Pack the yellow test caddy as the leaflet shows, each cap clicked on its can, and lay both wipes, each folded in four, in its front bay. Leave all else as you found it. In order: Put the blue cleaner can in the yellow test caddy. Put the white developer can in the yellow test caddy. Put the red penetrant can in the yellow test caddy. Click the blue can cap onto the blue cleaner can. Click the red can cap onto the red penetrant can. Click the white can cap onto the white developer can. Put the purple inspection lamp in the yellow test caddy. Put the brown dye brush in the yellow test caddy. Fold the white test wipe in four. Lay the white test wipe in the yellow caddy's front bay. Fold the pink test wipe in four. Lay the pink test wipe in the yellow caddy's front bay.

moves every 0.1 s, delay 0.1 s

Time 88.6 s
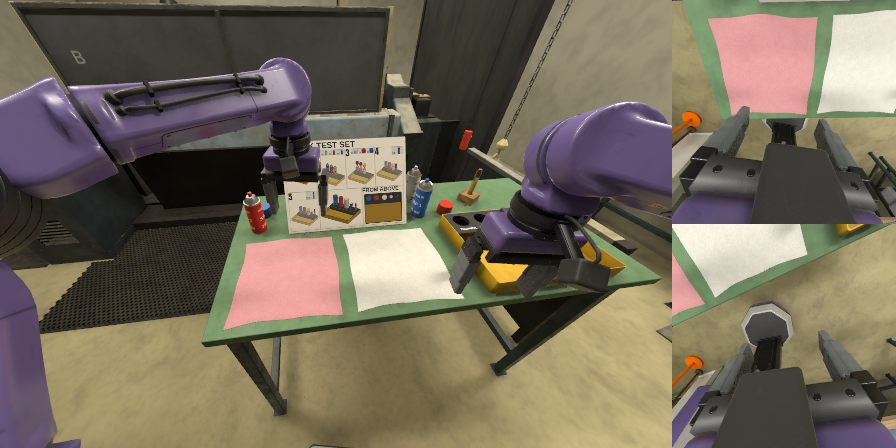C539 R561575303500600500600500494094e617531242 L480570348500600500600500493094e426522285 E504540

hold
R500498500 L500498500
R500494500e500494500 L500494500e500494500
R500488500e500488500 L500488500e500488500
R500481500e500481500 L500481500e500480500
R500475499e500476500 L500475499e500477500
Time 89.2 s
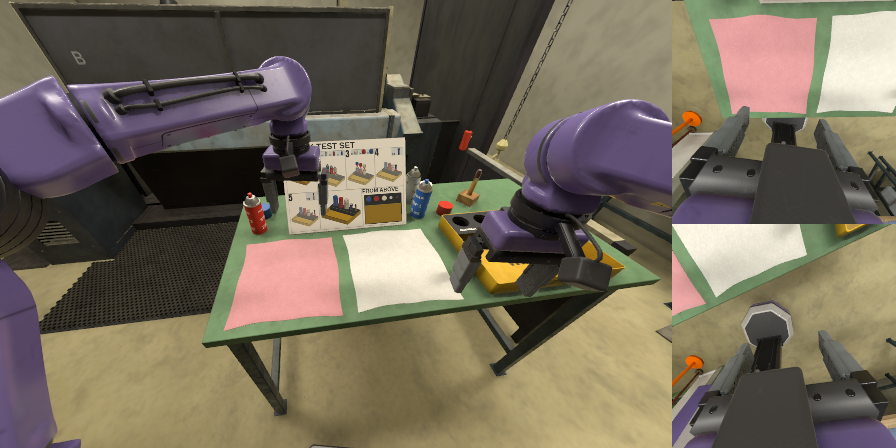C539 R561575303500600500600500494094e617530242 L480570348500600500600500493094e426521285 E504540

R500469500e498472499 L500469499e501473499
R500469500e498472499 L500469500e501473499
R500472500e499473500 L500472500e501474499
R500475499e500475500 L499475500e500475500
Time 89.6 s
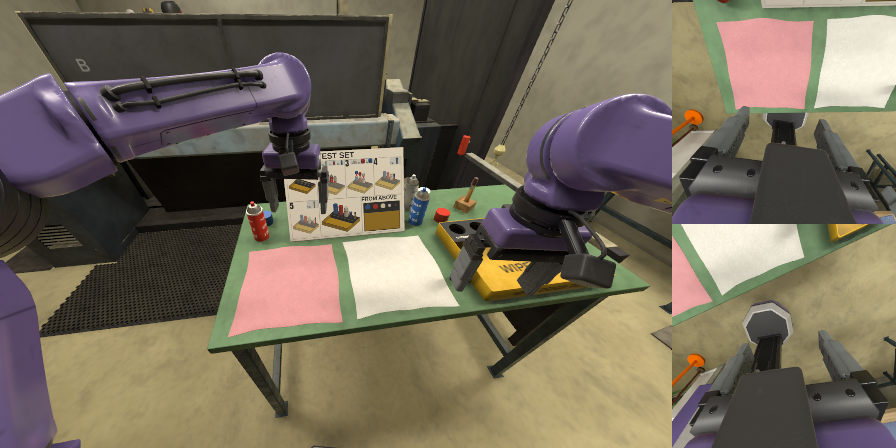C539 R561573303500600500600500494094e617530242 L480568348500600500600500494094e426521284 E504540

R500475500e500475500 L500475500e500475500
R500475500e500475500 L500474500e500475500
R499475500e500475500 L500475500e500475500
R499475500e500475500 L500476500e500475500
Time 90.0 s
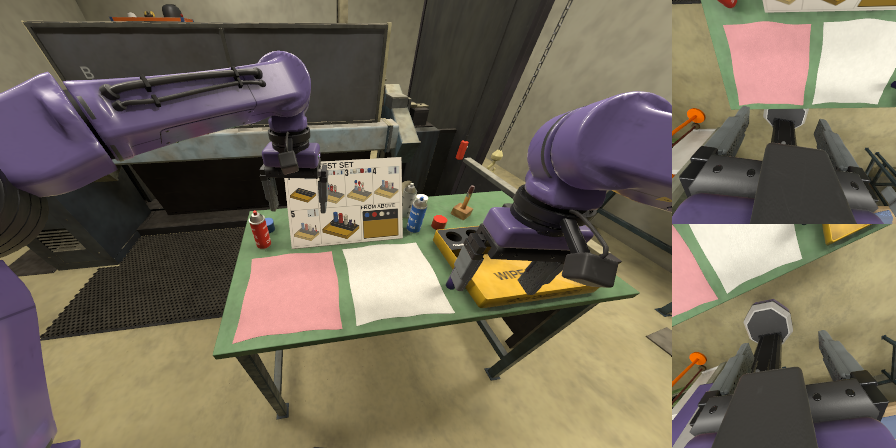C539 R561573303500600500600500494094e616530241 L480568348500600500600500493094e426521284 E504540

R500475500e500475500 L500476500e500475500
R500475500e500475500 L500475500e500475500
R500475500e500475500 L500475500e500475500
R500476500e500476500 L500476500e500475500
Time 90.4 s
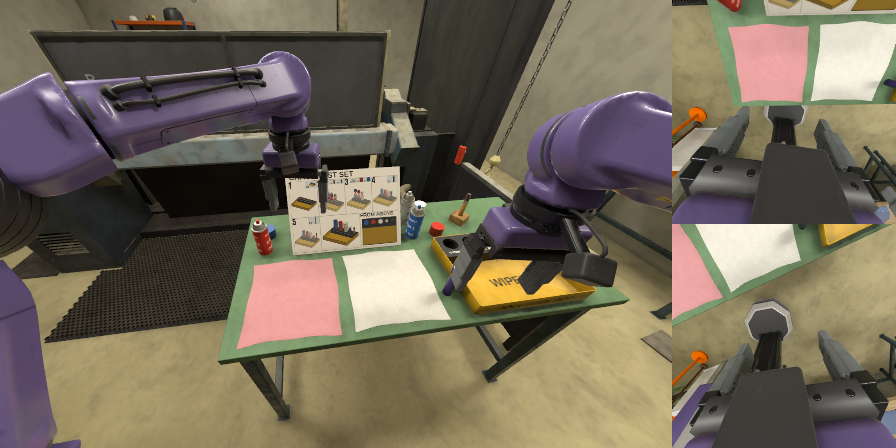C539 R561573303500600500600500494094e616530242 L480568348500600500600500493094e426521284 E504540

R500476500e500476500 L500476500e500475500
R500476500e500476500 L500476500e500475500
R500475500e500475500 L500475500e499475500
R500477499e501476500 L500476500e499475500
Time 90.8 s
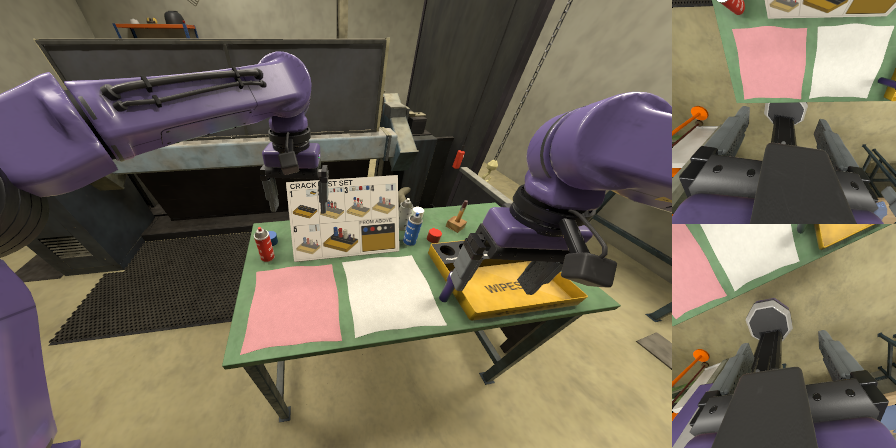C539 R561573303500600500600500494094e616530242 L480568348500600500600500493094e426521284 E504540

R500480499e502477501 L499480500e498476501
R500486500e502483501 L499486500e498482501
R500493500
hold
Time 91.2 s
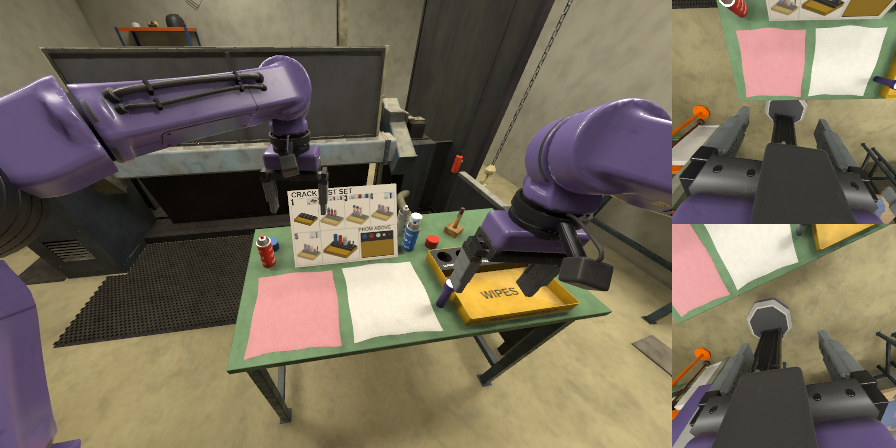C539 R561575303500600500600500494094e617530242 L480570348500600500600500493094e426521285 E504540

hold
hold
hold
R504504503500499500500e505507505 L491505495500501500500
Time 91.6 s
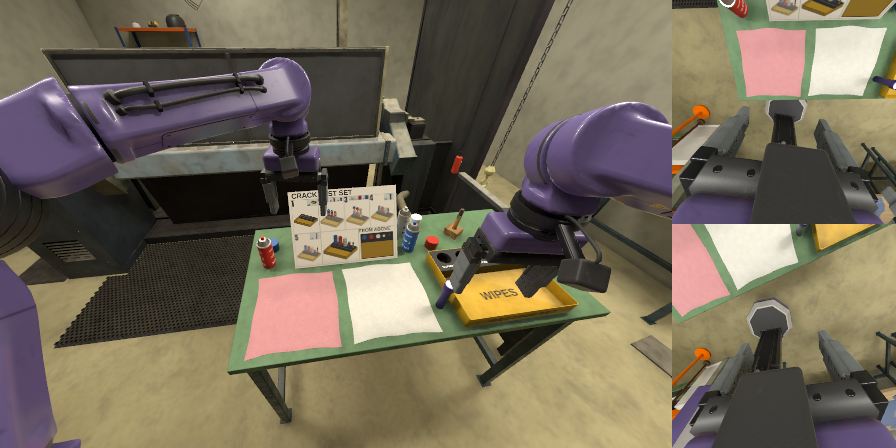C539 R561575303500600500600500494094e617531242 L480570348500600500600500493094e426522285 E504540

R509510507500498500500e510515510 L480512491500502500500
R513516511500497500500e514523513 L466519487500503500500
R516520514500496500500e514526513 L458524485500504500500
R518522516500495500500e515529513 L453526482500505500500
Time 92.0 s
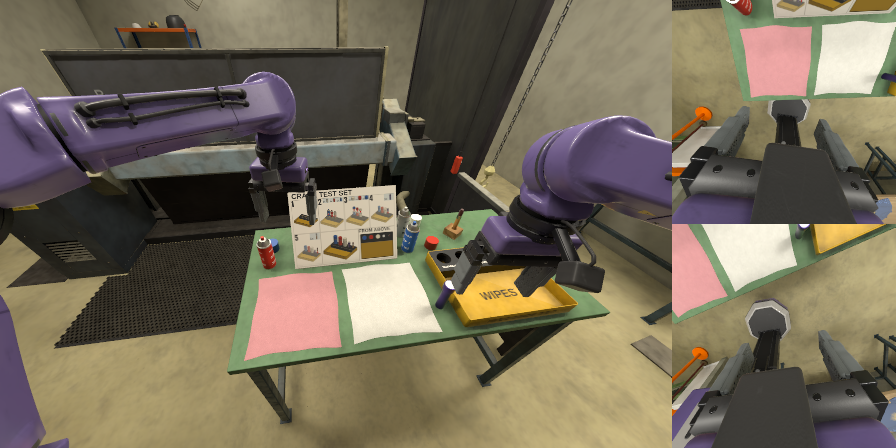C539 R564579306500600500600500497094e620535244 L472575345500600500600500491094e419522283 E504540

R520524517500495500500e513528511 L452527481500505500500
R522525517500495500500e511525508 L452527480499505500500
R522526517500495500500 L452528481499505500500
R521524516500495500500 L452528481499505501500
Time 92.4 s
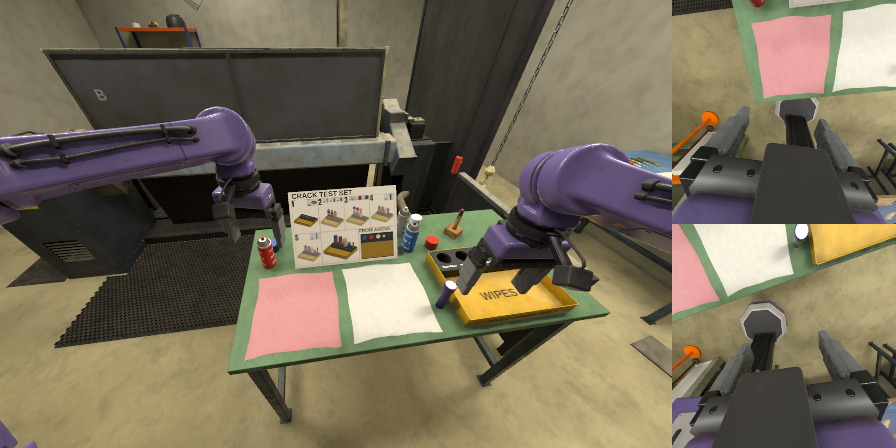C539 R571588312500600500600500503094e625545249 L455585339500600501599500485094e401526276 E504540

R518522514501496499500 L452528481500505501500
R516518512501496499500 L456526482500505501500e462529479
R513516511501497499500 L460522484500504500500e467530481
R511513509500497500500 L469517488499503500500e475526485
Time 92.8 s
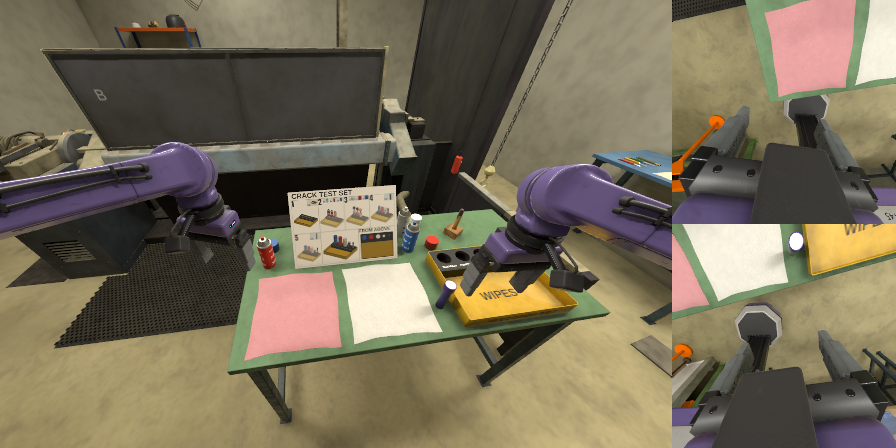C539 R578595317500600500600500508094e627550249 L439595332500600501598500478094e386536268 E504540

R509511507500498500500 L477513492
R506506505 L487507496499501501500
L494503498
hold
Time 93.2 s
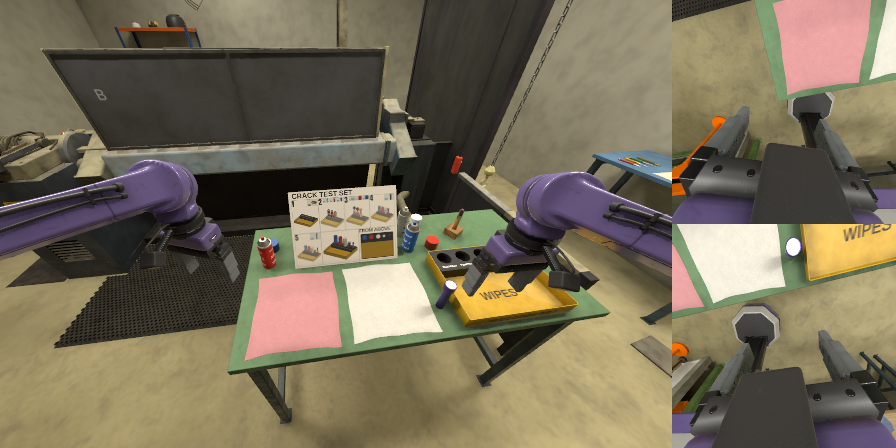C539 R581599319500600500599500511094e627552250 L432599329501600500597499476094e379543264 E504540

hold
R500500499
hold
B500500496
B501500490
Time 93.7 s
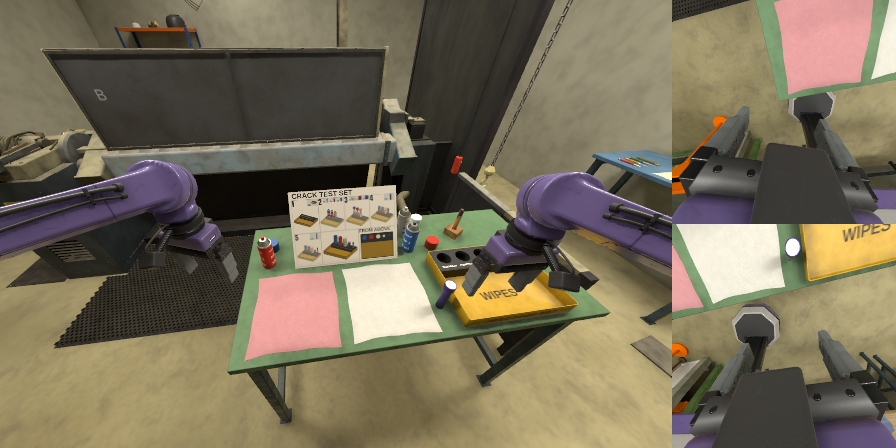C539 R581599319500600500599500510094e627552250 L431599329500600500597500476094e379543264 E504540

B503500481
B504500473
L502500501 B504500465
R502500500 L502500501 B505500458
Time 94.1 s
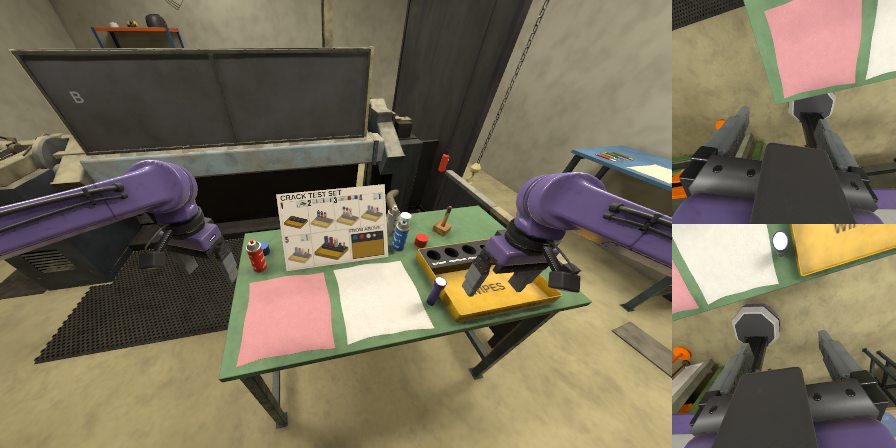C539 R581599319500600500599500510094e627552251 L431599329500600500597500476094e378543262 E504540

B506500452
B507500445
B508500439
L501500501 B509499434
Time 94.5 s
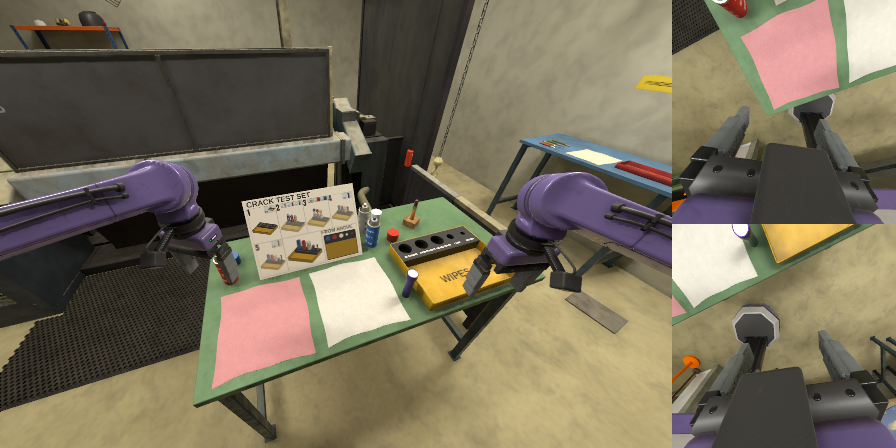C539 R581599319500600500599500510094e627553252 L432599329500600500597500476094e378543261 E504540

B510499429
R501500500 B510499425
R501500499 B510499421
B510499418
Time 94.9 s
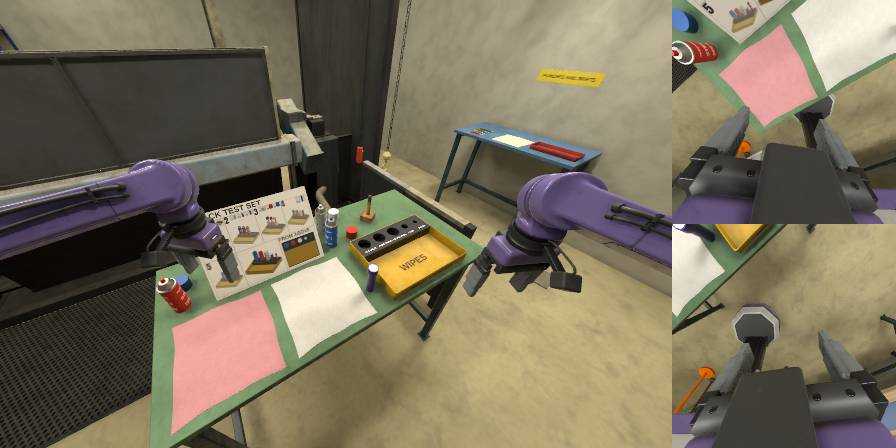C539 R581599319500600500599500510094e628553250 L432599329500600500597500476094e379543264 E504540

B511499416
B511499415
L501500500500501500500 B511499413
B511499413
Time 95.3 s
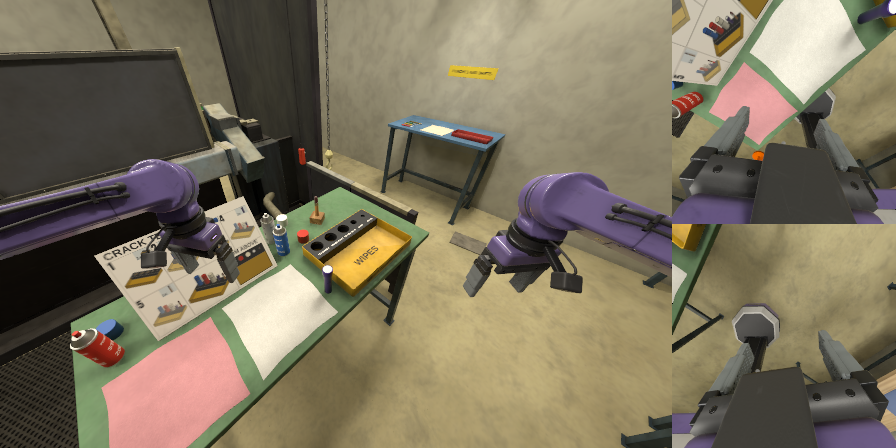C539 R581599319500600500599500510094e627553253 L432599329500600500597500476094e378543260 E504540

B512499414
B511499415
B511499417
B510499420
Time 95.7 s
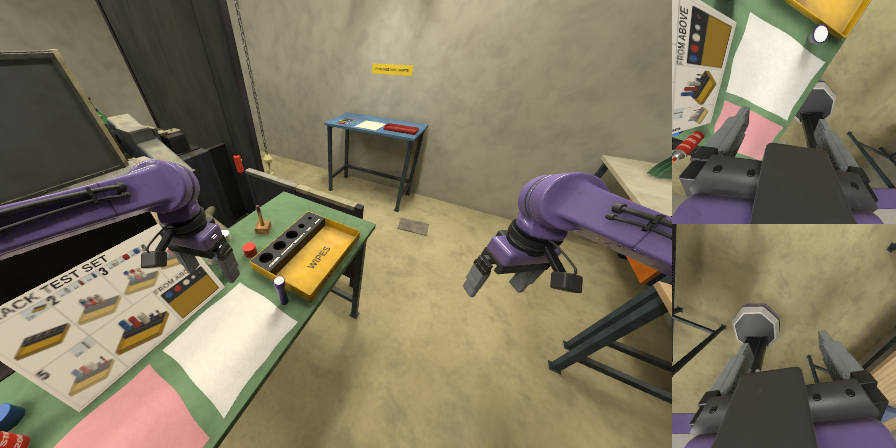C539 R581599319500600500599500510094e627553253 L432599329500600500597500476094e378543260 E504540

B510499424
B509499427
B509499432
L499500499 B508499437
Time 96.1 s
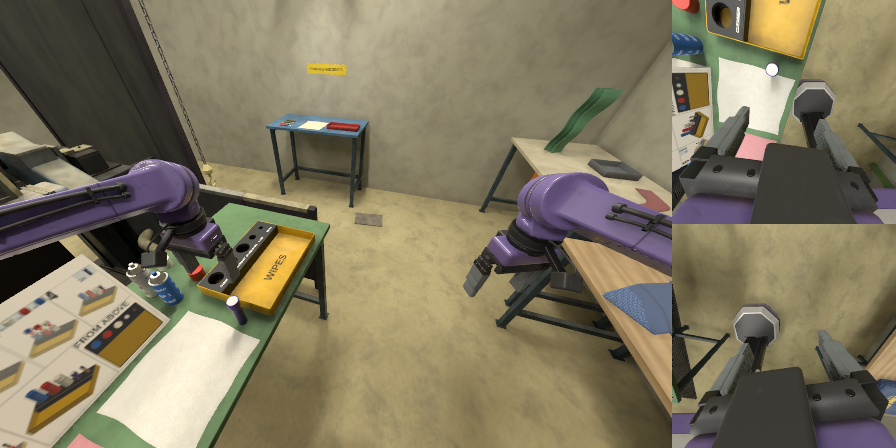C539 R581599319500600500599500510094e627553252 L432599329500600500597500476094e378543261 E504540

B507499444
B507499450
R499499500 L499499499 B506500456
B505500463
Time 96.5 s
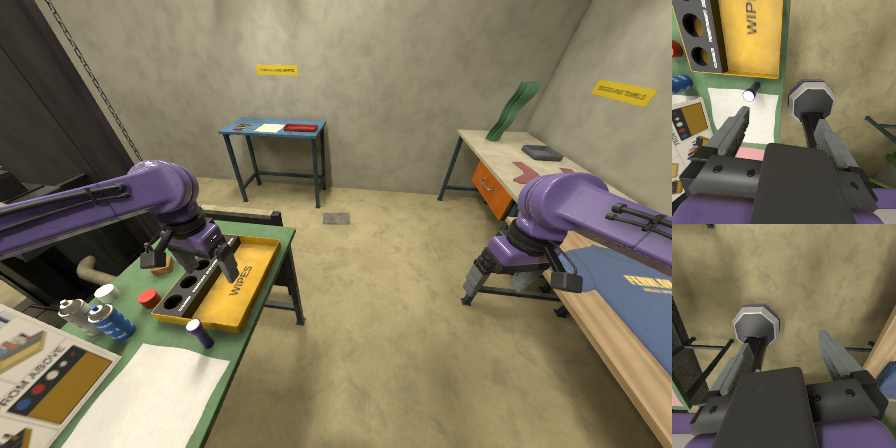C539 R581599319500600500599500510094e627553251 L432599329500600500597500476094e378543262 E504540

B503500471
R499500500 L499500499 B503500478
B502500486
L498500499501499500500
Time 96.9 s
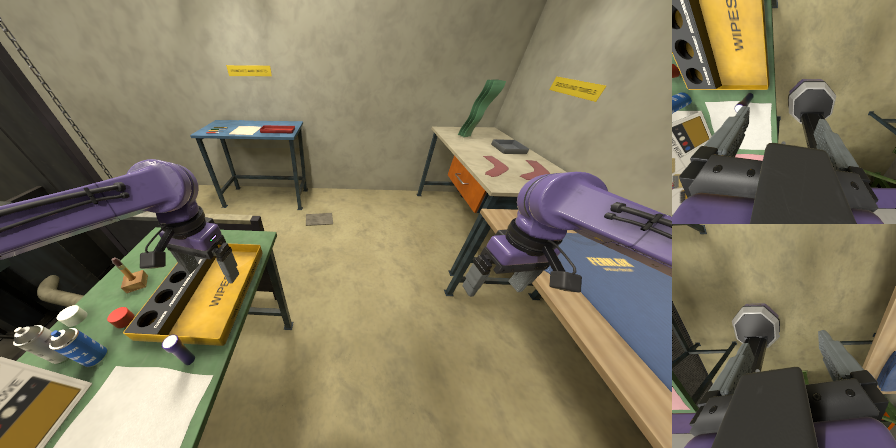C539 R581599319500600500599500510094e627553250 L432599329500600500597500476094e379543263 E504540

B502500503
B506500511
R499500500 B512500522
B518500532
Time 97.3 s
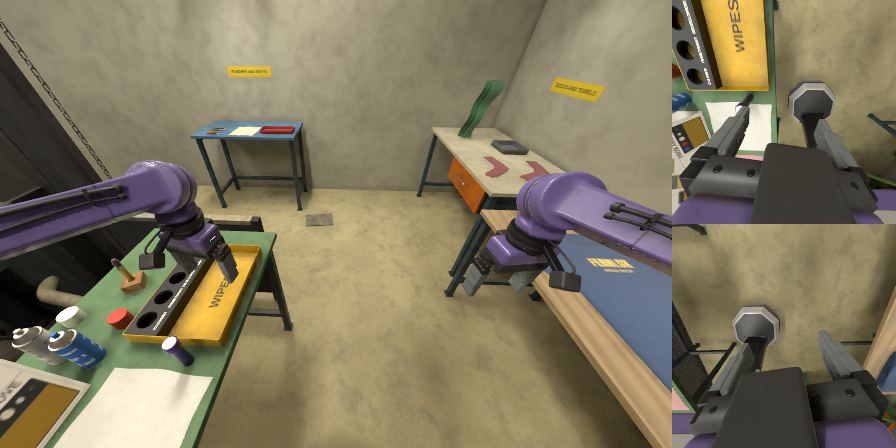C539 R581599320500600500599500510094e627553251 L431599329500600501597500476094e378544264 E504540

R498501504 L499501503499500500500 B523501541
B528501549
L498501501 B532501557
R499499501500499500500 B536502563
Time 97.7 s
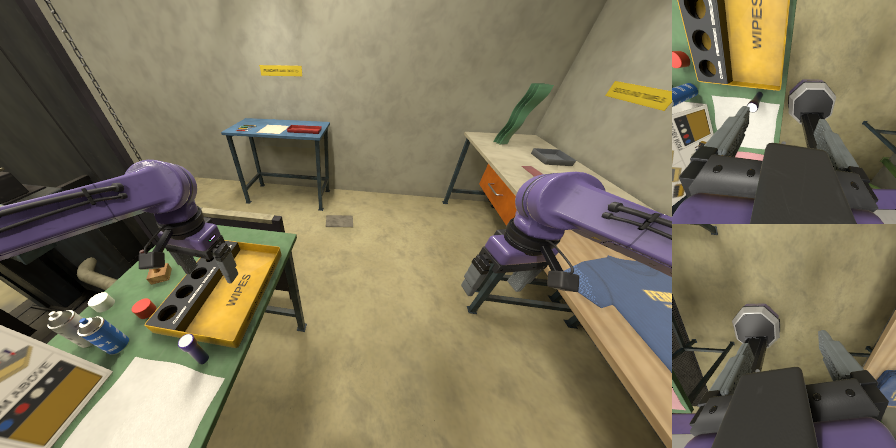C539 R580599320500600500599500510094e627552246 L431599329500600500597500476094e379543264 E504540

B540502571
R499500501 L499500500 B543503575
B546503580
B548504583
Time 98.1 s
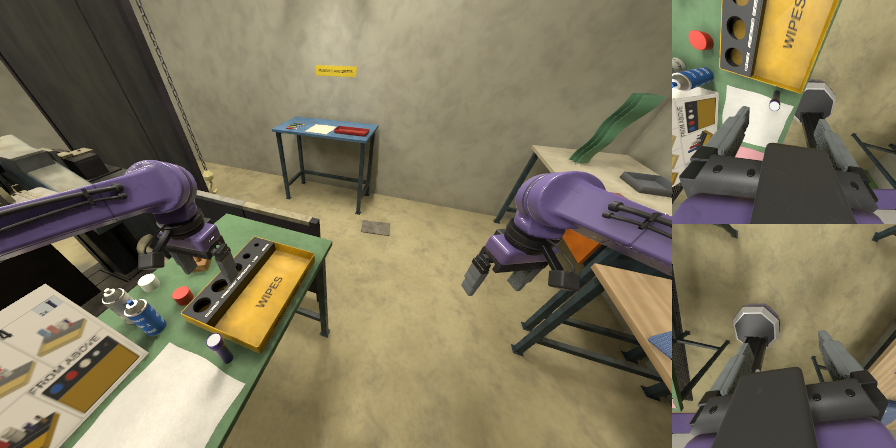C539 R580599320500600500599500511094e628552244 L431599329500600500597500476094e379543265 E504540

L498501500 B549504585
B549504586
B550504585
B549504585
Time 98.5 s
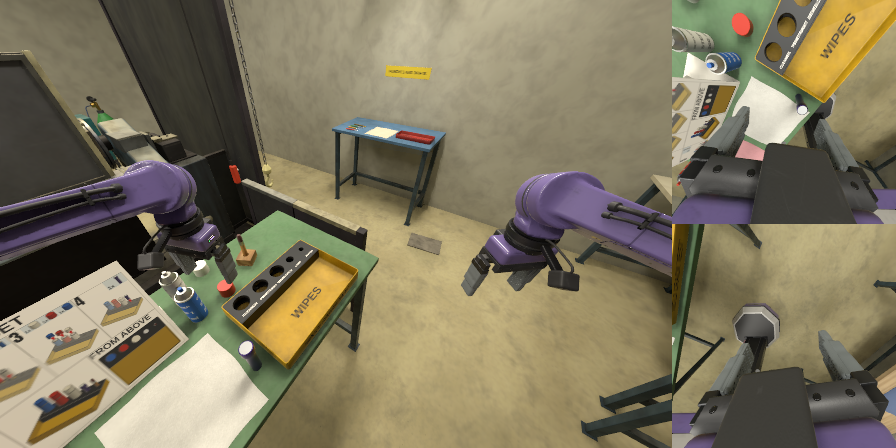C539 R580599320500600500599500511094e628552244 L431599329500600500597500476094e379544264 E504540

B548504583
B546504579
B544504574
B541503569
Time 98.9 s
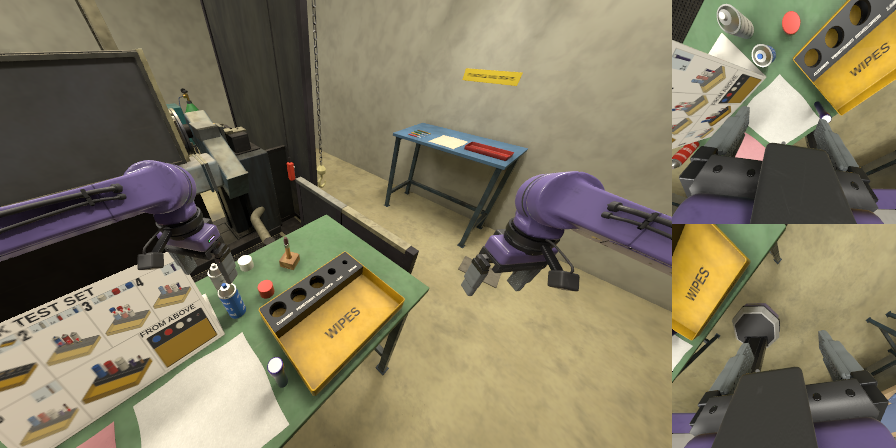C539 R580599320500600500599500511094e627552250 L431599329500600500597500476094e378544263 E504540

B538503562
B534502556
L501499499 B529502549
B524502540
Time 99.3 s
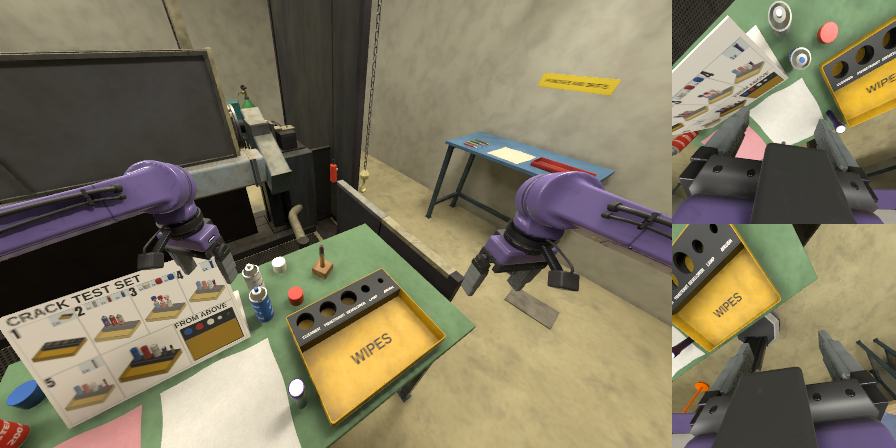C539 R581599320500600500599500511094e628552246 L431599329500600500597500476094e379544263 E504540

B519501532
R501499497 B514501523
B509501514
L502499499 B504501507
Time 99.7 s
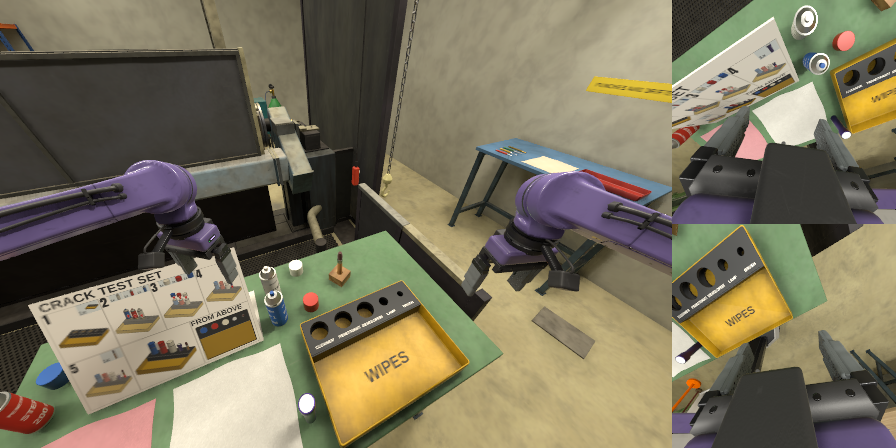C539 R581599320500600500599500511094e628552250 L431599329500600500597500476094e379543263 E504540

hold
hold
hold
hold
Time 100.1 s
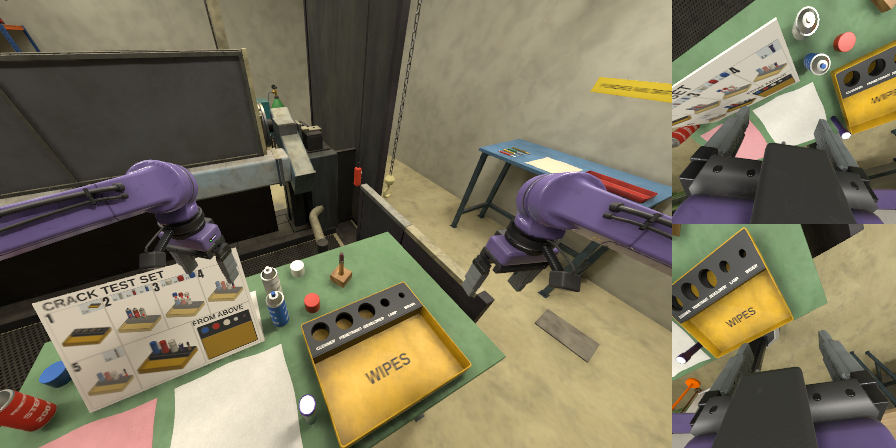C539 R581599320500600500599500511094e627552250 L431599329500600500597500476094e379543264 E504540

hold
R500500500
hold
hold
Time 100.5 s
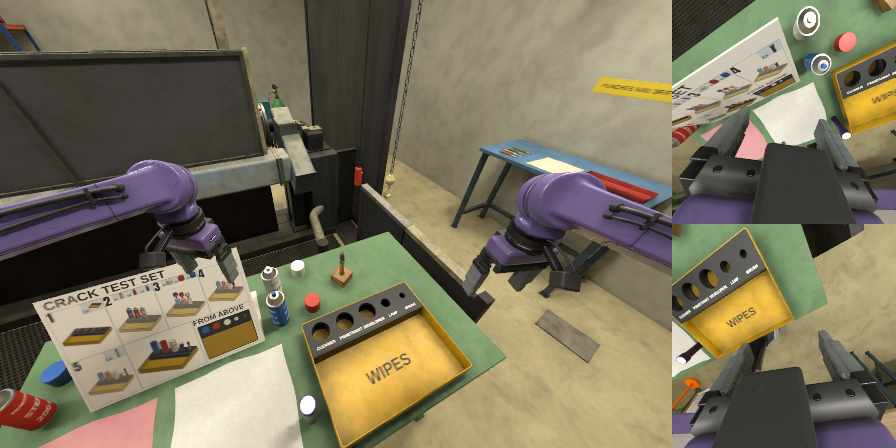C539 R581599319500600500599500511094e628552250 L431599329500600500597500476094e379543263 E504540

hold
hold
B500500500
E506509
E520530
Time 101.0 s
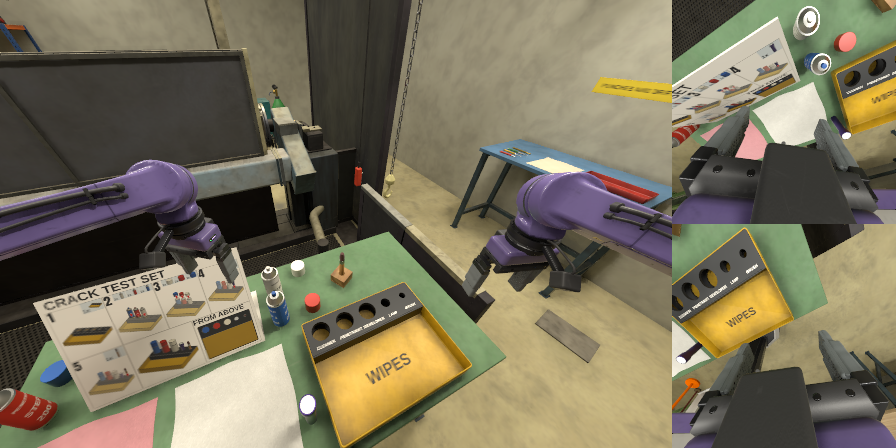C539 R581599319500600500599500511094e627552250 L431599329500600500597500476094e379543264 E504540

E535551
E540558
E531545
hold
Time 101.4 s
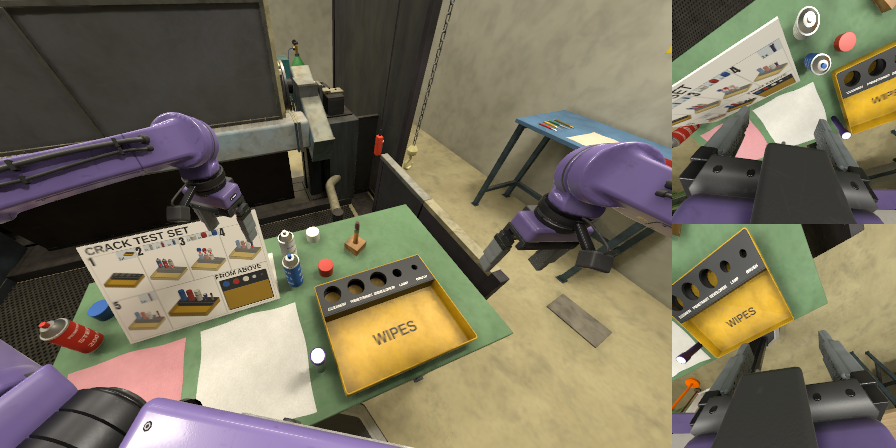C549 R590596312500600500600500500094e629549238 L443596338500600500594500466094e383540279 E510549

hold
hold
hold
hold
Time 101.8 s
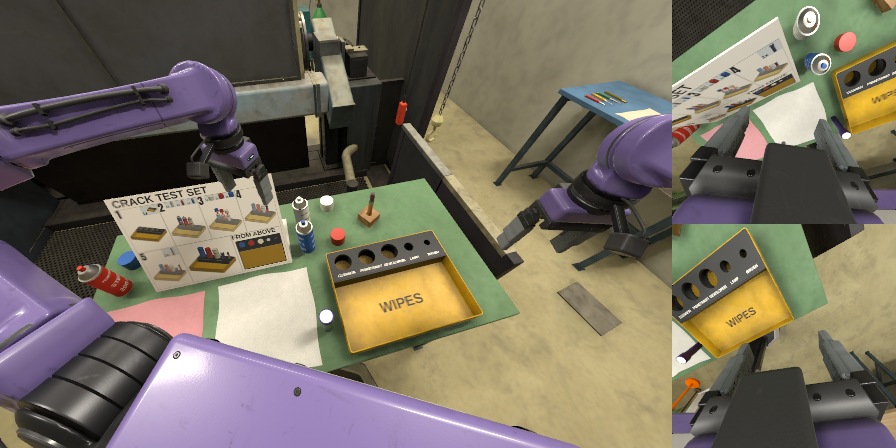C554 R595594308500600500600500494094e629548231 L449594343500600500592500460094e386538287 E513554

hold
L504503501500495500500
L509506502500490500500
L515510503500484500500
L518513504500481500496
L519515505500479500500
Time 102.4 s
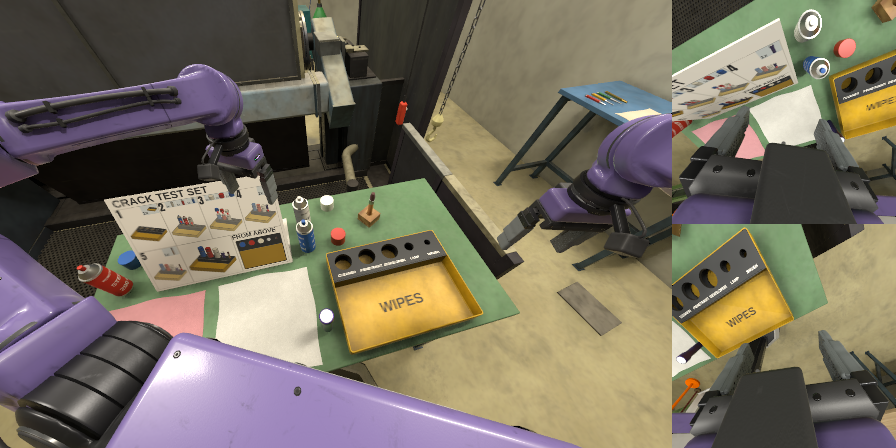C554 R595594308500600500600500494094e629548231 L452596343500600500595500470094e389536289 E513554

L518516506500478500496
L518517506500478499500e516492512
L518517505501478499500e516494512
L518517505501478500500e517494512
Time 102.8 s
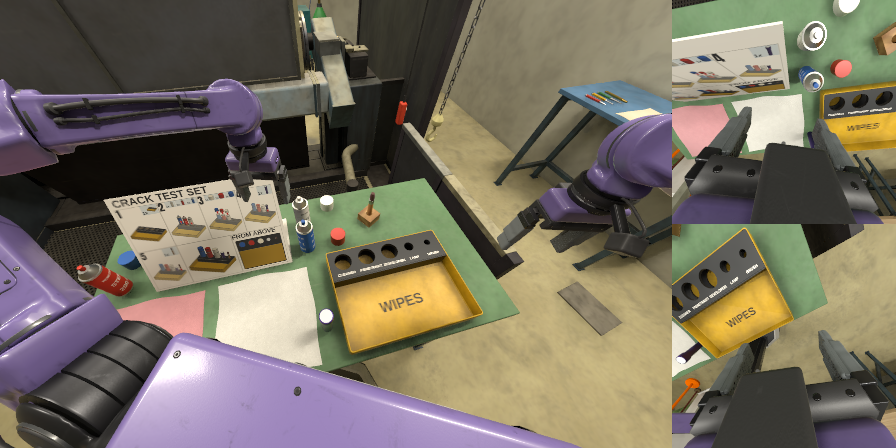C554 R595594308500600500600500494094e629548231 L459602345500600499600500496088e395532293 E513554

L517517505500478500500
L517518506500478500500
L516519506500478499503
L515519506501478499500
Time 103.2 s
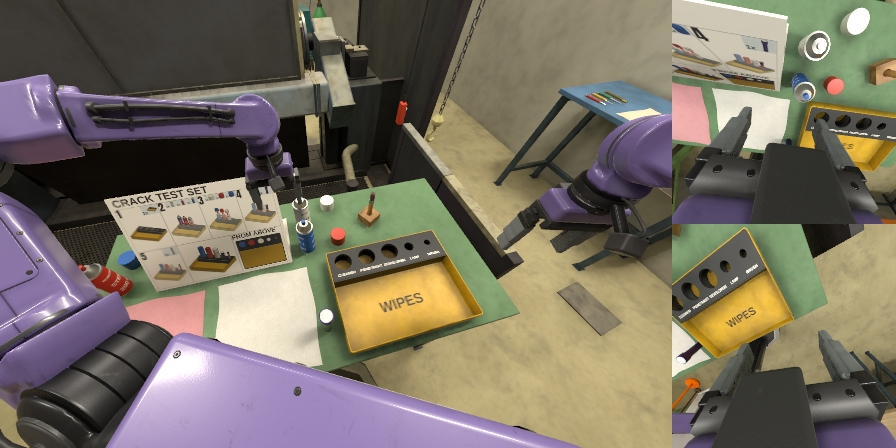C554 R595594308500600500600500494094e629548231 L465608347499600499597501524088e402529297 E513554

L514520505501478499495
L514520505500478500500e519498511
L513521505500478500500e519500512
L512522505500478500500e519501511
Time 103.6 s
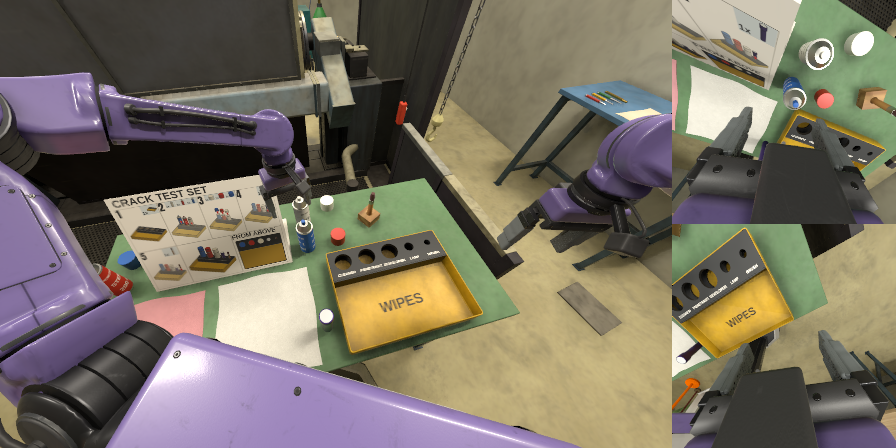C554 R595594308500600500600500494094e629548231 L470614349500600500589500546086e410527301 E513554

L510522505500478500500e518500510
L508521503500479500500
L506519502501481499500
L503516501501485499500
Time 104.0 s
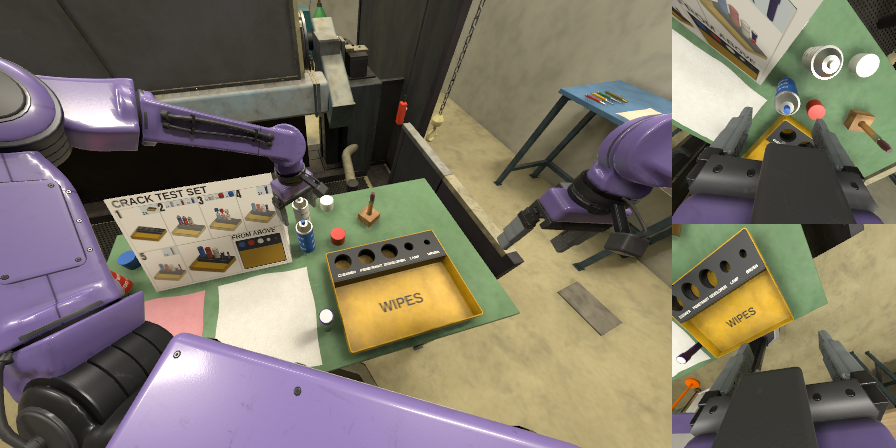C554 R595594308500600500600500494094e629548231 L474623351500600499570501571086e417528305 E513554

L501512501501489500500
L500507500500494500500
hold
hold
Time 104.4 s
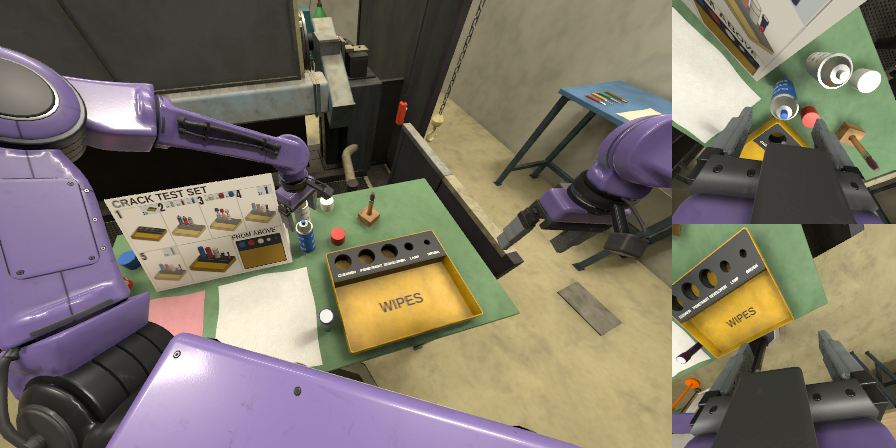C554 R595594308500600500600500494094e629548231 L475628351500600500558500581086e421528307 E513554

hold
hold
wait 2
L500514500
L501528500e506513512
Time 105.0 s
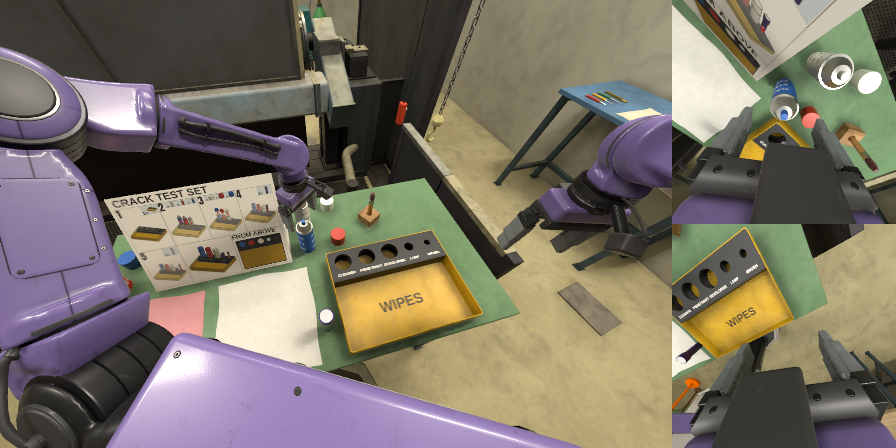C554 R595594308500600500600500494094e629548231 L475628351500600500558500581086e420528307 E513554

L501542500e509519517
L501545501e511521517
L500541500e511518515
L500532499e509515511
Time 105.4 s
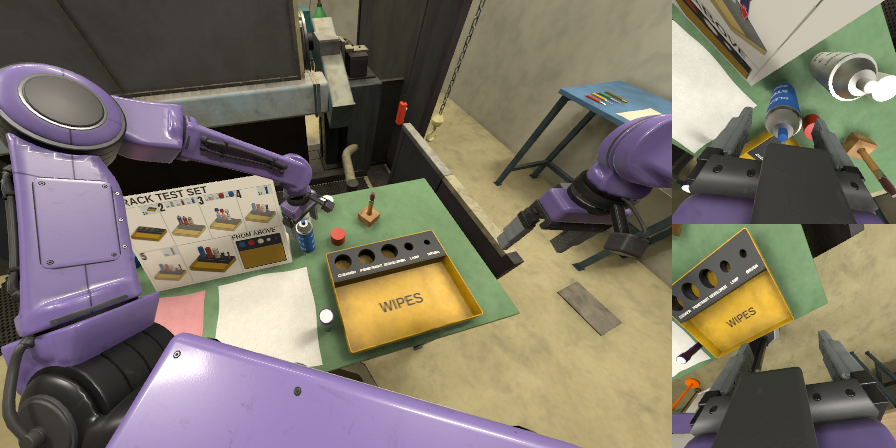C554 R595594308500600500600500494094e629548231 L475642351500600499558501581086e423533311 E513554

L500518499
L500508499
hold
L500500500500500500460
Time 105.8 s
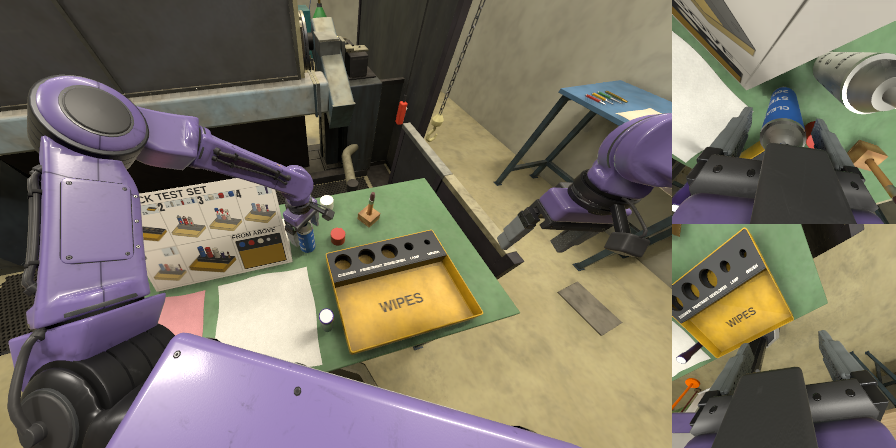C554 R595594308500600500600500494094e629548231 L475649351500600500558500581086e426537314 E513554

L500500500500500500460
L500500500500500500460
L500500500500500500460
L500498500500500500490
L500486500500500500490
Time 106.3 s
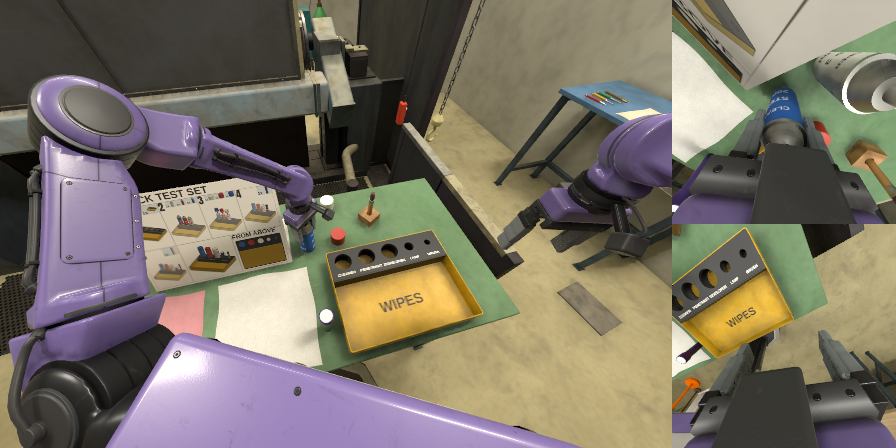C554 R595594308500600500600500494094e629548231 L475649351500600500558500581052e426537314 E513554

L500472500500500500490
L500458500e487481485
L500452499e486481483
L500457499
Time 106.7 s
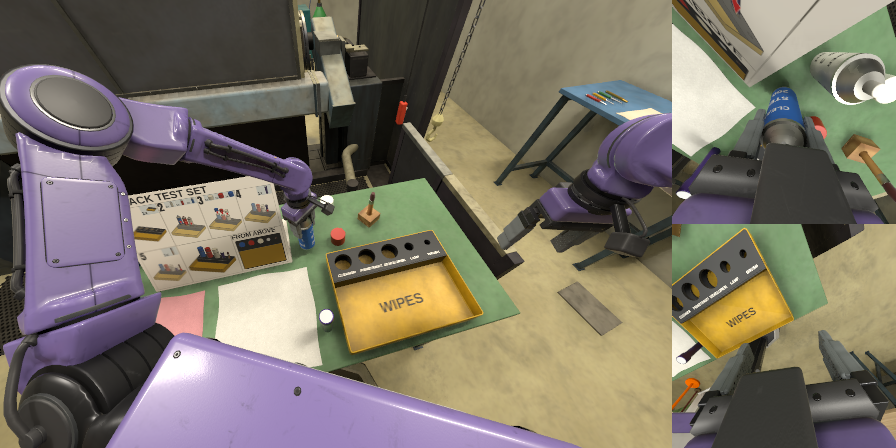C554 R595594308500600500600500494094e629548231 L475641351500600500558500581052e424533311 E513554

L500467500
L500481500
hold
hold
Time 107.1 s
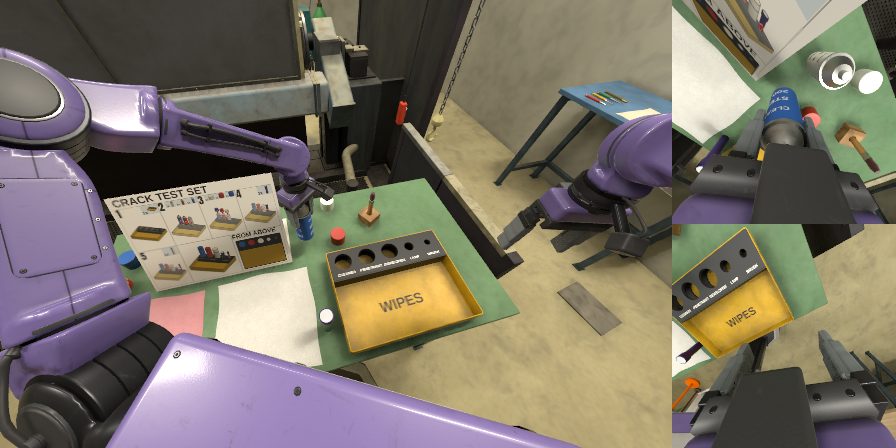C554 R595594308500600500600500494094e629548231 L475628351500600500558500581052e421528307 E513554

hold
L509499494500502500500
L520499486500503500500
L533500478500505500500e519495503
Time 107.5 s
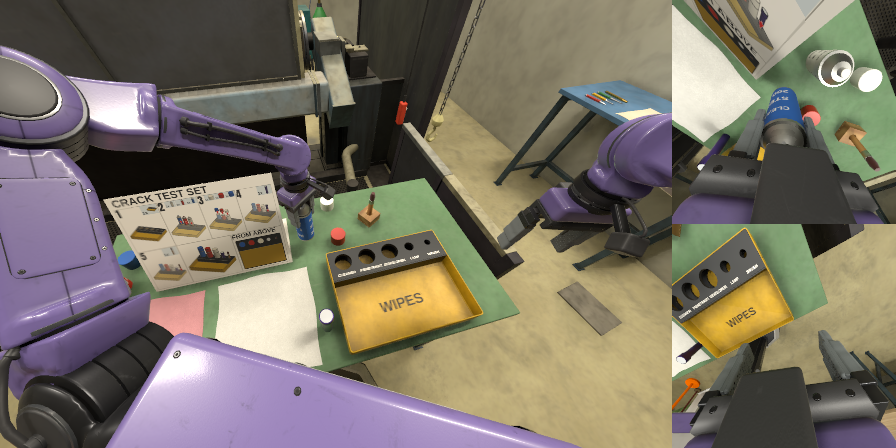C554 R595594308500600500600500494094e629548231 L477628350500600500559500581052e421527306 E513554

L541501473500506500500e524495504
L545504469500508500500e529497504
L545506468500508500500e533497504
L541508471500507499500e532499503
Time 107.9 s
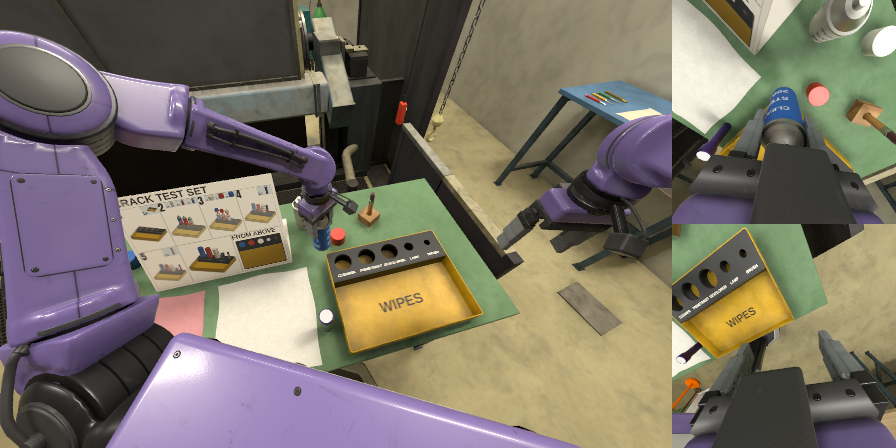C554 R595594308500600500600500494094e629548231 L491629341500600500565500576052e429526308 E513554

L536508474500506499500e529500503
L528508480500505499500e523503503
L520506486
L511503492500502500500
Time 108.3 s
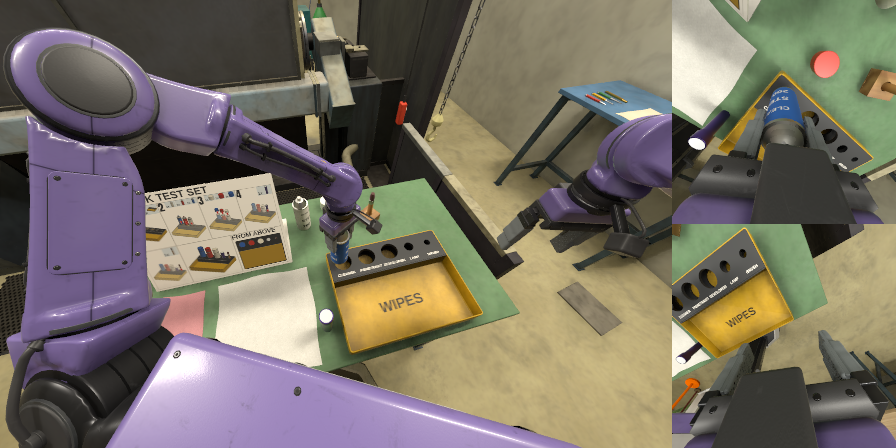C554 R595594308500600500600500494094e629548231 L503632332500600500571500571052e440526309 E513554

hold
L501500499
hold
hold
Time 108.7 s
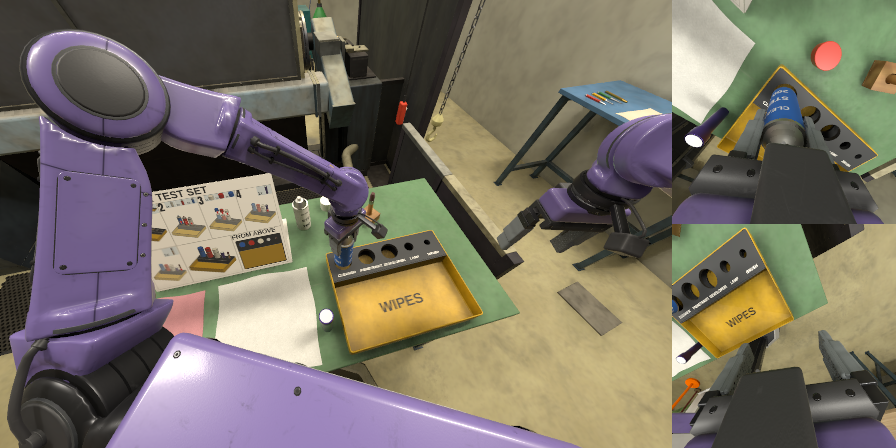C554 R595594308500600500600500494094e629548231 L505633331500600500571500570052e443526309 E513554

hold
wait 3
L499504500
L499509501500500499500
L500515501
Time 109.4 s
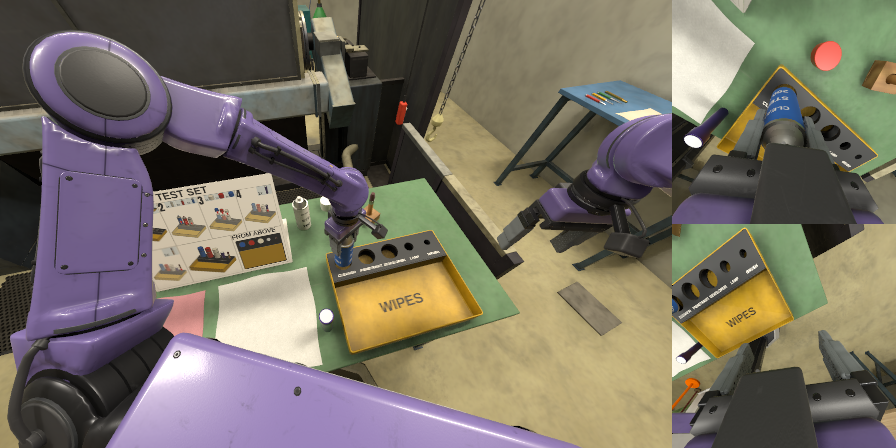C554 R595594308500600500600500494094e629548231 L505634331500600500572500570052e443526309 E513554

L500517501
L500523500
L500528499e511514509
L500528500e510515509
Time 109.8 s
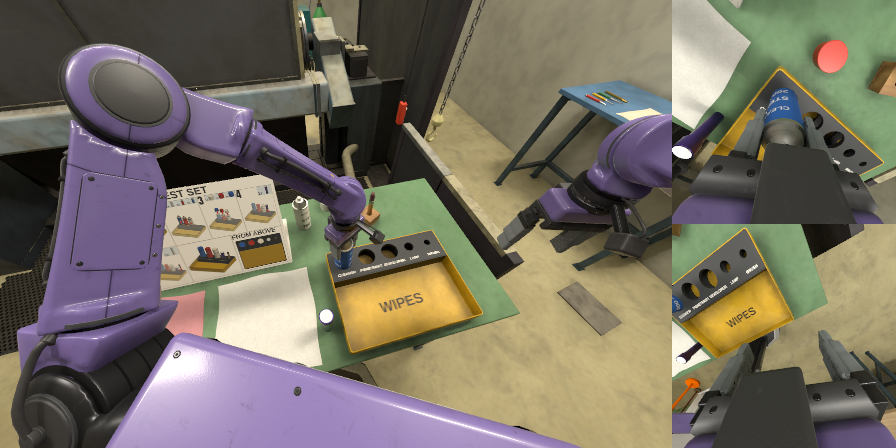C554 R595594308500600500600500494094e629548231 L505641331501600500572500570052e446529311 E513554

L500523500e508513507
L500513500e505507504
Le503503501
L499503499
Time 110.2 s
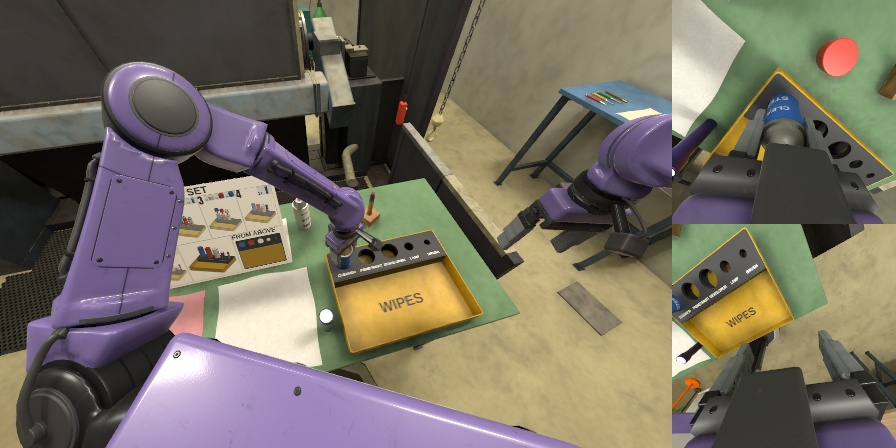C554 R595594308500600500600500494094e629548231 L505648331500600500571500570052e449533314 E513554

hold
hold
L499504500500500500514
L499504499500500500512
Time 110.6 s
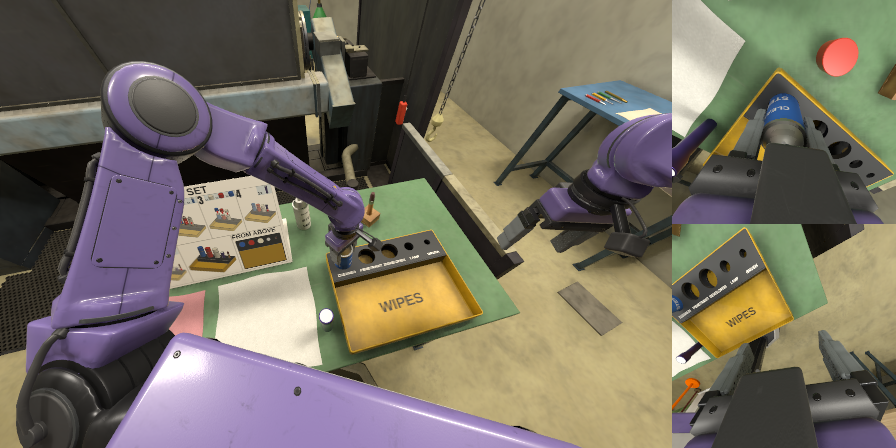C554 R595594308500600500600500494094e629548231 L505648331500600500571500570052e449533314 E513554

hold
L500500500
hold
hold
hold
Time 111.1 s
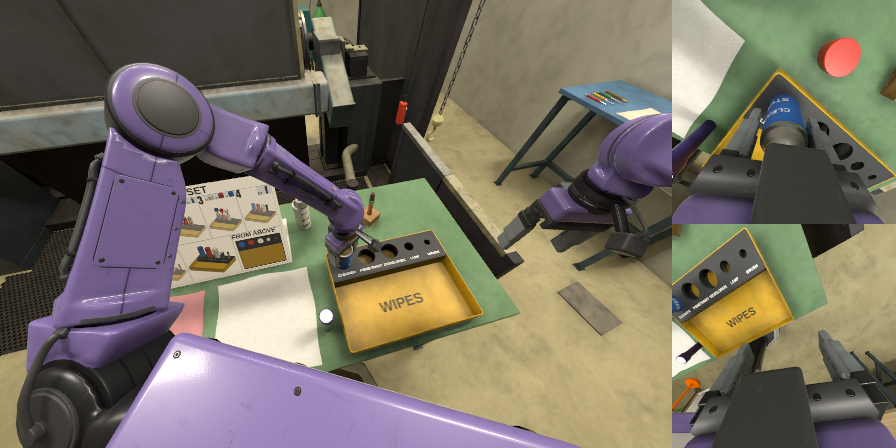C554 R595594308500600500600500494094e629548231 L505649331500600500571500570064e449533314 E513554

L500486500
L500470501e487485492
L499453501500499500500e480478487
L497447503500497501507e478477485
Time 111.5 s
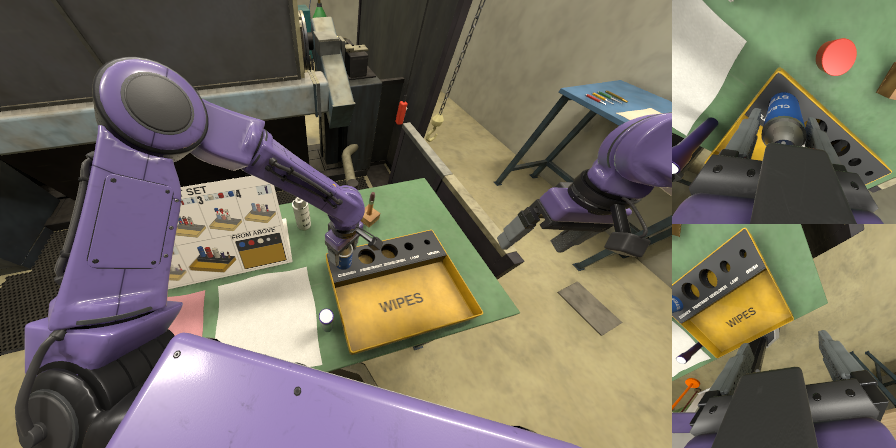C554 R595594308500600500600500494094e629548231 L505645331500600500571500570064e447531312 E513554

L487456515501491502500
L478472527501484504510
L470487537501479505500
L468493541501478506505e495500500
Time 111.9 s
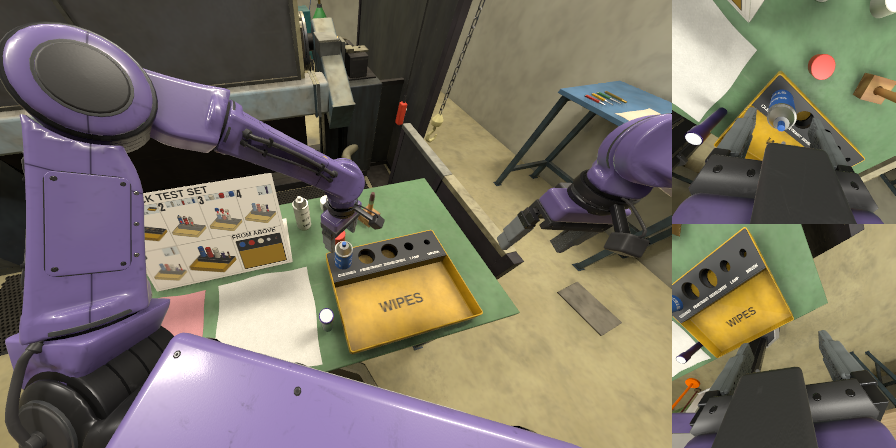C554 R595594308500600500600500494094e629548232 L502629336499600501564500576075e441524308 E513554

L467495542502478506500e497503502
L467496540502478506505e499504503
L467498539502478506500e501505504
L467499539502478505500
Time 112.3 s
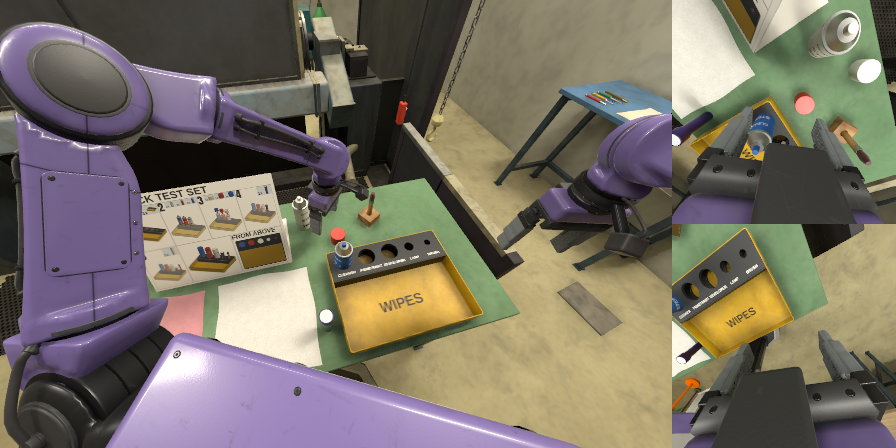C554 R595594308500600500600500494094e629548231 L490627350491600501541502591085e439525308 E513554

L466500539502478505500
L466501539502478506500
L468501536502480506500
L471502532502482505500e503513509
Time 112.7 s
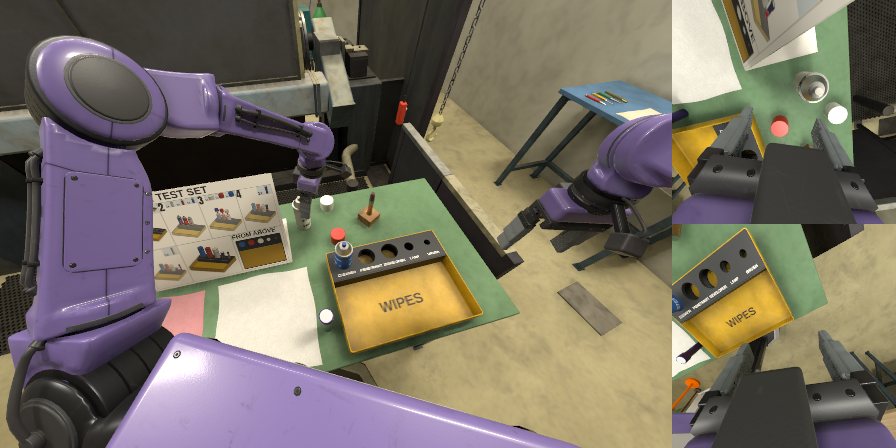C554 R595594308500600500600500494094e629548231 L478627364485599500514502599085e440528310 E513554

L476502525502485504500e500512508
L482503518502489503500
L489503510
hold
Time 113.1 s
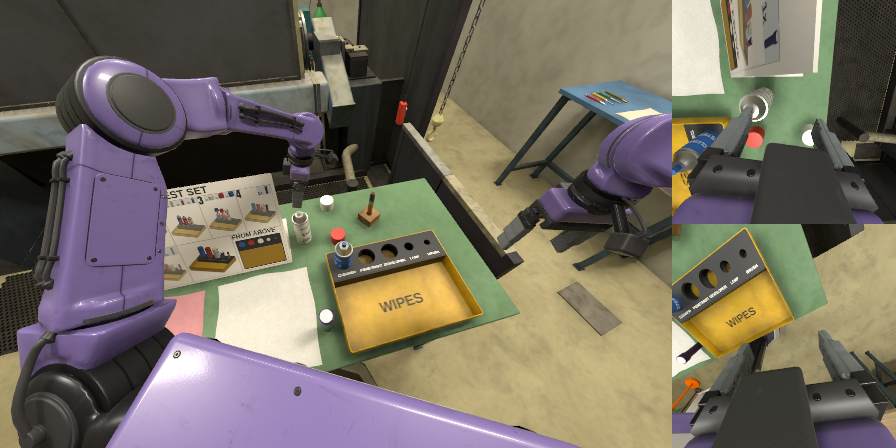C554 R595594308500600500600500494094e629548231 L469628374480598498494501600085e441532313 E513554

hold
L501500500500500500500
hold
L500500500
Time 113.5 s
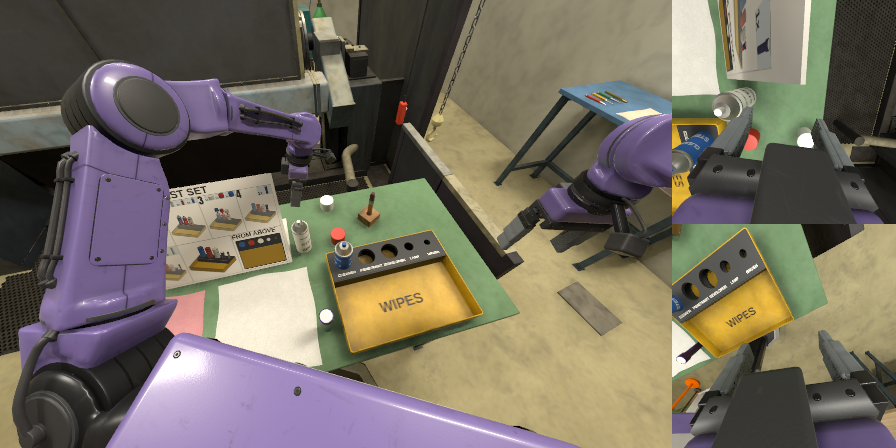C554 R595594308500600500600500494094e629548231 L468628375479598498493500600085e441533314 E513554

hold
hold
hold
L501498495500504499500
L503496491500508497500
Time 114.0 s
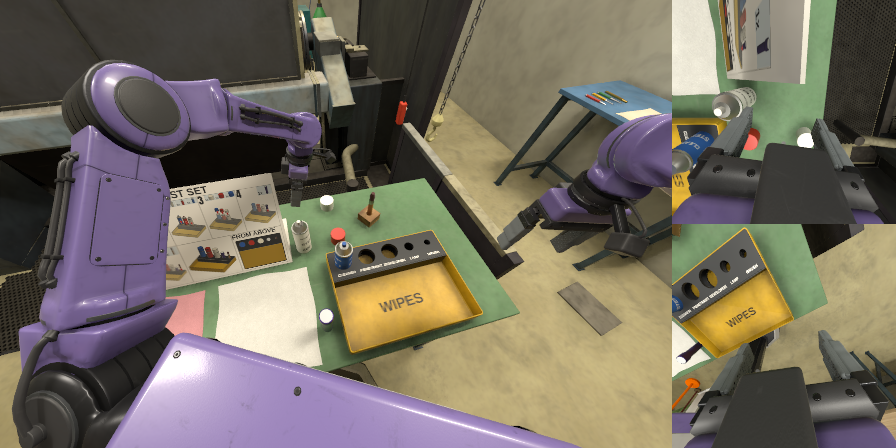C554 R595594308500600500600500494094e629548231 L468628375479598498493500600085e441533314 E513554

L504496484499513496500
L505497480499516495500
L504498477498519495500
L504499476498520494500
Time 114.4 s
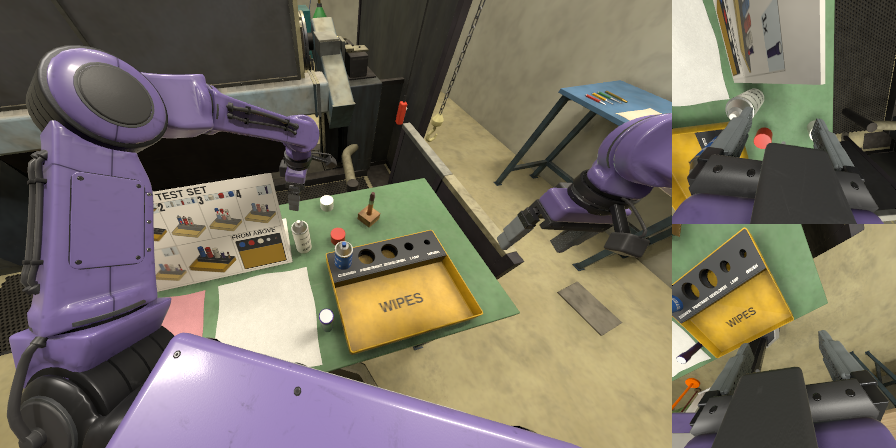C554 R595594308500600500600500494094e629548231 L470627369484599501509501600085e438529311 E513554

L504500476498520494500e474495492
L503501476498519494500
L502501475498519494500
L503501476498519494500
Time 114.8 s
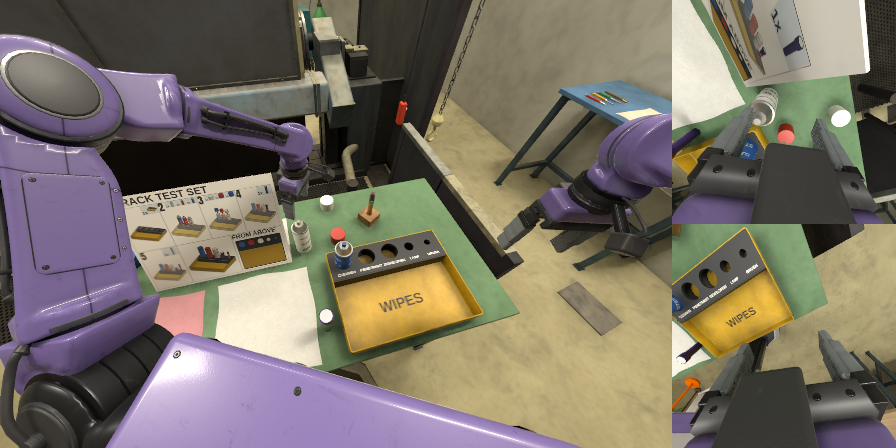C554 R595594308500600500600500494094e629548231 L471627361491600501533501594085e429527308 E513554

L502502477498518495500
L502502480498516495500
L501503484498512496500
L501502489499509497500e487504499
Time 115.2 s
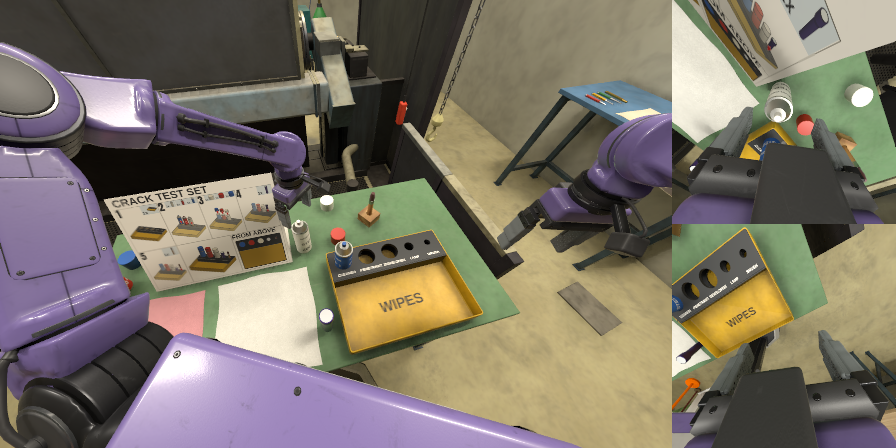C554 R595594308500600500600500494094e629548231 L471628353498600501553500585085e421526306 E513554

L501501494e492503500
hold
hold
hold
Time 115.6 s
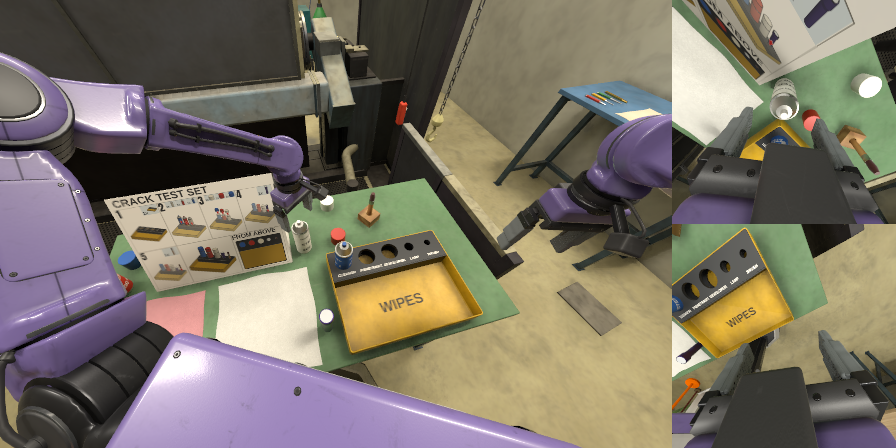C554 R595594308500600500600500494094e629548231 L472628351500600500558500581085e418527305 E513554

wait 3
L500514500
L500529500
L500542500e510518517
L501545501e510520518
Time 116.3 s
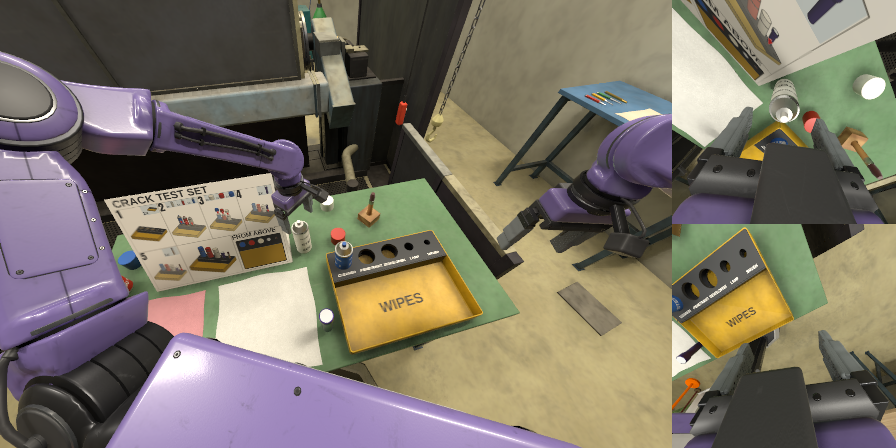C554 R595594308500600500600500494094e629548232 L472632351500600500558500582085e419529307 E513554

L501540501
L500531500
L500518500
L500508499
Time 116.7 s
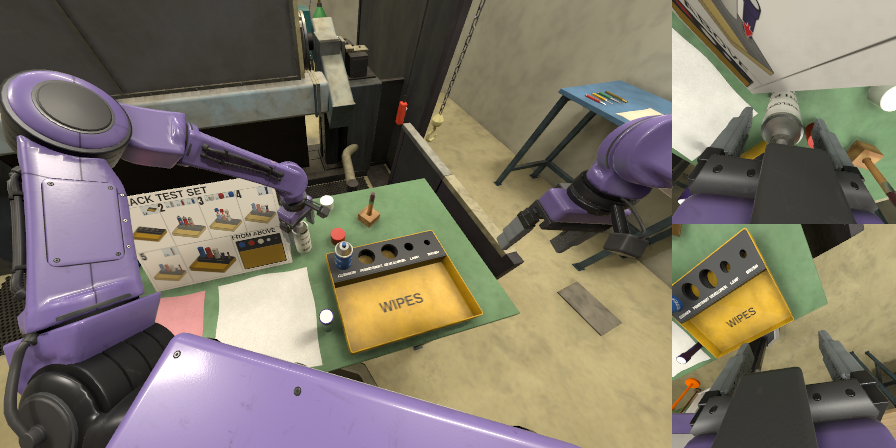C554 R595594308500600500600500494094e629548231 L472647351500600500558500582085e423535313 E513554

hold
L500500500500500500460
L500500500500500500460
L500500500500500500460
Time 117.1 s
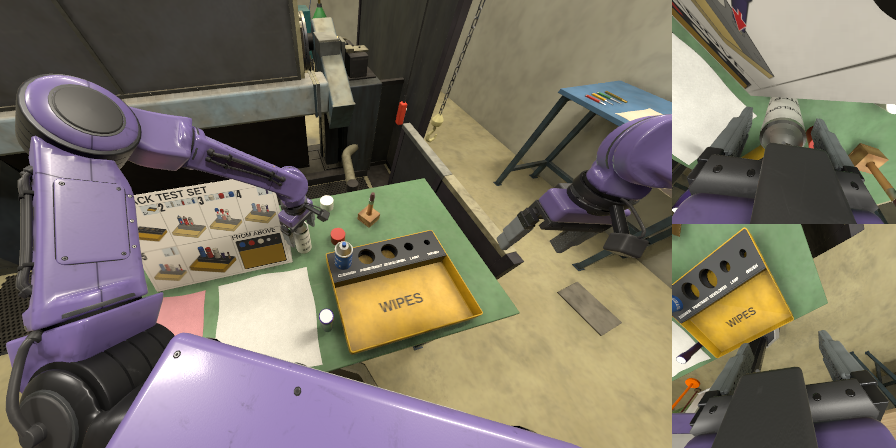C554 R595594308500600500600500494094e629548231 L472649351500600500558500582074e424536314 E513554

L500500500500500500460
L500498500500500500490
L500486500500500500490
L500472500500500500490e490488489
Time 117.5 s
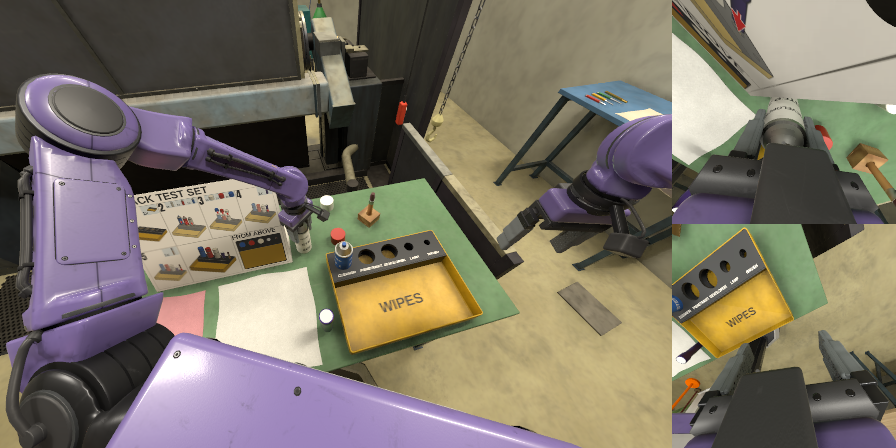C554 R595594308500600500600500494094e629548231 L472649351500600500558500582051e424536314 E513554

L500458500e486483484
L500452499
L500456500
L500467500
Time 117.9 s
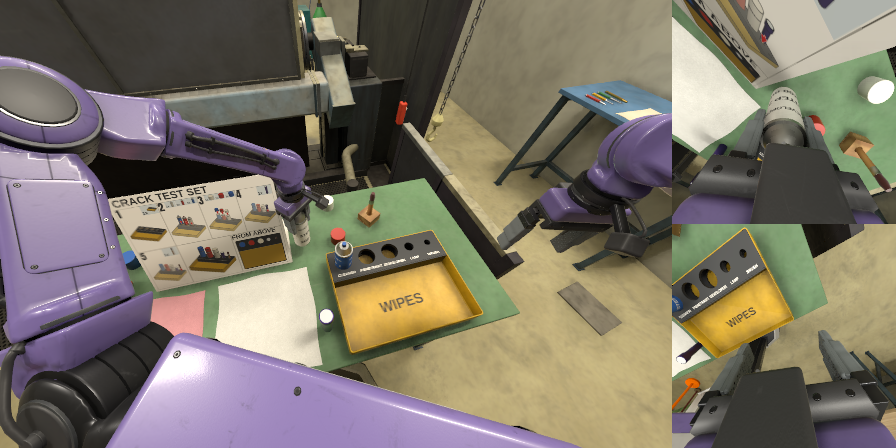C554 R595594308500600500600500494094e629548231 L472635351500600500558500582051e420531309 E513554

L500481500
hold
hold
hold
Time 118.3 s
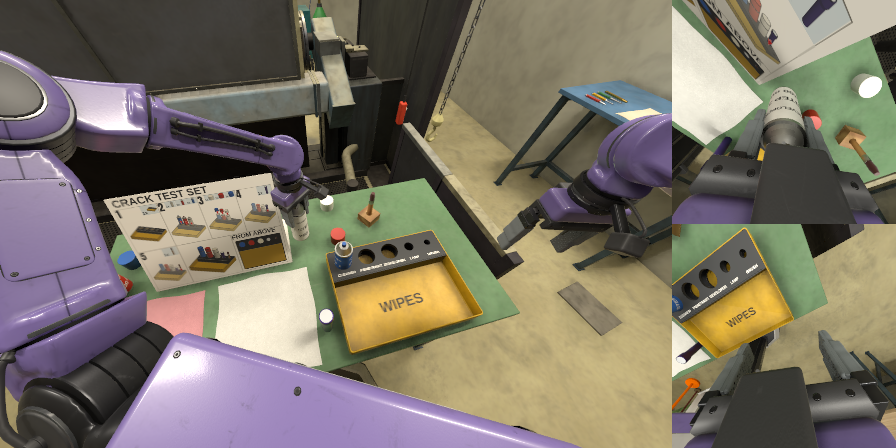C554 R595594308500600500600500494094e629548231 L472628351500600500558500582051e419527305 E513554

hold
L513499500500502500500
L527498501500504500500e517503509
L543499501500506500500e529504513
L553499501500507500500e536506514
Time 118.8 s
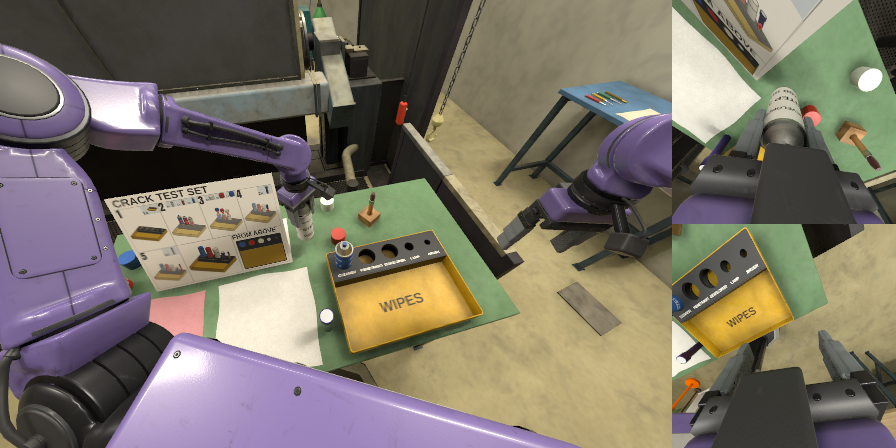C554 R595594308500600500600500494094e629548231 L478628351500600500560500580051e422527307 E513554

L559500499500508500500e542506513
L561500497500509499500e544508512
L561501494501509499500e544509510
L560502493501508499500e544511507
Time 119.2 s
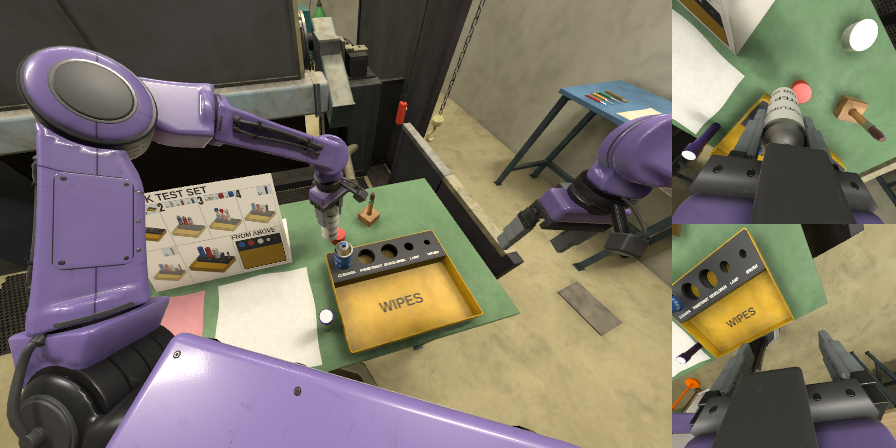C554 R595594308500600500600500494094e629548231 L498628351499600499568501573051e436530311 E513554

L560502491501508499500e545513505
L560502490500508499500e545515503
L560502488500509499500e545516501
L559503486500508499500e545517498
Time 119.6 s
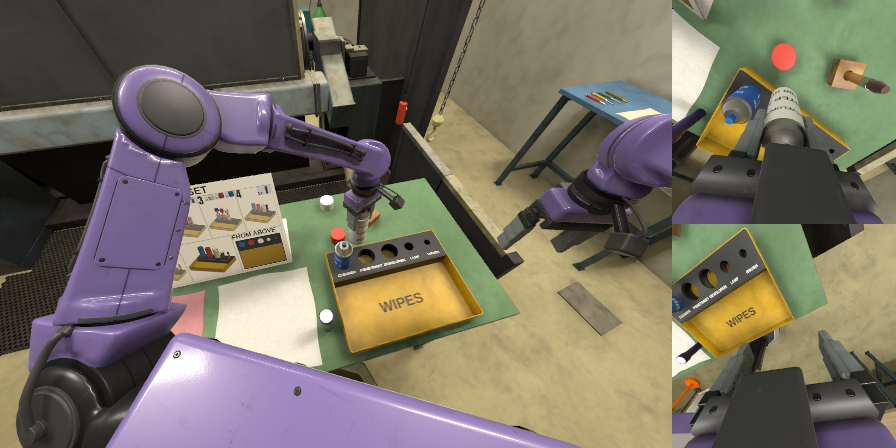C554 R595594308500600500600500494094e629548231 L520629348500600500575501566051e452534314 E513554

L554504485501508499500e541516496
L547505485501507500500e537517495
L536506488501506500500
L525507491500504499500
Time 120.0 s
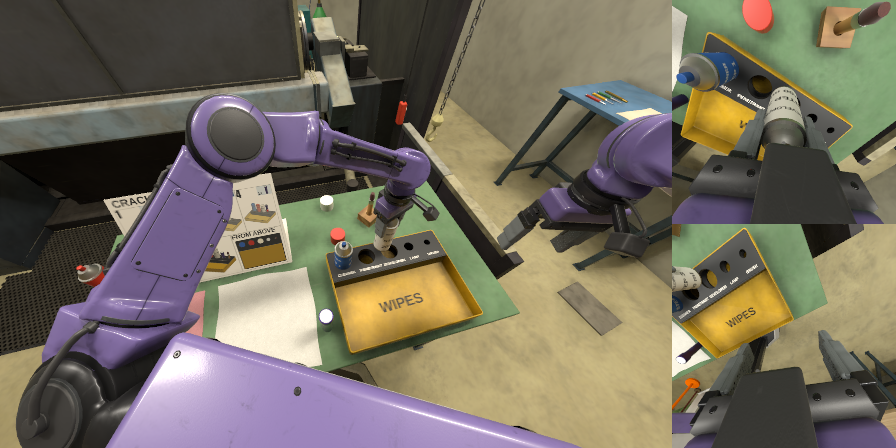C554 R595594308500600500600500494094e629548231 L538631342499600500581501559051e467540313 E513554

L513505495
hold
L500500500
hold
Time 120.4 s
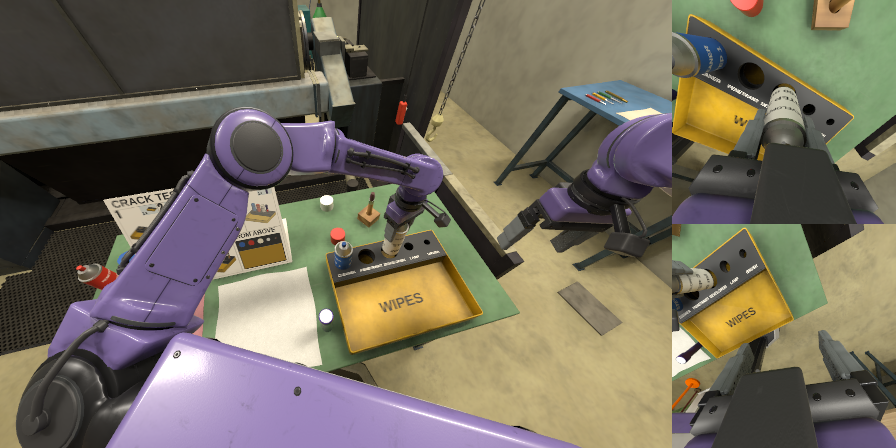C554 R595594308500600500600500494094e629548231 L543633341500600500582500557051e472543312 E513554

hold
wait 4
L499501500501500501500
L499503500503500502500
L500504500504500503500
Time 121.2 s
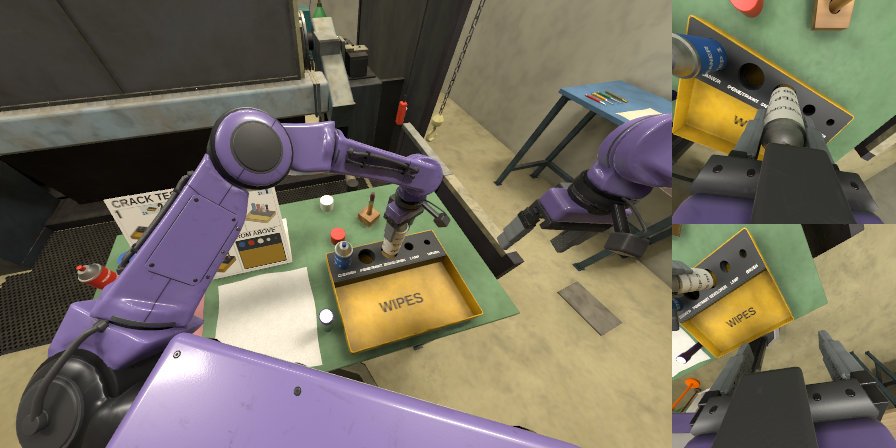C554 R595594308500600500600500494094e629548231 L543633341500600500582500557051e472543312 E513554

L500505499503500503500
L500509499502500502500
L500515499
L500522500
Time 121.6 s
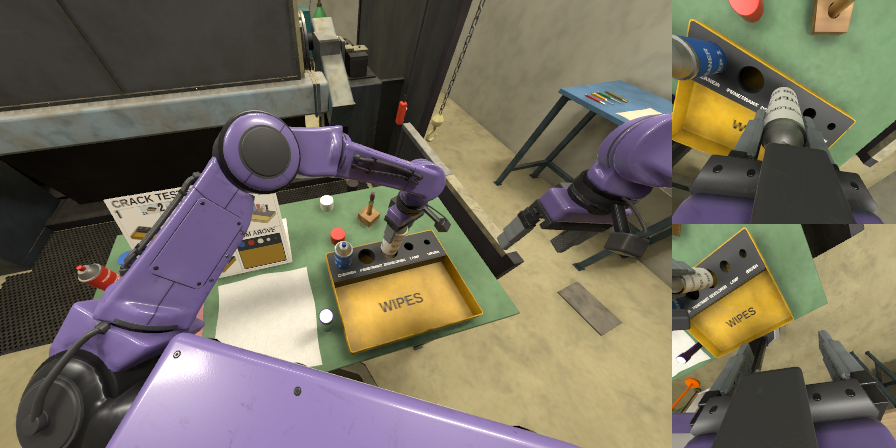C554 R595594308500600500600500494094e629548231 L543635341497600504582500557051e475544310 E513554

L499528501
L498529502
L498524502e504514503
L499514501e501510503
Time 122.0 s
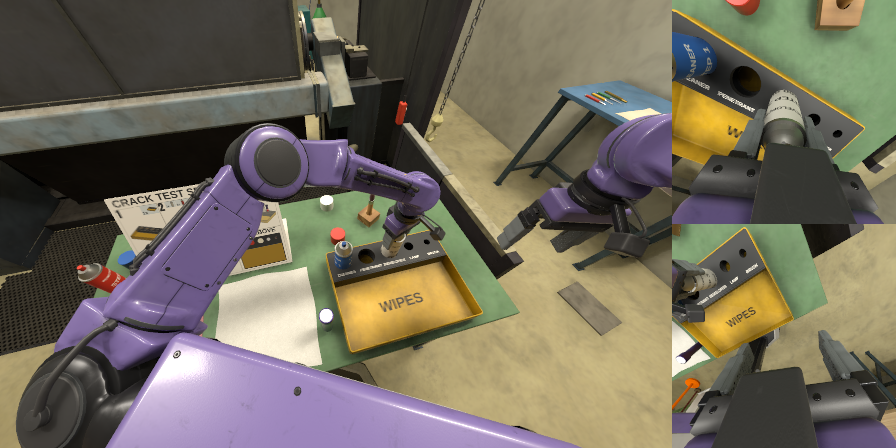C554 R595594308500600500600500494094e629548232 L543644341497600504582500557051e477548311 E513554

Le500505502
hold
hold
hold
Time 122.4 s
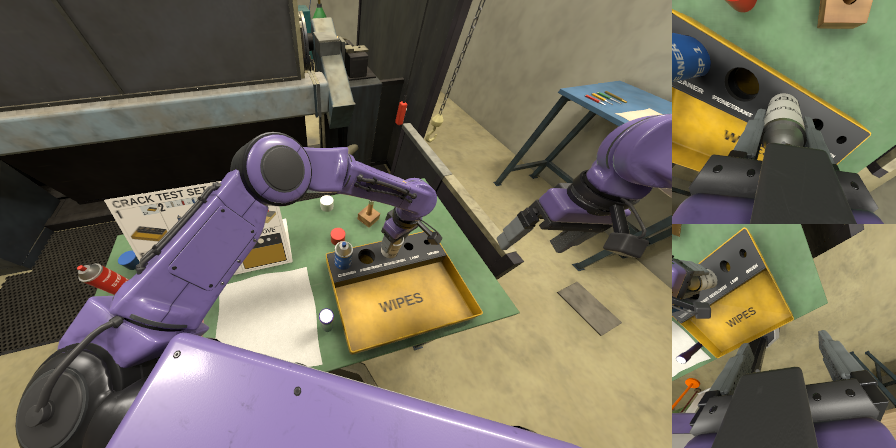C554 R595594308500600500600500494094e629548232 L543648341497600504583500556051e477551312 E513554

L499501501501500500515
L499501501501500500513
hold
hold
hold
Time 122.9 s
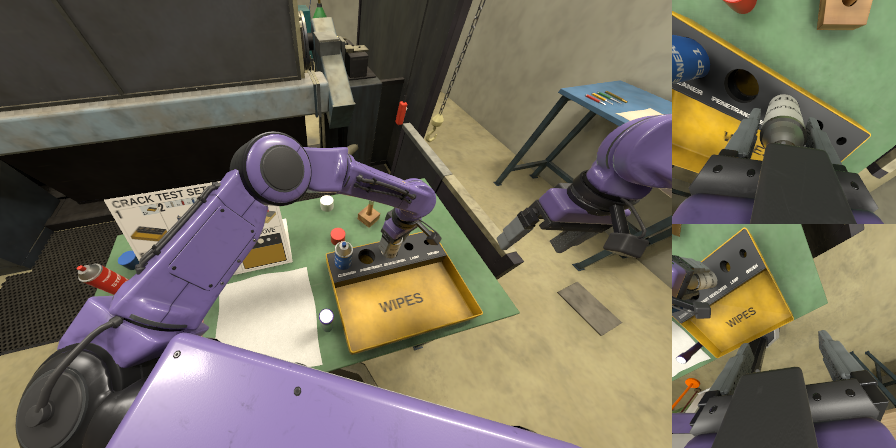C554 R595594308500600500600500494094e629548231 L543648341497600504583500556064e477551312 E513554

hold
L500485500
L499470500
L498451500
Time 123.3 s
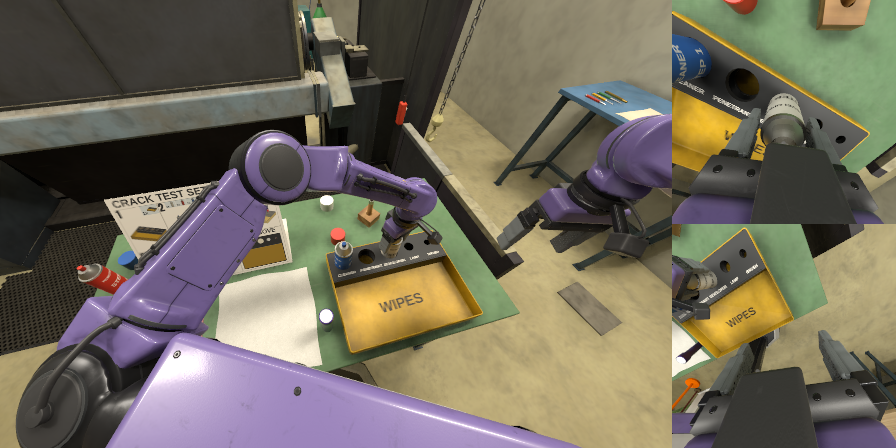C554 R595594308500600500600500494094e629548231 L543646341497600505583500557064e477550312 E513554

L492444498499500500504e482467494
L475451495e469464497
L454466492e455463499
L439480490e447464498
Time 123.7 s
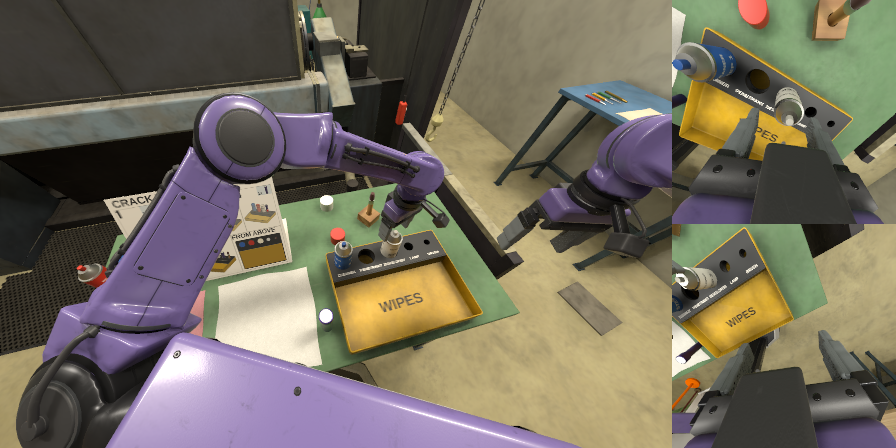C554 R595594308500600500600500494094e629548232 L538628340497600504583500557068e471539310 E513554

L433488489e443469496
L432492489e443475494
L432495489499500500504e442480492
L432496489e441483489
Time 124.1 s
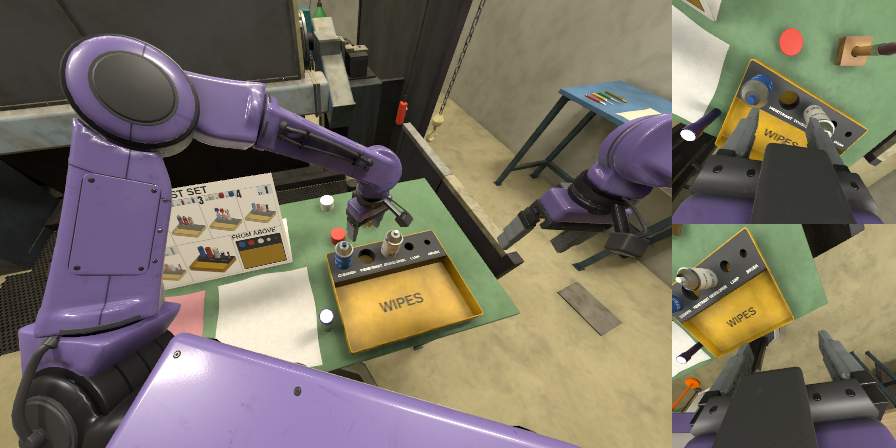C554 R595594308500600500600500494094e629548231 L515623336498600505583499556068e451527309 E513554

L431497489e441487486
L431498490e441492484
L430498490499500501504e440496480
L431499490e439501477
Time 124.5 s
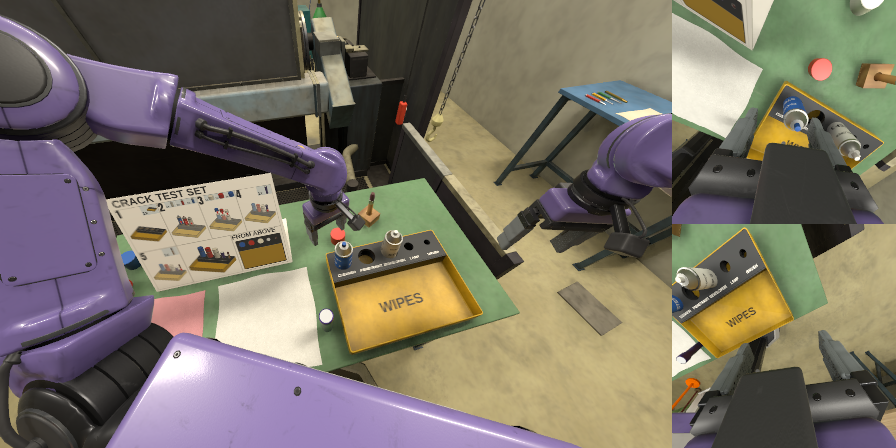C554 R595594308500600500600500494094e629548231 L491622333499600504583499556076e430522304 E513554

L431499490e439505473
L432500490499500501500e439510469
L433500490498500501504e441514465
L441501491e449517466
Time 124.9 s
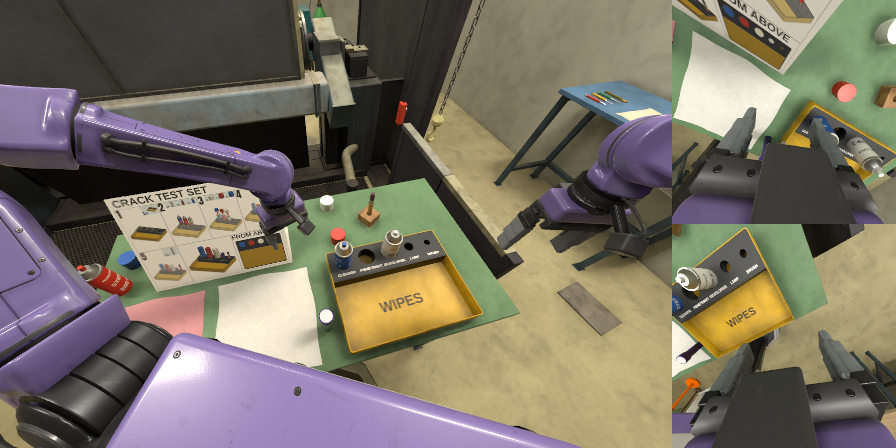C554 R595594308500600500600500494094e629548231 L467621330499600504583499556080e407523294 E513554

L450501493e458517469
L457501494e455532473
L464501494499500501500e445567479
L470501495e444602485
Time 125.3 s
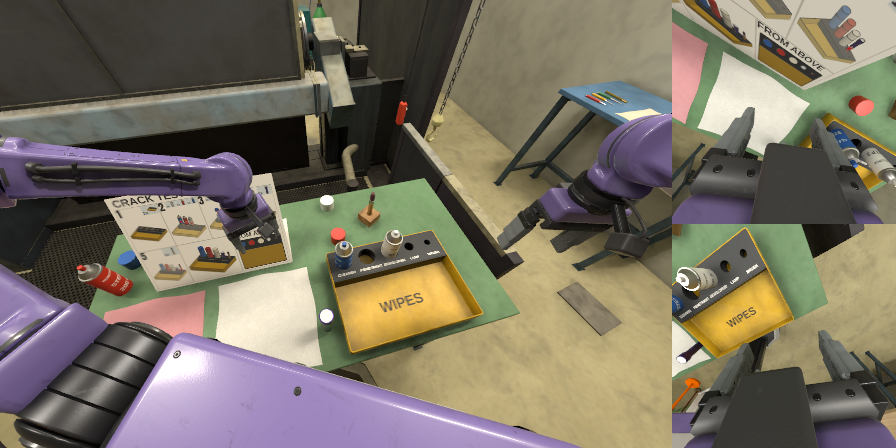C554 R595594308500600500600500494094e629548231 L449621327499600502583499556080e389530283 E513554

L473502496499500501504e456617486
L473502498500500501500
L474502498500500501497
L475501497
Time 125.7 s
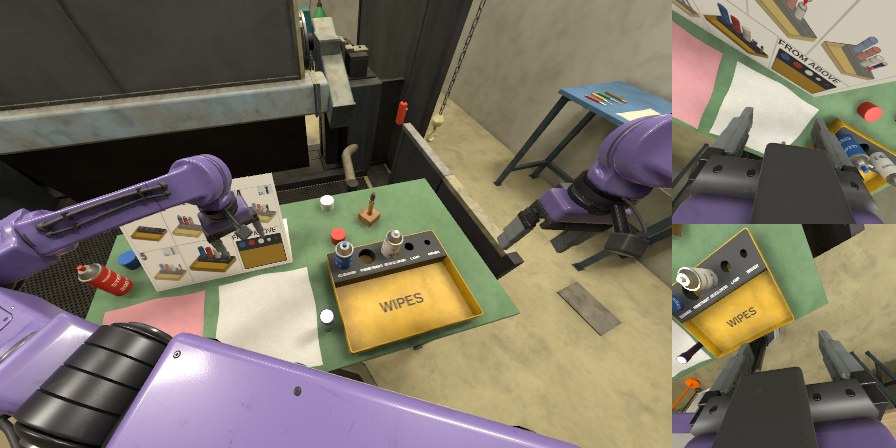C554 R595594308500600500600500494094e630548231 L440622326500600502583499556084e373569277 E513554

L463502495e501554469
L447502493500499501504e500540455
L433503492e500529448
L428503491e501519449
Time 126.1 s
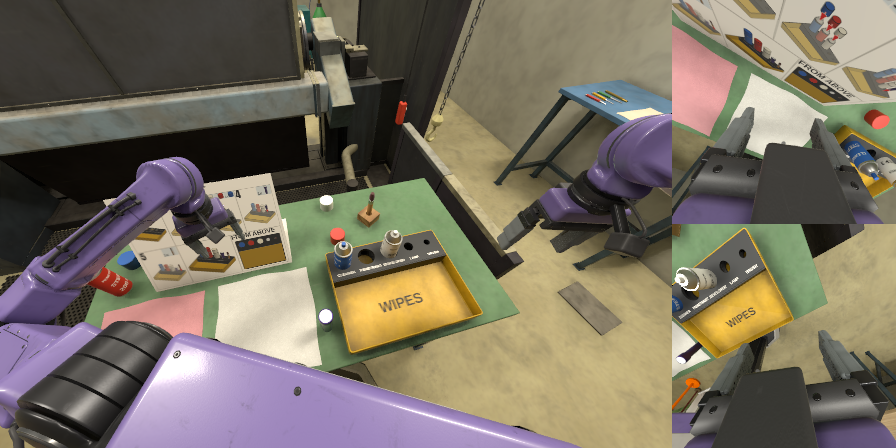C554 R595594308500600500600500494094e629548231 L426622324501600502583498556085e372592266 E513554

L429503490499500502500e502511454
L431503491e501501459
L431503491498500502500e501496465
L430504492e500492470
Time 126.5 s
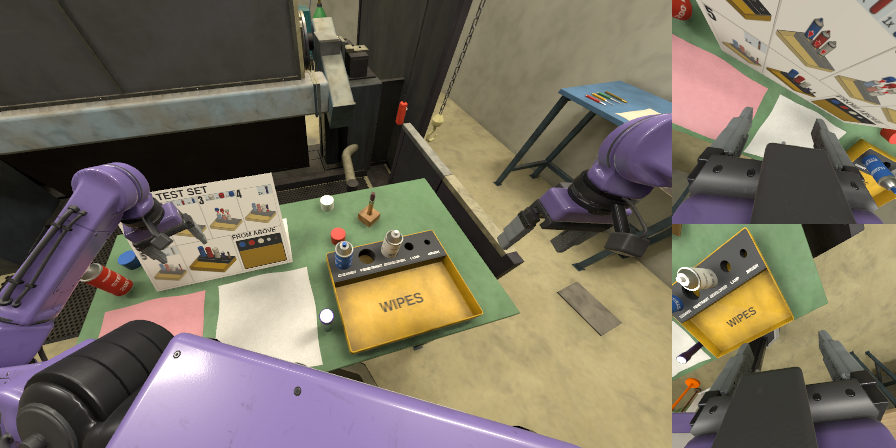C554 R595594308500600500600500494094e629548231 L402623322500600502583498556085e373598249 E513554

L430504492e501493476
L430504492e501495481
L431504491
L431505491e501499493
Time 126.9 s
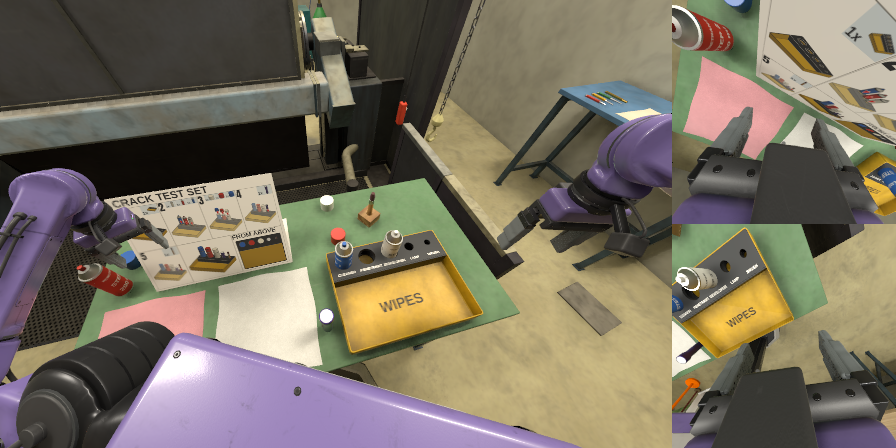C554 R595594308500600500600500494094e629548231 L377624319500600501583499556085e374596240 E513554

L431505491499500500500
L431506492
L434506492
L439507493e498499510
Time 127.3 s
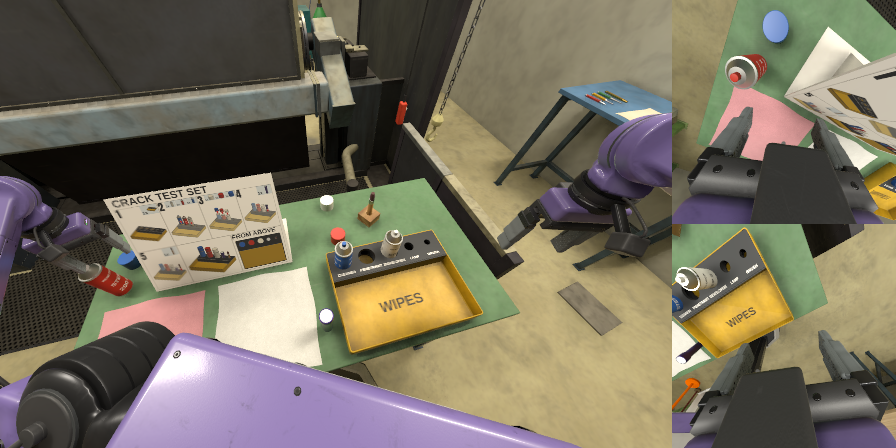C554 R595594308500600500600500494094e629548231 L353625316501600500583499556085e374596239 E513554

L451507494
L464506495
L479504497
hold
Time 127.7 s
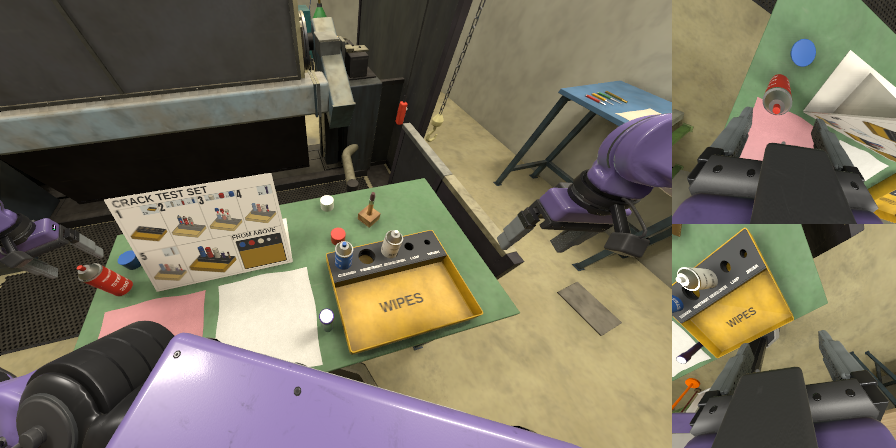C554 R595594308500600500600500494094e629548231 L337628314501600500583499556085e373596242 E513554

hold
hold
L500500499
hold
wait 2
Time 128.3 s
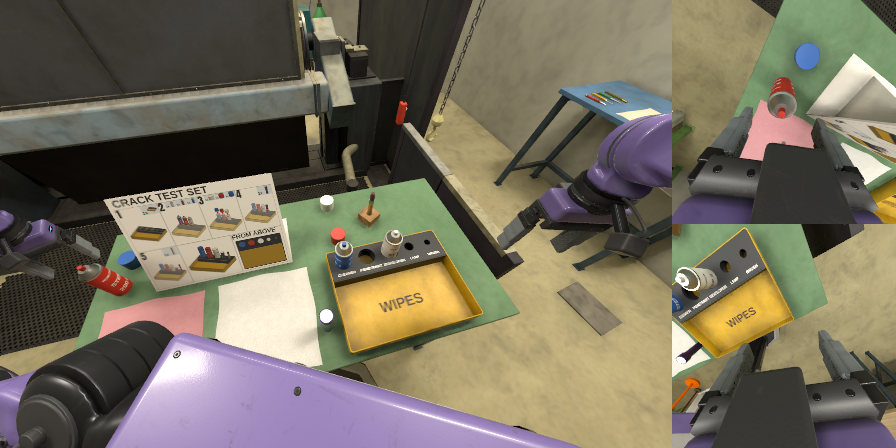C554 R595594308500600500600500494094e629548231 L335628314500600500583500556085e373596243 E513554

L499514500
L498528500
L498542499e509522501
L498545499e510523501
L499541500e510521501
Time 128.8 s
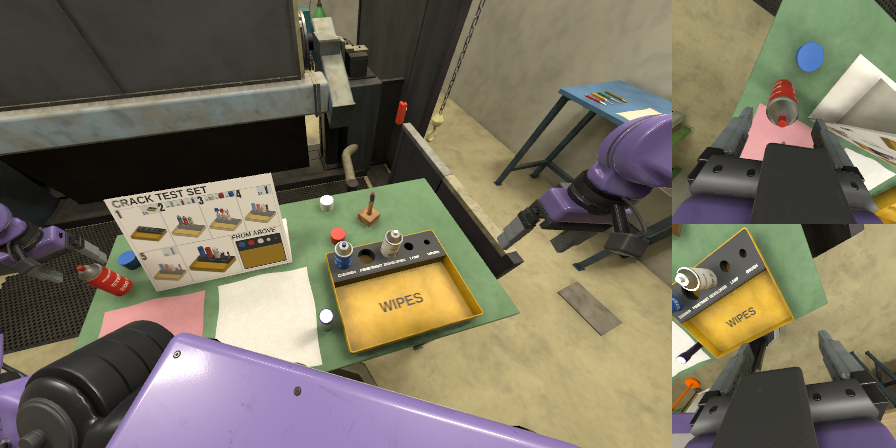C554 R595594308500600500600500494094e629548231 L335636314500600500583500556085e375600243 E513554

L499532500e507514501
L499518499e504508500
Le502504500
L500501500
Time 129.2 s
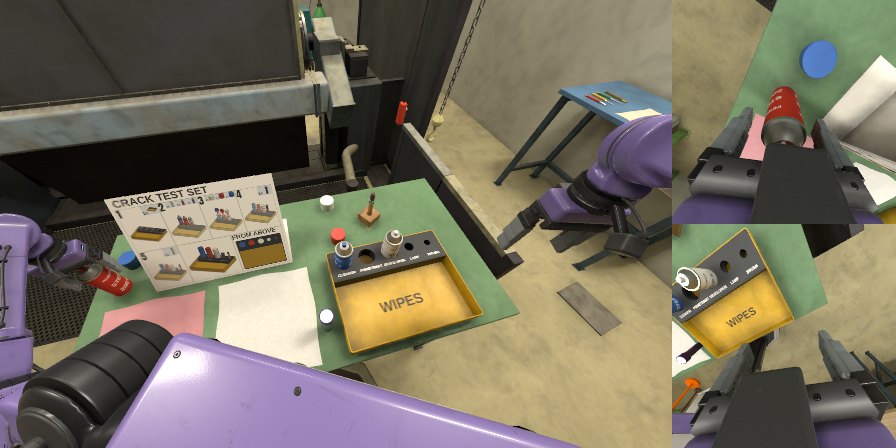C554 R595594308500600500600500494094e629548231 L334649314500600500583500556085e378606243 E513554

L500500500500500500460
L500500500500500500460
L500500500500500500460
L500500500500500500460
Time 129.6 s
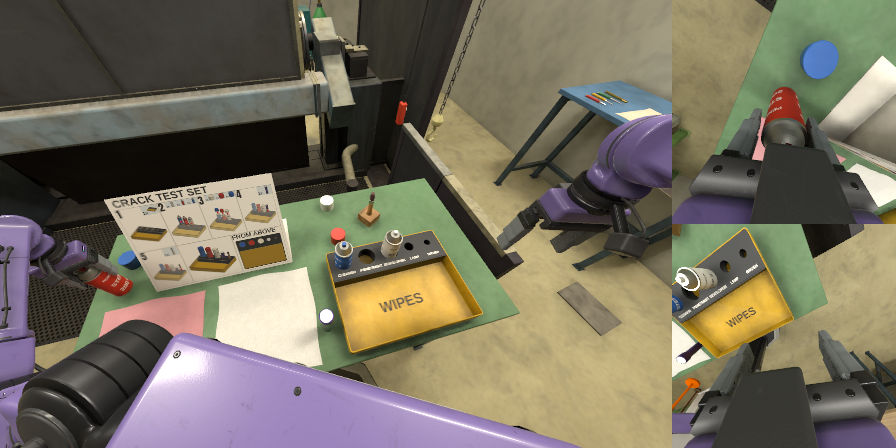C554 R595594308500600500600500494094e629548231 L334649314500600500583500556051e378606243 E513554

L500498500500500500490
L500486500500500500490
L500472500500500500490
L501458500e491482500
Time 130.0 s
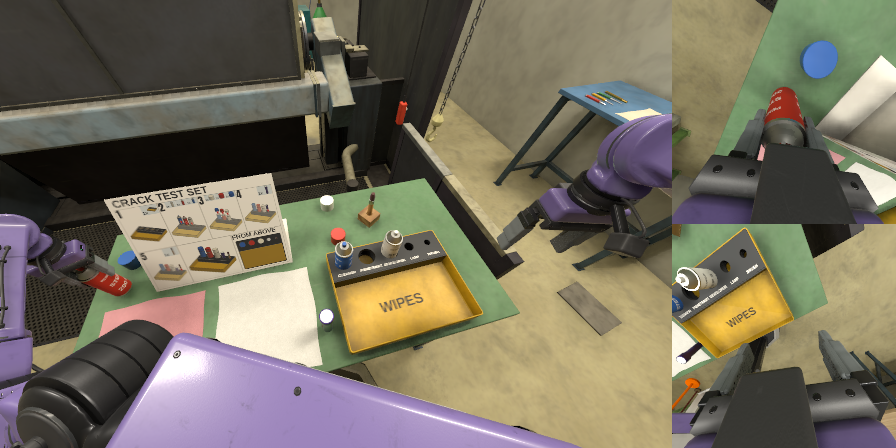C554 R595594308500600500600500494094e629548231 L334647314500600500583500556051e378605243 E513554

L501452500e491481502
L501456500
L500466500
L500481500
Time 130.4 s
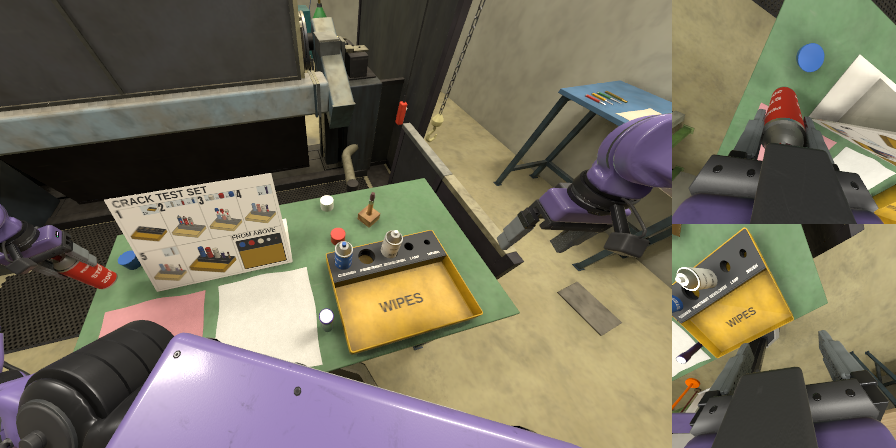C554 R595594308500600500600500494094e629548231 L334631314500600500583500556051e374599243 E513554

hold
hold
hold
L513493500500499500500
L527487500500498500500
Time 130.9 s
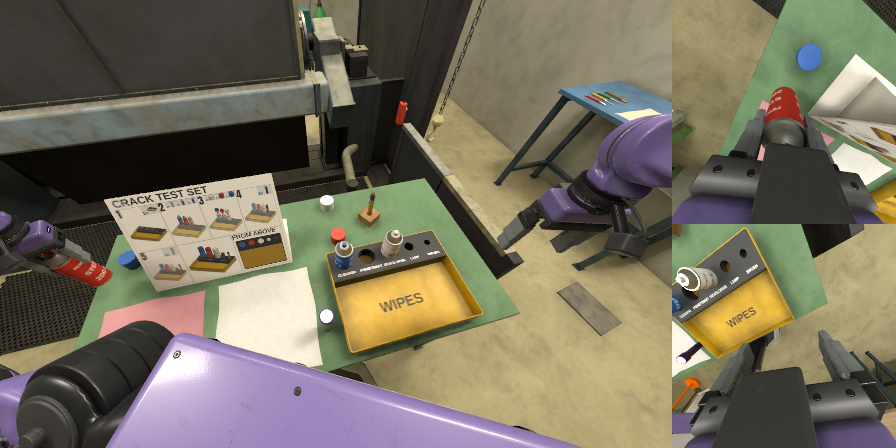C554 R595594308500600500600500494094e629548231 L334628314500600500583500556051e373596243 E513554

L544482500500498500500e500492484
L555482501500498500500e500490483
L562482501500497500500e499487485
L564484502500497499500e498484488
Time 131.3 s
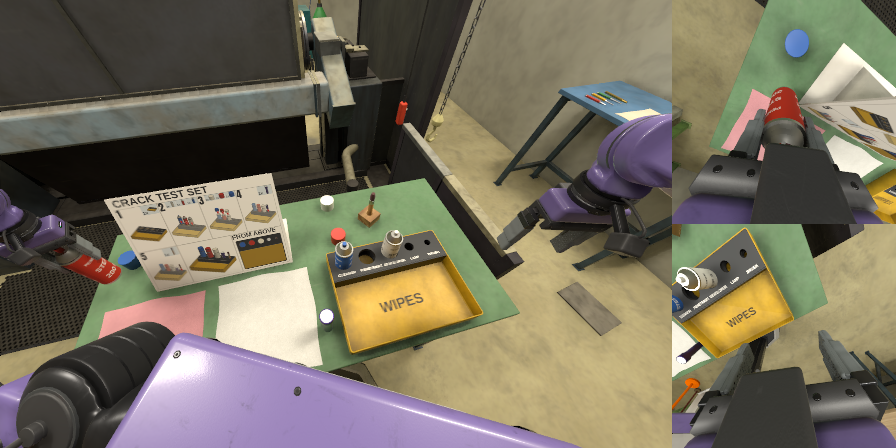C554 R595594308500600500600500494094e629548231 L347623314499600500581500558051e374594238 E513554

L565485503499497499500e497484493
L565485504499497499500
L565485504500497499500
L565485504500497499500
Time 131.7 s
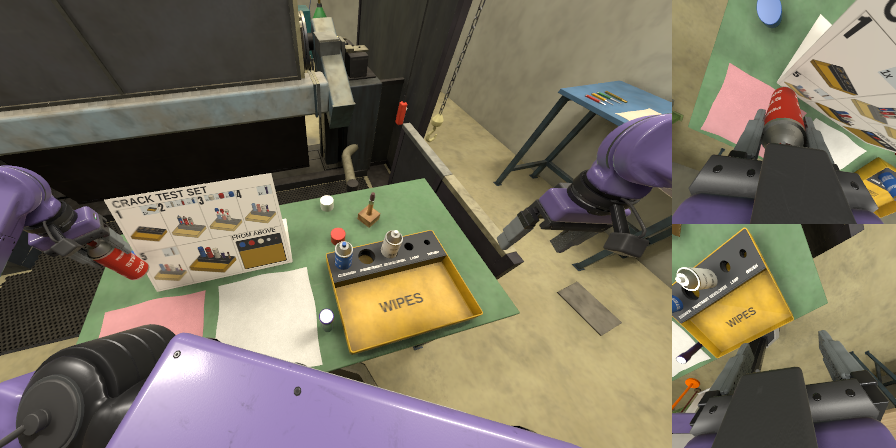C554 R595594308500600500600500494094e629548231 L370618315499600500579501561051e373588235 E513554

L565485505500497499500
L566485505500497499500e493482522
L565485506500497499500e493484528
L565485506500497499500
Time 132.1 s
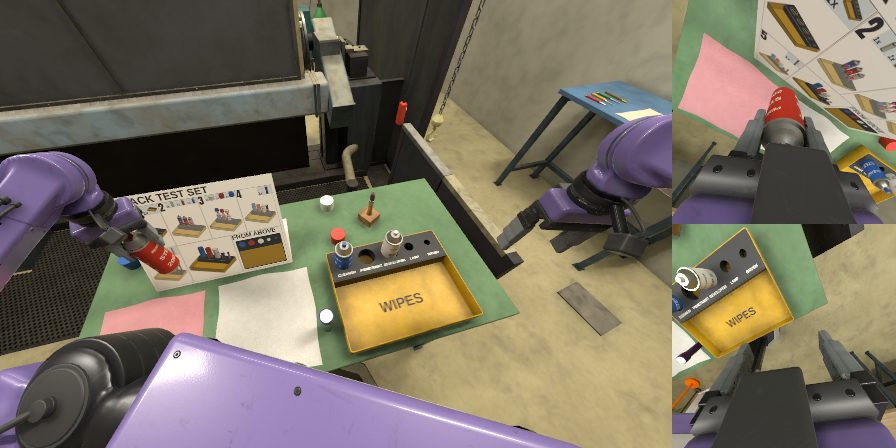C554 R595594308500600500600500494094e629548231 L390614317499600500577500564051e370581239 E513554

L565485507500497499500
L566486507500497499500
L566486507500497499500
L565486508500497500500
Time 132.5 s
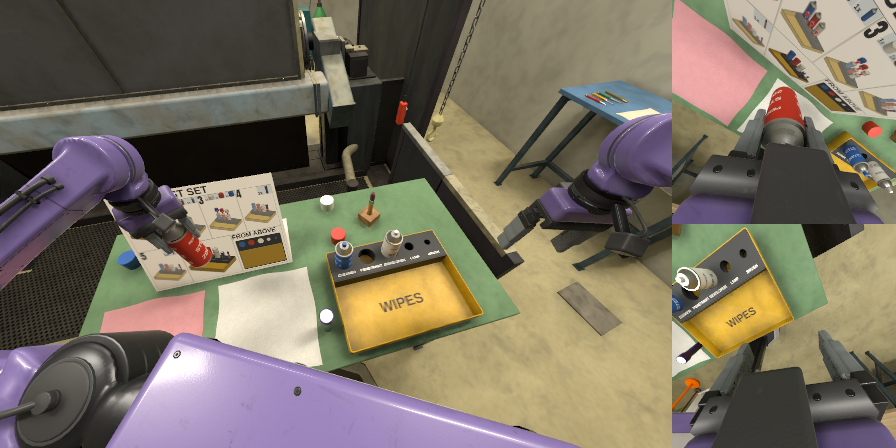C554 R595594308500600500600500494094e629548231 L416608319500600500574500567051e369574253 E513554

L565486508500497500500
L565486509500497500500
L565486509500497499500
L565486509500497499500
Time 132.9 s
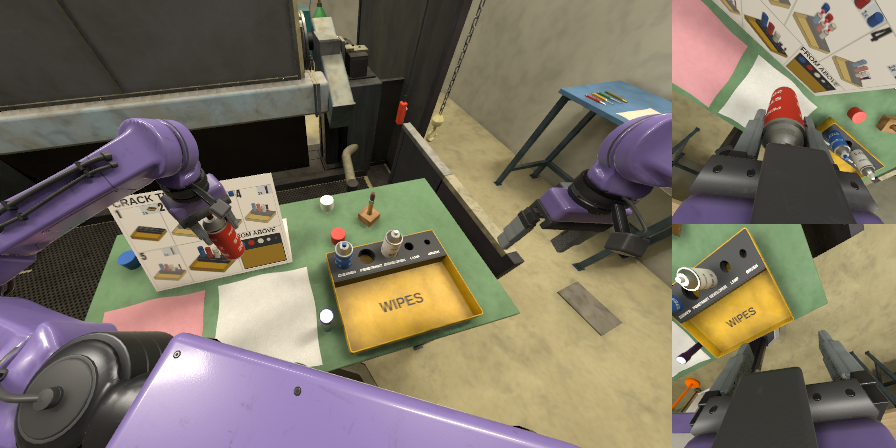C554 R595594308500600500600500494094e629548231 L438603322499600500572501570051e372569276 E513554

L565487509501497499500
L566488510501497499500e541474553
L566489510501497499500e545467546
L566490510500497499500e550460539
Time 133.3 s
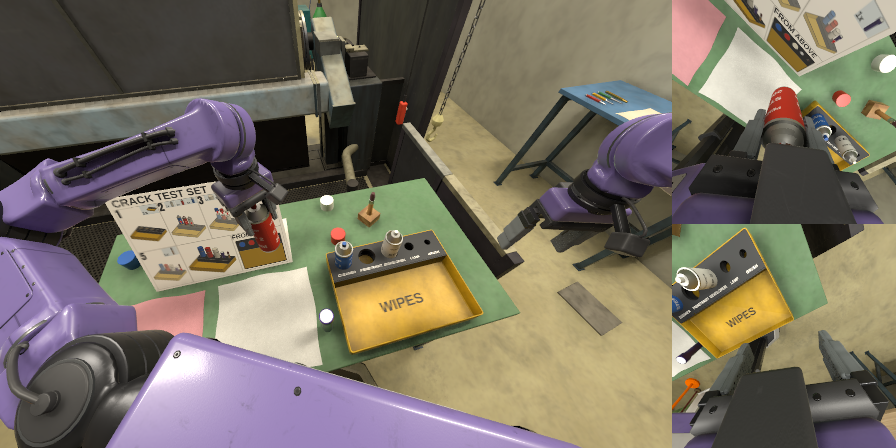C554 R595594308500600500600500494094e629548231 L461599325500600499569501572051e385562297 E513554

L565491510500497499500e553457531
L565493511501497499500e556456524
L565496512501497499500e559457518
L565499512501497499500e563459512
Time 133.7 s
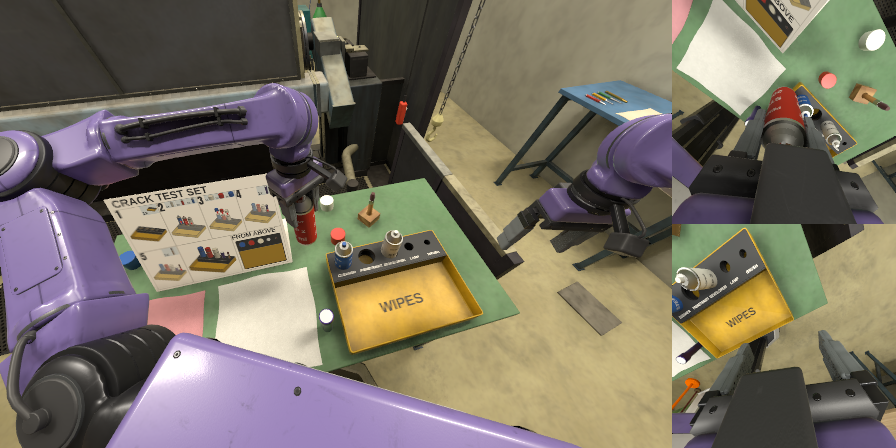C554 R595594308500600500600500494094e629548231 L484596329500600499567501575051e403548310 E513554

L564506512501497499500e565464507
L562514512502497499500e566470503
L557526511502497499500e564478500
L549537509501497499500e560487499
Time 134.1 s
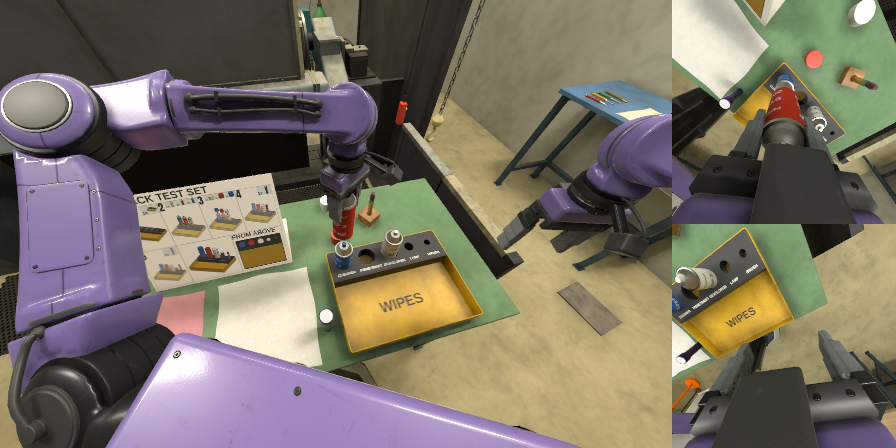C554 R595594308500600500600500494094e629548231 L507598333500600499564501577051e426535313 E513554

L537548507501497499500
L525555506501497499500
L515557504501497499500e524522512
L508553502501497499500e517523511
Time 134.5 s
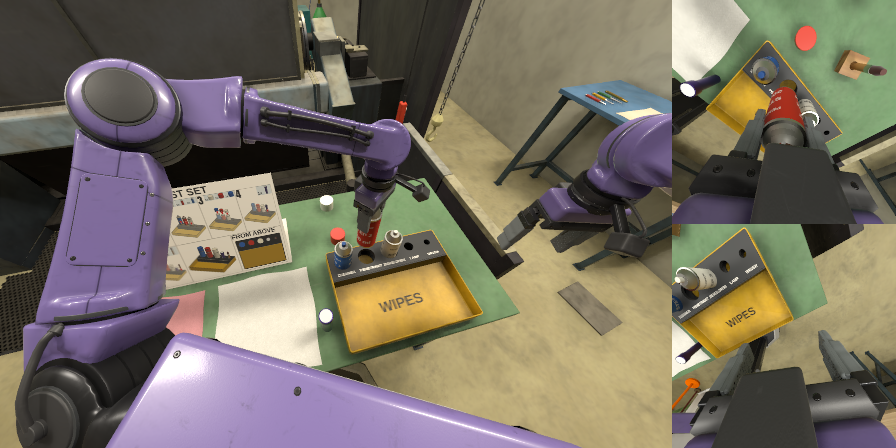C554 R595594308500600500600500494094e629548231 L522614335500600499561501579051e444534314 E513554

L504543501e511520509
L501532501501498500500e508515506
L501518500
L500507500
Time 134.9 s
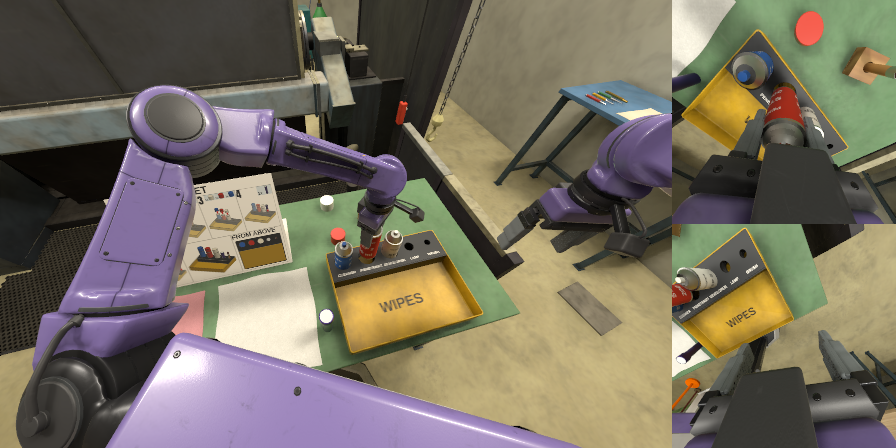C554 R595594308500600500600500494094e629548231 L524631336500600500559500581051e450541318 E513554

hold
hold
hold
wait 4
L499504500
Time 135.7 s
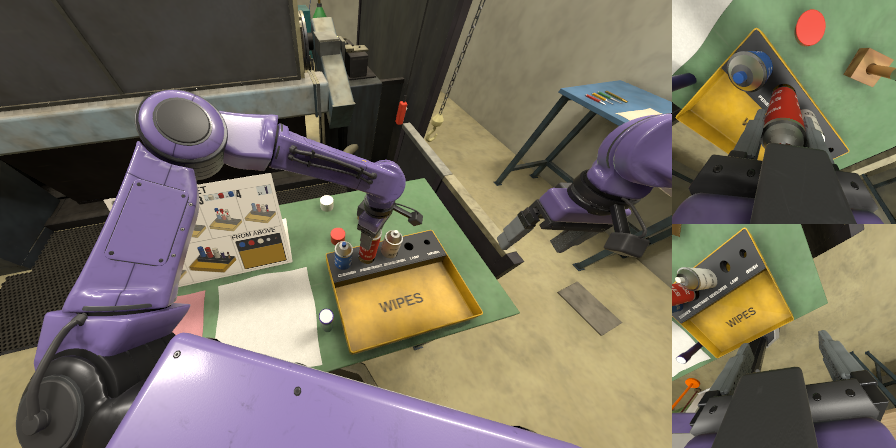C554 R595594308500600500600500494094e629548231 L524633336500600500558500581051e450542318 E513554

L499510500
L499515500
L500517500
L500522499
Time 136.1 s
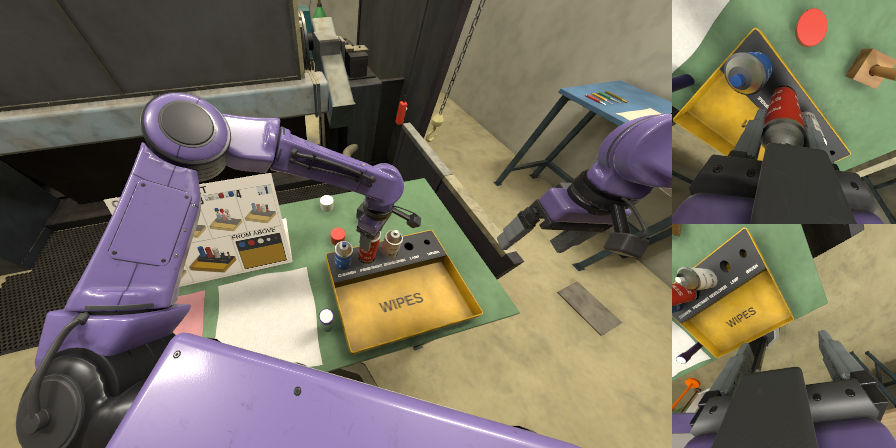C554 R595594308500600500600500494094e629548231 L524636336500600500558500581051e451543319 E513554

L500528499e506516505
L500528499e505517505
L500523500
L500513500
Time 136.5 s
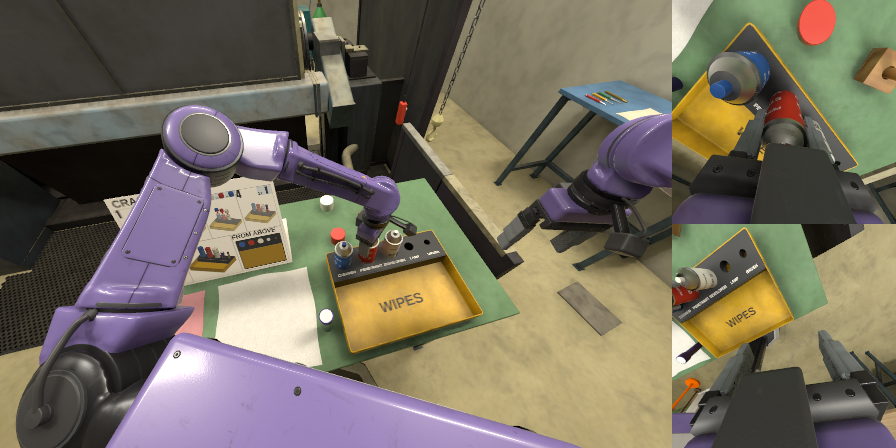C554 R595594308500600500600500494094e629548231 L524645336500600500558500581051e453548320 E513554

hold
hold
hold
hold
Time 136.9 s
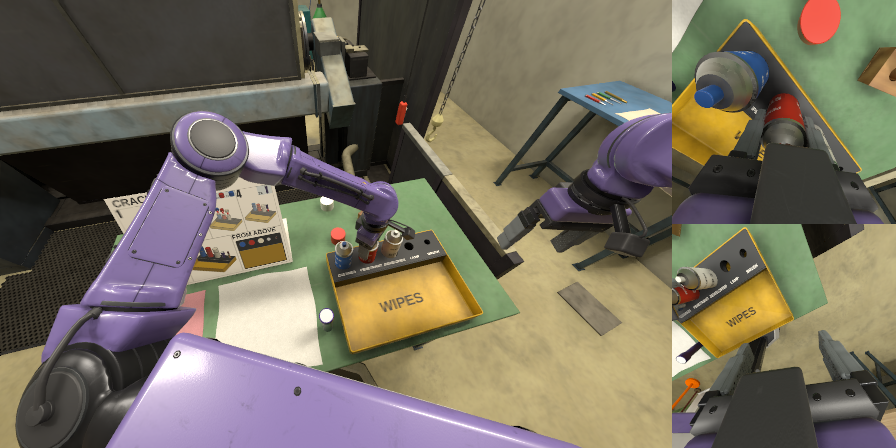C554 R595594308500600500600500494094e629548232 L524648336500600500558500581051e454550321 E513554

L499503500500500500514
L499503500500500500513
hold
hold
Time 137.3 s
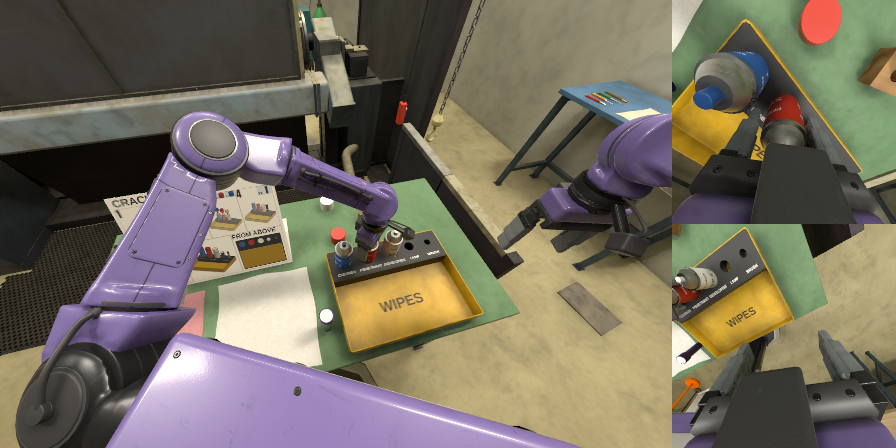C554 R595594308500600500600500494094e629548232 L524648336500600500558500581064e454550321 E513554

hold
hold
hold
L500485500
L500470500
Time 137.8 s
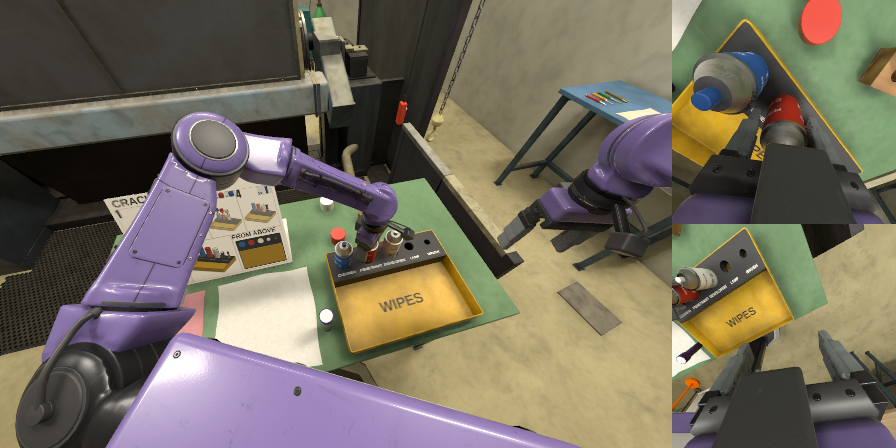C554 R595594308500600500600500494094e629548231 L524648336500600500558500581064e454550321 E513554

L499452500e487475493
L494444498500501500500e482473492
L479447496500502500500e468472491
L461457493500502500504e456473489
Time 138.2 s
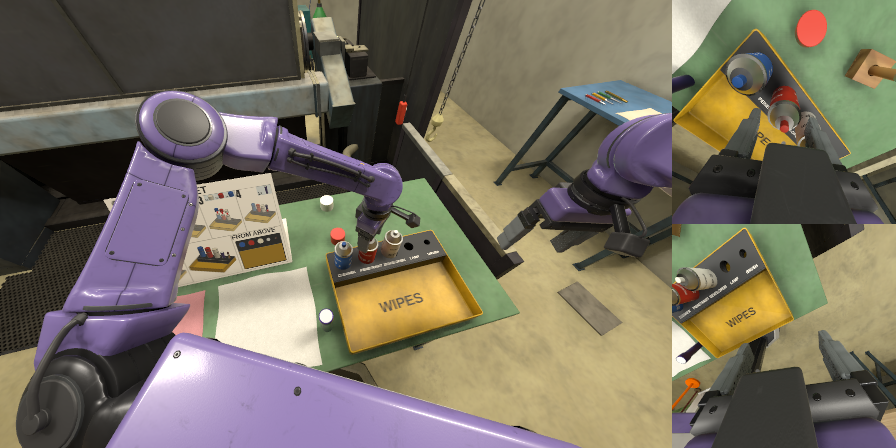C554 R595594308500600500600500494094e629548231 L523632336500600501558499581064e450543318 E513554

L445470491499502501500e444478488
L438478490499503501500e439484485
L434484489499503501500e436491482
L434487489500503501500e433496478
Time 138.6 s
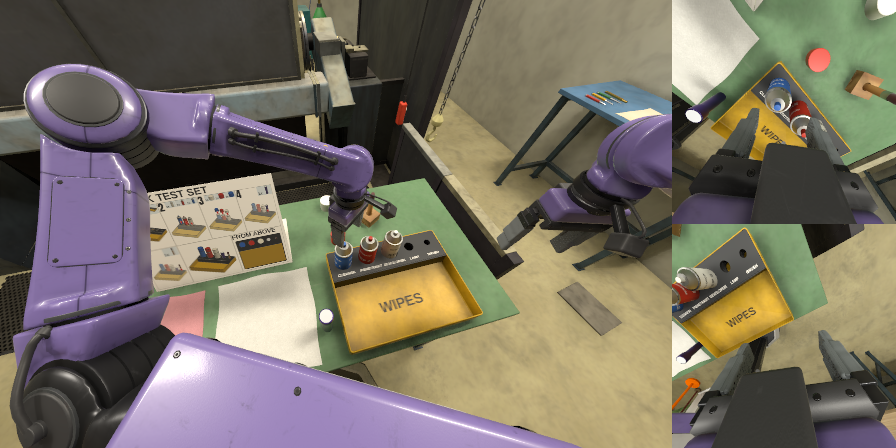C554 R595594308500600500600500494094e629548231 L505621333501600501561499579068e432534314 E513554

L434489488500503501500e434502475
L434491488499503501503e435508471
L433492488499503501500e435515466
L433493488499503501503e436522461
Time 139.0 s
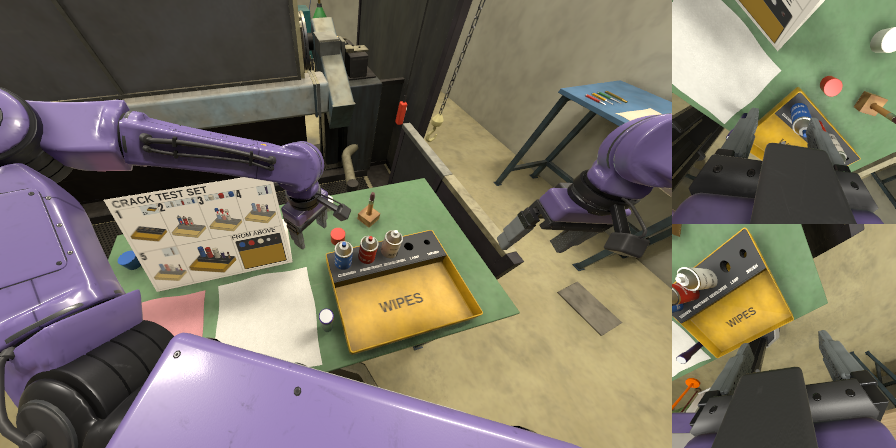C554 R595594308500600500600500494094e629548231 L481617329501600501564499577071e408534305 E513554

L433493489499503501500e438532458
L433494489499503501500e441544454
L433495489499503501500e446561452
L434495488499503501503e454582451
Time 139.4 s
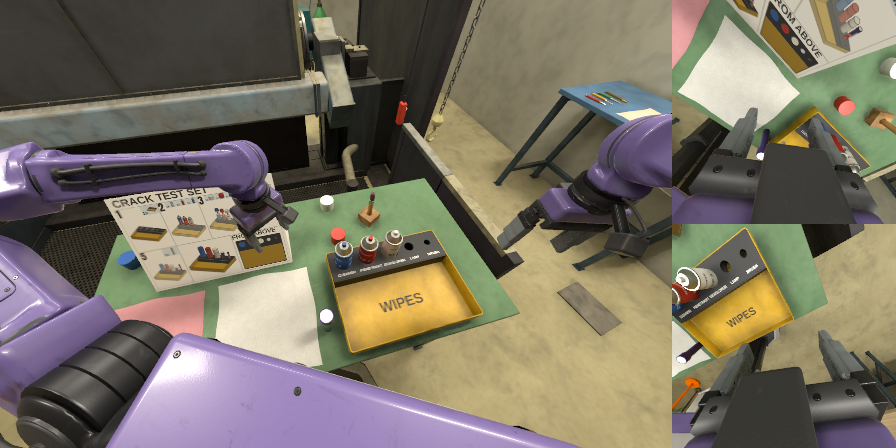C554 R595594308500600500600500494094e629548231 L457614325501600501566499575073e385545290 E513554

L435496489499503502500e467594453
L434497490500503502500e483587452
L433498492500503502500e492565449
L431498492500503502503e496540447
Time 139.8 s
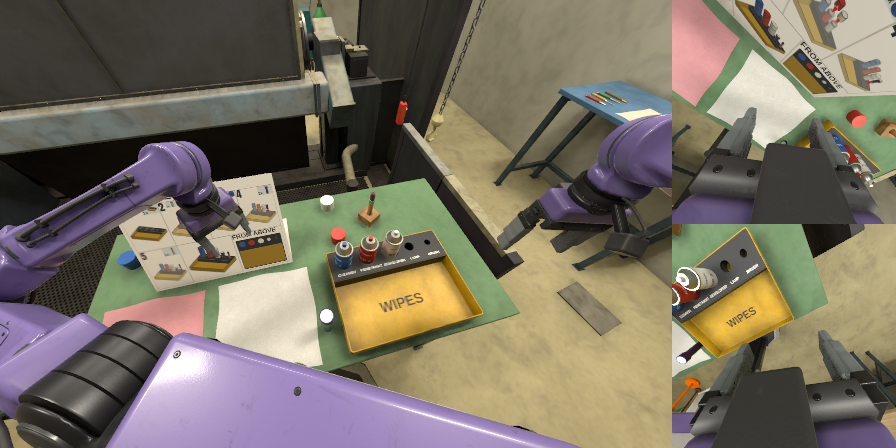C554 R595594308500600500600500494094e629548231 L435612321502600501569498572076e372577272 E513554

L431498492499503502500e498521450
L431499492e499509453
L431499494499502502500e500501458
L431500495499503502504e501497463
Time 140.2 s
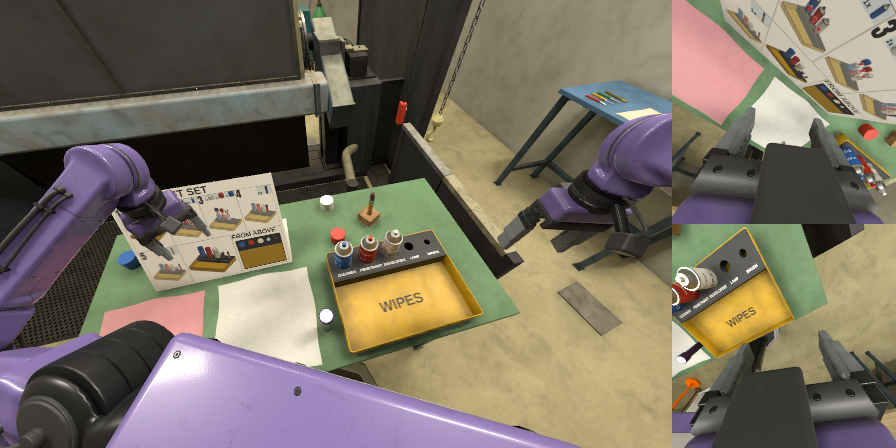C554 R595594308500600500600500494094e629548231 L411612319502600501572498570079e370589254 E513554

L431501496499503502500e501494468
L431501497500503502500e501490473
L432503498500503502500e501491480
L432504500500503501503e501496489
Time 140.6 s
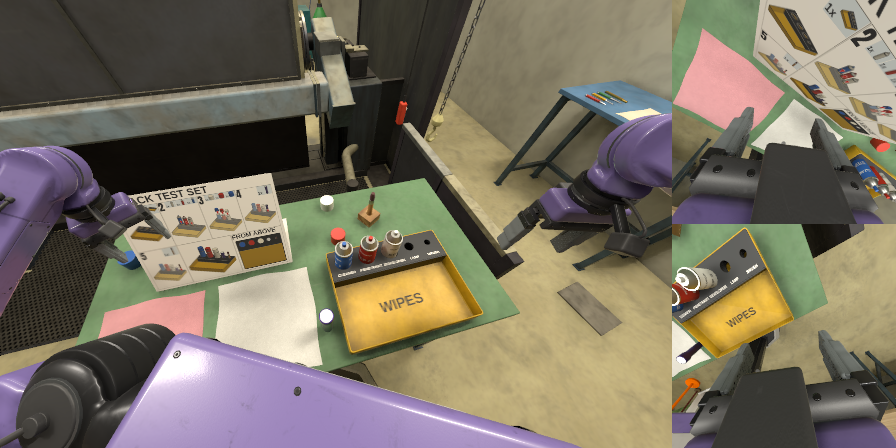C554 R595594308500600500600500494094e629548231 L387612318501600500574499567083e371588242 E513554

L432507502e500497498
L432509505500503501500
L433513508
L435517511500503501500
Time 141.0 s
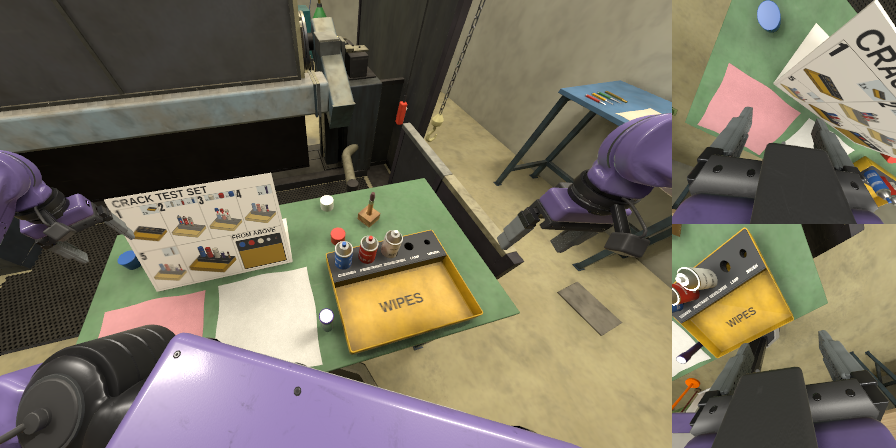C554 R595594308500600500600500494094e629548231 L363614319501600500577499564086e371586240 E513554

L438523515500503501500e500511526
L442528519500503502500e500510531
L450537523500503502500e501508532
L458544525500503502500
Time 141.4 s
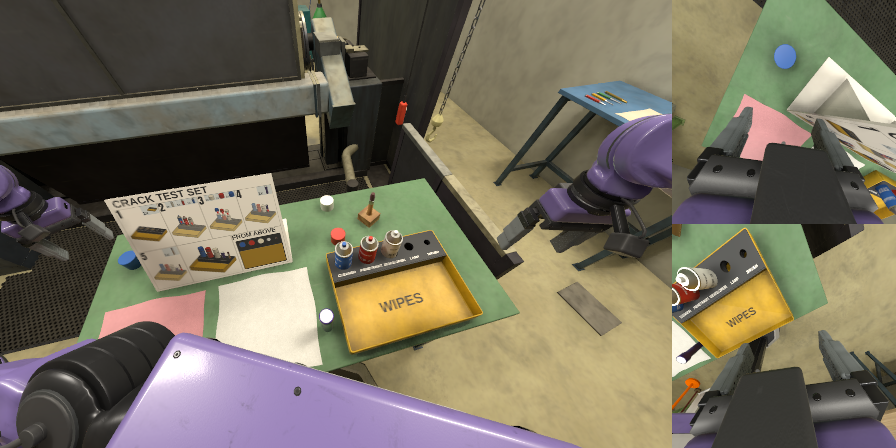C554 R595594308500600500600500494094e629548231 L342623325502600500579499561086e371590248 E513554

L468551525500503501500
L475555523501503502500
L484557518501503502500e502498521
L490554512e502501517
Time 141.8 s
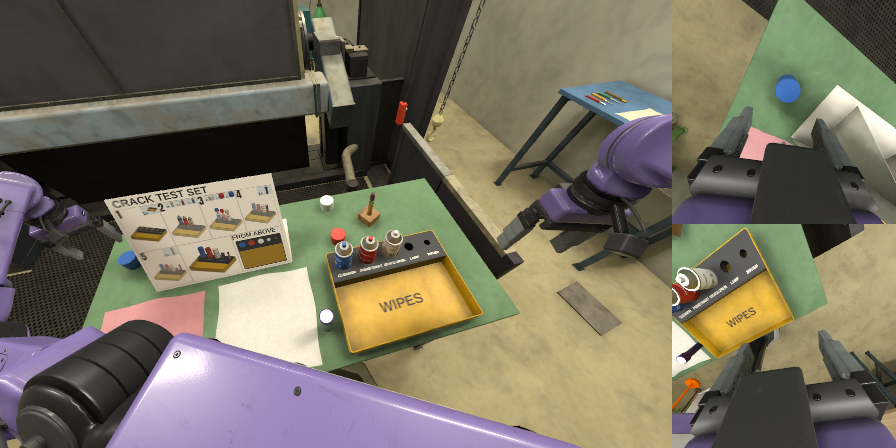C554 R595594308500600500600500494094e629548231 L331641333502600499581499558086e371589260 E513554

L494544507
L496533504501501501500
L498519502
L499509500501501501500
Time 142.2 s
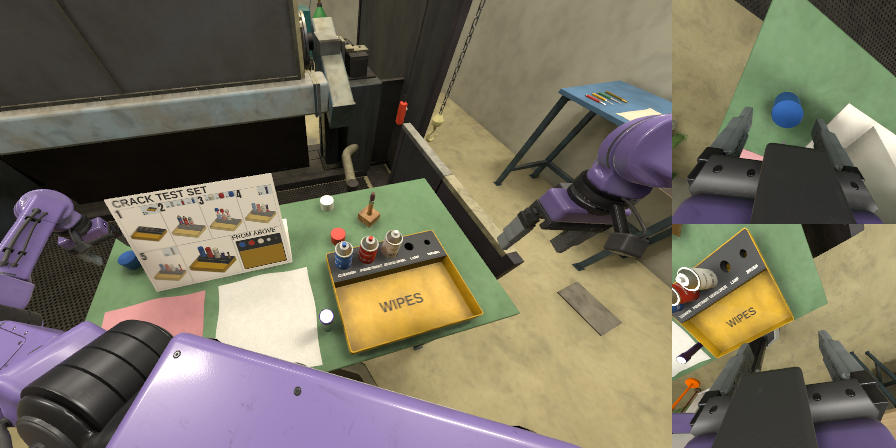C554 R595594308500600500600500494094e629548231 L329656336501600499582500557086e372588265 E513554

hold
hold
hold
hold
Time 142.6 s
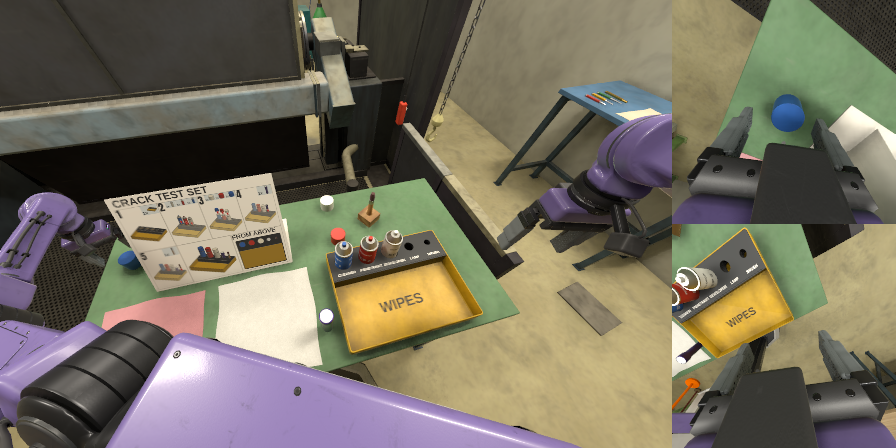C554 R595594308500600500600500494094e629548231 L329657336500600500583500556086e372588265 E513554

hold
L503507501
L506515501
L506523501
L504526500
L502525500
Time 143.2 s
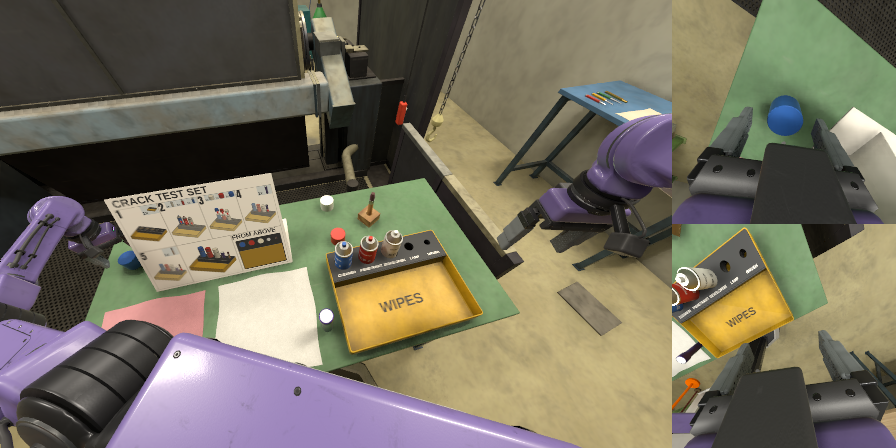C554 R595594308500600500600500494094e629548231 L330662337500600500583500556086e372589266 E513554

L501520500e501499507
L500512500
hold
hold
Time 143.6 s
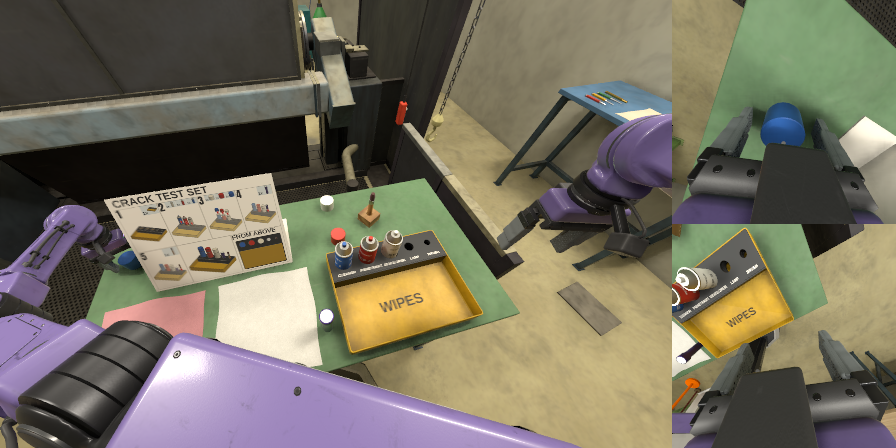C554 R595594308500600500600500494094e629548231 L331669336500600500583500556086e372589268 E513554

L500499500500500500460
L500499500500500500460
L500500500500500500460
L500500500500500500490
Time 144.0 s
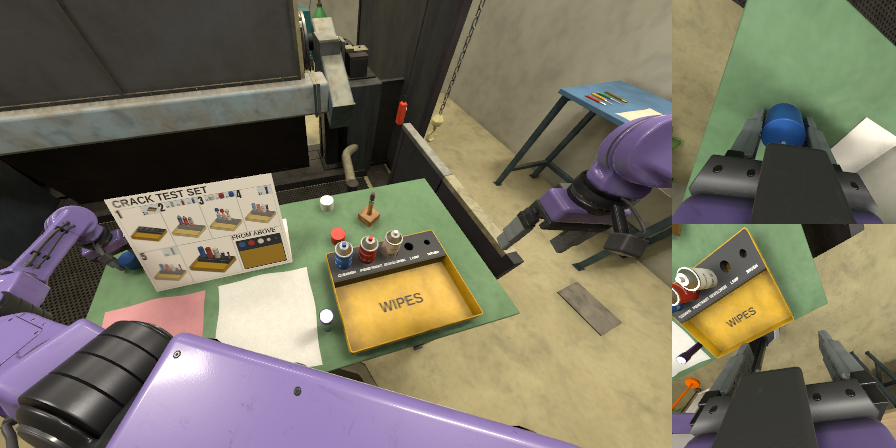C554 R595594308500600500600500494094e629548231 L331669336500600500583500556051e372589268 E513554

L500499500500500500490
L500490500500500500490
L500479500
L500470500
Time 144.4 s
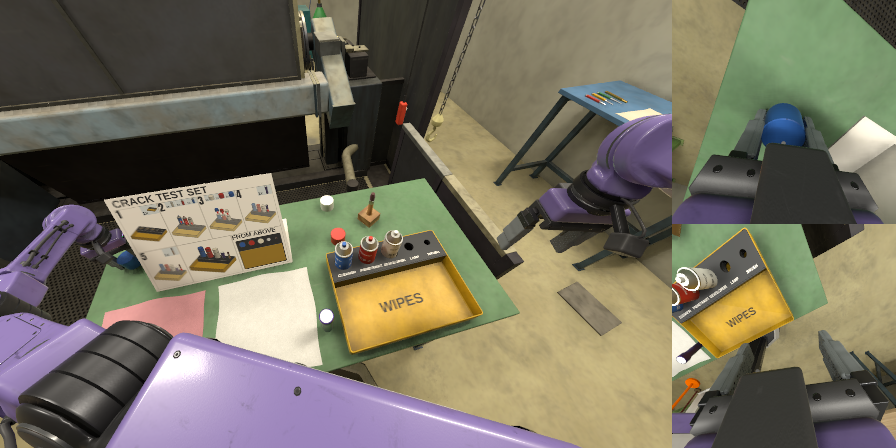C554 R595594308500600500600500494094e629548231 L331669336500600500583500556051e372588268 E513554

L501467499
L501470499
L500477499
L500487500
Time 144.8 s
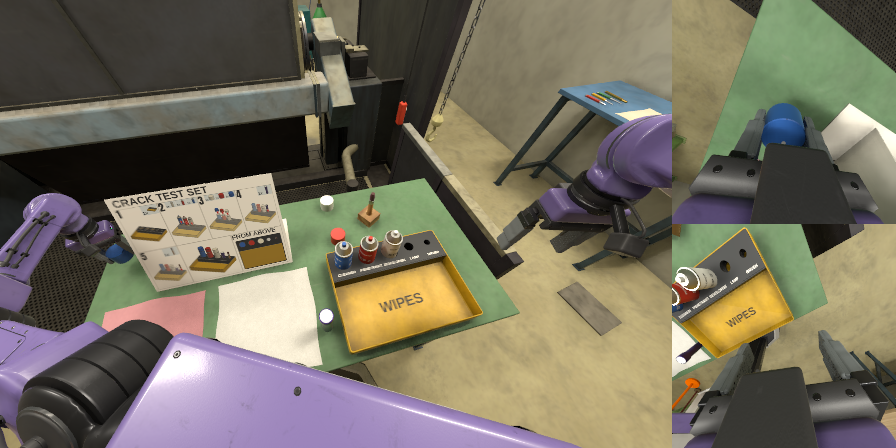C554 R595594308500600500600500494094e629548231 L331658336500600500583500556051e371586265 E513554

hold
hold
L500499500
hold
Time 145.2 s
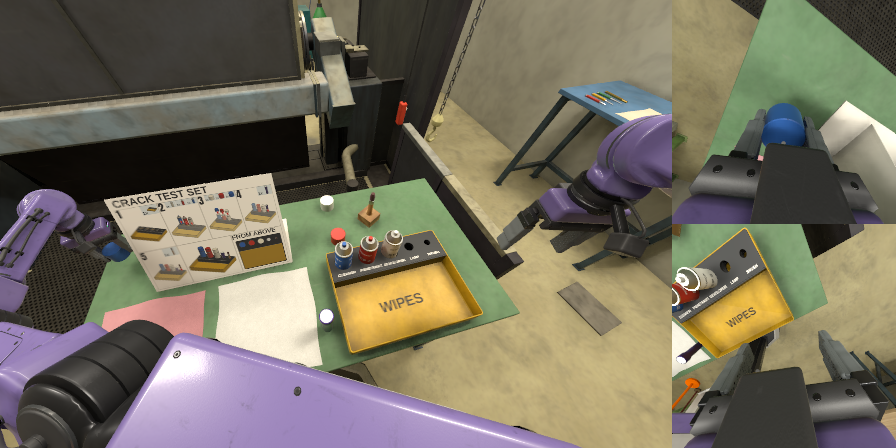C554 R595594308500600500600500494094e629548231 L331655336500600500583500556051e371586264 E513554

hold
L501486499
L502470498500499500500e500505492
L506453494
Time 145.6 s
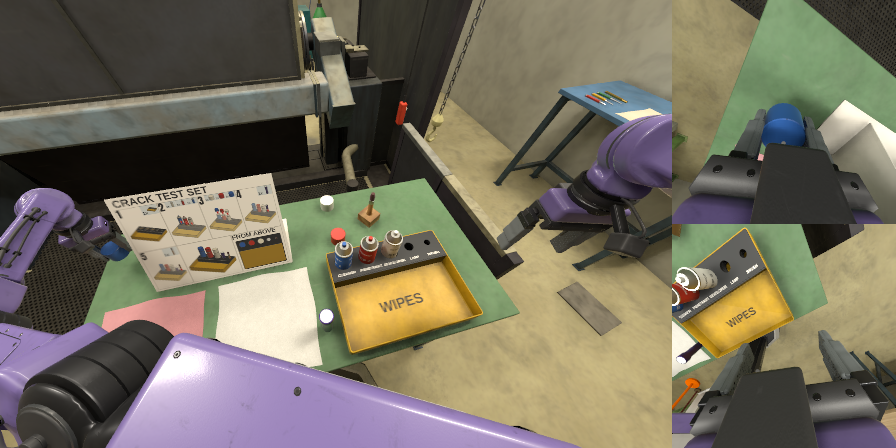C554 R595594308500600500600500494094e629548231 L331652336500600500583500556051e371586263 E513554

L511444489499498499500
L520440484
L528442481499498500500
L538450479
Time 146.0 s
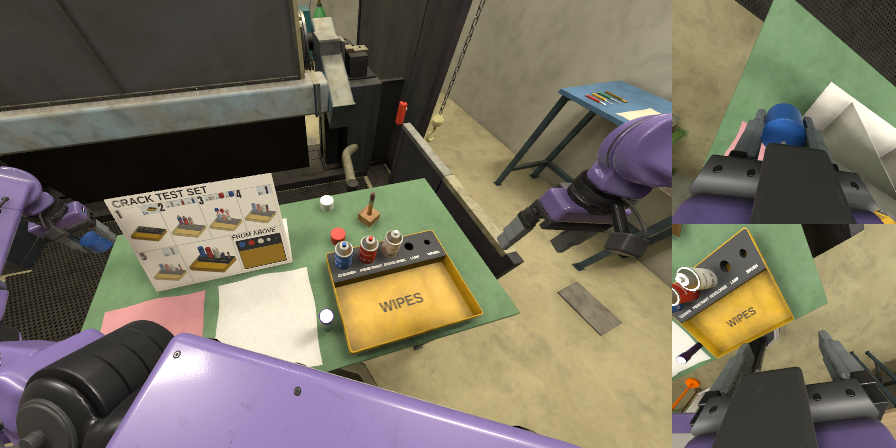C554 R595594308500600500600500494094e629548231 L334635333500600501581499558051e370588258 E513554

L546458479499498500500
L554467481e500496476
L560474484499498499500e500494480
L564481487e500492483
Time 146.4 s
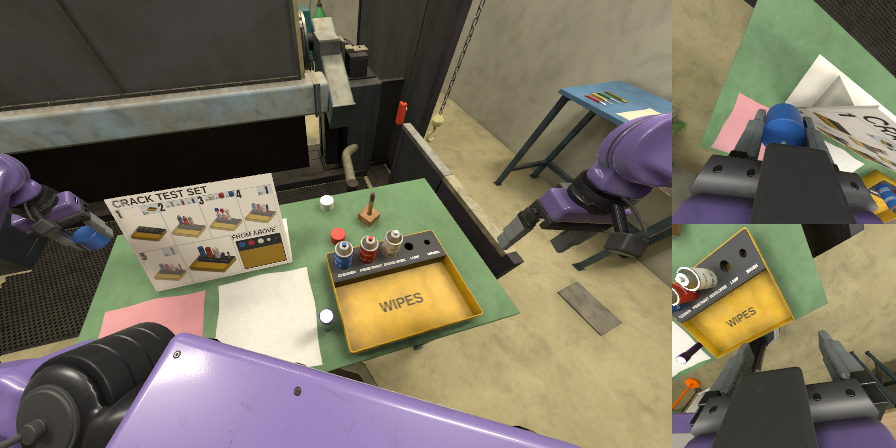C554 R595594308500600500600500494094e629548232 L352618326499600501580500560051e370588248 E513554

L567486490499498498500e499488487
L568490492e499489494
L569493494499498498500
L569495496
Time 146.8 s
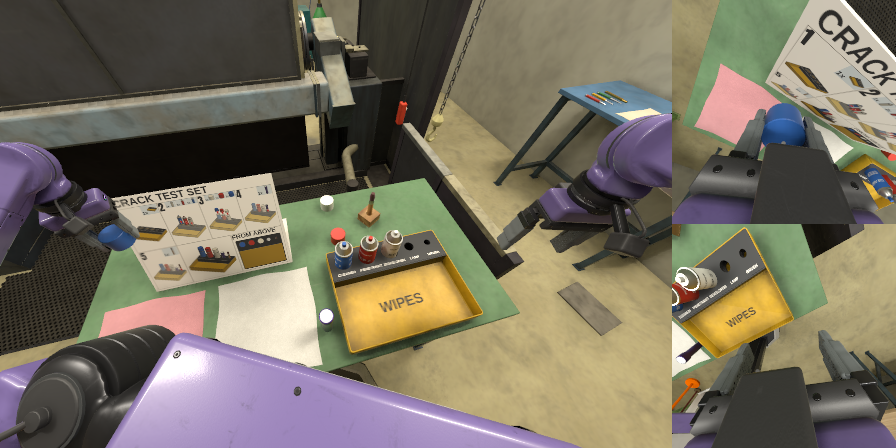C554 R595594308500600500600500494094e629548231 L375613322499600501579500561051e370585243 E513554

L569497498499498499500
L570500499
L570501500499498499500
L569503501
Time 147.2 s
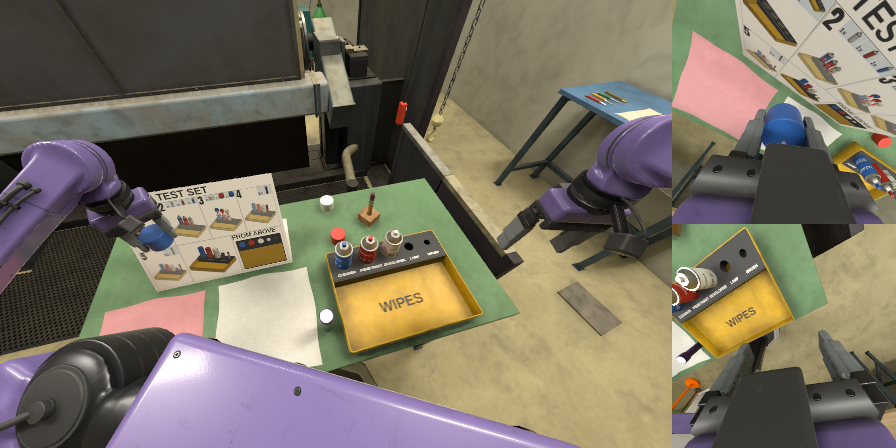C554 R595594308500600500600500494094e629548231 L399612321499600500578501563051e369580246 E513554

L569503502500498499500
L569504503
L569505504500498499500
L569506504
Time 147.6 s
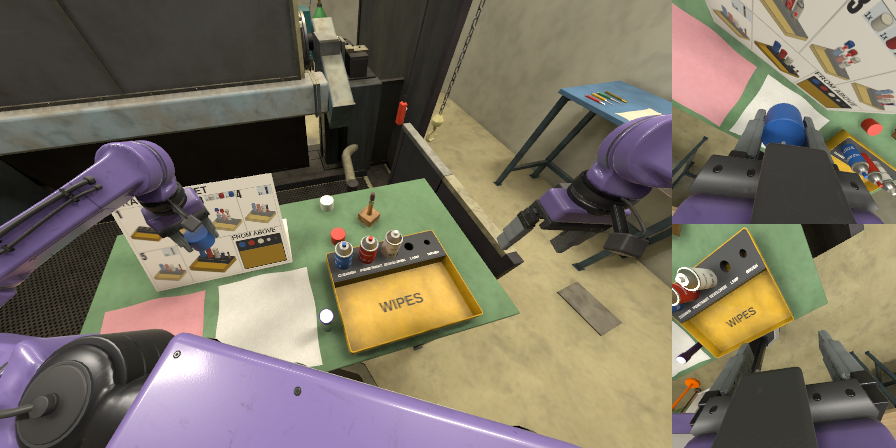C554 R595594308500600500600500494094e629548231 L423613322499600500576501565051e369575259 E513554

L569507505500498499500
L569507505
L569508506
L569508506500498499500
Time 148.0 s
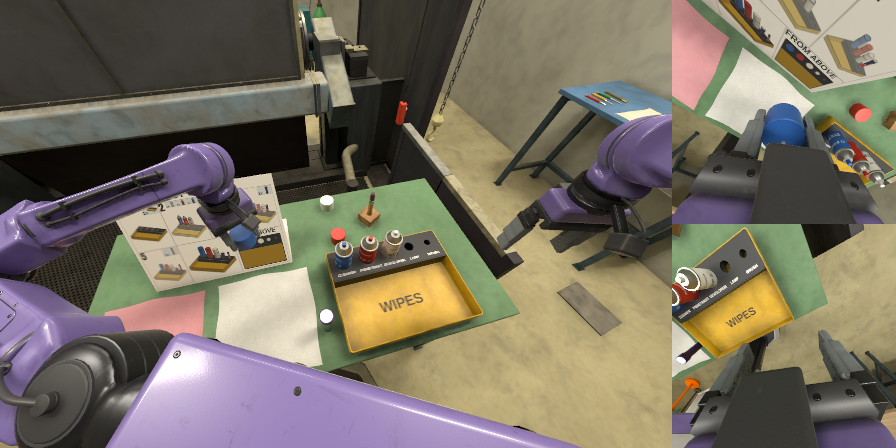C554 R595594308500600500600500494094e629548231 L448615324499600500575501566051e374569280 E513554

L569509507
L568510507500498499500
L568511508
L568511508501498498500e555494544
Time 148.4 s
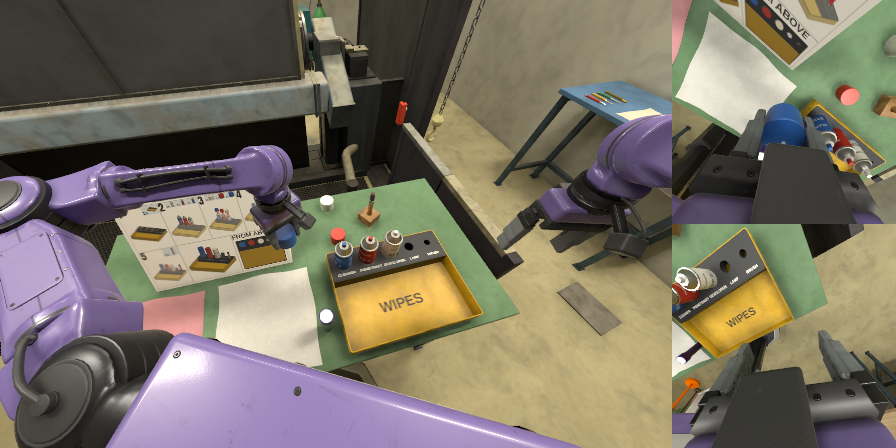C554 R595594308500600500600500494094e629548231 L472618327499600499574501568051e389563302 E513554

L567512508e559499539
L563513507501498498500e558502532
L557514507500498499500e553502525
L545514506e542504517
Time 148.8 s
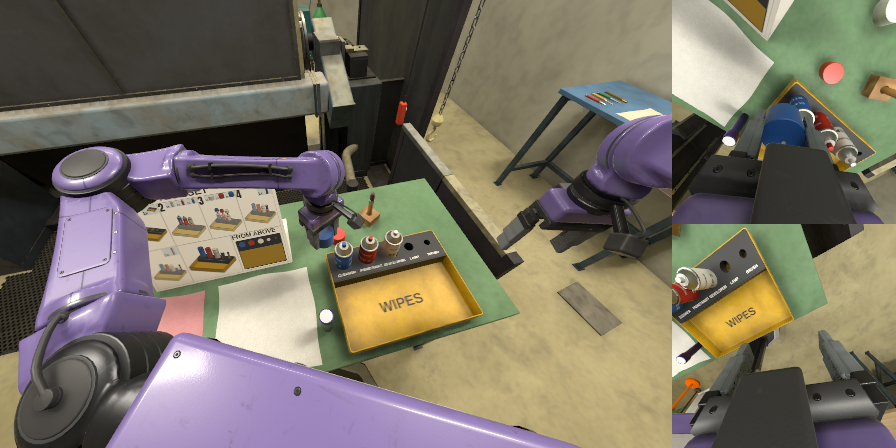C554 R595594308500600500600500494094e629548231 L494622330499600500572501569051e409561317 E513554

L532512504e530505511
L518508502e517505506
hold
L501502500
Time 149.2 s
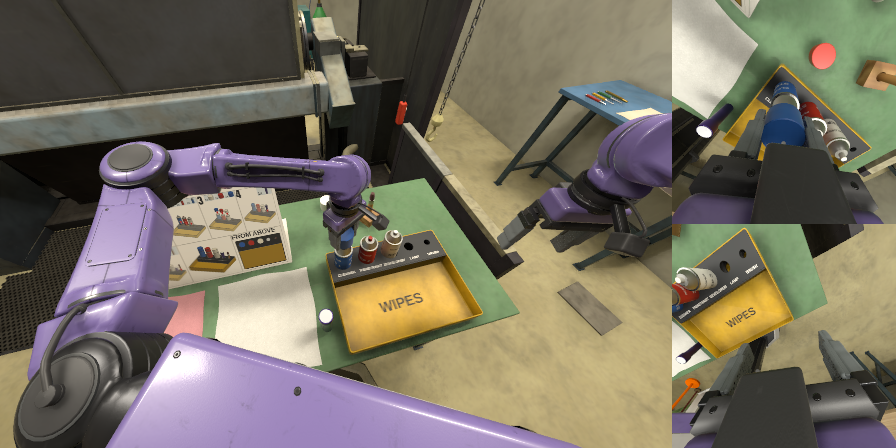C554 R595594308500600500600500494094e629548231 L505626331500600500571500570051e422563322 E513554

hold
hold
hold
hold
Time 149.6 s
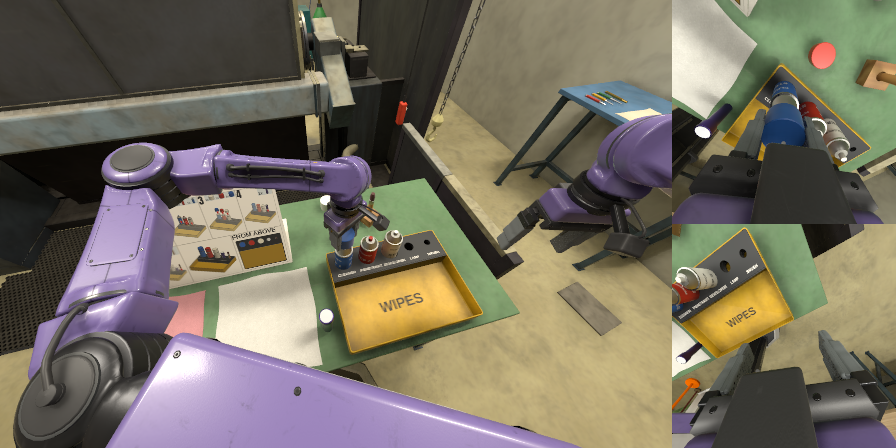C554 R595594308500600500600500494094e629548231 L505626331500600500571500570051e422563322 E513554

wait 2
L500510500
L500519501
L500525501
L500524501e500514501
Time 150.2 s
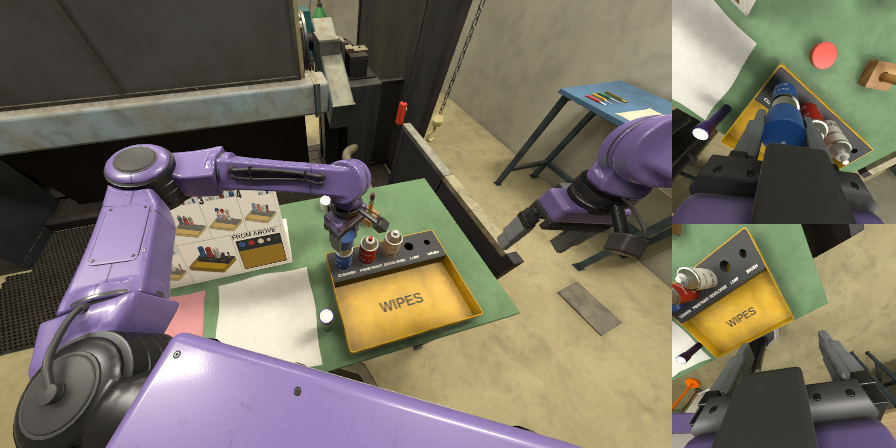C554 R595594308500600500600500494094e629548231 L505629331500600500572500570051e423564322 E513554

L500522500e500514501
L499518500e501513501
L500504500
L499494500
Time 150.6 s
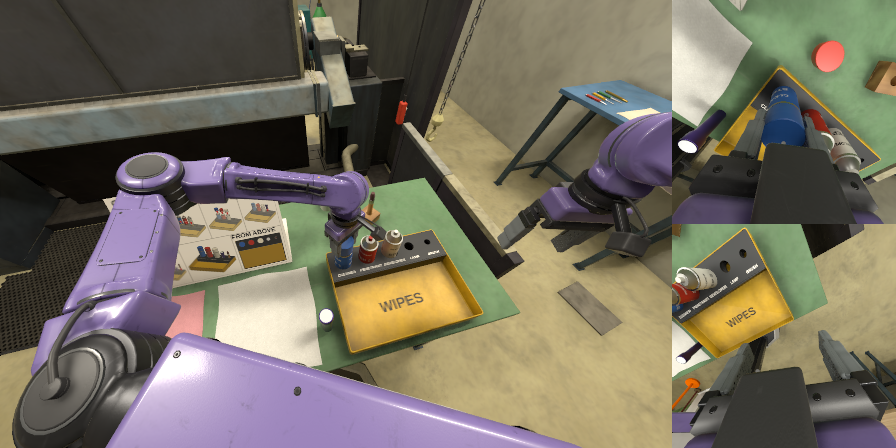C554 R595594308500600500600500494094e629547231 L505636331500600500572500570051e423568323 E513554

L500492500
hold
hold
hold
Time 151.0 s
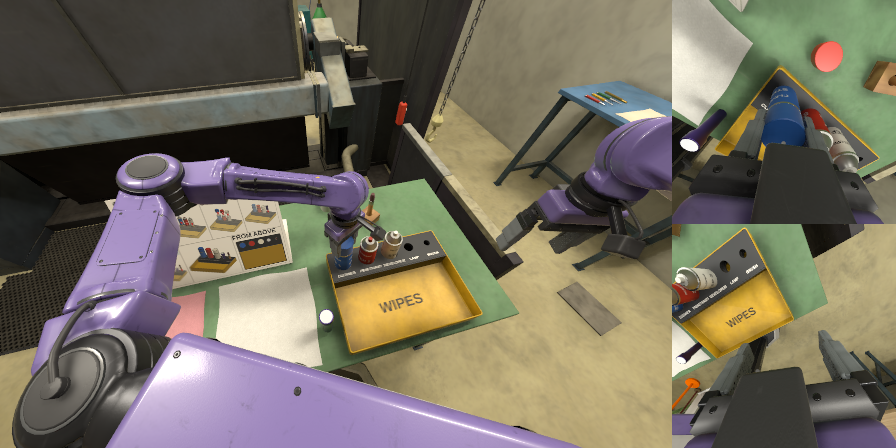C554 R595595308500600500600500494094e629548231 L505636331500600500572500570051e423568322 E513554

hold
hold
hold
L500504500
L499508500500500500514
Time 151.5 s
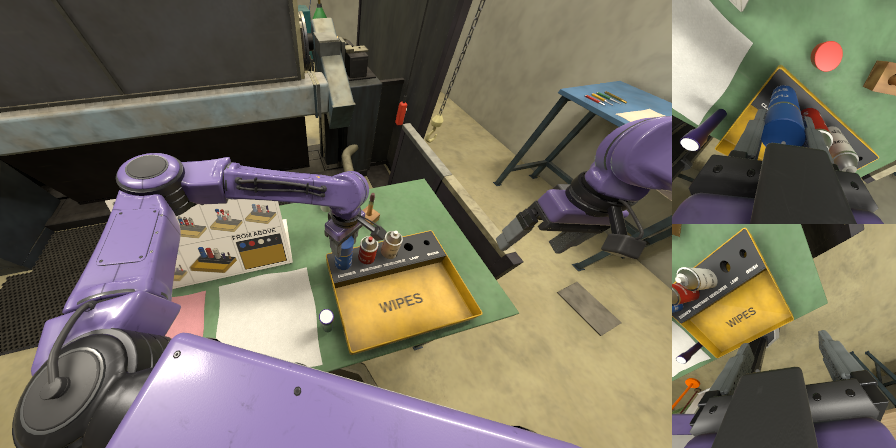C554 R595595308500600500600500494094e629548231 L505636331500600500572500570051e423568322 E513554

L499507499500500500513
L499504500
L500501500
hold
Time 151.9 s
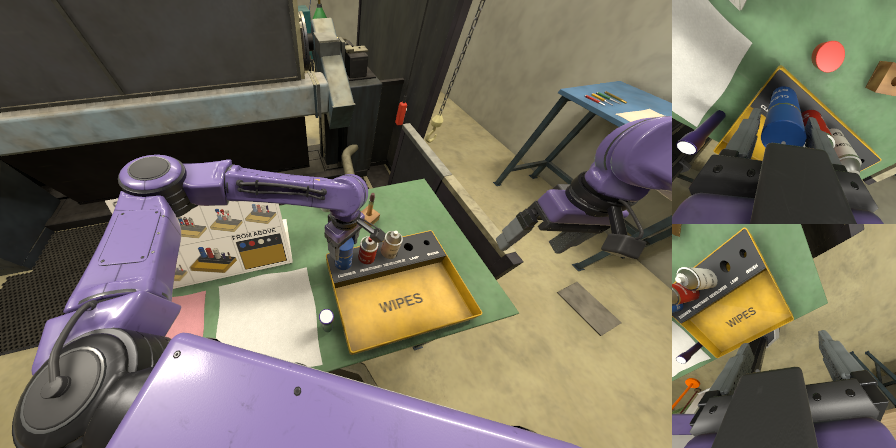C554 R595595308500600500600500494094e629548231 L505638331500600500571500570064e423569323 E513554

hold
hold
R488505497500498500500 L500486500e498494499
R474510494500495500495 L498474502500499500509e496487498
R458516490500492500500 L489471512500496500500e489488496
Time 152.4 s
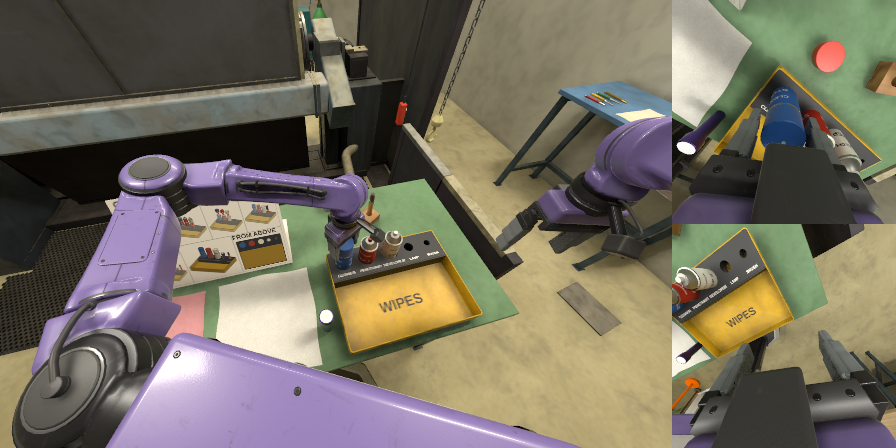C554 R595595308500600500600500494094e629548231 L505638331500600500571500570064e423569323 E513554

R449519488500491500496 L479481523500492500509e482492494
R443522487500490500500 L477505535500489500500e486504496
R441523488500489500496 L481526542500487500504e493516499
R441523488500489501500 L491543543500486500500
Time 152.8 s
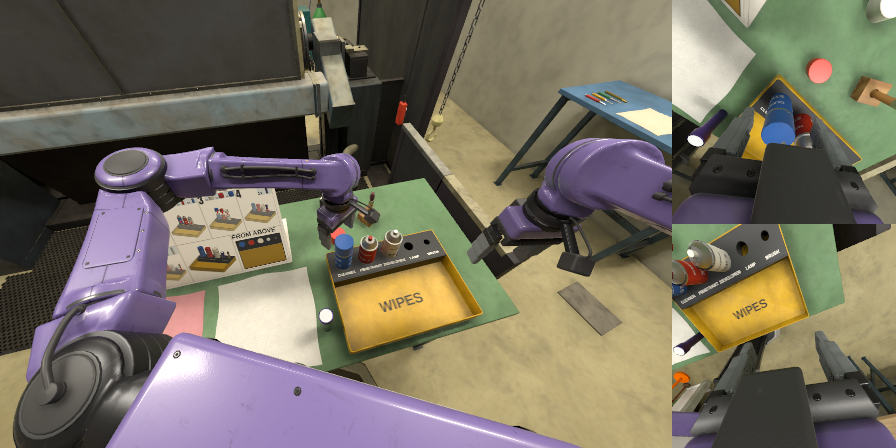C554 R578601304500600500600500505085e627545237 L500629338500600500566500575082e418565321 E513554

R442523488500489501497 L500549541500486500500
R442524487500489501500e479488538 L507550535501487500500e522525506
R441523486500489501496e475490542 L510546530501488500500e524524505
R440523486500489501500e471492544 L509537522501491500500e521521504
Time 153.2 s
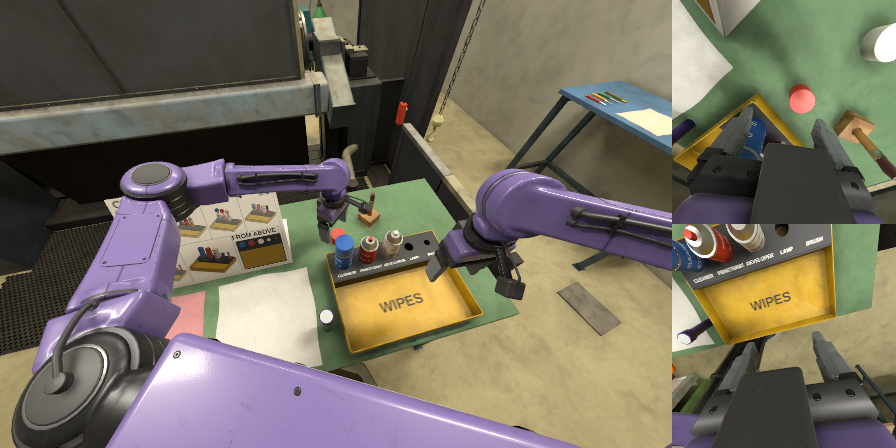C554 R557610299501600500598499519078e621540248 L499646353500600499552501585086e422573322 E513554

R440523487500489501497e466492546 L507527515501493500500e516515502
R440523487500489501500e461494546 L504516507
R440523487500489501500e456497546 L502507503
R441524487501489501500e452501544
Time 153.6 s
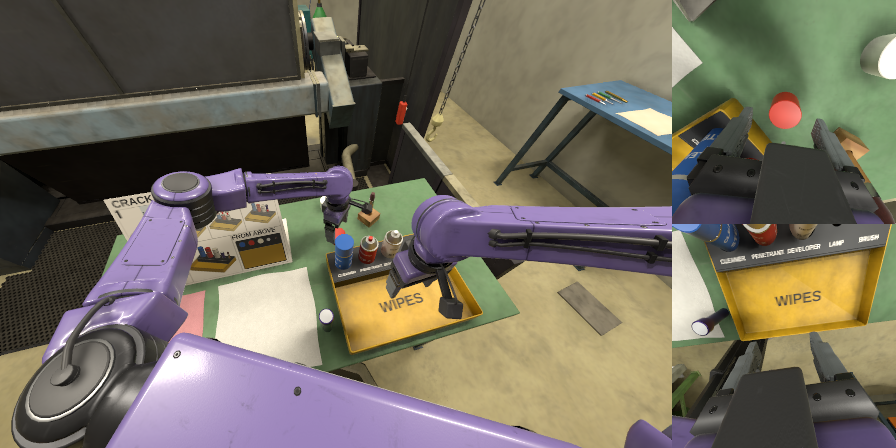C554 R536618295501600500595499532071e609536265 L501657359500600499543501590086e429579323 E513554

R441524487501489501500e448506542
R441524487500489502500
R441524488500489502500
R445523489500490501500
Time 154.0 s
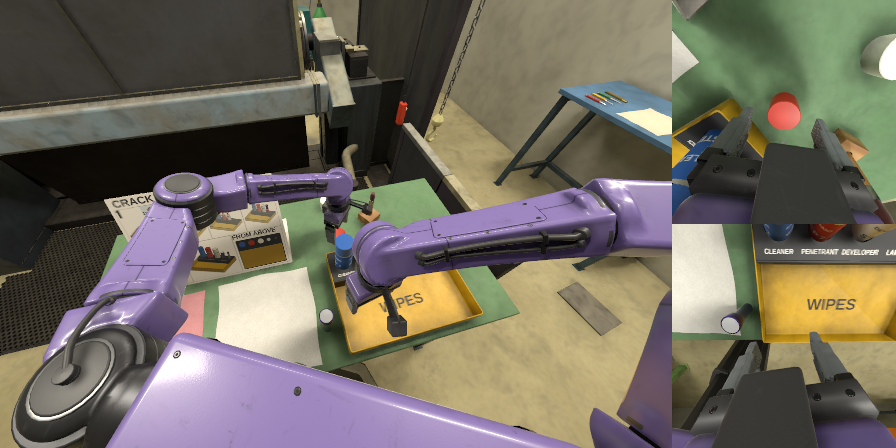C554 R515626290501600500590499544071e591537280 L501657359500600500543500590086e429580323 E513554

R451522490501491501500e450514522
R461518492500493501500e462515516
R472515494500495501500e474514511
R485509497500497501500
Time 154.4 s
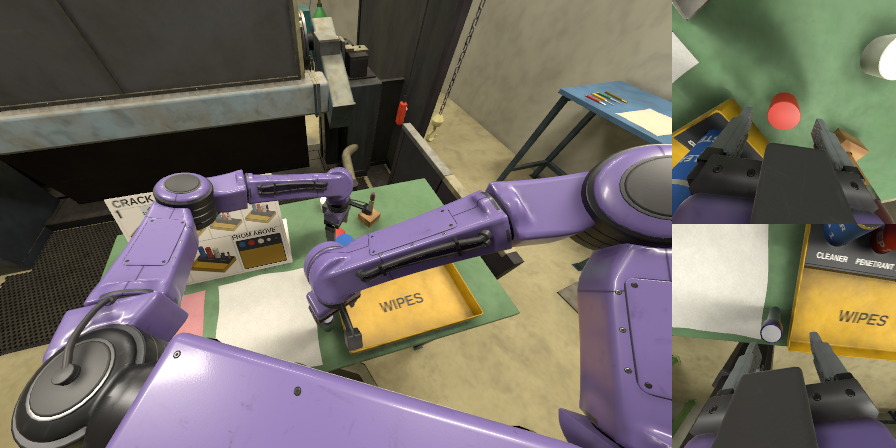C554 R498634286501600500584499554071e572542289 L501657359500600500543500590086e429580323 E513554

hold
hold
hold
L500508500
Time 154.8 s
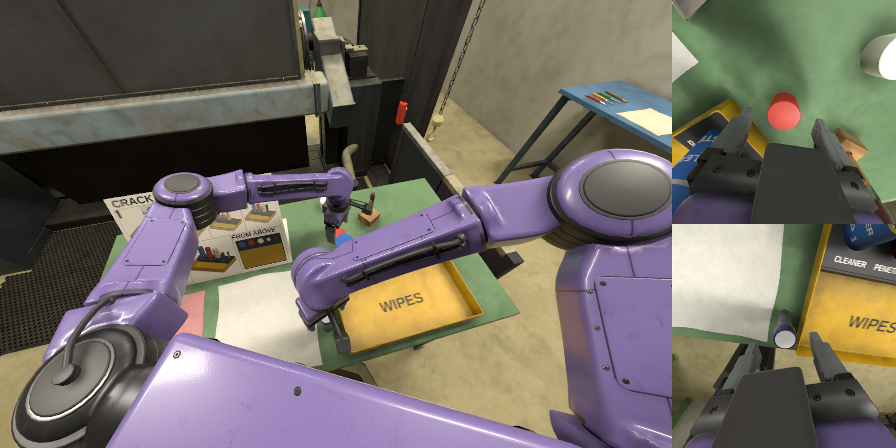C554 R494636286500600500583500556071e568543290 L501657359500600500543500590086e429579323 E513554

L501517500
L501526500
L502527500
L501524500
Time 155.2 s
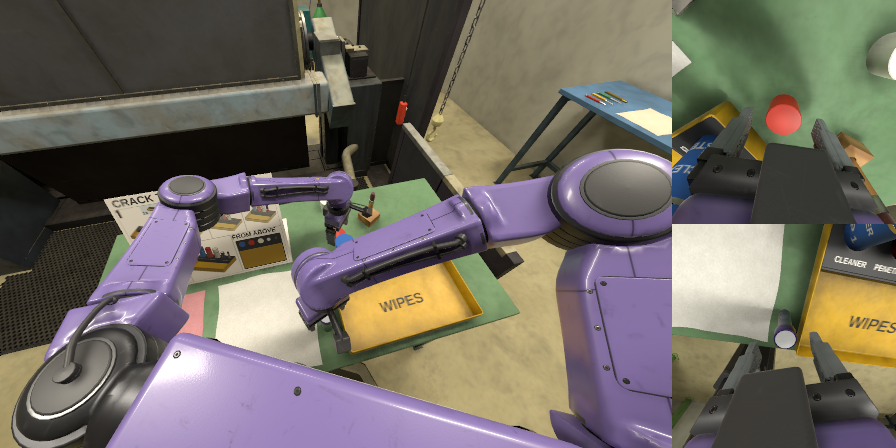C554 R494636286500600500583500556071e569544290 L502662359500600500543500590086e430581323 E513554

L501518500e503511498
hold
L500505500
hold
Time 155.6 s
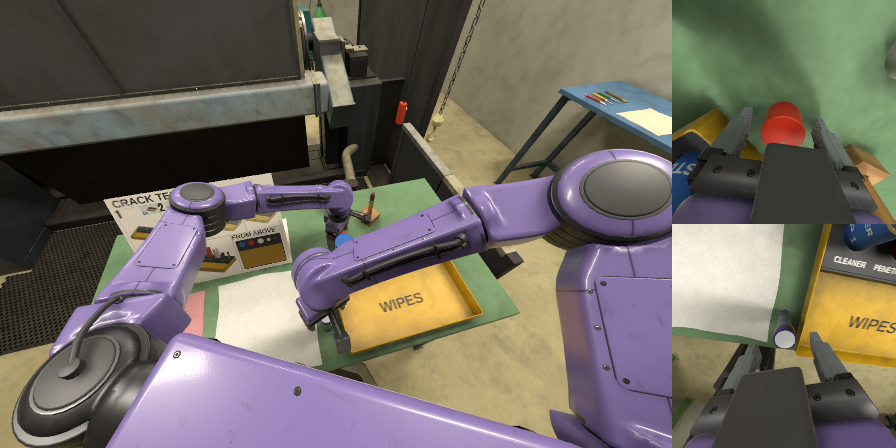C554 R494637286500600500583500556071e568544290 L502669359500600500543500590086e432585323 E513554

R500500500 L500500500500500500460
L500499500500500500460
L500499500500500500460
L500500500500500500490
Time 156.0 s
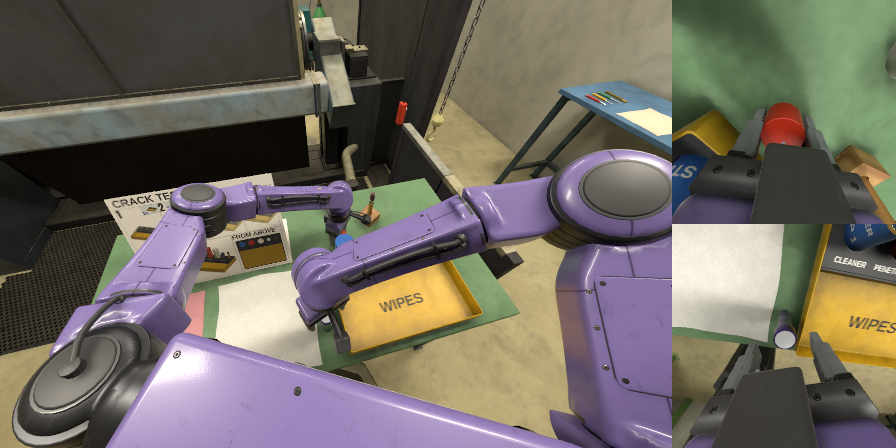C554 R494637286500600500583500556071e568544290 L502669359500600500543500590051e432586323 E513554

L500498500500500500490
L500490500500500500490
L500479500
L500470500
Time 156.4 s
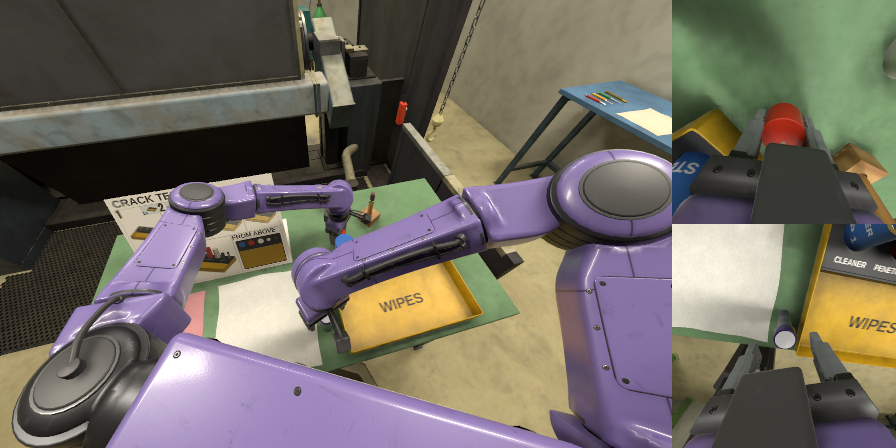C554 R494637286500600500583500556071e568544290 L502667359500600500543500590051e432585323 E513554

L500467500e493485501
L500471499e495487501
L500477499e495491500
L500487500
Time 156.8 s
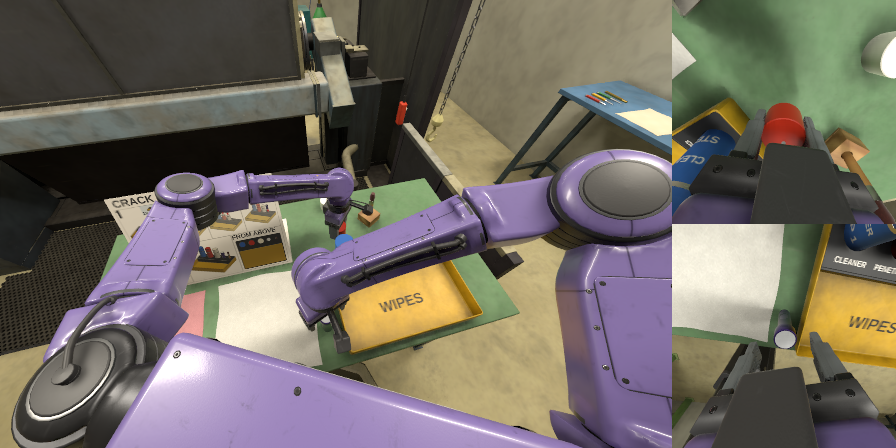C554 R494637286500600500583500556071e568544290 L502657359500600500543500590051e429580324 E513554

hold
L501499500
hold
hold
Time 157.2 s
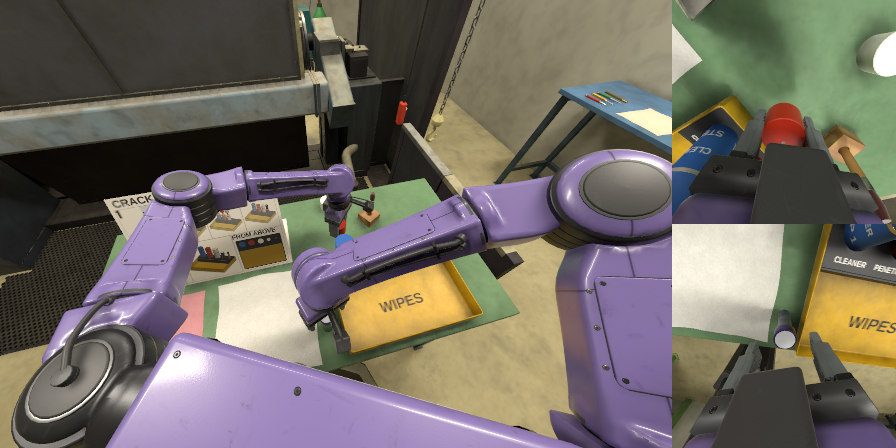C554 R494637286500600500583500556071e568544290 L502654359500600500543500590051e429578324 E513554

L502487499500501500500
L504474498500502500500
L510458495500504500500e501481501
Re499499500 L516452490500505500500e506479501
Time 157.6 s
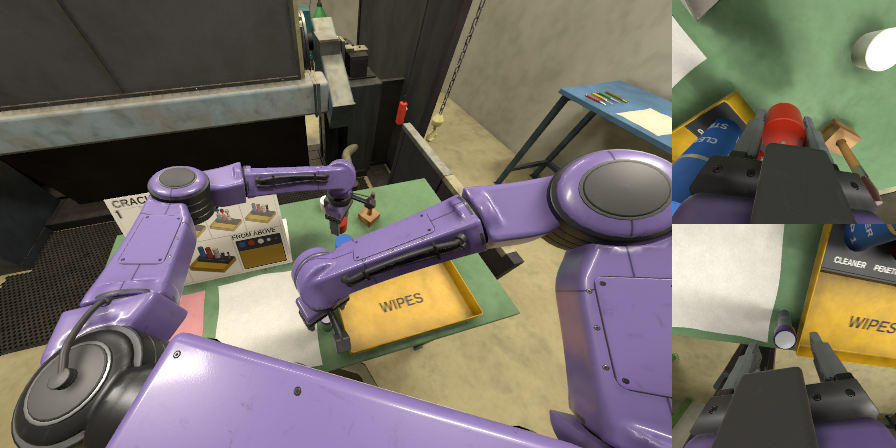C554 R494637286500600500583500556071e568544290 L503649359500600500545500589051e429576324 E513554

L524449484500506500500e510476501
L528452478500506500500
L532458471499506500500e521467500
L533465465499506500500e525457497
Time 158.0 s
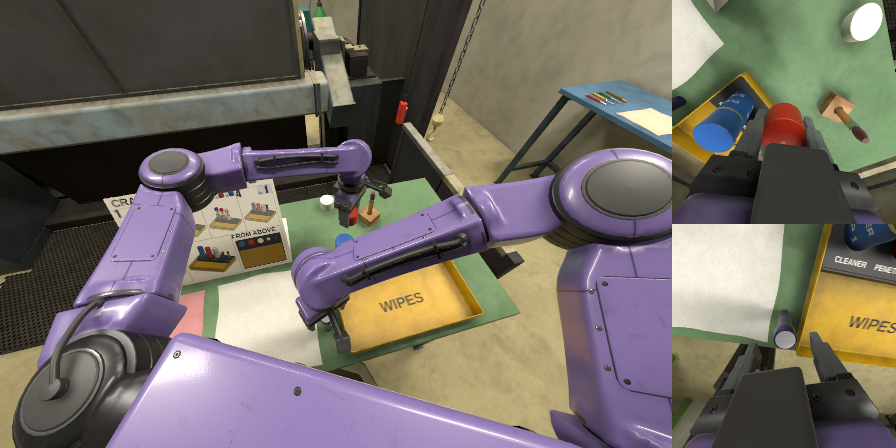C554 R494636286500600500583500556071e568543290 L511631353500600500551499586051e432567324 E513554

L532478461500506500500e526458495
L527490462500505500500e525464493
L520502469500504500500e521475494
L513508479e516483495
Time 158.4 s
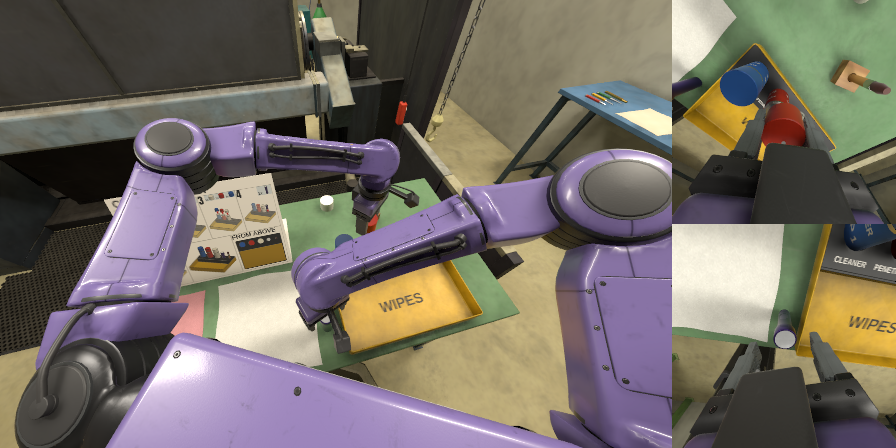C554 R494637286500600500583500556071e568543290 L522624340500600500557500582051e440554323 E513554

L506508489e509491497
hold
hold
hold
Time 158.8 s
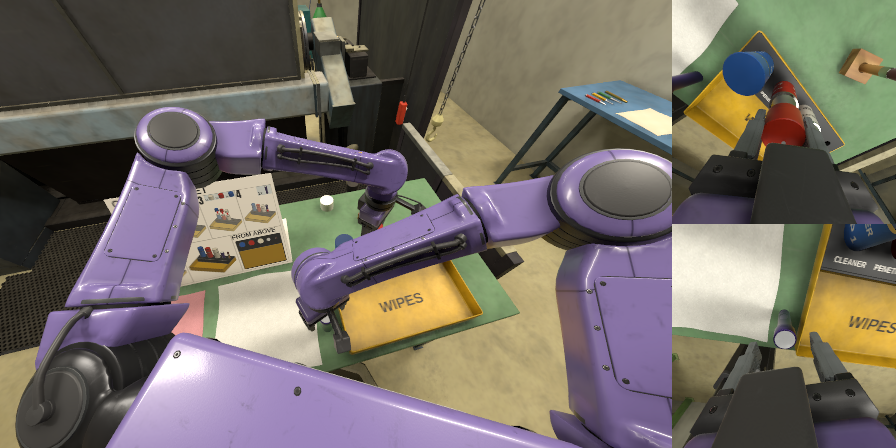C554 R494637286500600500583500556071e568543290 L524626336500600500558500582051e445549321 E513554

hold
hold
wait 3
L500510500e504500500
L500520499e507499499
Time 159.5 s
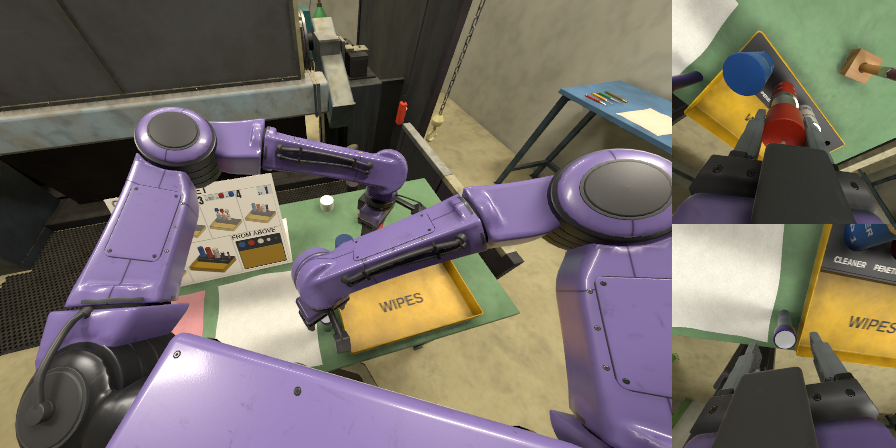C554 R494637286500600500583500556071e568543290 L524626336500600500558500582051e445549321 E513554

L500525499e510497498
L500523500e510497498
L500520500e508501500
L500517500e506504501
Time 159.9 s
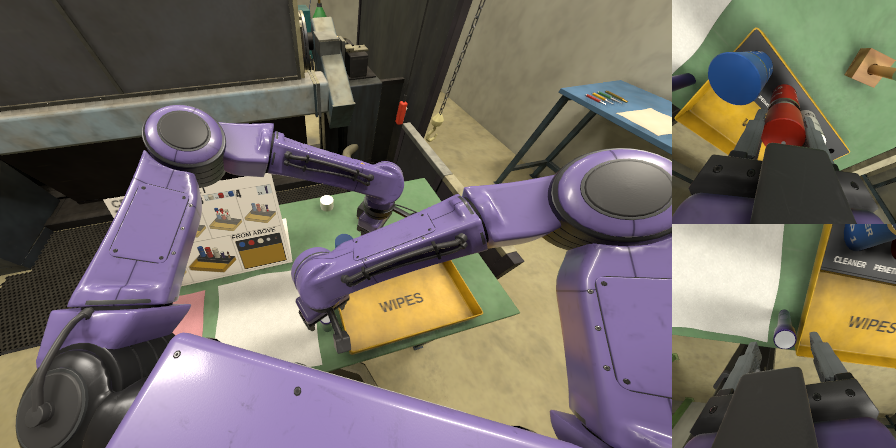C554 R494636286500600500583500556071e568543290 L524634336500600500558500582051e447548321 E513554

L500505499
L500494500
L500492501
hold
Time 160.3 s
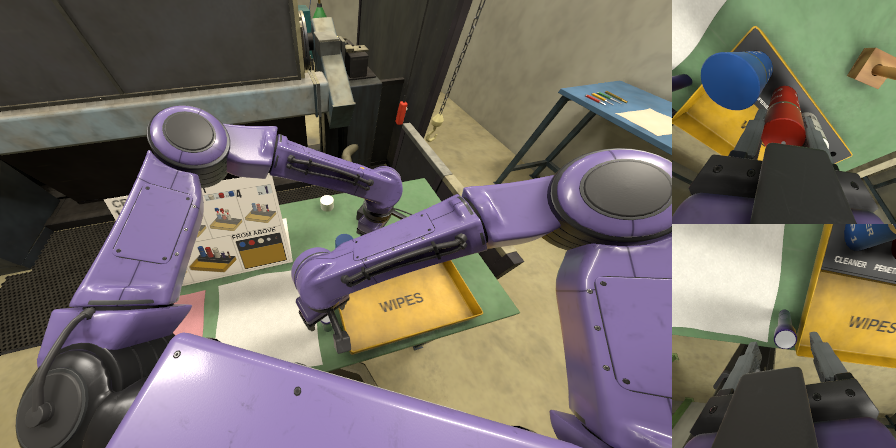C554 R494636286500600500583500556071e568543290 L524636336500600500558500582051e449548321 E513554

hold
hold
hold
hold
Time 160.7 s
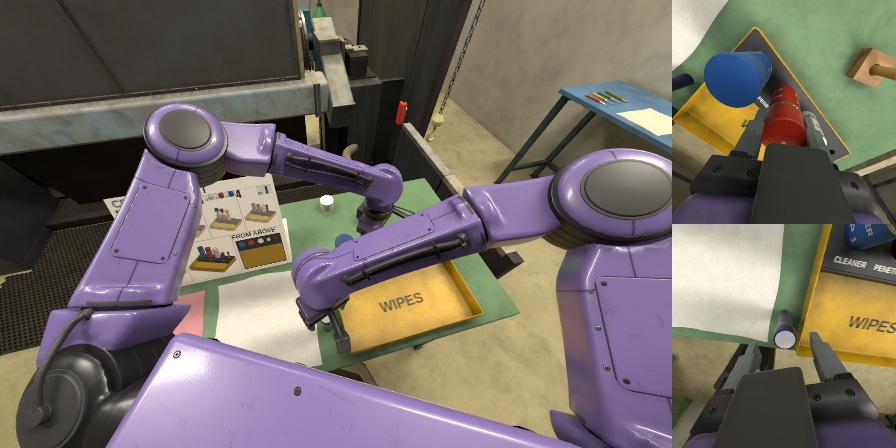C554 R494636286500600500583500556071e568543290 L524635336500600500558500582051e448547320 E513554

hold
L500504499
L500508499500501500514
L500507499500501500513
L500503500
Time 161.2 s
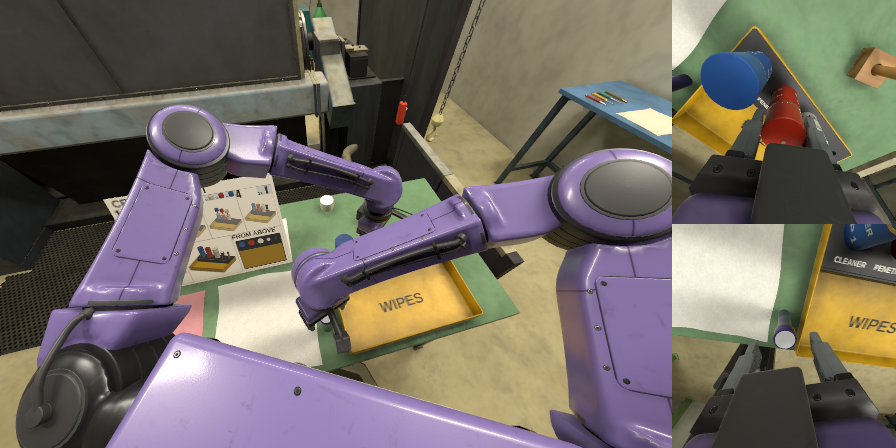C554 R494636286500600500583500556071e568543290 L524637336500600500558500581065e449548321 E513554

hold
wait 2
L500486500
L499472502500500500504e494489497
L495462514501505501500e490487496
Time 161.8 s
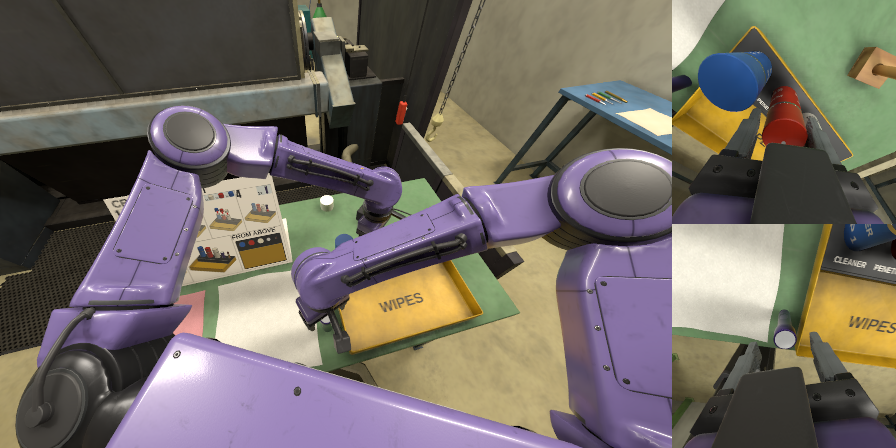C554 R494636286500600500583500556071e568543290 L524637336500600500559500581064e449548321 E513554

L489465528502511502506e489493498
L483480544503516502500e488504502
L477498553504519502505e488514506
L473513558504520503500e489522508
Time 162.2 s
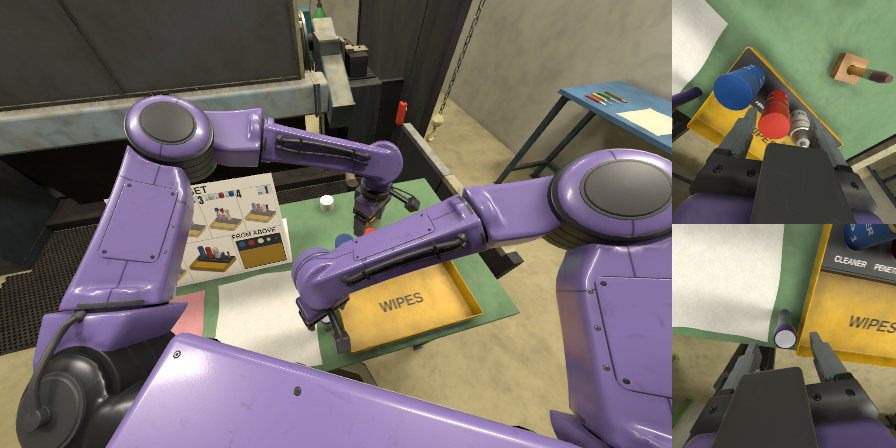C554 R494636286500600500583500556071e568543290 L521624344499600502567499574074e445545320 E513554

L471521558505520503504e490525508
L470525556505520503500e491528508
L470528554505520502503e492528507
L470530552505520502500e494529506
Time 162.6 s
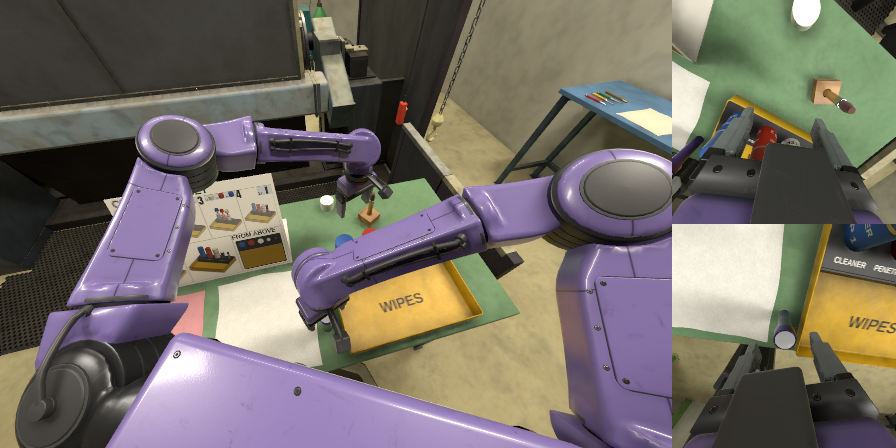C554 R494637286500600500583500556071e568543290 L511630364497600508583498556083e441554323 E513554

L470532552505520502500e497530505
L470534551506520503500e498530503
L471535549506519502500e501531503
L473535544505518502500e504530502
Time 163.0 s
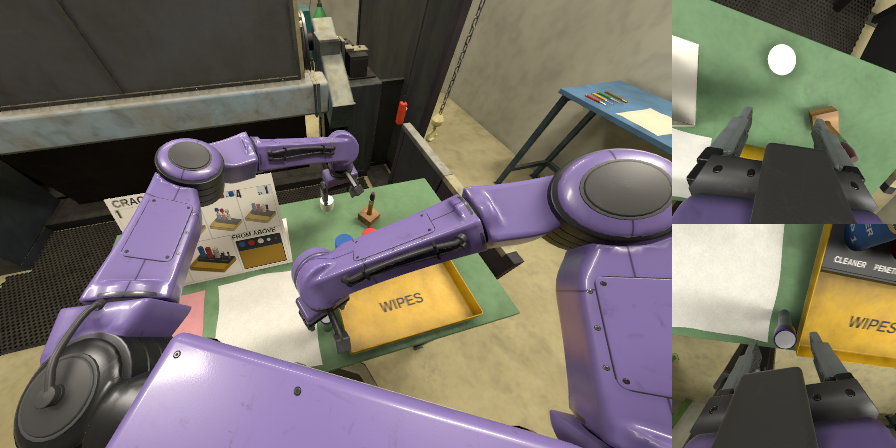C554 R494636286500600500583500556071e568543290 L501641383497599513594498533086e440564325 E513554

L476533539505517502500e506531500
L482529529504514502500e508524499
L488524519503510501500e507518499
L495515510502506501500e505510498
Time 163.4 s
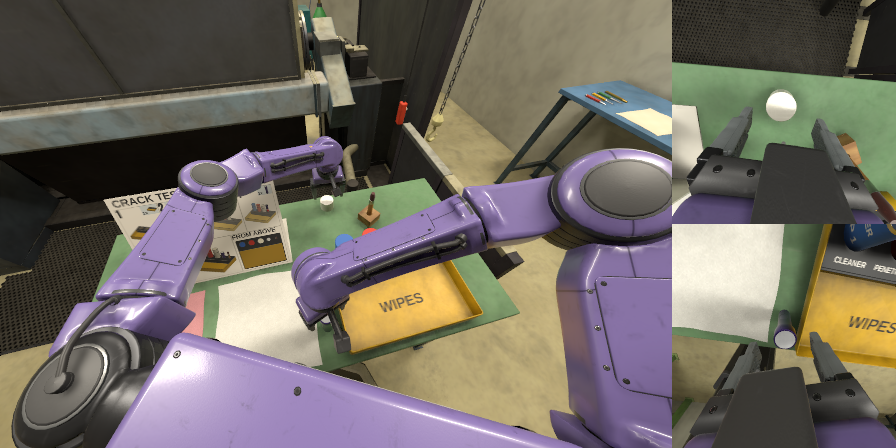C554 R494637286500600500583500556071e568543290 L492653397498598518599500513086e442575325 E513554

L499507504
hold
L501500500501500500500
hold
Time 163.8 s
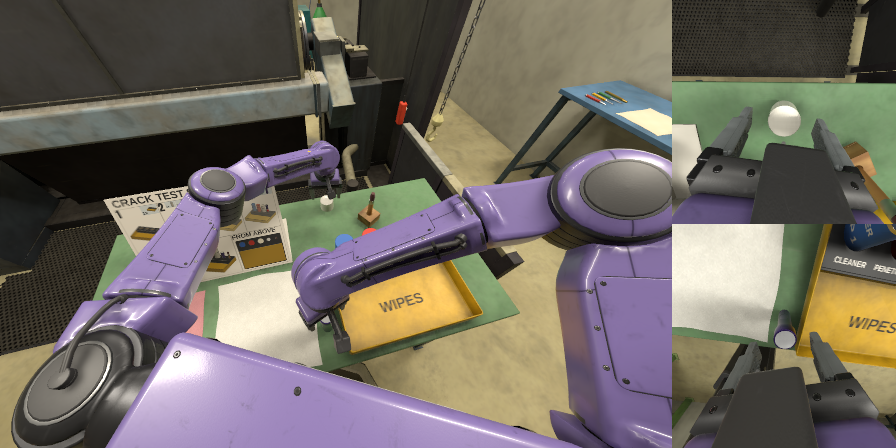C554 R494637286500600500583500556071e568543290 L490657400498598520600500507086e444578325 E513554

hold
hold
L501508500
L501517500
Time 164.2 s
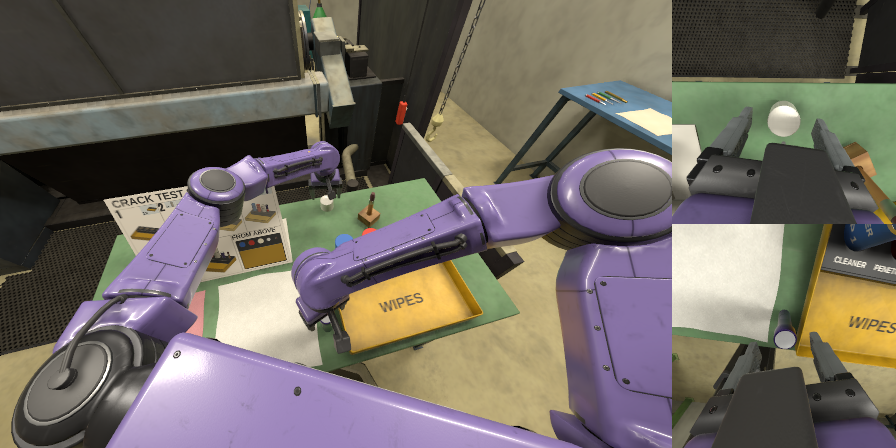C554 R494637286500600500583500556071e568543290 L490657400498598521600500508086e443578325 E513554

L501526499
L501527500
L501524500
L501518500
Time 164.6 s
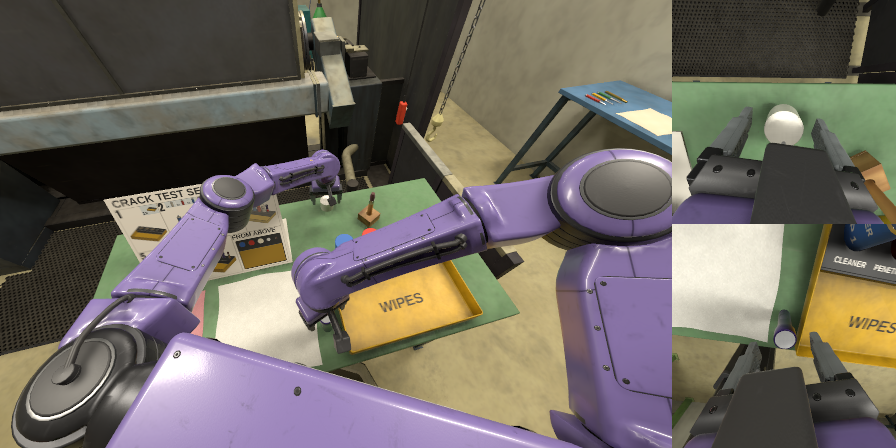C554 R494637286500600500583500556071e568543290 L491665400498598520600500508086e446582324 E513554

L501510500
L501504500
hold
hold
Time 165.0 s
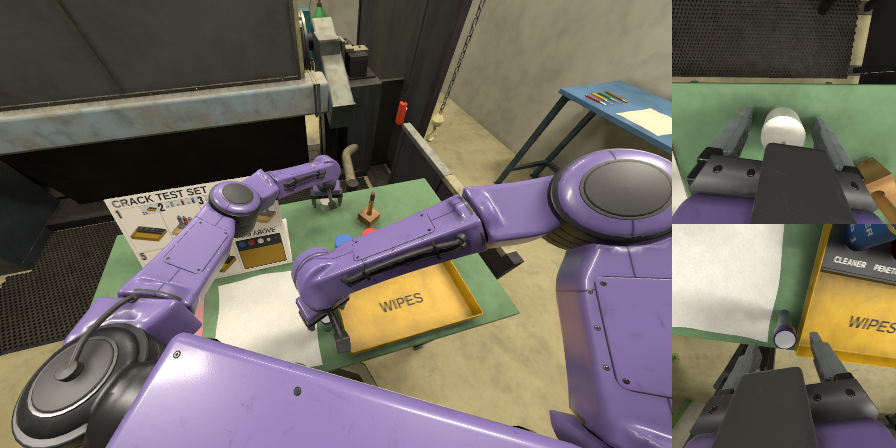C554 R494637286500600500583500556071e568543290 L491669400498598521600500508086e449585323 E513554

L500500500500500500460
L500500500500500500460
L500500500500500500460
L500500499500500500460
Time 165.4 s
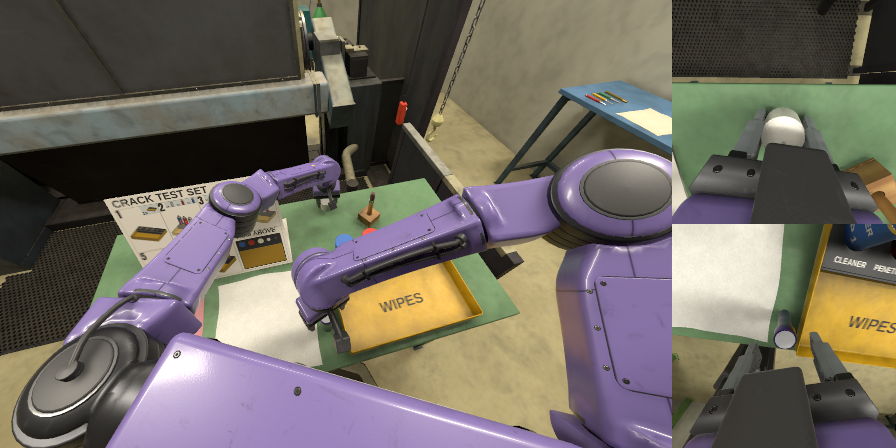C554 R494637286500600500583500556071e568543290 L491669400498598521600500508051e449585323 E513554

L500498500500500500490
L500489500500500500490
L500479500500500500490
L500470500e486484503
L499467500
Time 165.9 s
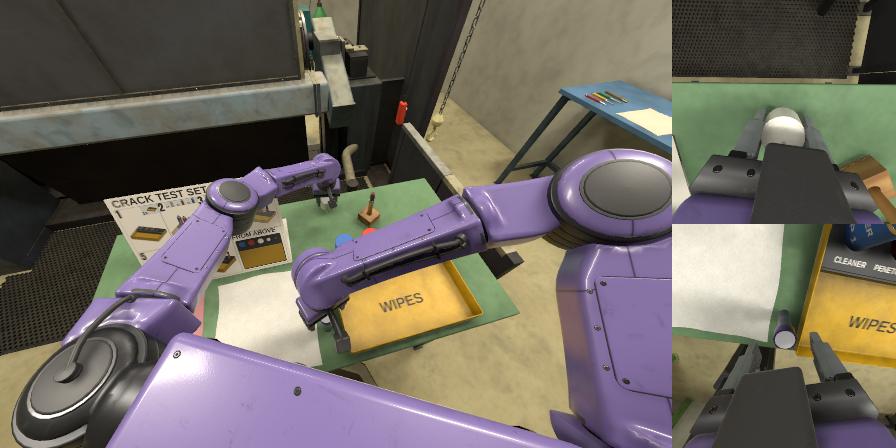C554 R494637286500600500583500556071e568543290 L491667400498598521600500508051e448583324 E513554

L500470500
L500477500
L501487500
L500494500
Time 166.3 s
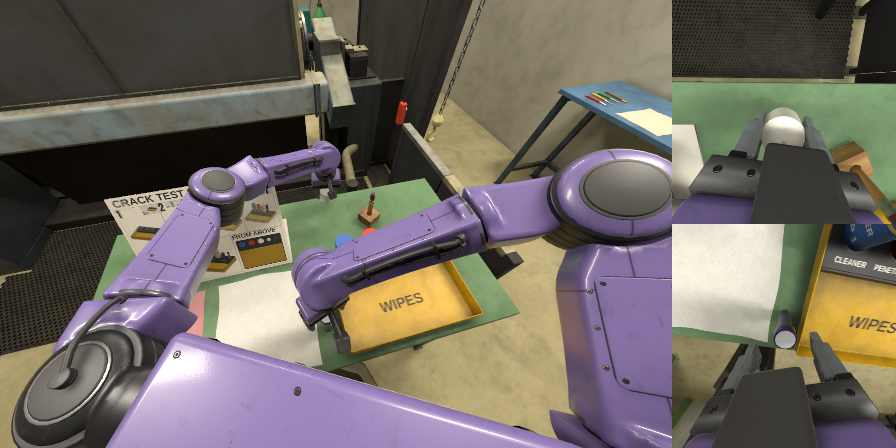C554 R494637286500600500583500556071e568543290 L491656400498598521600500507051e444577325 E513554

hold
hold
hold
L507491494500502500500
L515481487500505500500
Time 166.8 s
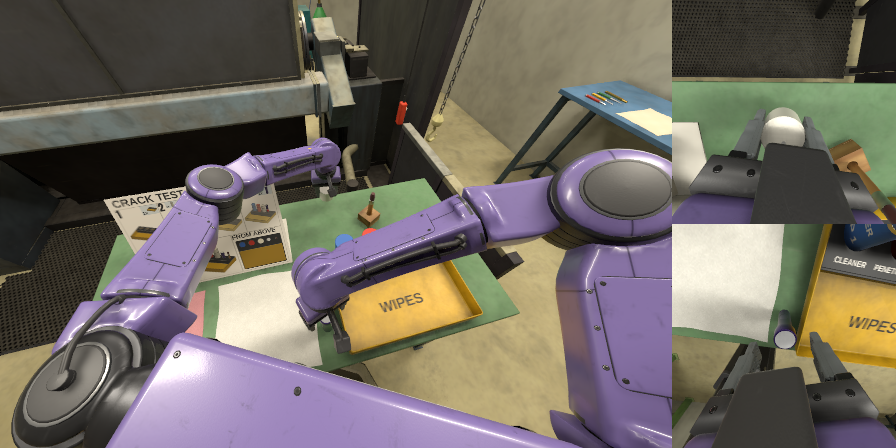C554 R494637286500600500583500556071e568543290 L491654400498598521600500507051e443576325 E513554

L526472477500508500500
L533469469500509500500
L537469463500510500500e495479499
L539470460499511500500e500481499
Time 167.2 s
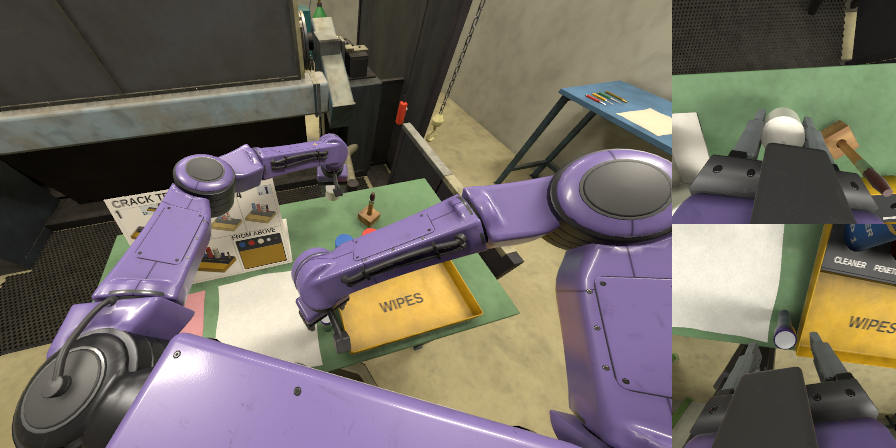C554 R494637286500600500583500556071e568543290 L497648395500598521600500501051e441570325 E513554

L539472459499511500500e503484499
L540474458499511500500
L540475457499511500500
L540476456499511500500
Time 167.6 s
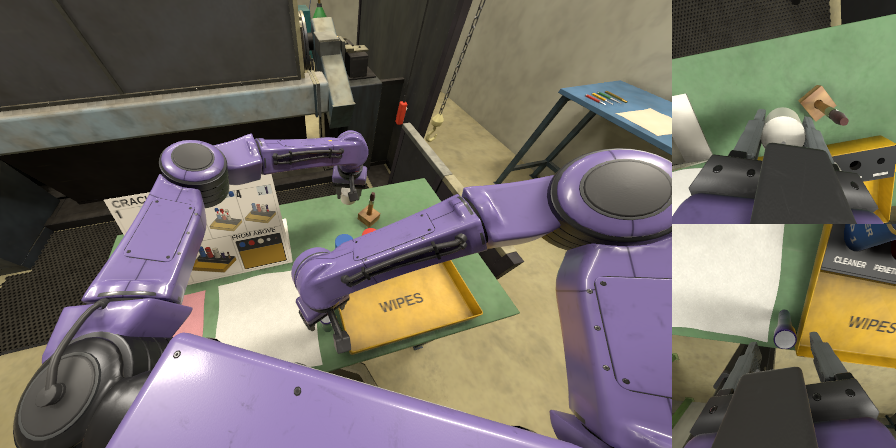C554 R494637286500600500583500556071e568543290 L512636379503598521599500486051e441563324 E513554

L540478455500511500500e516485497
L539480454500511500500e516489497
L539483454500511500500
L538485454499511500500
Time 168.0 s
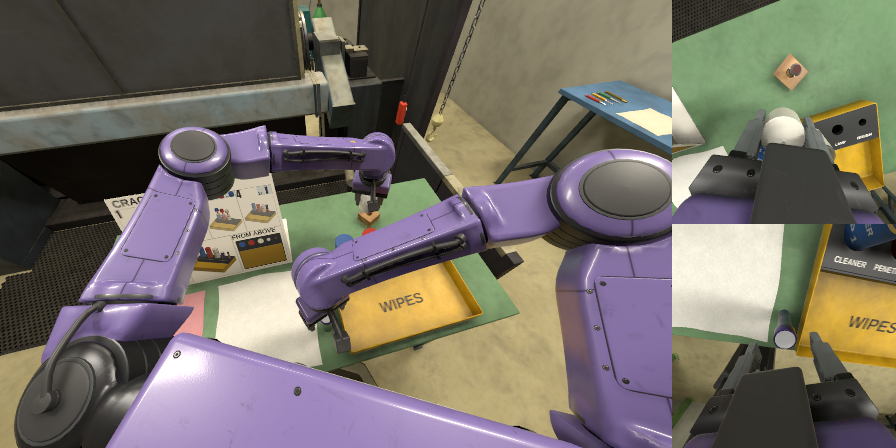C554 R494637286500600500583500556071e568543290 L527628363506598520596500473051e446557323 E513554

L537490456499510500500
L533496459499509500500e522496495
L525503470500507500500e517502497
L516509480500505499500
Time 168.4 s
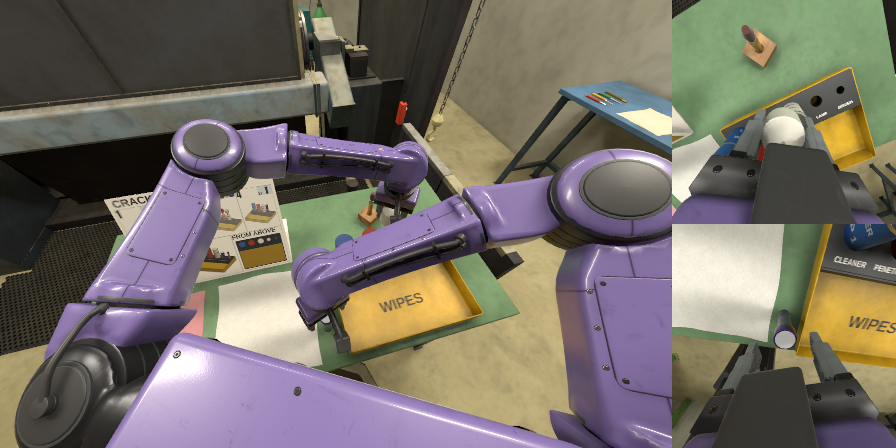C554 R494637286500600500583500556071e568543290 L540624347508598519592500461051e455553321 E513554

L508508490500503499500
hold
hold
hold
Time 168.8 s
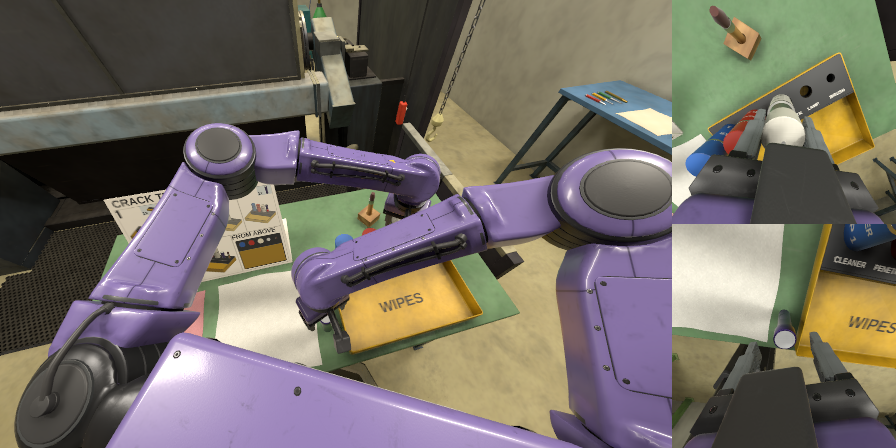C554 R494637286500600500583500556071e568543290 L544626342509598519590500457051e458555321 E513554

hold
hold
hold
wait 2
L500510500
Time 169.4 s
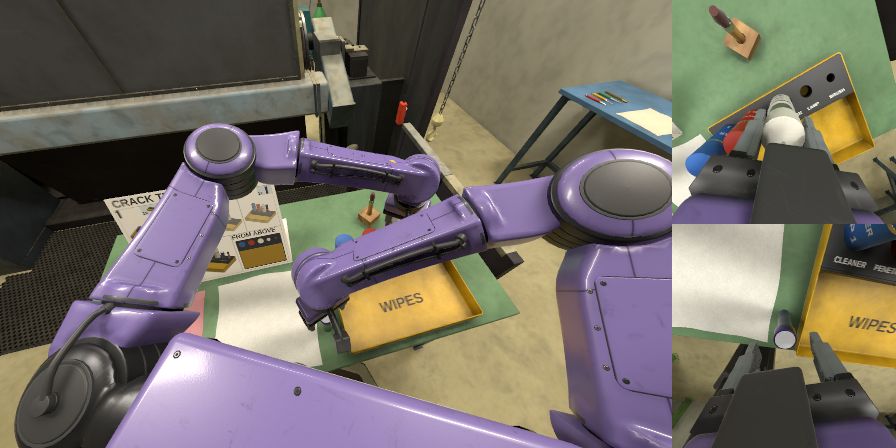C554 R494637286500600500583500556071e568543290 L544626342509598519590500457051e457555321 E513554

L500520501
L500526501
L500524501e502513502
L500521501e502513502
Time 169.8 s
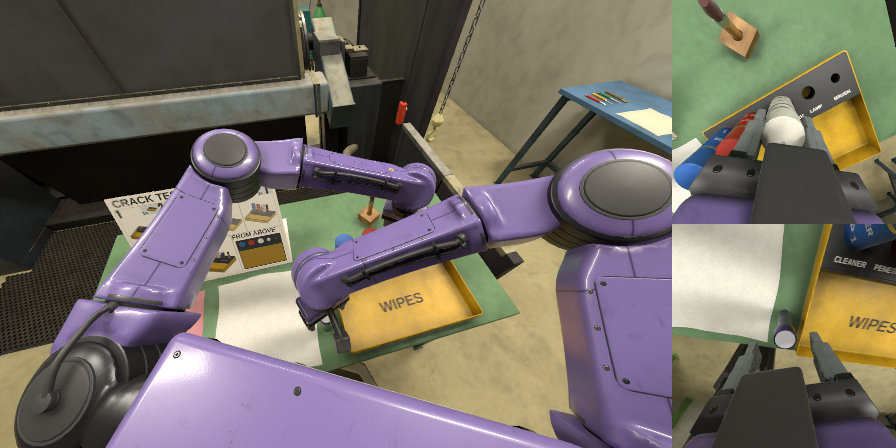C554 R494637286500600500583500556071e568543290 L544633342509598518590500457051e458557321 E513554

L499517500e501512502
L499505500
L499494500
L500493500
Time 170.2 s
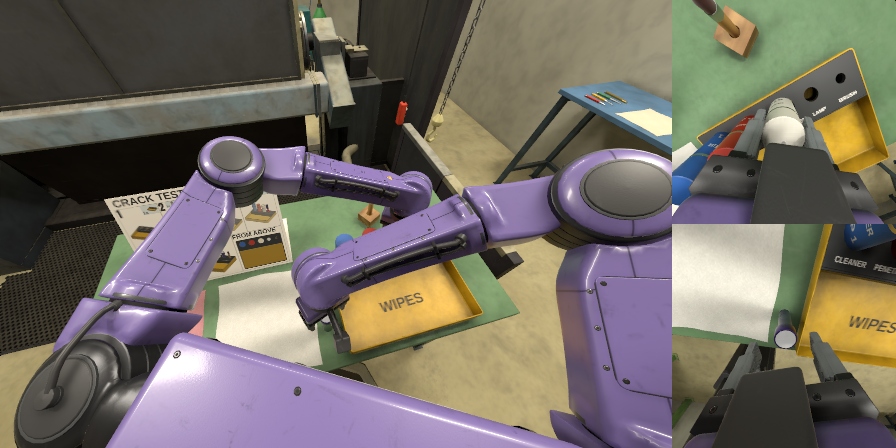C554 R494636286500600500583500556071e569543290 L544637343509598519590500457051e459560322 E513554

hold
L500497499
hold
hold
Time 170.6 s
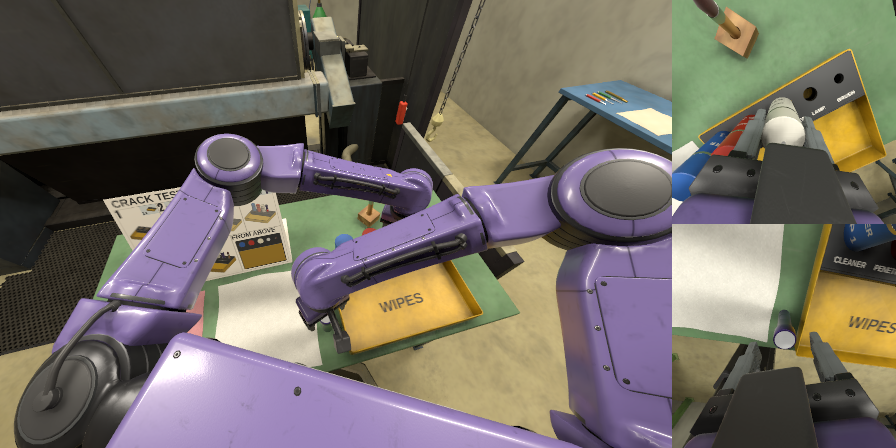C554 R494636286500600500583500556071e568543290 L544635342509598518590500457051e458559322 E513554

hold
hold
L500504500
L500507500500500500514
L500507500500500500513
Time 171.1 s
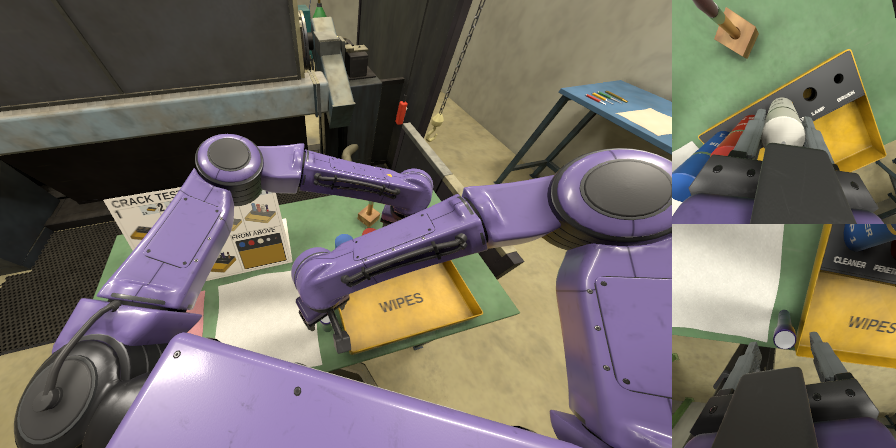C554 R494636286500600500583500556071e568543290 L544636343509598519590500457051e458559322 E513554

hold
hold
hold
hold
R500513500 L500487499
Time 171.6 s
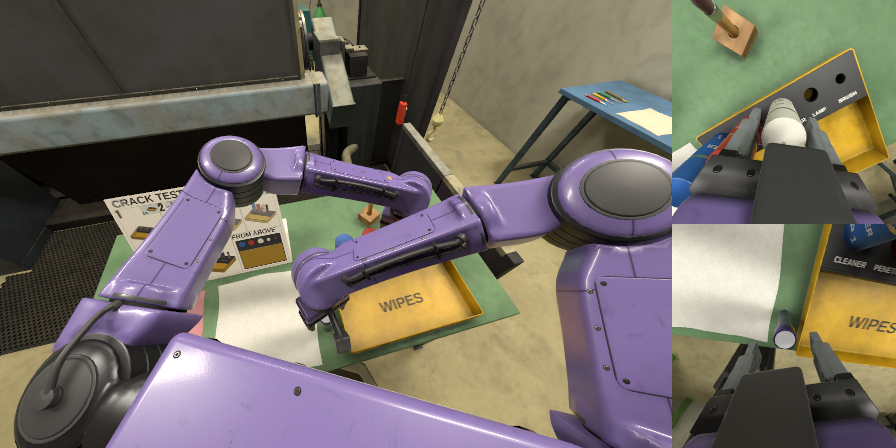C554 R494636286500600500583500556071e568543290 L544637343509598519590500457064e459560322 E513554

R500525501 L497474499e495486499
R501531501 L487461500499500501500e484479499
R500527500 L474459501498500502500e473478500
R500517500 L460461502497499502500e461478500
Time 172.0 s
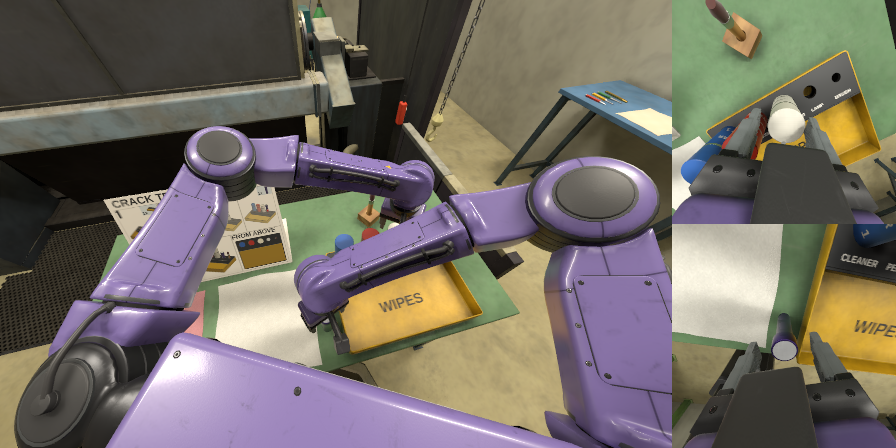C554 R494645286500600499583500556071e566547292 L541628343509598518590500457064e456556322 E513554

L450466502496499502500e453481499
L444470502495499502500e448484497
R500500500500500500460 L442472502495499503500e448486494
R500500500500500500460 L441473503495499503500e449488491
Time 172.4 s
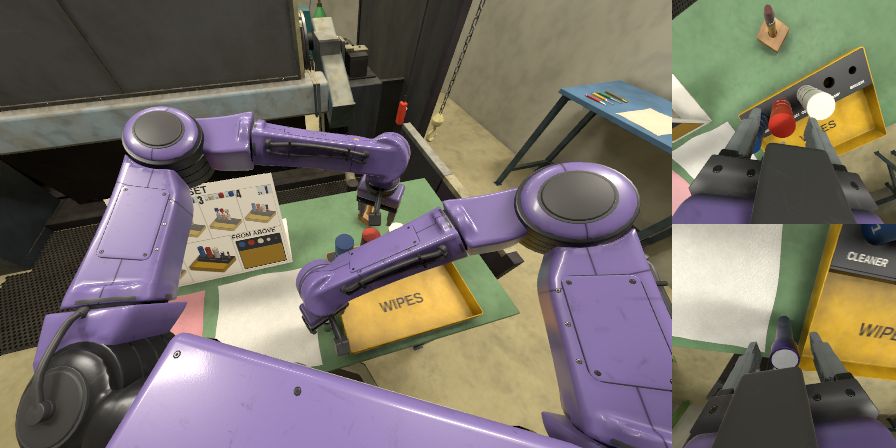C554 R494648286500600500583500556071e565549292 L524616343507599514591499458064e441549321 E513554

R500500500500500500460 L441474503495499503500e451492489
R500500500500500500462 L441475504494499503500e451494486
L441476504494499503500e454495484
L441476505495499503500e456496482
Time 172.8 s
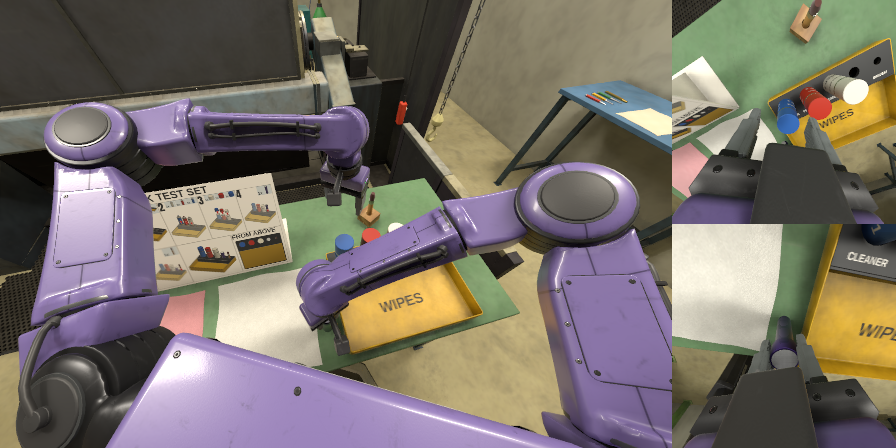C554 R494648286500600500583500556035e565549292 L503607345505600508591499459064e423546318 E513554

R500498500 L441476505495499503500e458498480
R500490500 L445478504495499503500e463499480
R500479500 L450481504496500503500e470500482
R500470500 L461485504497500502500
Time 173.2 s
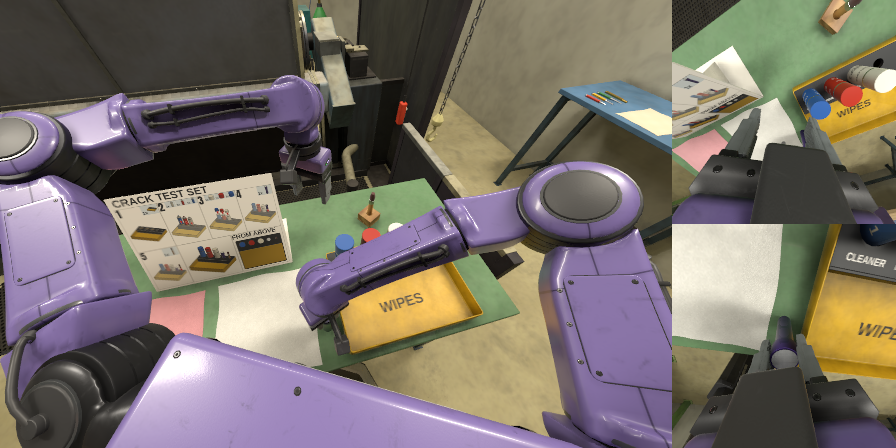C554 R494646286500600500583500556035e566549292 L483598346502600503592499460064e407545311 E513554

R501466499e510484493 L471489503497500502500
R501470500 L484494502
R501477500500500500500 L493497501
R501487500
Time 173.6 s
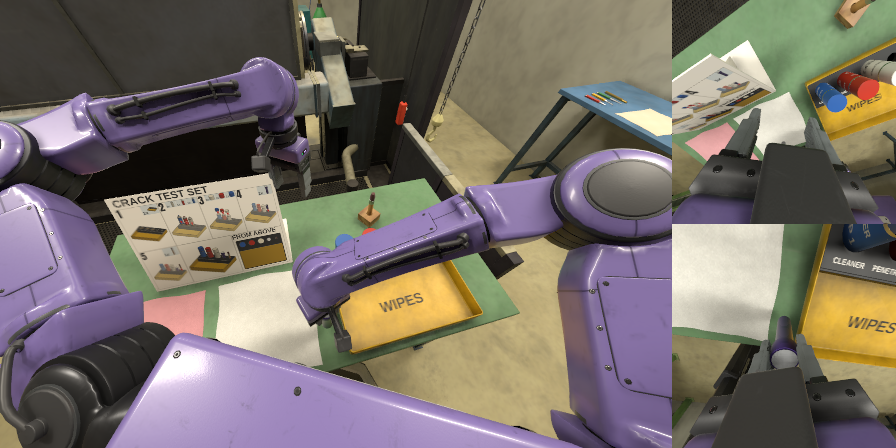C554 R494635286500600500583500556035e569543290 L474595347501600500592499460064e401545307 E513554

hold
hold
hold
R511494506500498500500
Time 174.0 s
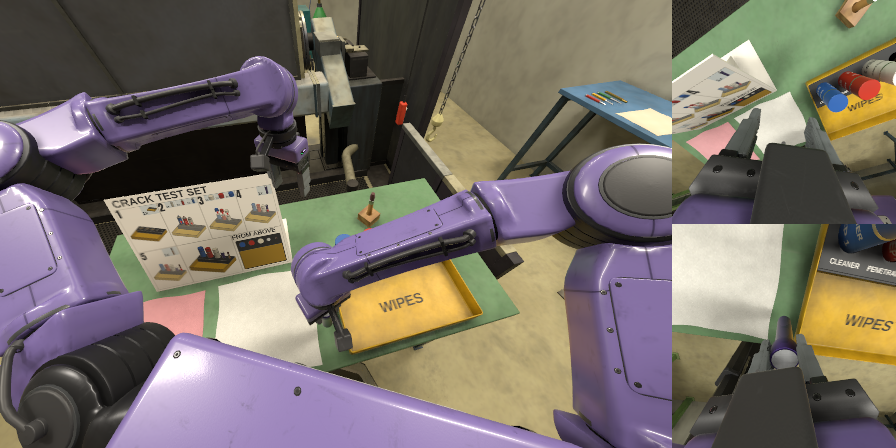C554 R494633286500600500583500556035e570541289 L473595347500600500592500460064e400545306 E513554

R524489513500495500500
R540486522500492500500e545502490
R551489527500491500500e554506486
R557492531500490500500e556512483
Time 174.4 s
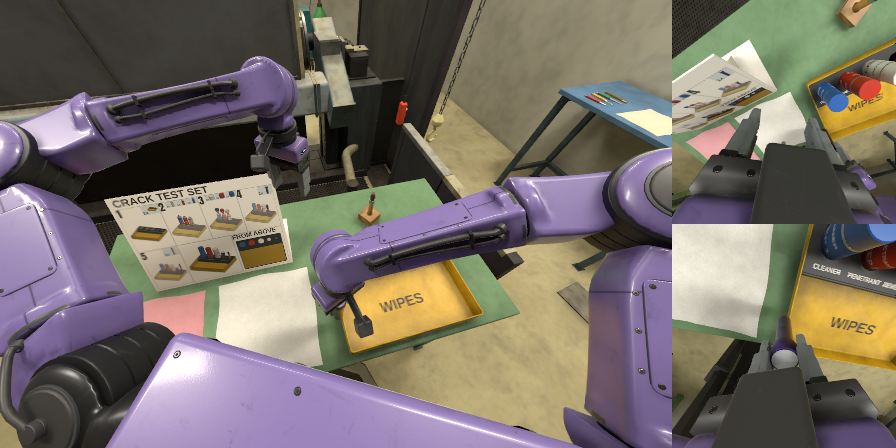C554 R503629291500600500579500562035e578541287 L473595347500600500592500460064e401545306 E513554

R558494533500489499500e554512480
R557495535500489499500e549514478
R556496536500489499500e543514477
R556498538500489499500e538515478
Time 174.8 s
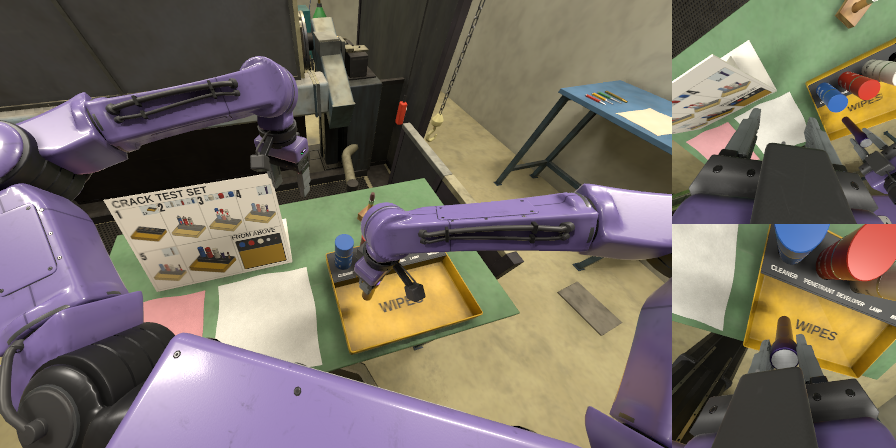C554 R523627303500600500570500572035e598545280 L473595347500600500592500460064e400545306 E513554

R556499539500489499500e532516480
R554500542500490499500e525516484
R552501544500490500500e519515487
R548503547501489500500e511516494
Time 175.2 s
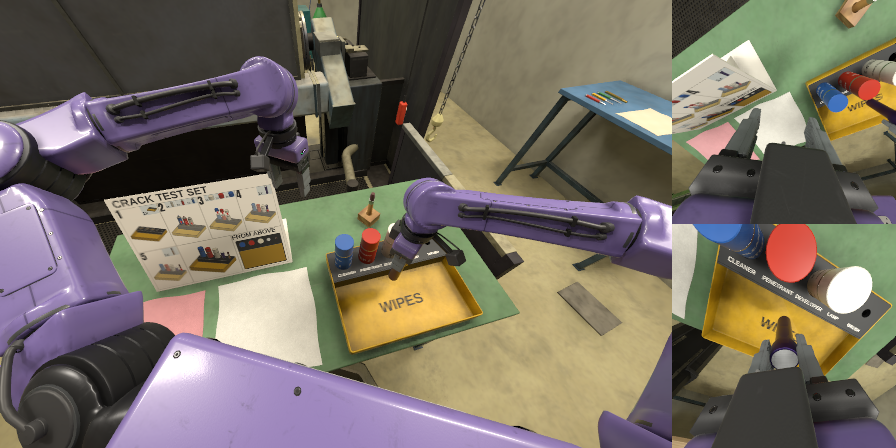C554 R543627317500600499560501580035e610551273 L473595347500600500592500460064e400545306 E513554

R543505550501489500500e505515500
R535508551501490499500e496515509
R525510550501491499500e489516516
R513511542501492499500
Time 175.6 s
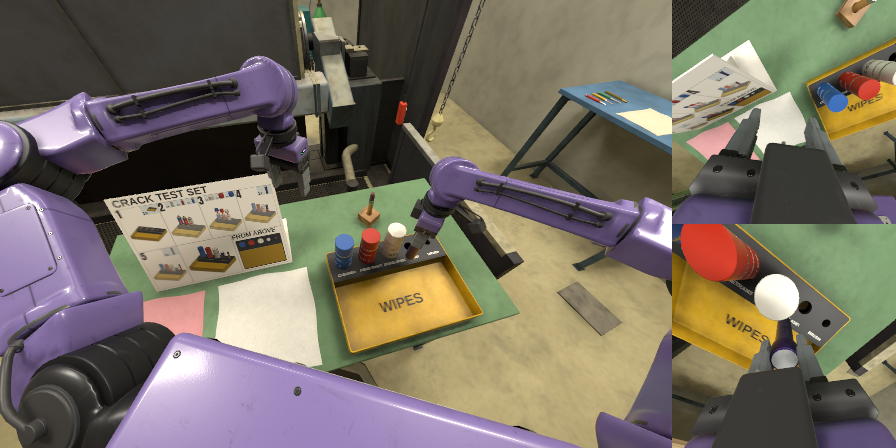C554 R557629334500600499549501587035e612557272 L473595347500600500592500460064e400545306 E513554

R504510531501494500500
R499506518501497500500
hold
hold
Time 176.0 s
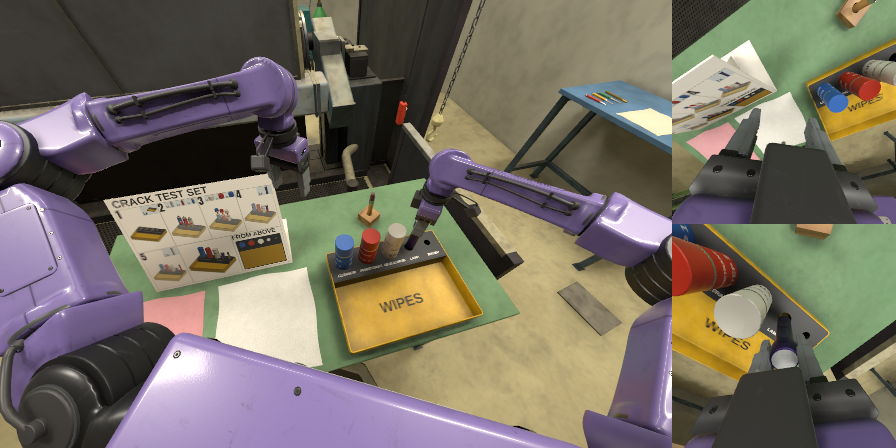C554 R560632344500600500543500590035e608561277 L473595347500600500592500460064e400545306 E513554

R500500500
hold
hold
hold
hold
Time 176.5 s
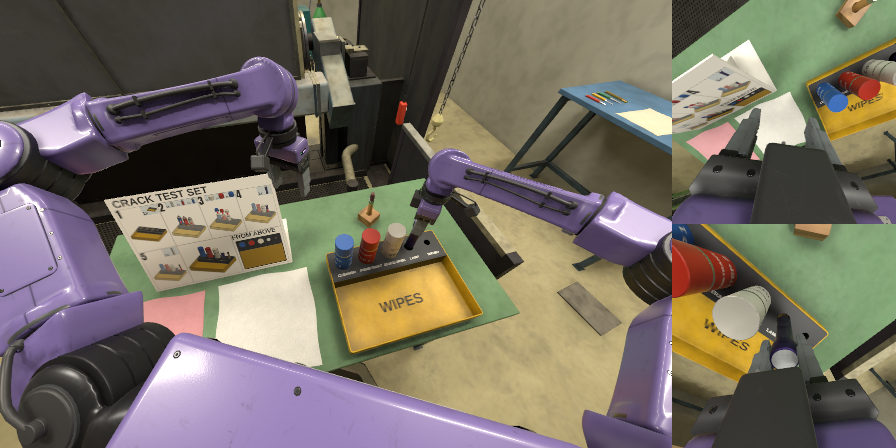C554 R560632345500600500543500590035e608561278 L473595347500600500592500460064e400545306 E513554

hold
R500504499
R500509499
R500515499
R500518500
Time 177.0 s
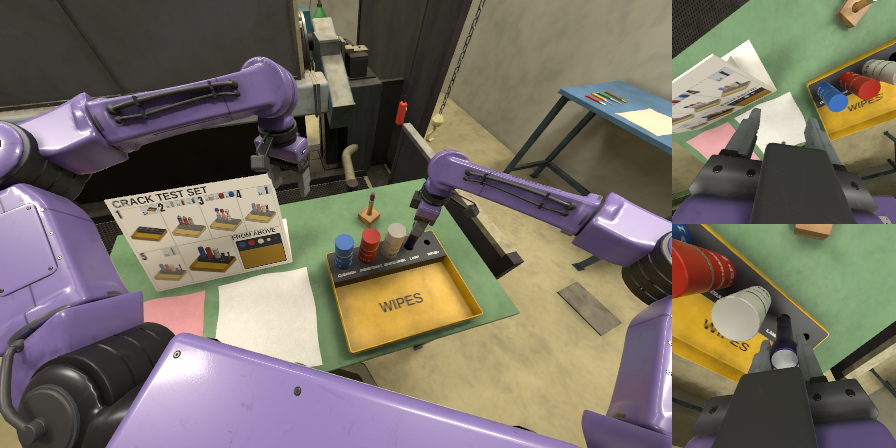C554 R560634345500600500543500590035e608562278 L473595347500600500592500460064e400545306 E513554

R500523500
R500527499e498516504
R500527499
R500523500
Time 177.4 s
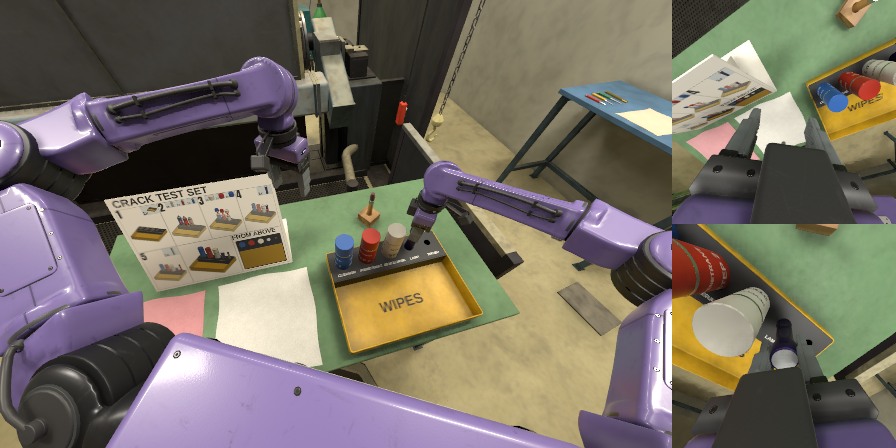C554 R560640345500600500543500590035e607565279 L473595347500600500592500460064e400545306 E513554

R500513500
hold
hold
hold
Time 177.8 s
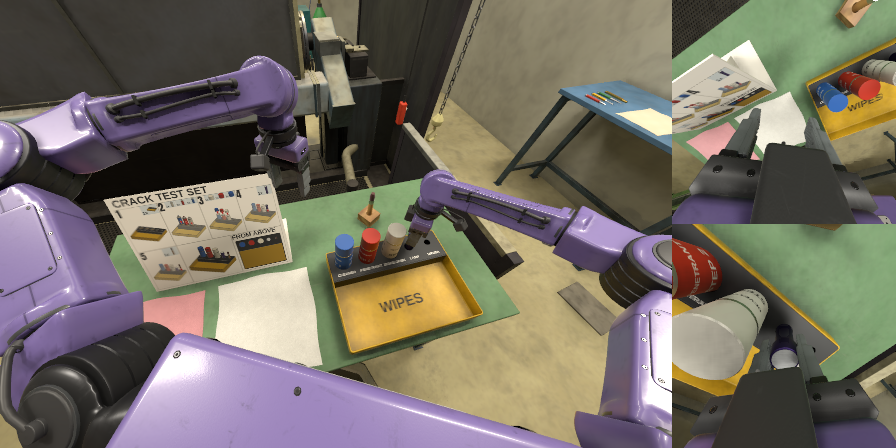C554 R560647345500600500543500590035e607568280 L473595347500600500592500460064e400545306 E513554

R501503500499500500500
hold
hold
R500503499500500500514
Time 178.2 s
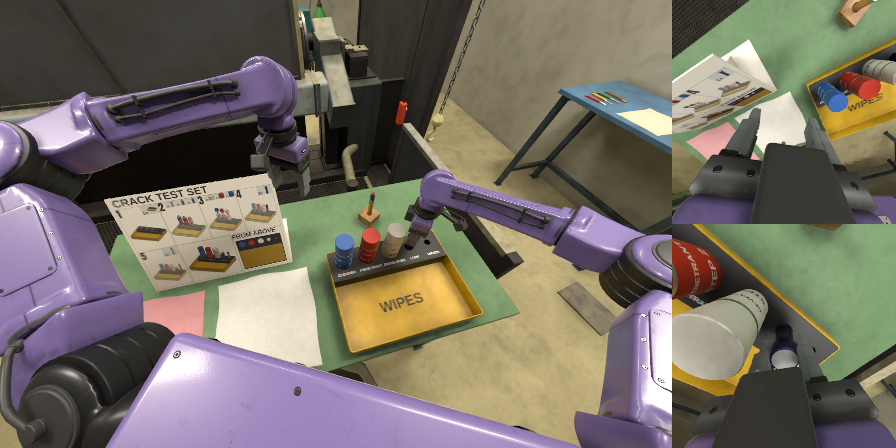C554 R560647345500600500543500590035e607568280 L473595347500600500592500460064e400545306 E513554

R500503499500500500513
hold
hold
hold
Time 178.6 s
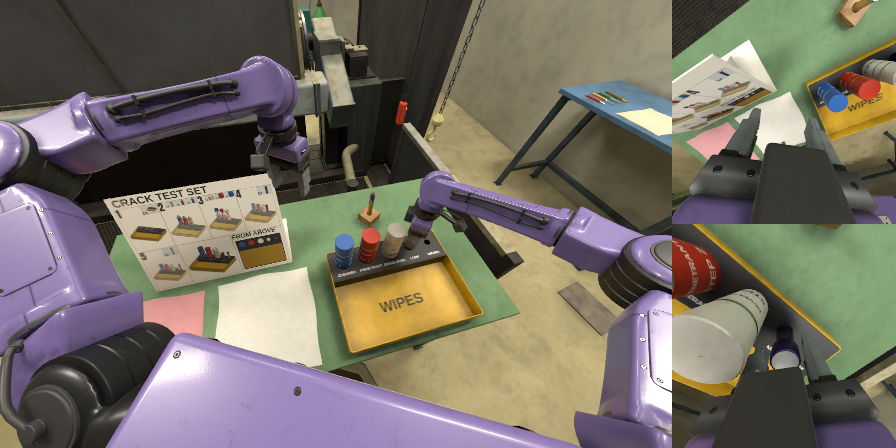C554 R559648345500600500543500590048e606568280 L473595347500600500592500460064e400545306 E513554

hold
hold
R501488500
R501475502500500500505
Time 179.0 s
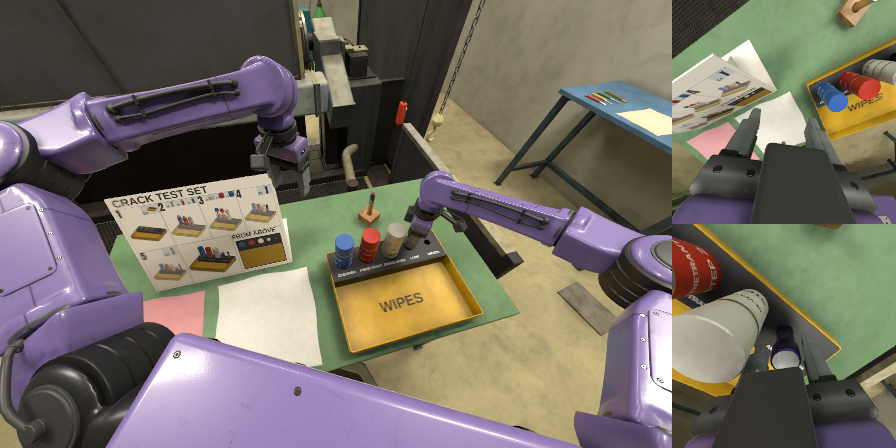C554 R560647345500600500543500590048e607568280 L473595347500600500592500460064e400545306 E513554

R501464513502503503500e501487498
R500463526504506506500e497492502
R491470540506509509500e490499507
R480479549508510510500
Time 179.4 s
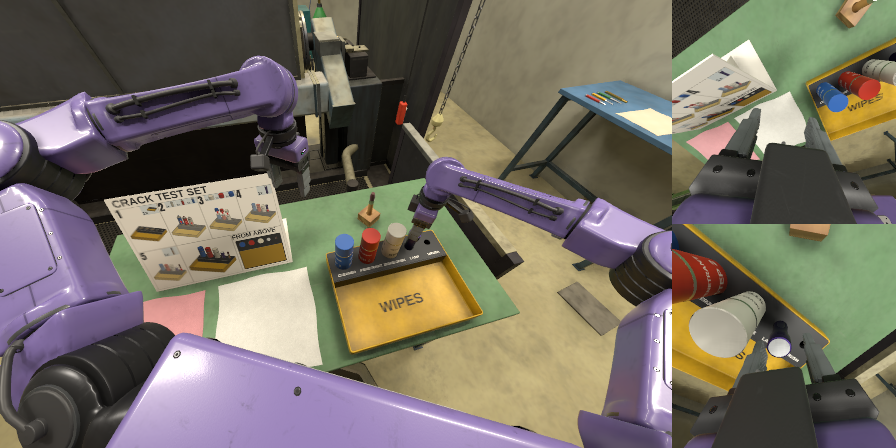C554 R560637349497600502546500589053e607564279 L473595347500600500592500460064e400545307 E513554

R468488551508511511500
R460492550509512511500
R455495546509512511500e466511520
R453496543509511511500
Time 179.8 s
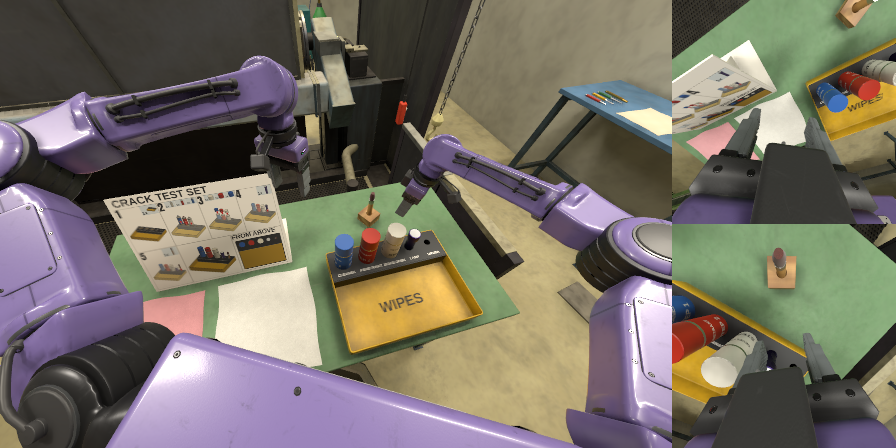C554 R551631366485598512557499582053e597565286 L473595347500600500592500460064e400545306 E513554

R455498538508510511500
R459499533508509510500
R467502525507508508500
R476503518505506505500
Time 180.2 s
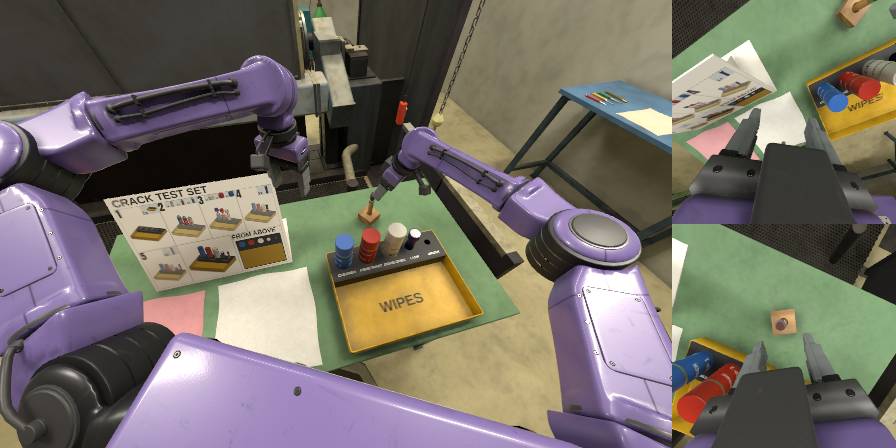C554 R537630379476595522567500575053e585569292 L473594347500600500592500460064e400545306 E513554

R486503510503503503500
hold
hold
hold
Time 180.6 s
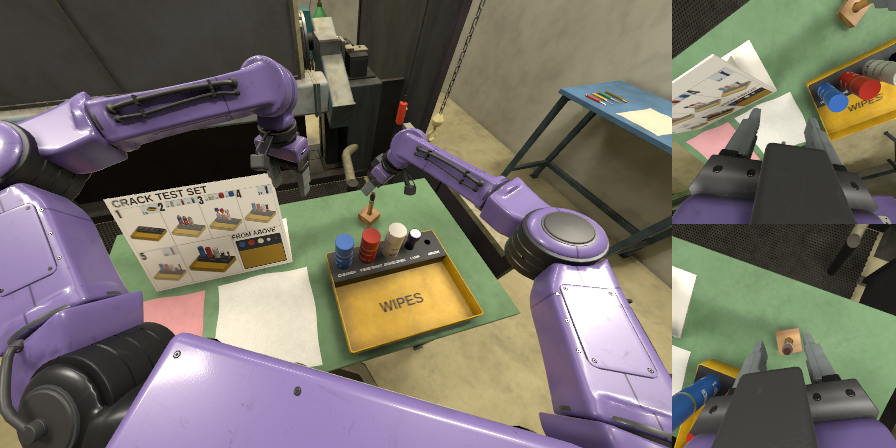C554 R529631385472592528571500570053e580571294 L473594347500600500592500460064e401545306 E513554

hold
hold
hold
R500513500
R501527500e497516501
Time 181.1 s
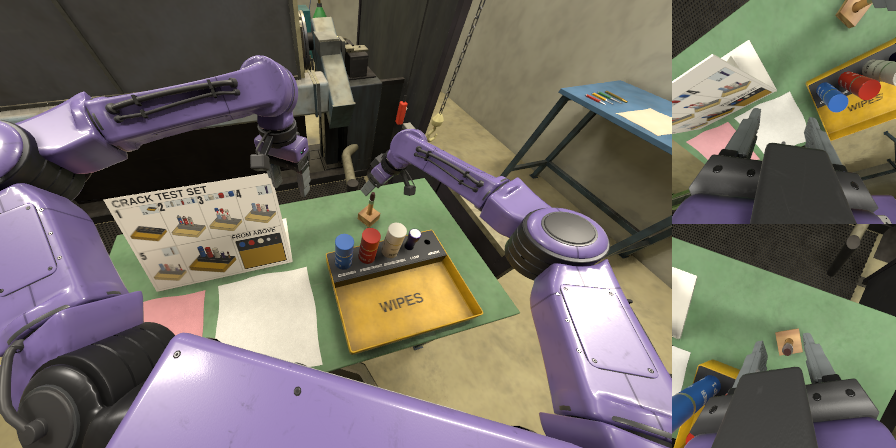C554 R529631385471591529571500570053e580571294 L473594347500600500592500460064e400545306 E513554

R501541500e495523500
R500543501e493524499
R501539500e492520501
R500531500e493516499
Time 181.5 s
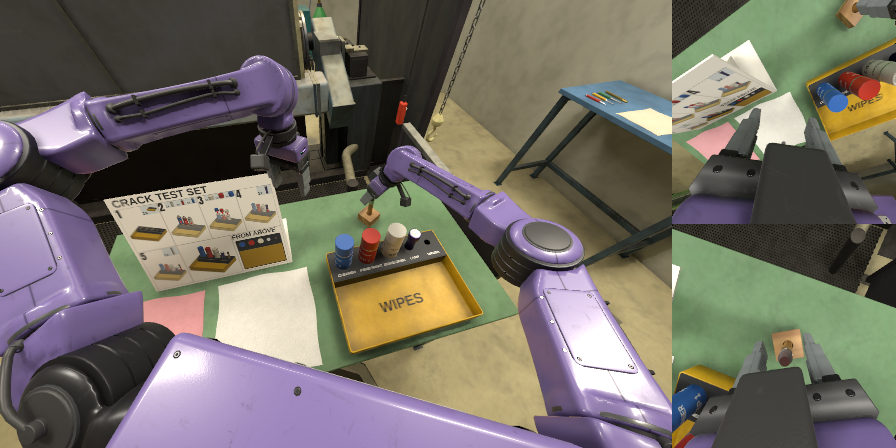C554 R529645385471591528571500570053e578577294 L473595347500600500592500460064e400545306 E513554

R500518500
hold
hold
hold
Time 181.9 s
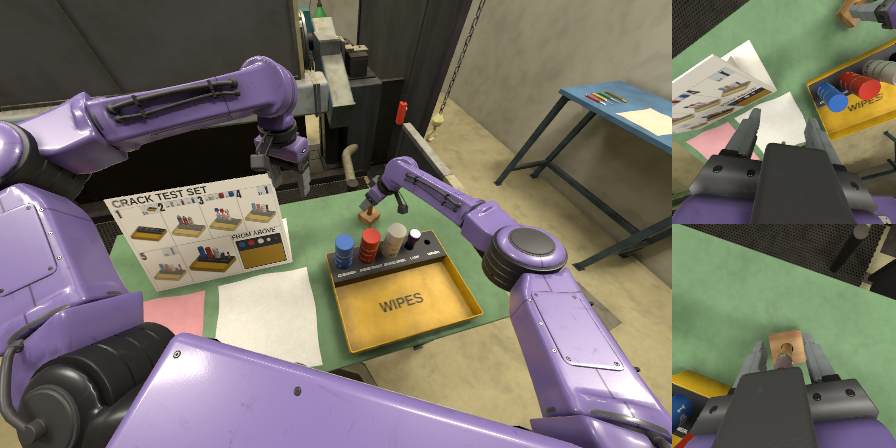C554 R529651385471591529571500570053e576582294 L473595347500600500592500460064e400545306 E513554

R500500499500501500460
R500500499500501500460
R500500500500500500460
R500499500500500500477
hold
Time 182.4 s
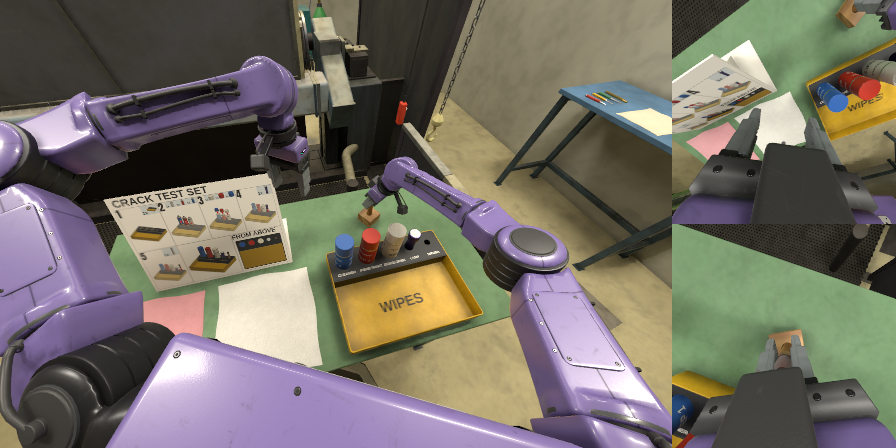C554 R529651385472591529572500570021e576582294 L473595347500600500592500460064e400545306 E513554

hold
R501493500
R500480500
R500466500
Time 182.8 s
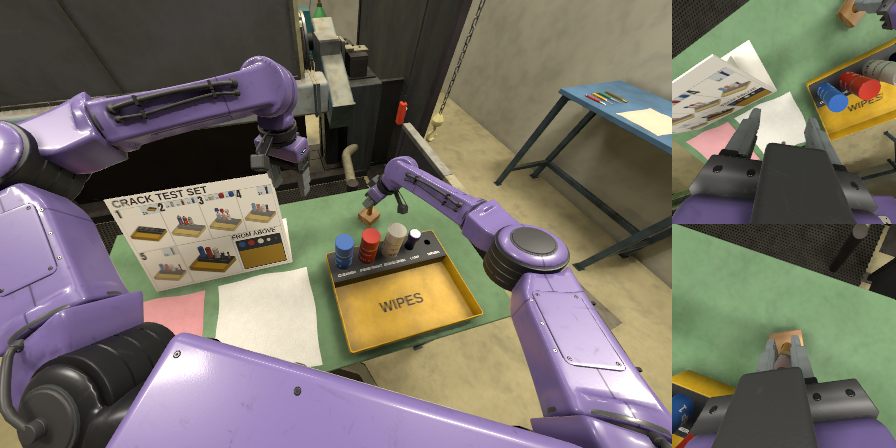C554 R529650385472591529572500570021e576581294 L473595347500600500592500460064e400545306 E513554

R500456500
R500457499e507480500
R500464499e505485500
R500476500
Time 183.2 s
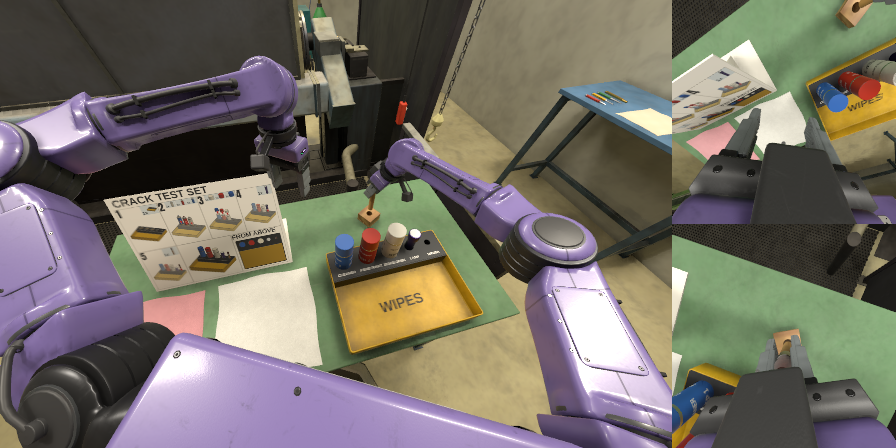C554 R529635385472591529572500570021e579574294 L473595347500600500592500460064e400545306 E513554

R500488500
hold
R500499500
hold
hold
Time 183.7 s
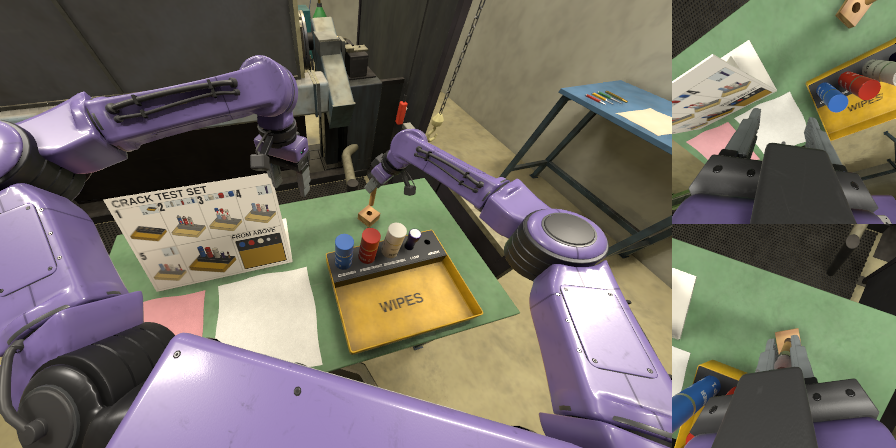C554 R529631385472592529572500570021e580571293 L473594347500600500592500460064e400545306 E513554

R511500491
R523500482
R538501471
R546502464e557494472
R552503460e557497468
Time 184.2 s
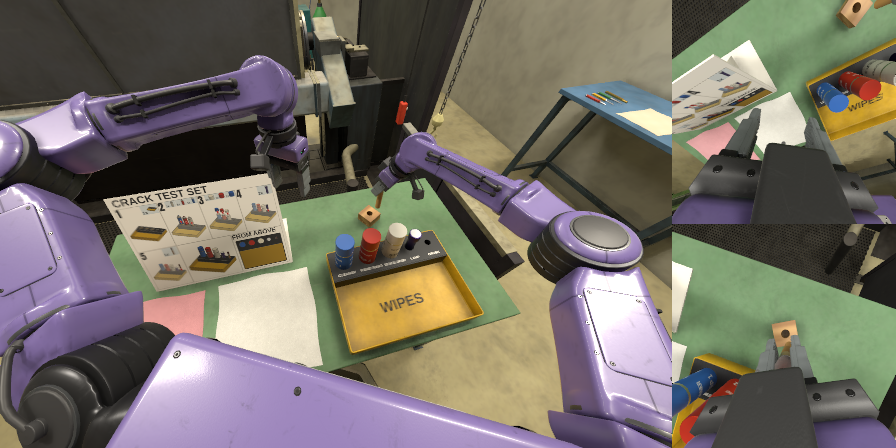C554 R535631380472591530572499570020e590569290 L473595347500600500592500460064e401545306 E513554

R553504459e555500462
R553505459e550499459
R552506460e545501457
R550507462e538503459
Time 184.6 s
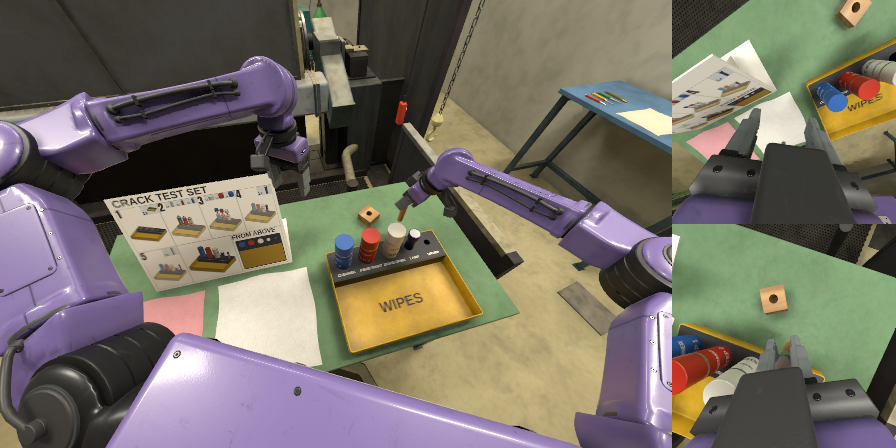C554 R553632366472591530572499570020e609568277 L473595347500600500592500460064e400545306 E513554

R545507466
R536508473
R525509481
R514507489
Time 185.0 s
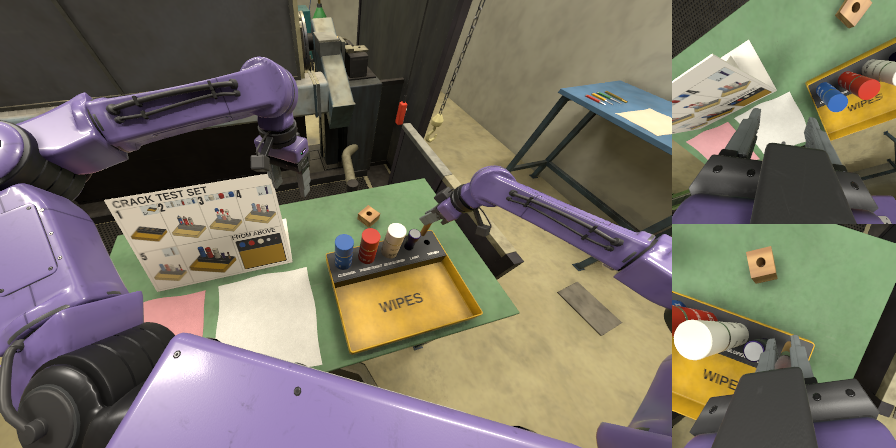C554 R570635354472591530572500570020e621569264 L473595347500600500592500460064e400545307 E513554

hold
hold
hold
hold
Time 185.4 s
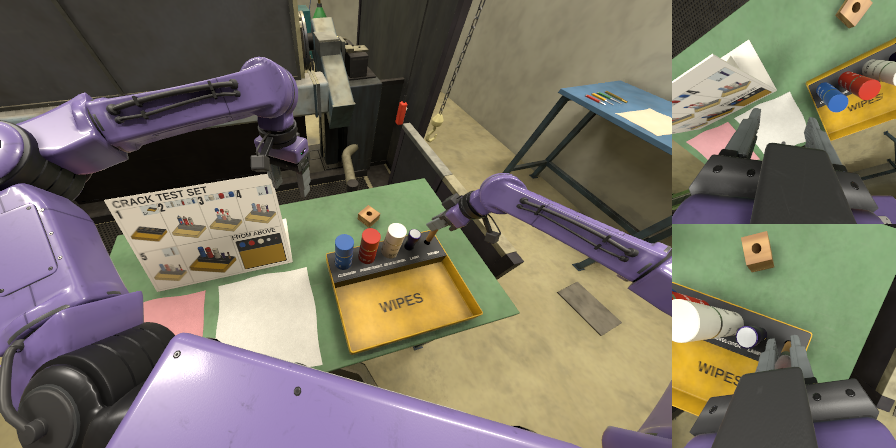C554 R573636351472591529572500570020e623570260 L473595347500600500592500460064e400545306 E513554

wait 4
R499505501499500500500
R499510501498500500500
R499515501497500500500
R499518500
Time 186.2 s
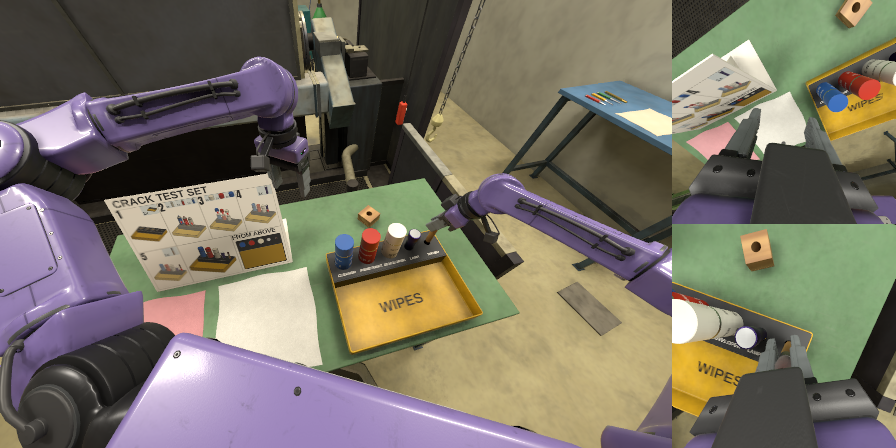C554 R573638352472592528572501570020e623570261 L473595347500600500592500460064e400545307 E513554

R499524500
R500528500e498515502
R500528500e498515502
R500523500
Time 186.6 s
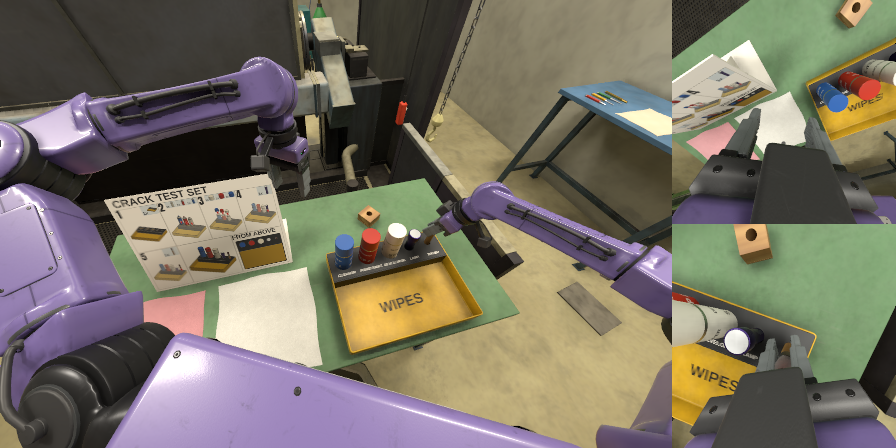C554 R573646352472592526572502570020e622573263 L473595347500600500592500460064e400545306 E513554

R500515500
hold
hold
hold
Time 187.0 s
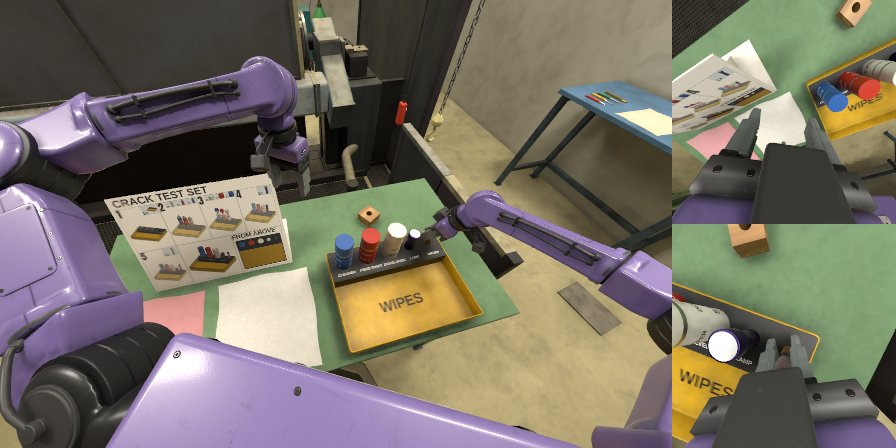C554 R573651352472592527572502570020e621576264 L473595348500600500592500460064e400545307 E513554

hold
R501504499500500500514
R500504499500500500511
hold
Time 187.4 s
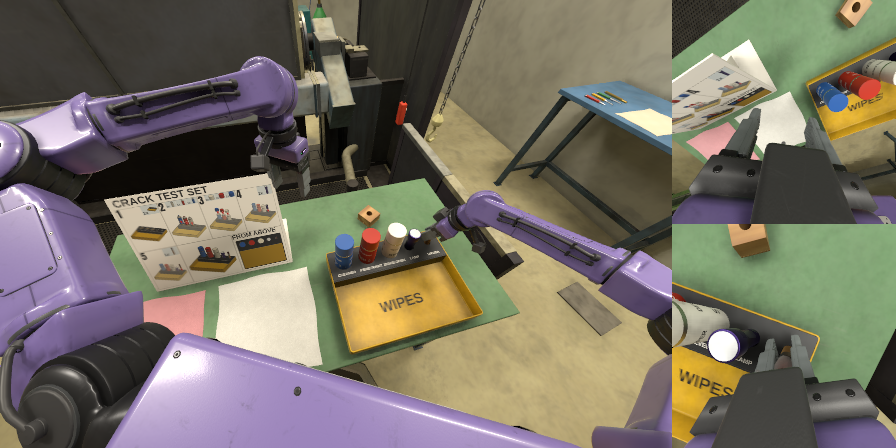C554 R573652352472592527572502570034e621576264 L473595347500600500592500460064e400545307 E513554

R500499501
hold
hold
hold
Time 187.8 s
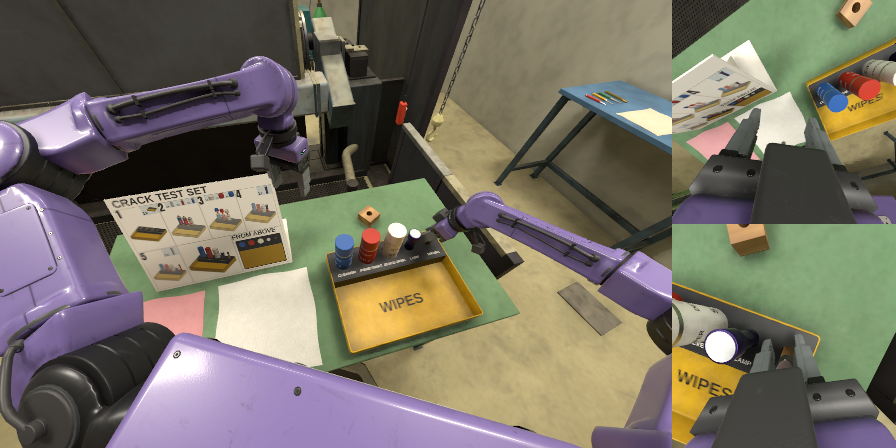C554 R573652352472592527572502570031e621576264 L473595347500600500592500460064e400545306 E513554

R500500500
hold
hold
hold
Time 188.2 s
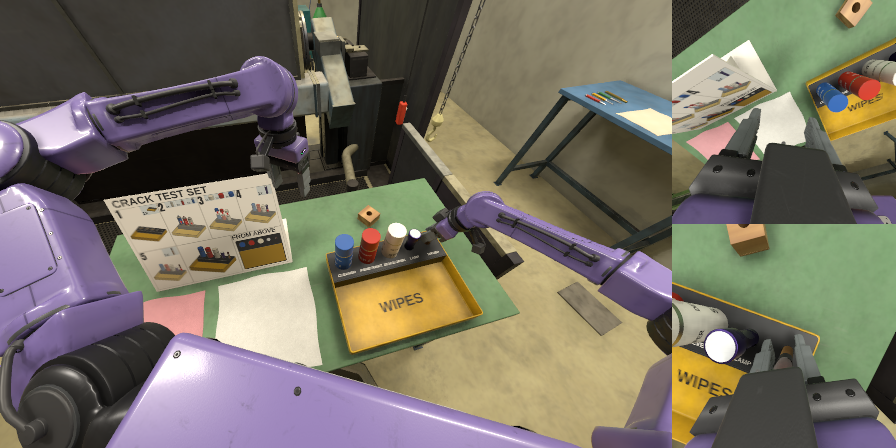C554 R573652352472592527572502570031e621576264 L473595347500600500592500460064e400545306 E513554

hold
hold
hold
hold
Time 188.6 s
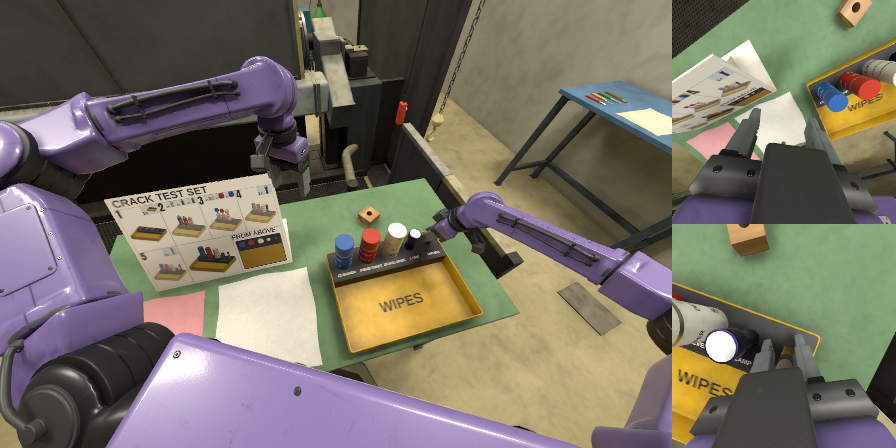C554 R573652352472592527572502570031e621576264 L473595347500600500592500460064e400545306 E513554

hold
hold
hold
R500487500 L500500497500504500497
R500473500 L501500494500509500494
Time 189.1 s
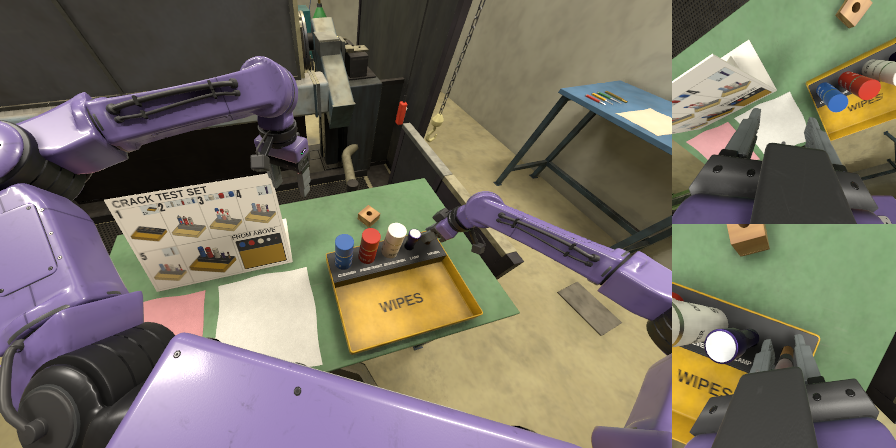C554 R573652352472592527572502570031e621576264 L473595347500600500592500460064e400545306 E513554

R500458499499500500500 L501501491500514500500
R500451496498499499505 L502501489500518500497
R499448489497499497500e504479493 L502502488500520500500
R498449480495499494505 L502502488500521500497
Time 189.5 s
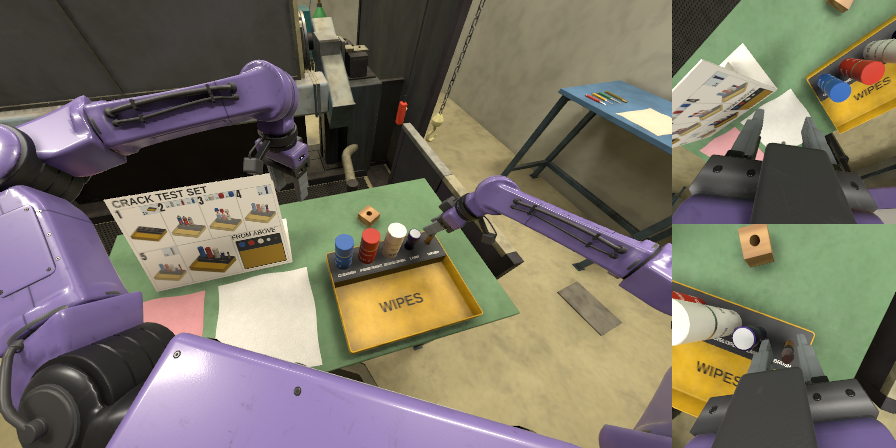C554 R573637351472593526571502570036e622570262 L474595344500600500583500444055e400546306 E513554

R497453470493499492500 L501503488500521500500e496508500
R497456462491499491505 L501503488500521500500e496508500
R496460456491499491500 L501504488500521500500e496508500
R495463453491498490503 L502503488500520500500e497505500
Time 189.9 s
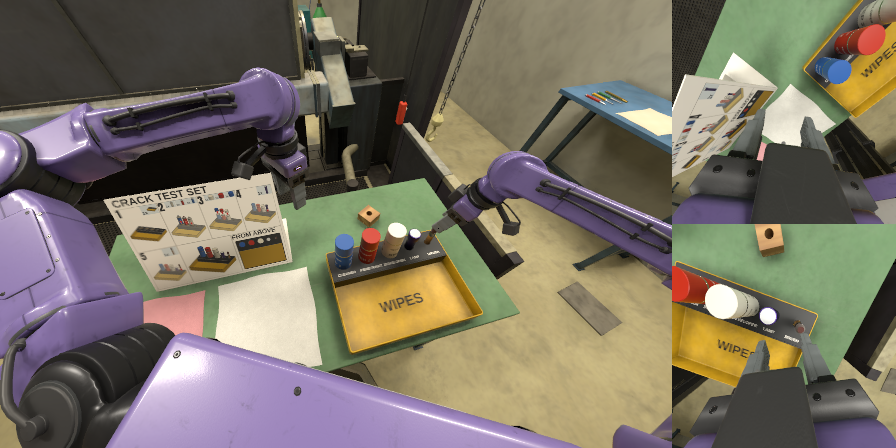C554 R572620340481596518571501571046e624562258 L474596340500600500565500424052e398548306 E513554

R494465452491498490500 L502504488500520500500e497508501
R493467452490498490500 L502504489500520500503e497508501
R493469456491499491500 L501506490500519500500e497507500
R493473460492499492500 L501506492500517500495
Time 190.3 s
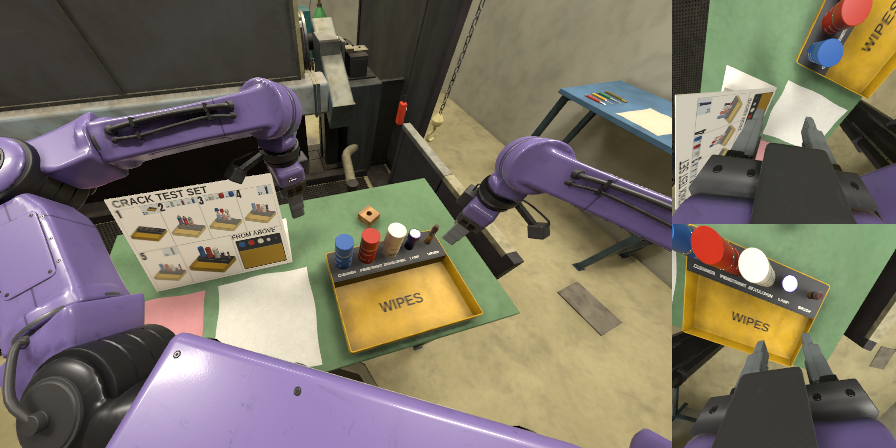C554 R570608323492599508569500572049e625554253 L475598336500600500544500410055e397550306 E513554

R494478468493499494500 L501506494500514500500
R496483475494499495500 L501504497500510500500
R497490486 L500503499500506500500
R499496494 L500501500
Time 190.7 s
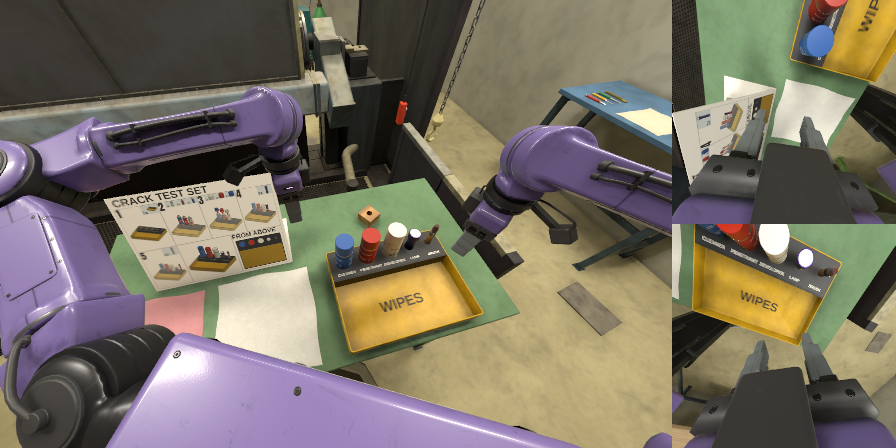C554 R568600313500600501569499573049e624547250 L475599334500600500529500404050e397552306 E513554

hold
hold
hold
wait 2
B498500498
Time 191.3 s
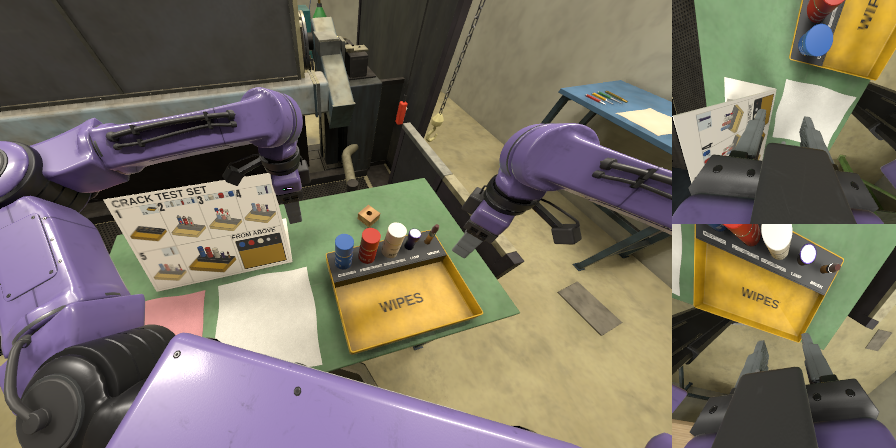C554 R568600312500600500569500573049e624546249 L475599334500600500528500404050e396552306 E513554

B492500490
B483500479
B473501468
R501498494 L501498495 B464501458
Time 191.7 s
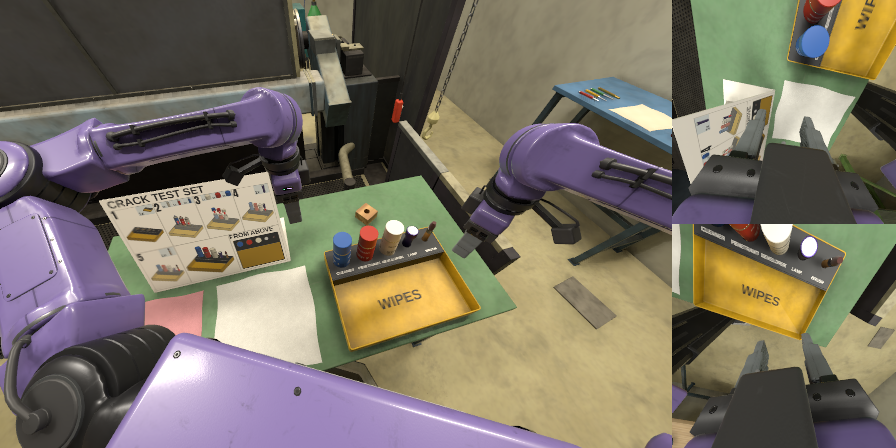C554 R568600311500600499569500573049e624546248 L475600334500600500528500404050e397552305 E513554

R501498494501501500500 B455502449
L501499497 B448503440
B442504433
L500499499 B437504428
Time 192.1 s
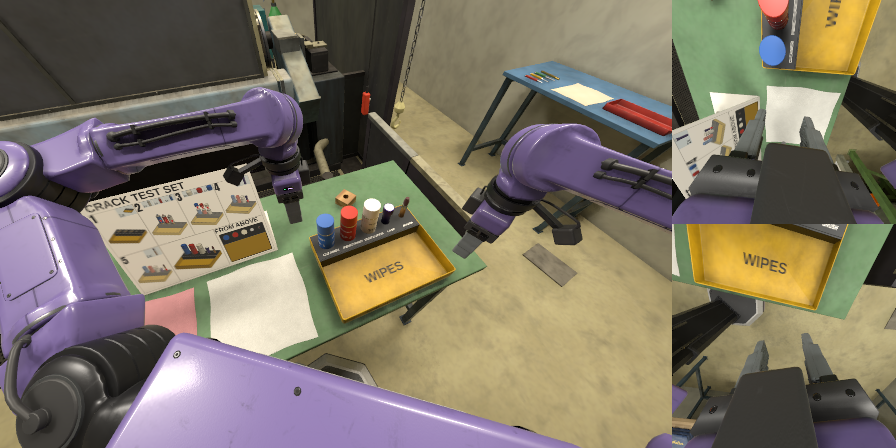C554 R568600311500600500569500572049e624546243 L475600334500600500528500404050e398552306 E513554

B433505425
R499499498 B431505420
B429505419
B429505419
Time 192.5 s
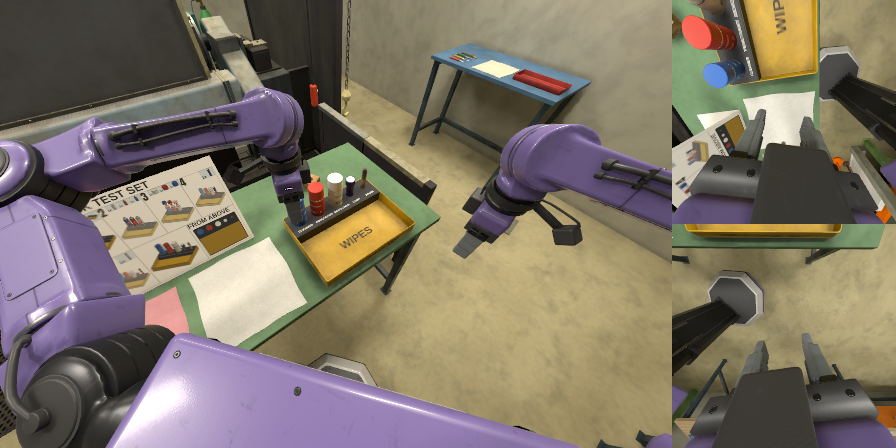C554 R568600311500600500569500572049e624546249 L476599334500600500528500404050e396552306 E513554

B430505419
B433505422
B437505428
B442504434
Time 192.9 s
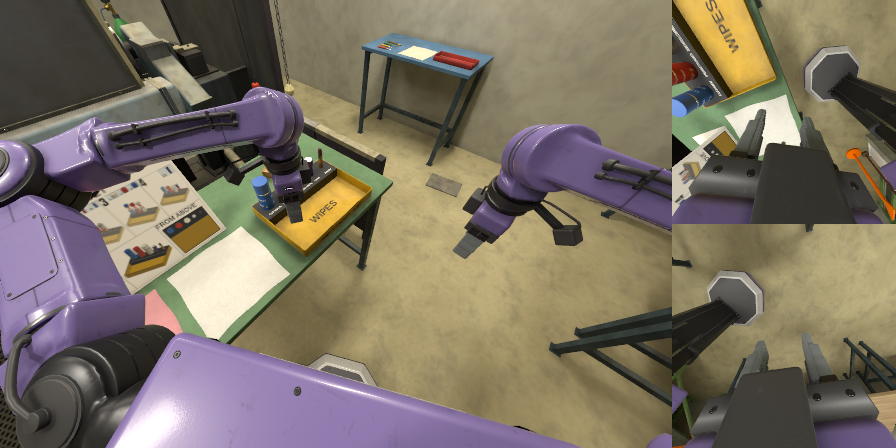C554 R568600311500600500569500572049e624546242 L476599334500600500528500404050e398552306 E513554

B448503442
B455503450
B463502458
R499500503 L499501502 B472502469
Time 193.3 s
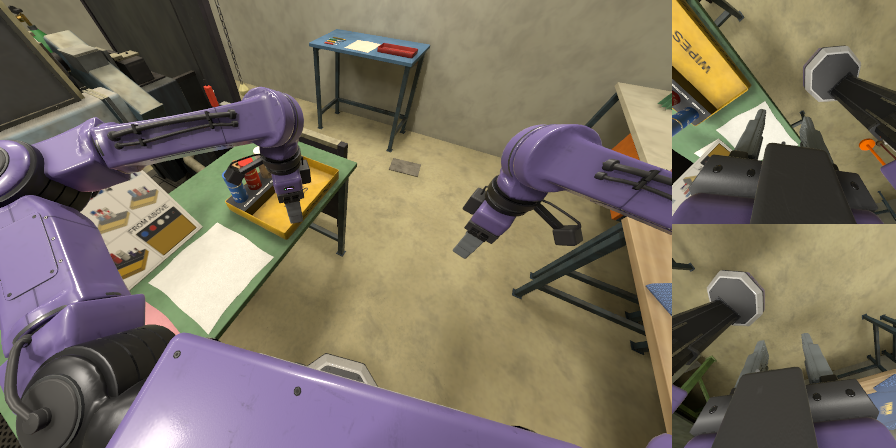C554 R568599312500600501569500572049e624546250 L476599334500600500528500404050e397552307 E513554

B481501480
R499501504 B491501490
R498501504 L498501503 B499501500
B503501507
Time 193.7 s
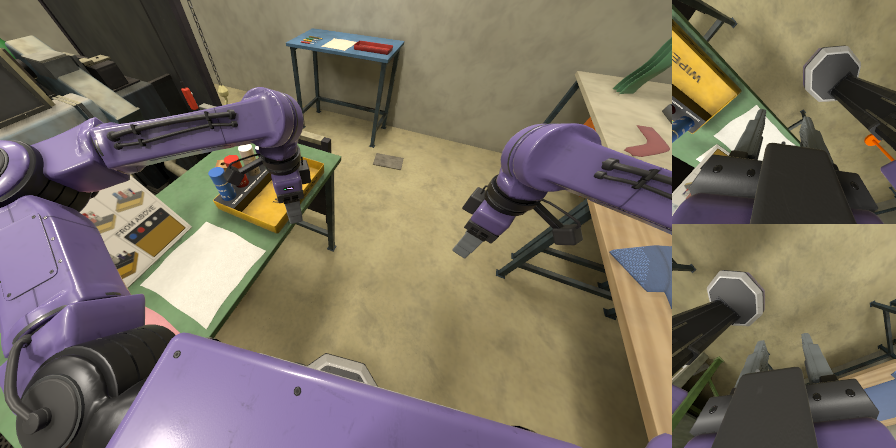C554 R568599312500600501569499572049e624546250 L475599334500600500528500404050e397552308 E513554

B505501514
R500500500 B508501523
R500500499500499500500 B510501532
R499500500 L499500500 B512501539
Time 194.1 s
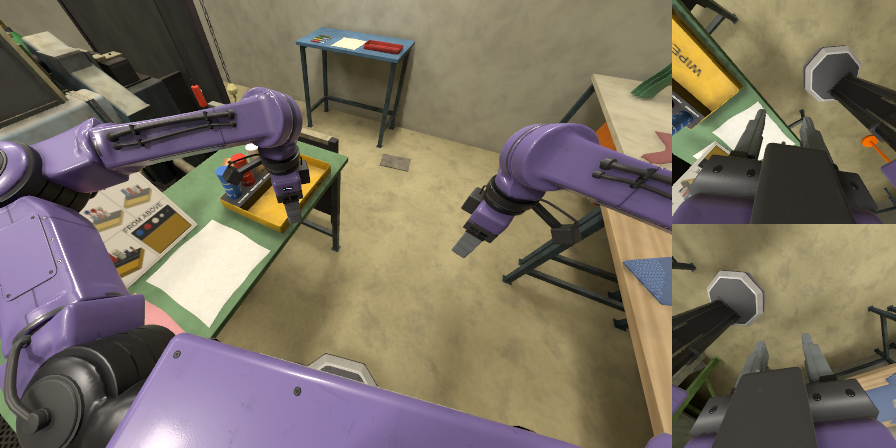C554 R567599312500600500569500572049e623546249 L475599334500600500528500404050e396552306 E513554

B514501546
R499500502 B516502553
L499501501 B518502559
B520502564
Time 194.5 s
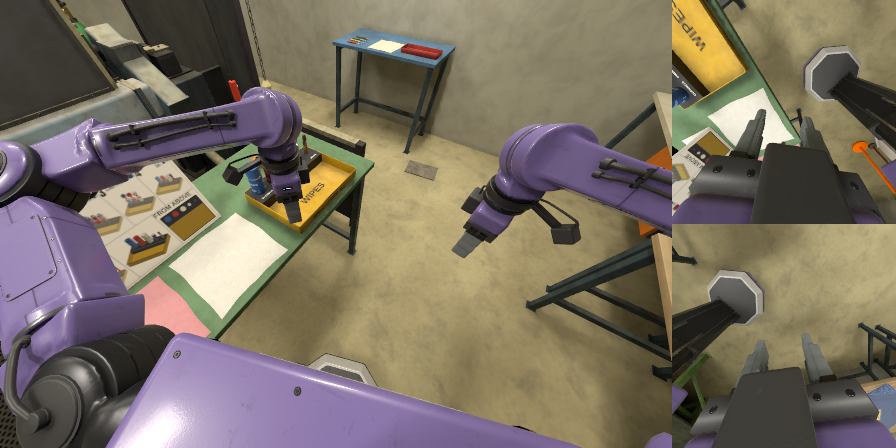C554 R567600312500600500569500573049e623546250 L475599334500600500528500404050e396552306 E513554

L498500500500499500500 B521502569
R499500500 L499500500 B522502574
B523502577
B523503580
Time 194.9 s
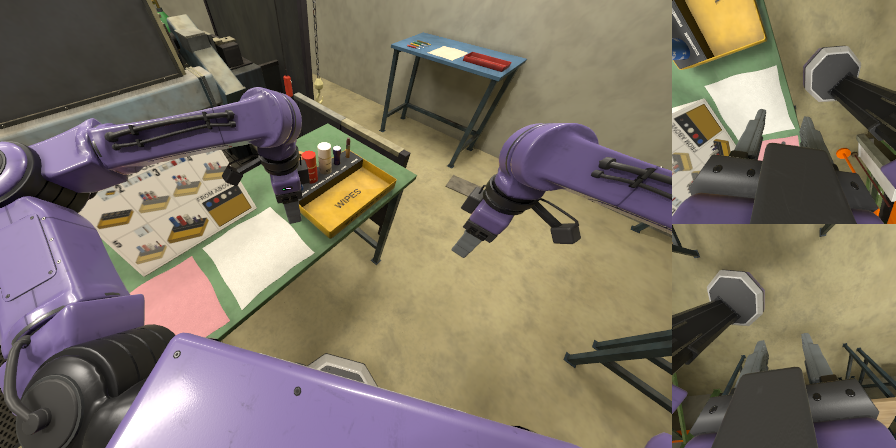C554 R567600312500600500569500573049e623546255 L475599334500600500529500404050e394552304 E513554

L499500500 B524503582
B524503583
B524503581
B524503581
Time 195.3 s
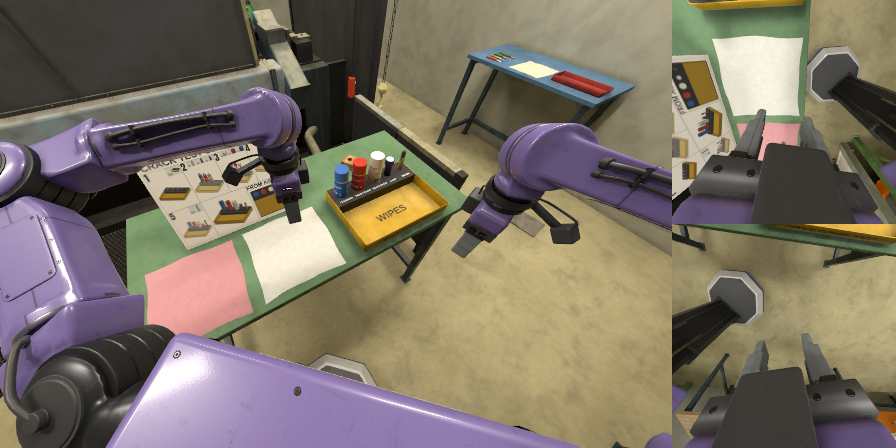C554 R567600312500600500569500573049e623546250 L475599334500600500529500404050e396552306 E513554

B524503579
B523503576
B522502573
B521502569
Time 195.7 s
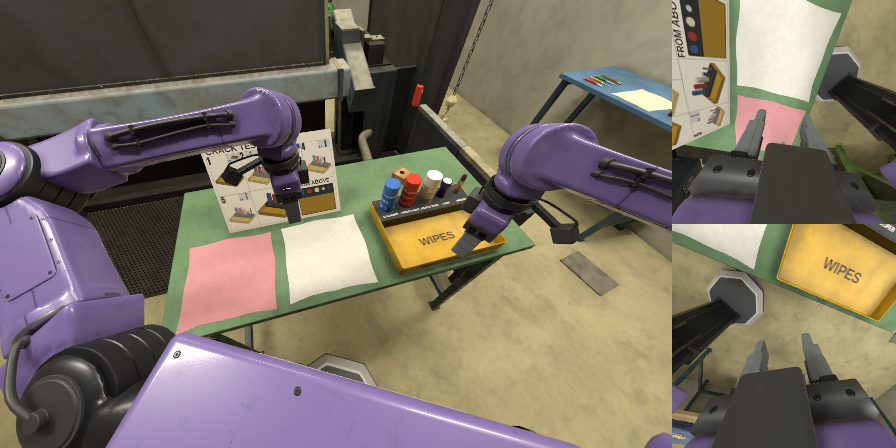C554 R567600312500600500569500573049e623546254 L475599334500600500529500404050e394552304 E513554

B519502565
B518502560
B516502555
B515502549
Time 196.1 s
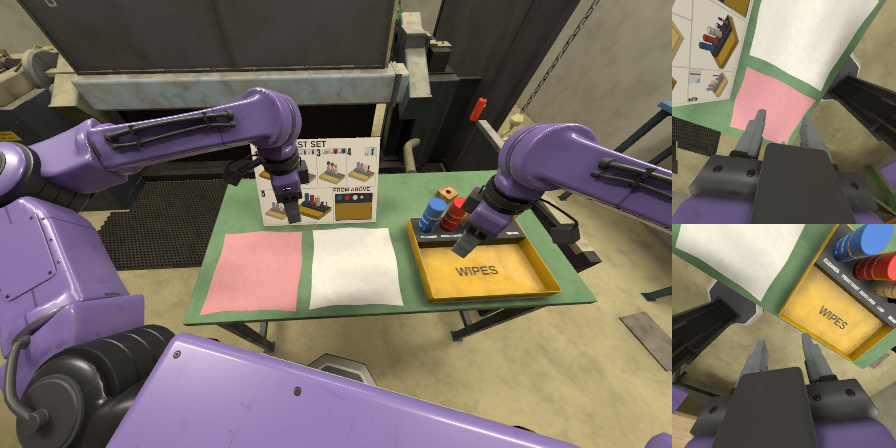C554 R567600312500600500569500573049e624546249 L475599334500600500529500404050e396552306 E513554

B512502542
L501500499 B510501535
B508501528
B506501522
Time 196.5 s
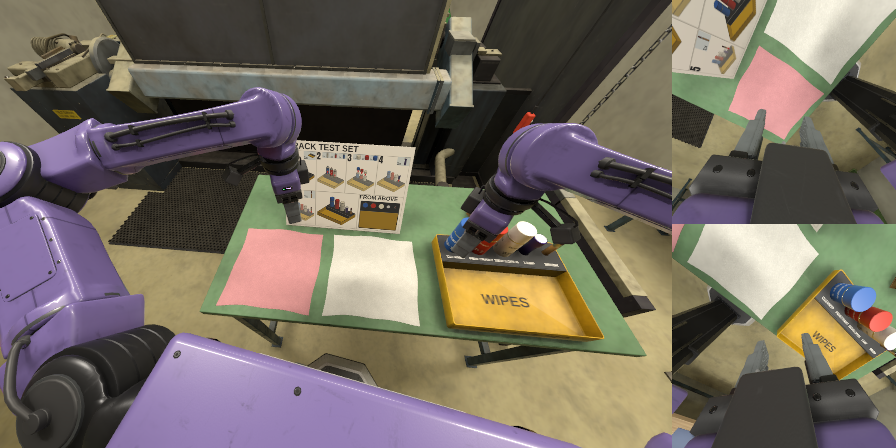C554 R567600312500600500569500573049e624546249 L475600334500600500529500404050e396552305 E513554

R501500499 L501499499 B503501514
R501500499 L501499500500501500500
L501499499
R501499498
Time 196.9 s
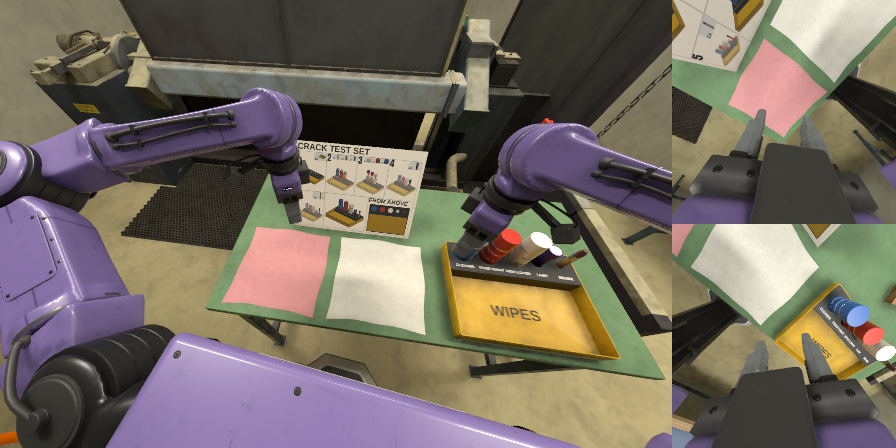C554 R567600312500600500569500573049e624546249 L475600334500600500529500404050e397552306 E513554

hold
hold
hold
hold
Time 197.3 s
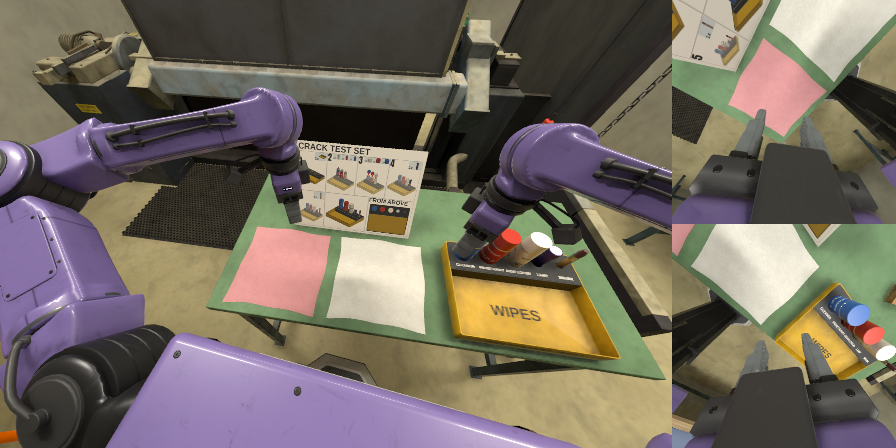C554 R568599312500600500569500573049e624546249 L475599334500600500528500404050e396552306 E513554

hold
hold
B500500500 E491501
E468507
E437513
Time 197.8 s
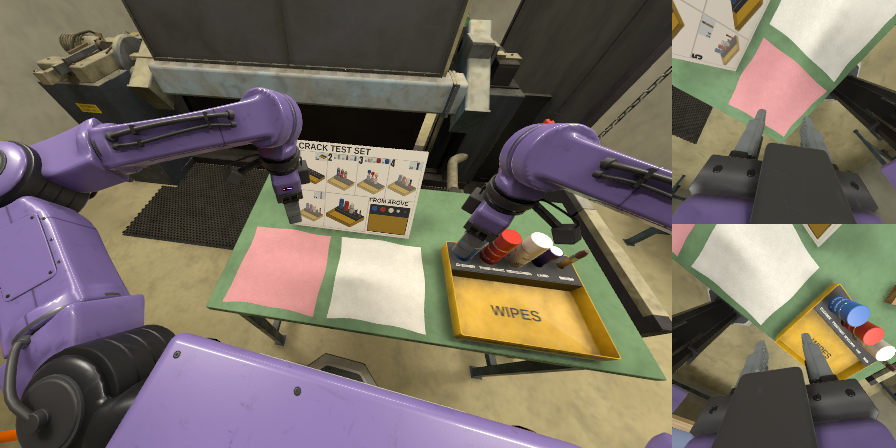C554 R568599312500600500569500573049e624546250 L475599334500600500528500404050e396552306 E513554

E413519
E407520
E425517
hold
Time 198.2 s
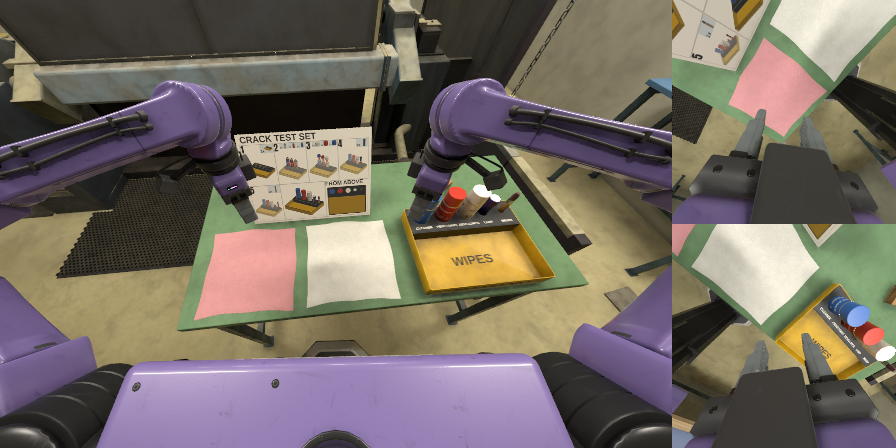C557 R541598329500600500544500590049e613545287 L446598323500600500556500417050e379551273 E496558

hold
hold
hold
hold
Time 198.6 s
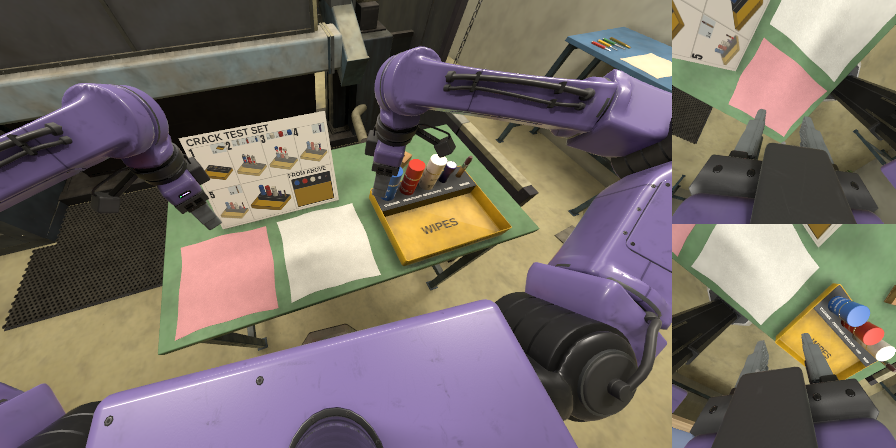C559 R526598335500600500529500596049e604544304 L433598314500600500568500426050e375550254 E487560

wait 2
R499511500500497500500 L507510501500503500500
R497523500500493500500 L515522503500506500500
R496537501500489500500 L525535505500509500500
R494545502500486500500 L530543507500511500500
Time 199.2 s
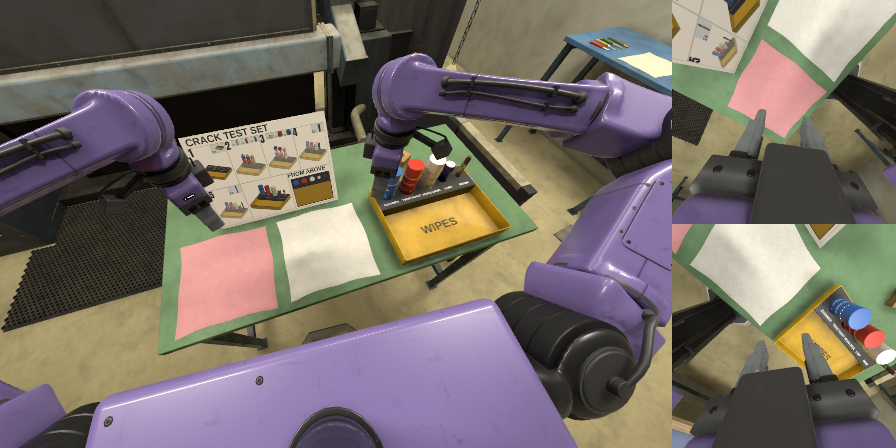C559 R525601336500600500526500597049e603546306 L435601315500600500566500425050e375551256 E487560

R493550503500484500500e495524513 L533548507500512500500e512520530
R492552503500484500500e493526514 L534550507500513500500e514525531
R491553503500484501500e492527513 L534551508500513499500
R492554503500483501500e491526512 L533551508501513499500
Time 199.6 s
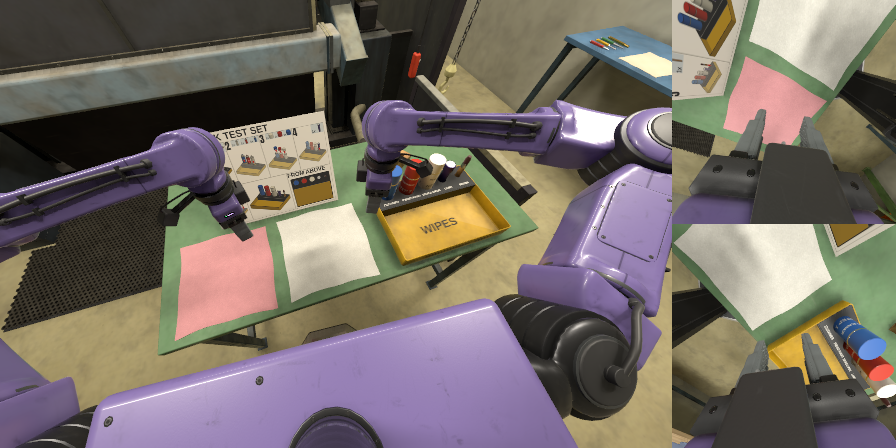C560 R522618336501600500508500600049e601553310 L446617317499600499554500416050e380557266 E487560

R493553503501483501500e490525511 L532552508501513499500
R494551503501484501500e492524509 L530552508501513499500
R495547502501486501500e491523508 L525551507501512500500
R496541502500488500500e492521507 L519546506501511500500
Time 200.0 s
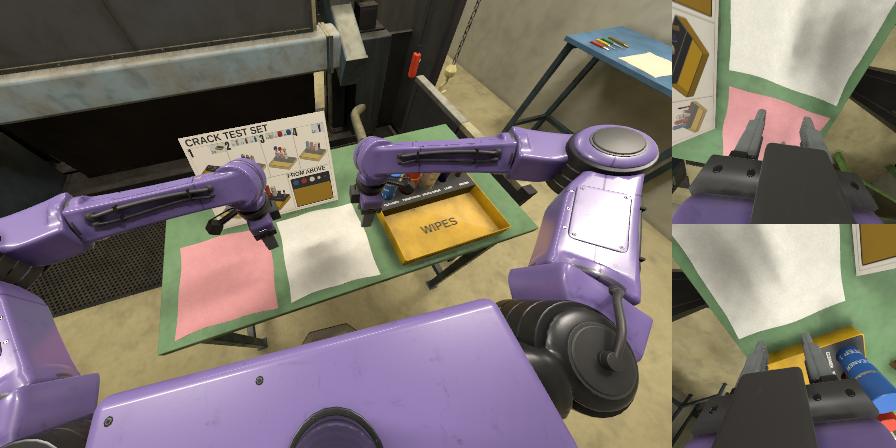C560 R520637337500600500487500599049e598562314 L457635320500600499540500408050e387567277 E487560

R497533501500490500500 L513537504501509500500
R498525501501492500500 L507528502501506499500
R499515500 L503516501500503499500
L501507500
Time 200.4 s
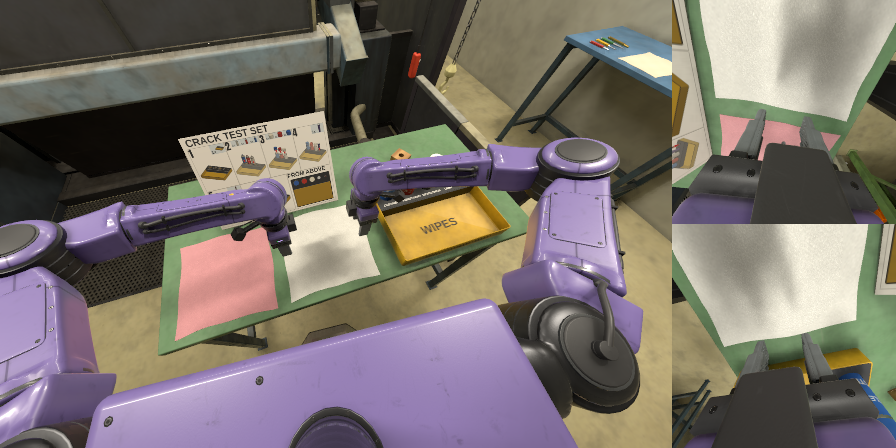C560 R519650338500600500474501597049e595569316 L463650321499600500529500404050e392575281 E487560

hold
hold
hold
hold
hold
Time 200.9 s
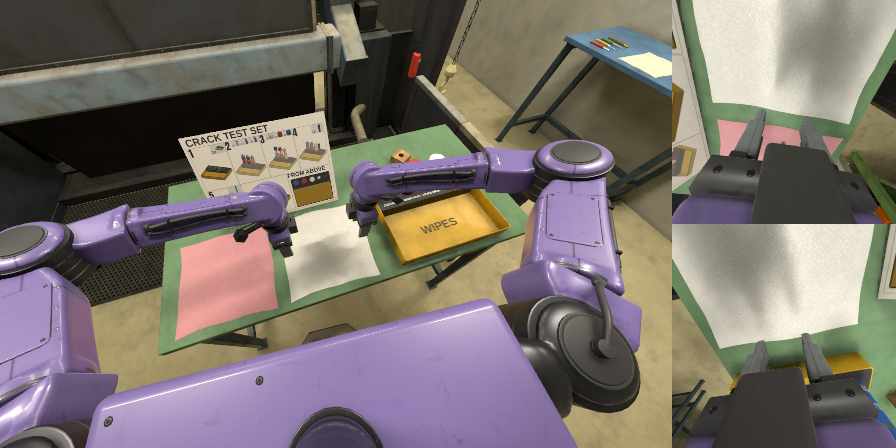C560 R519652338500600500473500596049e595569316 L463652322500600500528499404050e392576281 E487560

R503512499500499500500 L500513498
R506525499 L500526496
R507537499e500518500 L500537495500499500500e503521499
R506538500500499500500e498520500 L500538496e502522498
R504534500 L500533497e503521498
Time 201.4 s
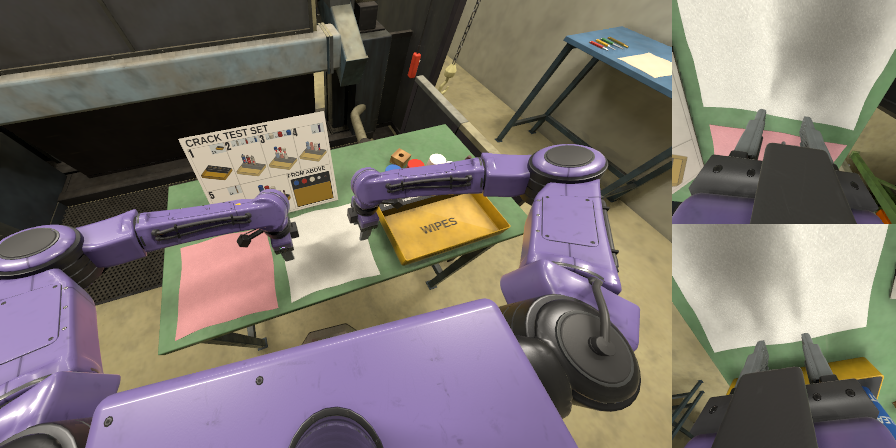C559 R520659338500600500472500596049e595572316 L463659321500600500528500404050e393580282 E487560

R502525500 L500525498
R500514500 L500515499
R500506499500500501460 L500507500501500500460
R500504499500500501490 L500504499500500500490
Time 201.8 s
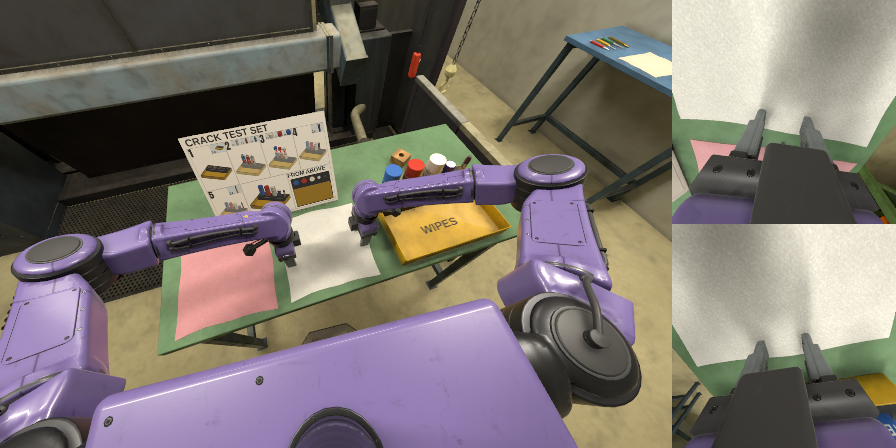C559 R521668338500600500471500596049e594577317 L463668320500600500529500404050e394585281 E487560

R500505500500500500490 L500504500500500500490
R500505501500500500494 L499504500499500500490
R500505501499500500495 L499504500500500500490
R500505501499500500495 L499504501500500500490
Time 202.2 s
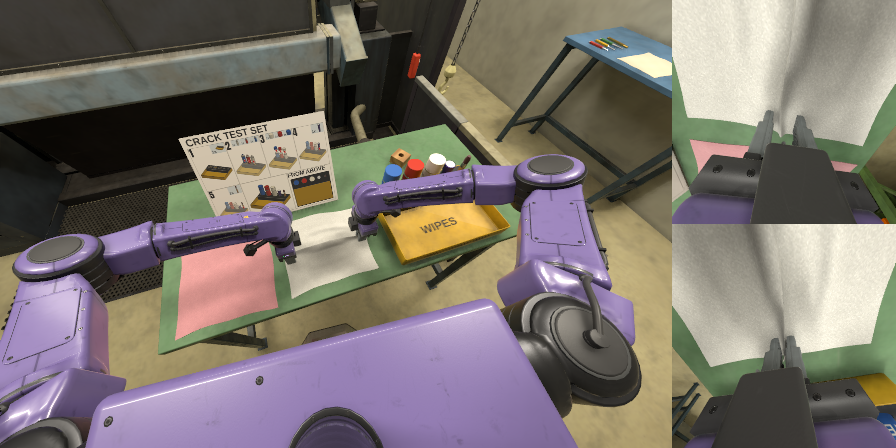C559 R521668338500600501471499596010e593577317 L463669321500600500529500404030e394585282 E487560

L499504501500500500490
L499504501499500500490
L499504501499500500493
R501505501500500500490 L499504501500500500494
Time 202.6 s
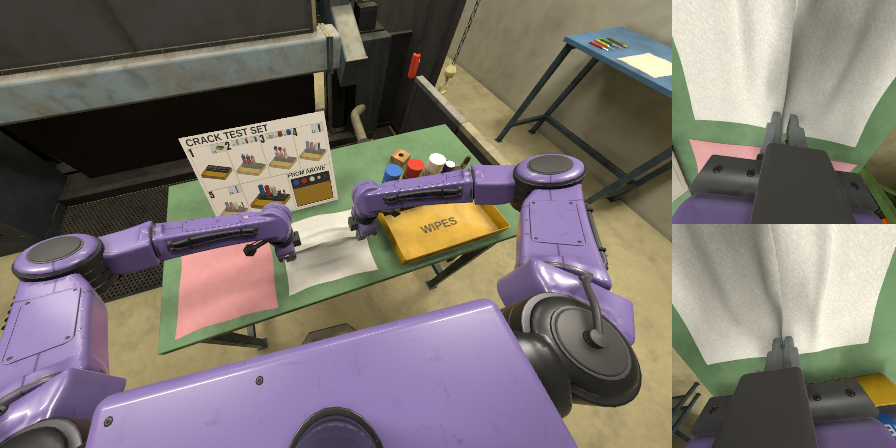C559 R521668338500600500471500596004e593577318 L463669321500600500529500404012e394585282 E487560

hold
hold
hold
hold
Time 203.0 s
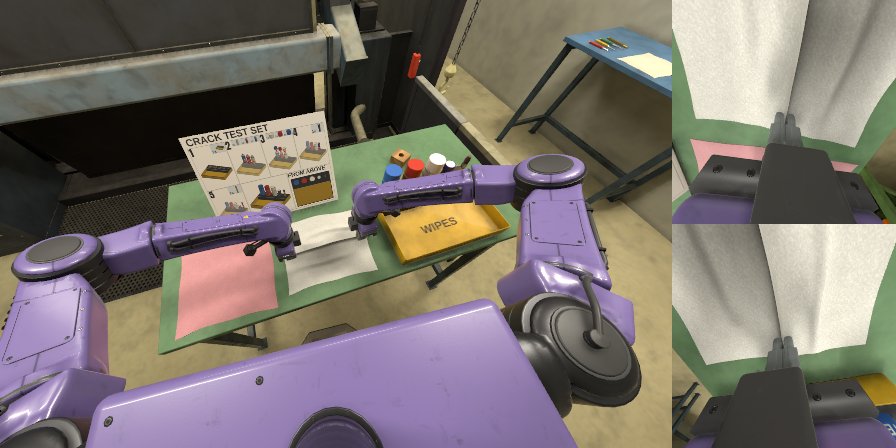C559 R521668338500600501471499596003e593577317 L463668321500600501529501404003e394585282 E487560

R501492500 L500491499
R500478499 L499478498
R500462498e510483496 L499461497e492478498
R500453495e511480495 L499452494e490476496
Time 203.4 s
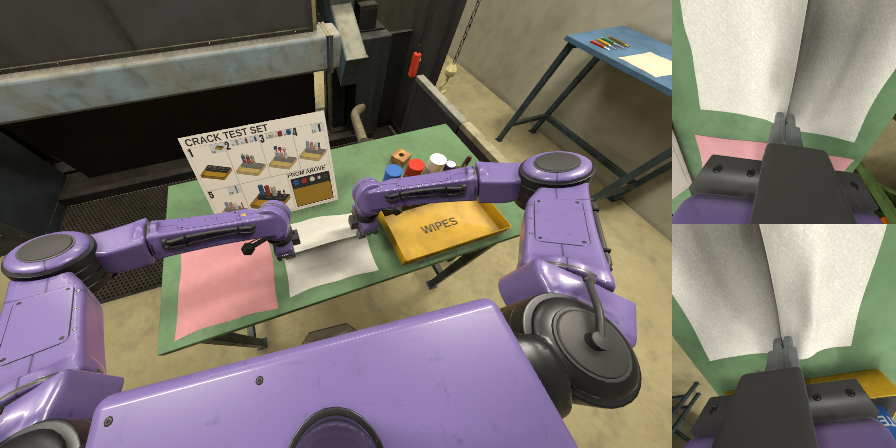C560 R521666337500600501471499596002e594575316 L463666320500600500529500404003e394583281 E487560

R500449493e510479494 L500448493e491474496
R499449492e509477494 L500449492e493474496
R498451488e506478495 L498452487
R497455481 L497456479499499500500
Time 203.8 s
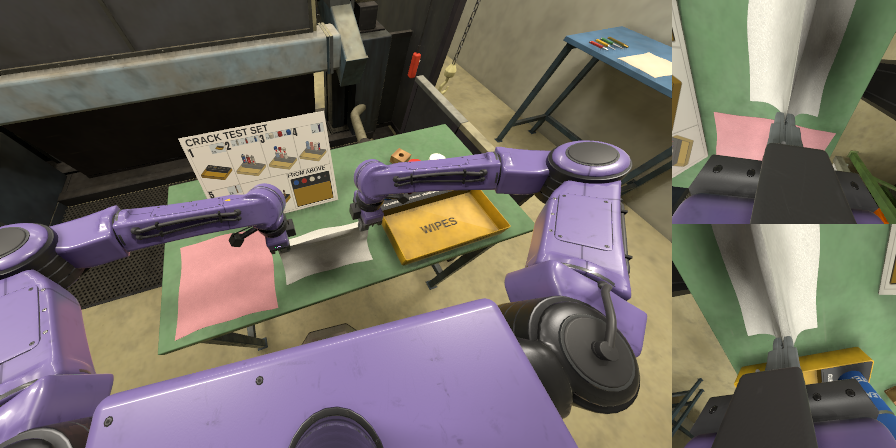C559 R521646335500600501471499596002e598568314 L463646318500600501529501404003e390574280 E487560

R496463472499499500500 L496463470
R495471466 L496471463
R496480467 L497481465499499501500e490487488
R497487474499499499500 L497488472e492494490
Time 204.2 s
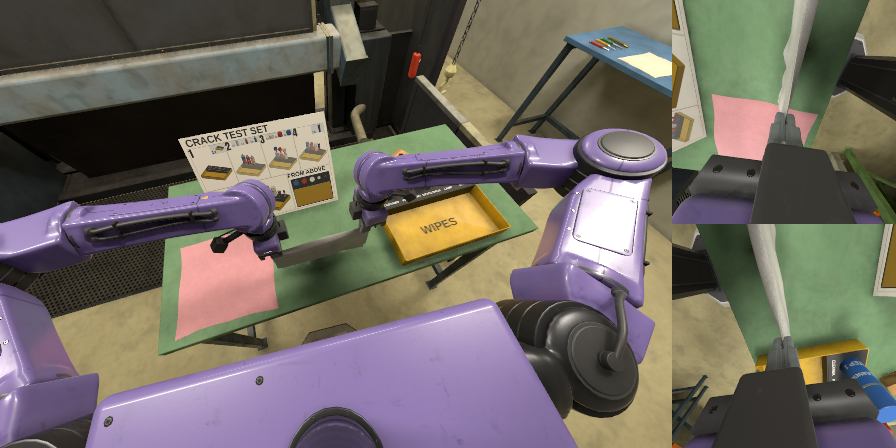C559 R519634326499600501470499595002e601561312 L462633307500600501530501405003e385566275 E487560

R498494485 L498494485e495496494
L499498494e499498498
hold
hold
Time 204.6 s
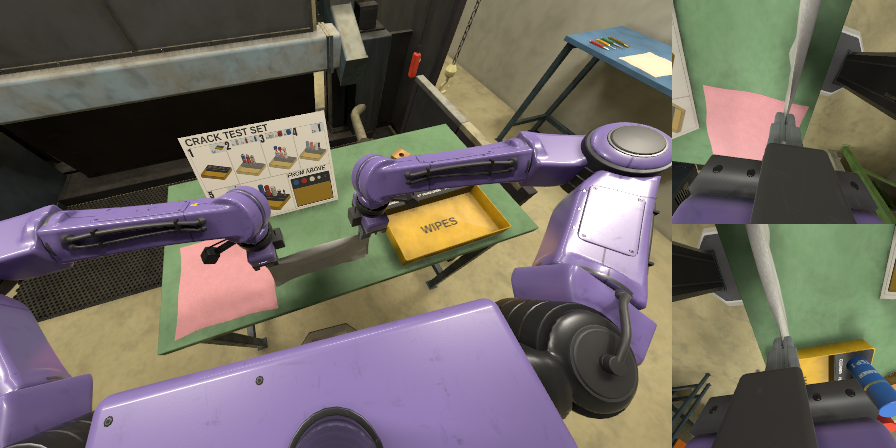C560 R519631320500600500469500595002e600559312 L461631301500600500531500405003e383563272 E487560

hold
hold
hold
R498512506 L498511506
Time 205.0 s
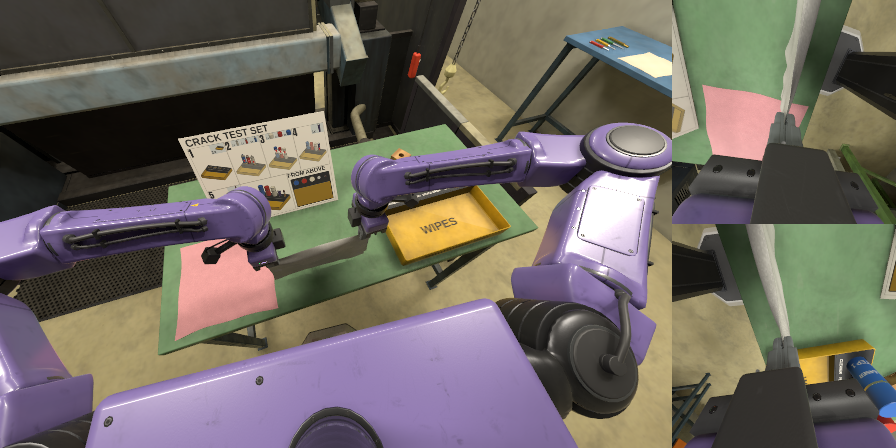C559 R519631320500600500469500595002e600559312 L461631301500600500531500405003e383563273 E487560

R496523513 L496523512
R494531520498500500500e487517510 L493531519498500499500
R492532524497500499500e484518512 L492532524496500498500
R491531527495500499500 L491530528495500498500e504520505
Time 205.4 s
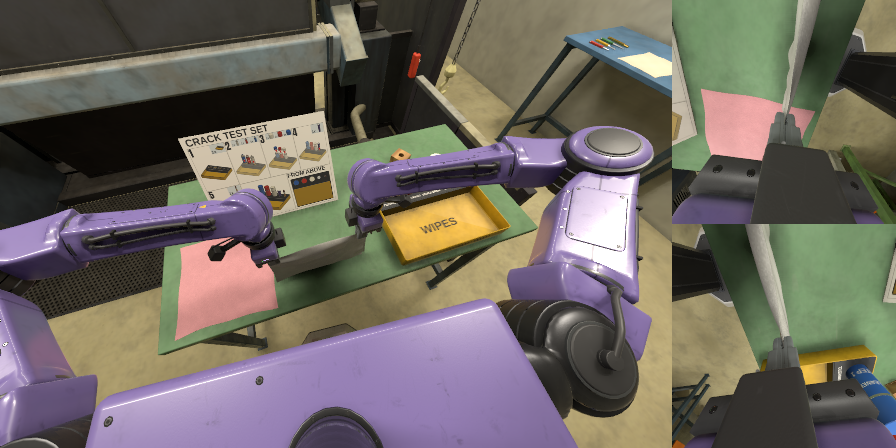C559 R517639325501600498469502595002e598562314 L459639306500600499531499405003e384567274 E487560

R491529528494500498500 L491529528494500498500e507521507
R491527529494500498500 L490528529494500498500
R490526529494500498500 L490526529493500498500
R490527529494500498500 L490527529493500497500
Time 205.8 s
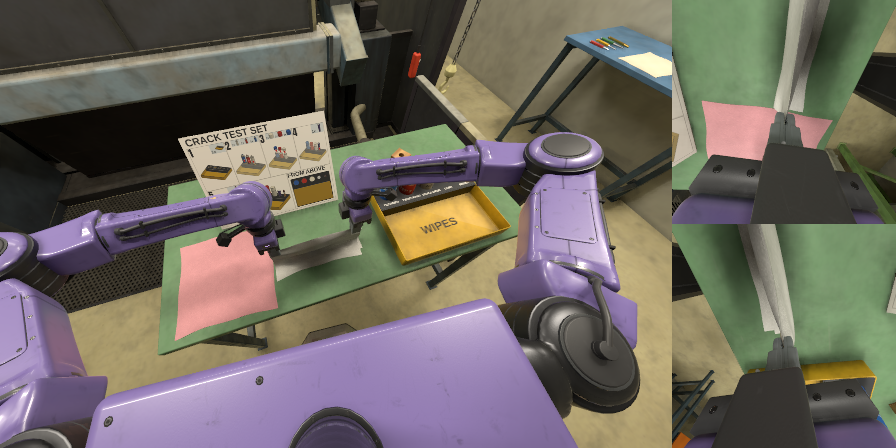C559 R514649335503599491469510595002e590568319 L456649316503600490530490405003e386574276 E487560

R490527529493500498500 L491527529494499497500
R491527529493500498500 L491527529494499497500e515520510
R491526529493500498500 L490526529494500498500
R491525527494500498500 L491524526494500498500
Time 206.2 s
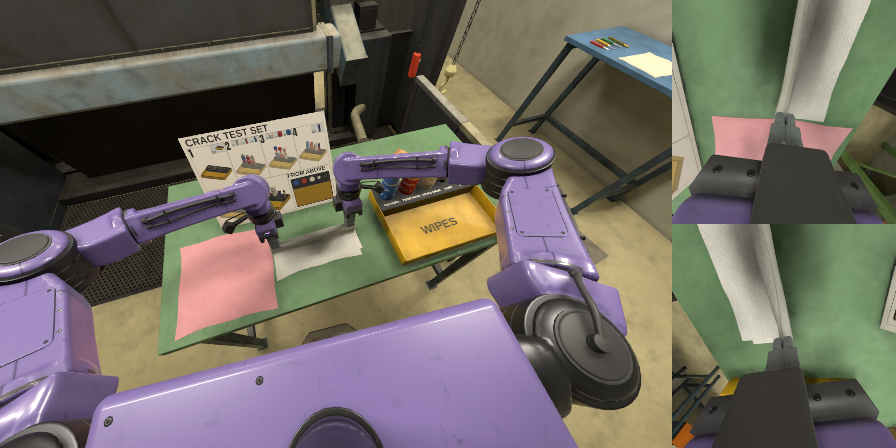C560 R511659345506598481470520593002e580573323 L453659326506598482531481407003e391580280 E487560

R492522524495500499514e471520504 L492521524495500498508
R494515519497500499508e478516502 L494515519
R495508514499500500509 L496508514498500499509
R495502514500500500500 L496502514
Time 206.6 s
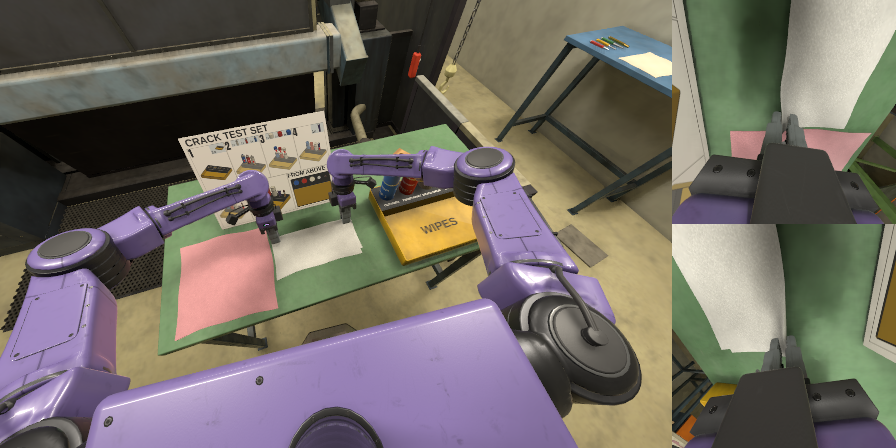C560 R508666353508597475470526592012e569580324 L450666334508597476530474408014e398585283 E487560

R494499515 L495498515500500500500
R494491516 L494491517
R495483515 L495483515
R497477510 L497477510
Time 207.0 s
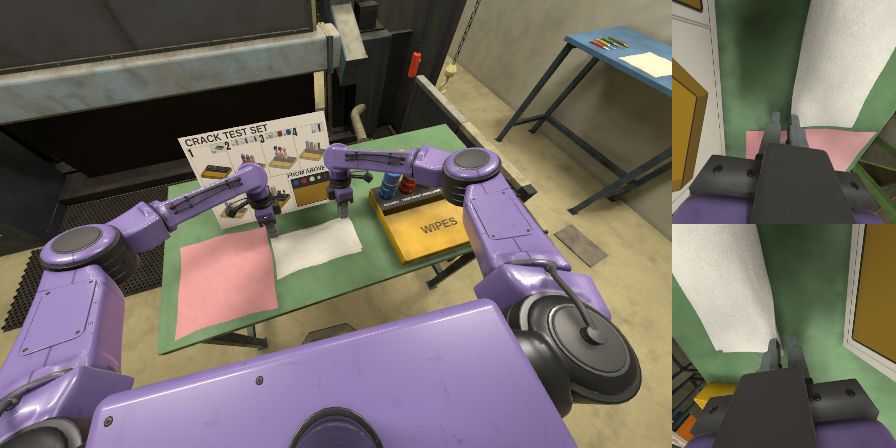C559 R506665358508596475470526592014e564581325 L448665339508596475530474408014e401585286 E487560

R499477505 L499476505e498491501
R500483501 L500484501
L500492500
hold
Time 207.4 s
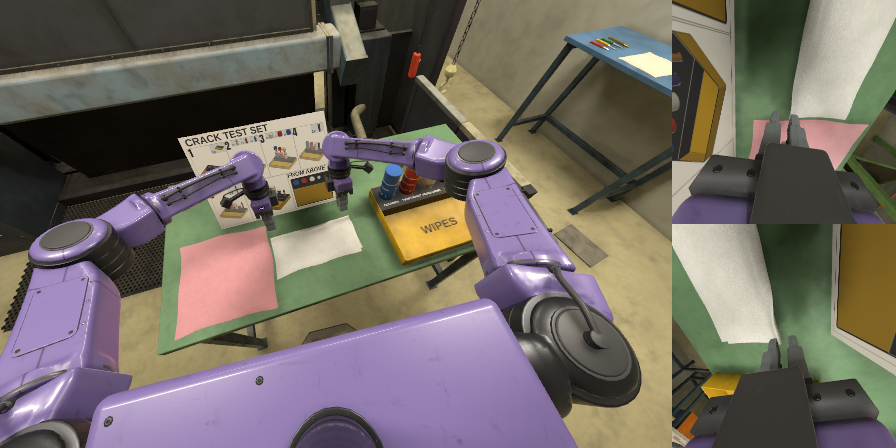C559 R505658361508597475470526592014e564577326 L448658342508597475530474408014e401582287 E487560

hold
hold
R499495498501504500504 L495497495501500500505
R497490495501508499512 L489495491502500501510
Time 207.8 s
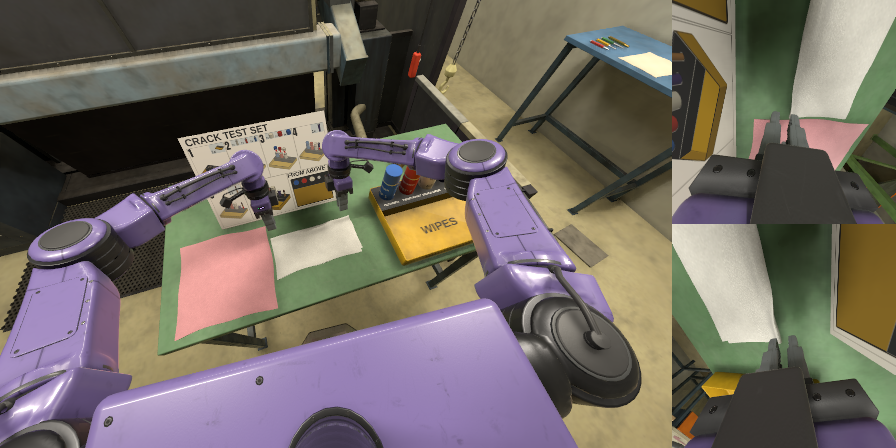C560 R506657361508597475470526592016e564576325 L448657342508597475530474408014e401582286 E487560

R494488491502514499500e508492500 L483494486
R491489487503518498506e508493500 L479494484502500501505
R490491486504520498500 L475495481502501501500
R490493486503521498505 L472496479503501501505
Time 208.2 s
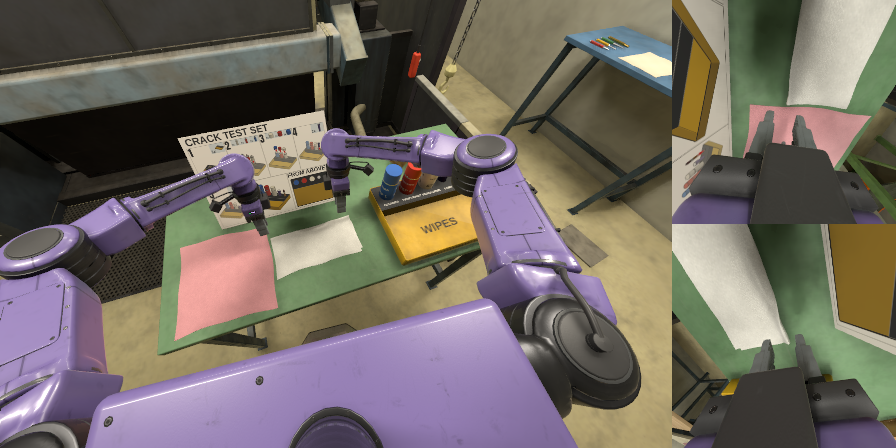C559 R503653357505597477487523596032e566574325 L442655337507597478530477408029e394580282 E487560

R490494485503521499500 L470497476503501501500
R489495484503522499505 L469497475503500501504e471498468
R489494484503522498500 L468497475503500501500e473498467
R489495485503521498505 L468497476503500501504
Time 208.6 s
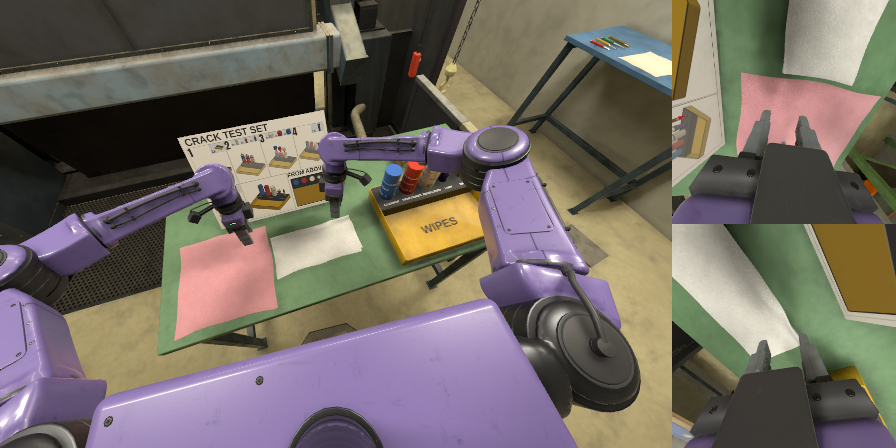C560 R500651353502598480510519598042e568570325 L432654330506598482530481406038e384578273 E487560

R489495486503521498500e500492500 L468498476503500501500
R489496485504521498505 L468498476504500501503
R489496485504522498500 L468498475504501501500
R489496485504521499504 L469498475503501502504
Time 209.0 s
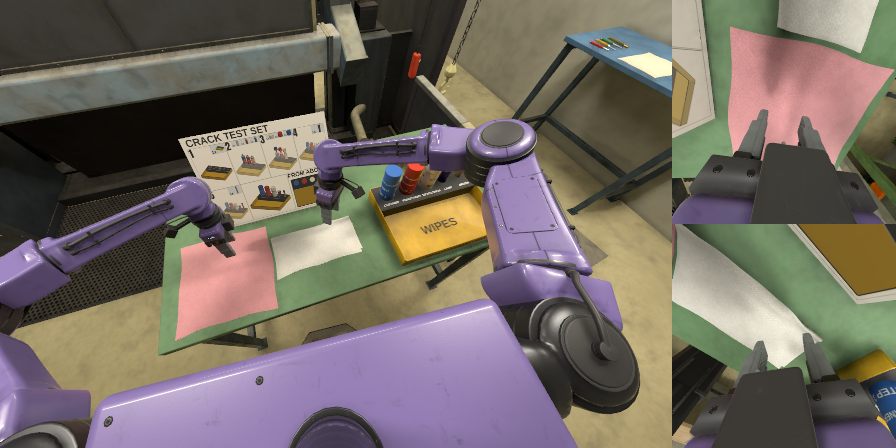C560 R496650347500599485540514591052e569567325 L419654320505599487530486406045e375577260 E487560

R488496485503521499500 L469497475503500502500e485499462
R488496485503521499504 L468498476503500502500
R488496485503521498500 L468498476503500501500
R488496486503521498500 L468498476503500501500
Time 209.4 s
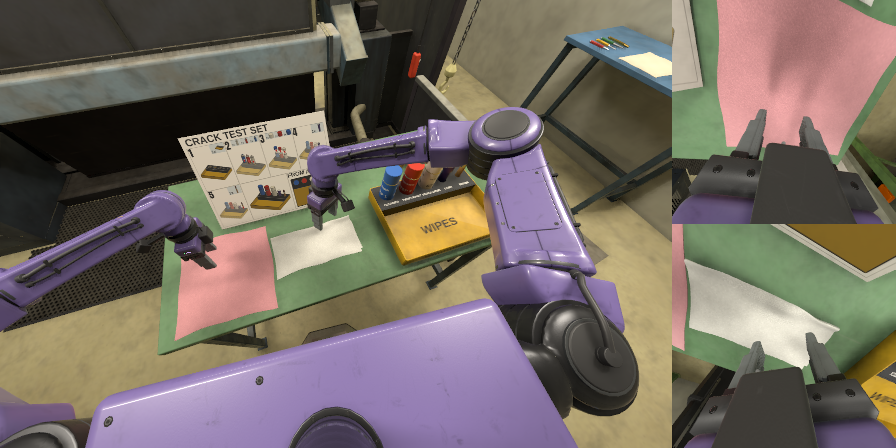C559 R492649342498599489560510580060e567562325 L409652312503600491530491405049e369575246 E487560

R488496486503521498500e489488499 L469498476503500501500
R489497486503521498500e489489499 L470498477503501501500
R489497486504522498500e488487498 L471499478503501501500
R489497486504521498500e485486498 L473499480503500501500
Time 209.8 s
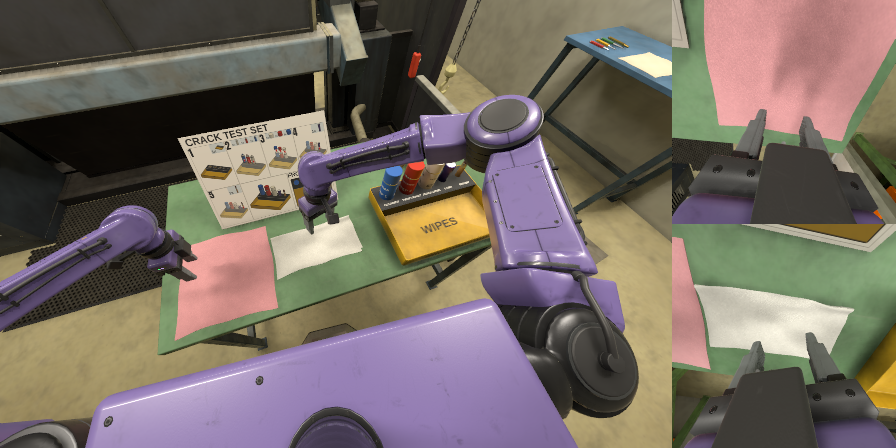C559 R487647337498600494581505559060e563557325 L397652303502600496529496404049e366574232 E487560

R489498487503520499500e485486497 L477499482502500501500
R489498488503518499500e486488497 L480499485502500501500
R492499490502514499500e488493498 L484500488
R494499493502510499500 L487500491501500501500
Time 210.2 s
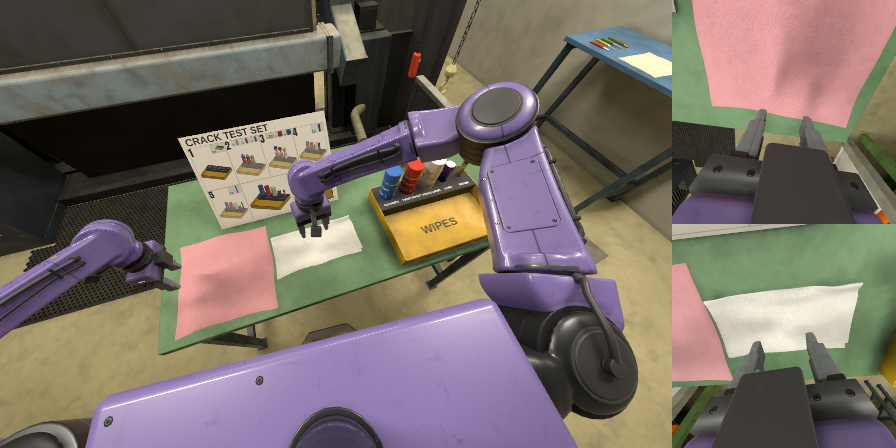C559 R483646332499600499593501537060e558552324 L389651297501600499529499404049e366573221 E487560

L492500494
R499501499500503500500
hold
hold
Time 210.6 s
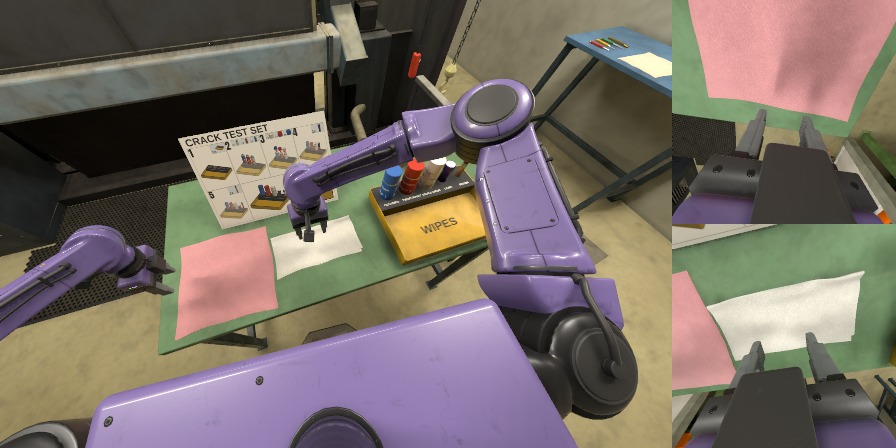C559 R482646331500600500595500531060e555551323 L386652295500600500529500404049e367572217 E487560

hold
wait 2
R500511499500499500500
R501522499500498500500
R501535499500496500500
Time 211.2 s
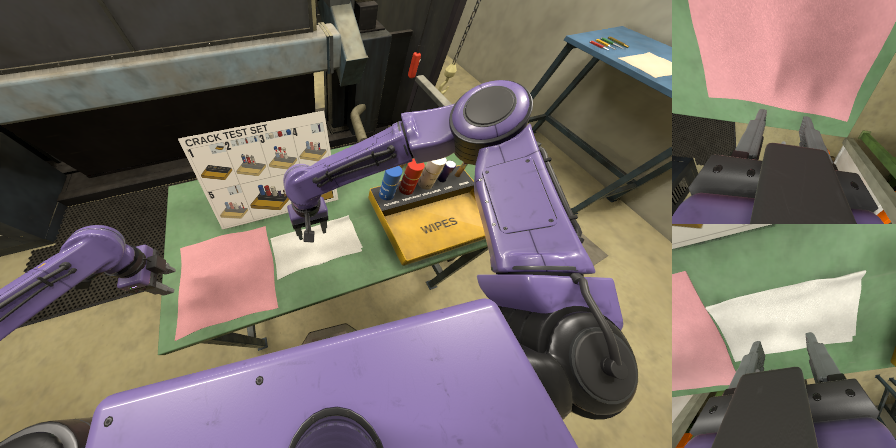C559 R482649331500600500595500531060e555551324 L386651295500600500529500404049e366572217 E487560

R501540500500496500500e492524504
R502540500e493526504
R501535500e495525503
R501527500501499501500e496519502
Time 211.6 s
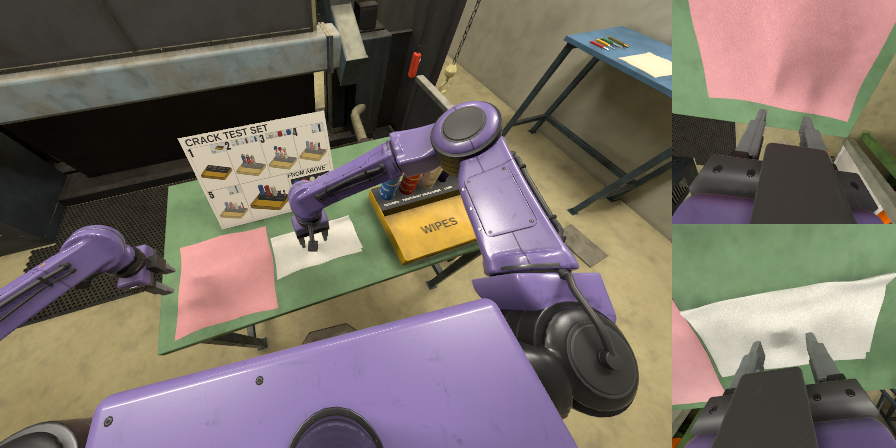C560 R482662330501600500594500535060e552559325 L386651295500600500529500404049e367572217 E487560

R500521500e497514501
R500512500e497506500
R500506500500500500460
R500505500500500500490
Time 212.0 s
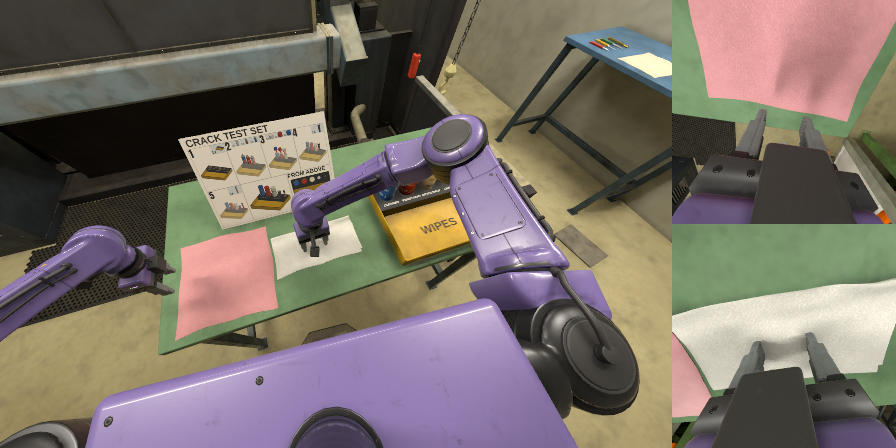C559 R482668331500600501593500536060e550565326 L386652295500600500529500404049e366572218 E487560

R500506500499500500490
R501506500499500500490
hold
R501506500500500500500
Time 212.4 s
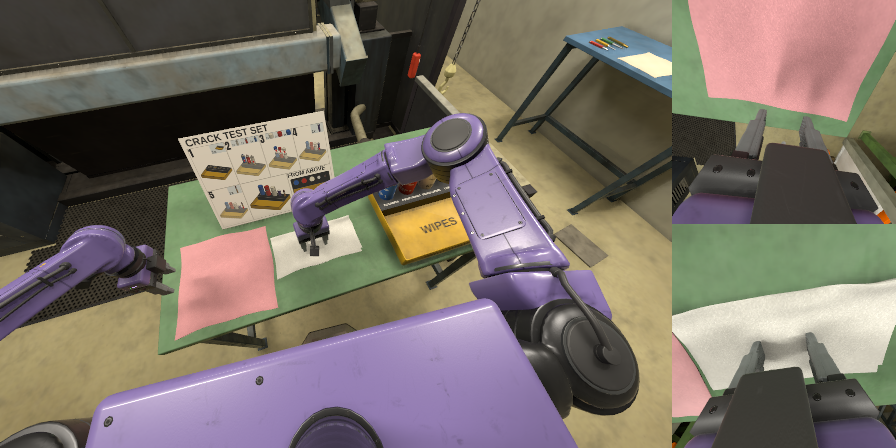C559 R482668331500600500593500536054e550564326 L386651295500600500529500404049e366572218 E487560

R501506500500500500490
R501506500500500500490
R501506499500500500490
R501506499500500500490
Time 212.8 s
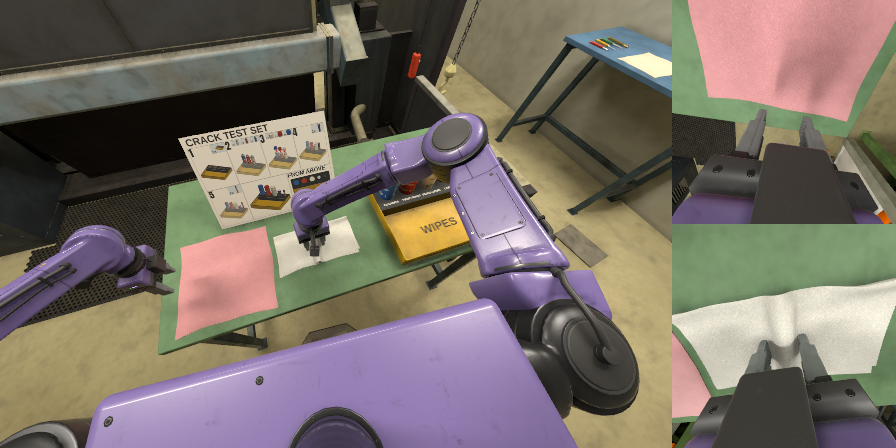C559 R482668331500600501593500536032e550564326 L386651295500600500529500404049e366572218 E487560

R501506500499500500490
R501506500499500500490
R501506500499500500490
R501506500500500500490
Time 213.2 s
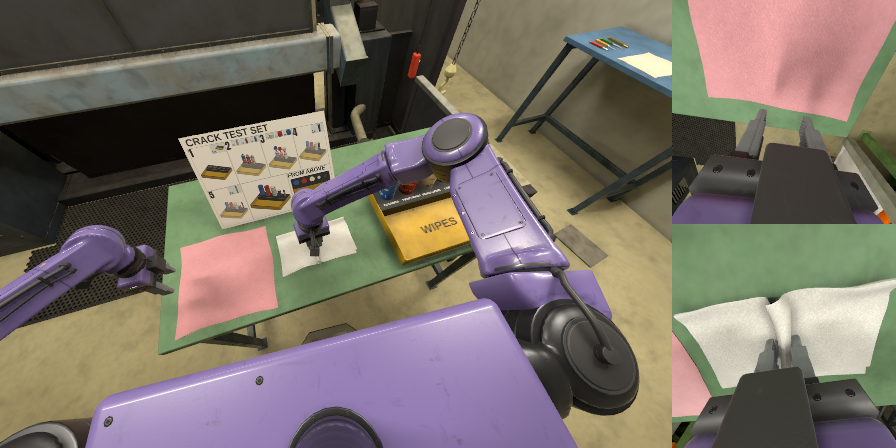C559 R482668331500600500593500536015e550564326 L386651295500600500529500404049e366572218 E487560

R500506500500500500493
R500506500500500500493
hold
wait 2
R503492500
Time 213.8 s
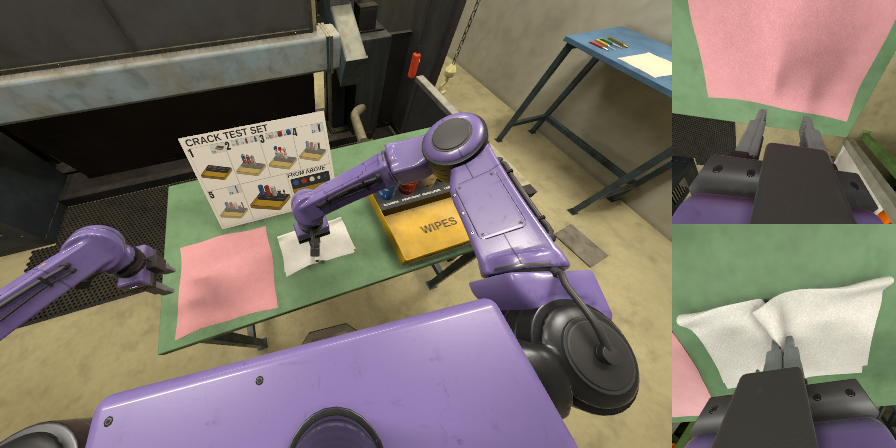C559 R482668331500600501593500536006e550564326 L386651295500600500529500404049e366572218 E487560

R505478500e509484499
R507460502500500500495e517474498
R509448501e521468496
R510442500e522466494
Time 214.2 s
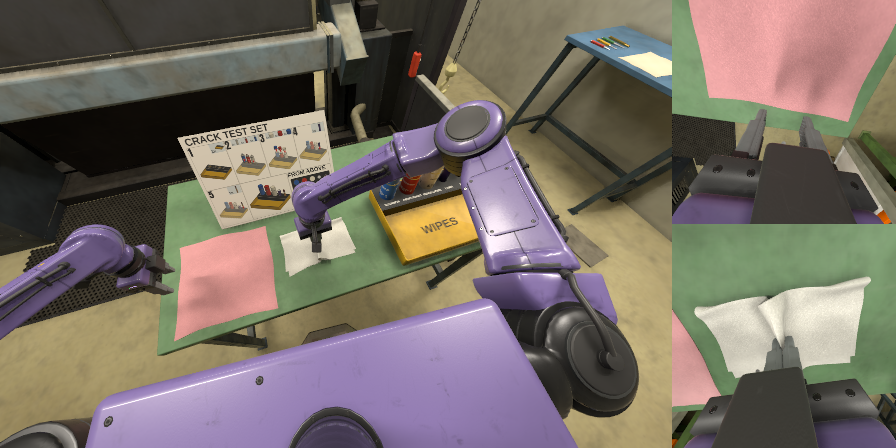C560 R484662330500600500593500536005e554559325 L386651295500600499529499404049e367572217 E487560

R510442501e522467492
R512443502e524470491
R516444503e527471489
R526448504499501499500e535474487
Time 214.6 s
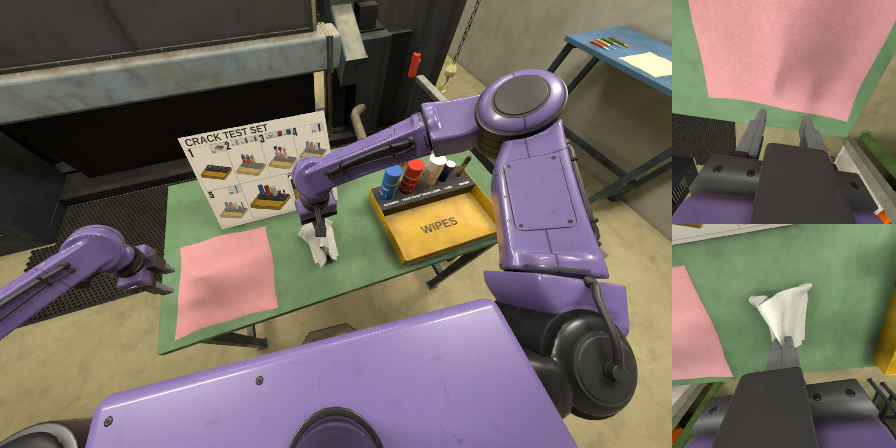C559 R488639331499600501593500536003e562548322 L386651295500600500529500404049e366572217 E487560

R538455505e542478484
R550467507e550487483
R558480509e555495481
R562491510499501499500e557504479
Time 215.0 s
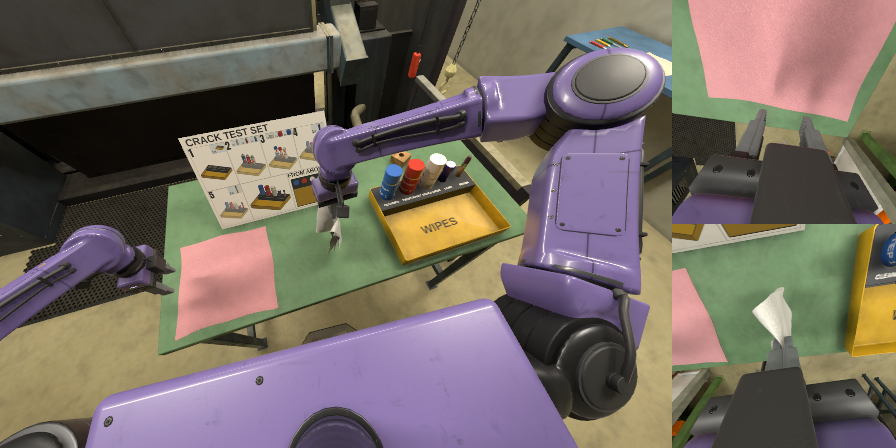C559 R502624334499600501594500535003e576540317 L386651295500600500529500404049e367572217 E487560

R564497510e557510476
R565500510500501499500e556514473
R565500509500501499500e554517470
R565501509e551521467
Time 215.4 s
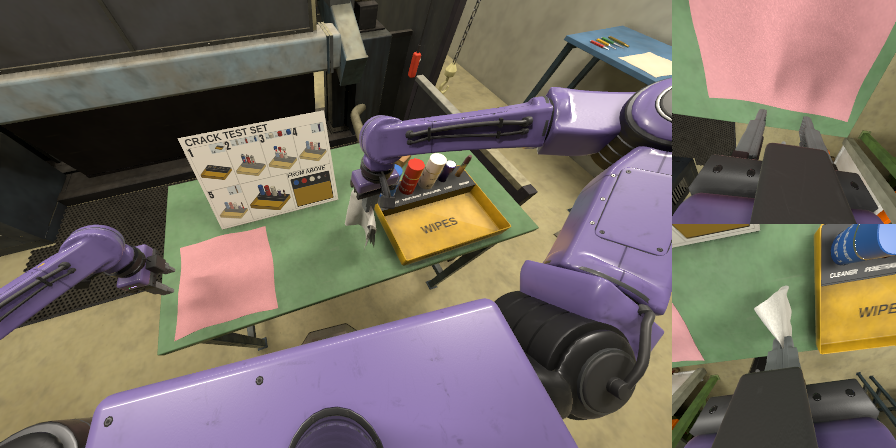C560 R524623337499600500594501534003e597543309 L386651295500600500529500404049e366572217 E487560

R565501509500501499500
R565501510500501499500
R565501510
R565501510499501499500
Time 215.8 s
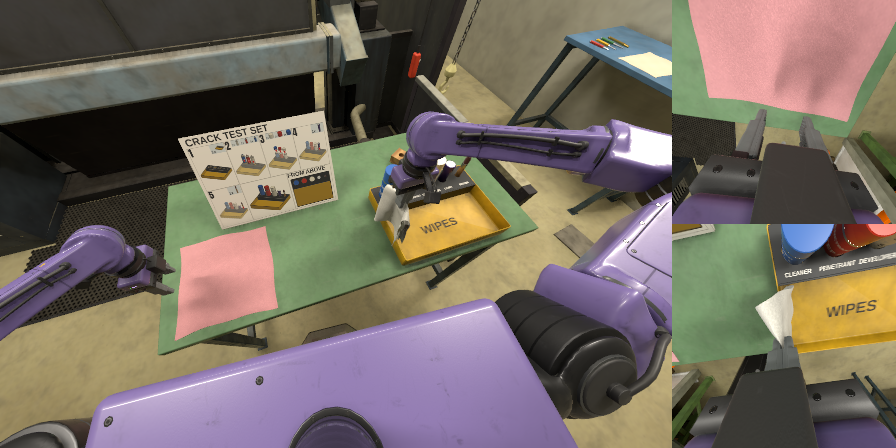C560 R547623341499600501594501533003e614551296 L386651295500600500529500404049e366572217 E487560

R565501510
R561501509500502499500
R555502508
R544502506
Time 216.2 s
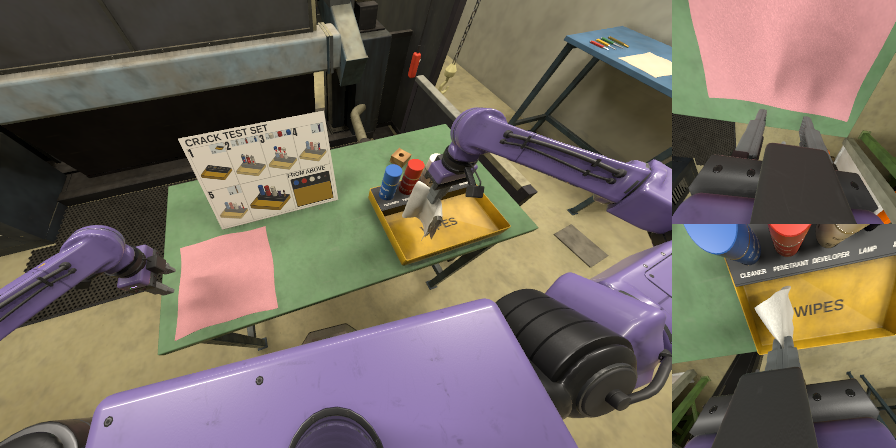C559 R569624344499600500595501532003e625563283 L386651295500600500529500404049e366572217 E487560

R533501505
R519500503
hold
hold
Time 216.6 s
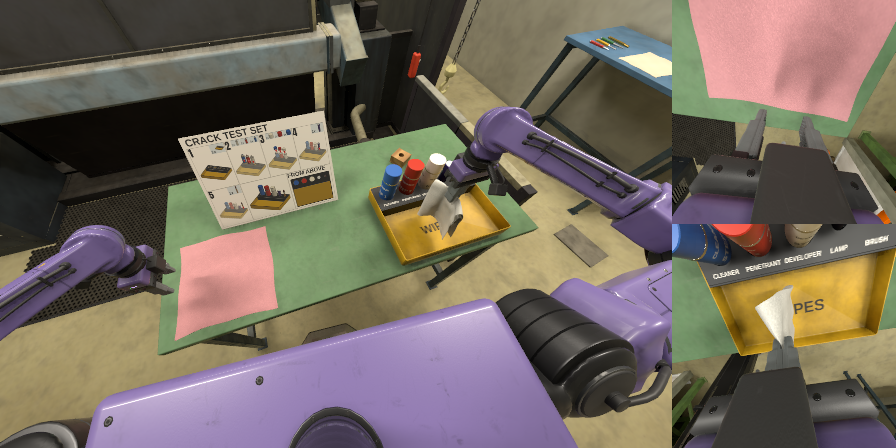C559 R580624346500600500595500531003e627570276 L386651295500600500529500404049e366572217 E487560

hold
hold
hold
R506511502
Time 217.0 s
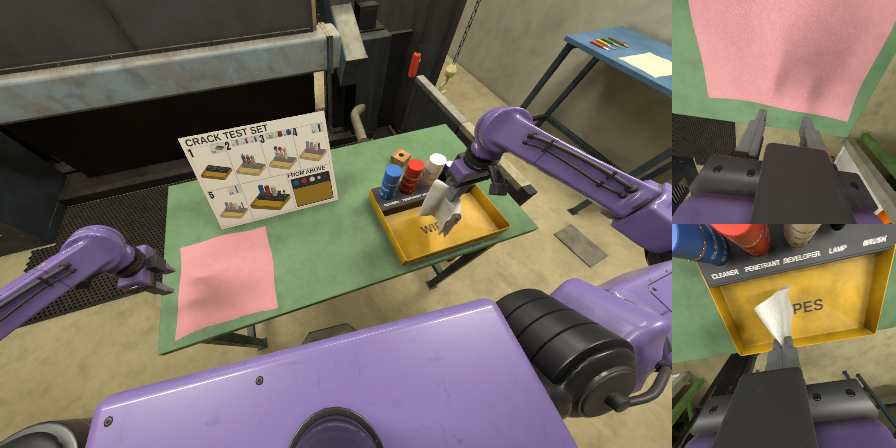C559 R580624346500600500595500531003e628570276 L386651295500600500529500404049e366572217 E487560

R511523504
R517534506
R521537507500500501500
R524535508500500502500
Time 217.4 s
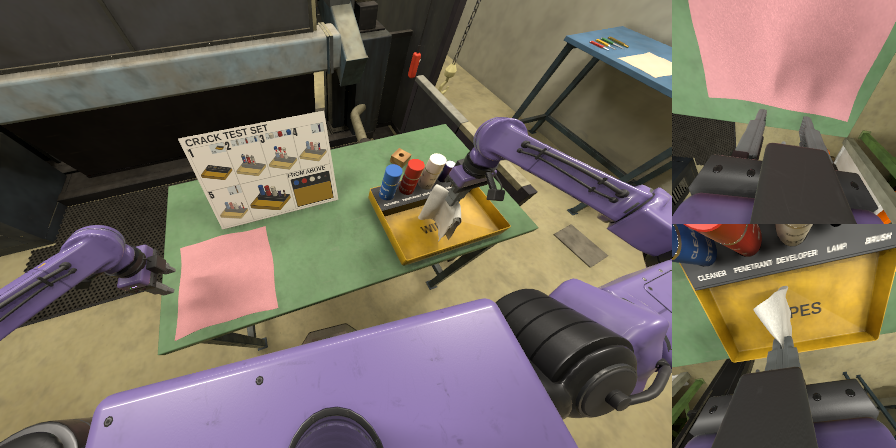C559 R584632347500600500595500531003e628571276 L386651295500600500529500404049e366572217 E487560

R527532508499500504500
R528528509499500505500
R529526509498500506500
R530524510498500506500
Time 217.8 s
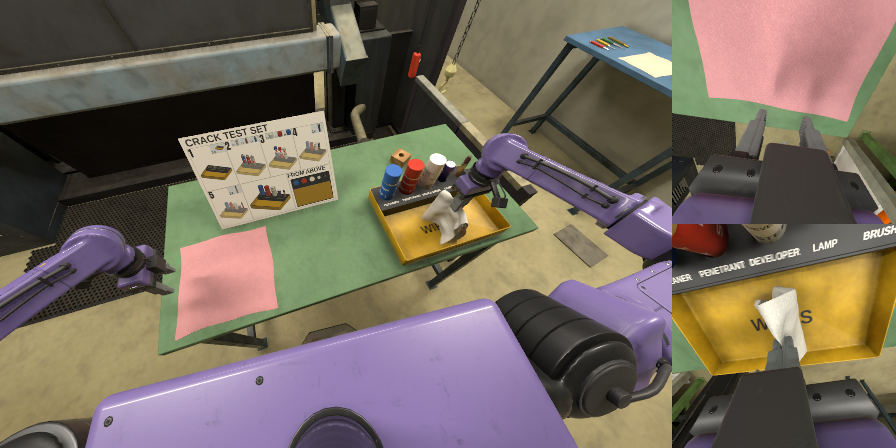C559 R594644350495600498595506531003e628573275 L386651295500600500529500404049e366572217 E487560

R530524510498500506500
R530524510499501507500
R530523510499501507500
R531523509498500507500
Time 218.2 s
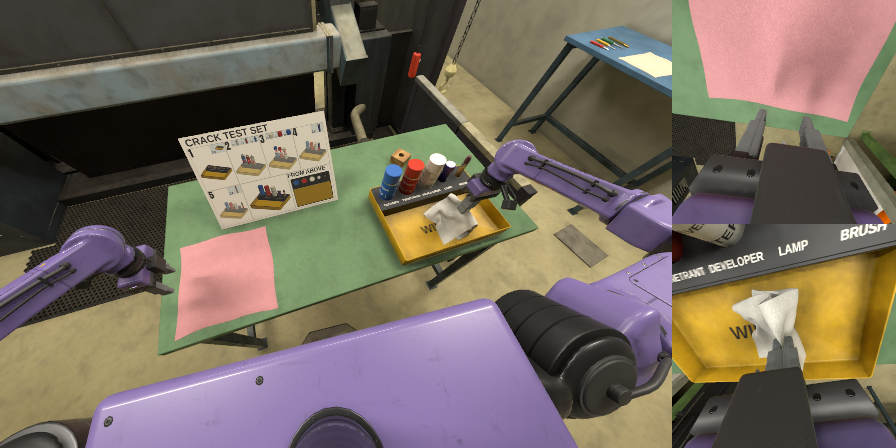C560 R604653354486599495594514531003e627571278 L386651295500600500529500404049e366572217 E487560

R531523510498500506500
R529523510498500506500e488496526
R527521510499500505514e487501524
R521515507499500504506
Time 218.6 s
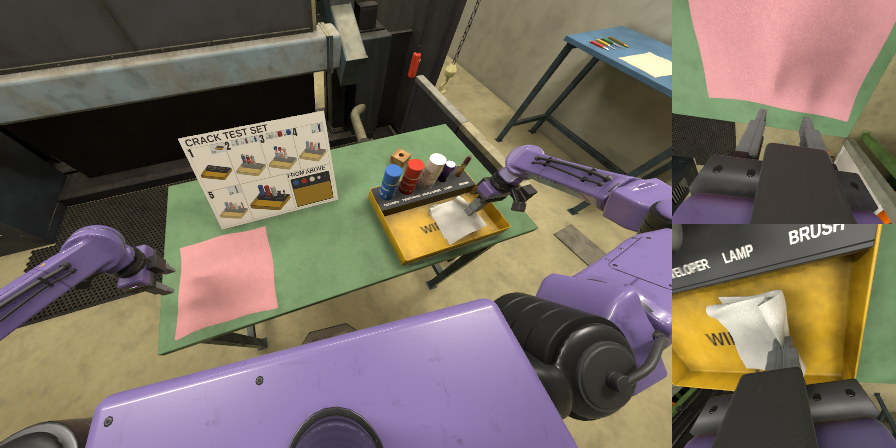C560 R615661357478597492593523530005e623567286 L386651295500600500529500404049e366572217 E487560

R516509505
R513503504500500501506
R514498504
R514489505
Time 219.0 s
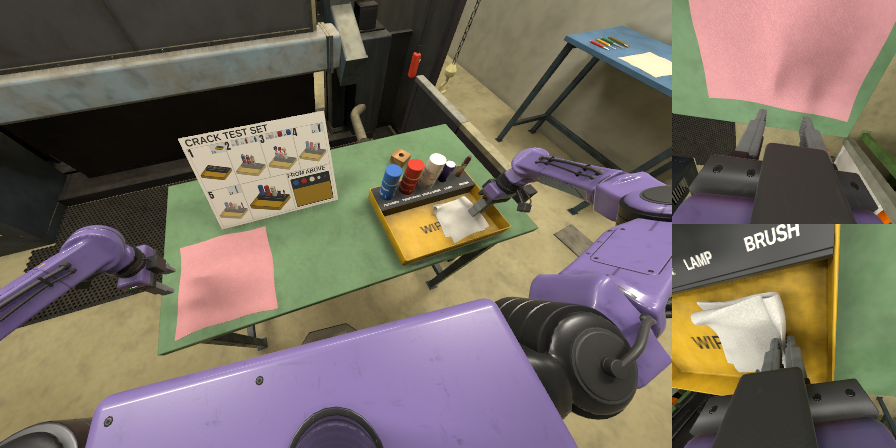C559 R621664359475597492592526530014e620568292 L386651295500600500529500404049e366572217 E487560

R513481505
R509476503
R505477501
R501484500
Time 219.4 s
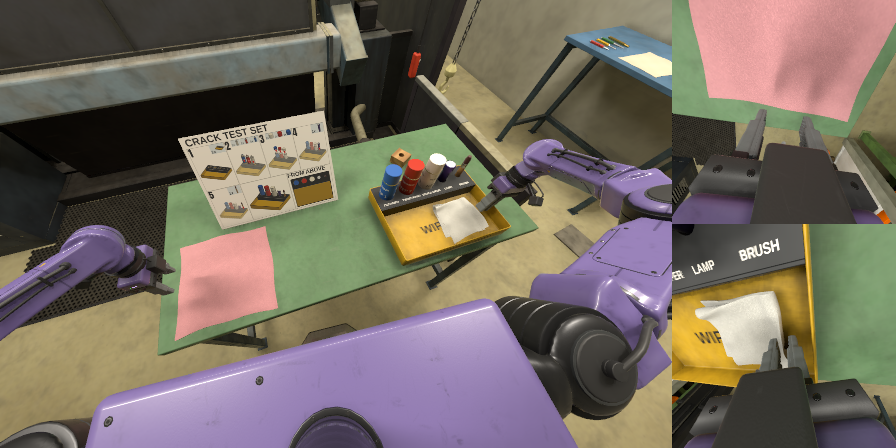C560 R625658360475597492592526530014e620567292 L386651295500600499529500404049e366572217 E487560

hold
hold
hold
R494491498500499500505
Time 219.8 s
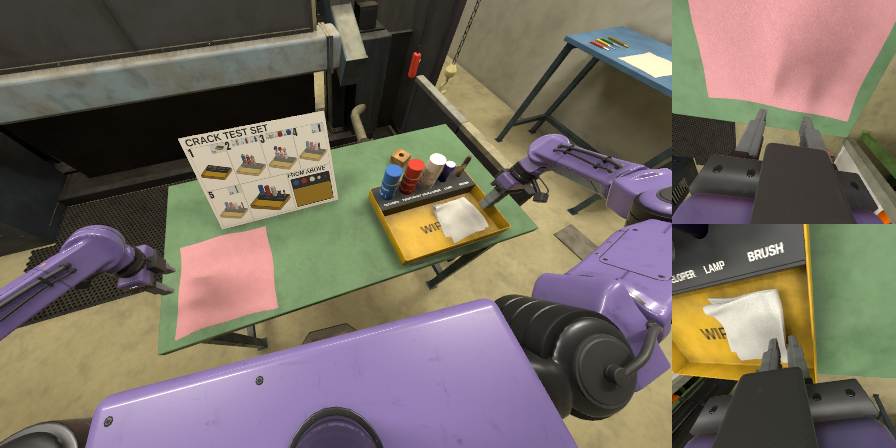C559 R625655361475597492592526530014e621567291 L386651295500600500529500404049e366572217 E487560

R485483496501497500508
R468481491502492500500
R452487486502488499512
R441492483502486499500
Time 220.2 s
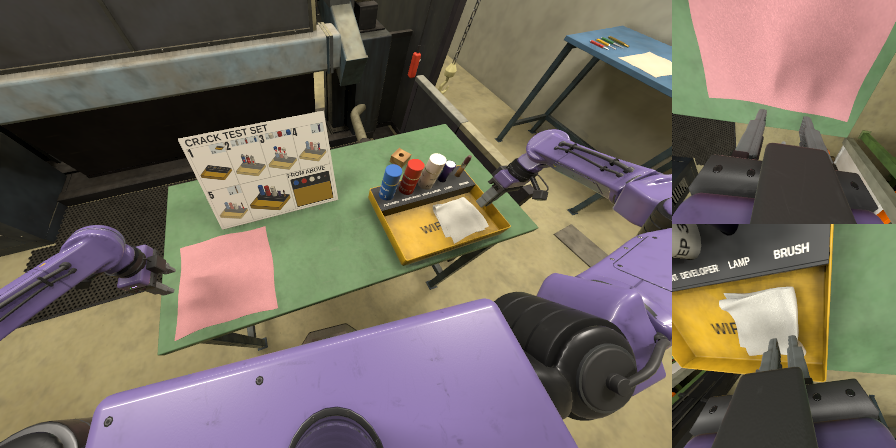C559 R618650359476597492590525536014e623566286 L386651295500600499529500404049e366572217 E487560

R438495483502485499515
R438496483502485499500
R437497483502485499503
R437497482502485499500
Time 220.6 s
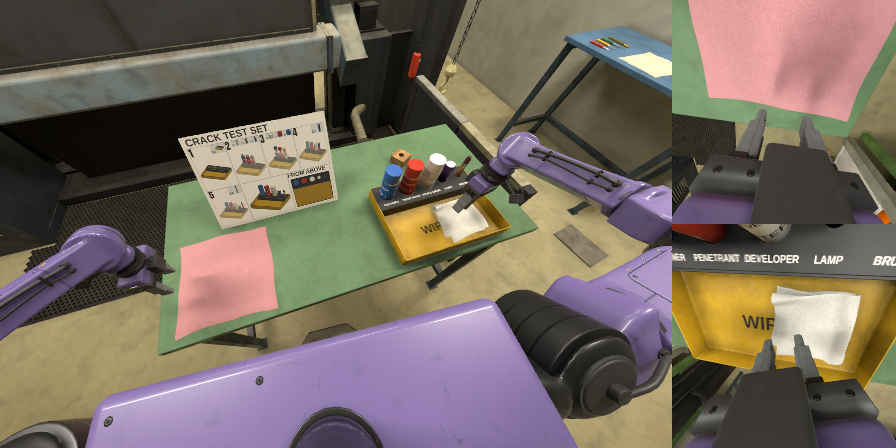C560 R597648353480598491582522552032e626569280 L386651295500600499529500404049e366572217 E487560

R437498482502485499500
R437498482502485499500e492489517
R437498483502485500505
R437499483502485500500
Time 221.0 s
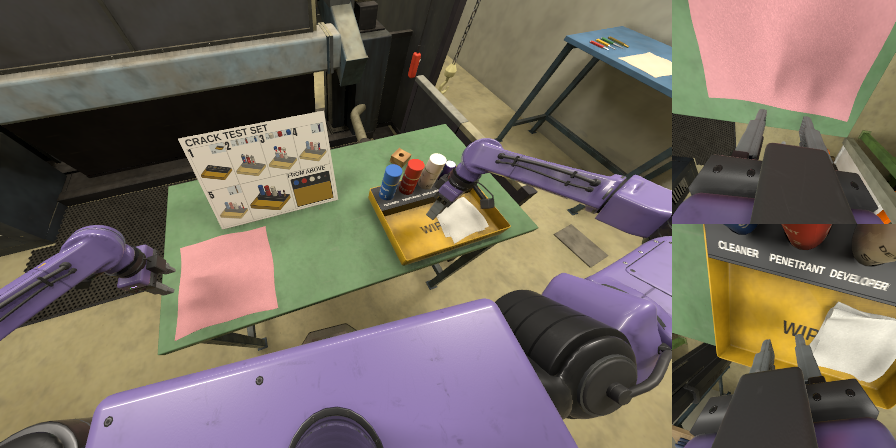C559 R574647347484598490572518567037e625565284 L386651295500600499529500404049e366572217 E487560

R438499483502485500500
R437500483502485499500
R437499483502485499505e470480536
R437500483502485499500
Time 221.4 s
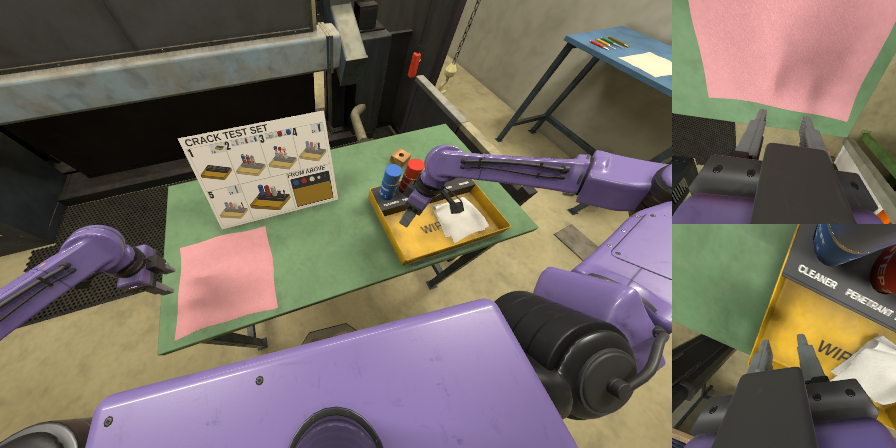C559 R552647341487599490558515580042e618558294 L386651295500600500529500404049e366572217 E487560

R437500483502485500503
R437501483503484500500
R436501483503485500500e451489534
R436501483502485500500e447493532
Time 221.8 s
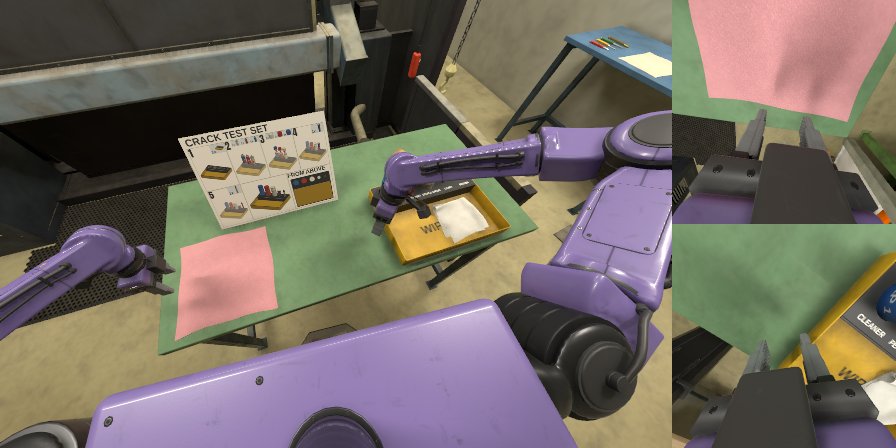C560 R530647335491599491542512590045e603552307 L386651295500600499529500404049e366572217 E487560

R436501483502485500504e444497529
R436501484502485500500e442497525
R435502484503485500500e440499521
R435502483503485500500e438503517
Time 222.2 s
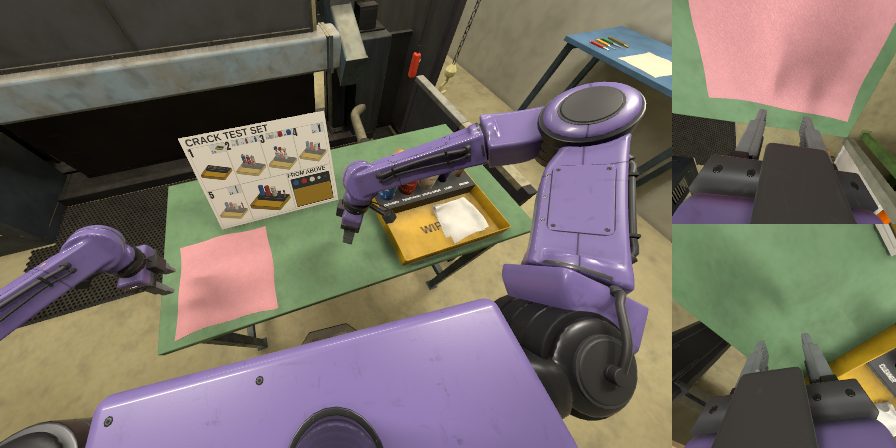C560 R507647329494600493525509596049e584549318 L386651295500600499529500404049e366572217 E487560

R435502483502485499500e438504512
R436502483502485499500e438507508
R436503483502485500500e438509503
R435503483502485500500e438512499
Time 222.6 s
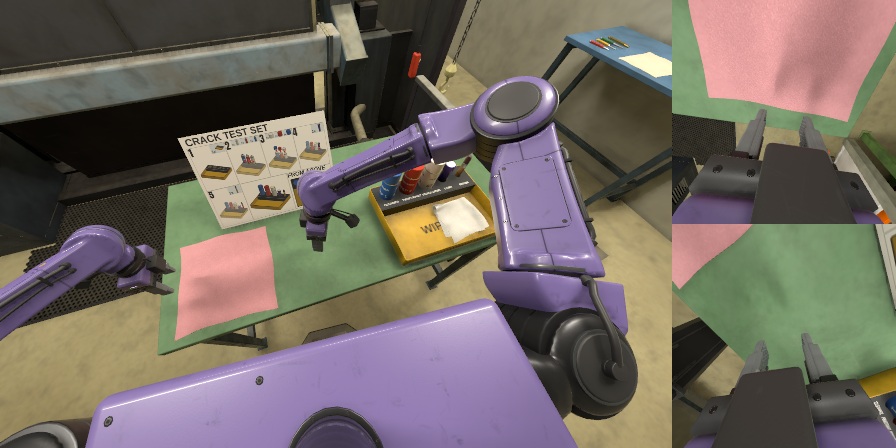C560 R485648323497600495507505600049e562550323 L386651295500600500529500404049e367572217 E487560

R435504483503485500500e440515495
R435504483503485500500e440518491
R436504483503485500500e441518486
R440504484502486500500e445519483
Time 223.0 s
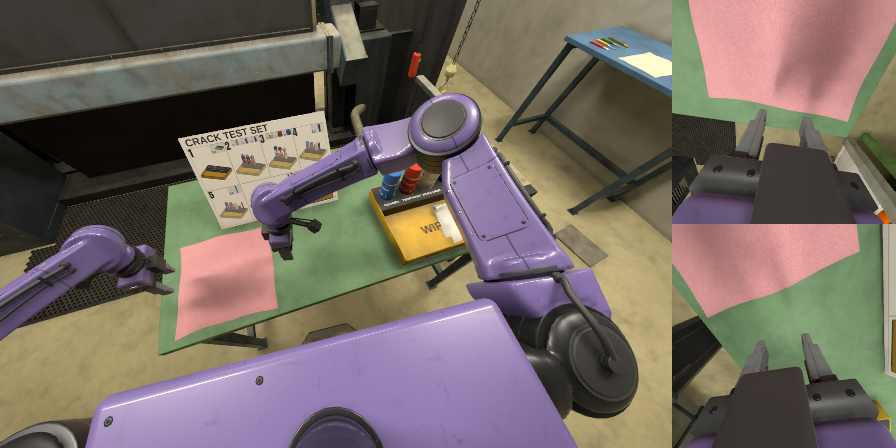C559 R465649318499600497491503600049e540555322 L386651295500600500529500404049e366572217 E487560

R446504485502487500500e453520482
R456504488501490500500
R468504491501492500500
R481503495
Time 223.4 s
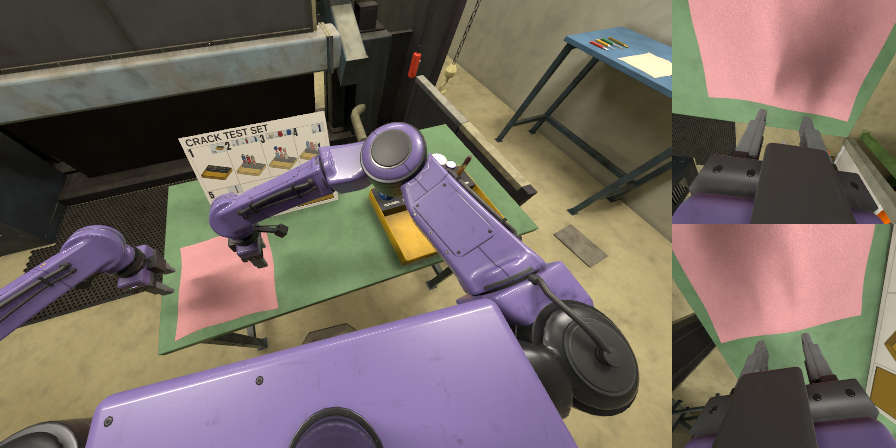C559 R445651313501600499474501596049e523562316 L386652295500600500529500404049e367572217 E487560

hold
hold
hold
hold
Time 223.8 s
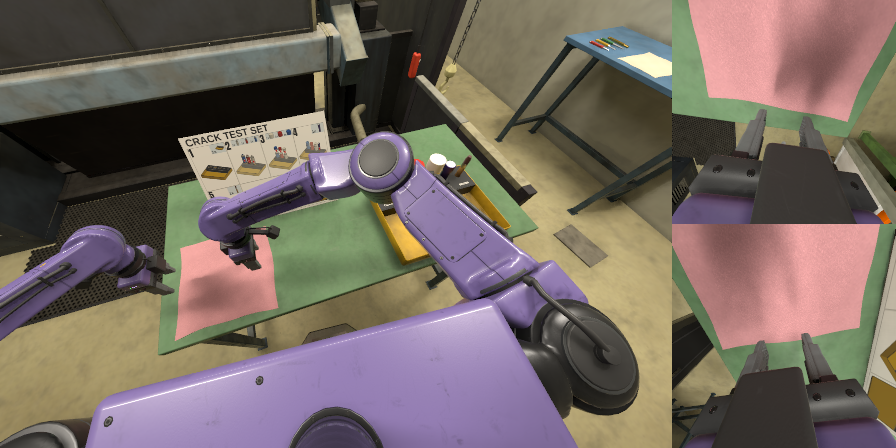C559 R441652312500600500471500596049e518564314 L386652295500600500529500404049e366572217 E487560

hold
hold
R504512501 L502512500
R508525503 L503525501
R511536503 L504536501
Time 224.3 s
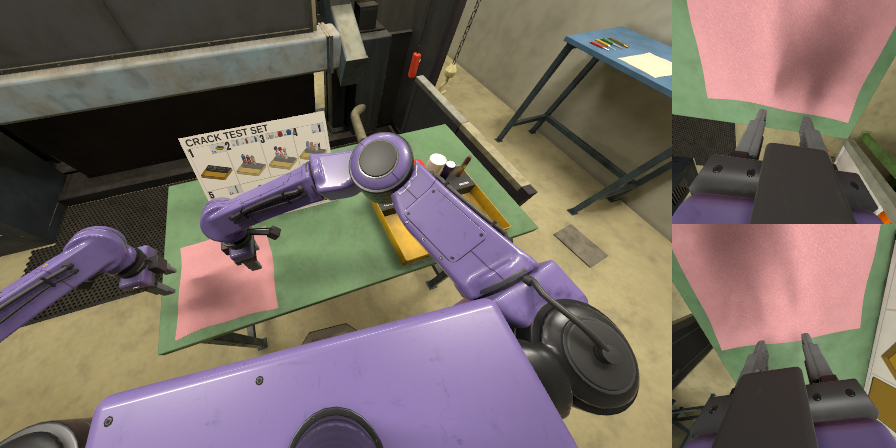C559 R442654312500600500471500596049e519564314 L386654295500600499529499404049e366572218 E487560

R509538504e501521502 L503538501
R506534502e500521500 L502533501501500500500e500506507
R503526501e499518499 L501526500e500506509
R501515499 L501515500
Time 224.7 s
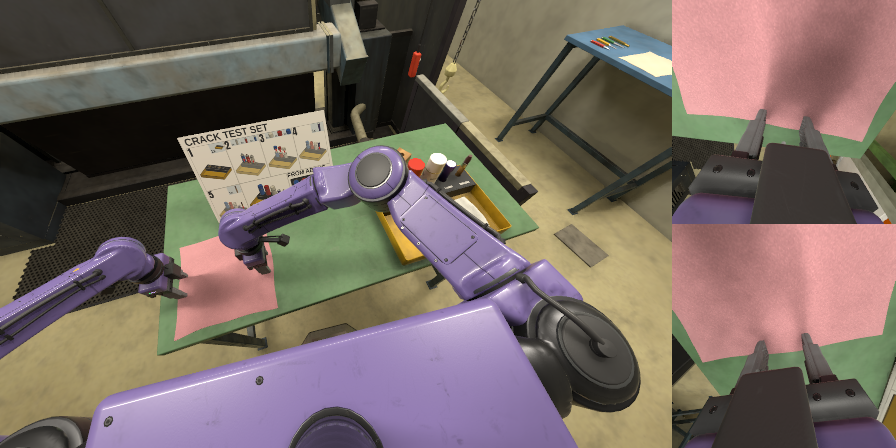C560 R445666313500600500471501596049e519571314 L387666295500600500529500404049e366575222 E487560

R500507499501500500460 L501507499500500500460
R500504499500500500490 L500503499500500500490
R500505500500500500490 L499504500500500500490
R500505501500500500490 L499504501500500500490
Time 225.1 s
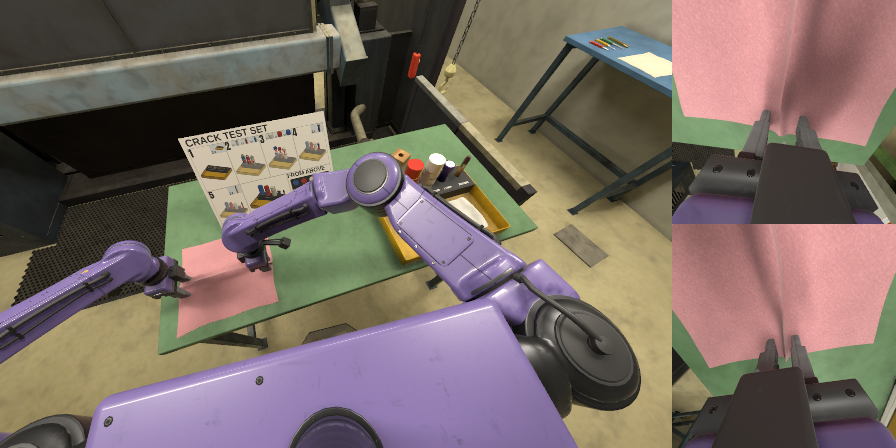C559 R445668313500600501471500596022e518573314 L387669296500600500529500404039e366576224 E487560

R500505501500500500490 L499504501500500500490
R500505501500500500494 L499504500500500500490
R500505501499500500494 L499504500500500500490
R500505500499500500492 L499504500500500499490
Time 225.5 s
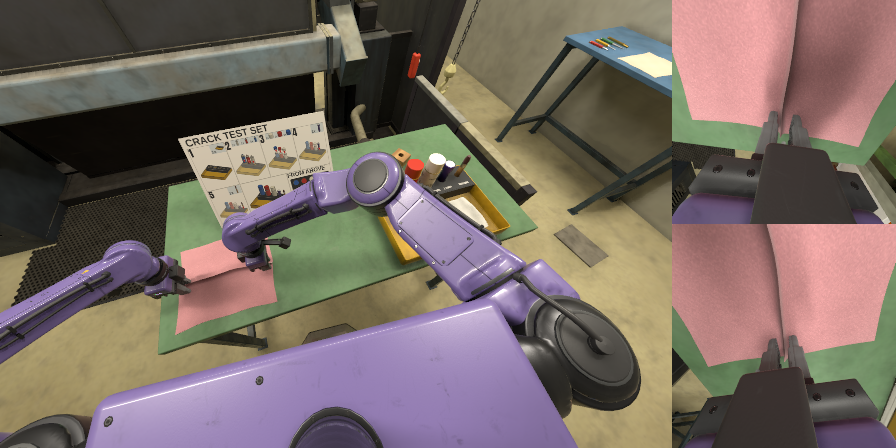C559 R445668314500600501471499596006e518573314 L387669296499600500529501404019e366576224 E487560

R500505500500500500495 L499504501499500499490
L499504501499500499493
L499504501500500500495
L499504500
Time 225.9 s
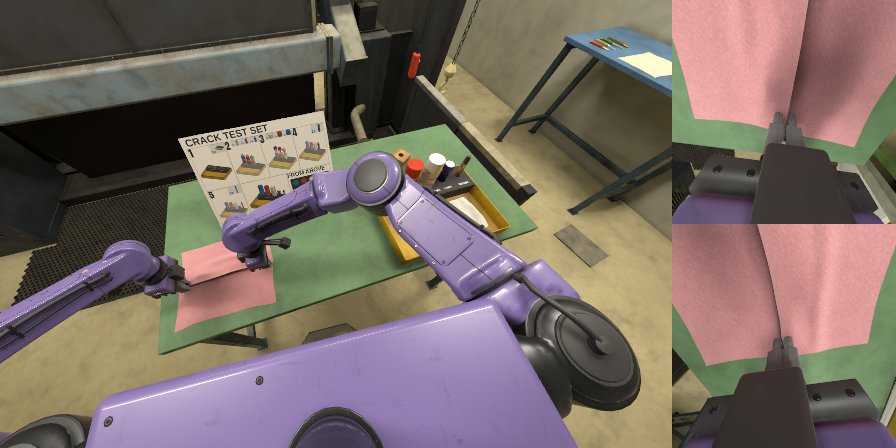C559 R445668314500600501471499596003e518573314 L387669296500600500529500404003e366576224 E487560

hold
hold
R504492501 L503491500
R508478501 L507477500
R512462502499500500500e517471510 L511461501
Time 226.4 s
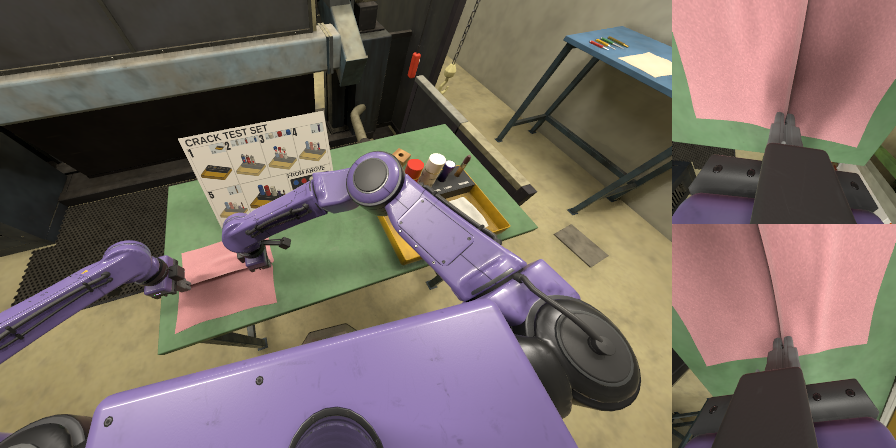C559 R445668313500600501471499596003e518572314 L387668295500600500529500404003e366575224 E487560

R515453500e521468510 L515452500
R517449500e523467509 L517449500
R519449501e524466507 L519449501
R524453502e527466506 L523454502
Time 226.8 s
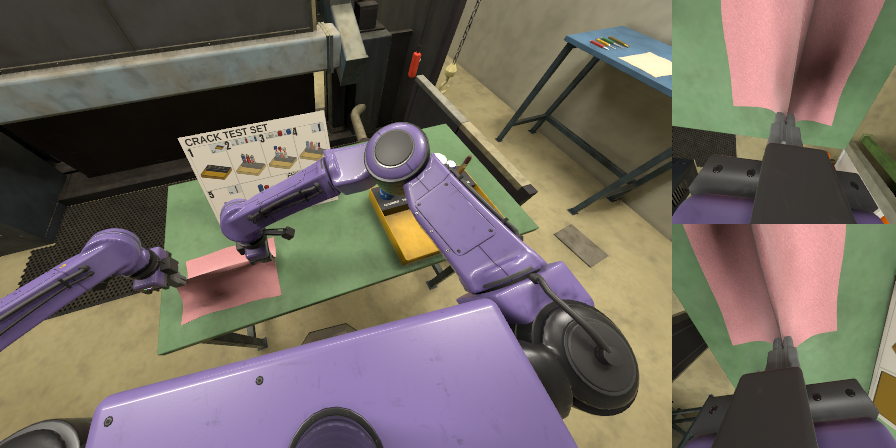C559 R450653313499600500471499596002e526561318 L392653296500600501529501404003e366573219 E487560

R531460502e533468506 L530460502
R540469503e540473507 L540469502499500500500
R547479503500499499500e544480507 L548478502
R552487504 L552487502499499500500
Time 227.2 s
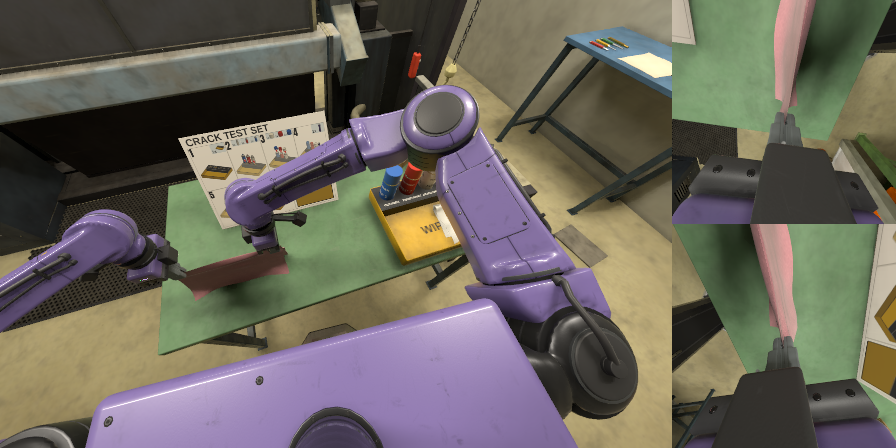C559 R458639314499600500471499596002e538550320 L400639296500600501529501404003e367571221 E487560

R553492504 L553492503
R554494504 L553494503
R554495503e552493499 L553494503
R554495503499499499500 L553494502
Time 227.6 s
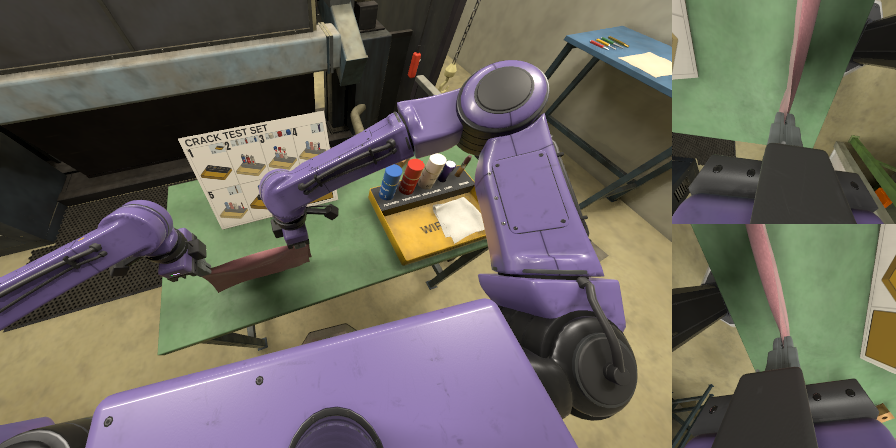C560 R478634315499600501470499595002e555544321 L421634297500600500530500405003e366571234 E487560

R554495503 L553495502
R553495504 L552495502500499500500e515499549
R550495503 L549495502
R541496503 L541496502
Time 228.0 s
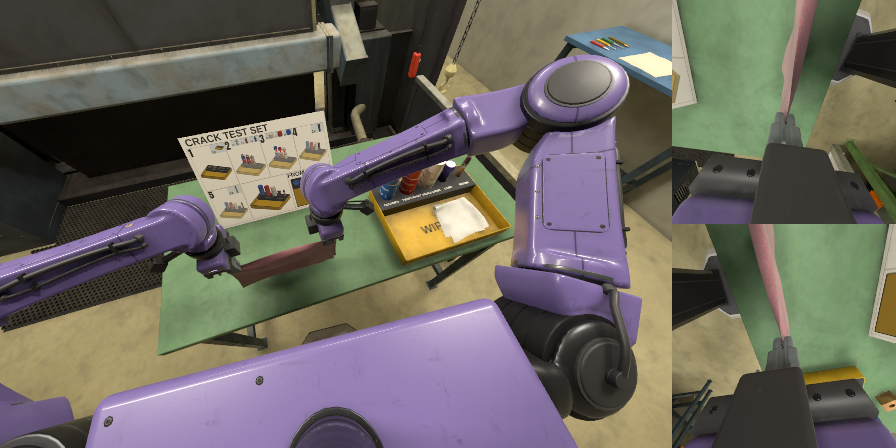C560 R497632316499600500469500595002e574542319 L439632298499600500530500405003e370569251 E487560

R531497502e532503490 L531497502
R518499501 L517498501
R508500500 L507499500
hold
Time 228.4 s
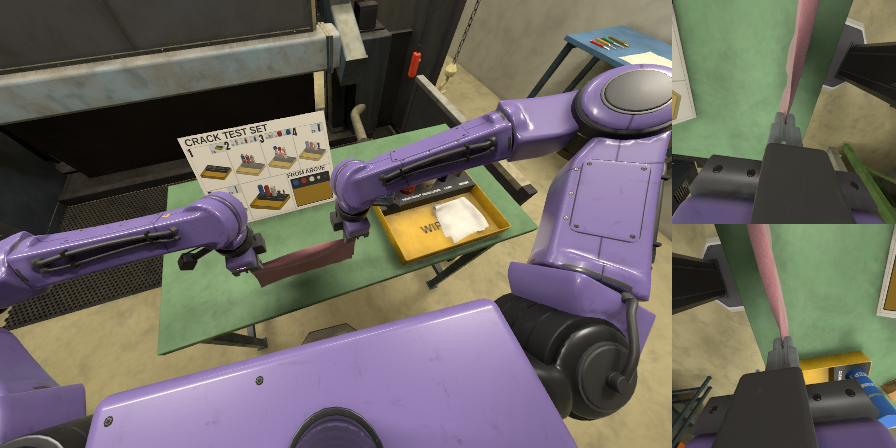C560 R509631317499600500469500595002e586543315 L452631298499600500531500405003e376568263 E487560

hold
hold
hold
R501499500
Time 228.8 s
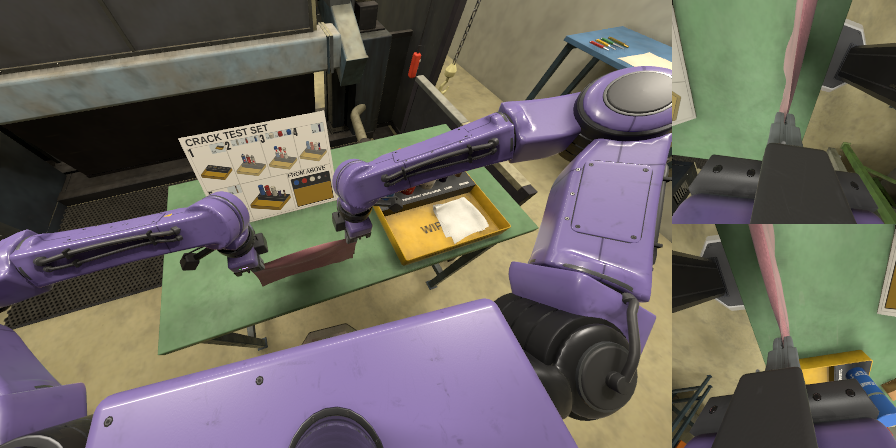C559 R510631317500600500469500595002e587543315 L452631298500600500531500405003e377568264 E487560

R501499500
hold
hold
hold
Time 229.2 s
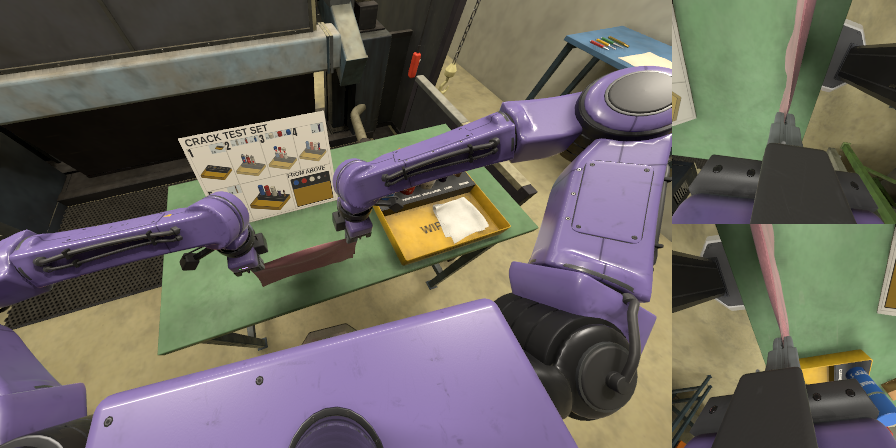C559 R510631317500600500469500595002e587543315 L452631298500600500531500405003e376568263 E487560

hold
R499512506 L498511506
R496523513 L496523512
R494531520498500499500 L493532520498500499500e503520504
R492532525497500499500 L491532525496500498500e503521504
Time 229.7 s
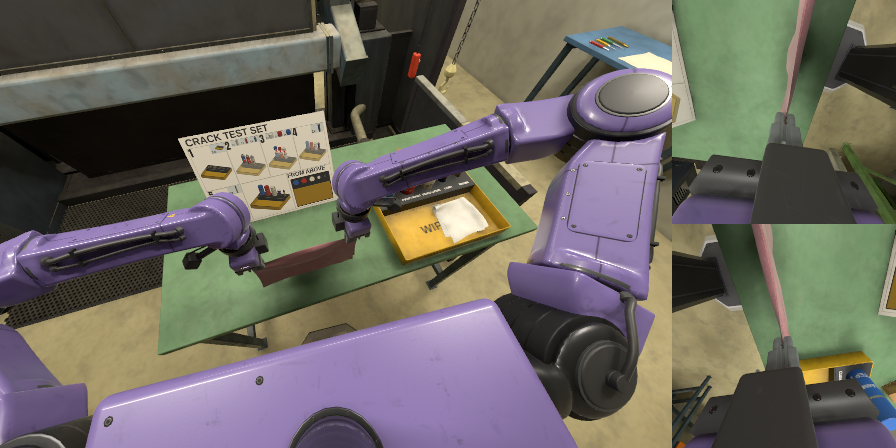C559 R509634319500600500469500595002e585545316 L452634300500600500531500405003e377570264 E487560

R491531528495500498500 L490531528494500498500
R491529529494500498500 L490528528494500498500
R491528529494500498500e480525512 L491527528494500498500
R492527529494500498500 L491527529494500498500
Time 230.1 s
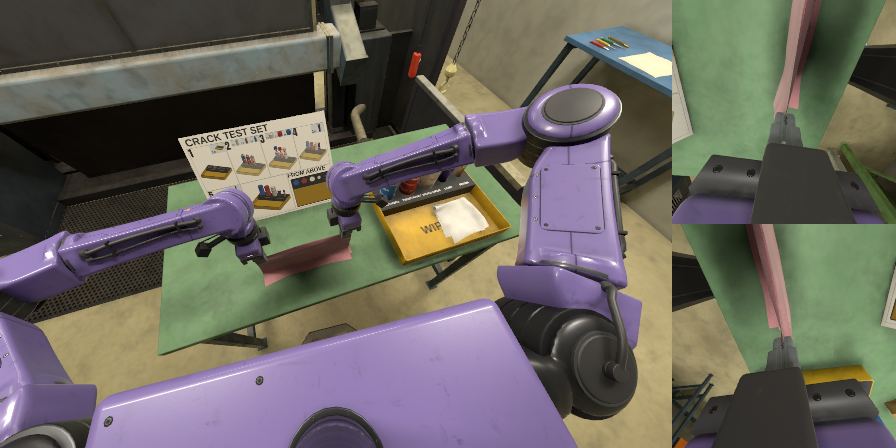C560 R506645328502600494469507595002e579552321 L449645309502600493531493405003e379576267 E487560

R491527529493500498500 L491527529494500498500
R491527529493500498500 L490527530494500498500e514515514
R491527529493500498500 L490527529493500497500e516518514
R491527529494500498500 L490526529493500497500
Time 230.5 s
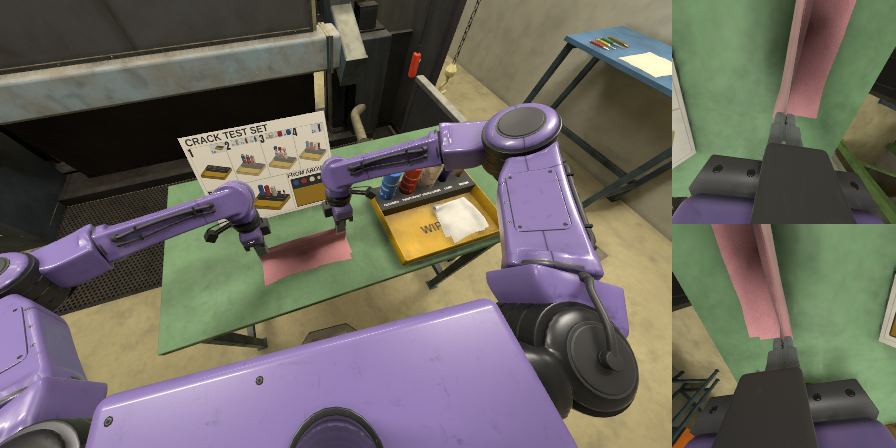C559 R503654337505599486470515594002e571561324 L446654318504599486531485406003e383581272 E487560

R491525528494500498500 L491524527494500498500
R492522525495500498515 L492522524495500498508
R494515519497500499508 L494516519
R496509514 L496509514499500499509
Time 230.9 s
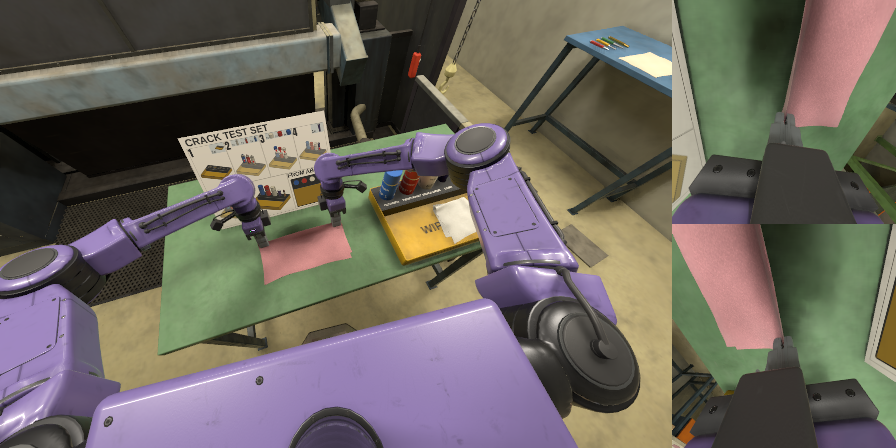C560 R500664348508597477470524592014e561570326 L442664329507597477530476408005e390586277 E487560

R496503513 L496502514500500500500
R495499515500500500504 L495498515
R494491516 L495490517
R495483515e494499500 L495483515e504495505
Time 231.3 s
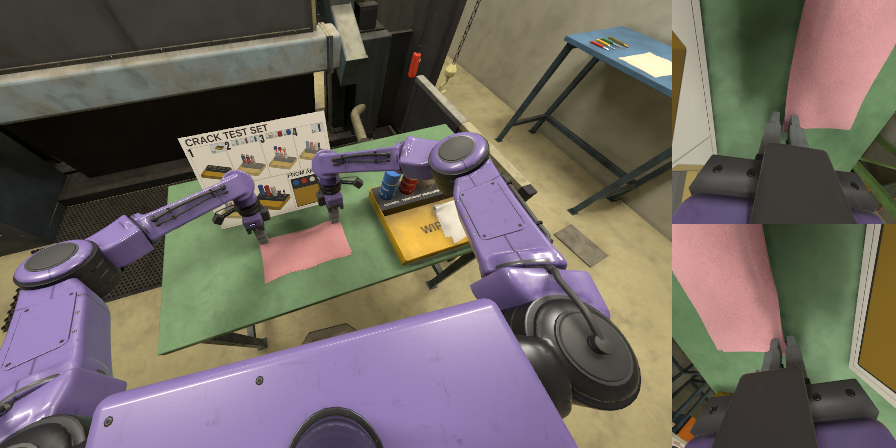C559 R498666354508597476470526592015e555574326 L440666335508596475530474408014e394588280 E487560

R497477511 L497477510e501491504
R499477505 L499477504e498492501
R499483501 L500483501
hold
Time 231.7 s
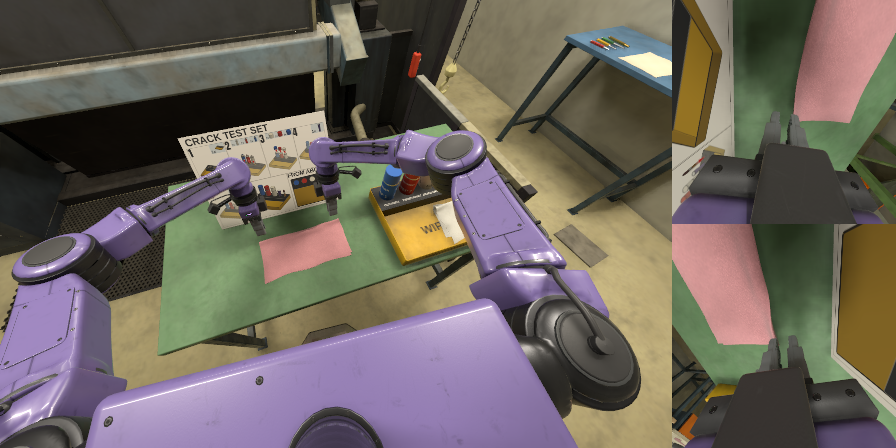C560 R497659358508597475470526592014e554572326 L439659339508597475530474408014e395585281 E487560

hold
hold
hold
R501500499
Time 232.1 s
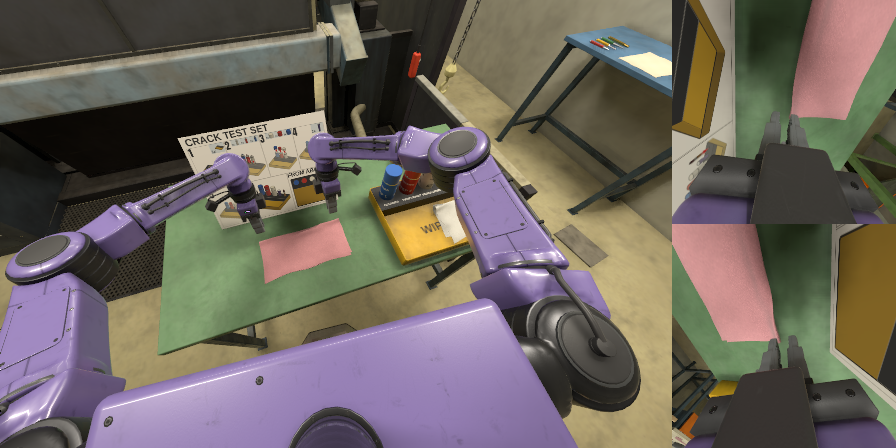C560 R497657358508597475470526592014e555571326 L439657339508597475530474408014e394584281 E487560

hold
hold
hold
hold
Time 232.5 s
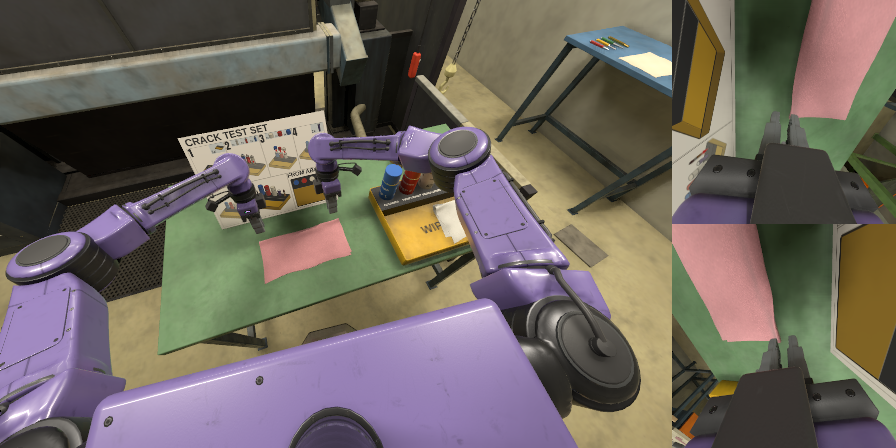C559 R497657358508597475470526592014e555571326 L439657339508597475530474408014e394584282 E487560

R499495498501504500504 L496495497501499501506
R497490496501508500512 L492489493501498501511
R495488491502514499500 L488485491502496501500
R492489488503518498506 L485484490502495501518
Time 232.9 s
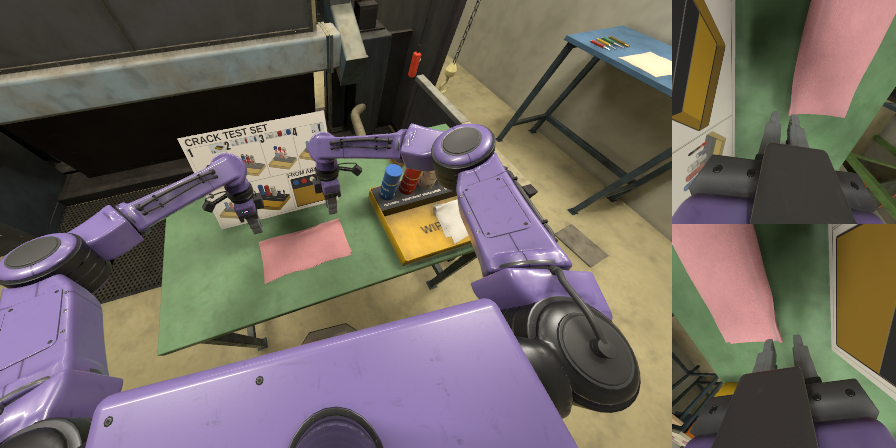C560 R496655357507597476476525594026e555569326 L437655337508597476532475409014e392583280 E487560

R490492485503520498500 L481485487502494502500
R489493486504521498505 L477484485502493502524
R489494485503522498500 L475483483503493502500e476492474
R489494485503522498505e502486498 L474482483503492502505
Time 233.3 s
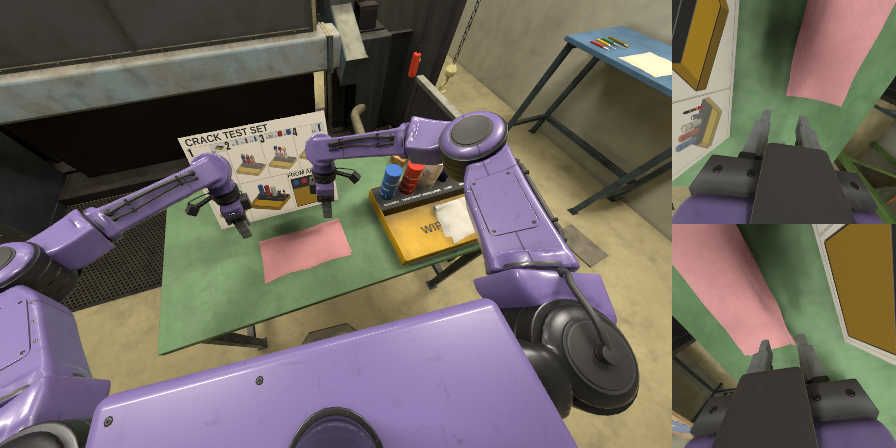C560 R493652352504598479500521598037e557564326 L430649333507598480539479411038e385579274 E487560

R489494484503521499500e500488499 L474482483503492502500
R489494485504521499505e500486498 L474483483503492502505
R489495485504521498500e497487498 L474483483503493502500
R489496485503521498505e495485497 L474483482503493502505
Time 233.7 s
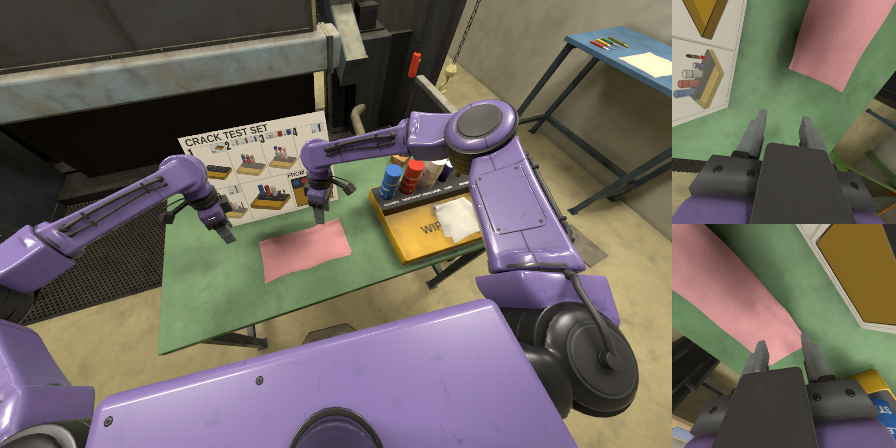C559 R489651347501598482523517596047e557559325 L422644328507599485547483414048e377576264 E487560

R489496485503521498500e493486497 L473483483502492502500
R489496486503521499504 L473484483502492502504
R488496485504522499500 L473484483503492502500
R488496485503522498504 L474484482503492503500
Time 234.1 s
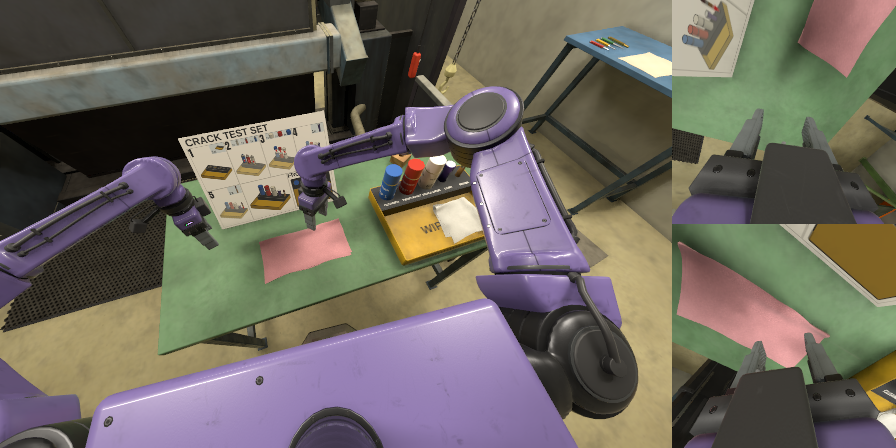C559 R485649342498599487551512585056e555554324 L412637321506599490557488419057e372573254 E487560

R489496485503521498500 L473484482503492503500
R489496485503521498500 L473484483503492502503
R489497486504521498500e485485493 L473485484503493502500
R488496486504521498500 L475485484502493502500
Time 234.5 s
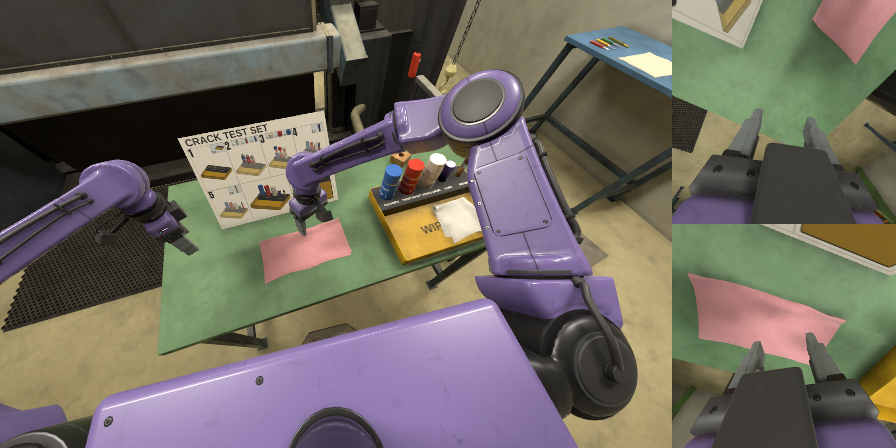C559 R481648336498600492572507569060e550547322 L402631315503600495565494424060e368570242 E487560

R488497486504521499500 L476486485502493502500
R488497486503521499500 L478487486502494502500
R489497487503520499500 L481490488502495502500
R490498488503518498500 L485491490502496501500
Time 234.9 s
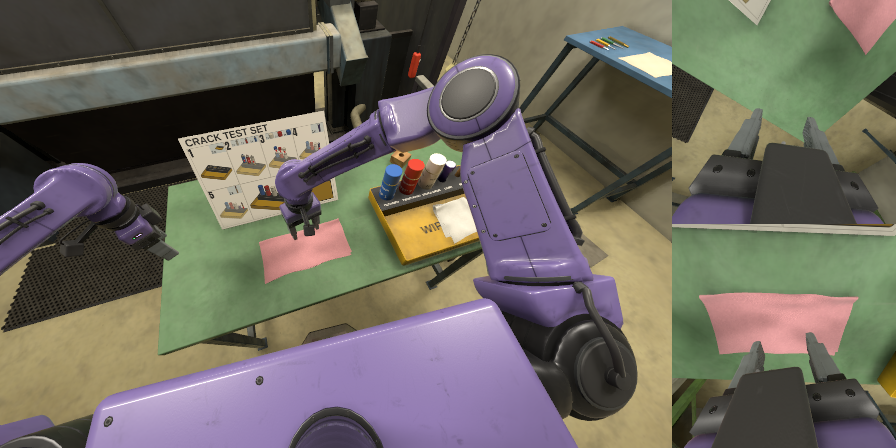C559 R476647331499600497588503548060e543542319 L393627309501600498571498430060e366569232 E487560

R492499490502514499500 L488493492501496501500
R495500493501510499500 L489494494501497501500
R497500497501506500500 L493496496
hold
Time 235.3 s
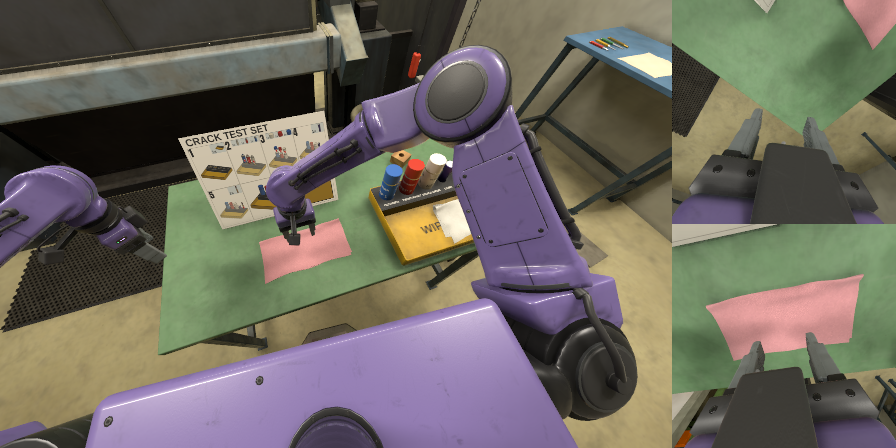C559 R474646328500600500595500532060e537538315 L389624307500600500574500433060e366569226 E487560

R500500500
hold
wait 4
R500511499500499500500e499509504
R500523499500498500500
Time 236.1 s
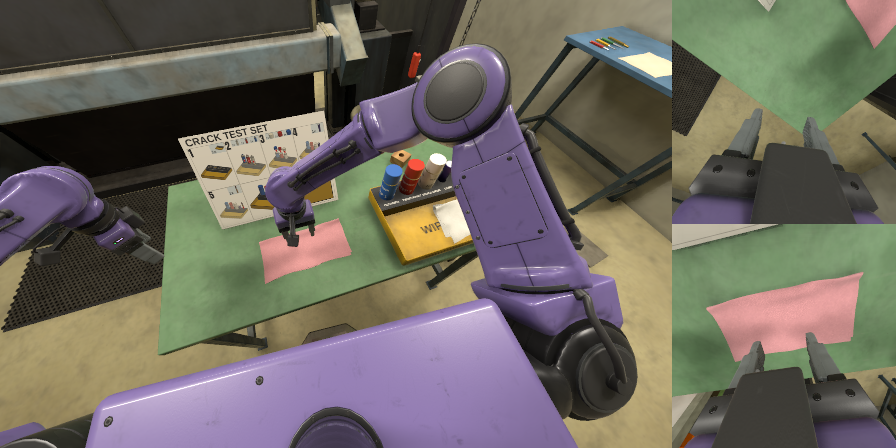C559 R473646328500600500595500531060e536537314 L388624306500600500574500433060e366569225 E487560

R501535498500497500500
R501540498500496500500
R501539498
R500535499500498500500 L500500500
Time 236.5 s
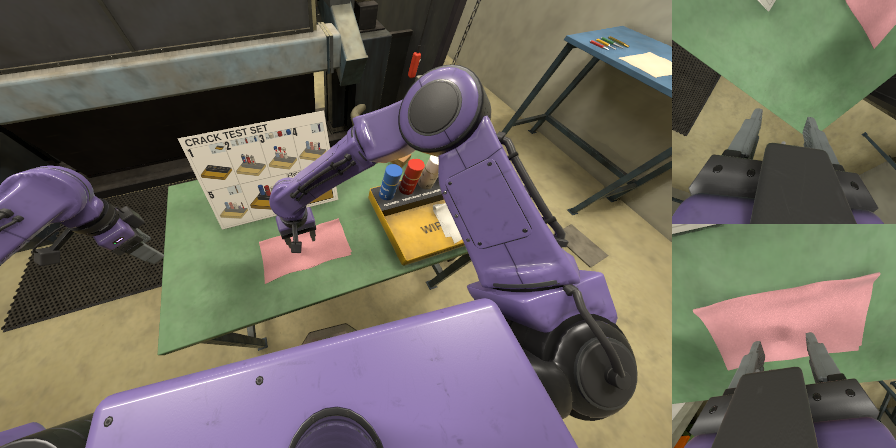C560 R474657327500600500594500534060e533544316 L388624306500600500574500433060e366569225 E487560

R501528500e493521504
R501521500
R501512500
R500505500500500500460
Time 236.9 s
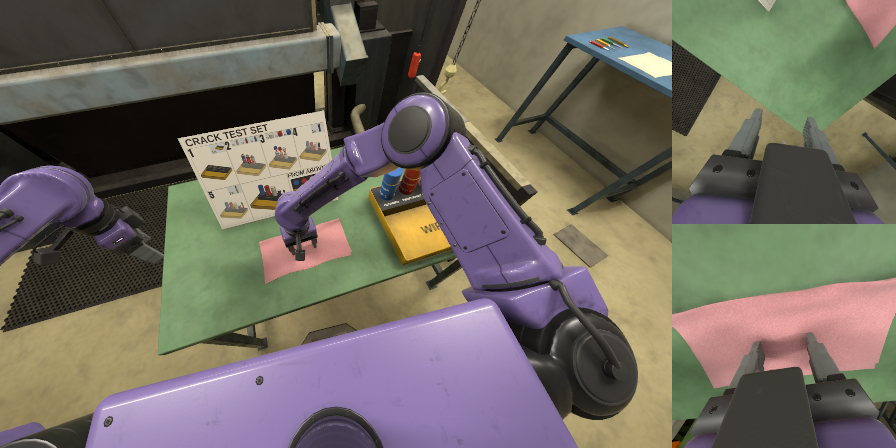C559 R474668327500600500593500535060e530552318 L388624306500600500574500433060e366569225 E487560

R500505500500500500490
R500505500500500500490
R501505500500500500490
R501505500500500500490
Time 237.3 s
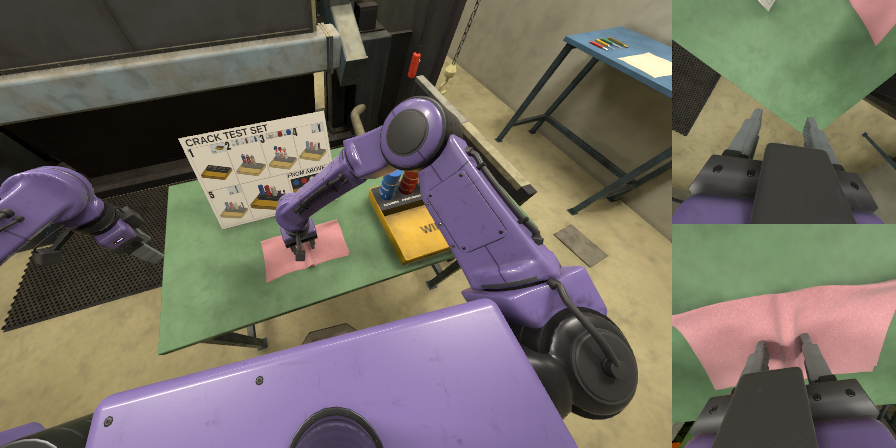C559 R473668328500600500593500535034e530552318 L388624307500600500574500433060e366569226 E487560

R501505500500500500490
R501505500500500500490
R501505499499500500490
R501505499499500500492
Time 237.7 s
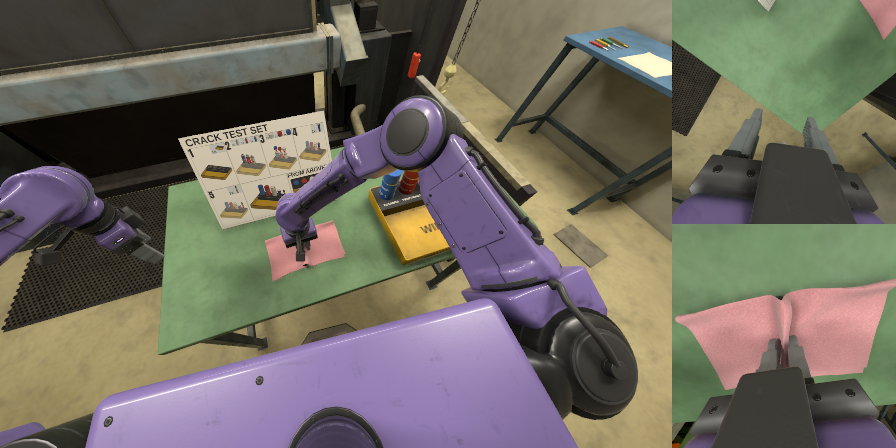C559 R473668328500600501593500535016e530552318 L388624307500600500574500433060e366569226 E487560

R500505499499500500493
hold
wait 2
R502493500
R503479500500500500500
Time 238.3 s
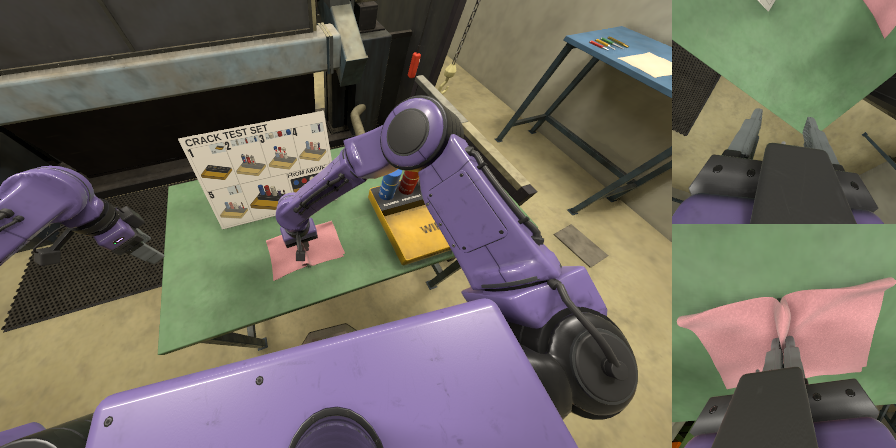C559 R473668328500600500594500535007e530552318 L388624306500600500574500433060e366569226 E487560

R505461501500500500495
R506450500e521465495
R507444500e524465494
R507443500e526467493
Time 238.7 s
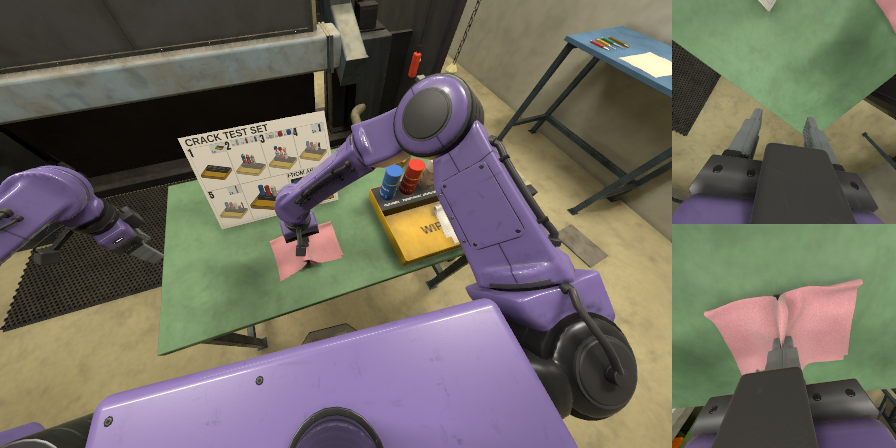C560 R475657327500600500594500535003e535544316 L388624306500600500574500433060e366569225 E487560

R509444501e527468491
R512445501e529470490
R522449502e534471489
R532454503e541473488
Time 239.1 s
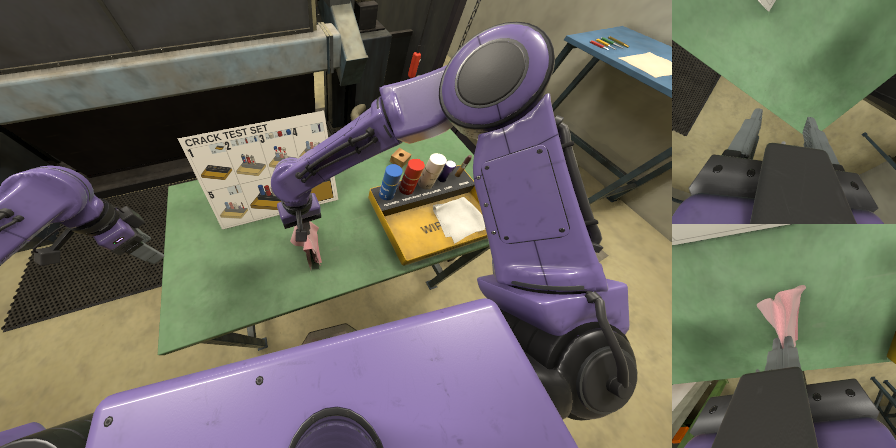C560 R478638328499600500594500535003e544532313 L388624306500600500574500433060e366569225 E487560

R545465504500501499500e547478489
R554477505e552485489
R560489505e554491489
R562496505499501499500e554496488
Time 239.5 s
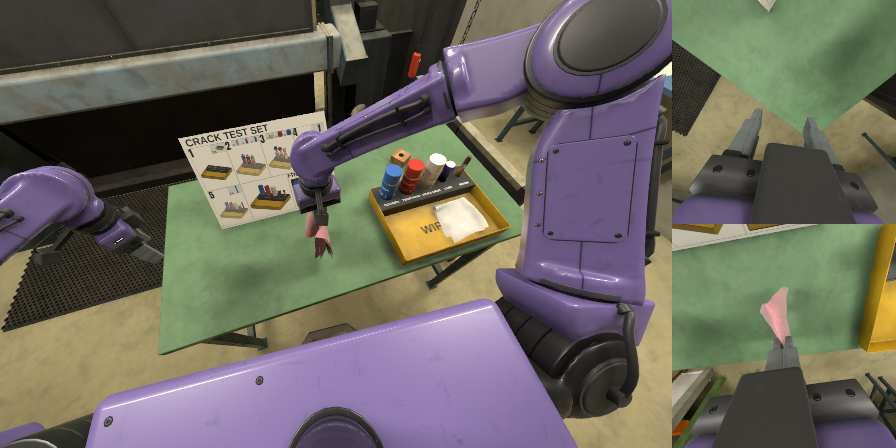C559 R489625329499600501594500535003e560524310 L388624306500600500574500433060e366569226 E487560

R563500505499502499500e554499486
R563501506e554502484
R563501506500502499500e554506481
R563501506
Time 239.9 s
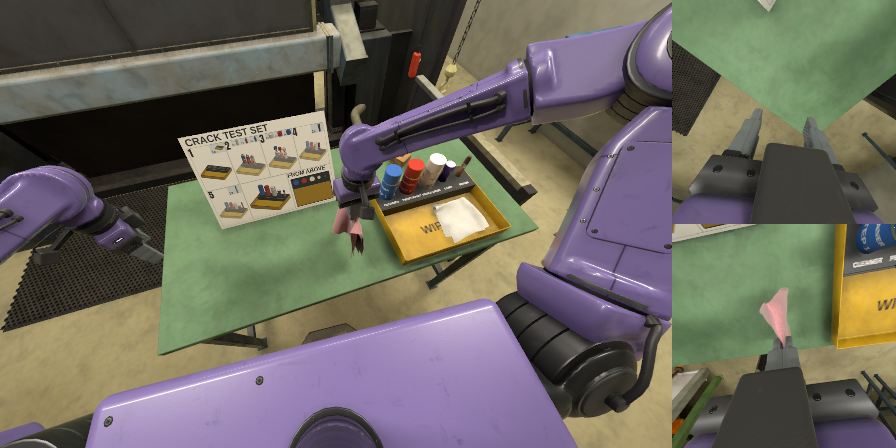C560 R514623331499600500594501533003e580523305 L388624306500600500574500433060e366569225 E487560

R559502505
R553502504500501499500
R541501503e534512481
R530500502e525511486
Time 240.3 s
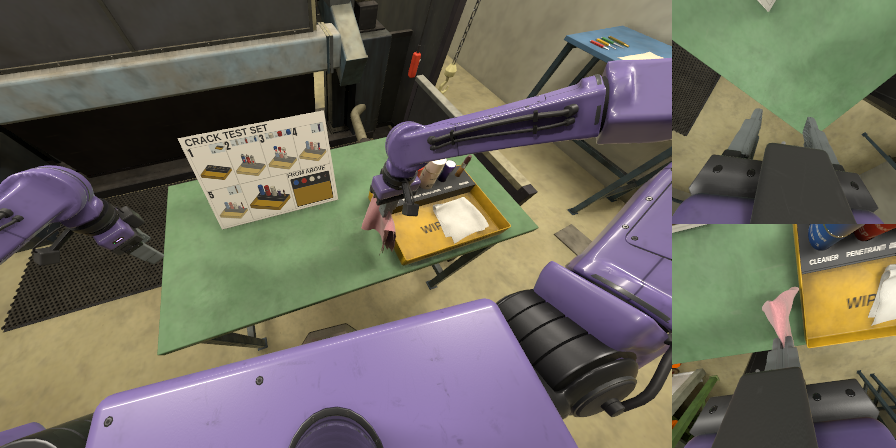C559 R535624333499600500595501532003e597526296 L388624306500600500574500433060e366569225 E487560

R517500501e514507492
Re505502497
R502501500
hold
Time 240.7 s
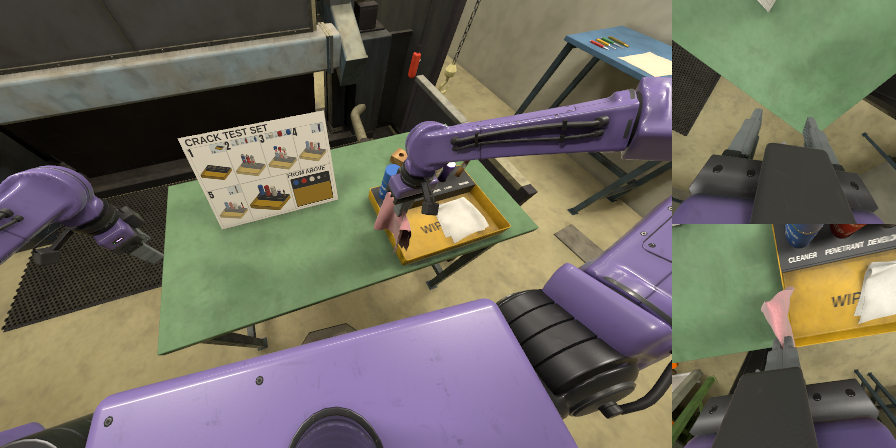C559 R543624334500600500595500531003e604529293 L388624306500600500574500433060e366569225 E487560

hold
hold
hold
R501501500
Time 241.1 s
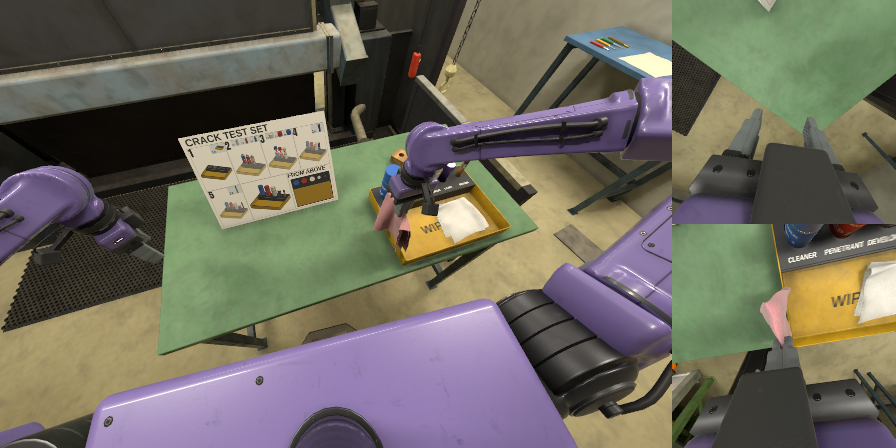C559 R543624334500600500595500531003e604529293 L388624306500600500574500433060e366569225 E487560

R506511502
R511522504
R517533505
R521537507500501501500
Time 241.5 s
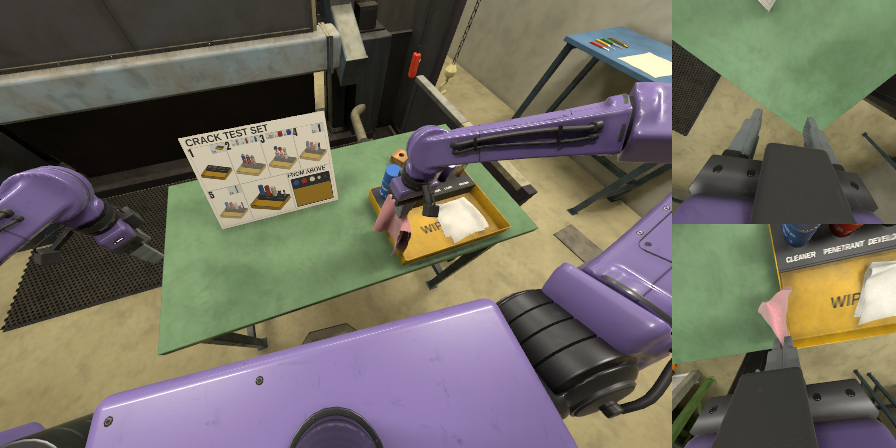C559 R545627334500600500595500531003e605531294 L388624306500600500574500433060e366569226 E487560

R524536508499500503500e516524502
R526532509499500504500e521528497
R529528508499500505500e524530492
R530525509499501506500e523529489
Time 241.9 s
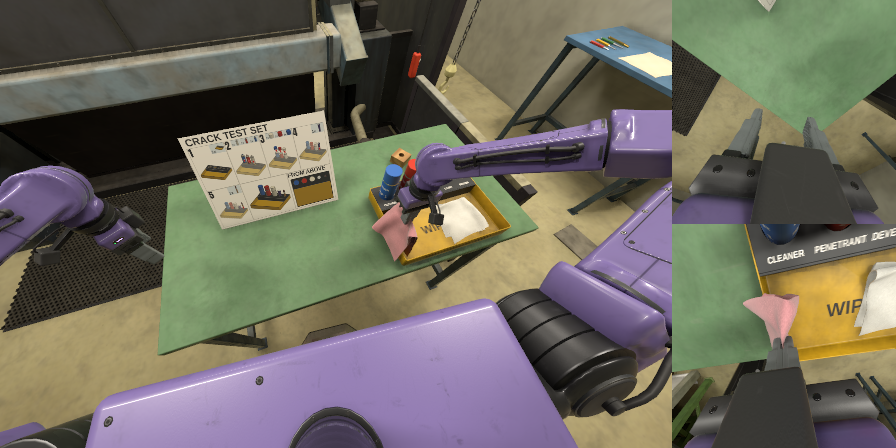C560 R552640337497600499595503531003e609539295 L388624306500600500574500433060e366569225 E487560

R530524509498500506500e522529488
R530524509498500506500
R530524510498500506500
R530524510498500507500
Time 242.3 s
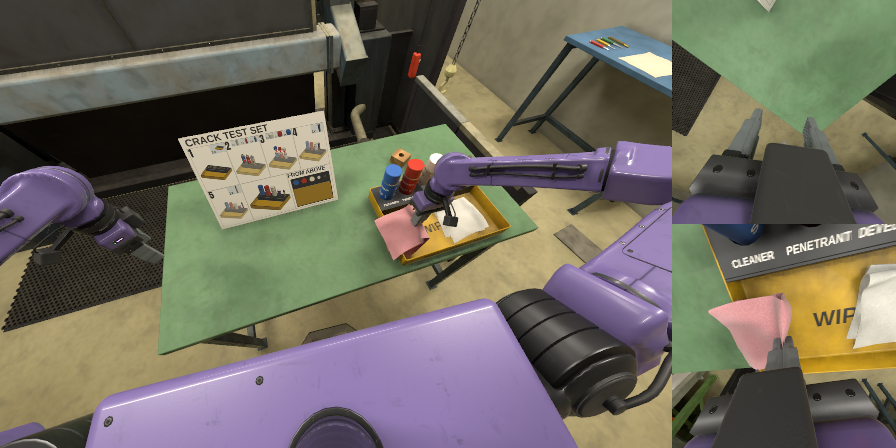C559 R563649340490599497594511531003e617549291 L388624306500600500574500433060e366569225 E487560

R530524510498500507500
R530524509498500507500
R529523509498500506500
R527521509498500505514
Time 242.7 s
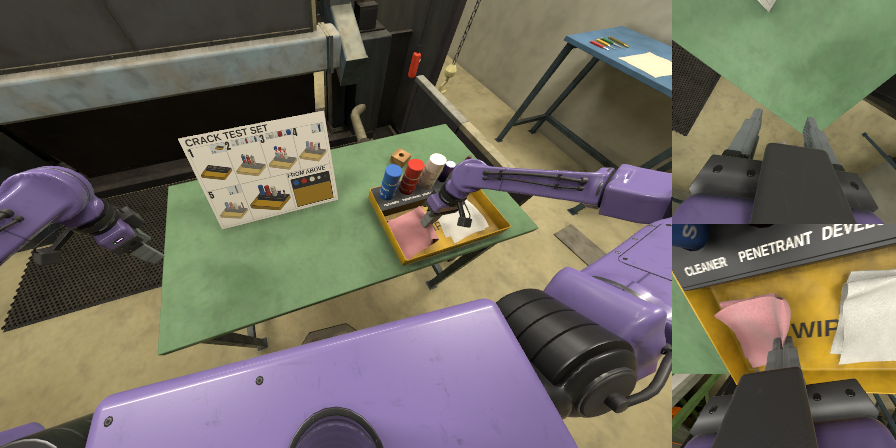C559 R574658344481598494593520531003e621558288 L388624306500600500574500433060e366569225 E487560

R521515508499500504506
R516509506500500503497
R514503504
R514498504
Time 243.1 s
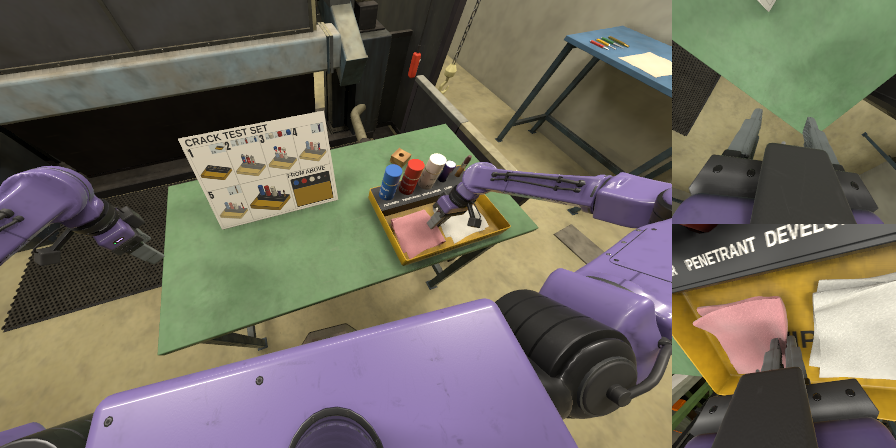C560 R582664346475597492592526530014e622562288 L388624306500600500574500433060e366569225 E487560

R514490504e505506492
R512481504e508507485
R508476503e508508485
R504477502e507509486
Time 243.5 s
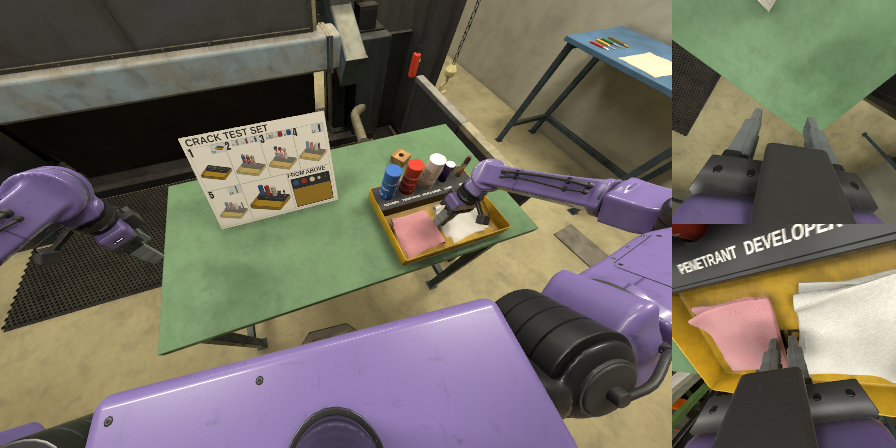C560 R587661348475597492592526530014e624564285 L388624306500600500574500433060e366569225 E487560

R501485500e504506491
R500493500e502503496
R500498500
hold
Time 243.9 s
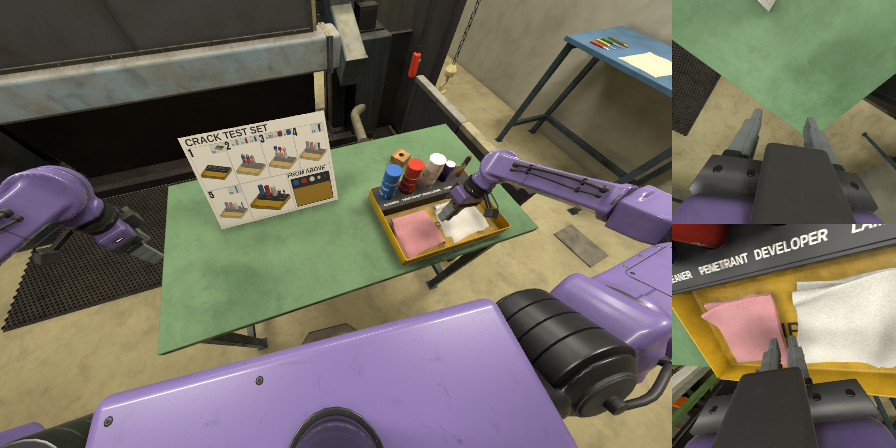C559 R588655348475597493592526530014e626566281 L388624306500600500574500433060e366569226 E487560

hold
R500487498500500499505
R500474496500499498518e508533478
R501460487501497496500e509553464
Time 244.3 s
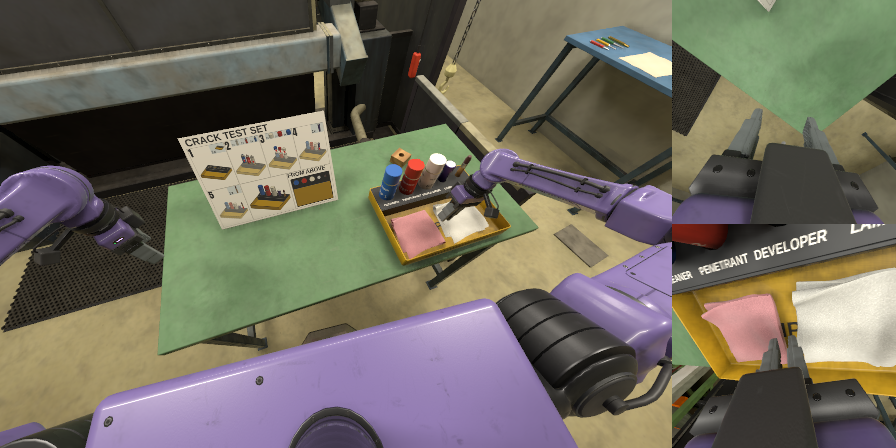C560 R588654348476597492592526530014e626567280 L388624306500600500574500433060e366569225 E487560

R505454477503495494513e505555460
R511453466504494491500e502546457
R513453460504494490514e500532460
R513456456503494490500e499521463
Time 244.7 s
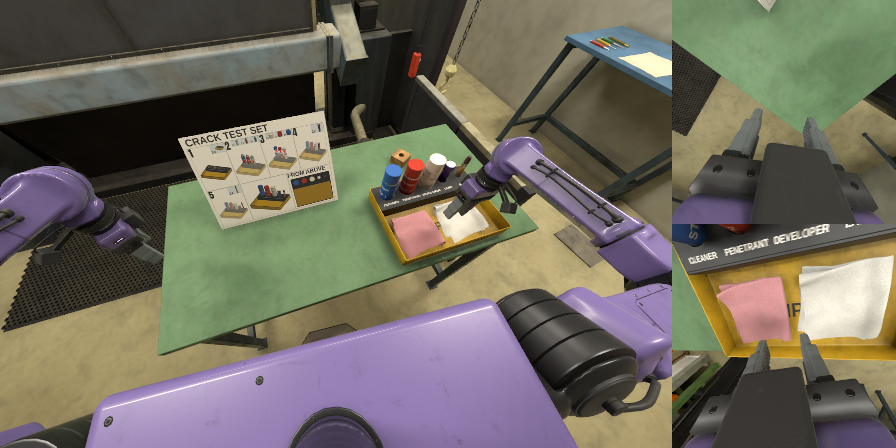C560 R589639342481598495591519536045e628585266 L388624306500600500574500433060e366569225 E487560

R512459455503494490500
R511464457502494491500
R510469460502495492500
R508476468501496494500
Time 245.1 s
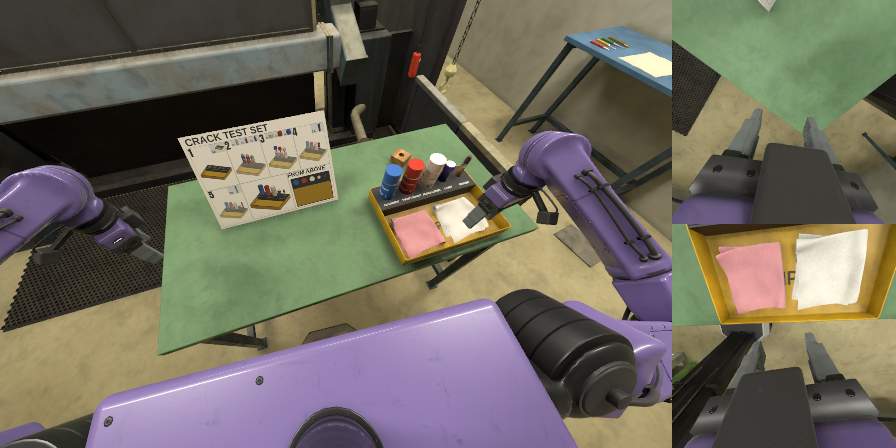C559 R593624326493600499590507543059e628592252 L388624306500600500574500433060e366569225 E487560

R505483476500497495504
R503490486
R501496494499499498497
hold
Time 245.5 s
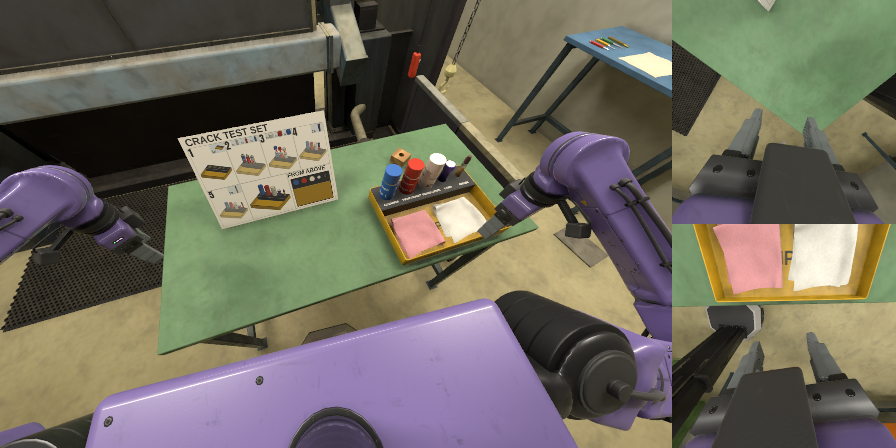C559 R595617317500600501589500546063e628591245 L388624306500600500574500433060e366569226 E487560

hold
R500500499
hold
hold
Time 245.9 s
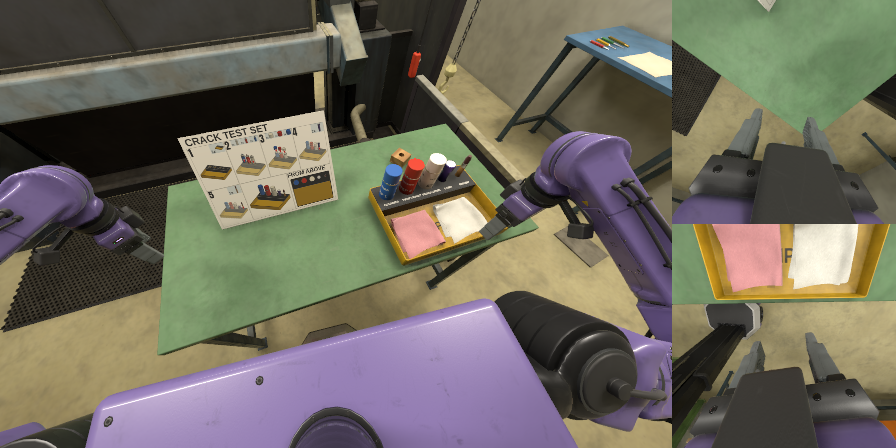C559 R595616316500600500588500547060e628590244 L388624306500600500574500433060e366569225 E487560

hold
hold
hold
hold
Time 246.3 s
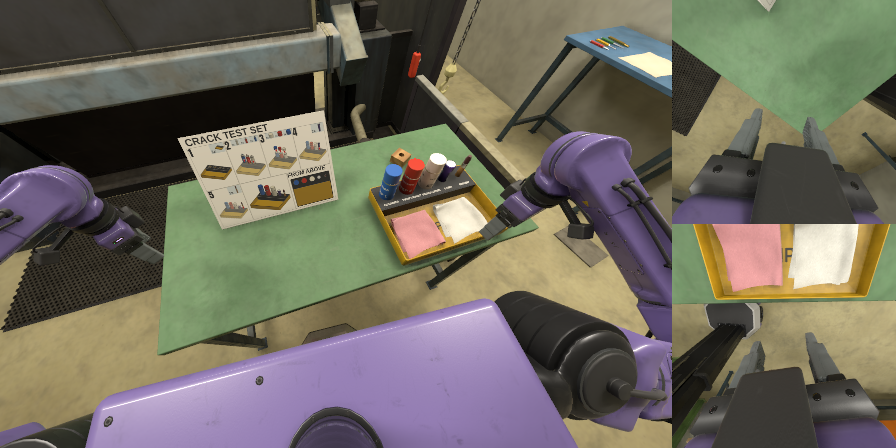C560 R595616316500600500588500547060e628590244 L388624306500600500574500433060e366569225 E487560

hold
hold
hold
hold
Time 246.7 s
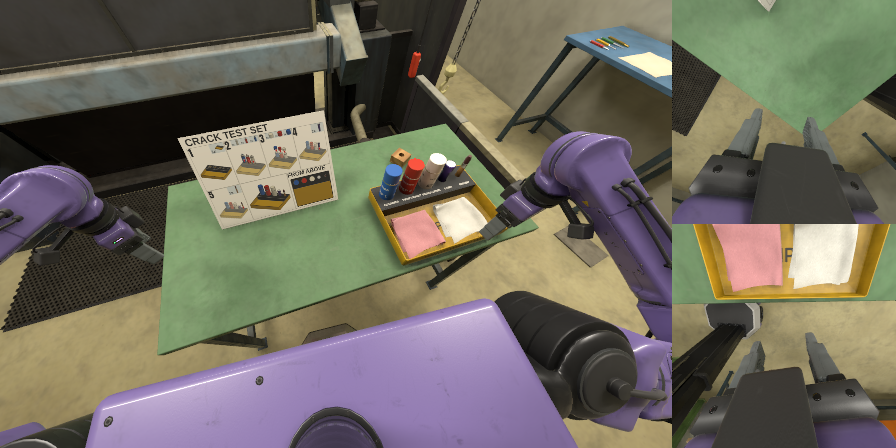C559 R595616316500600500588500547060e628590244 L388624306500600500574500433060e366569225 E487560

done
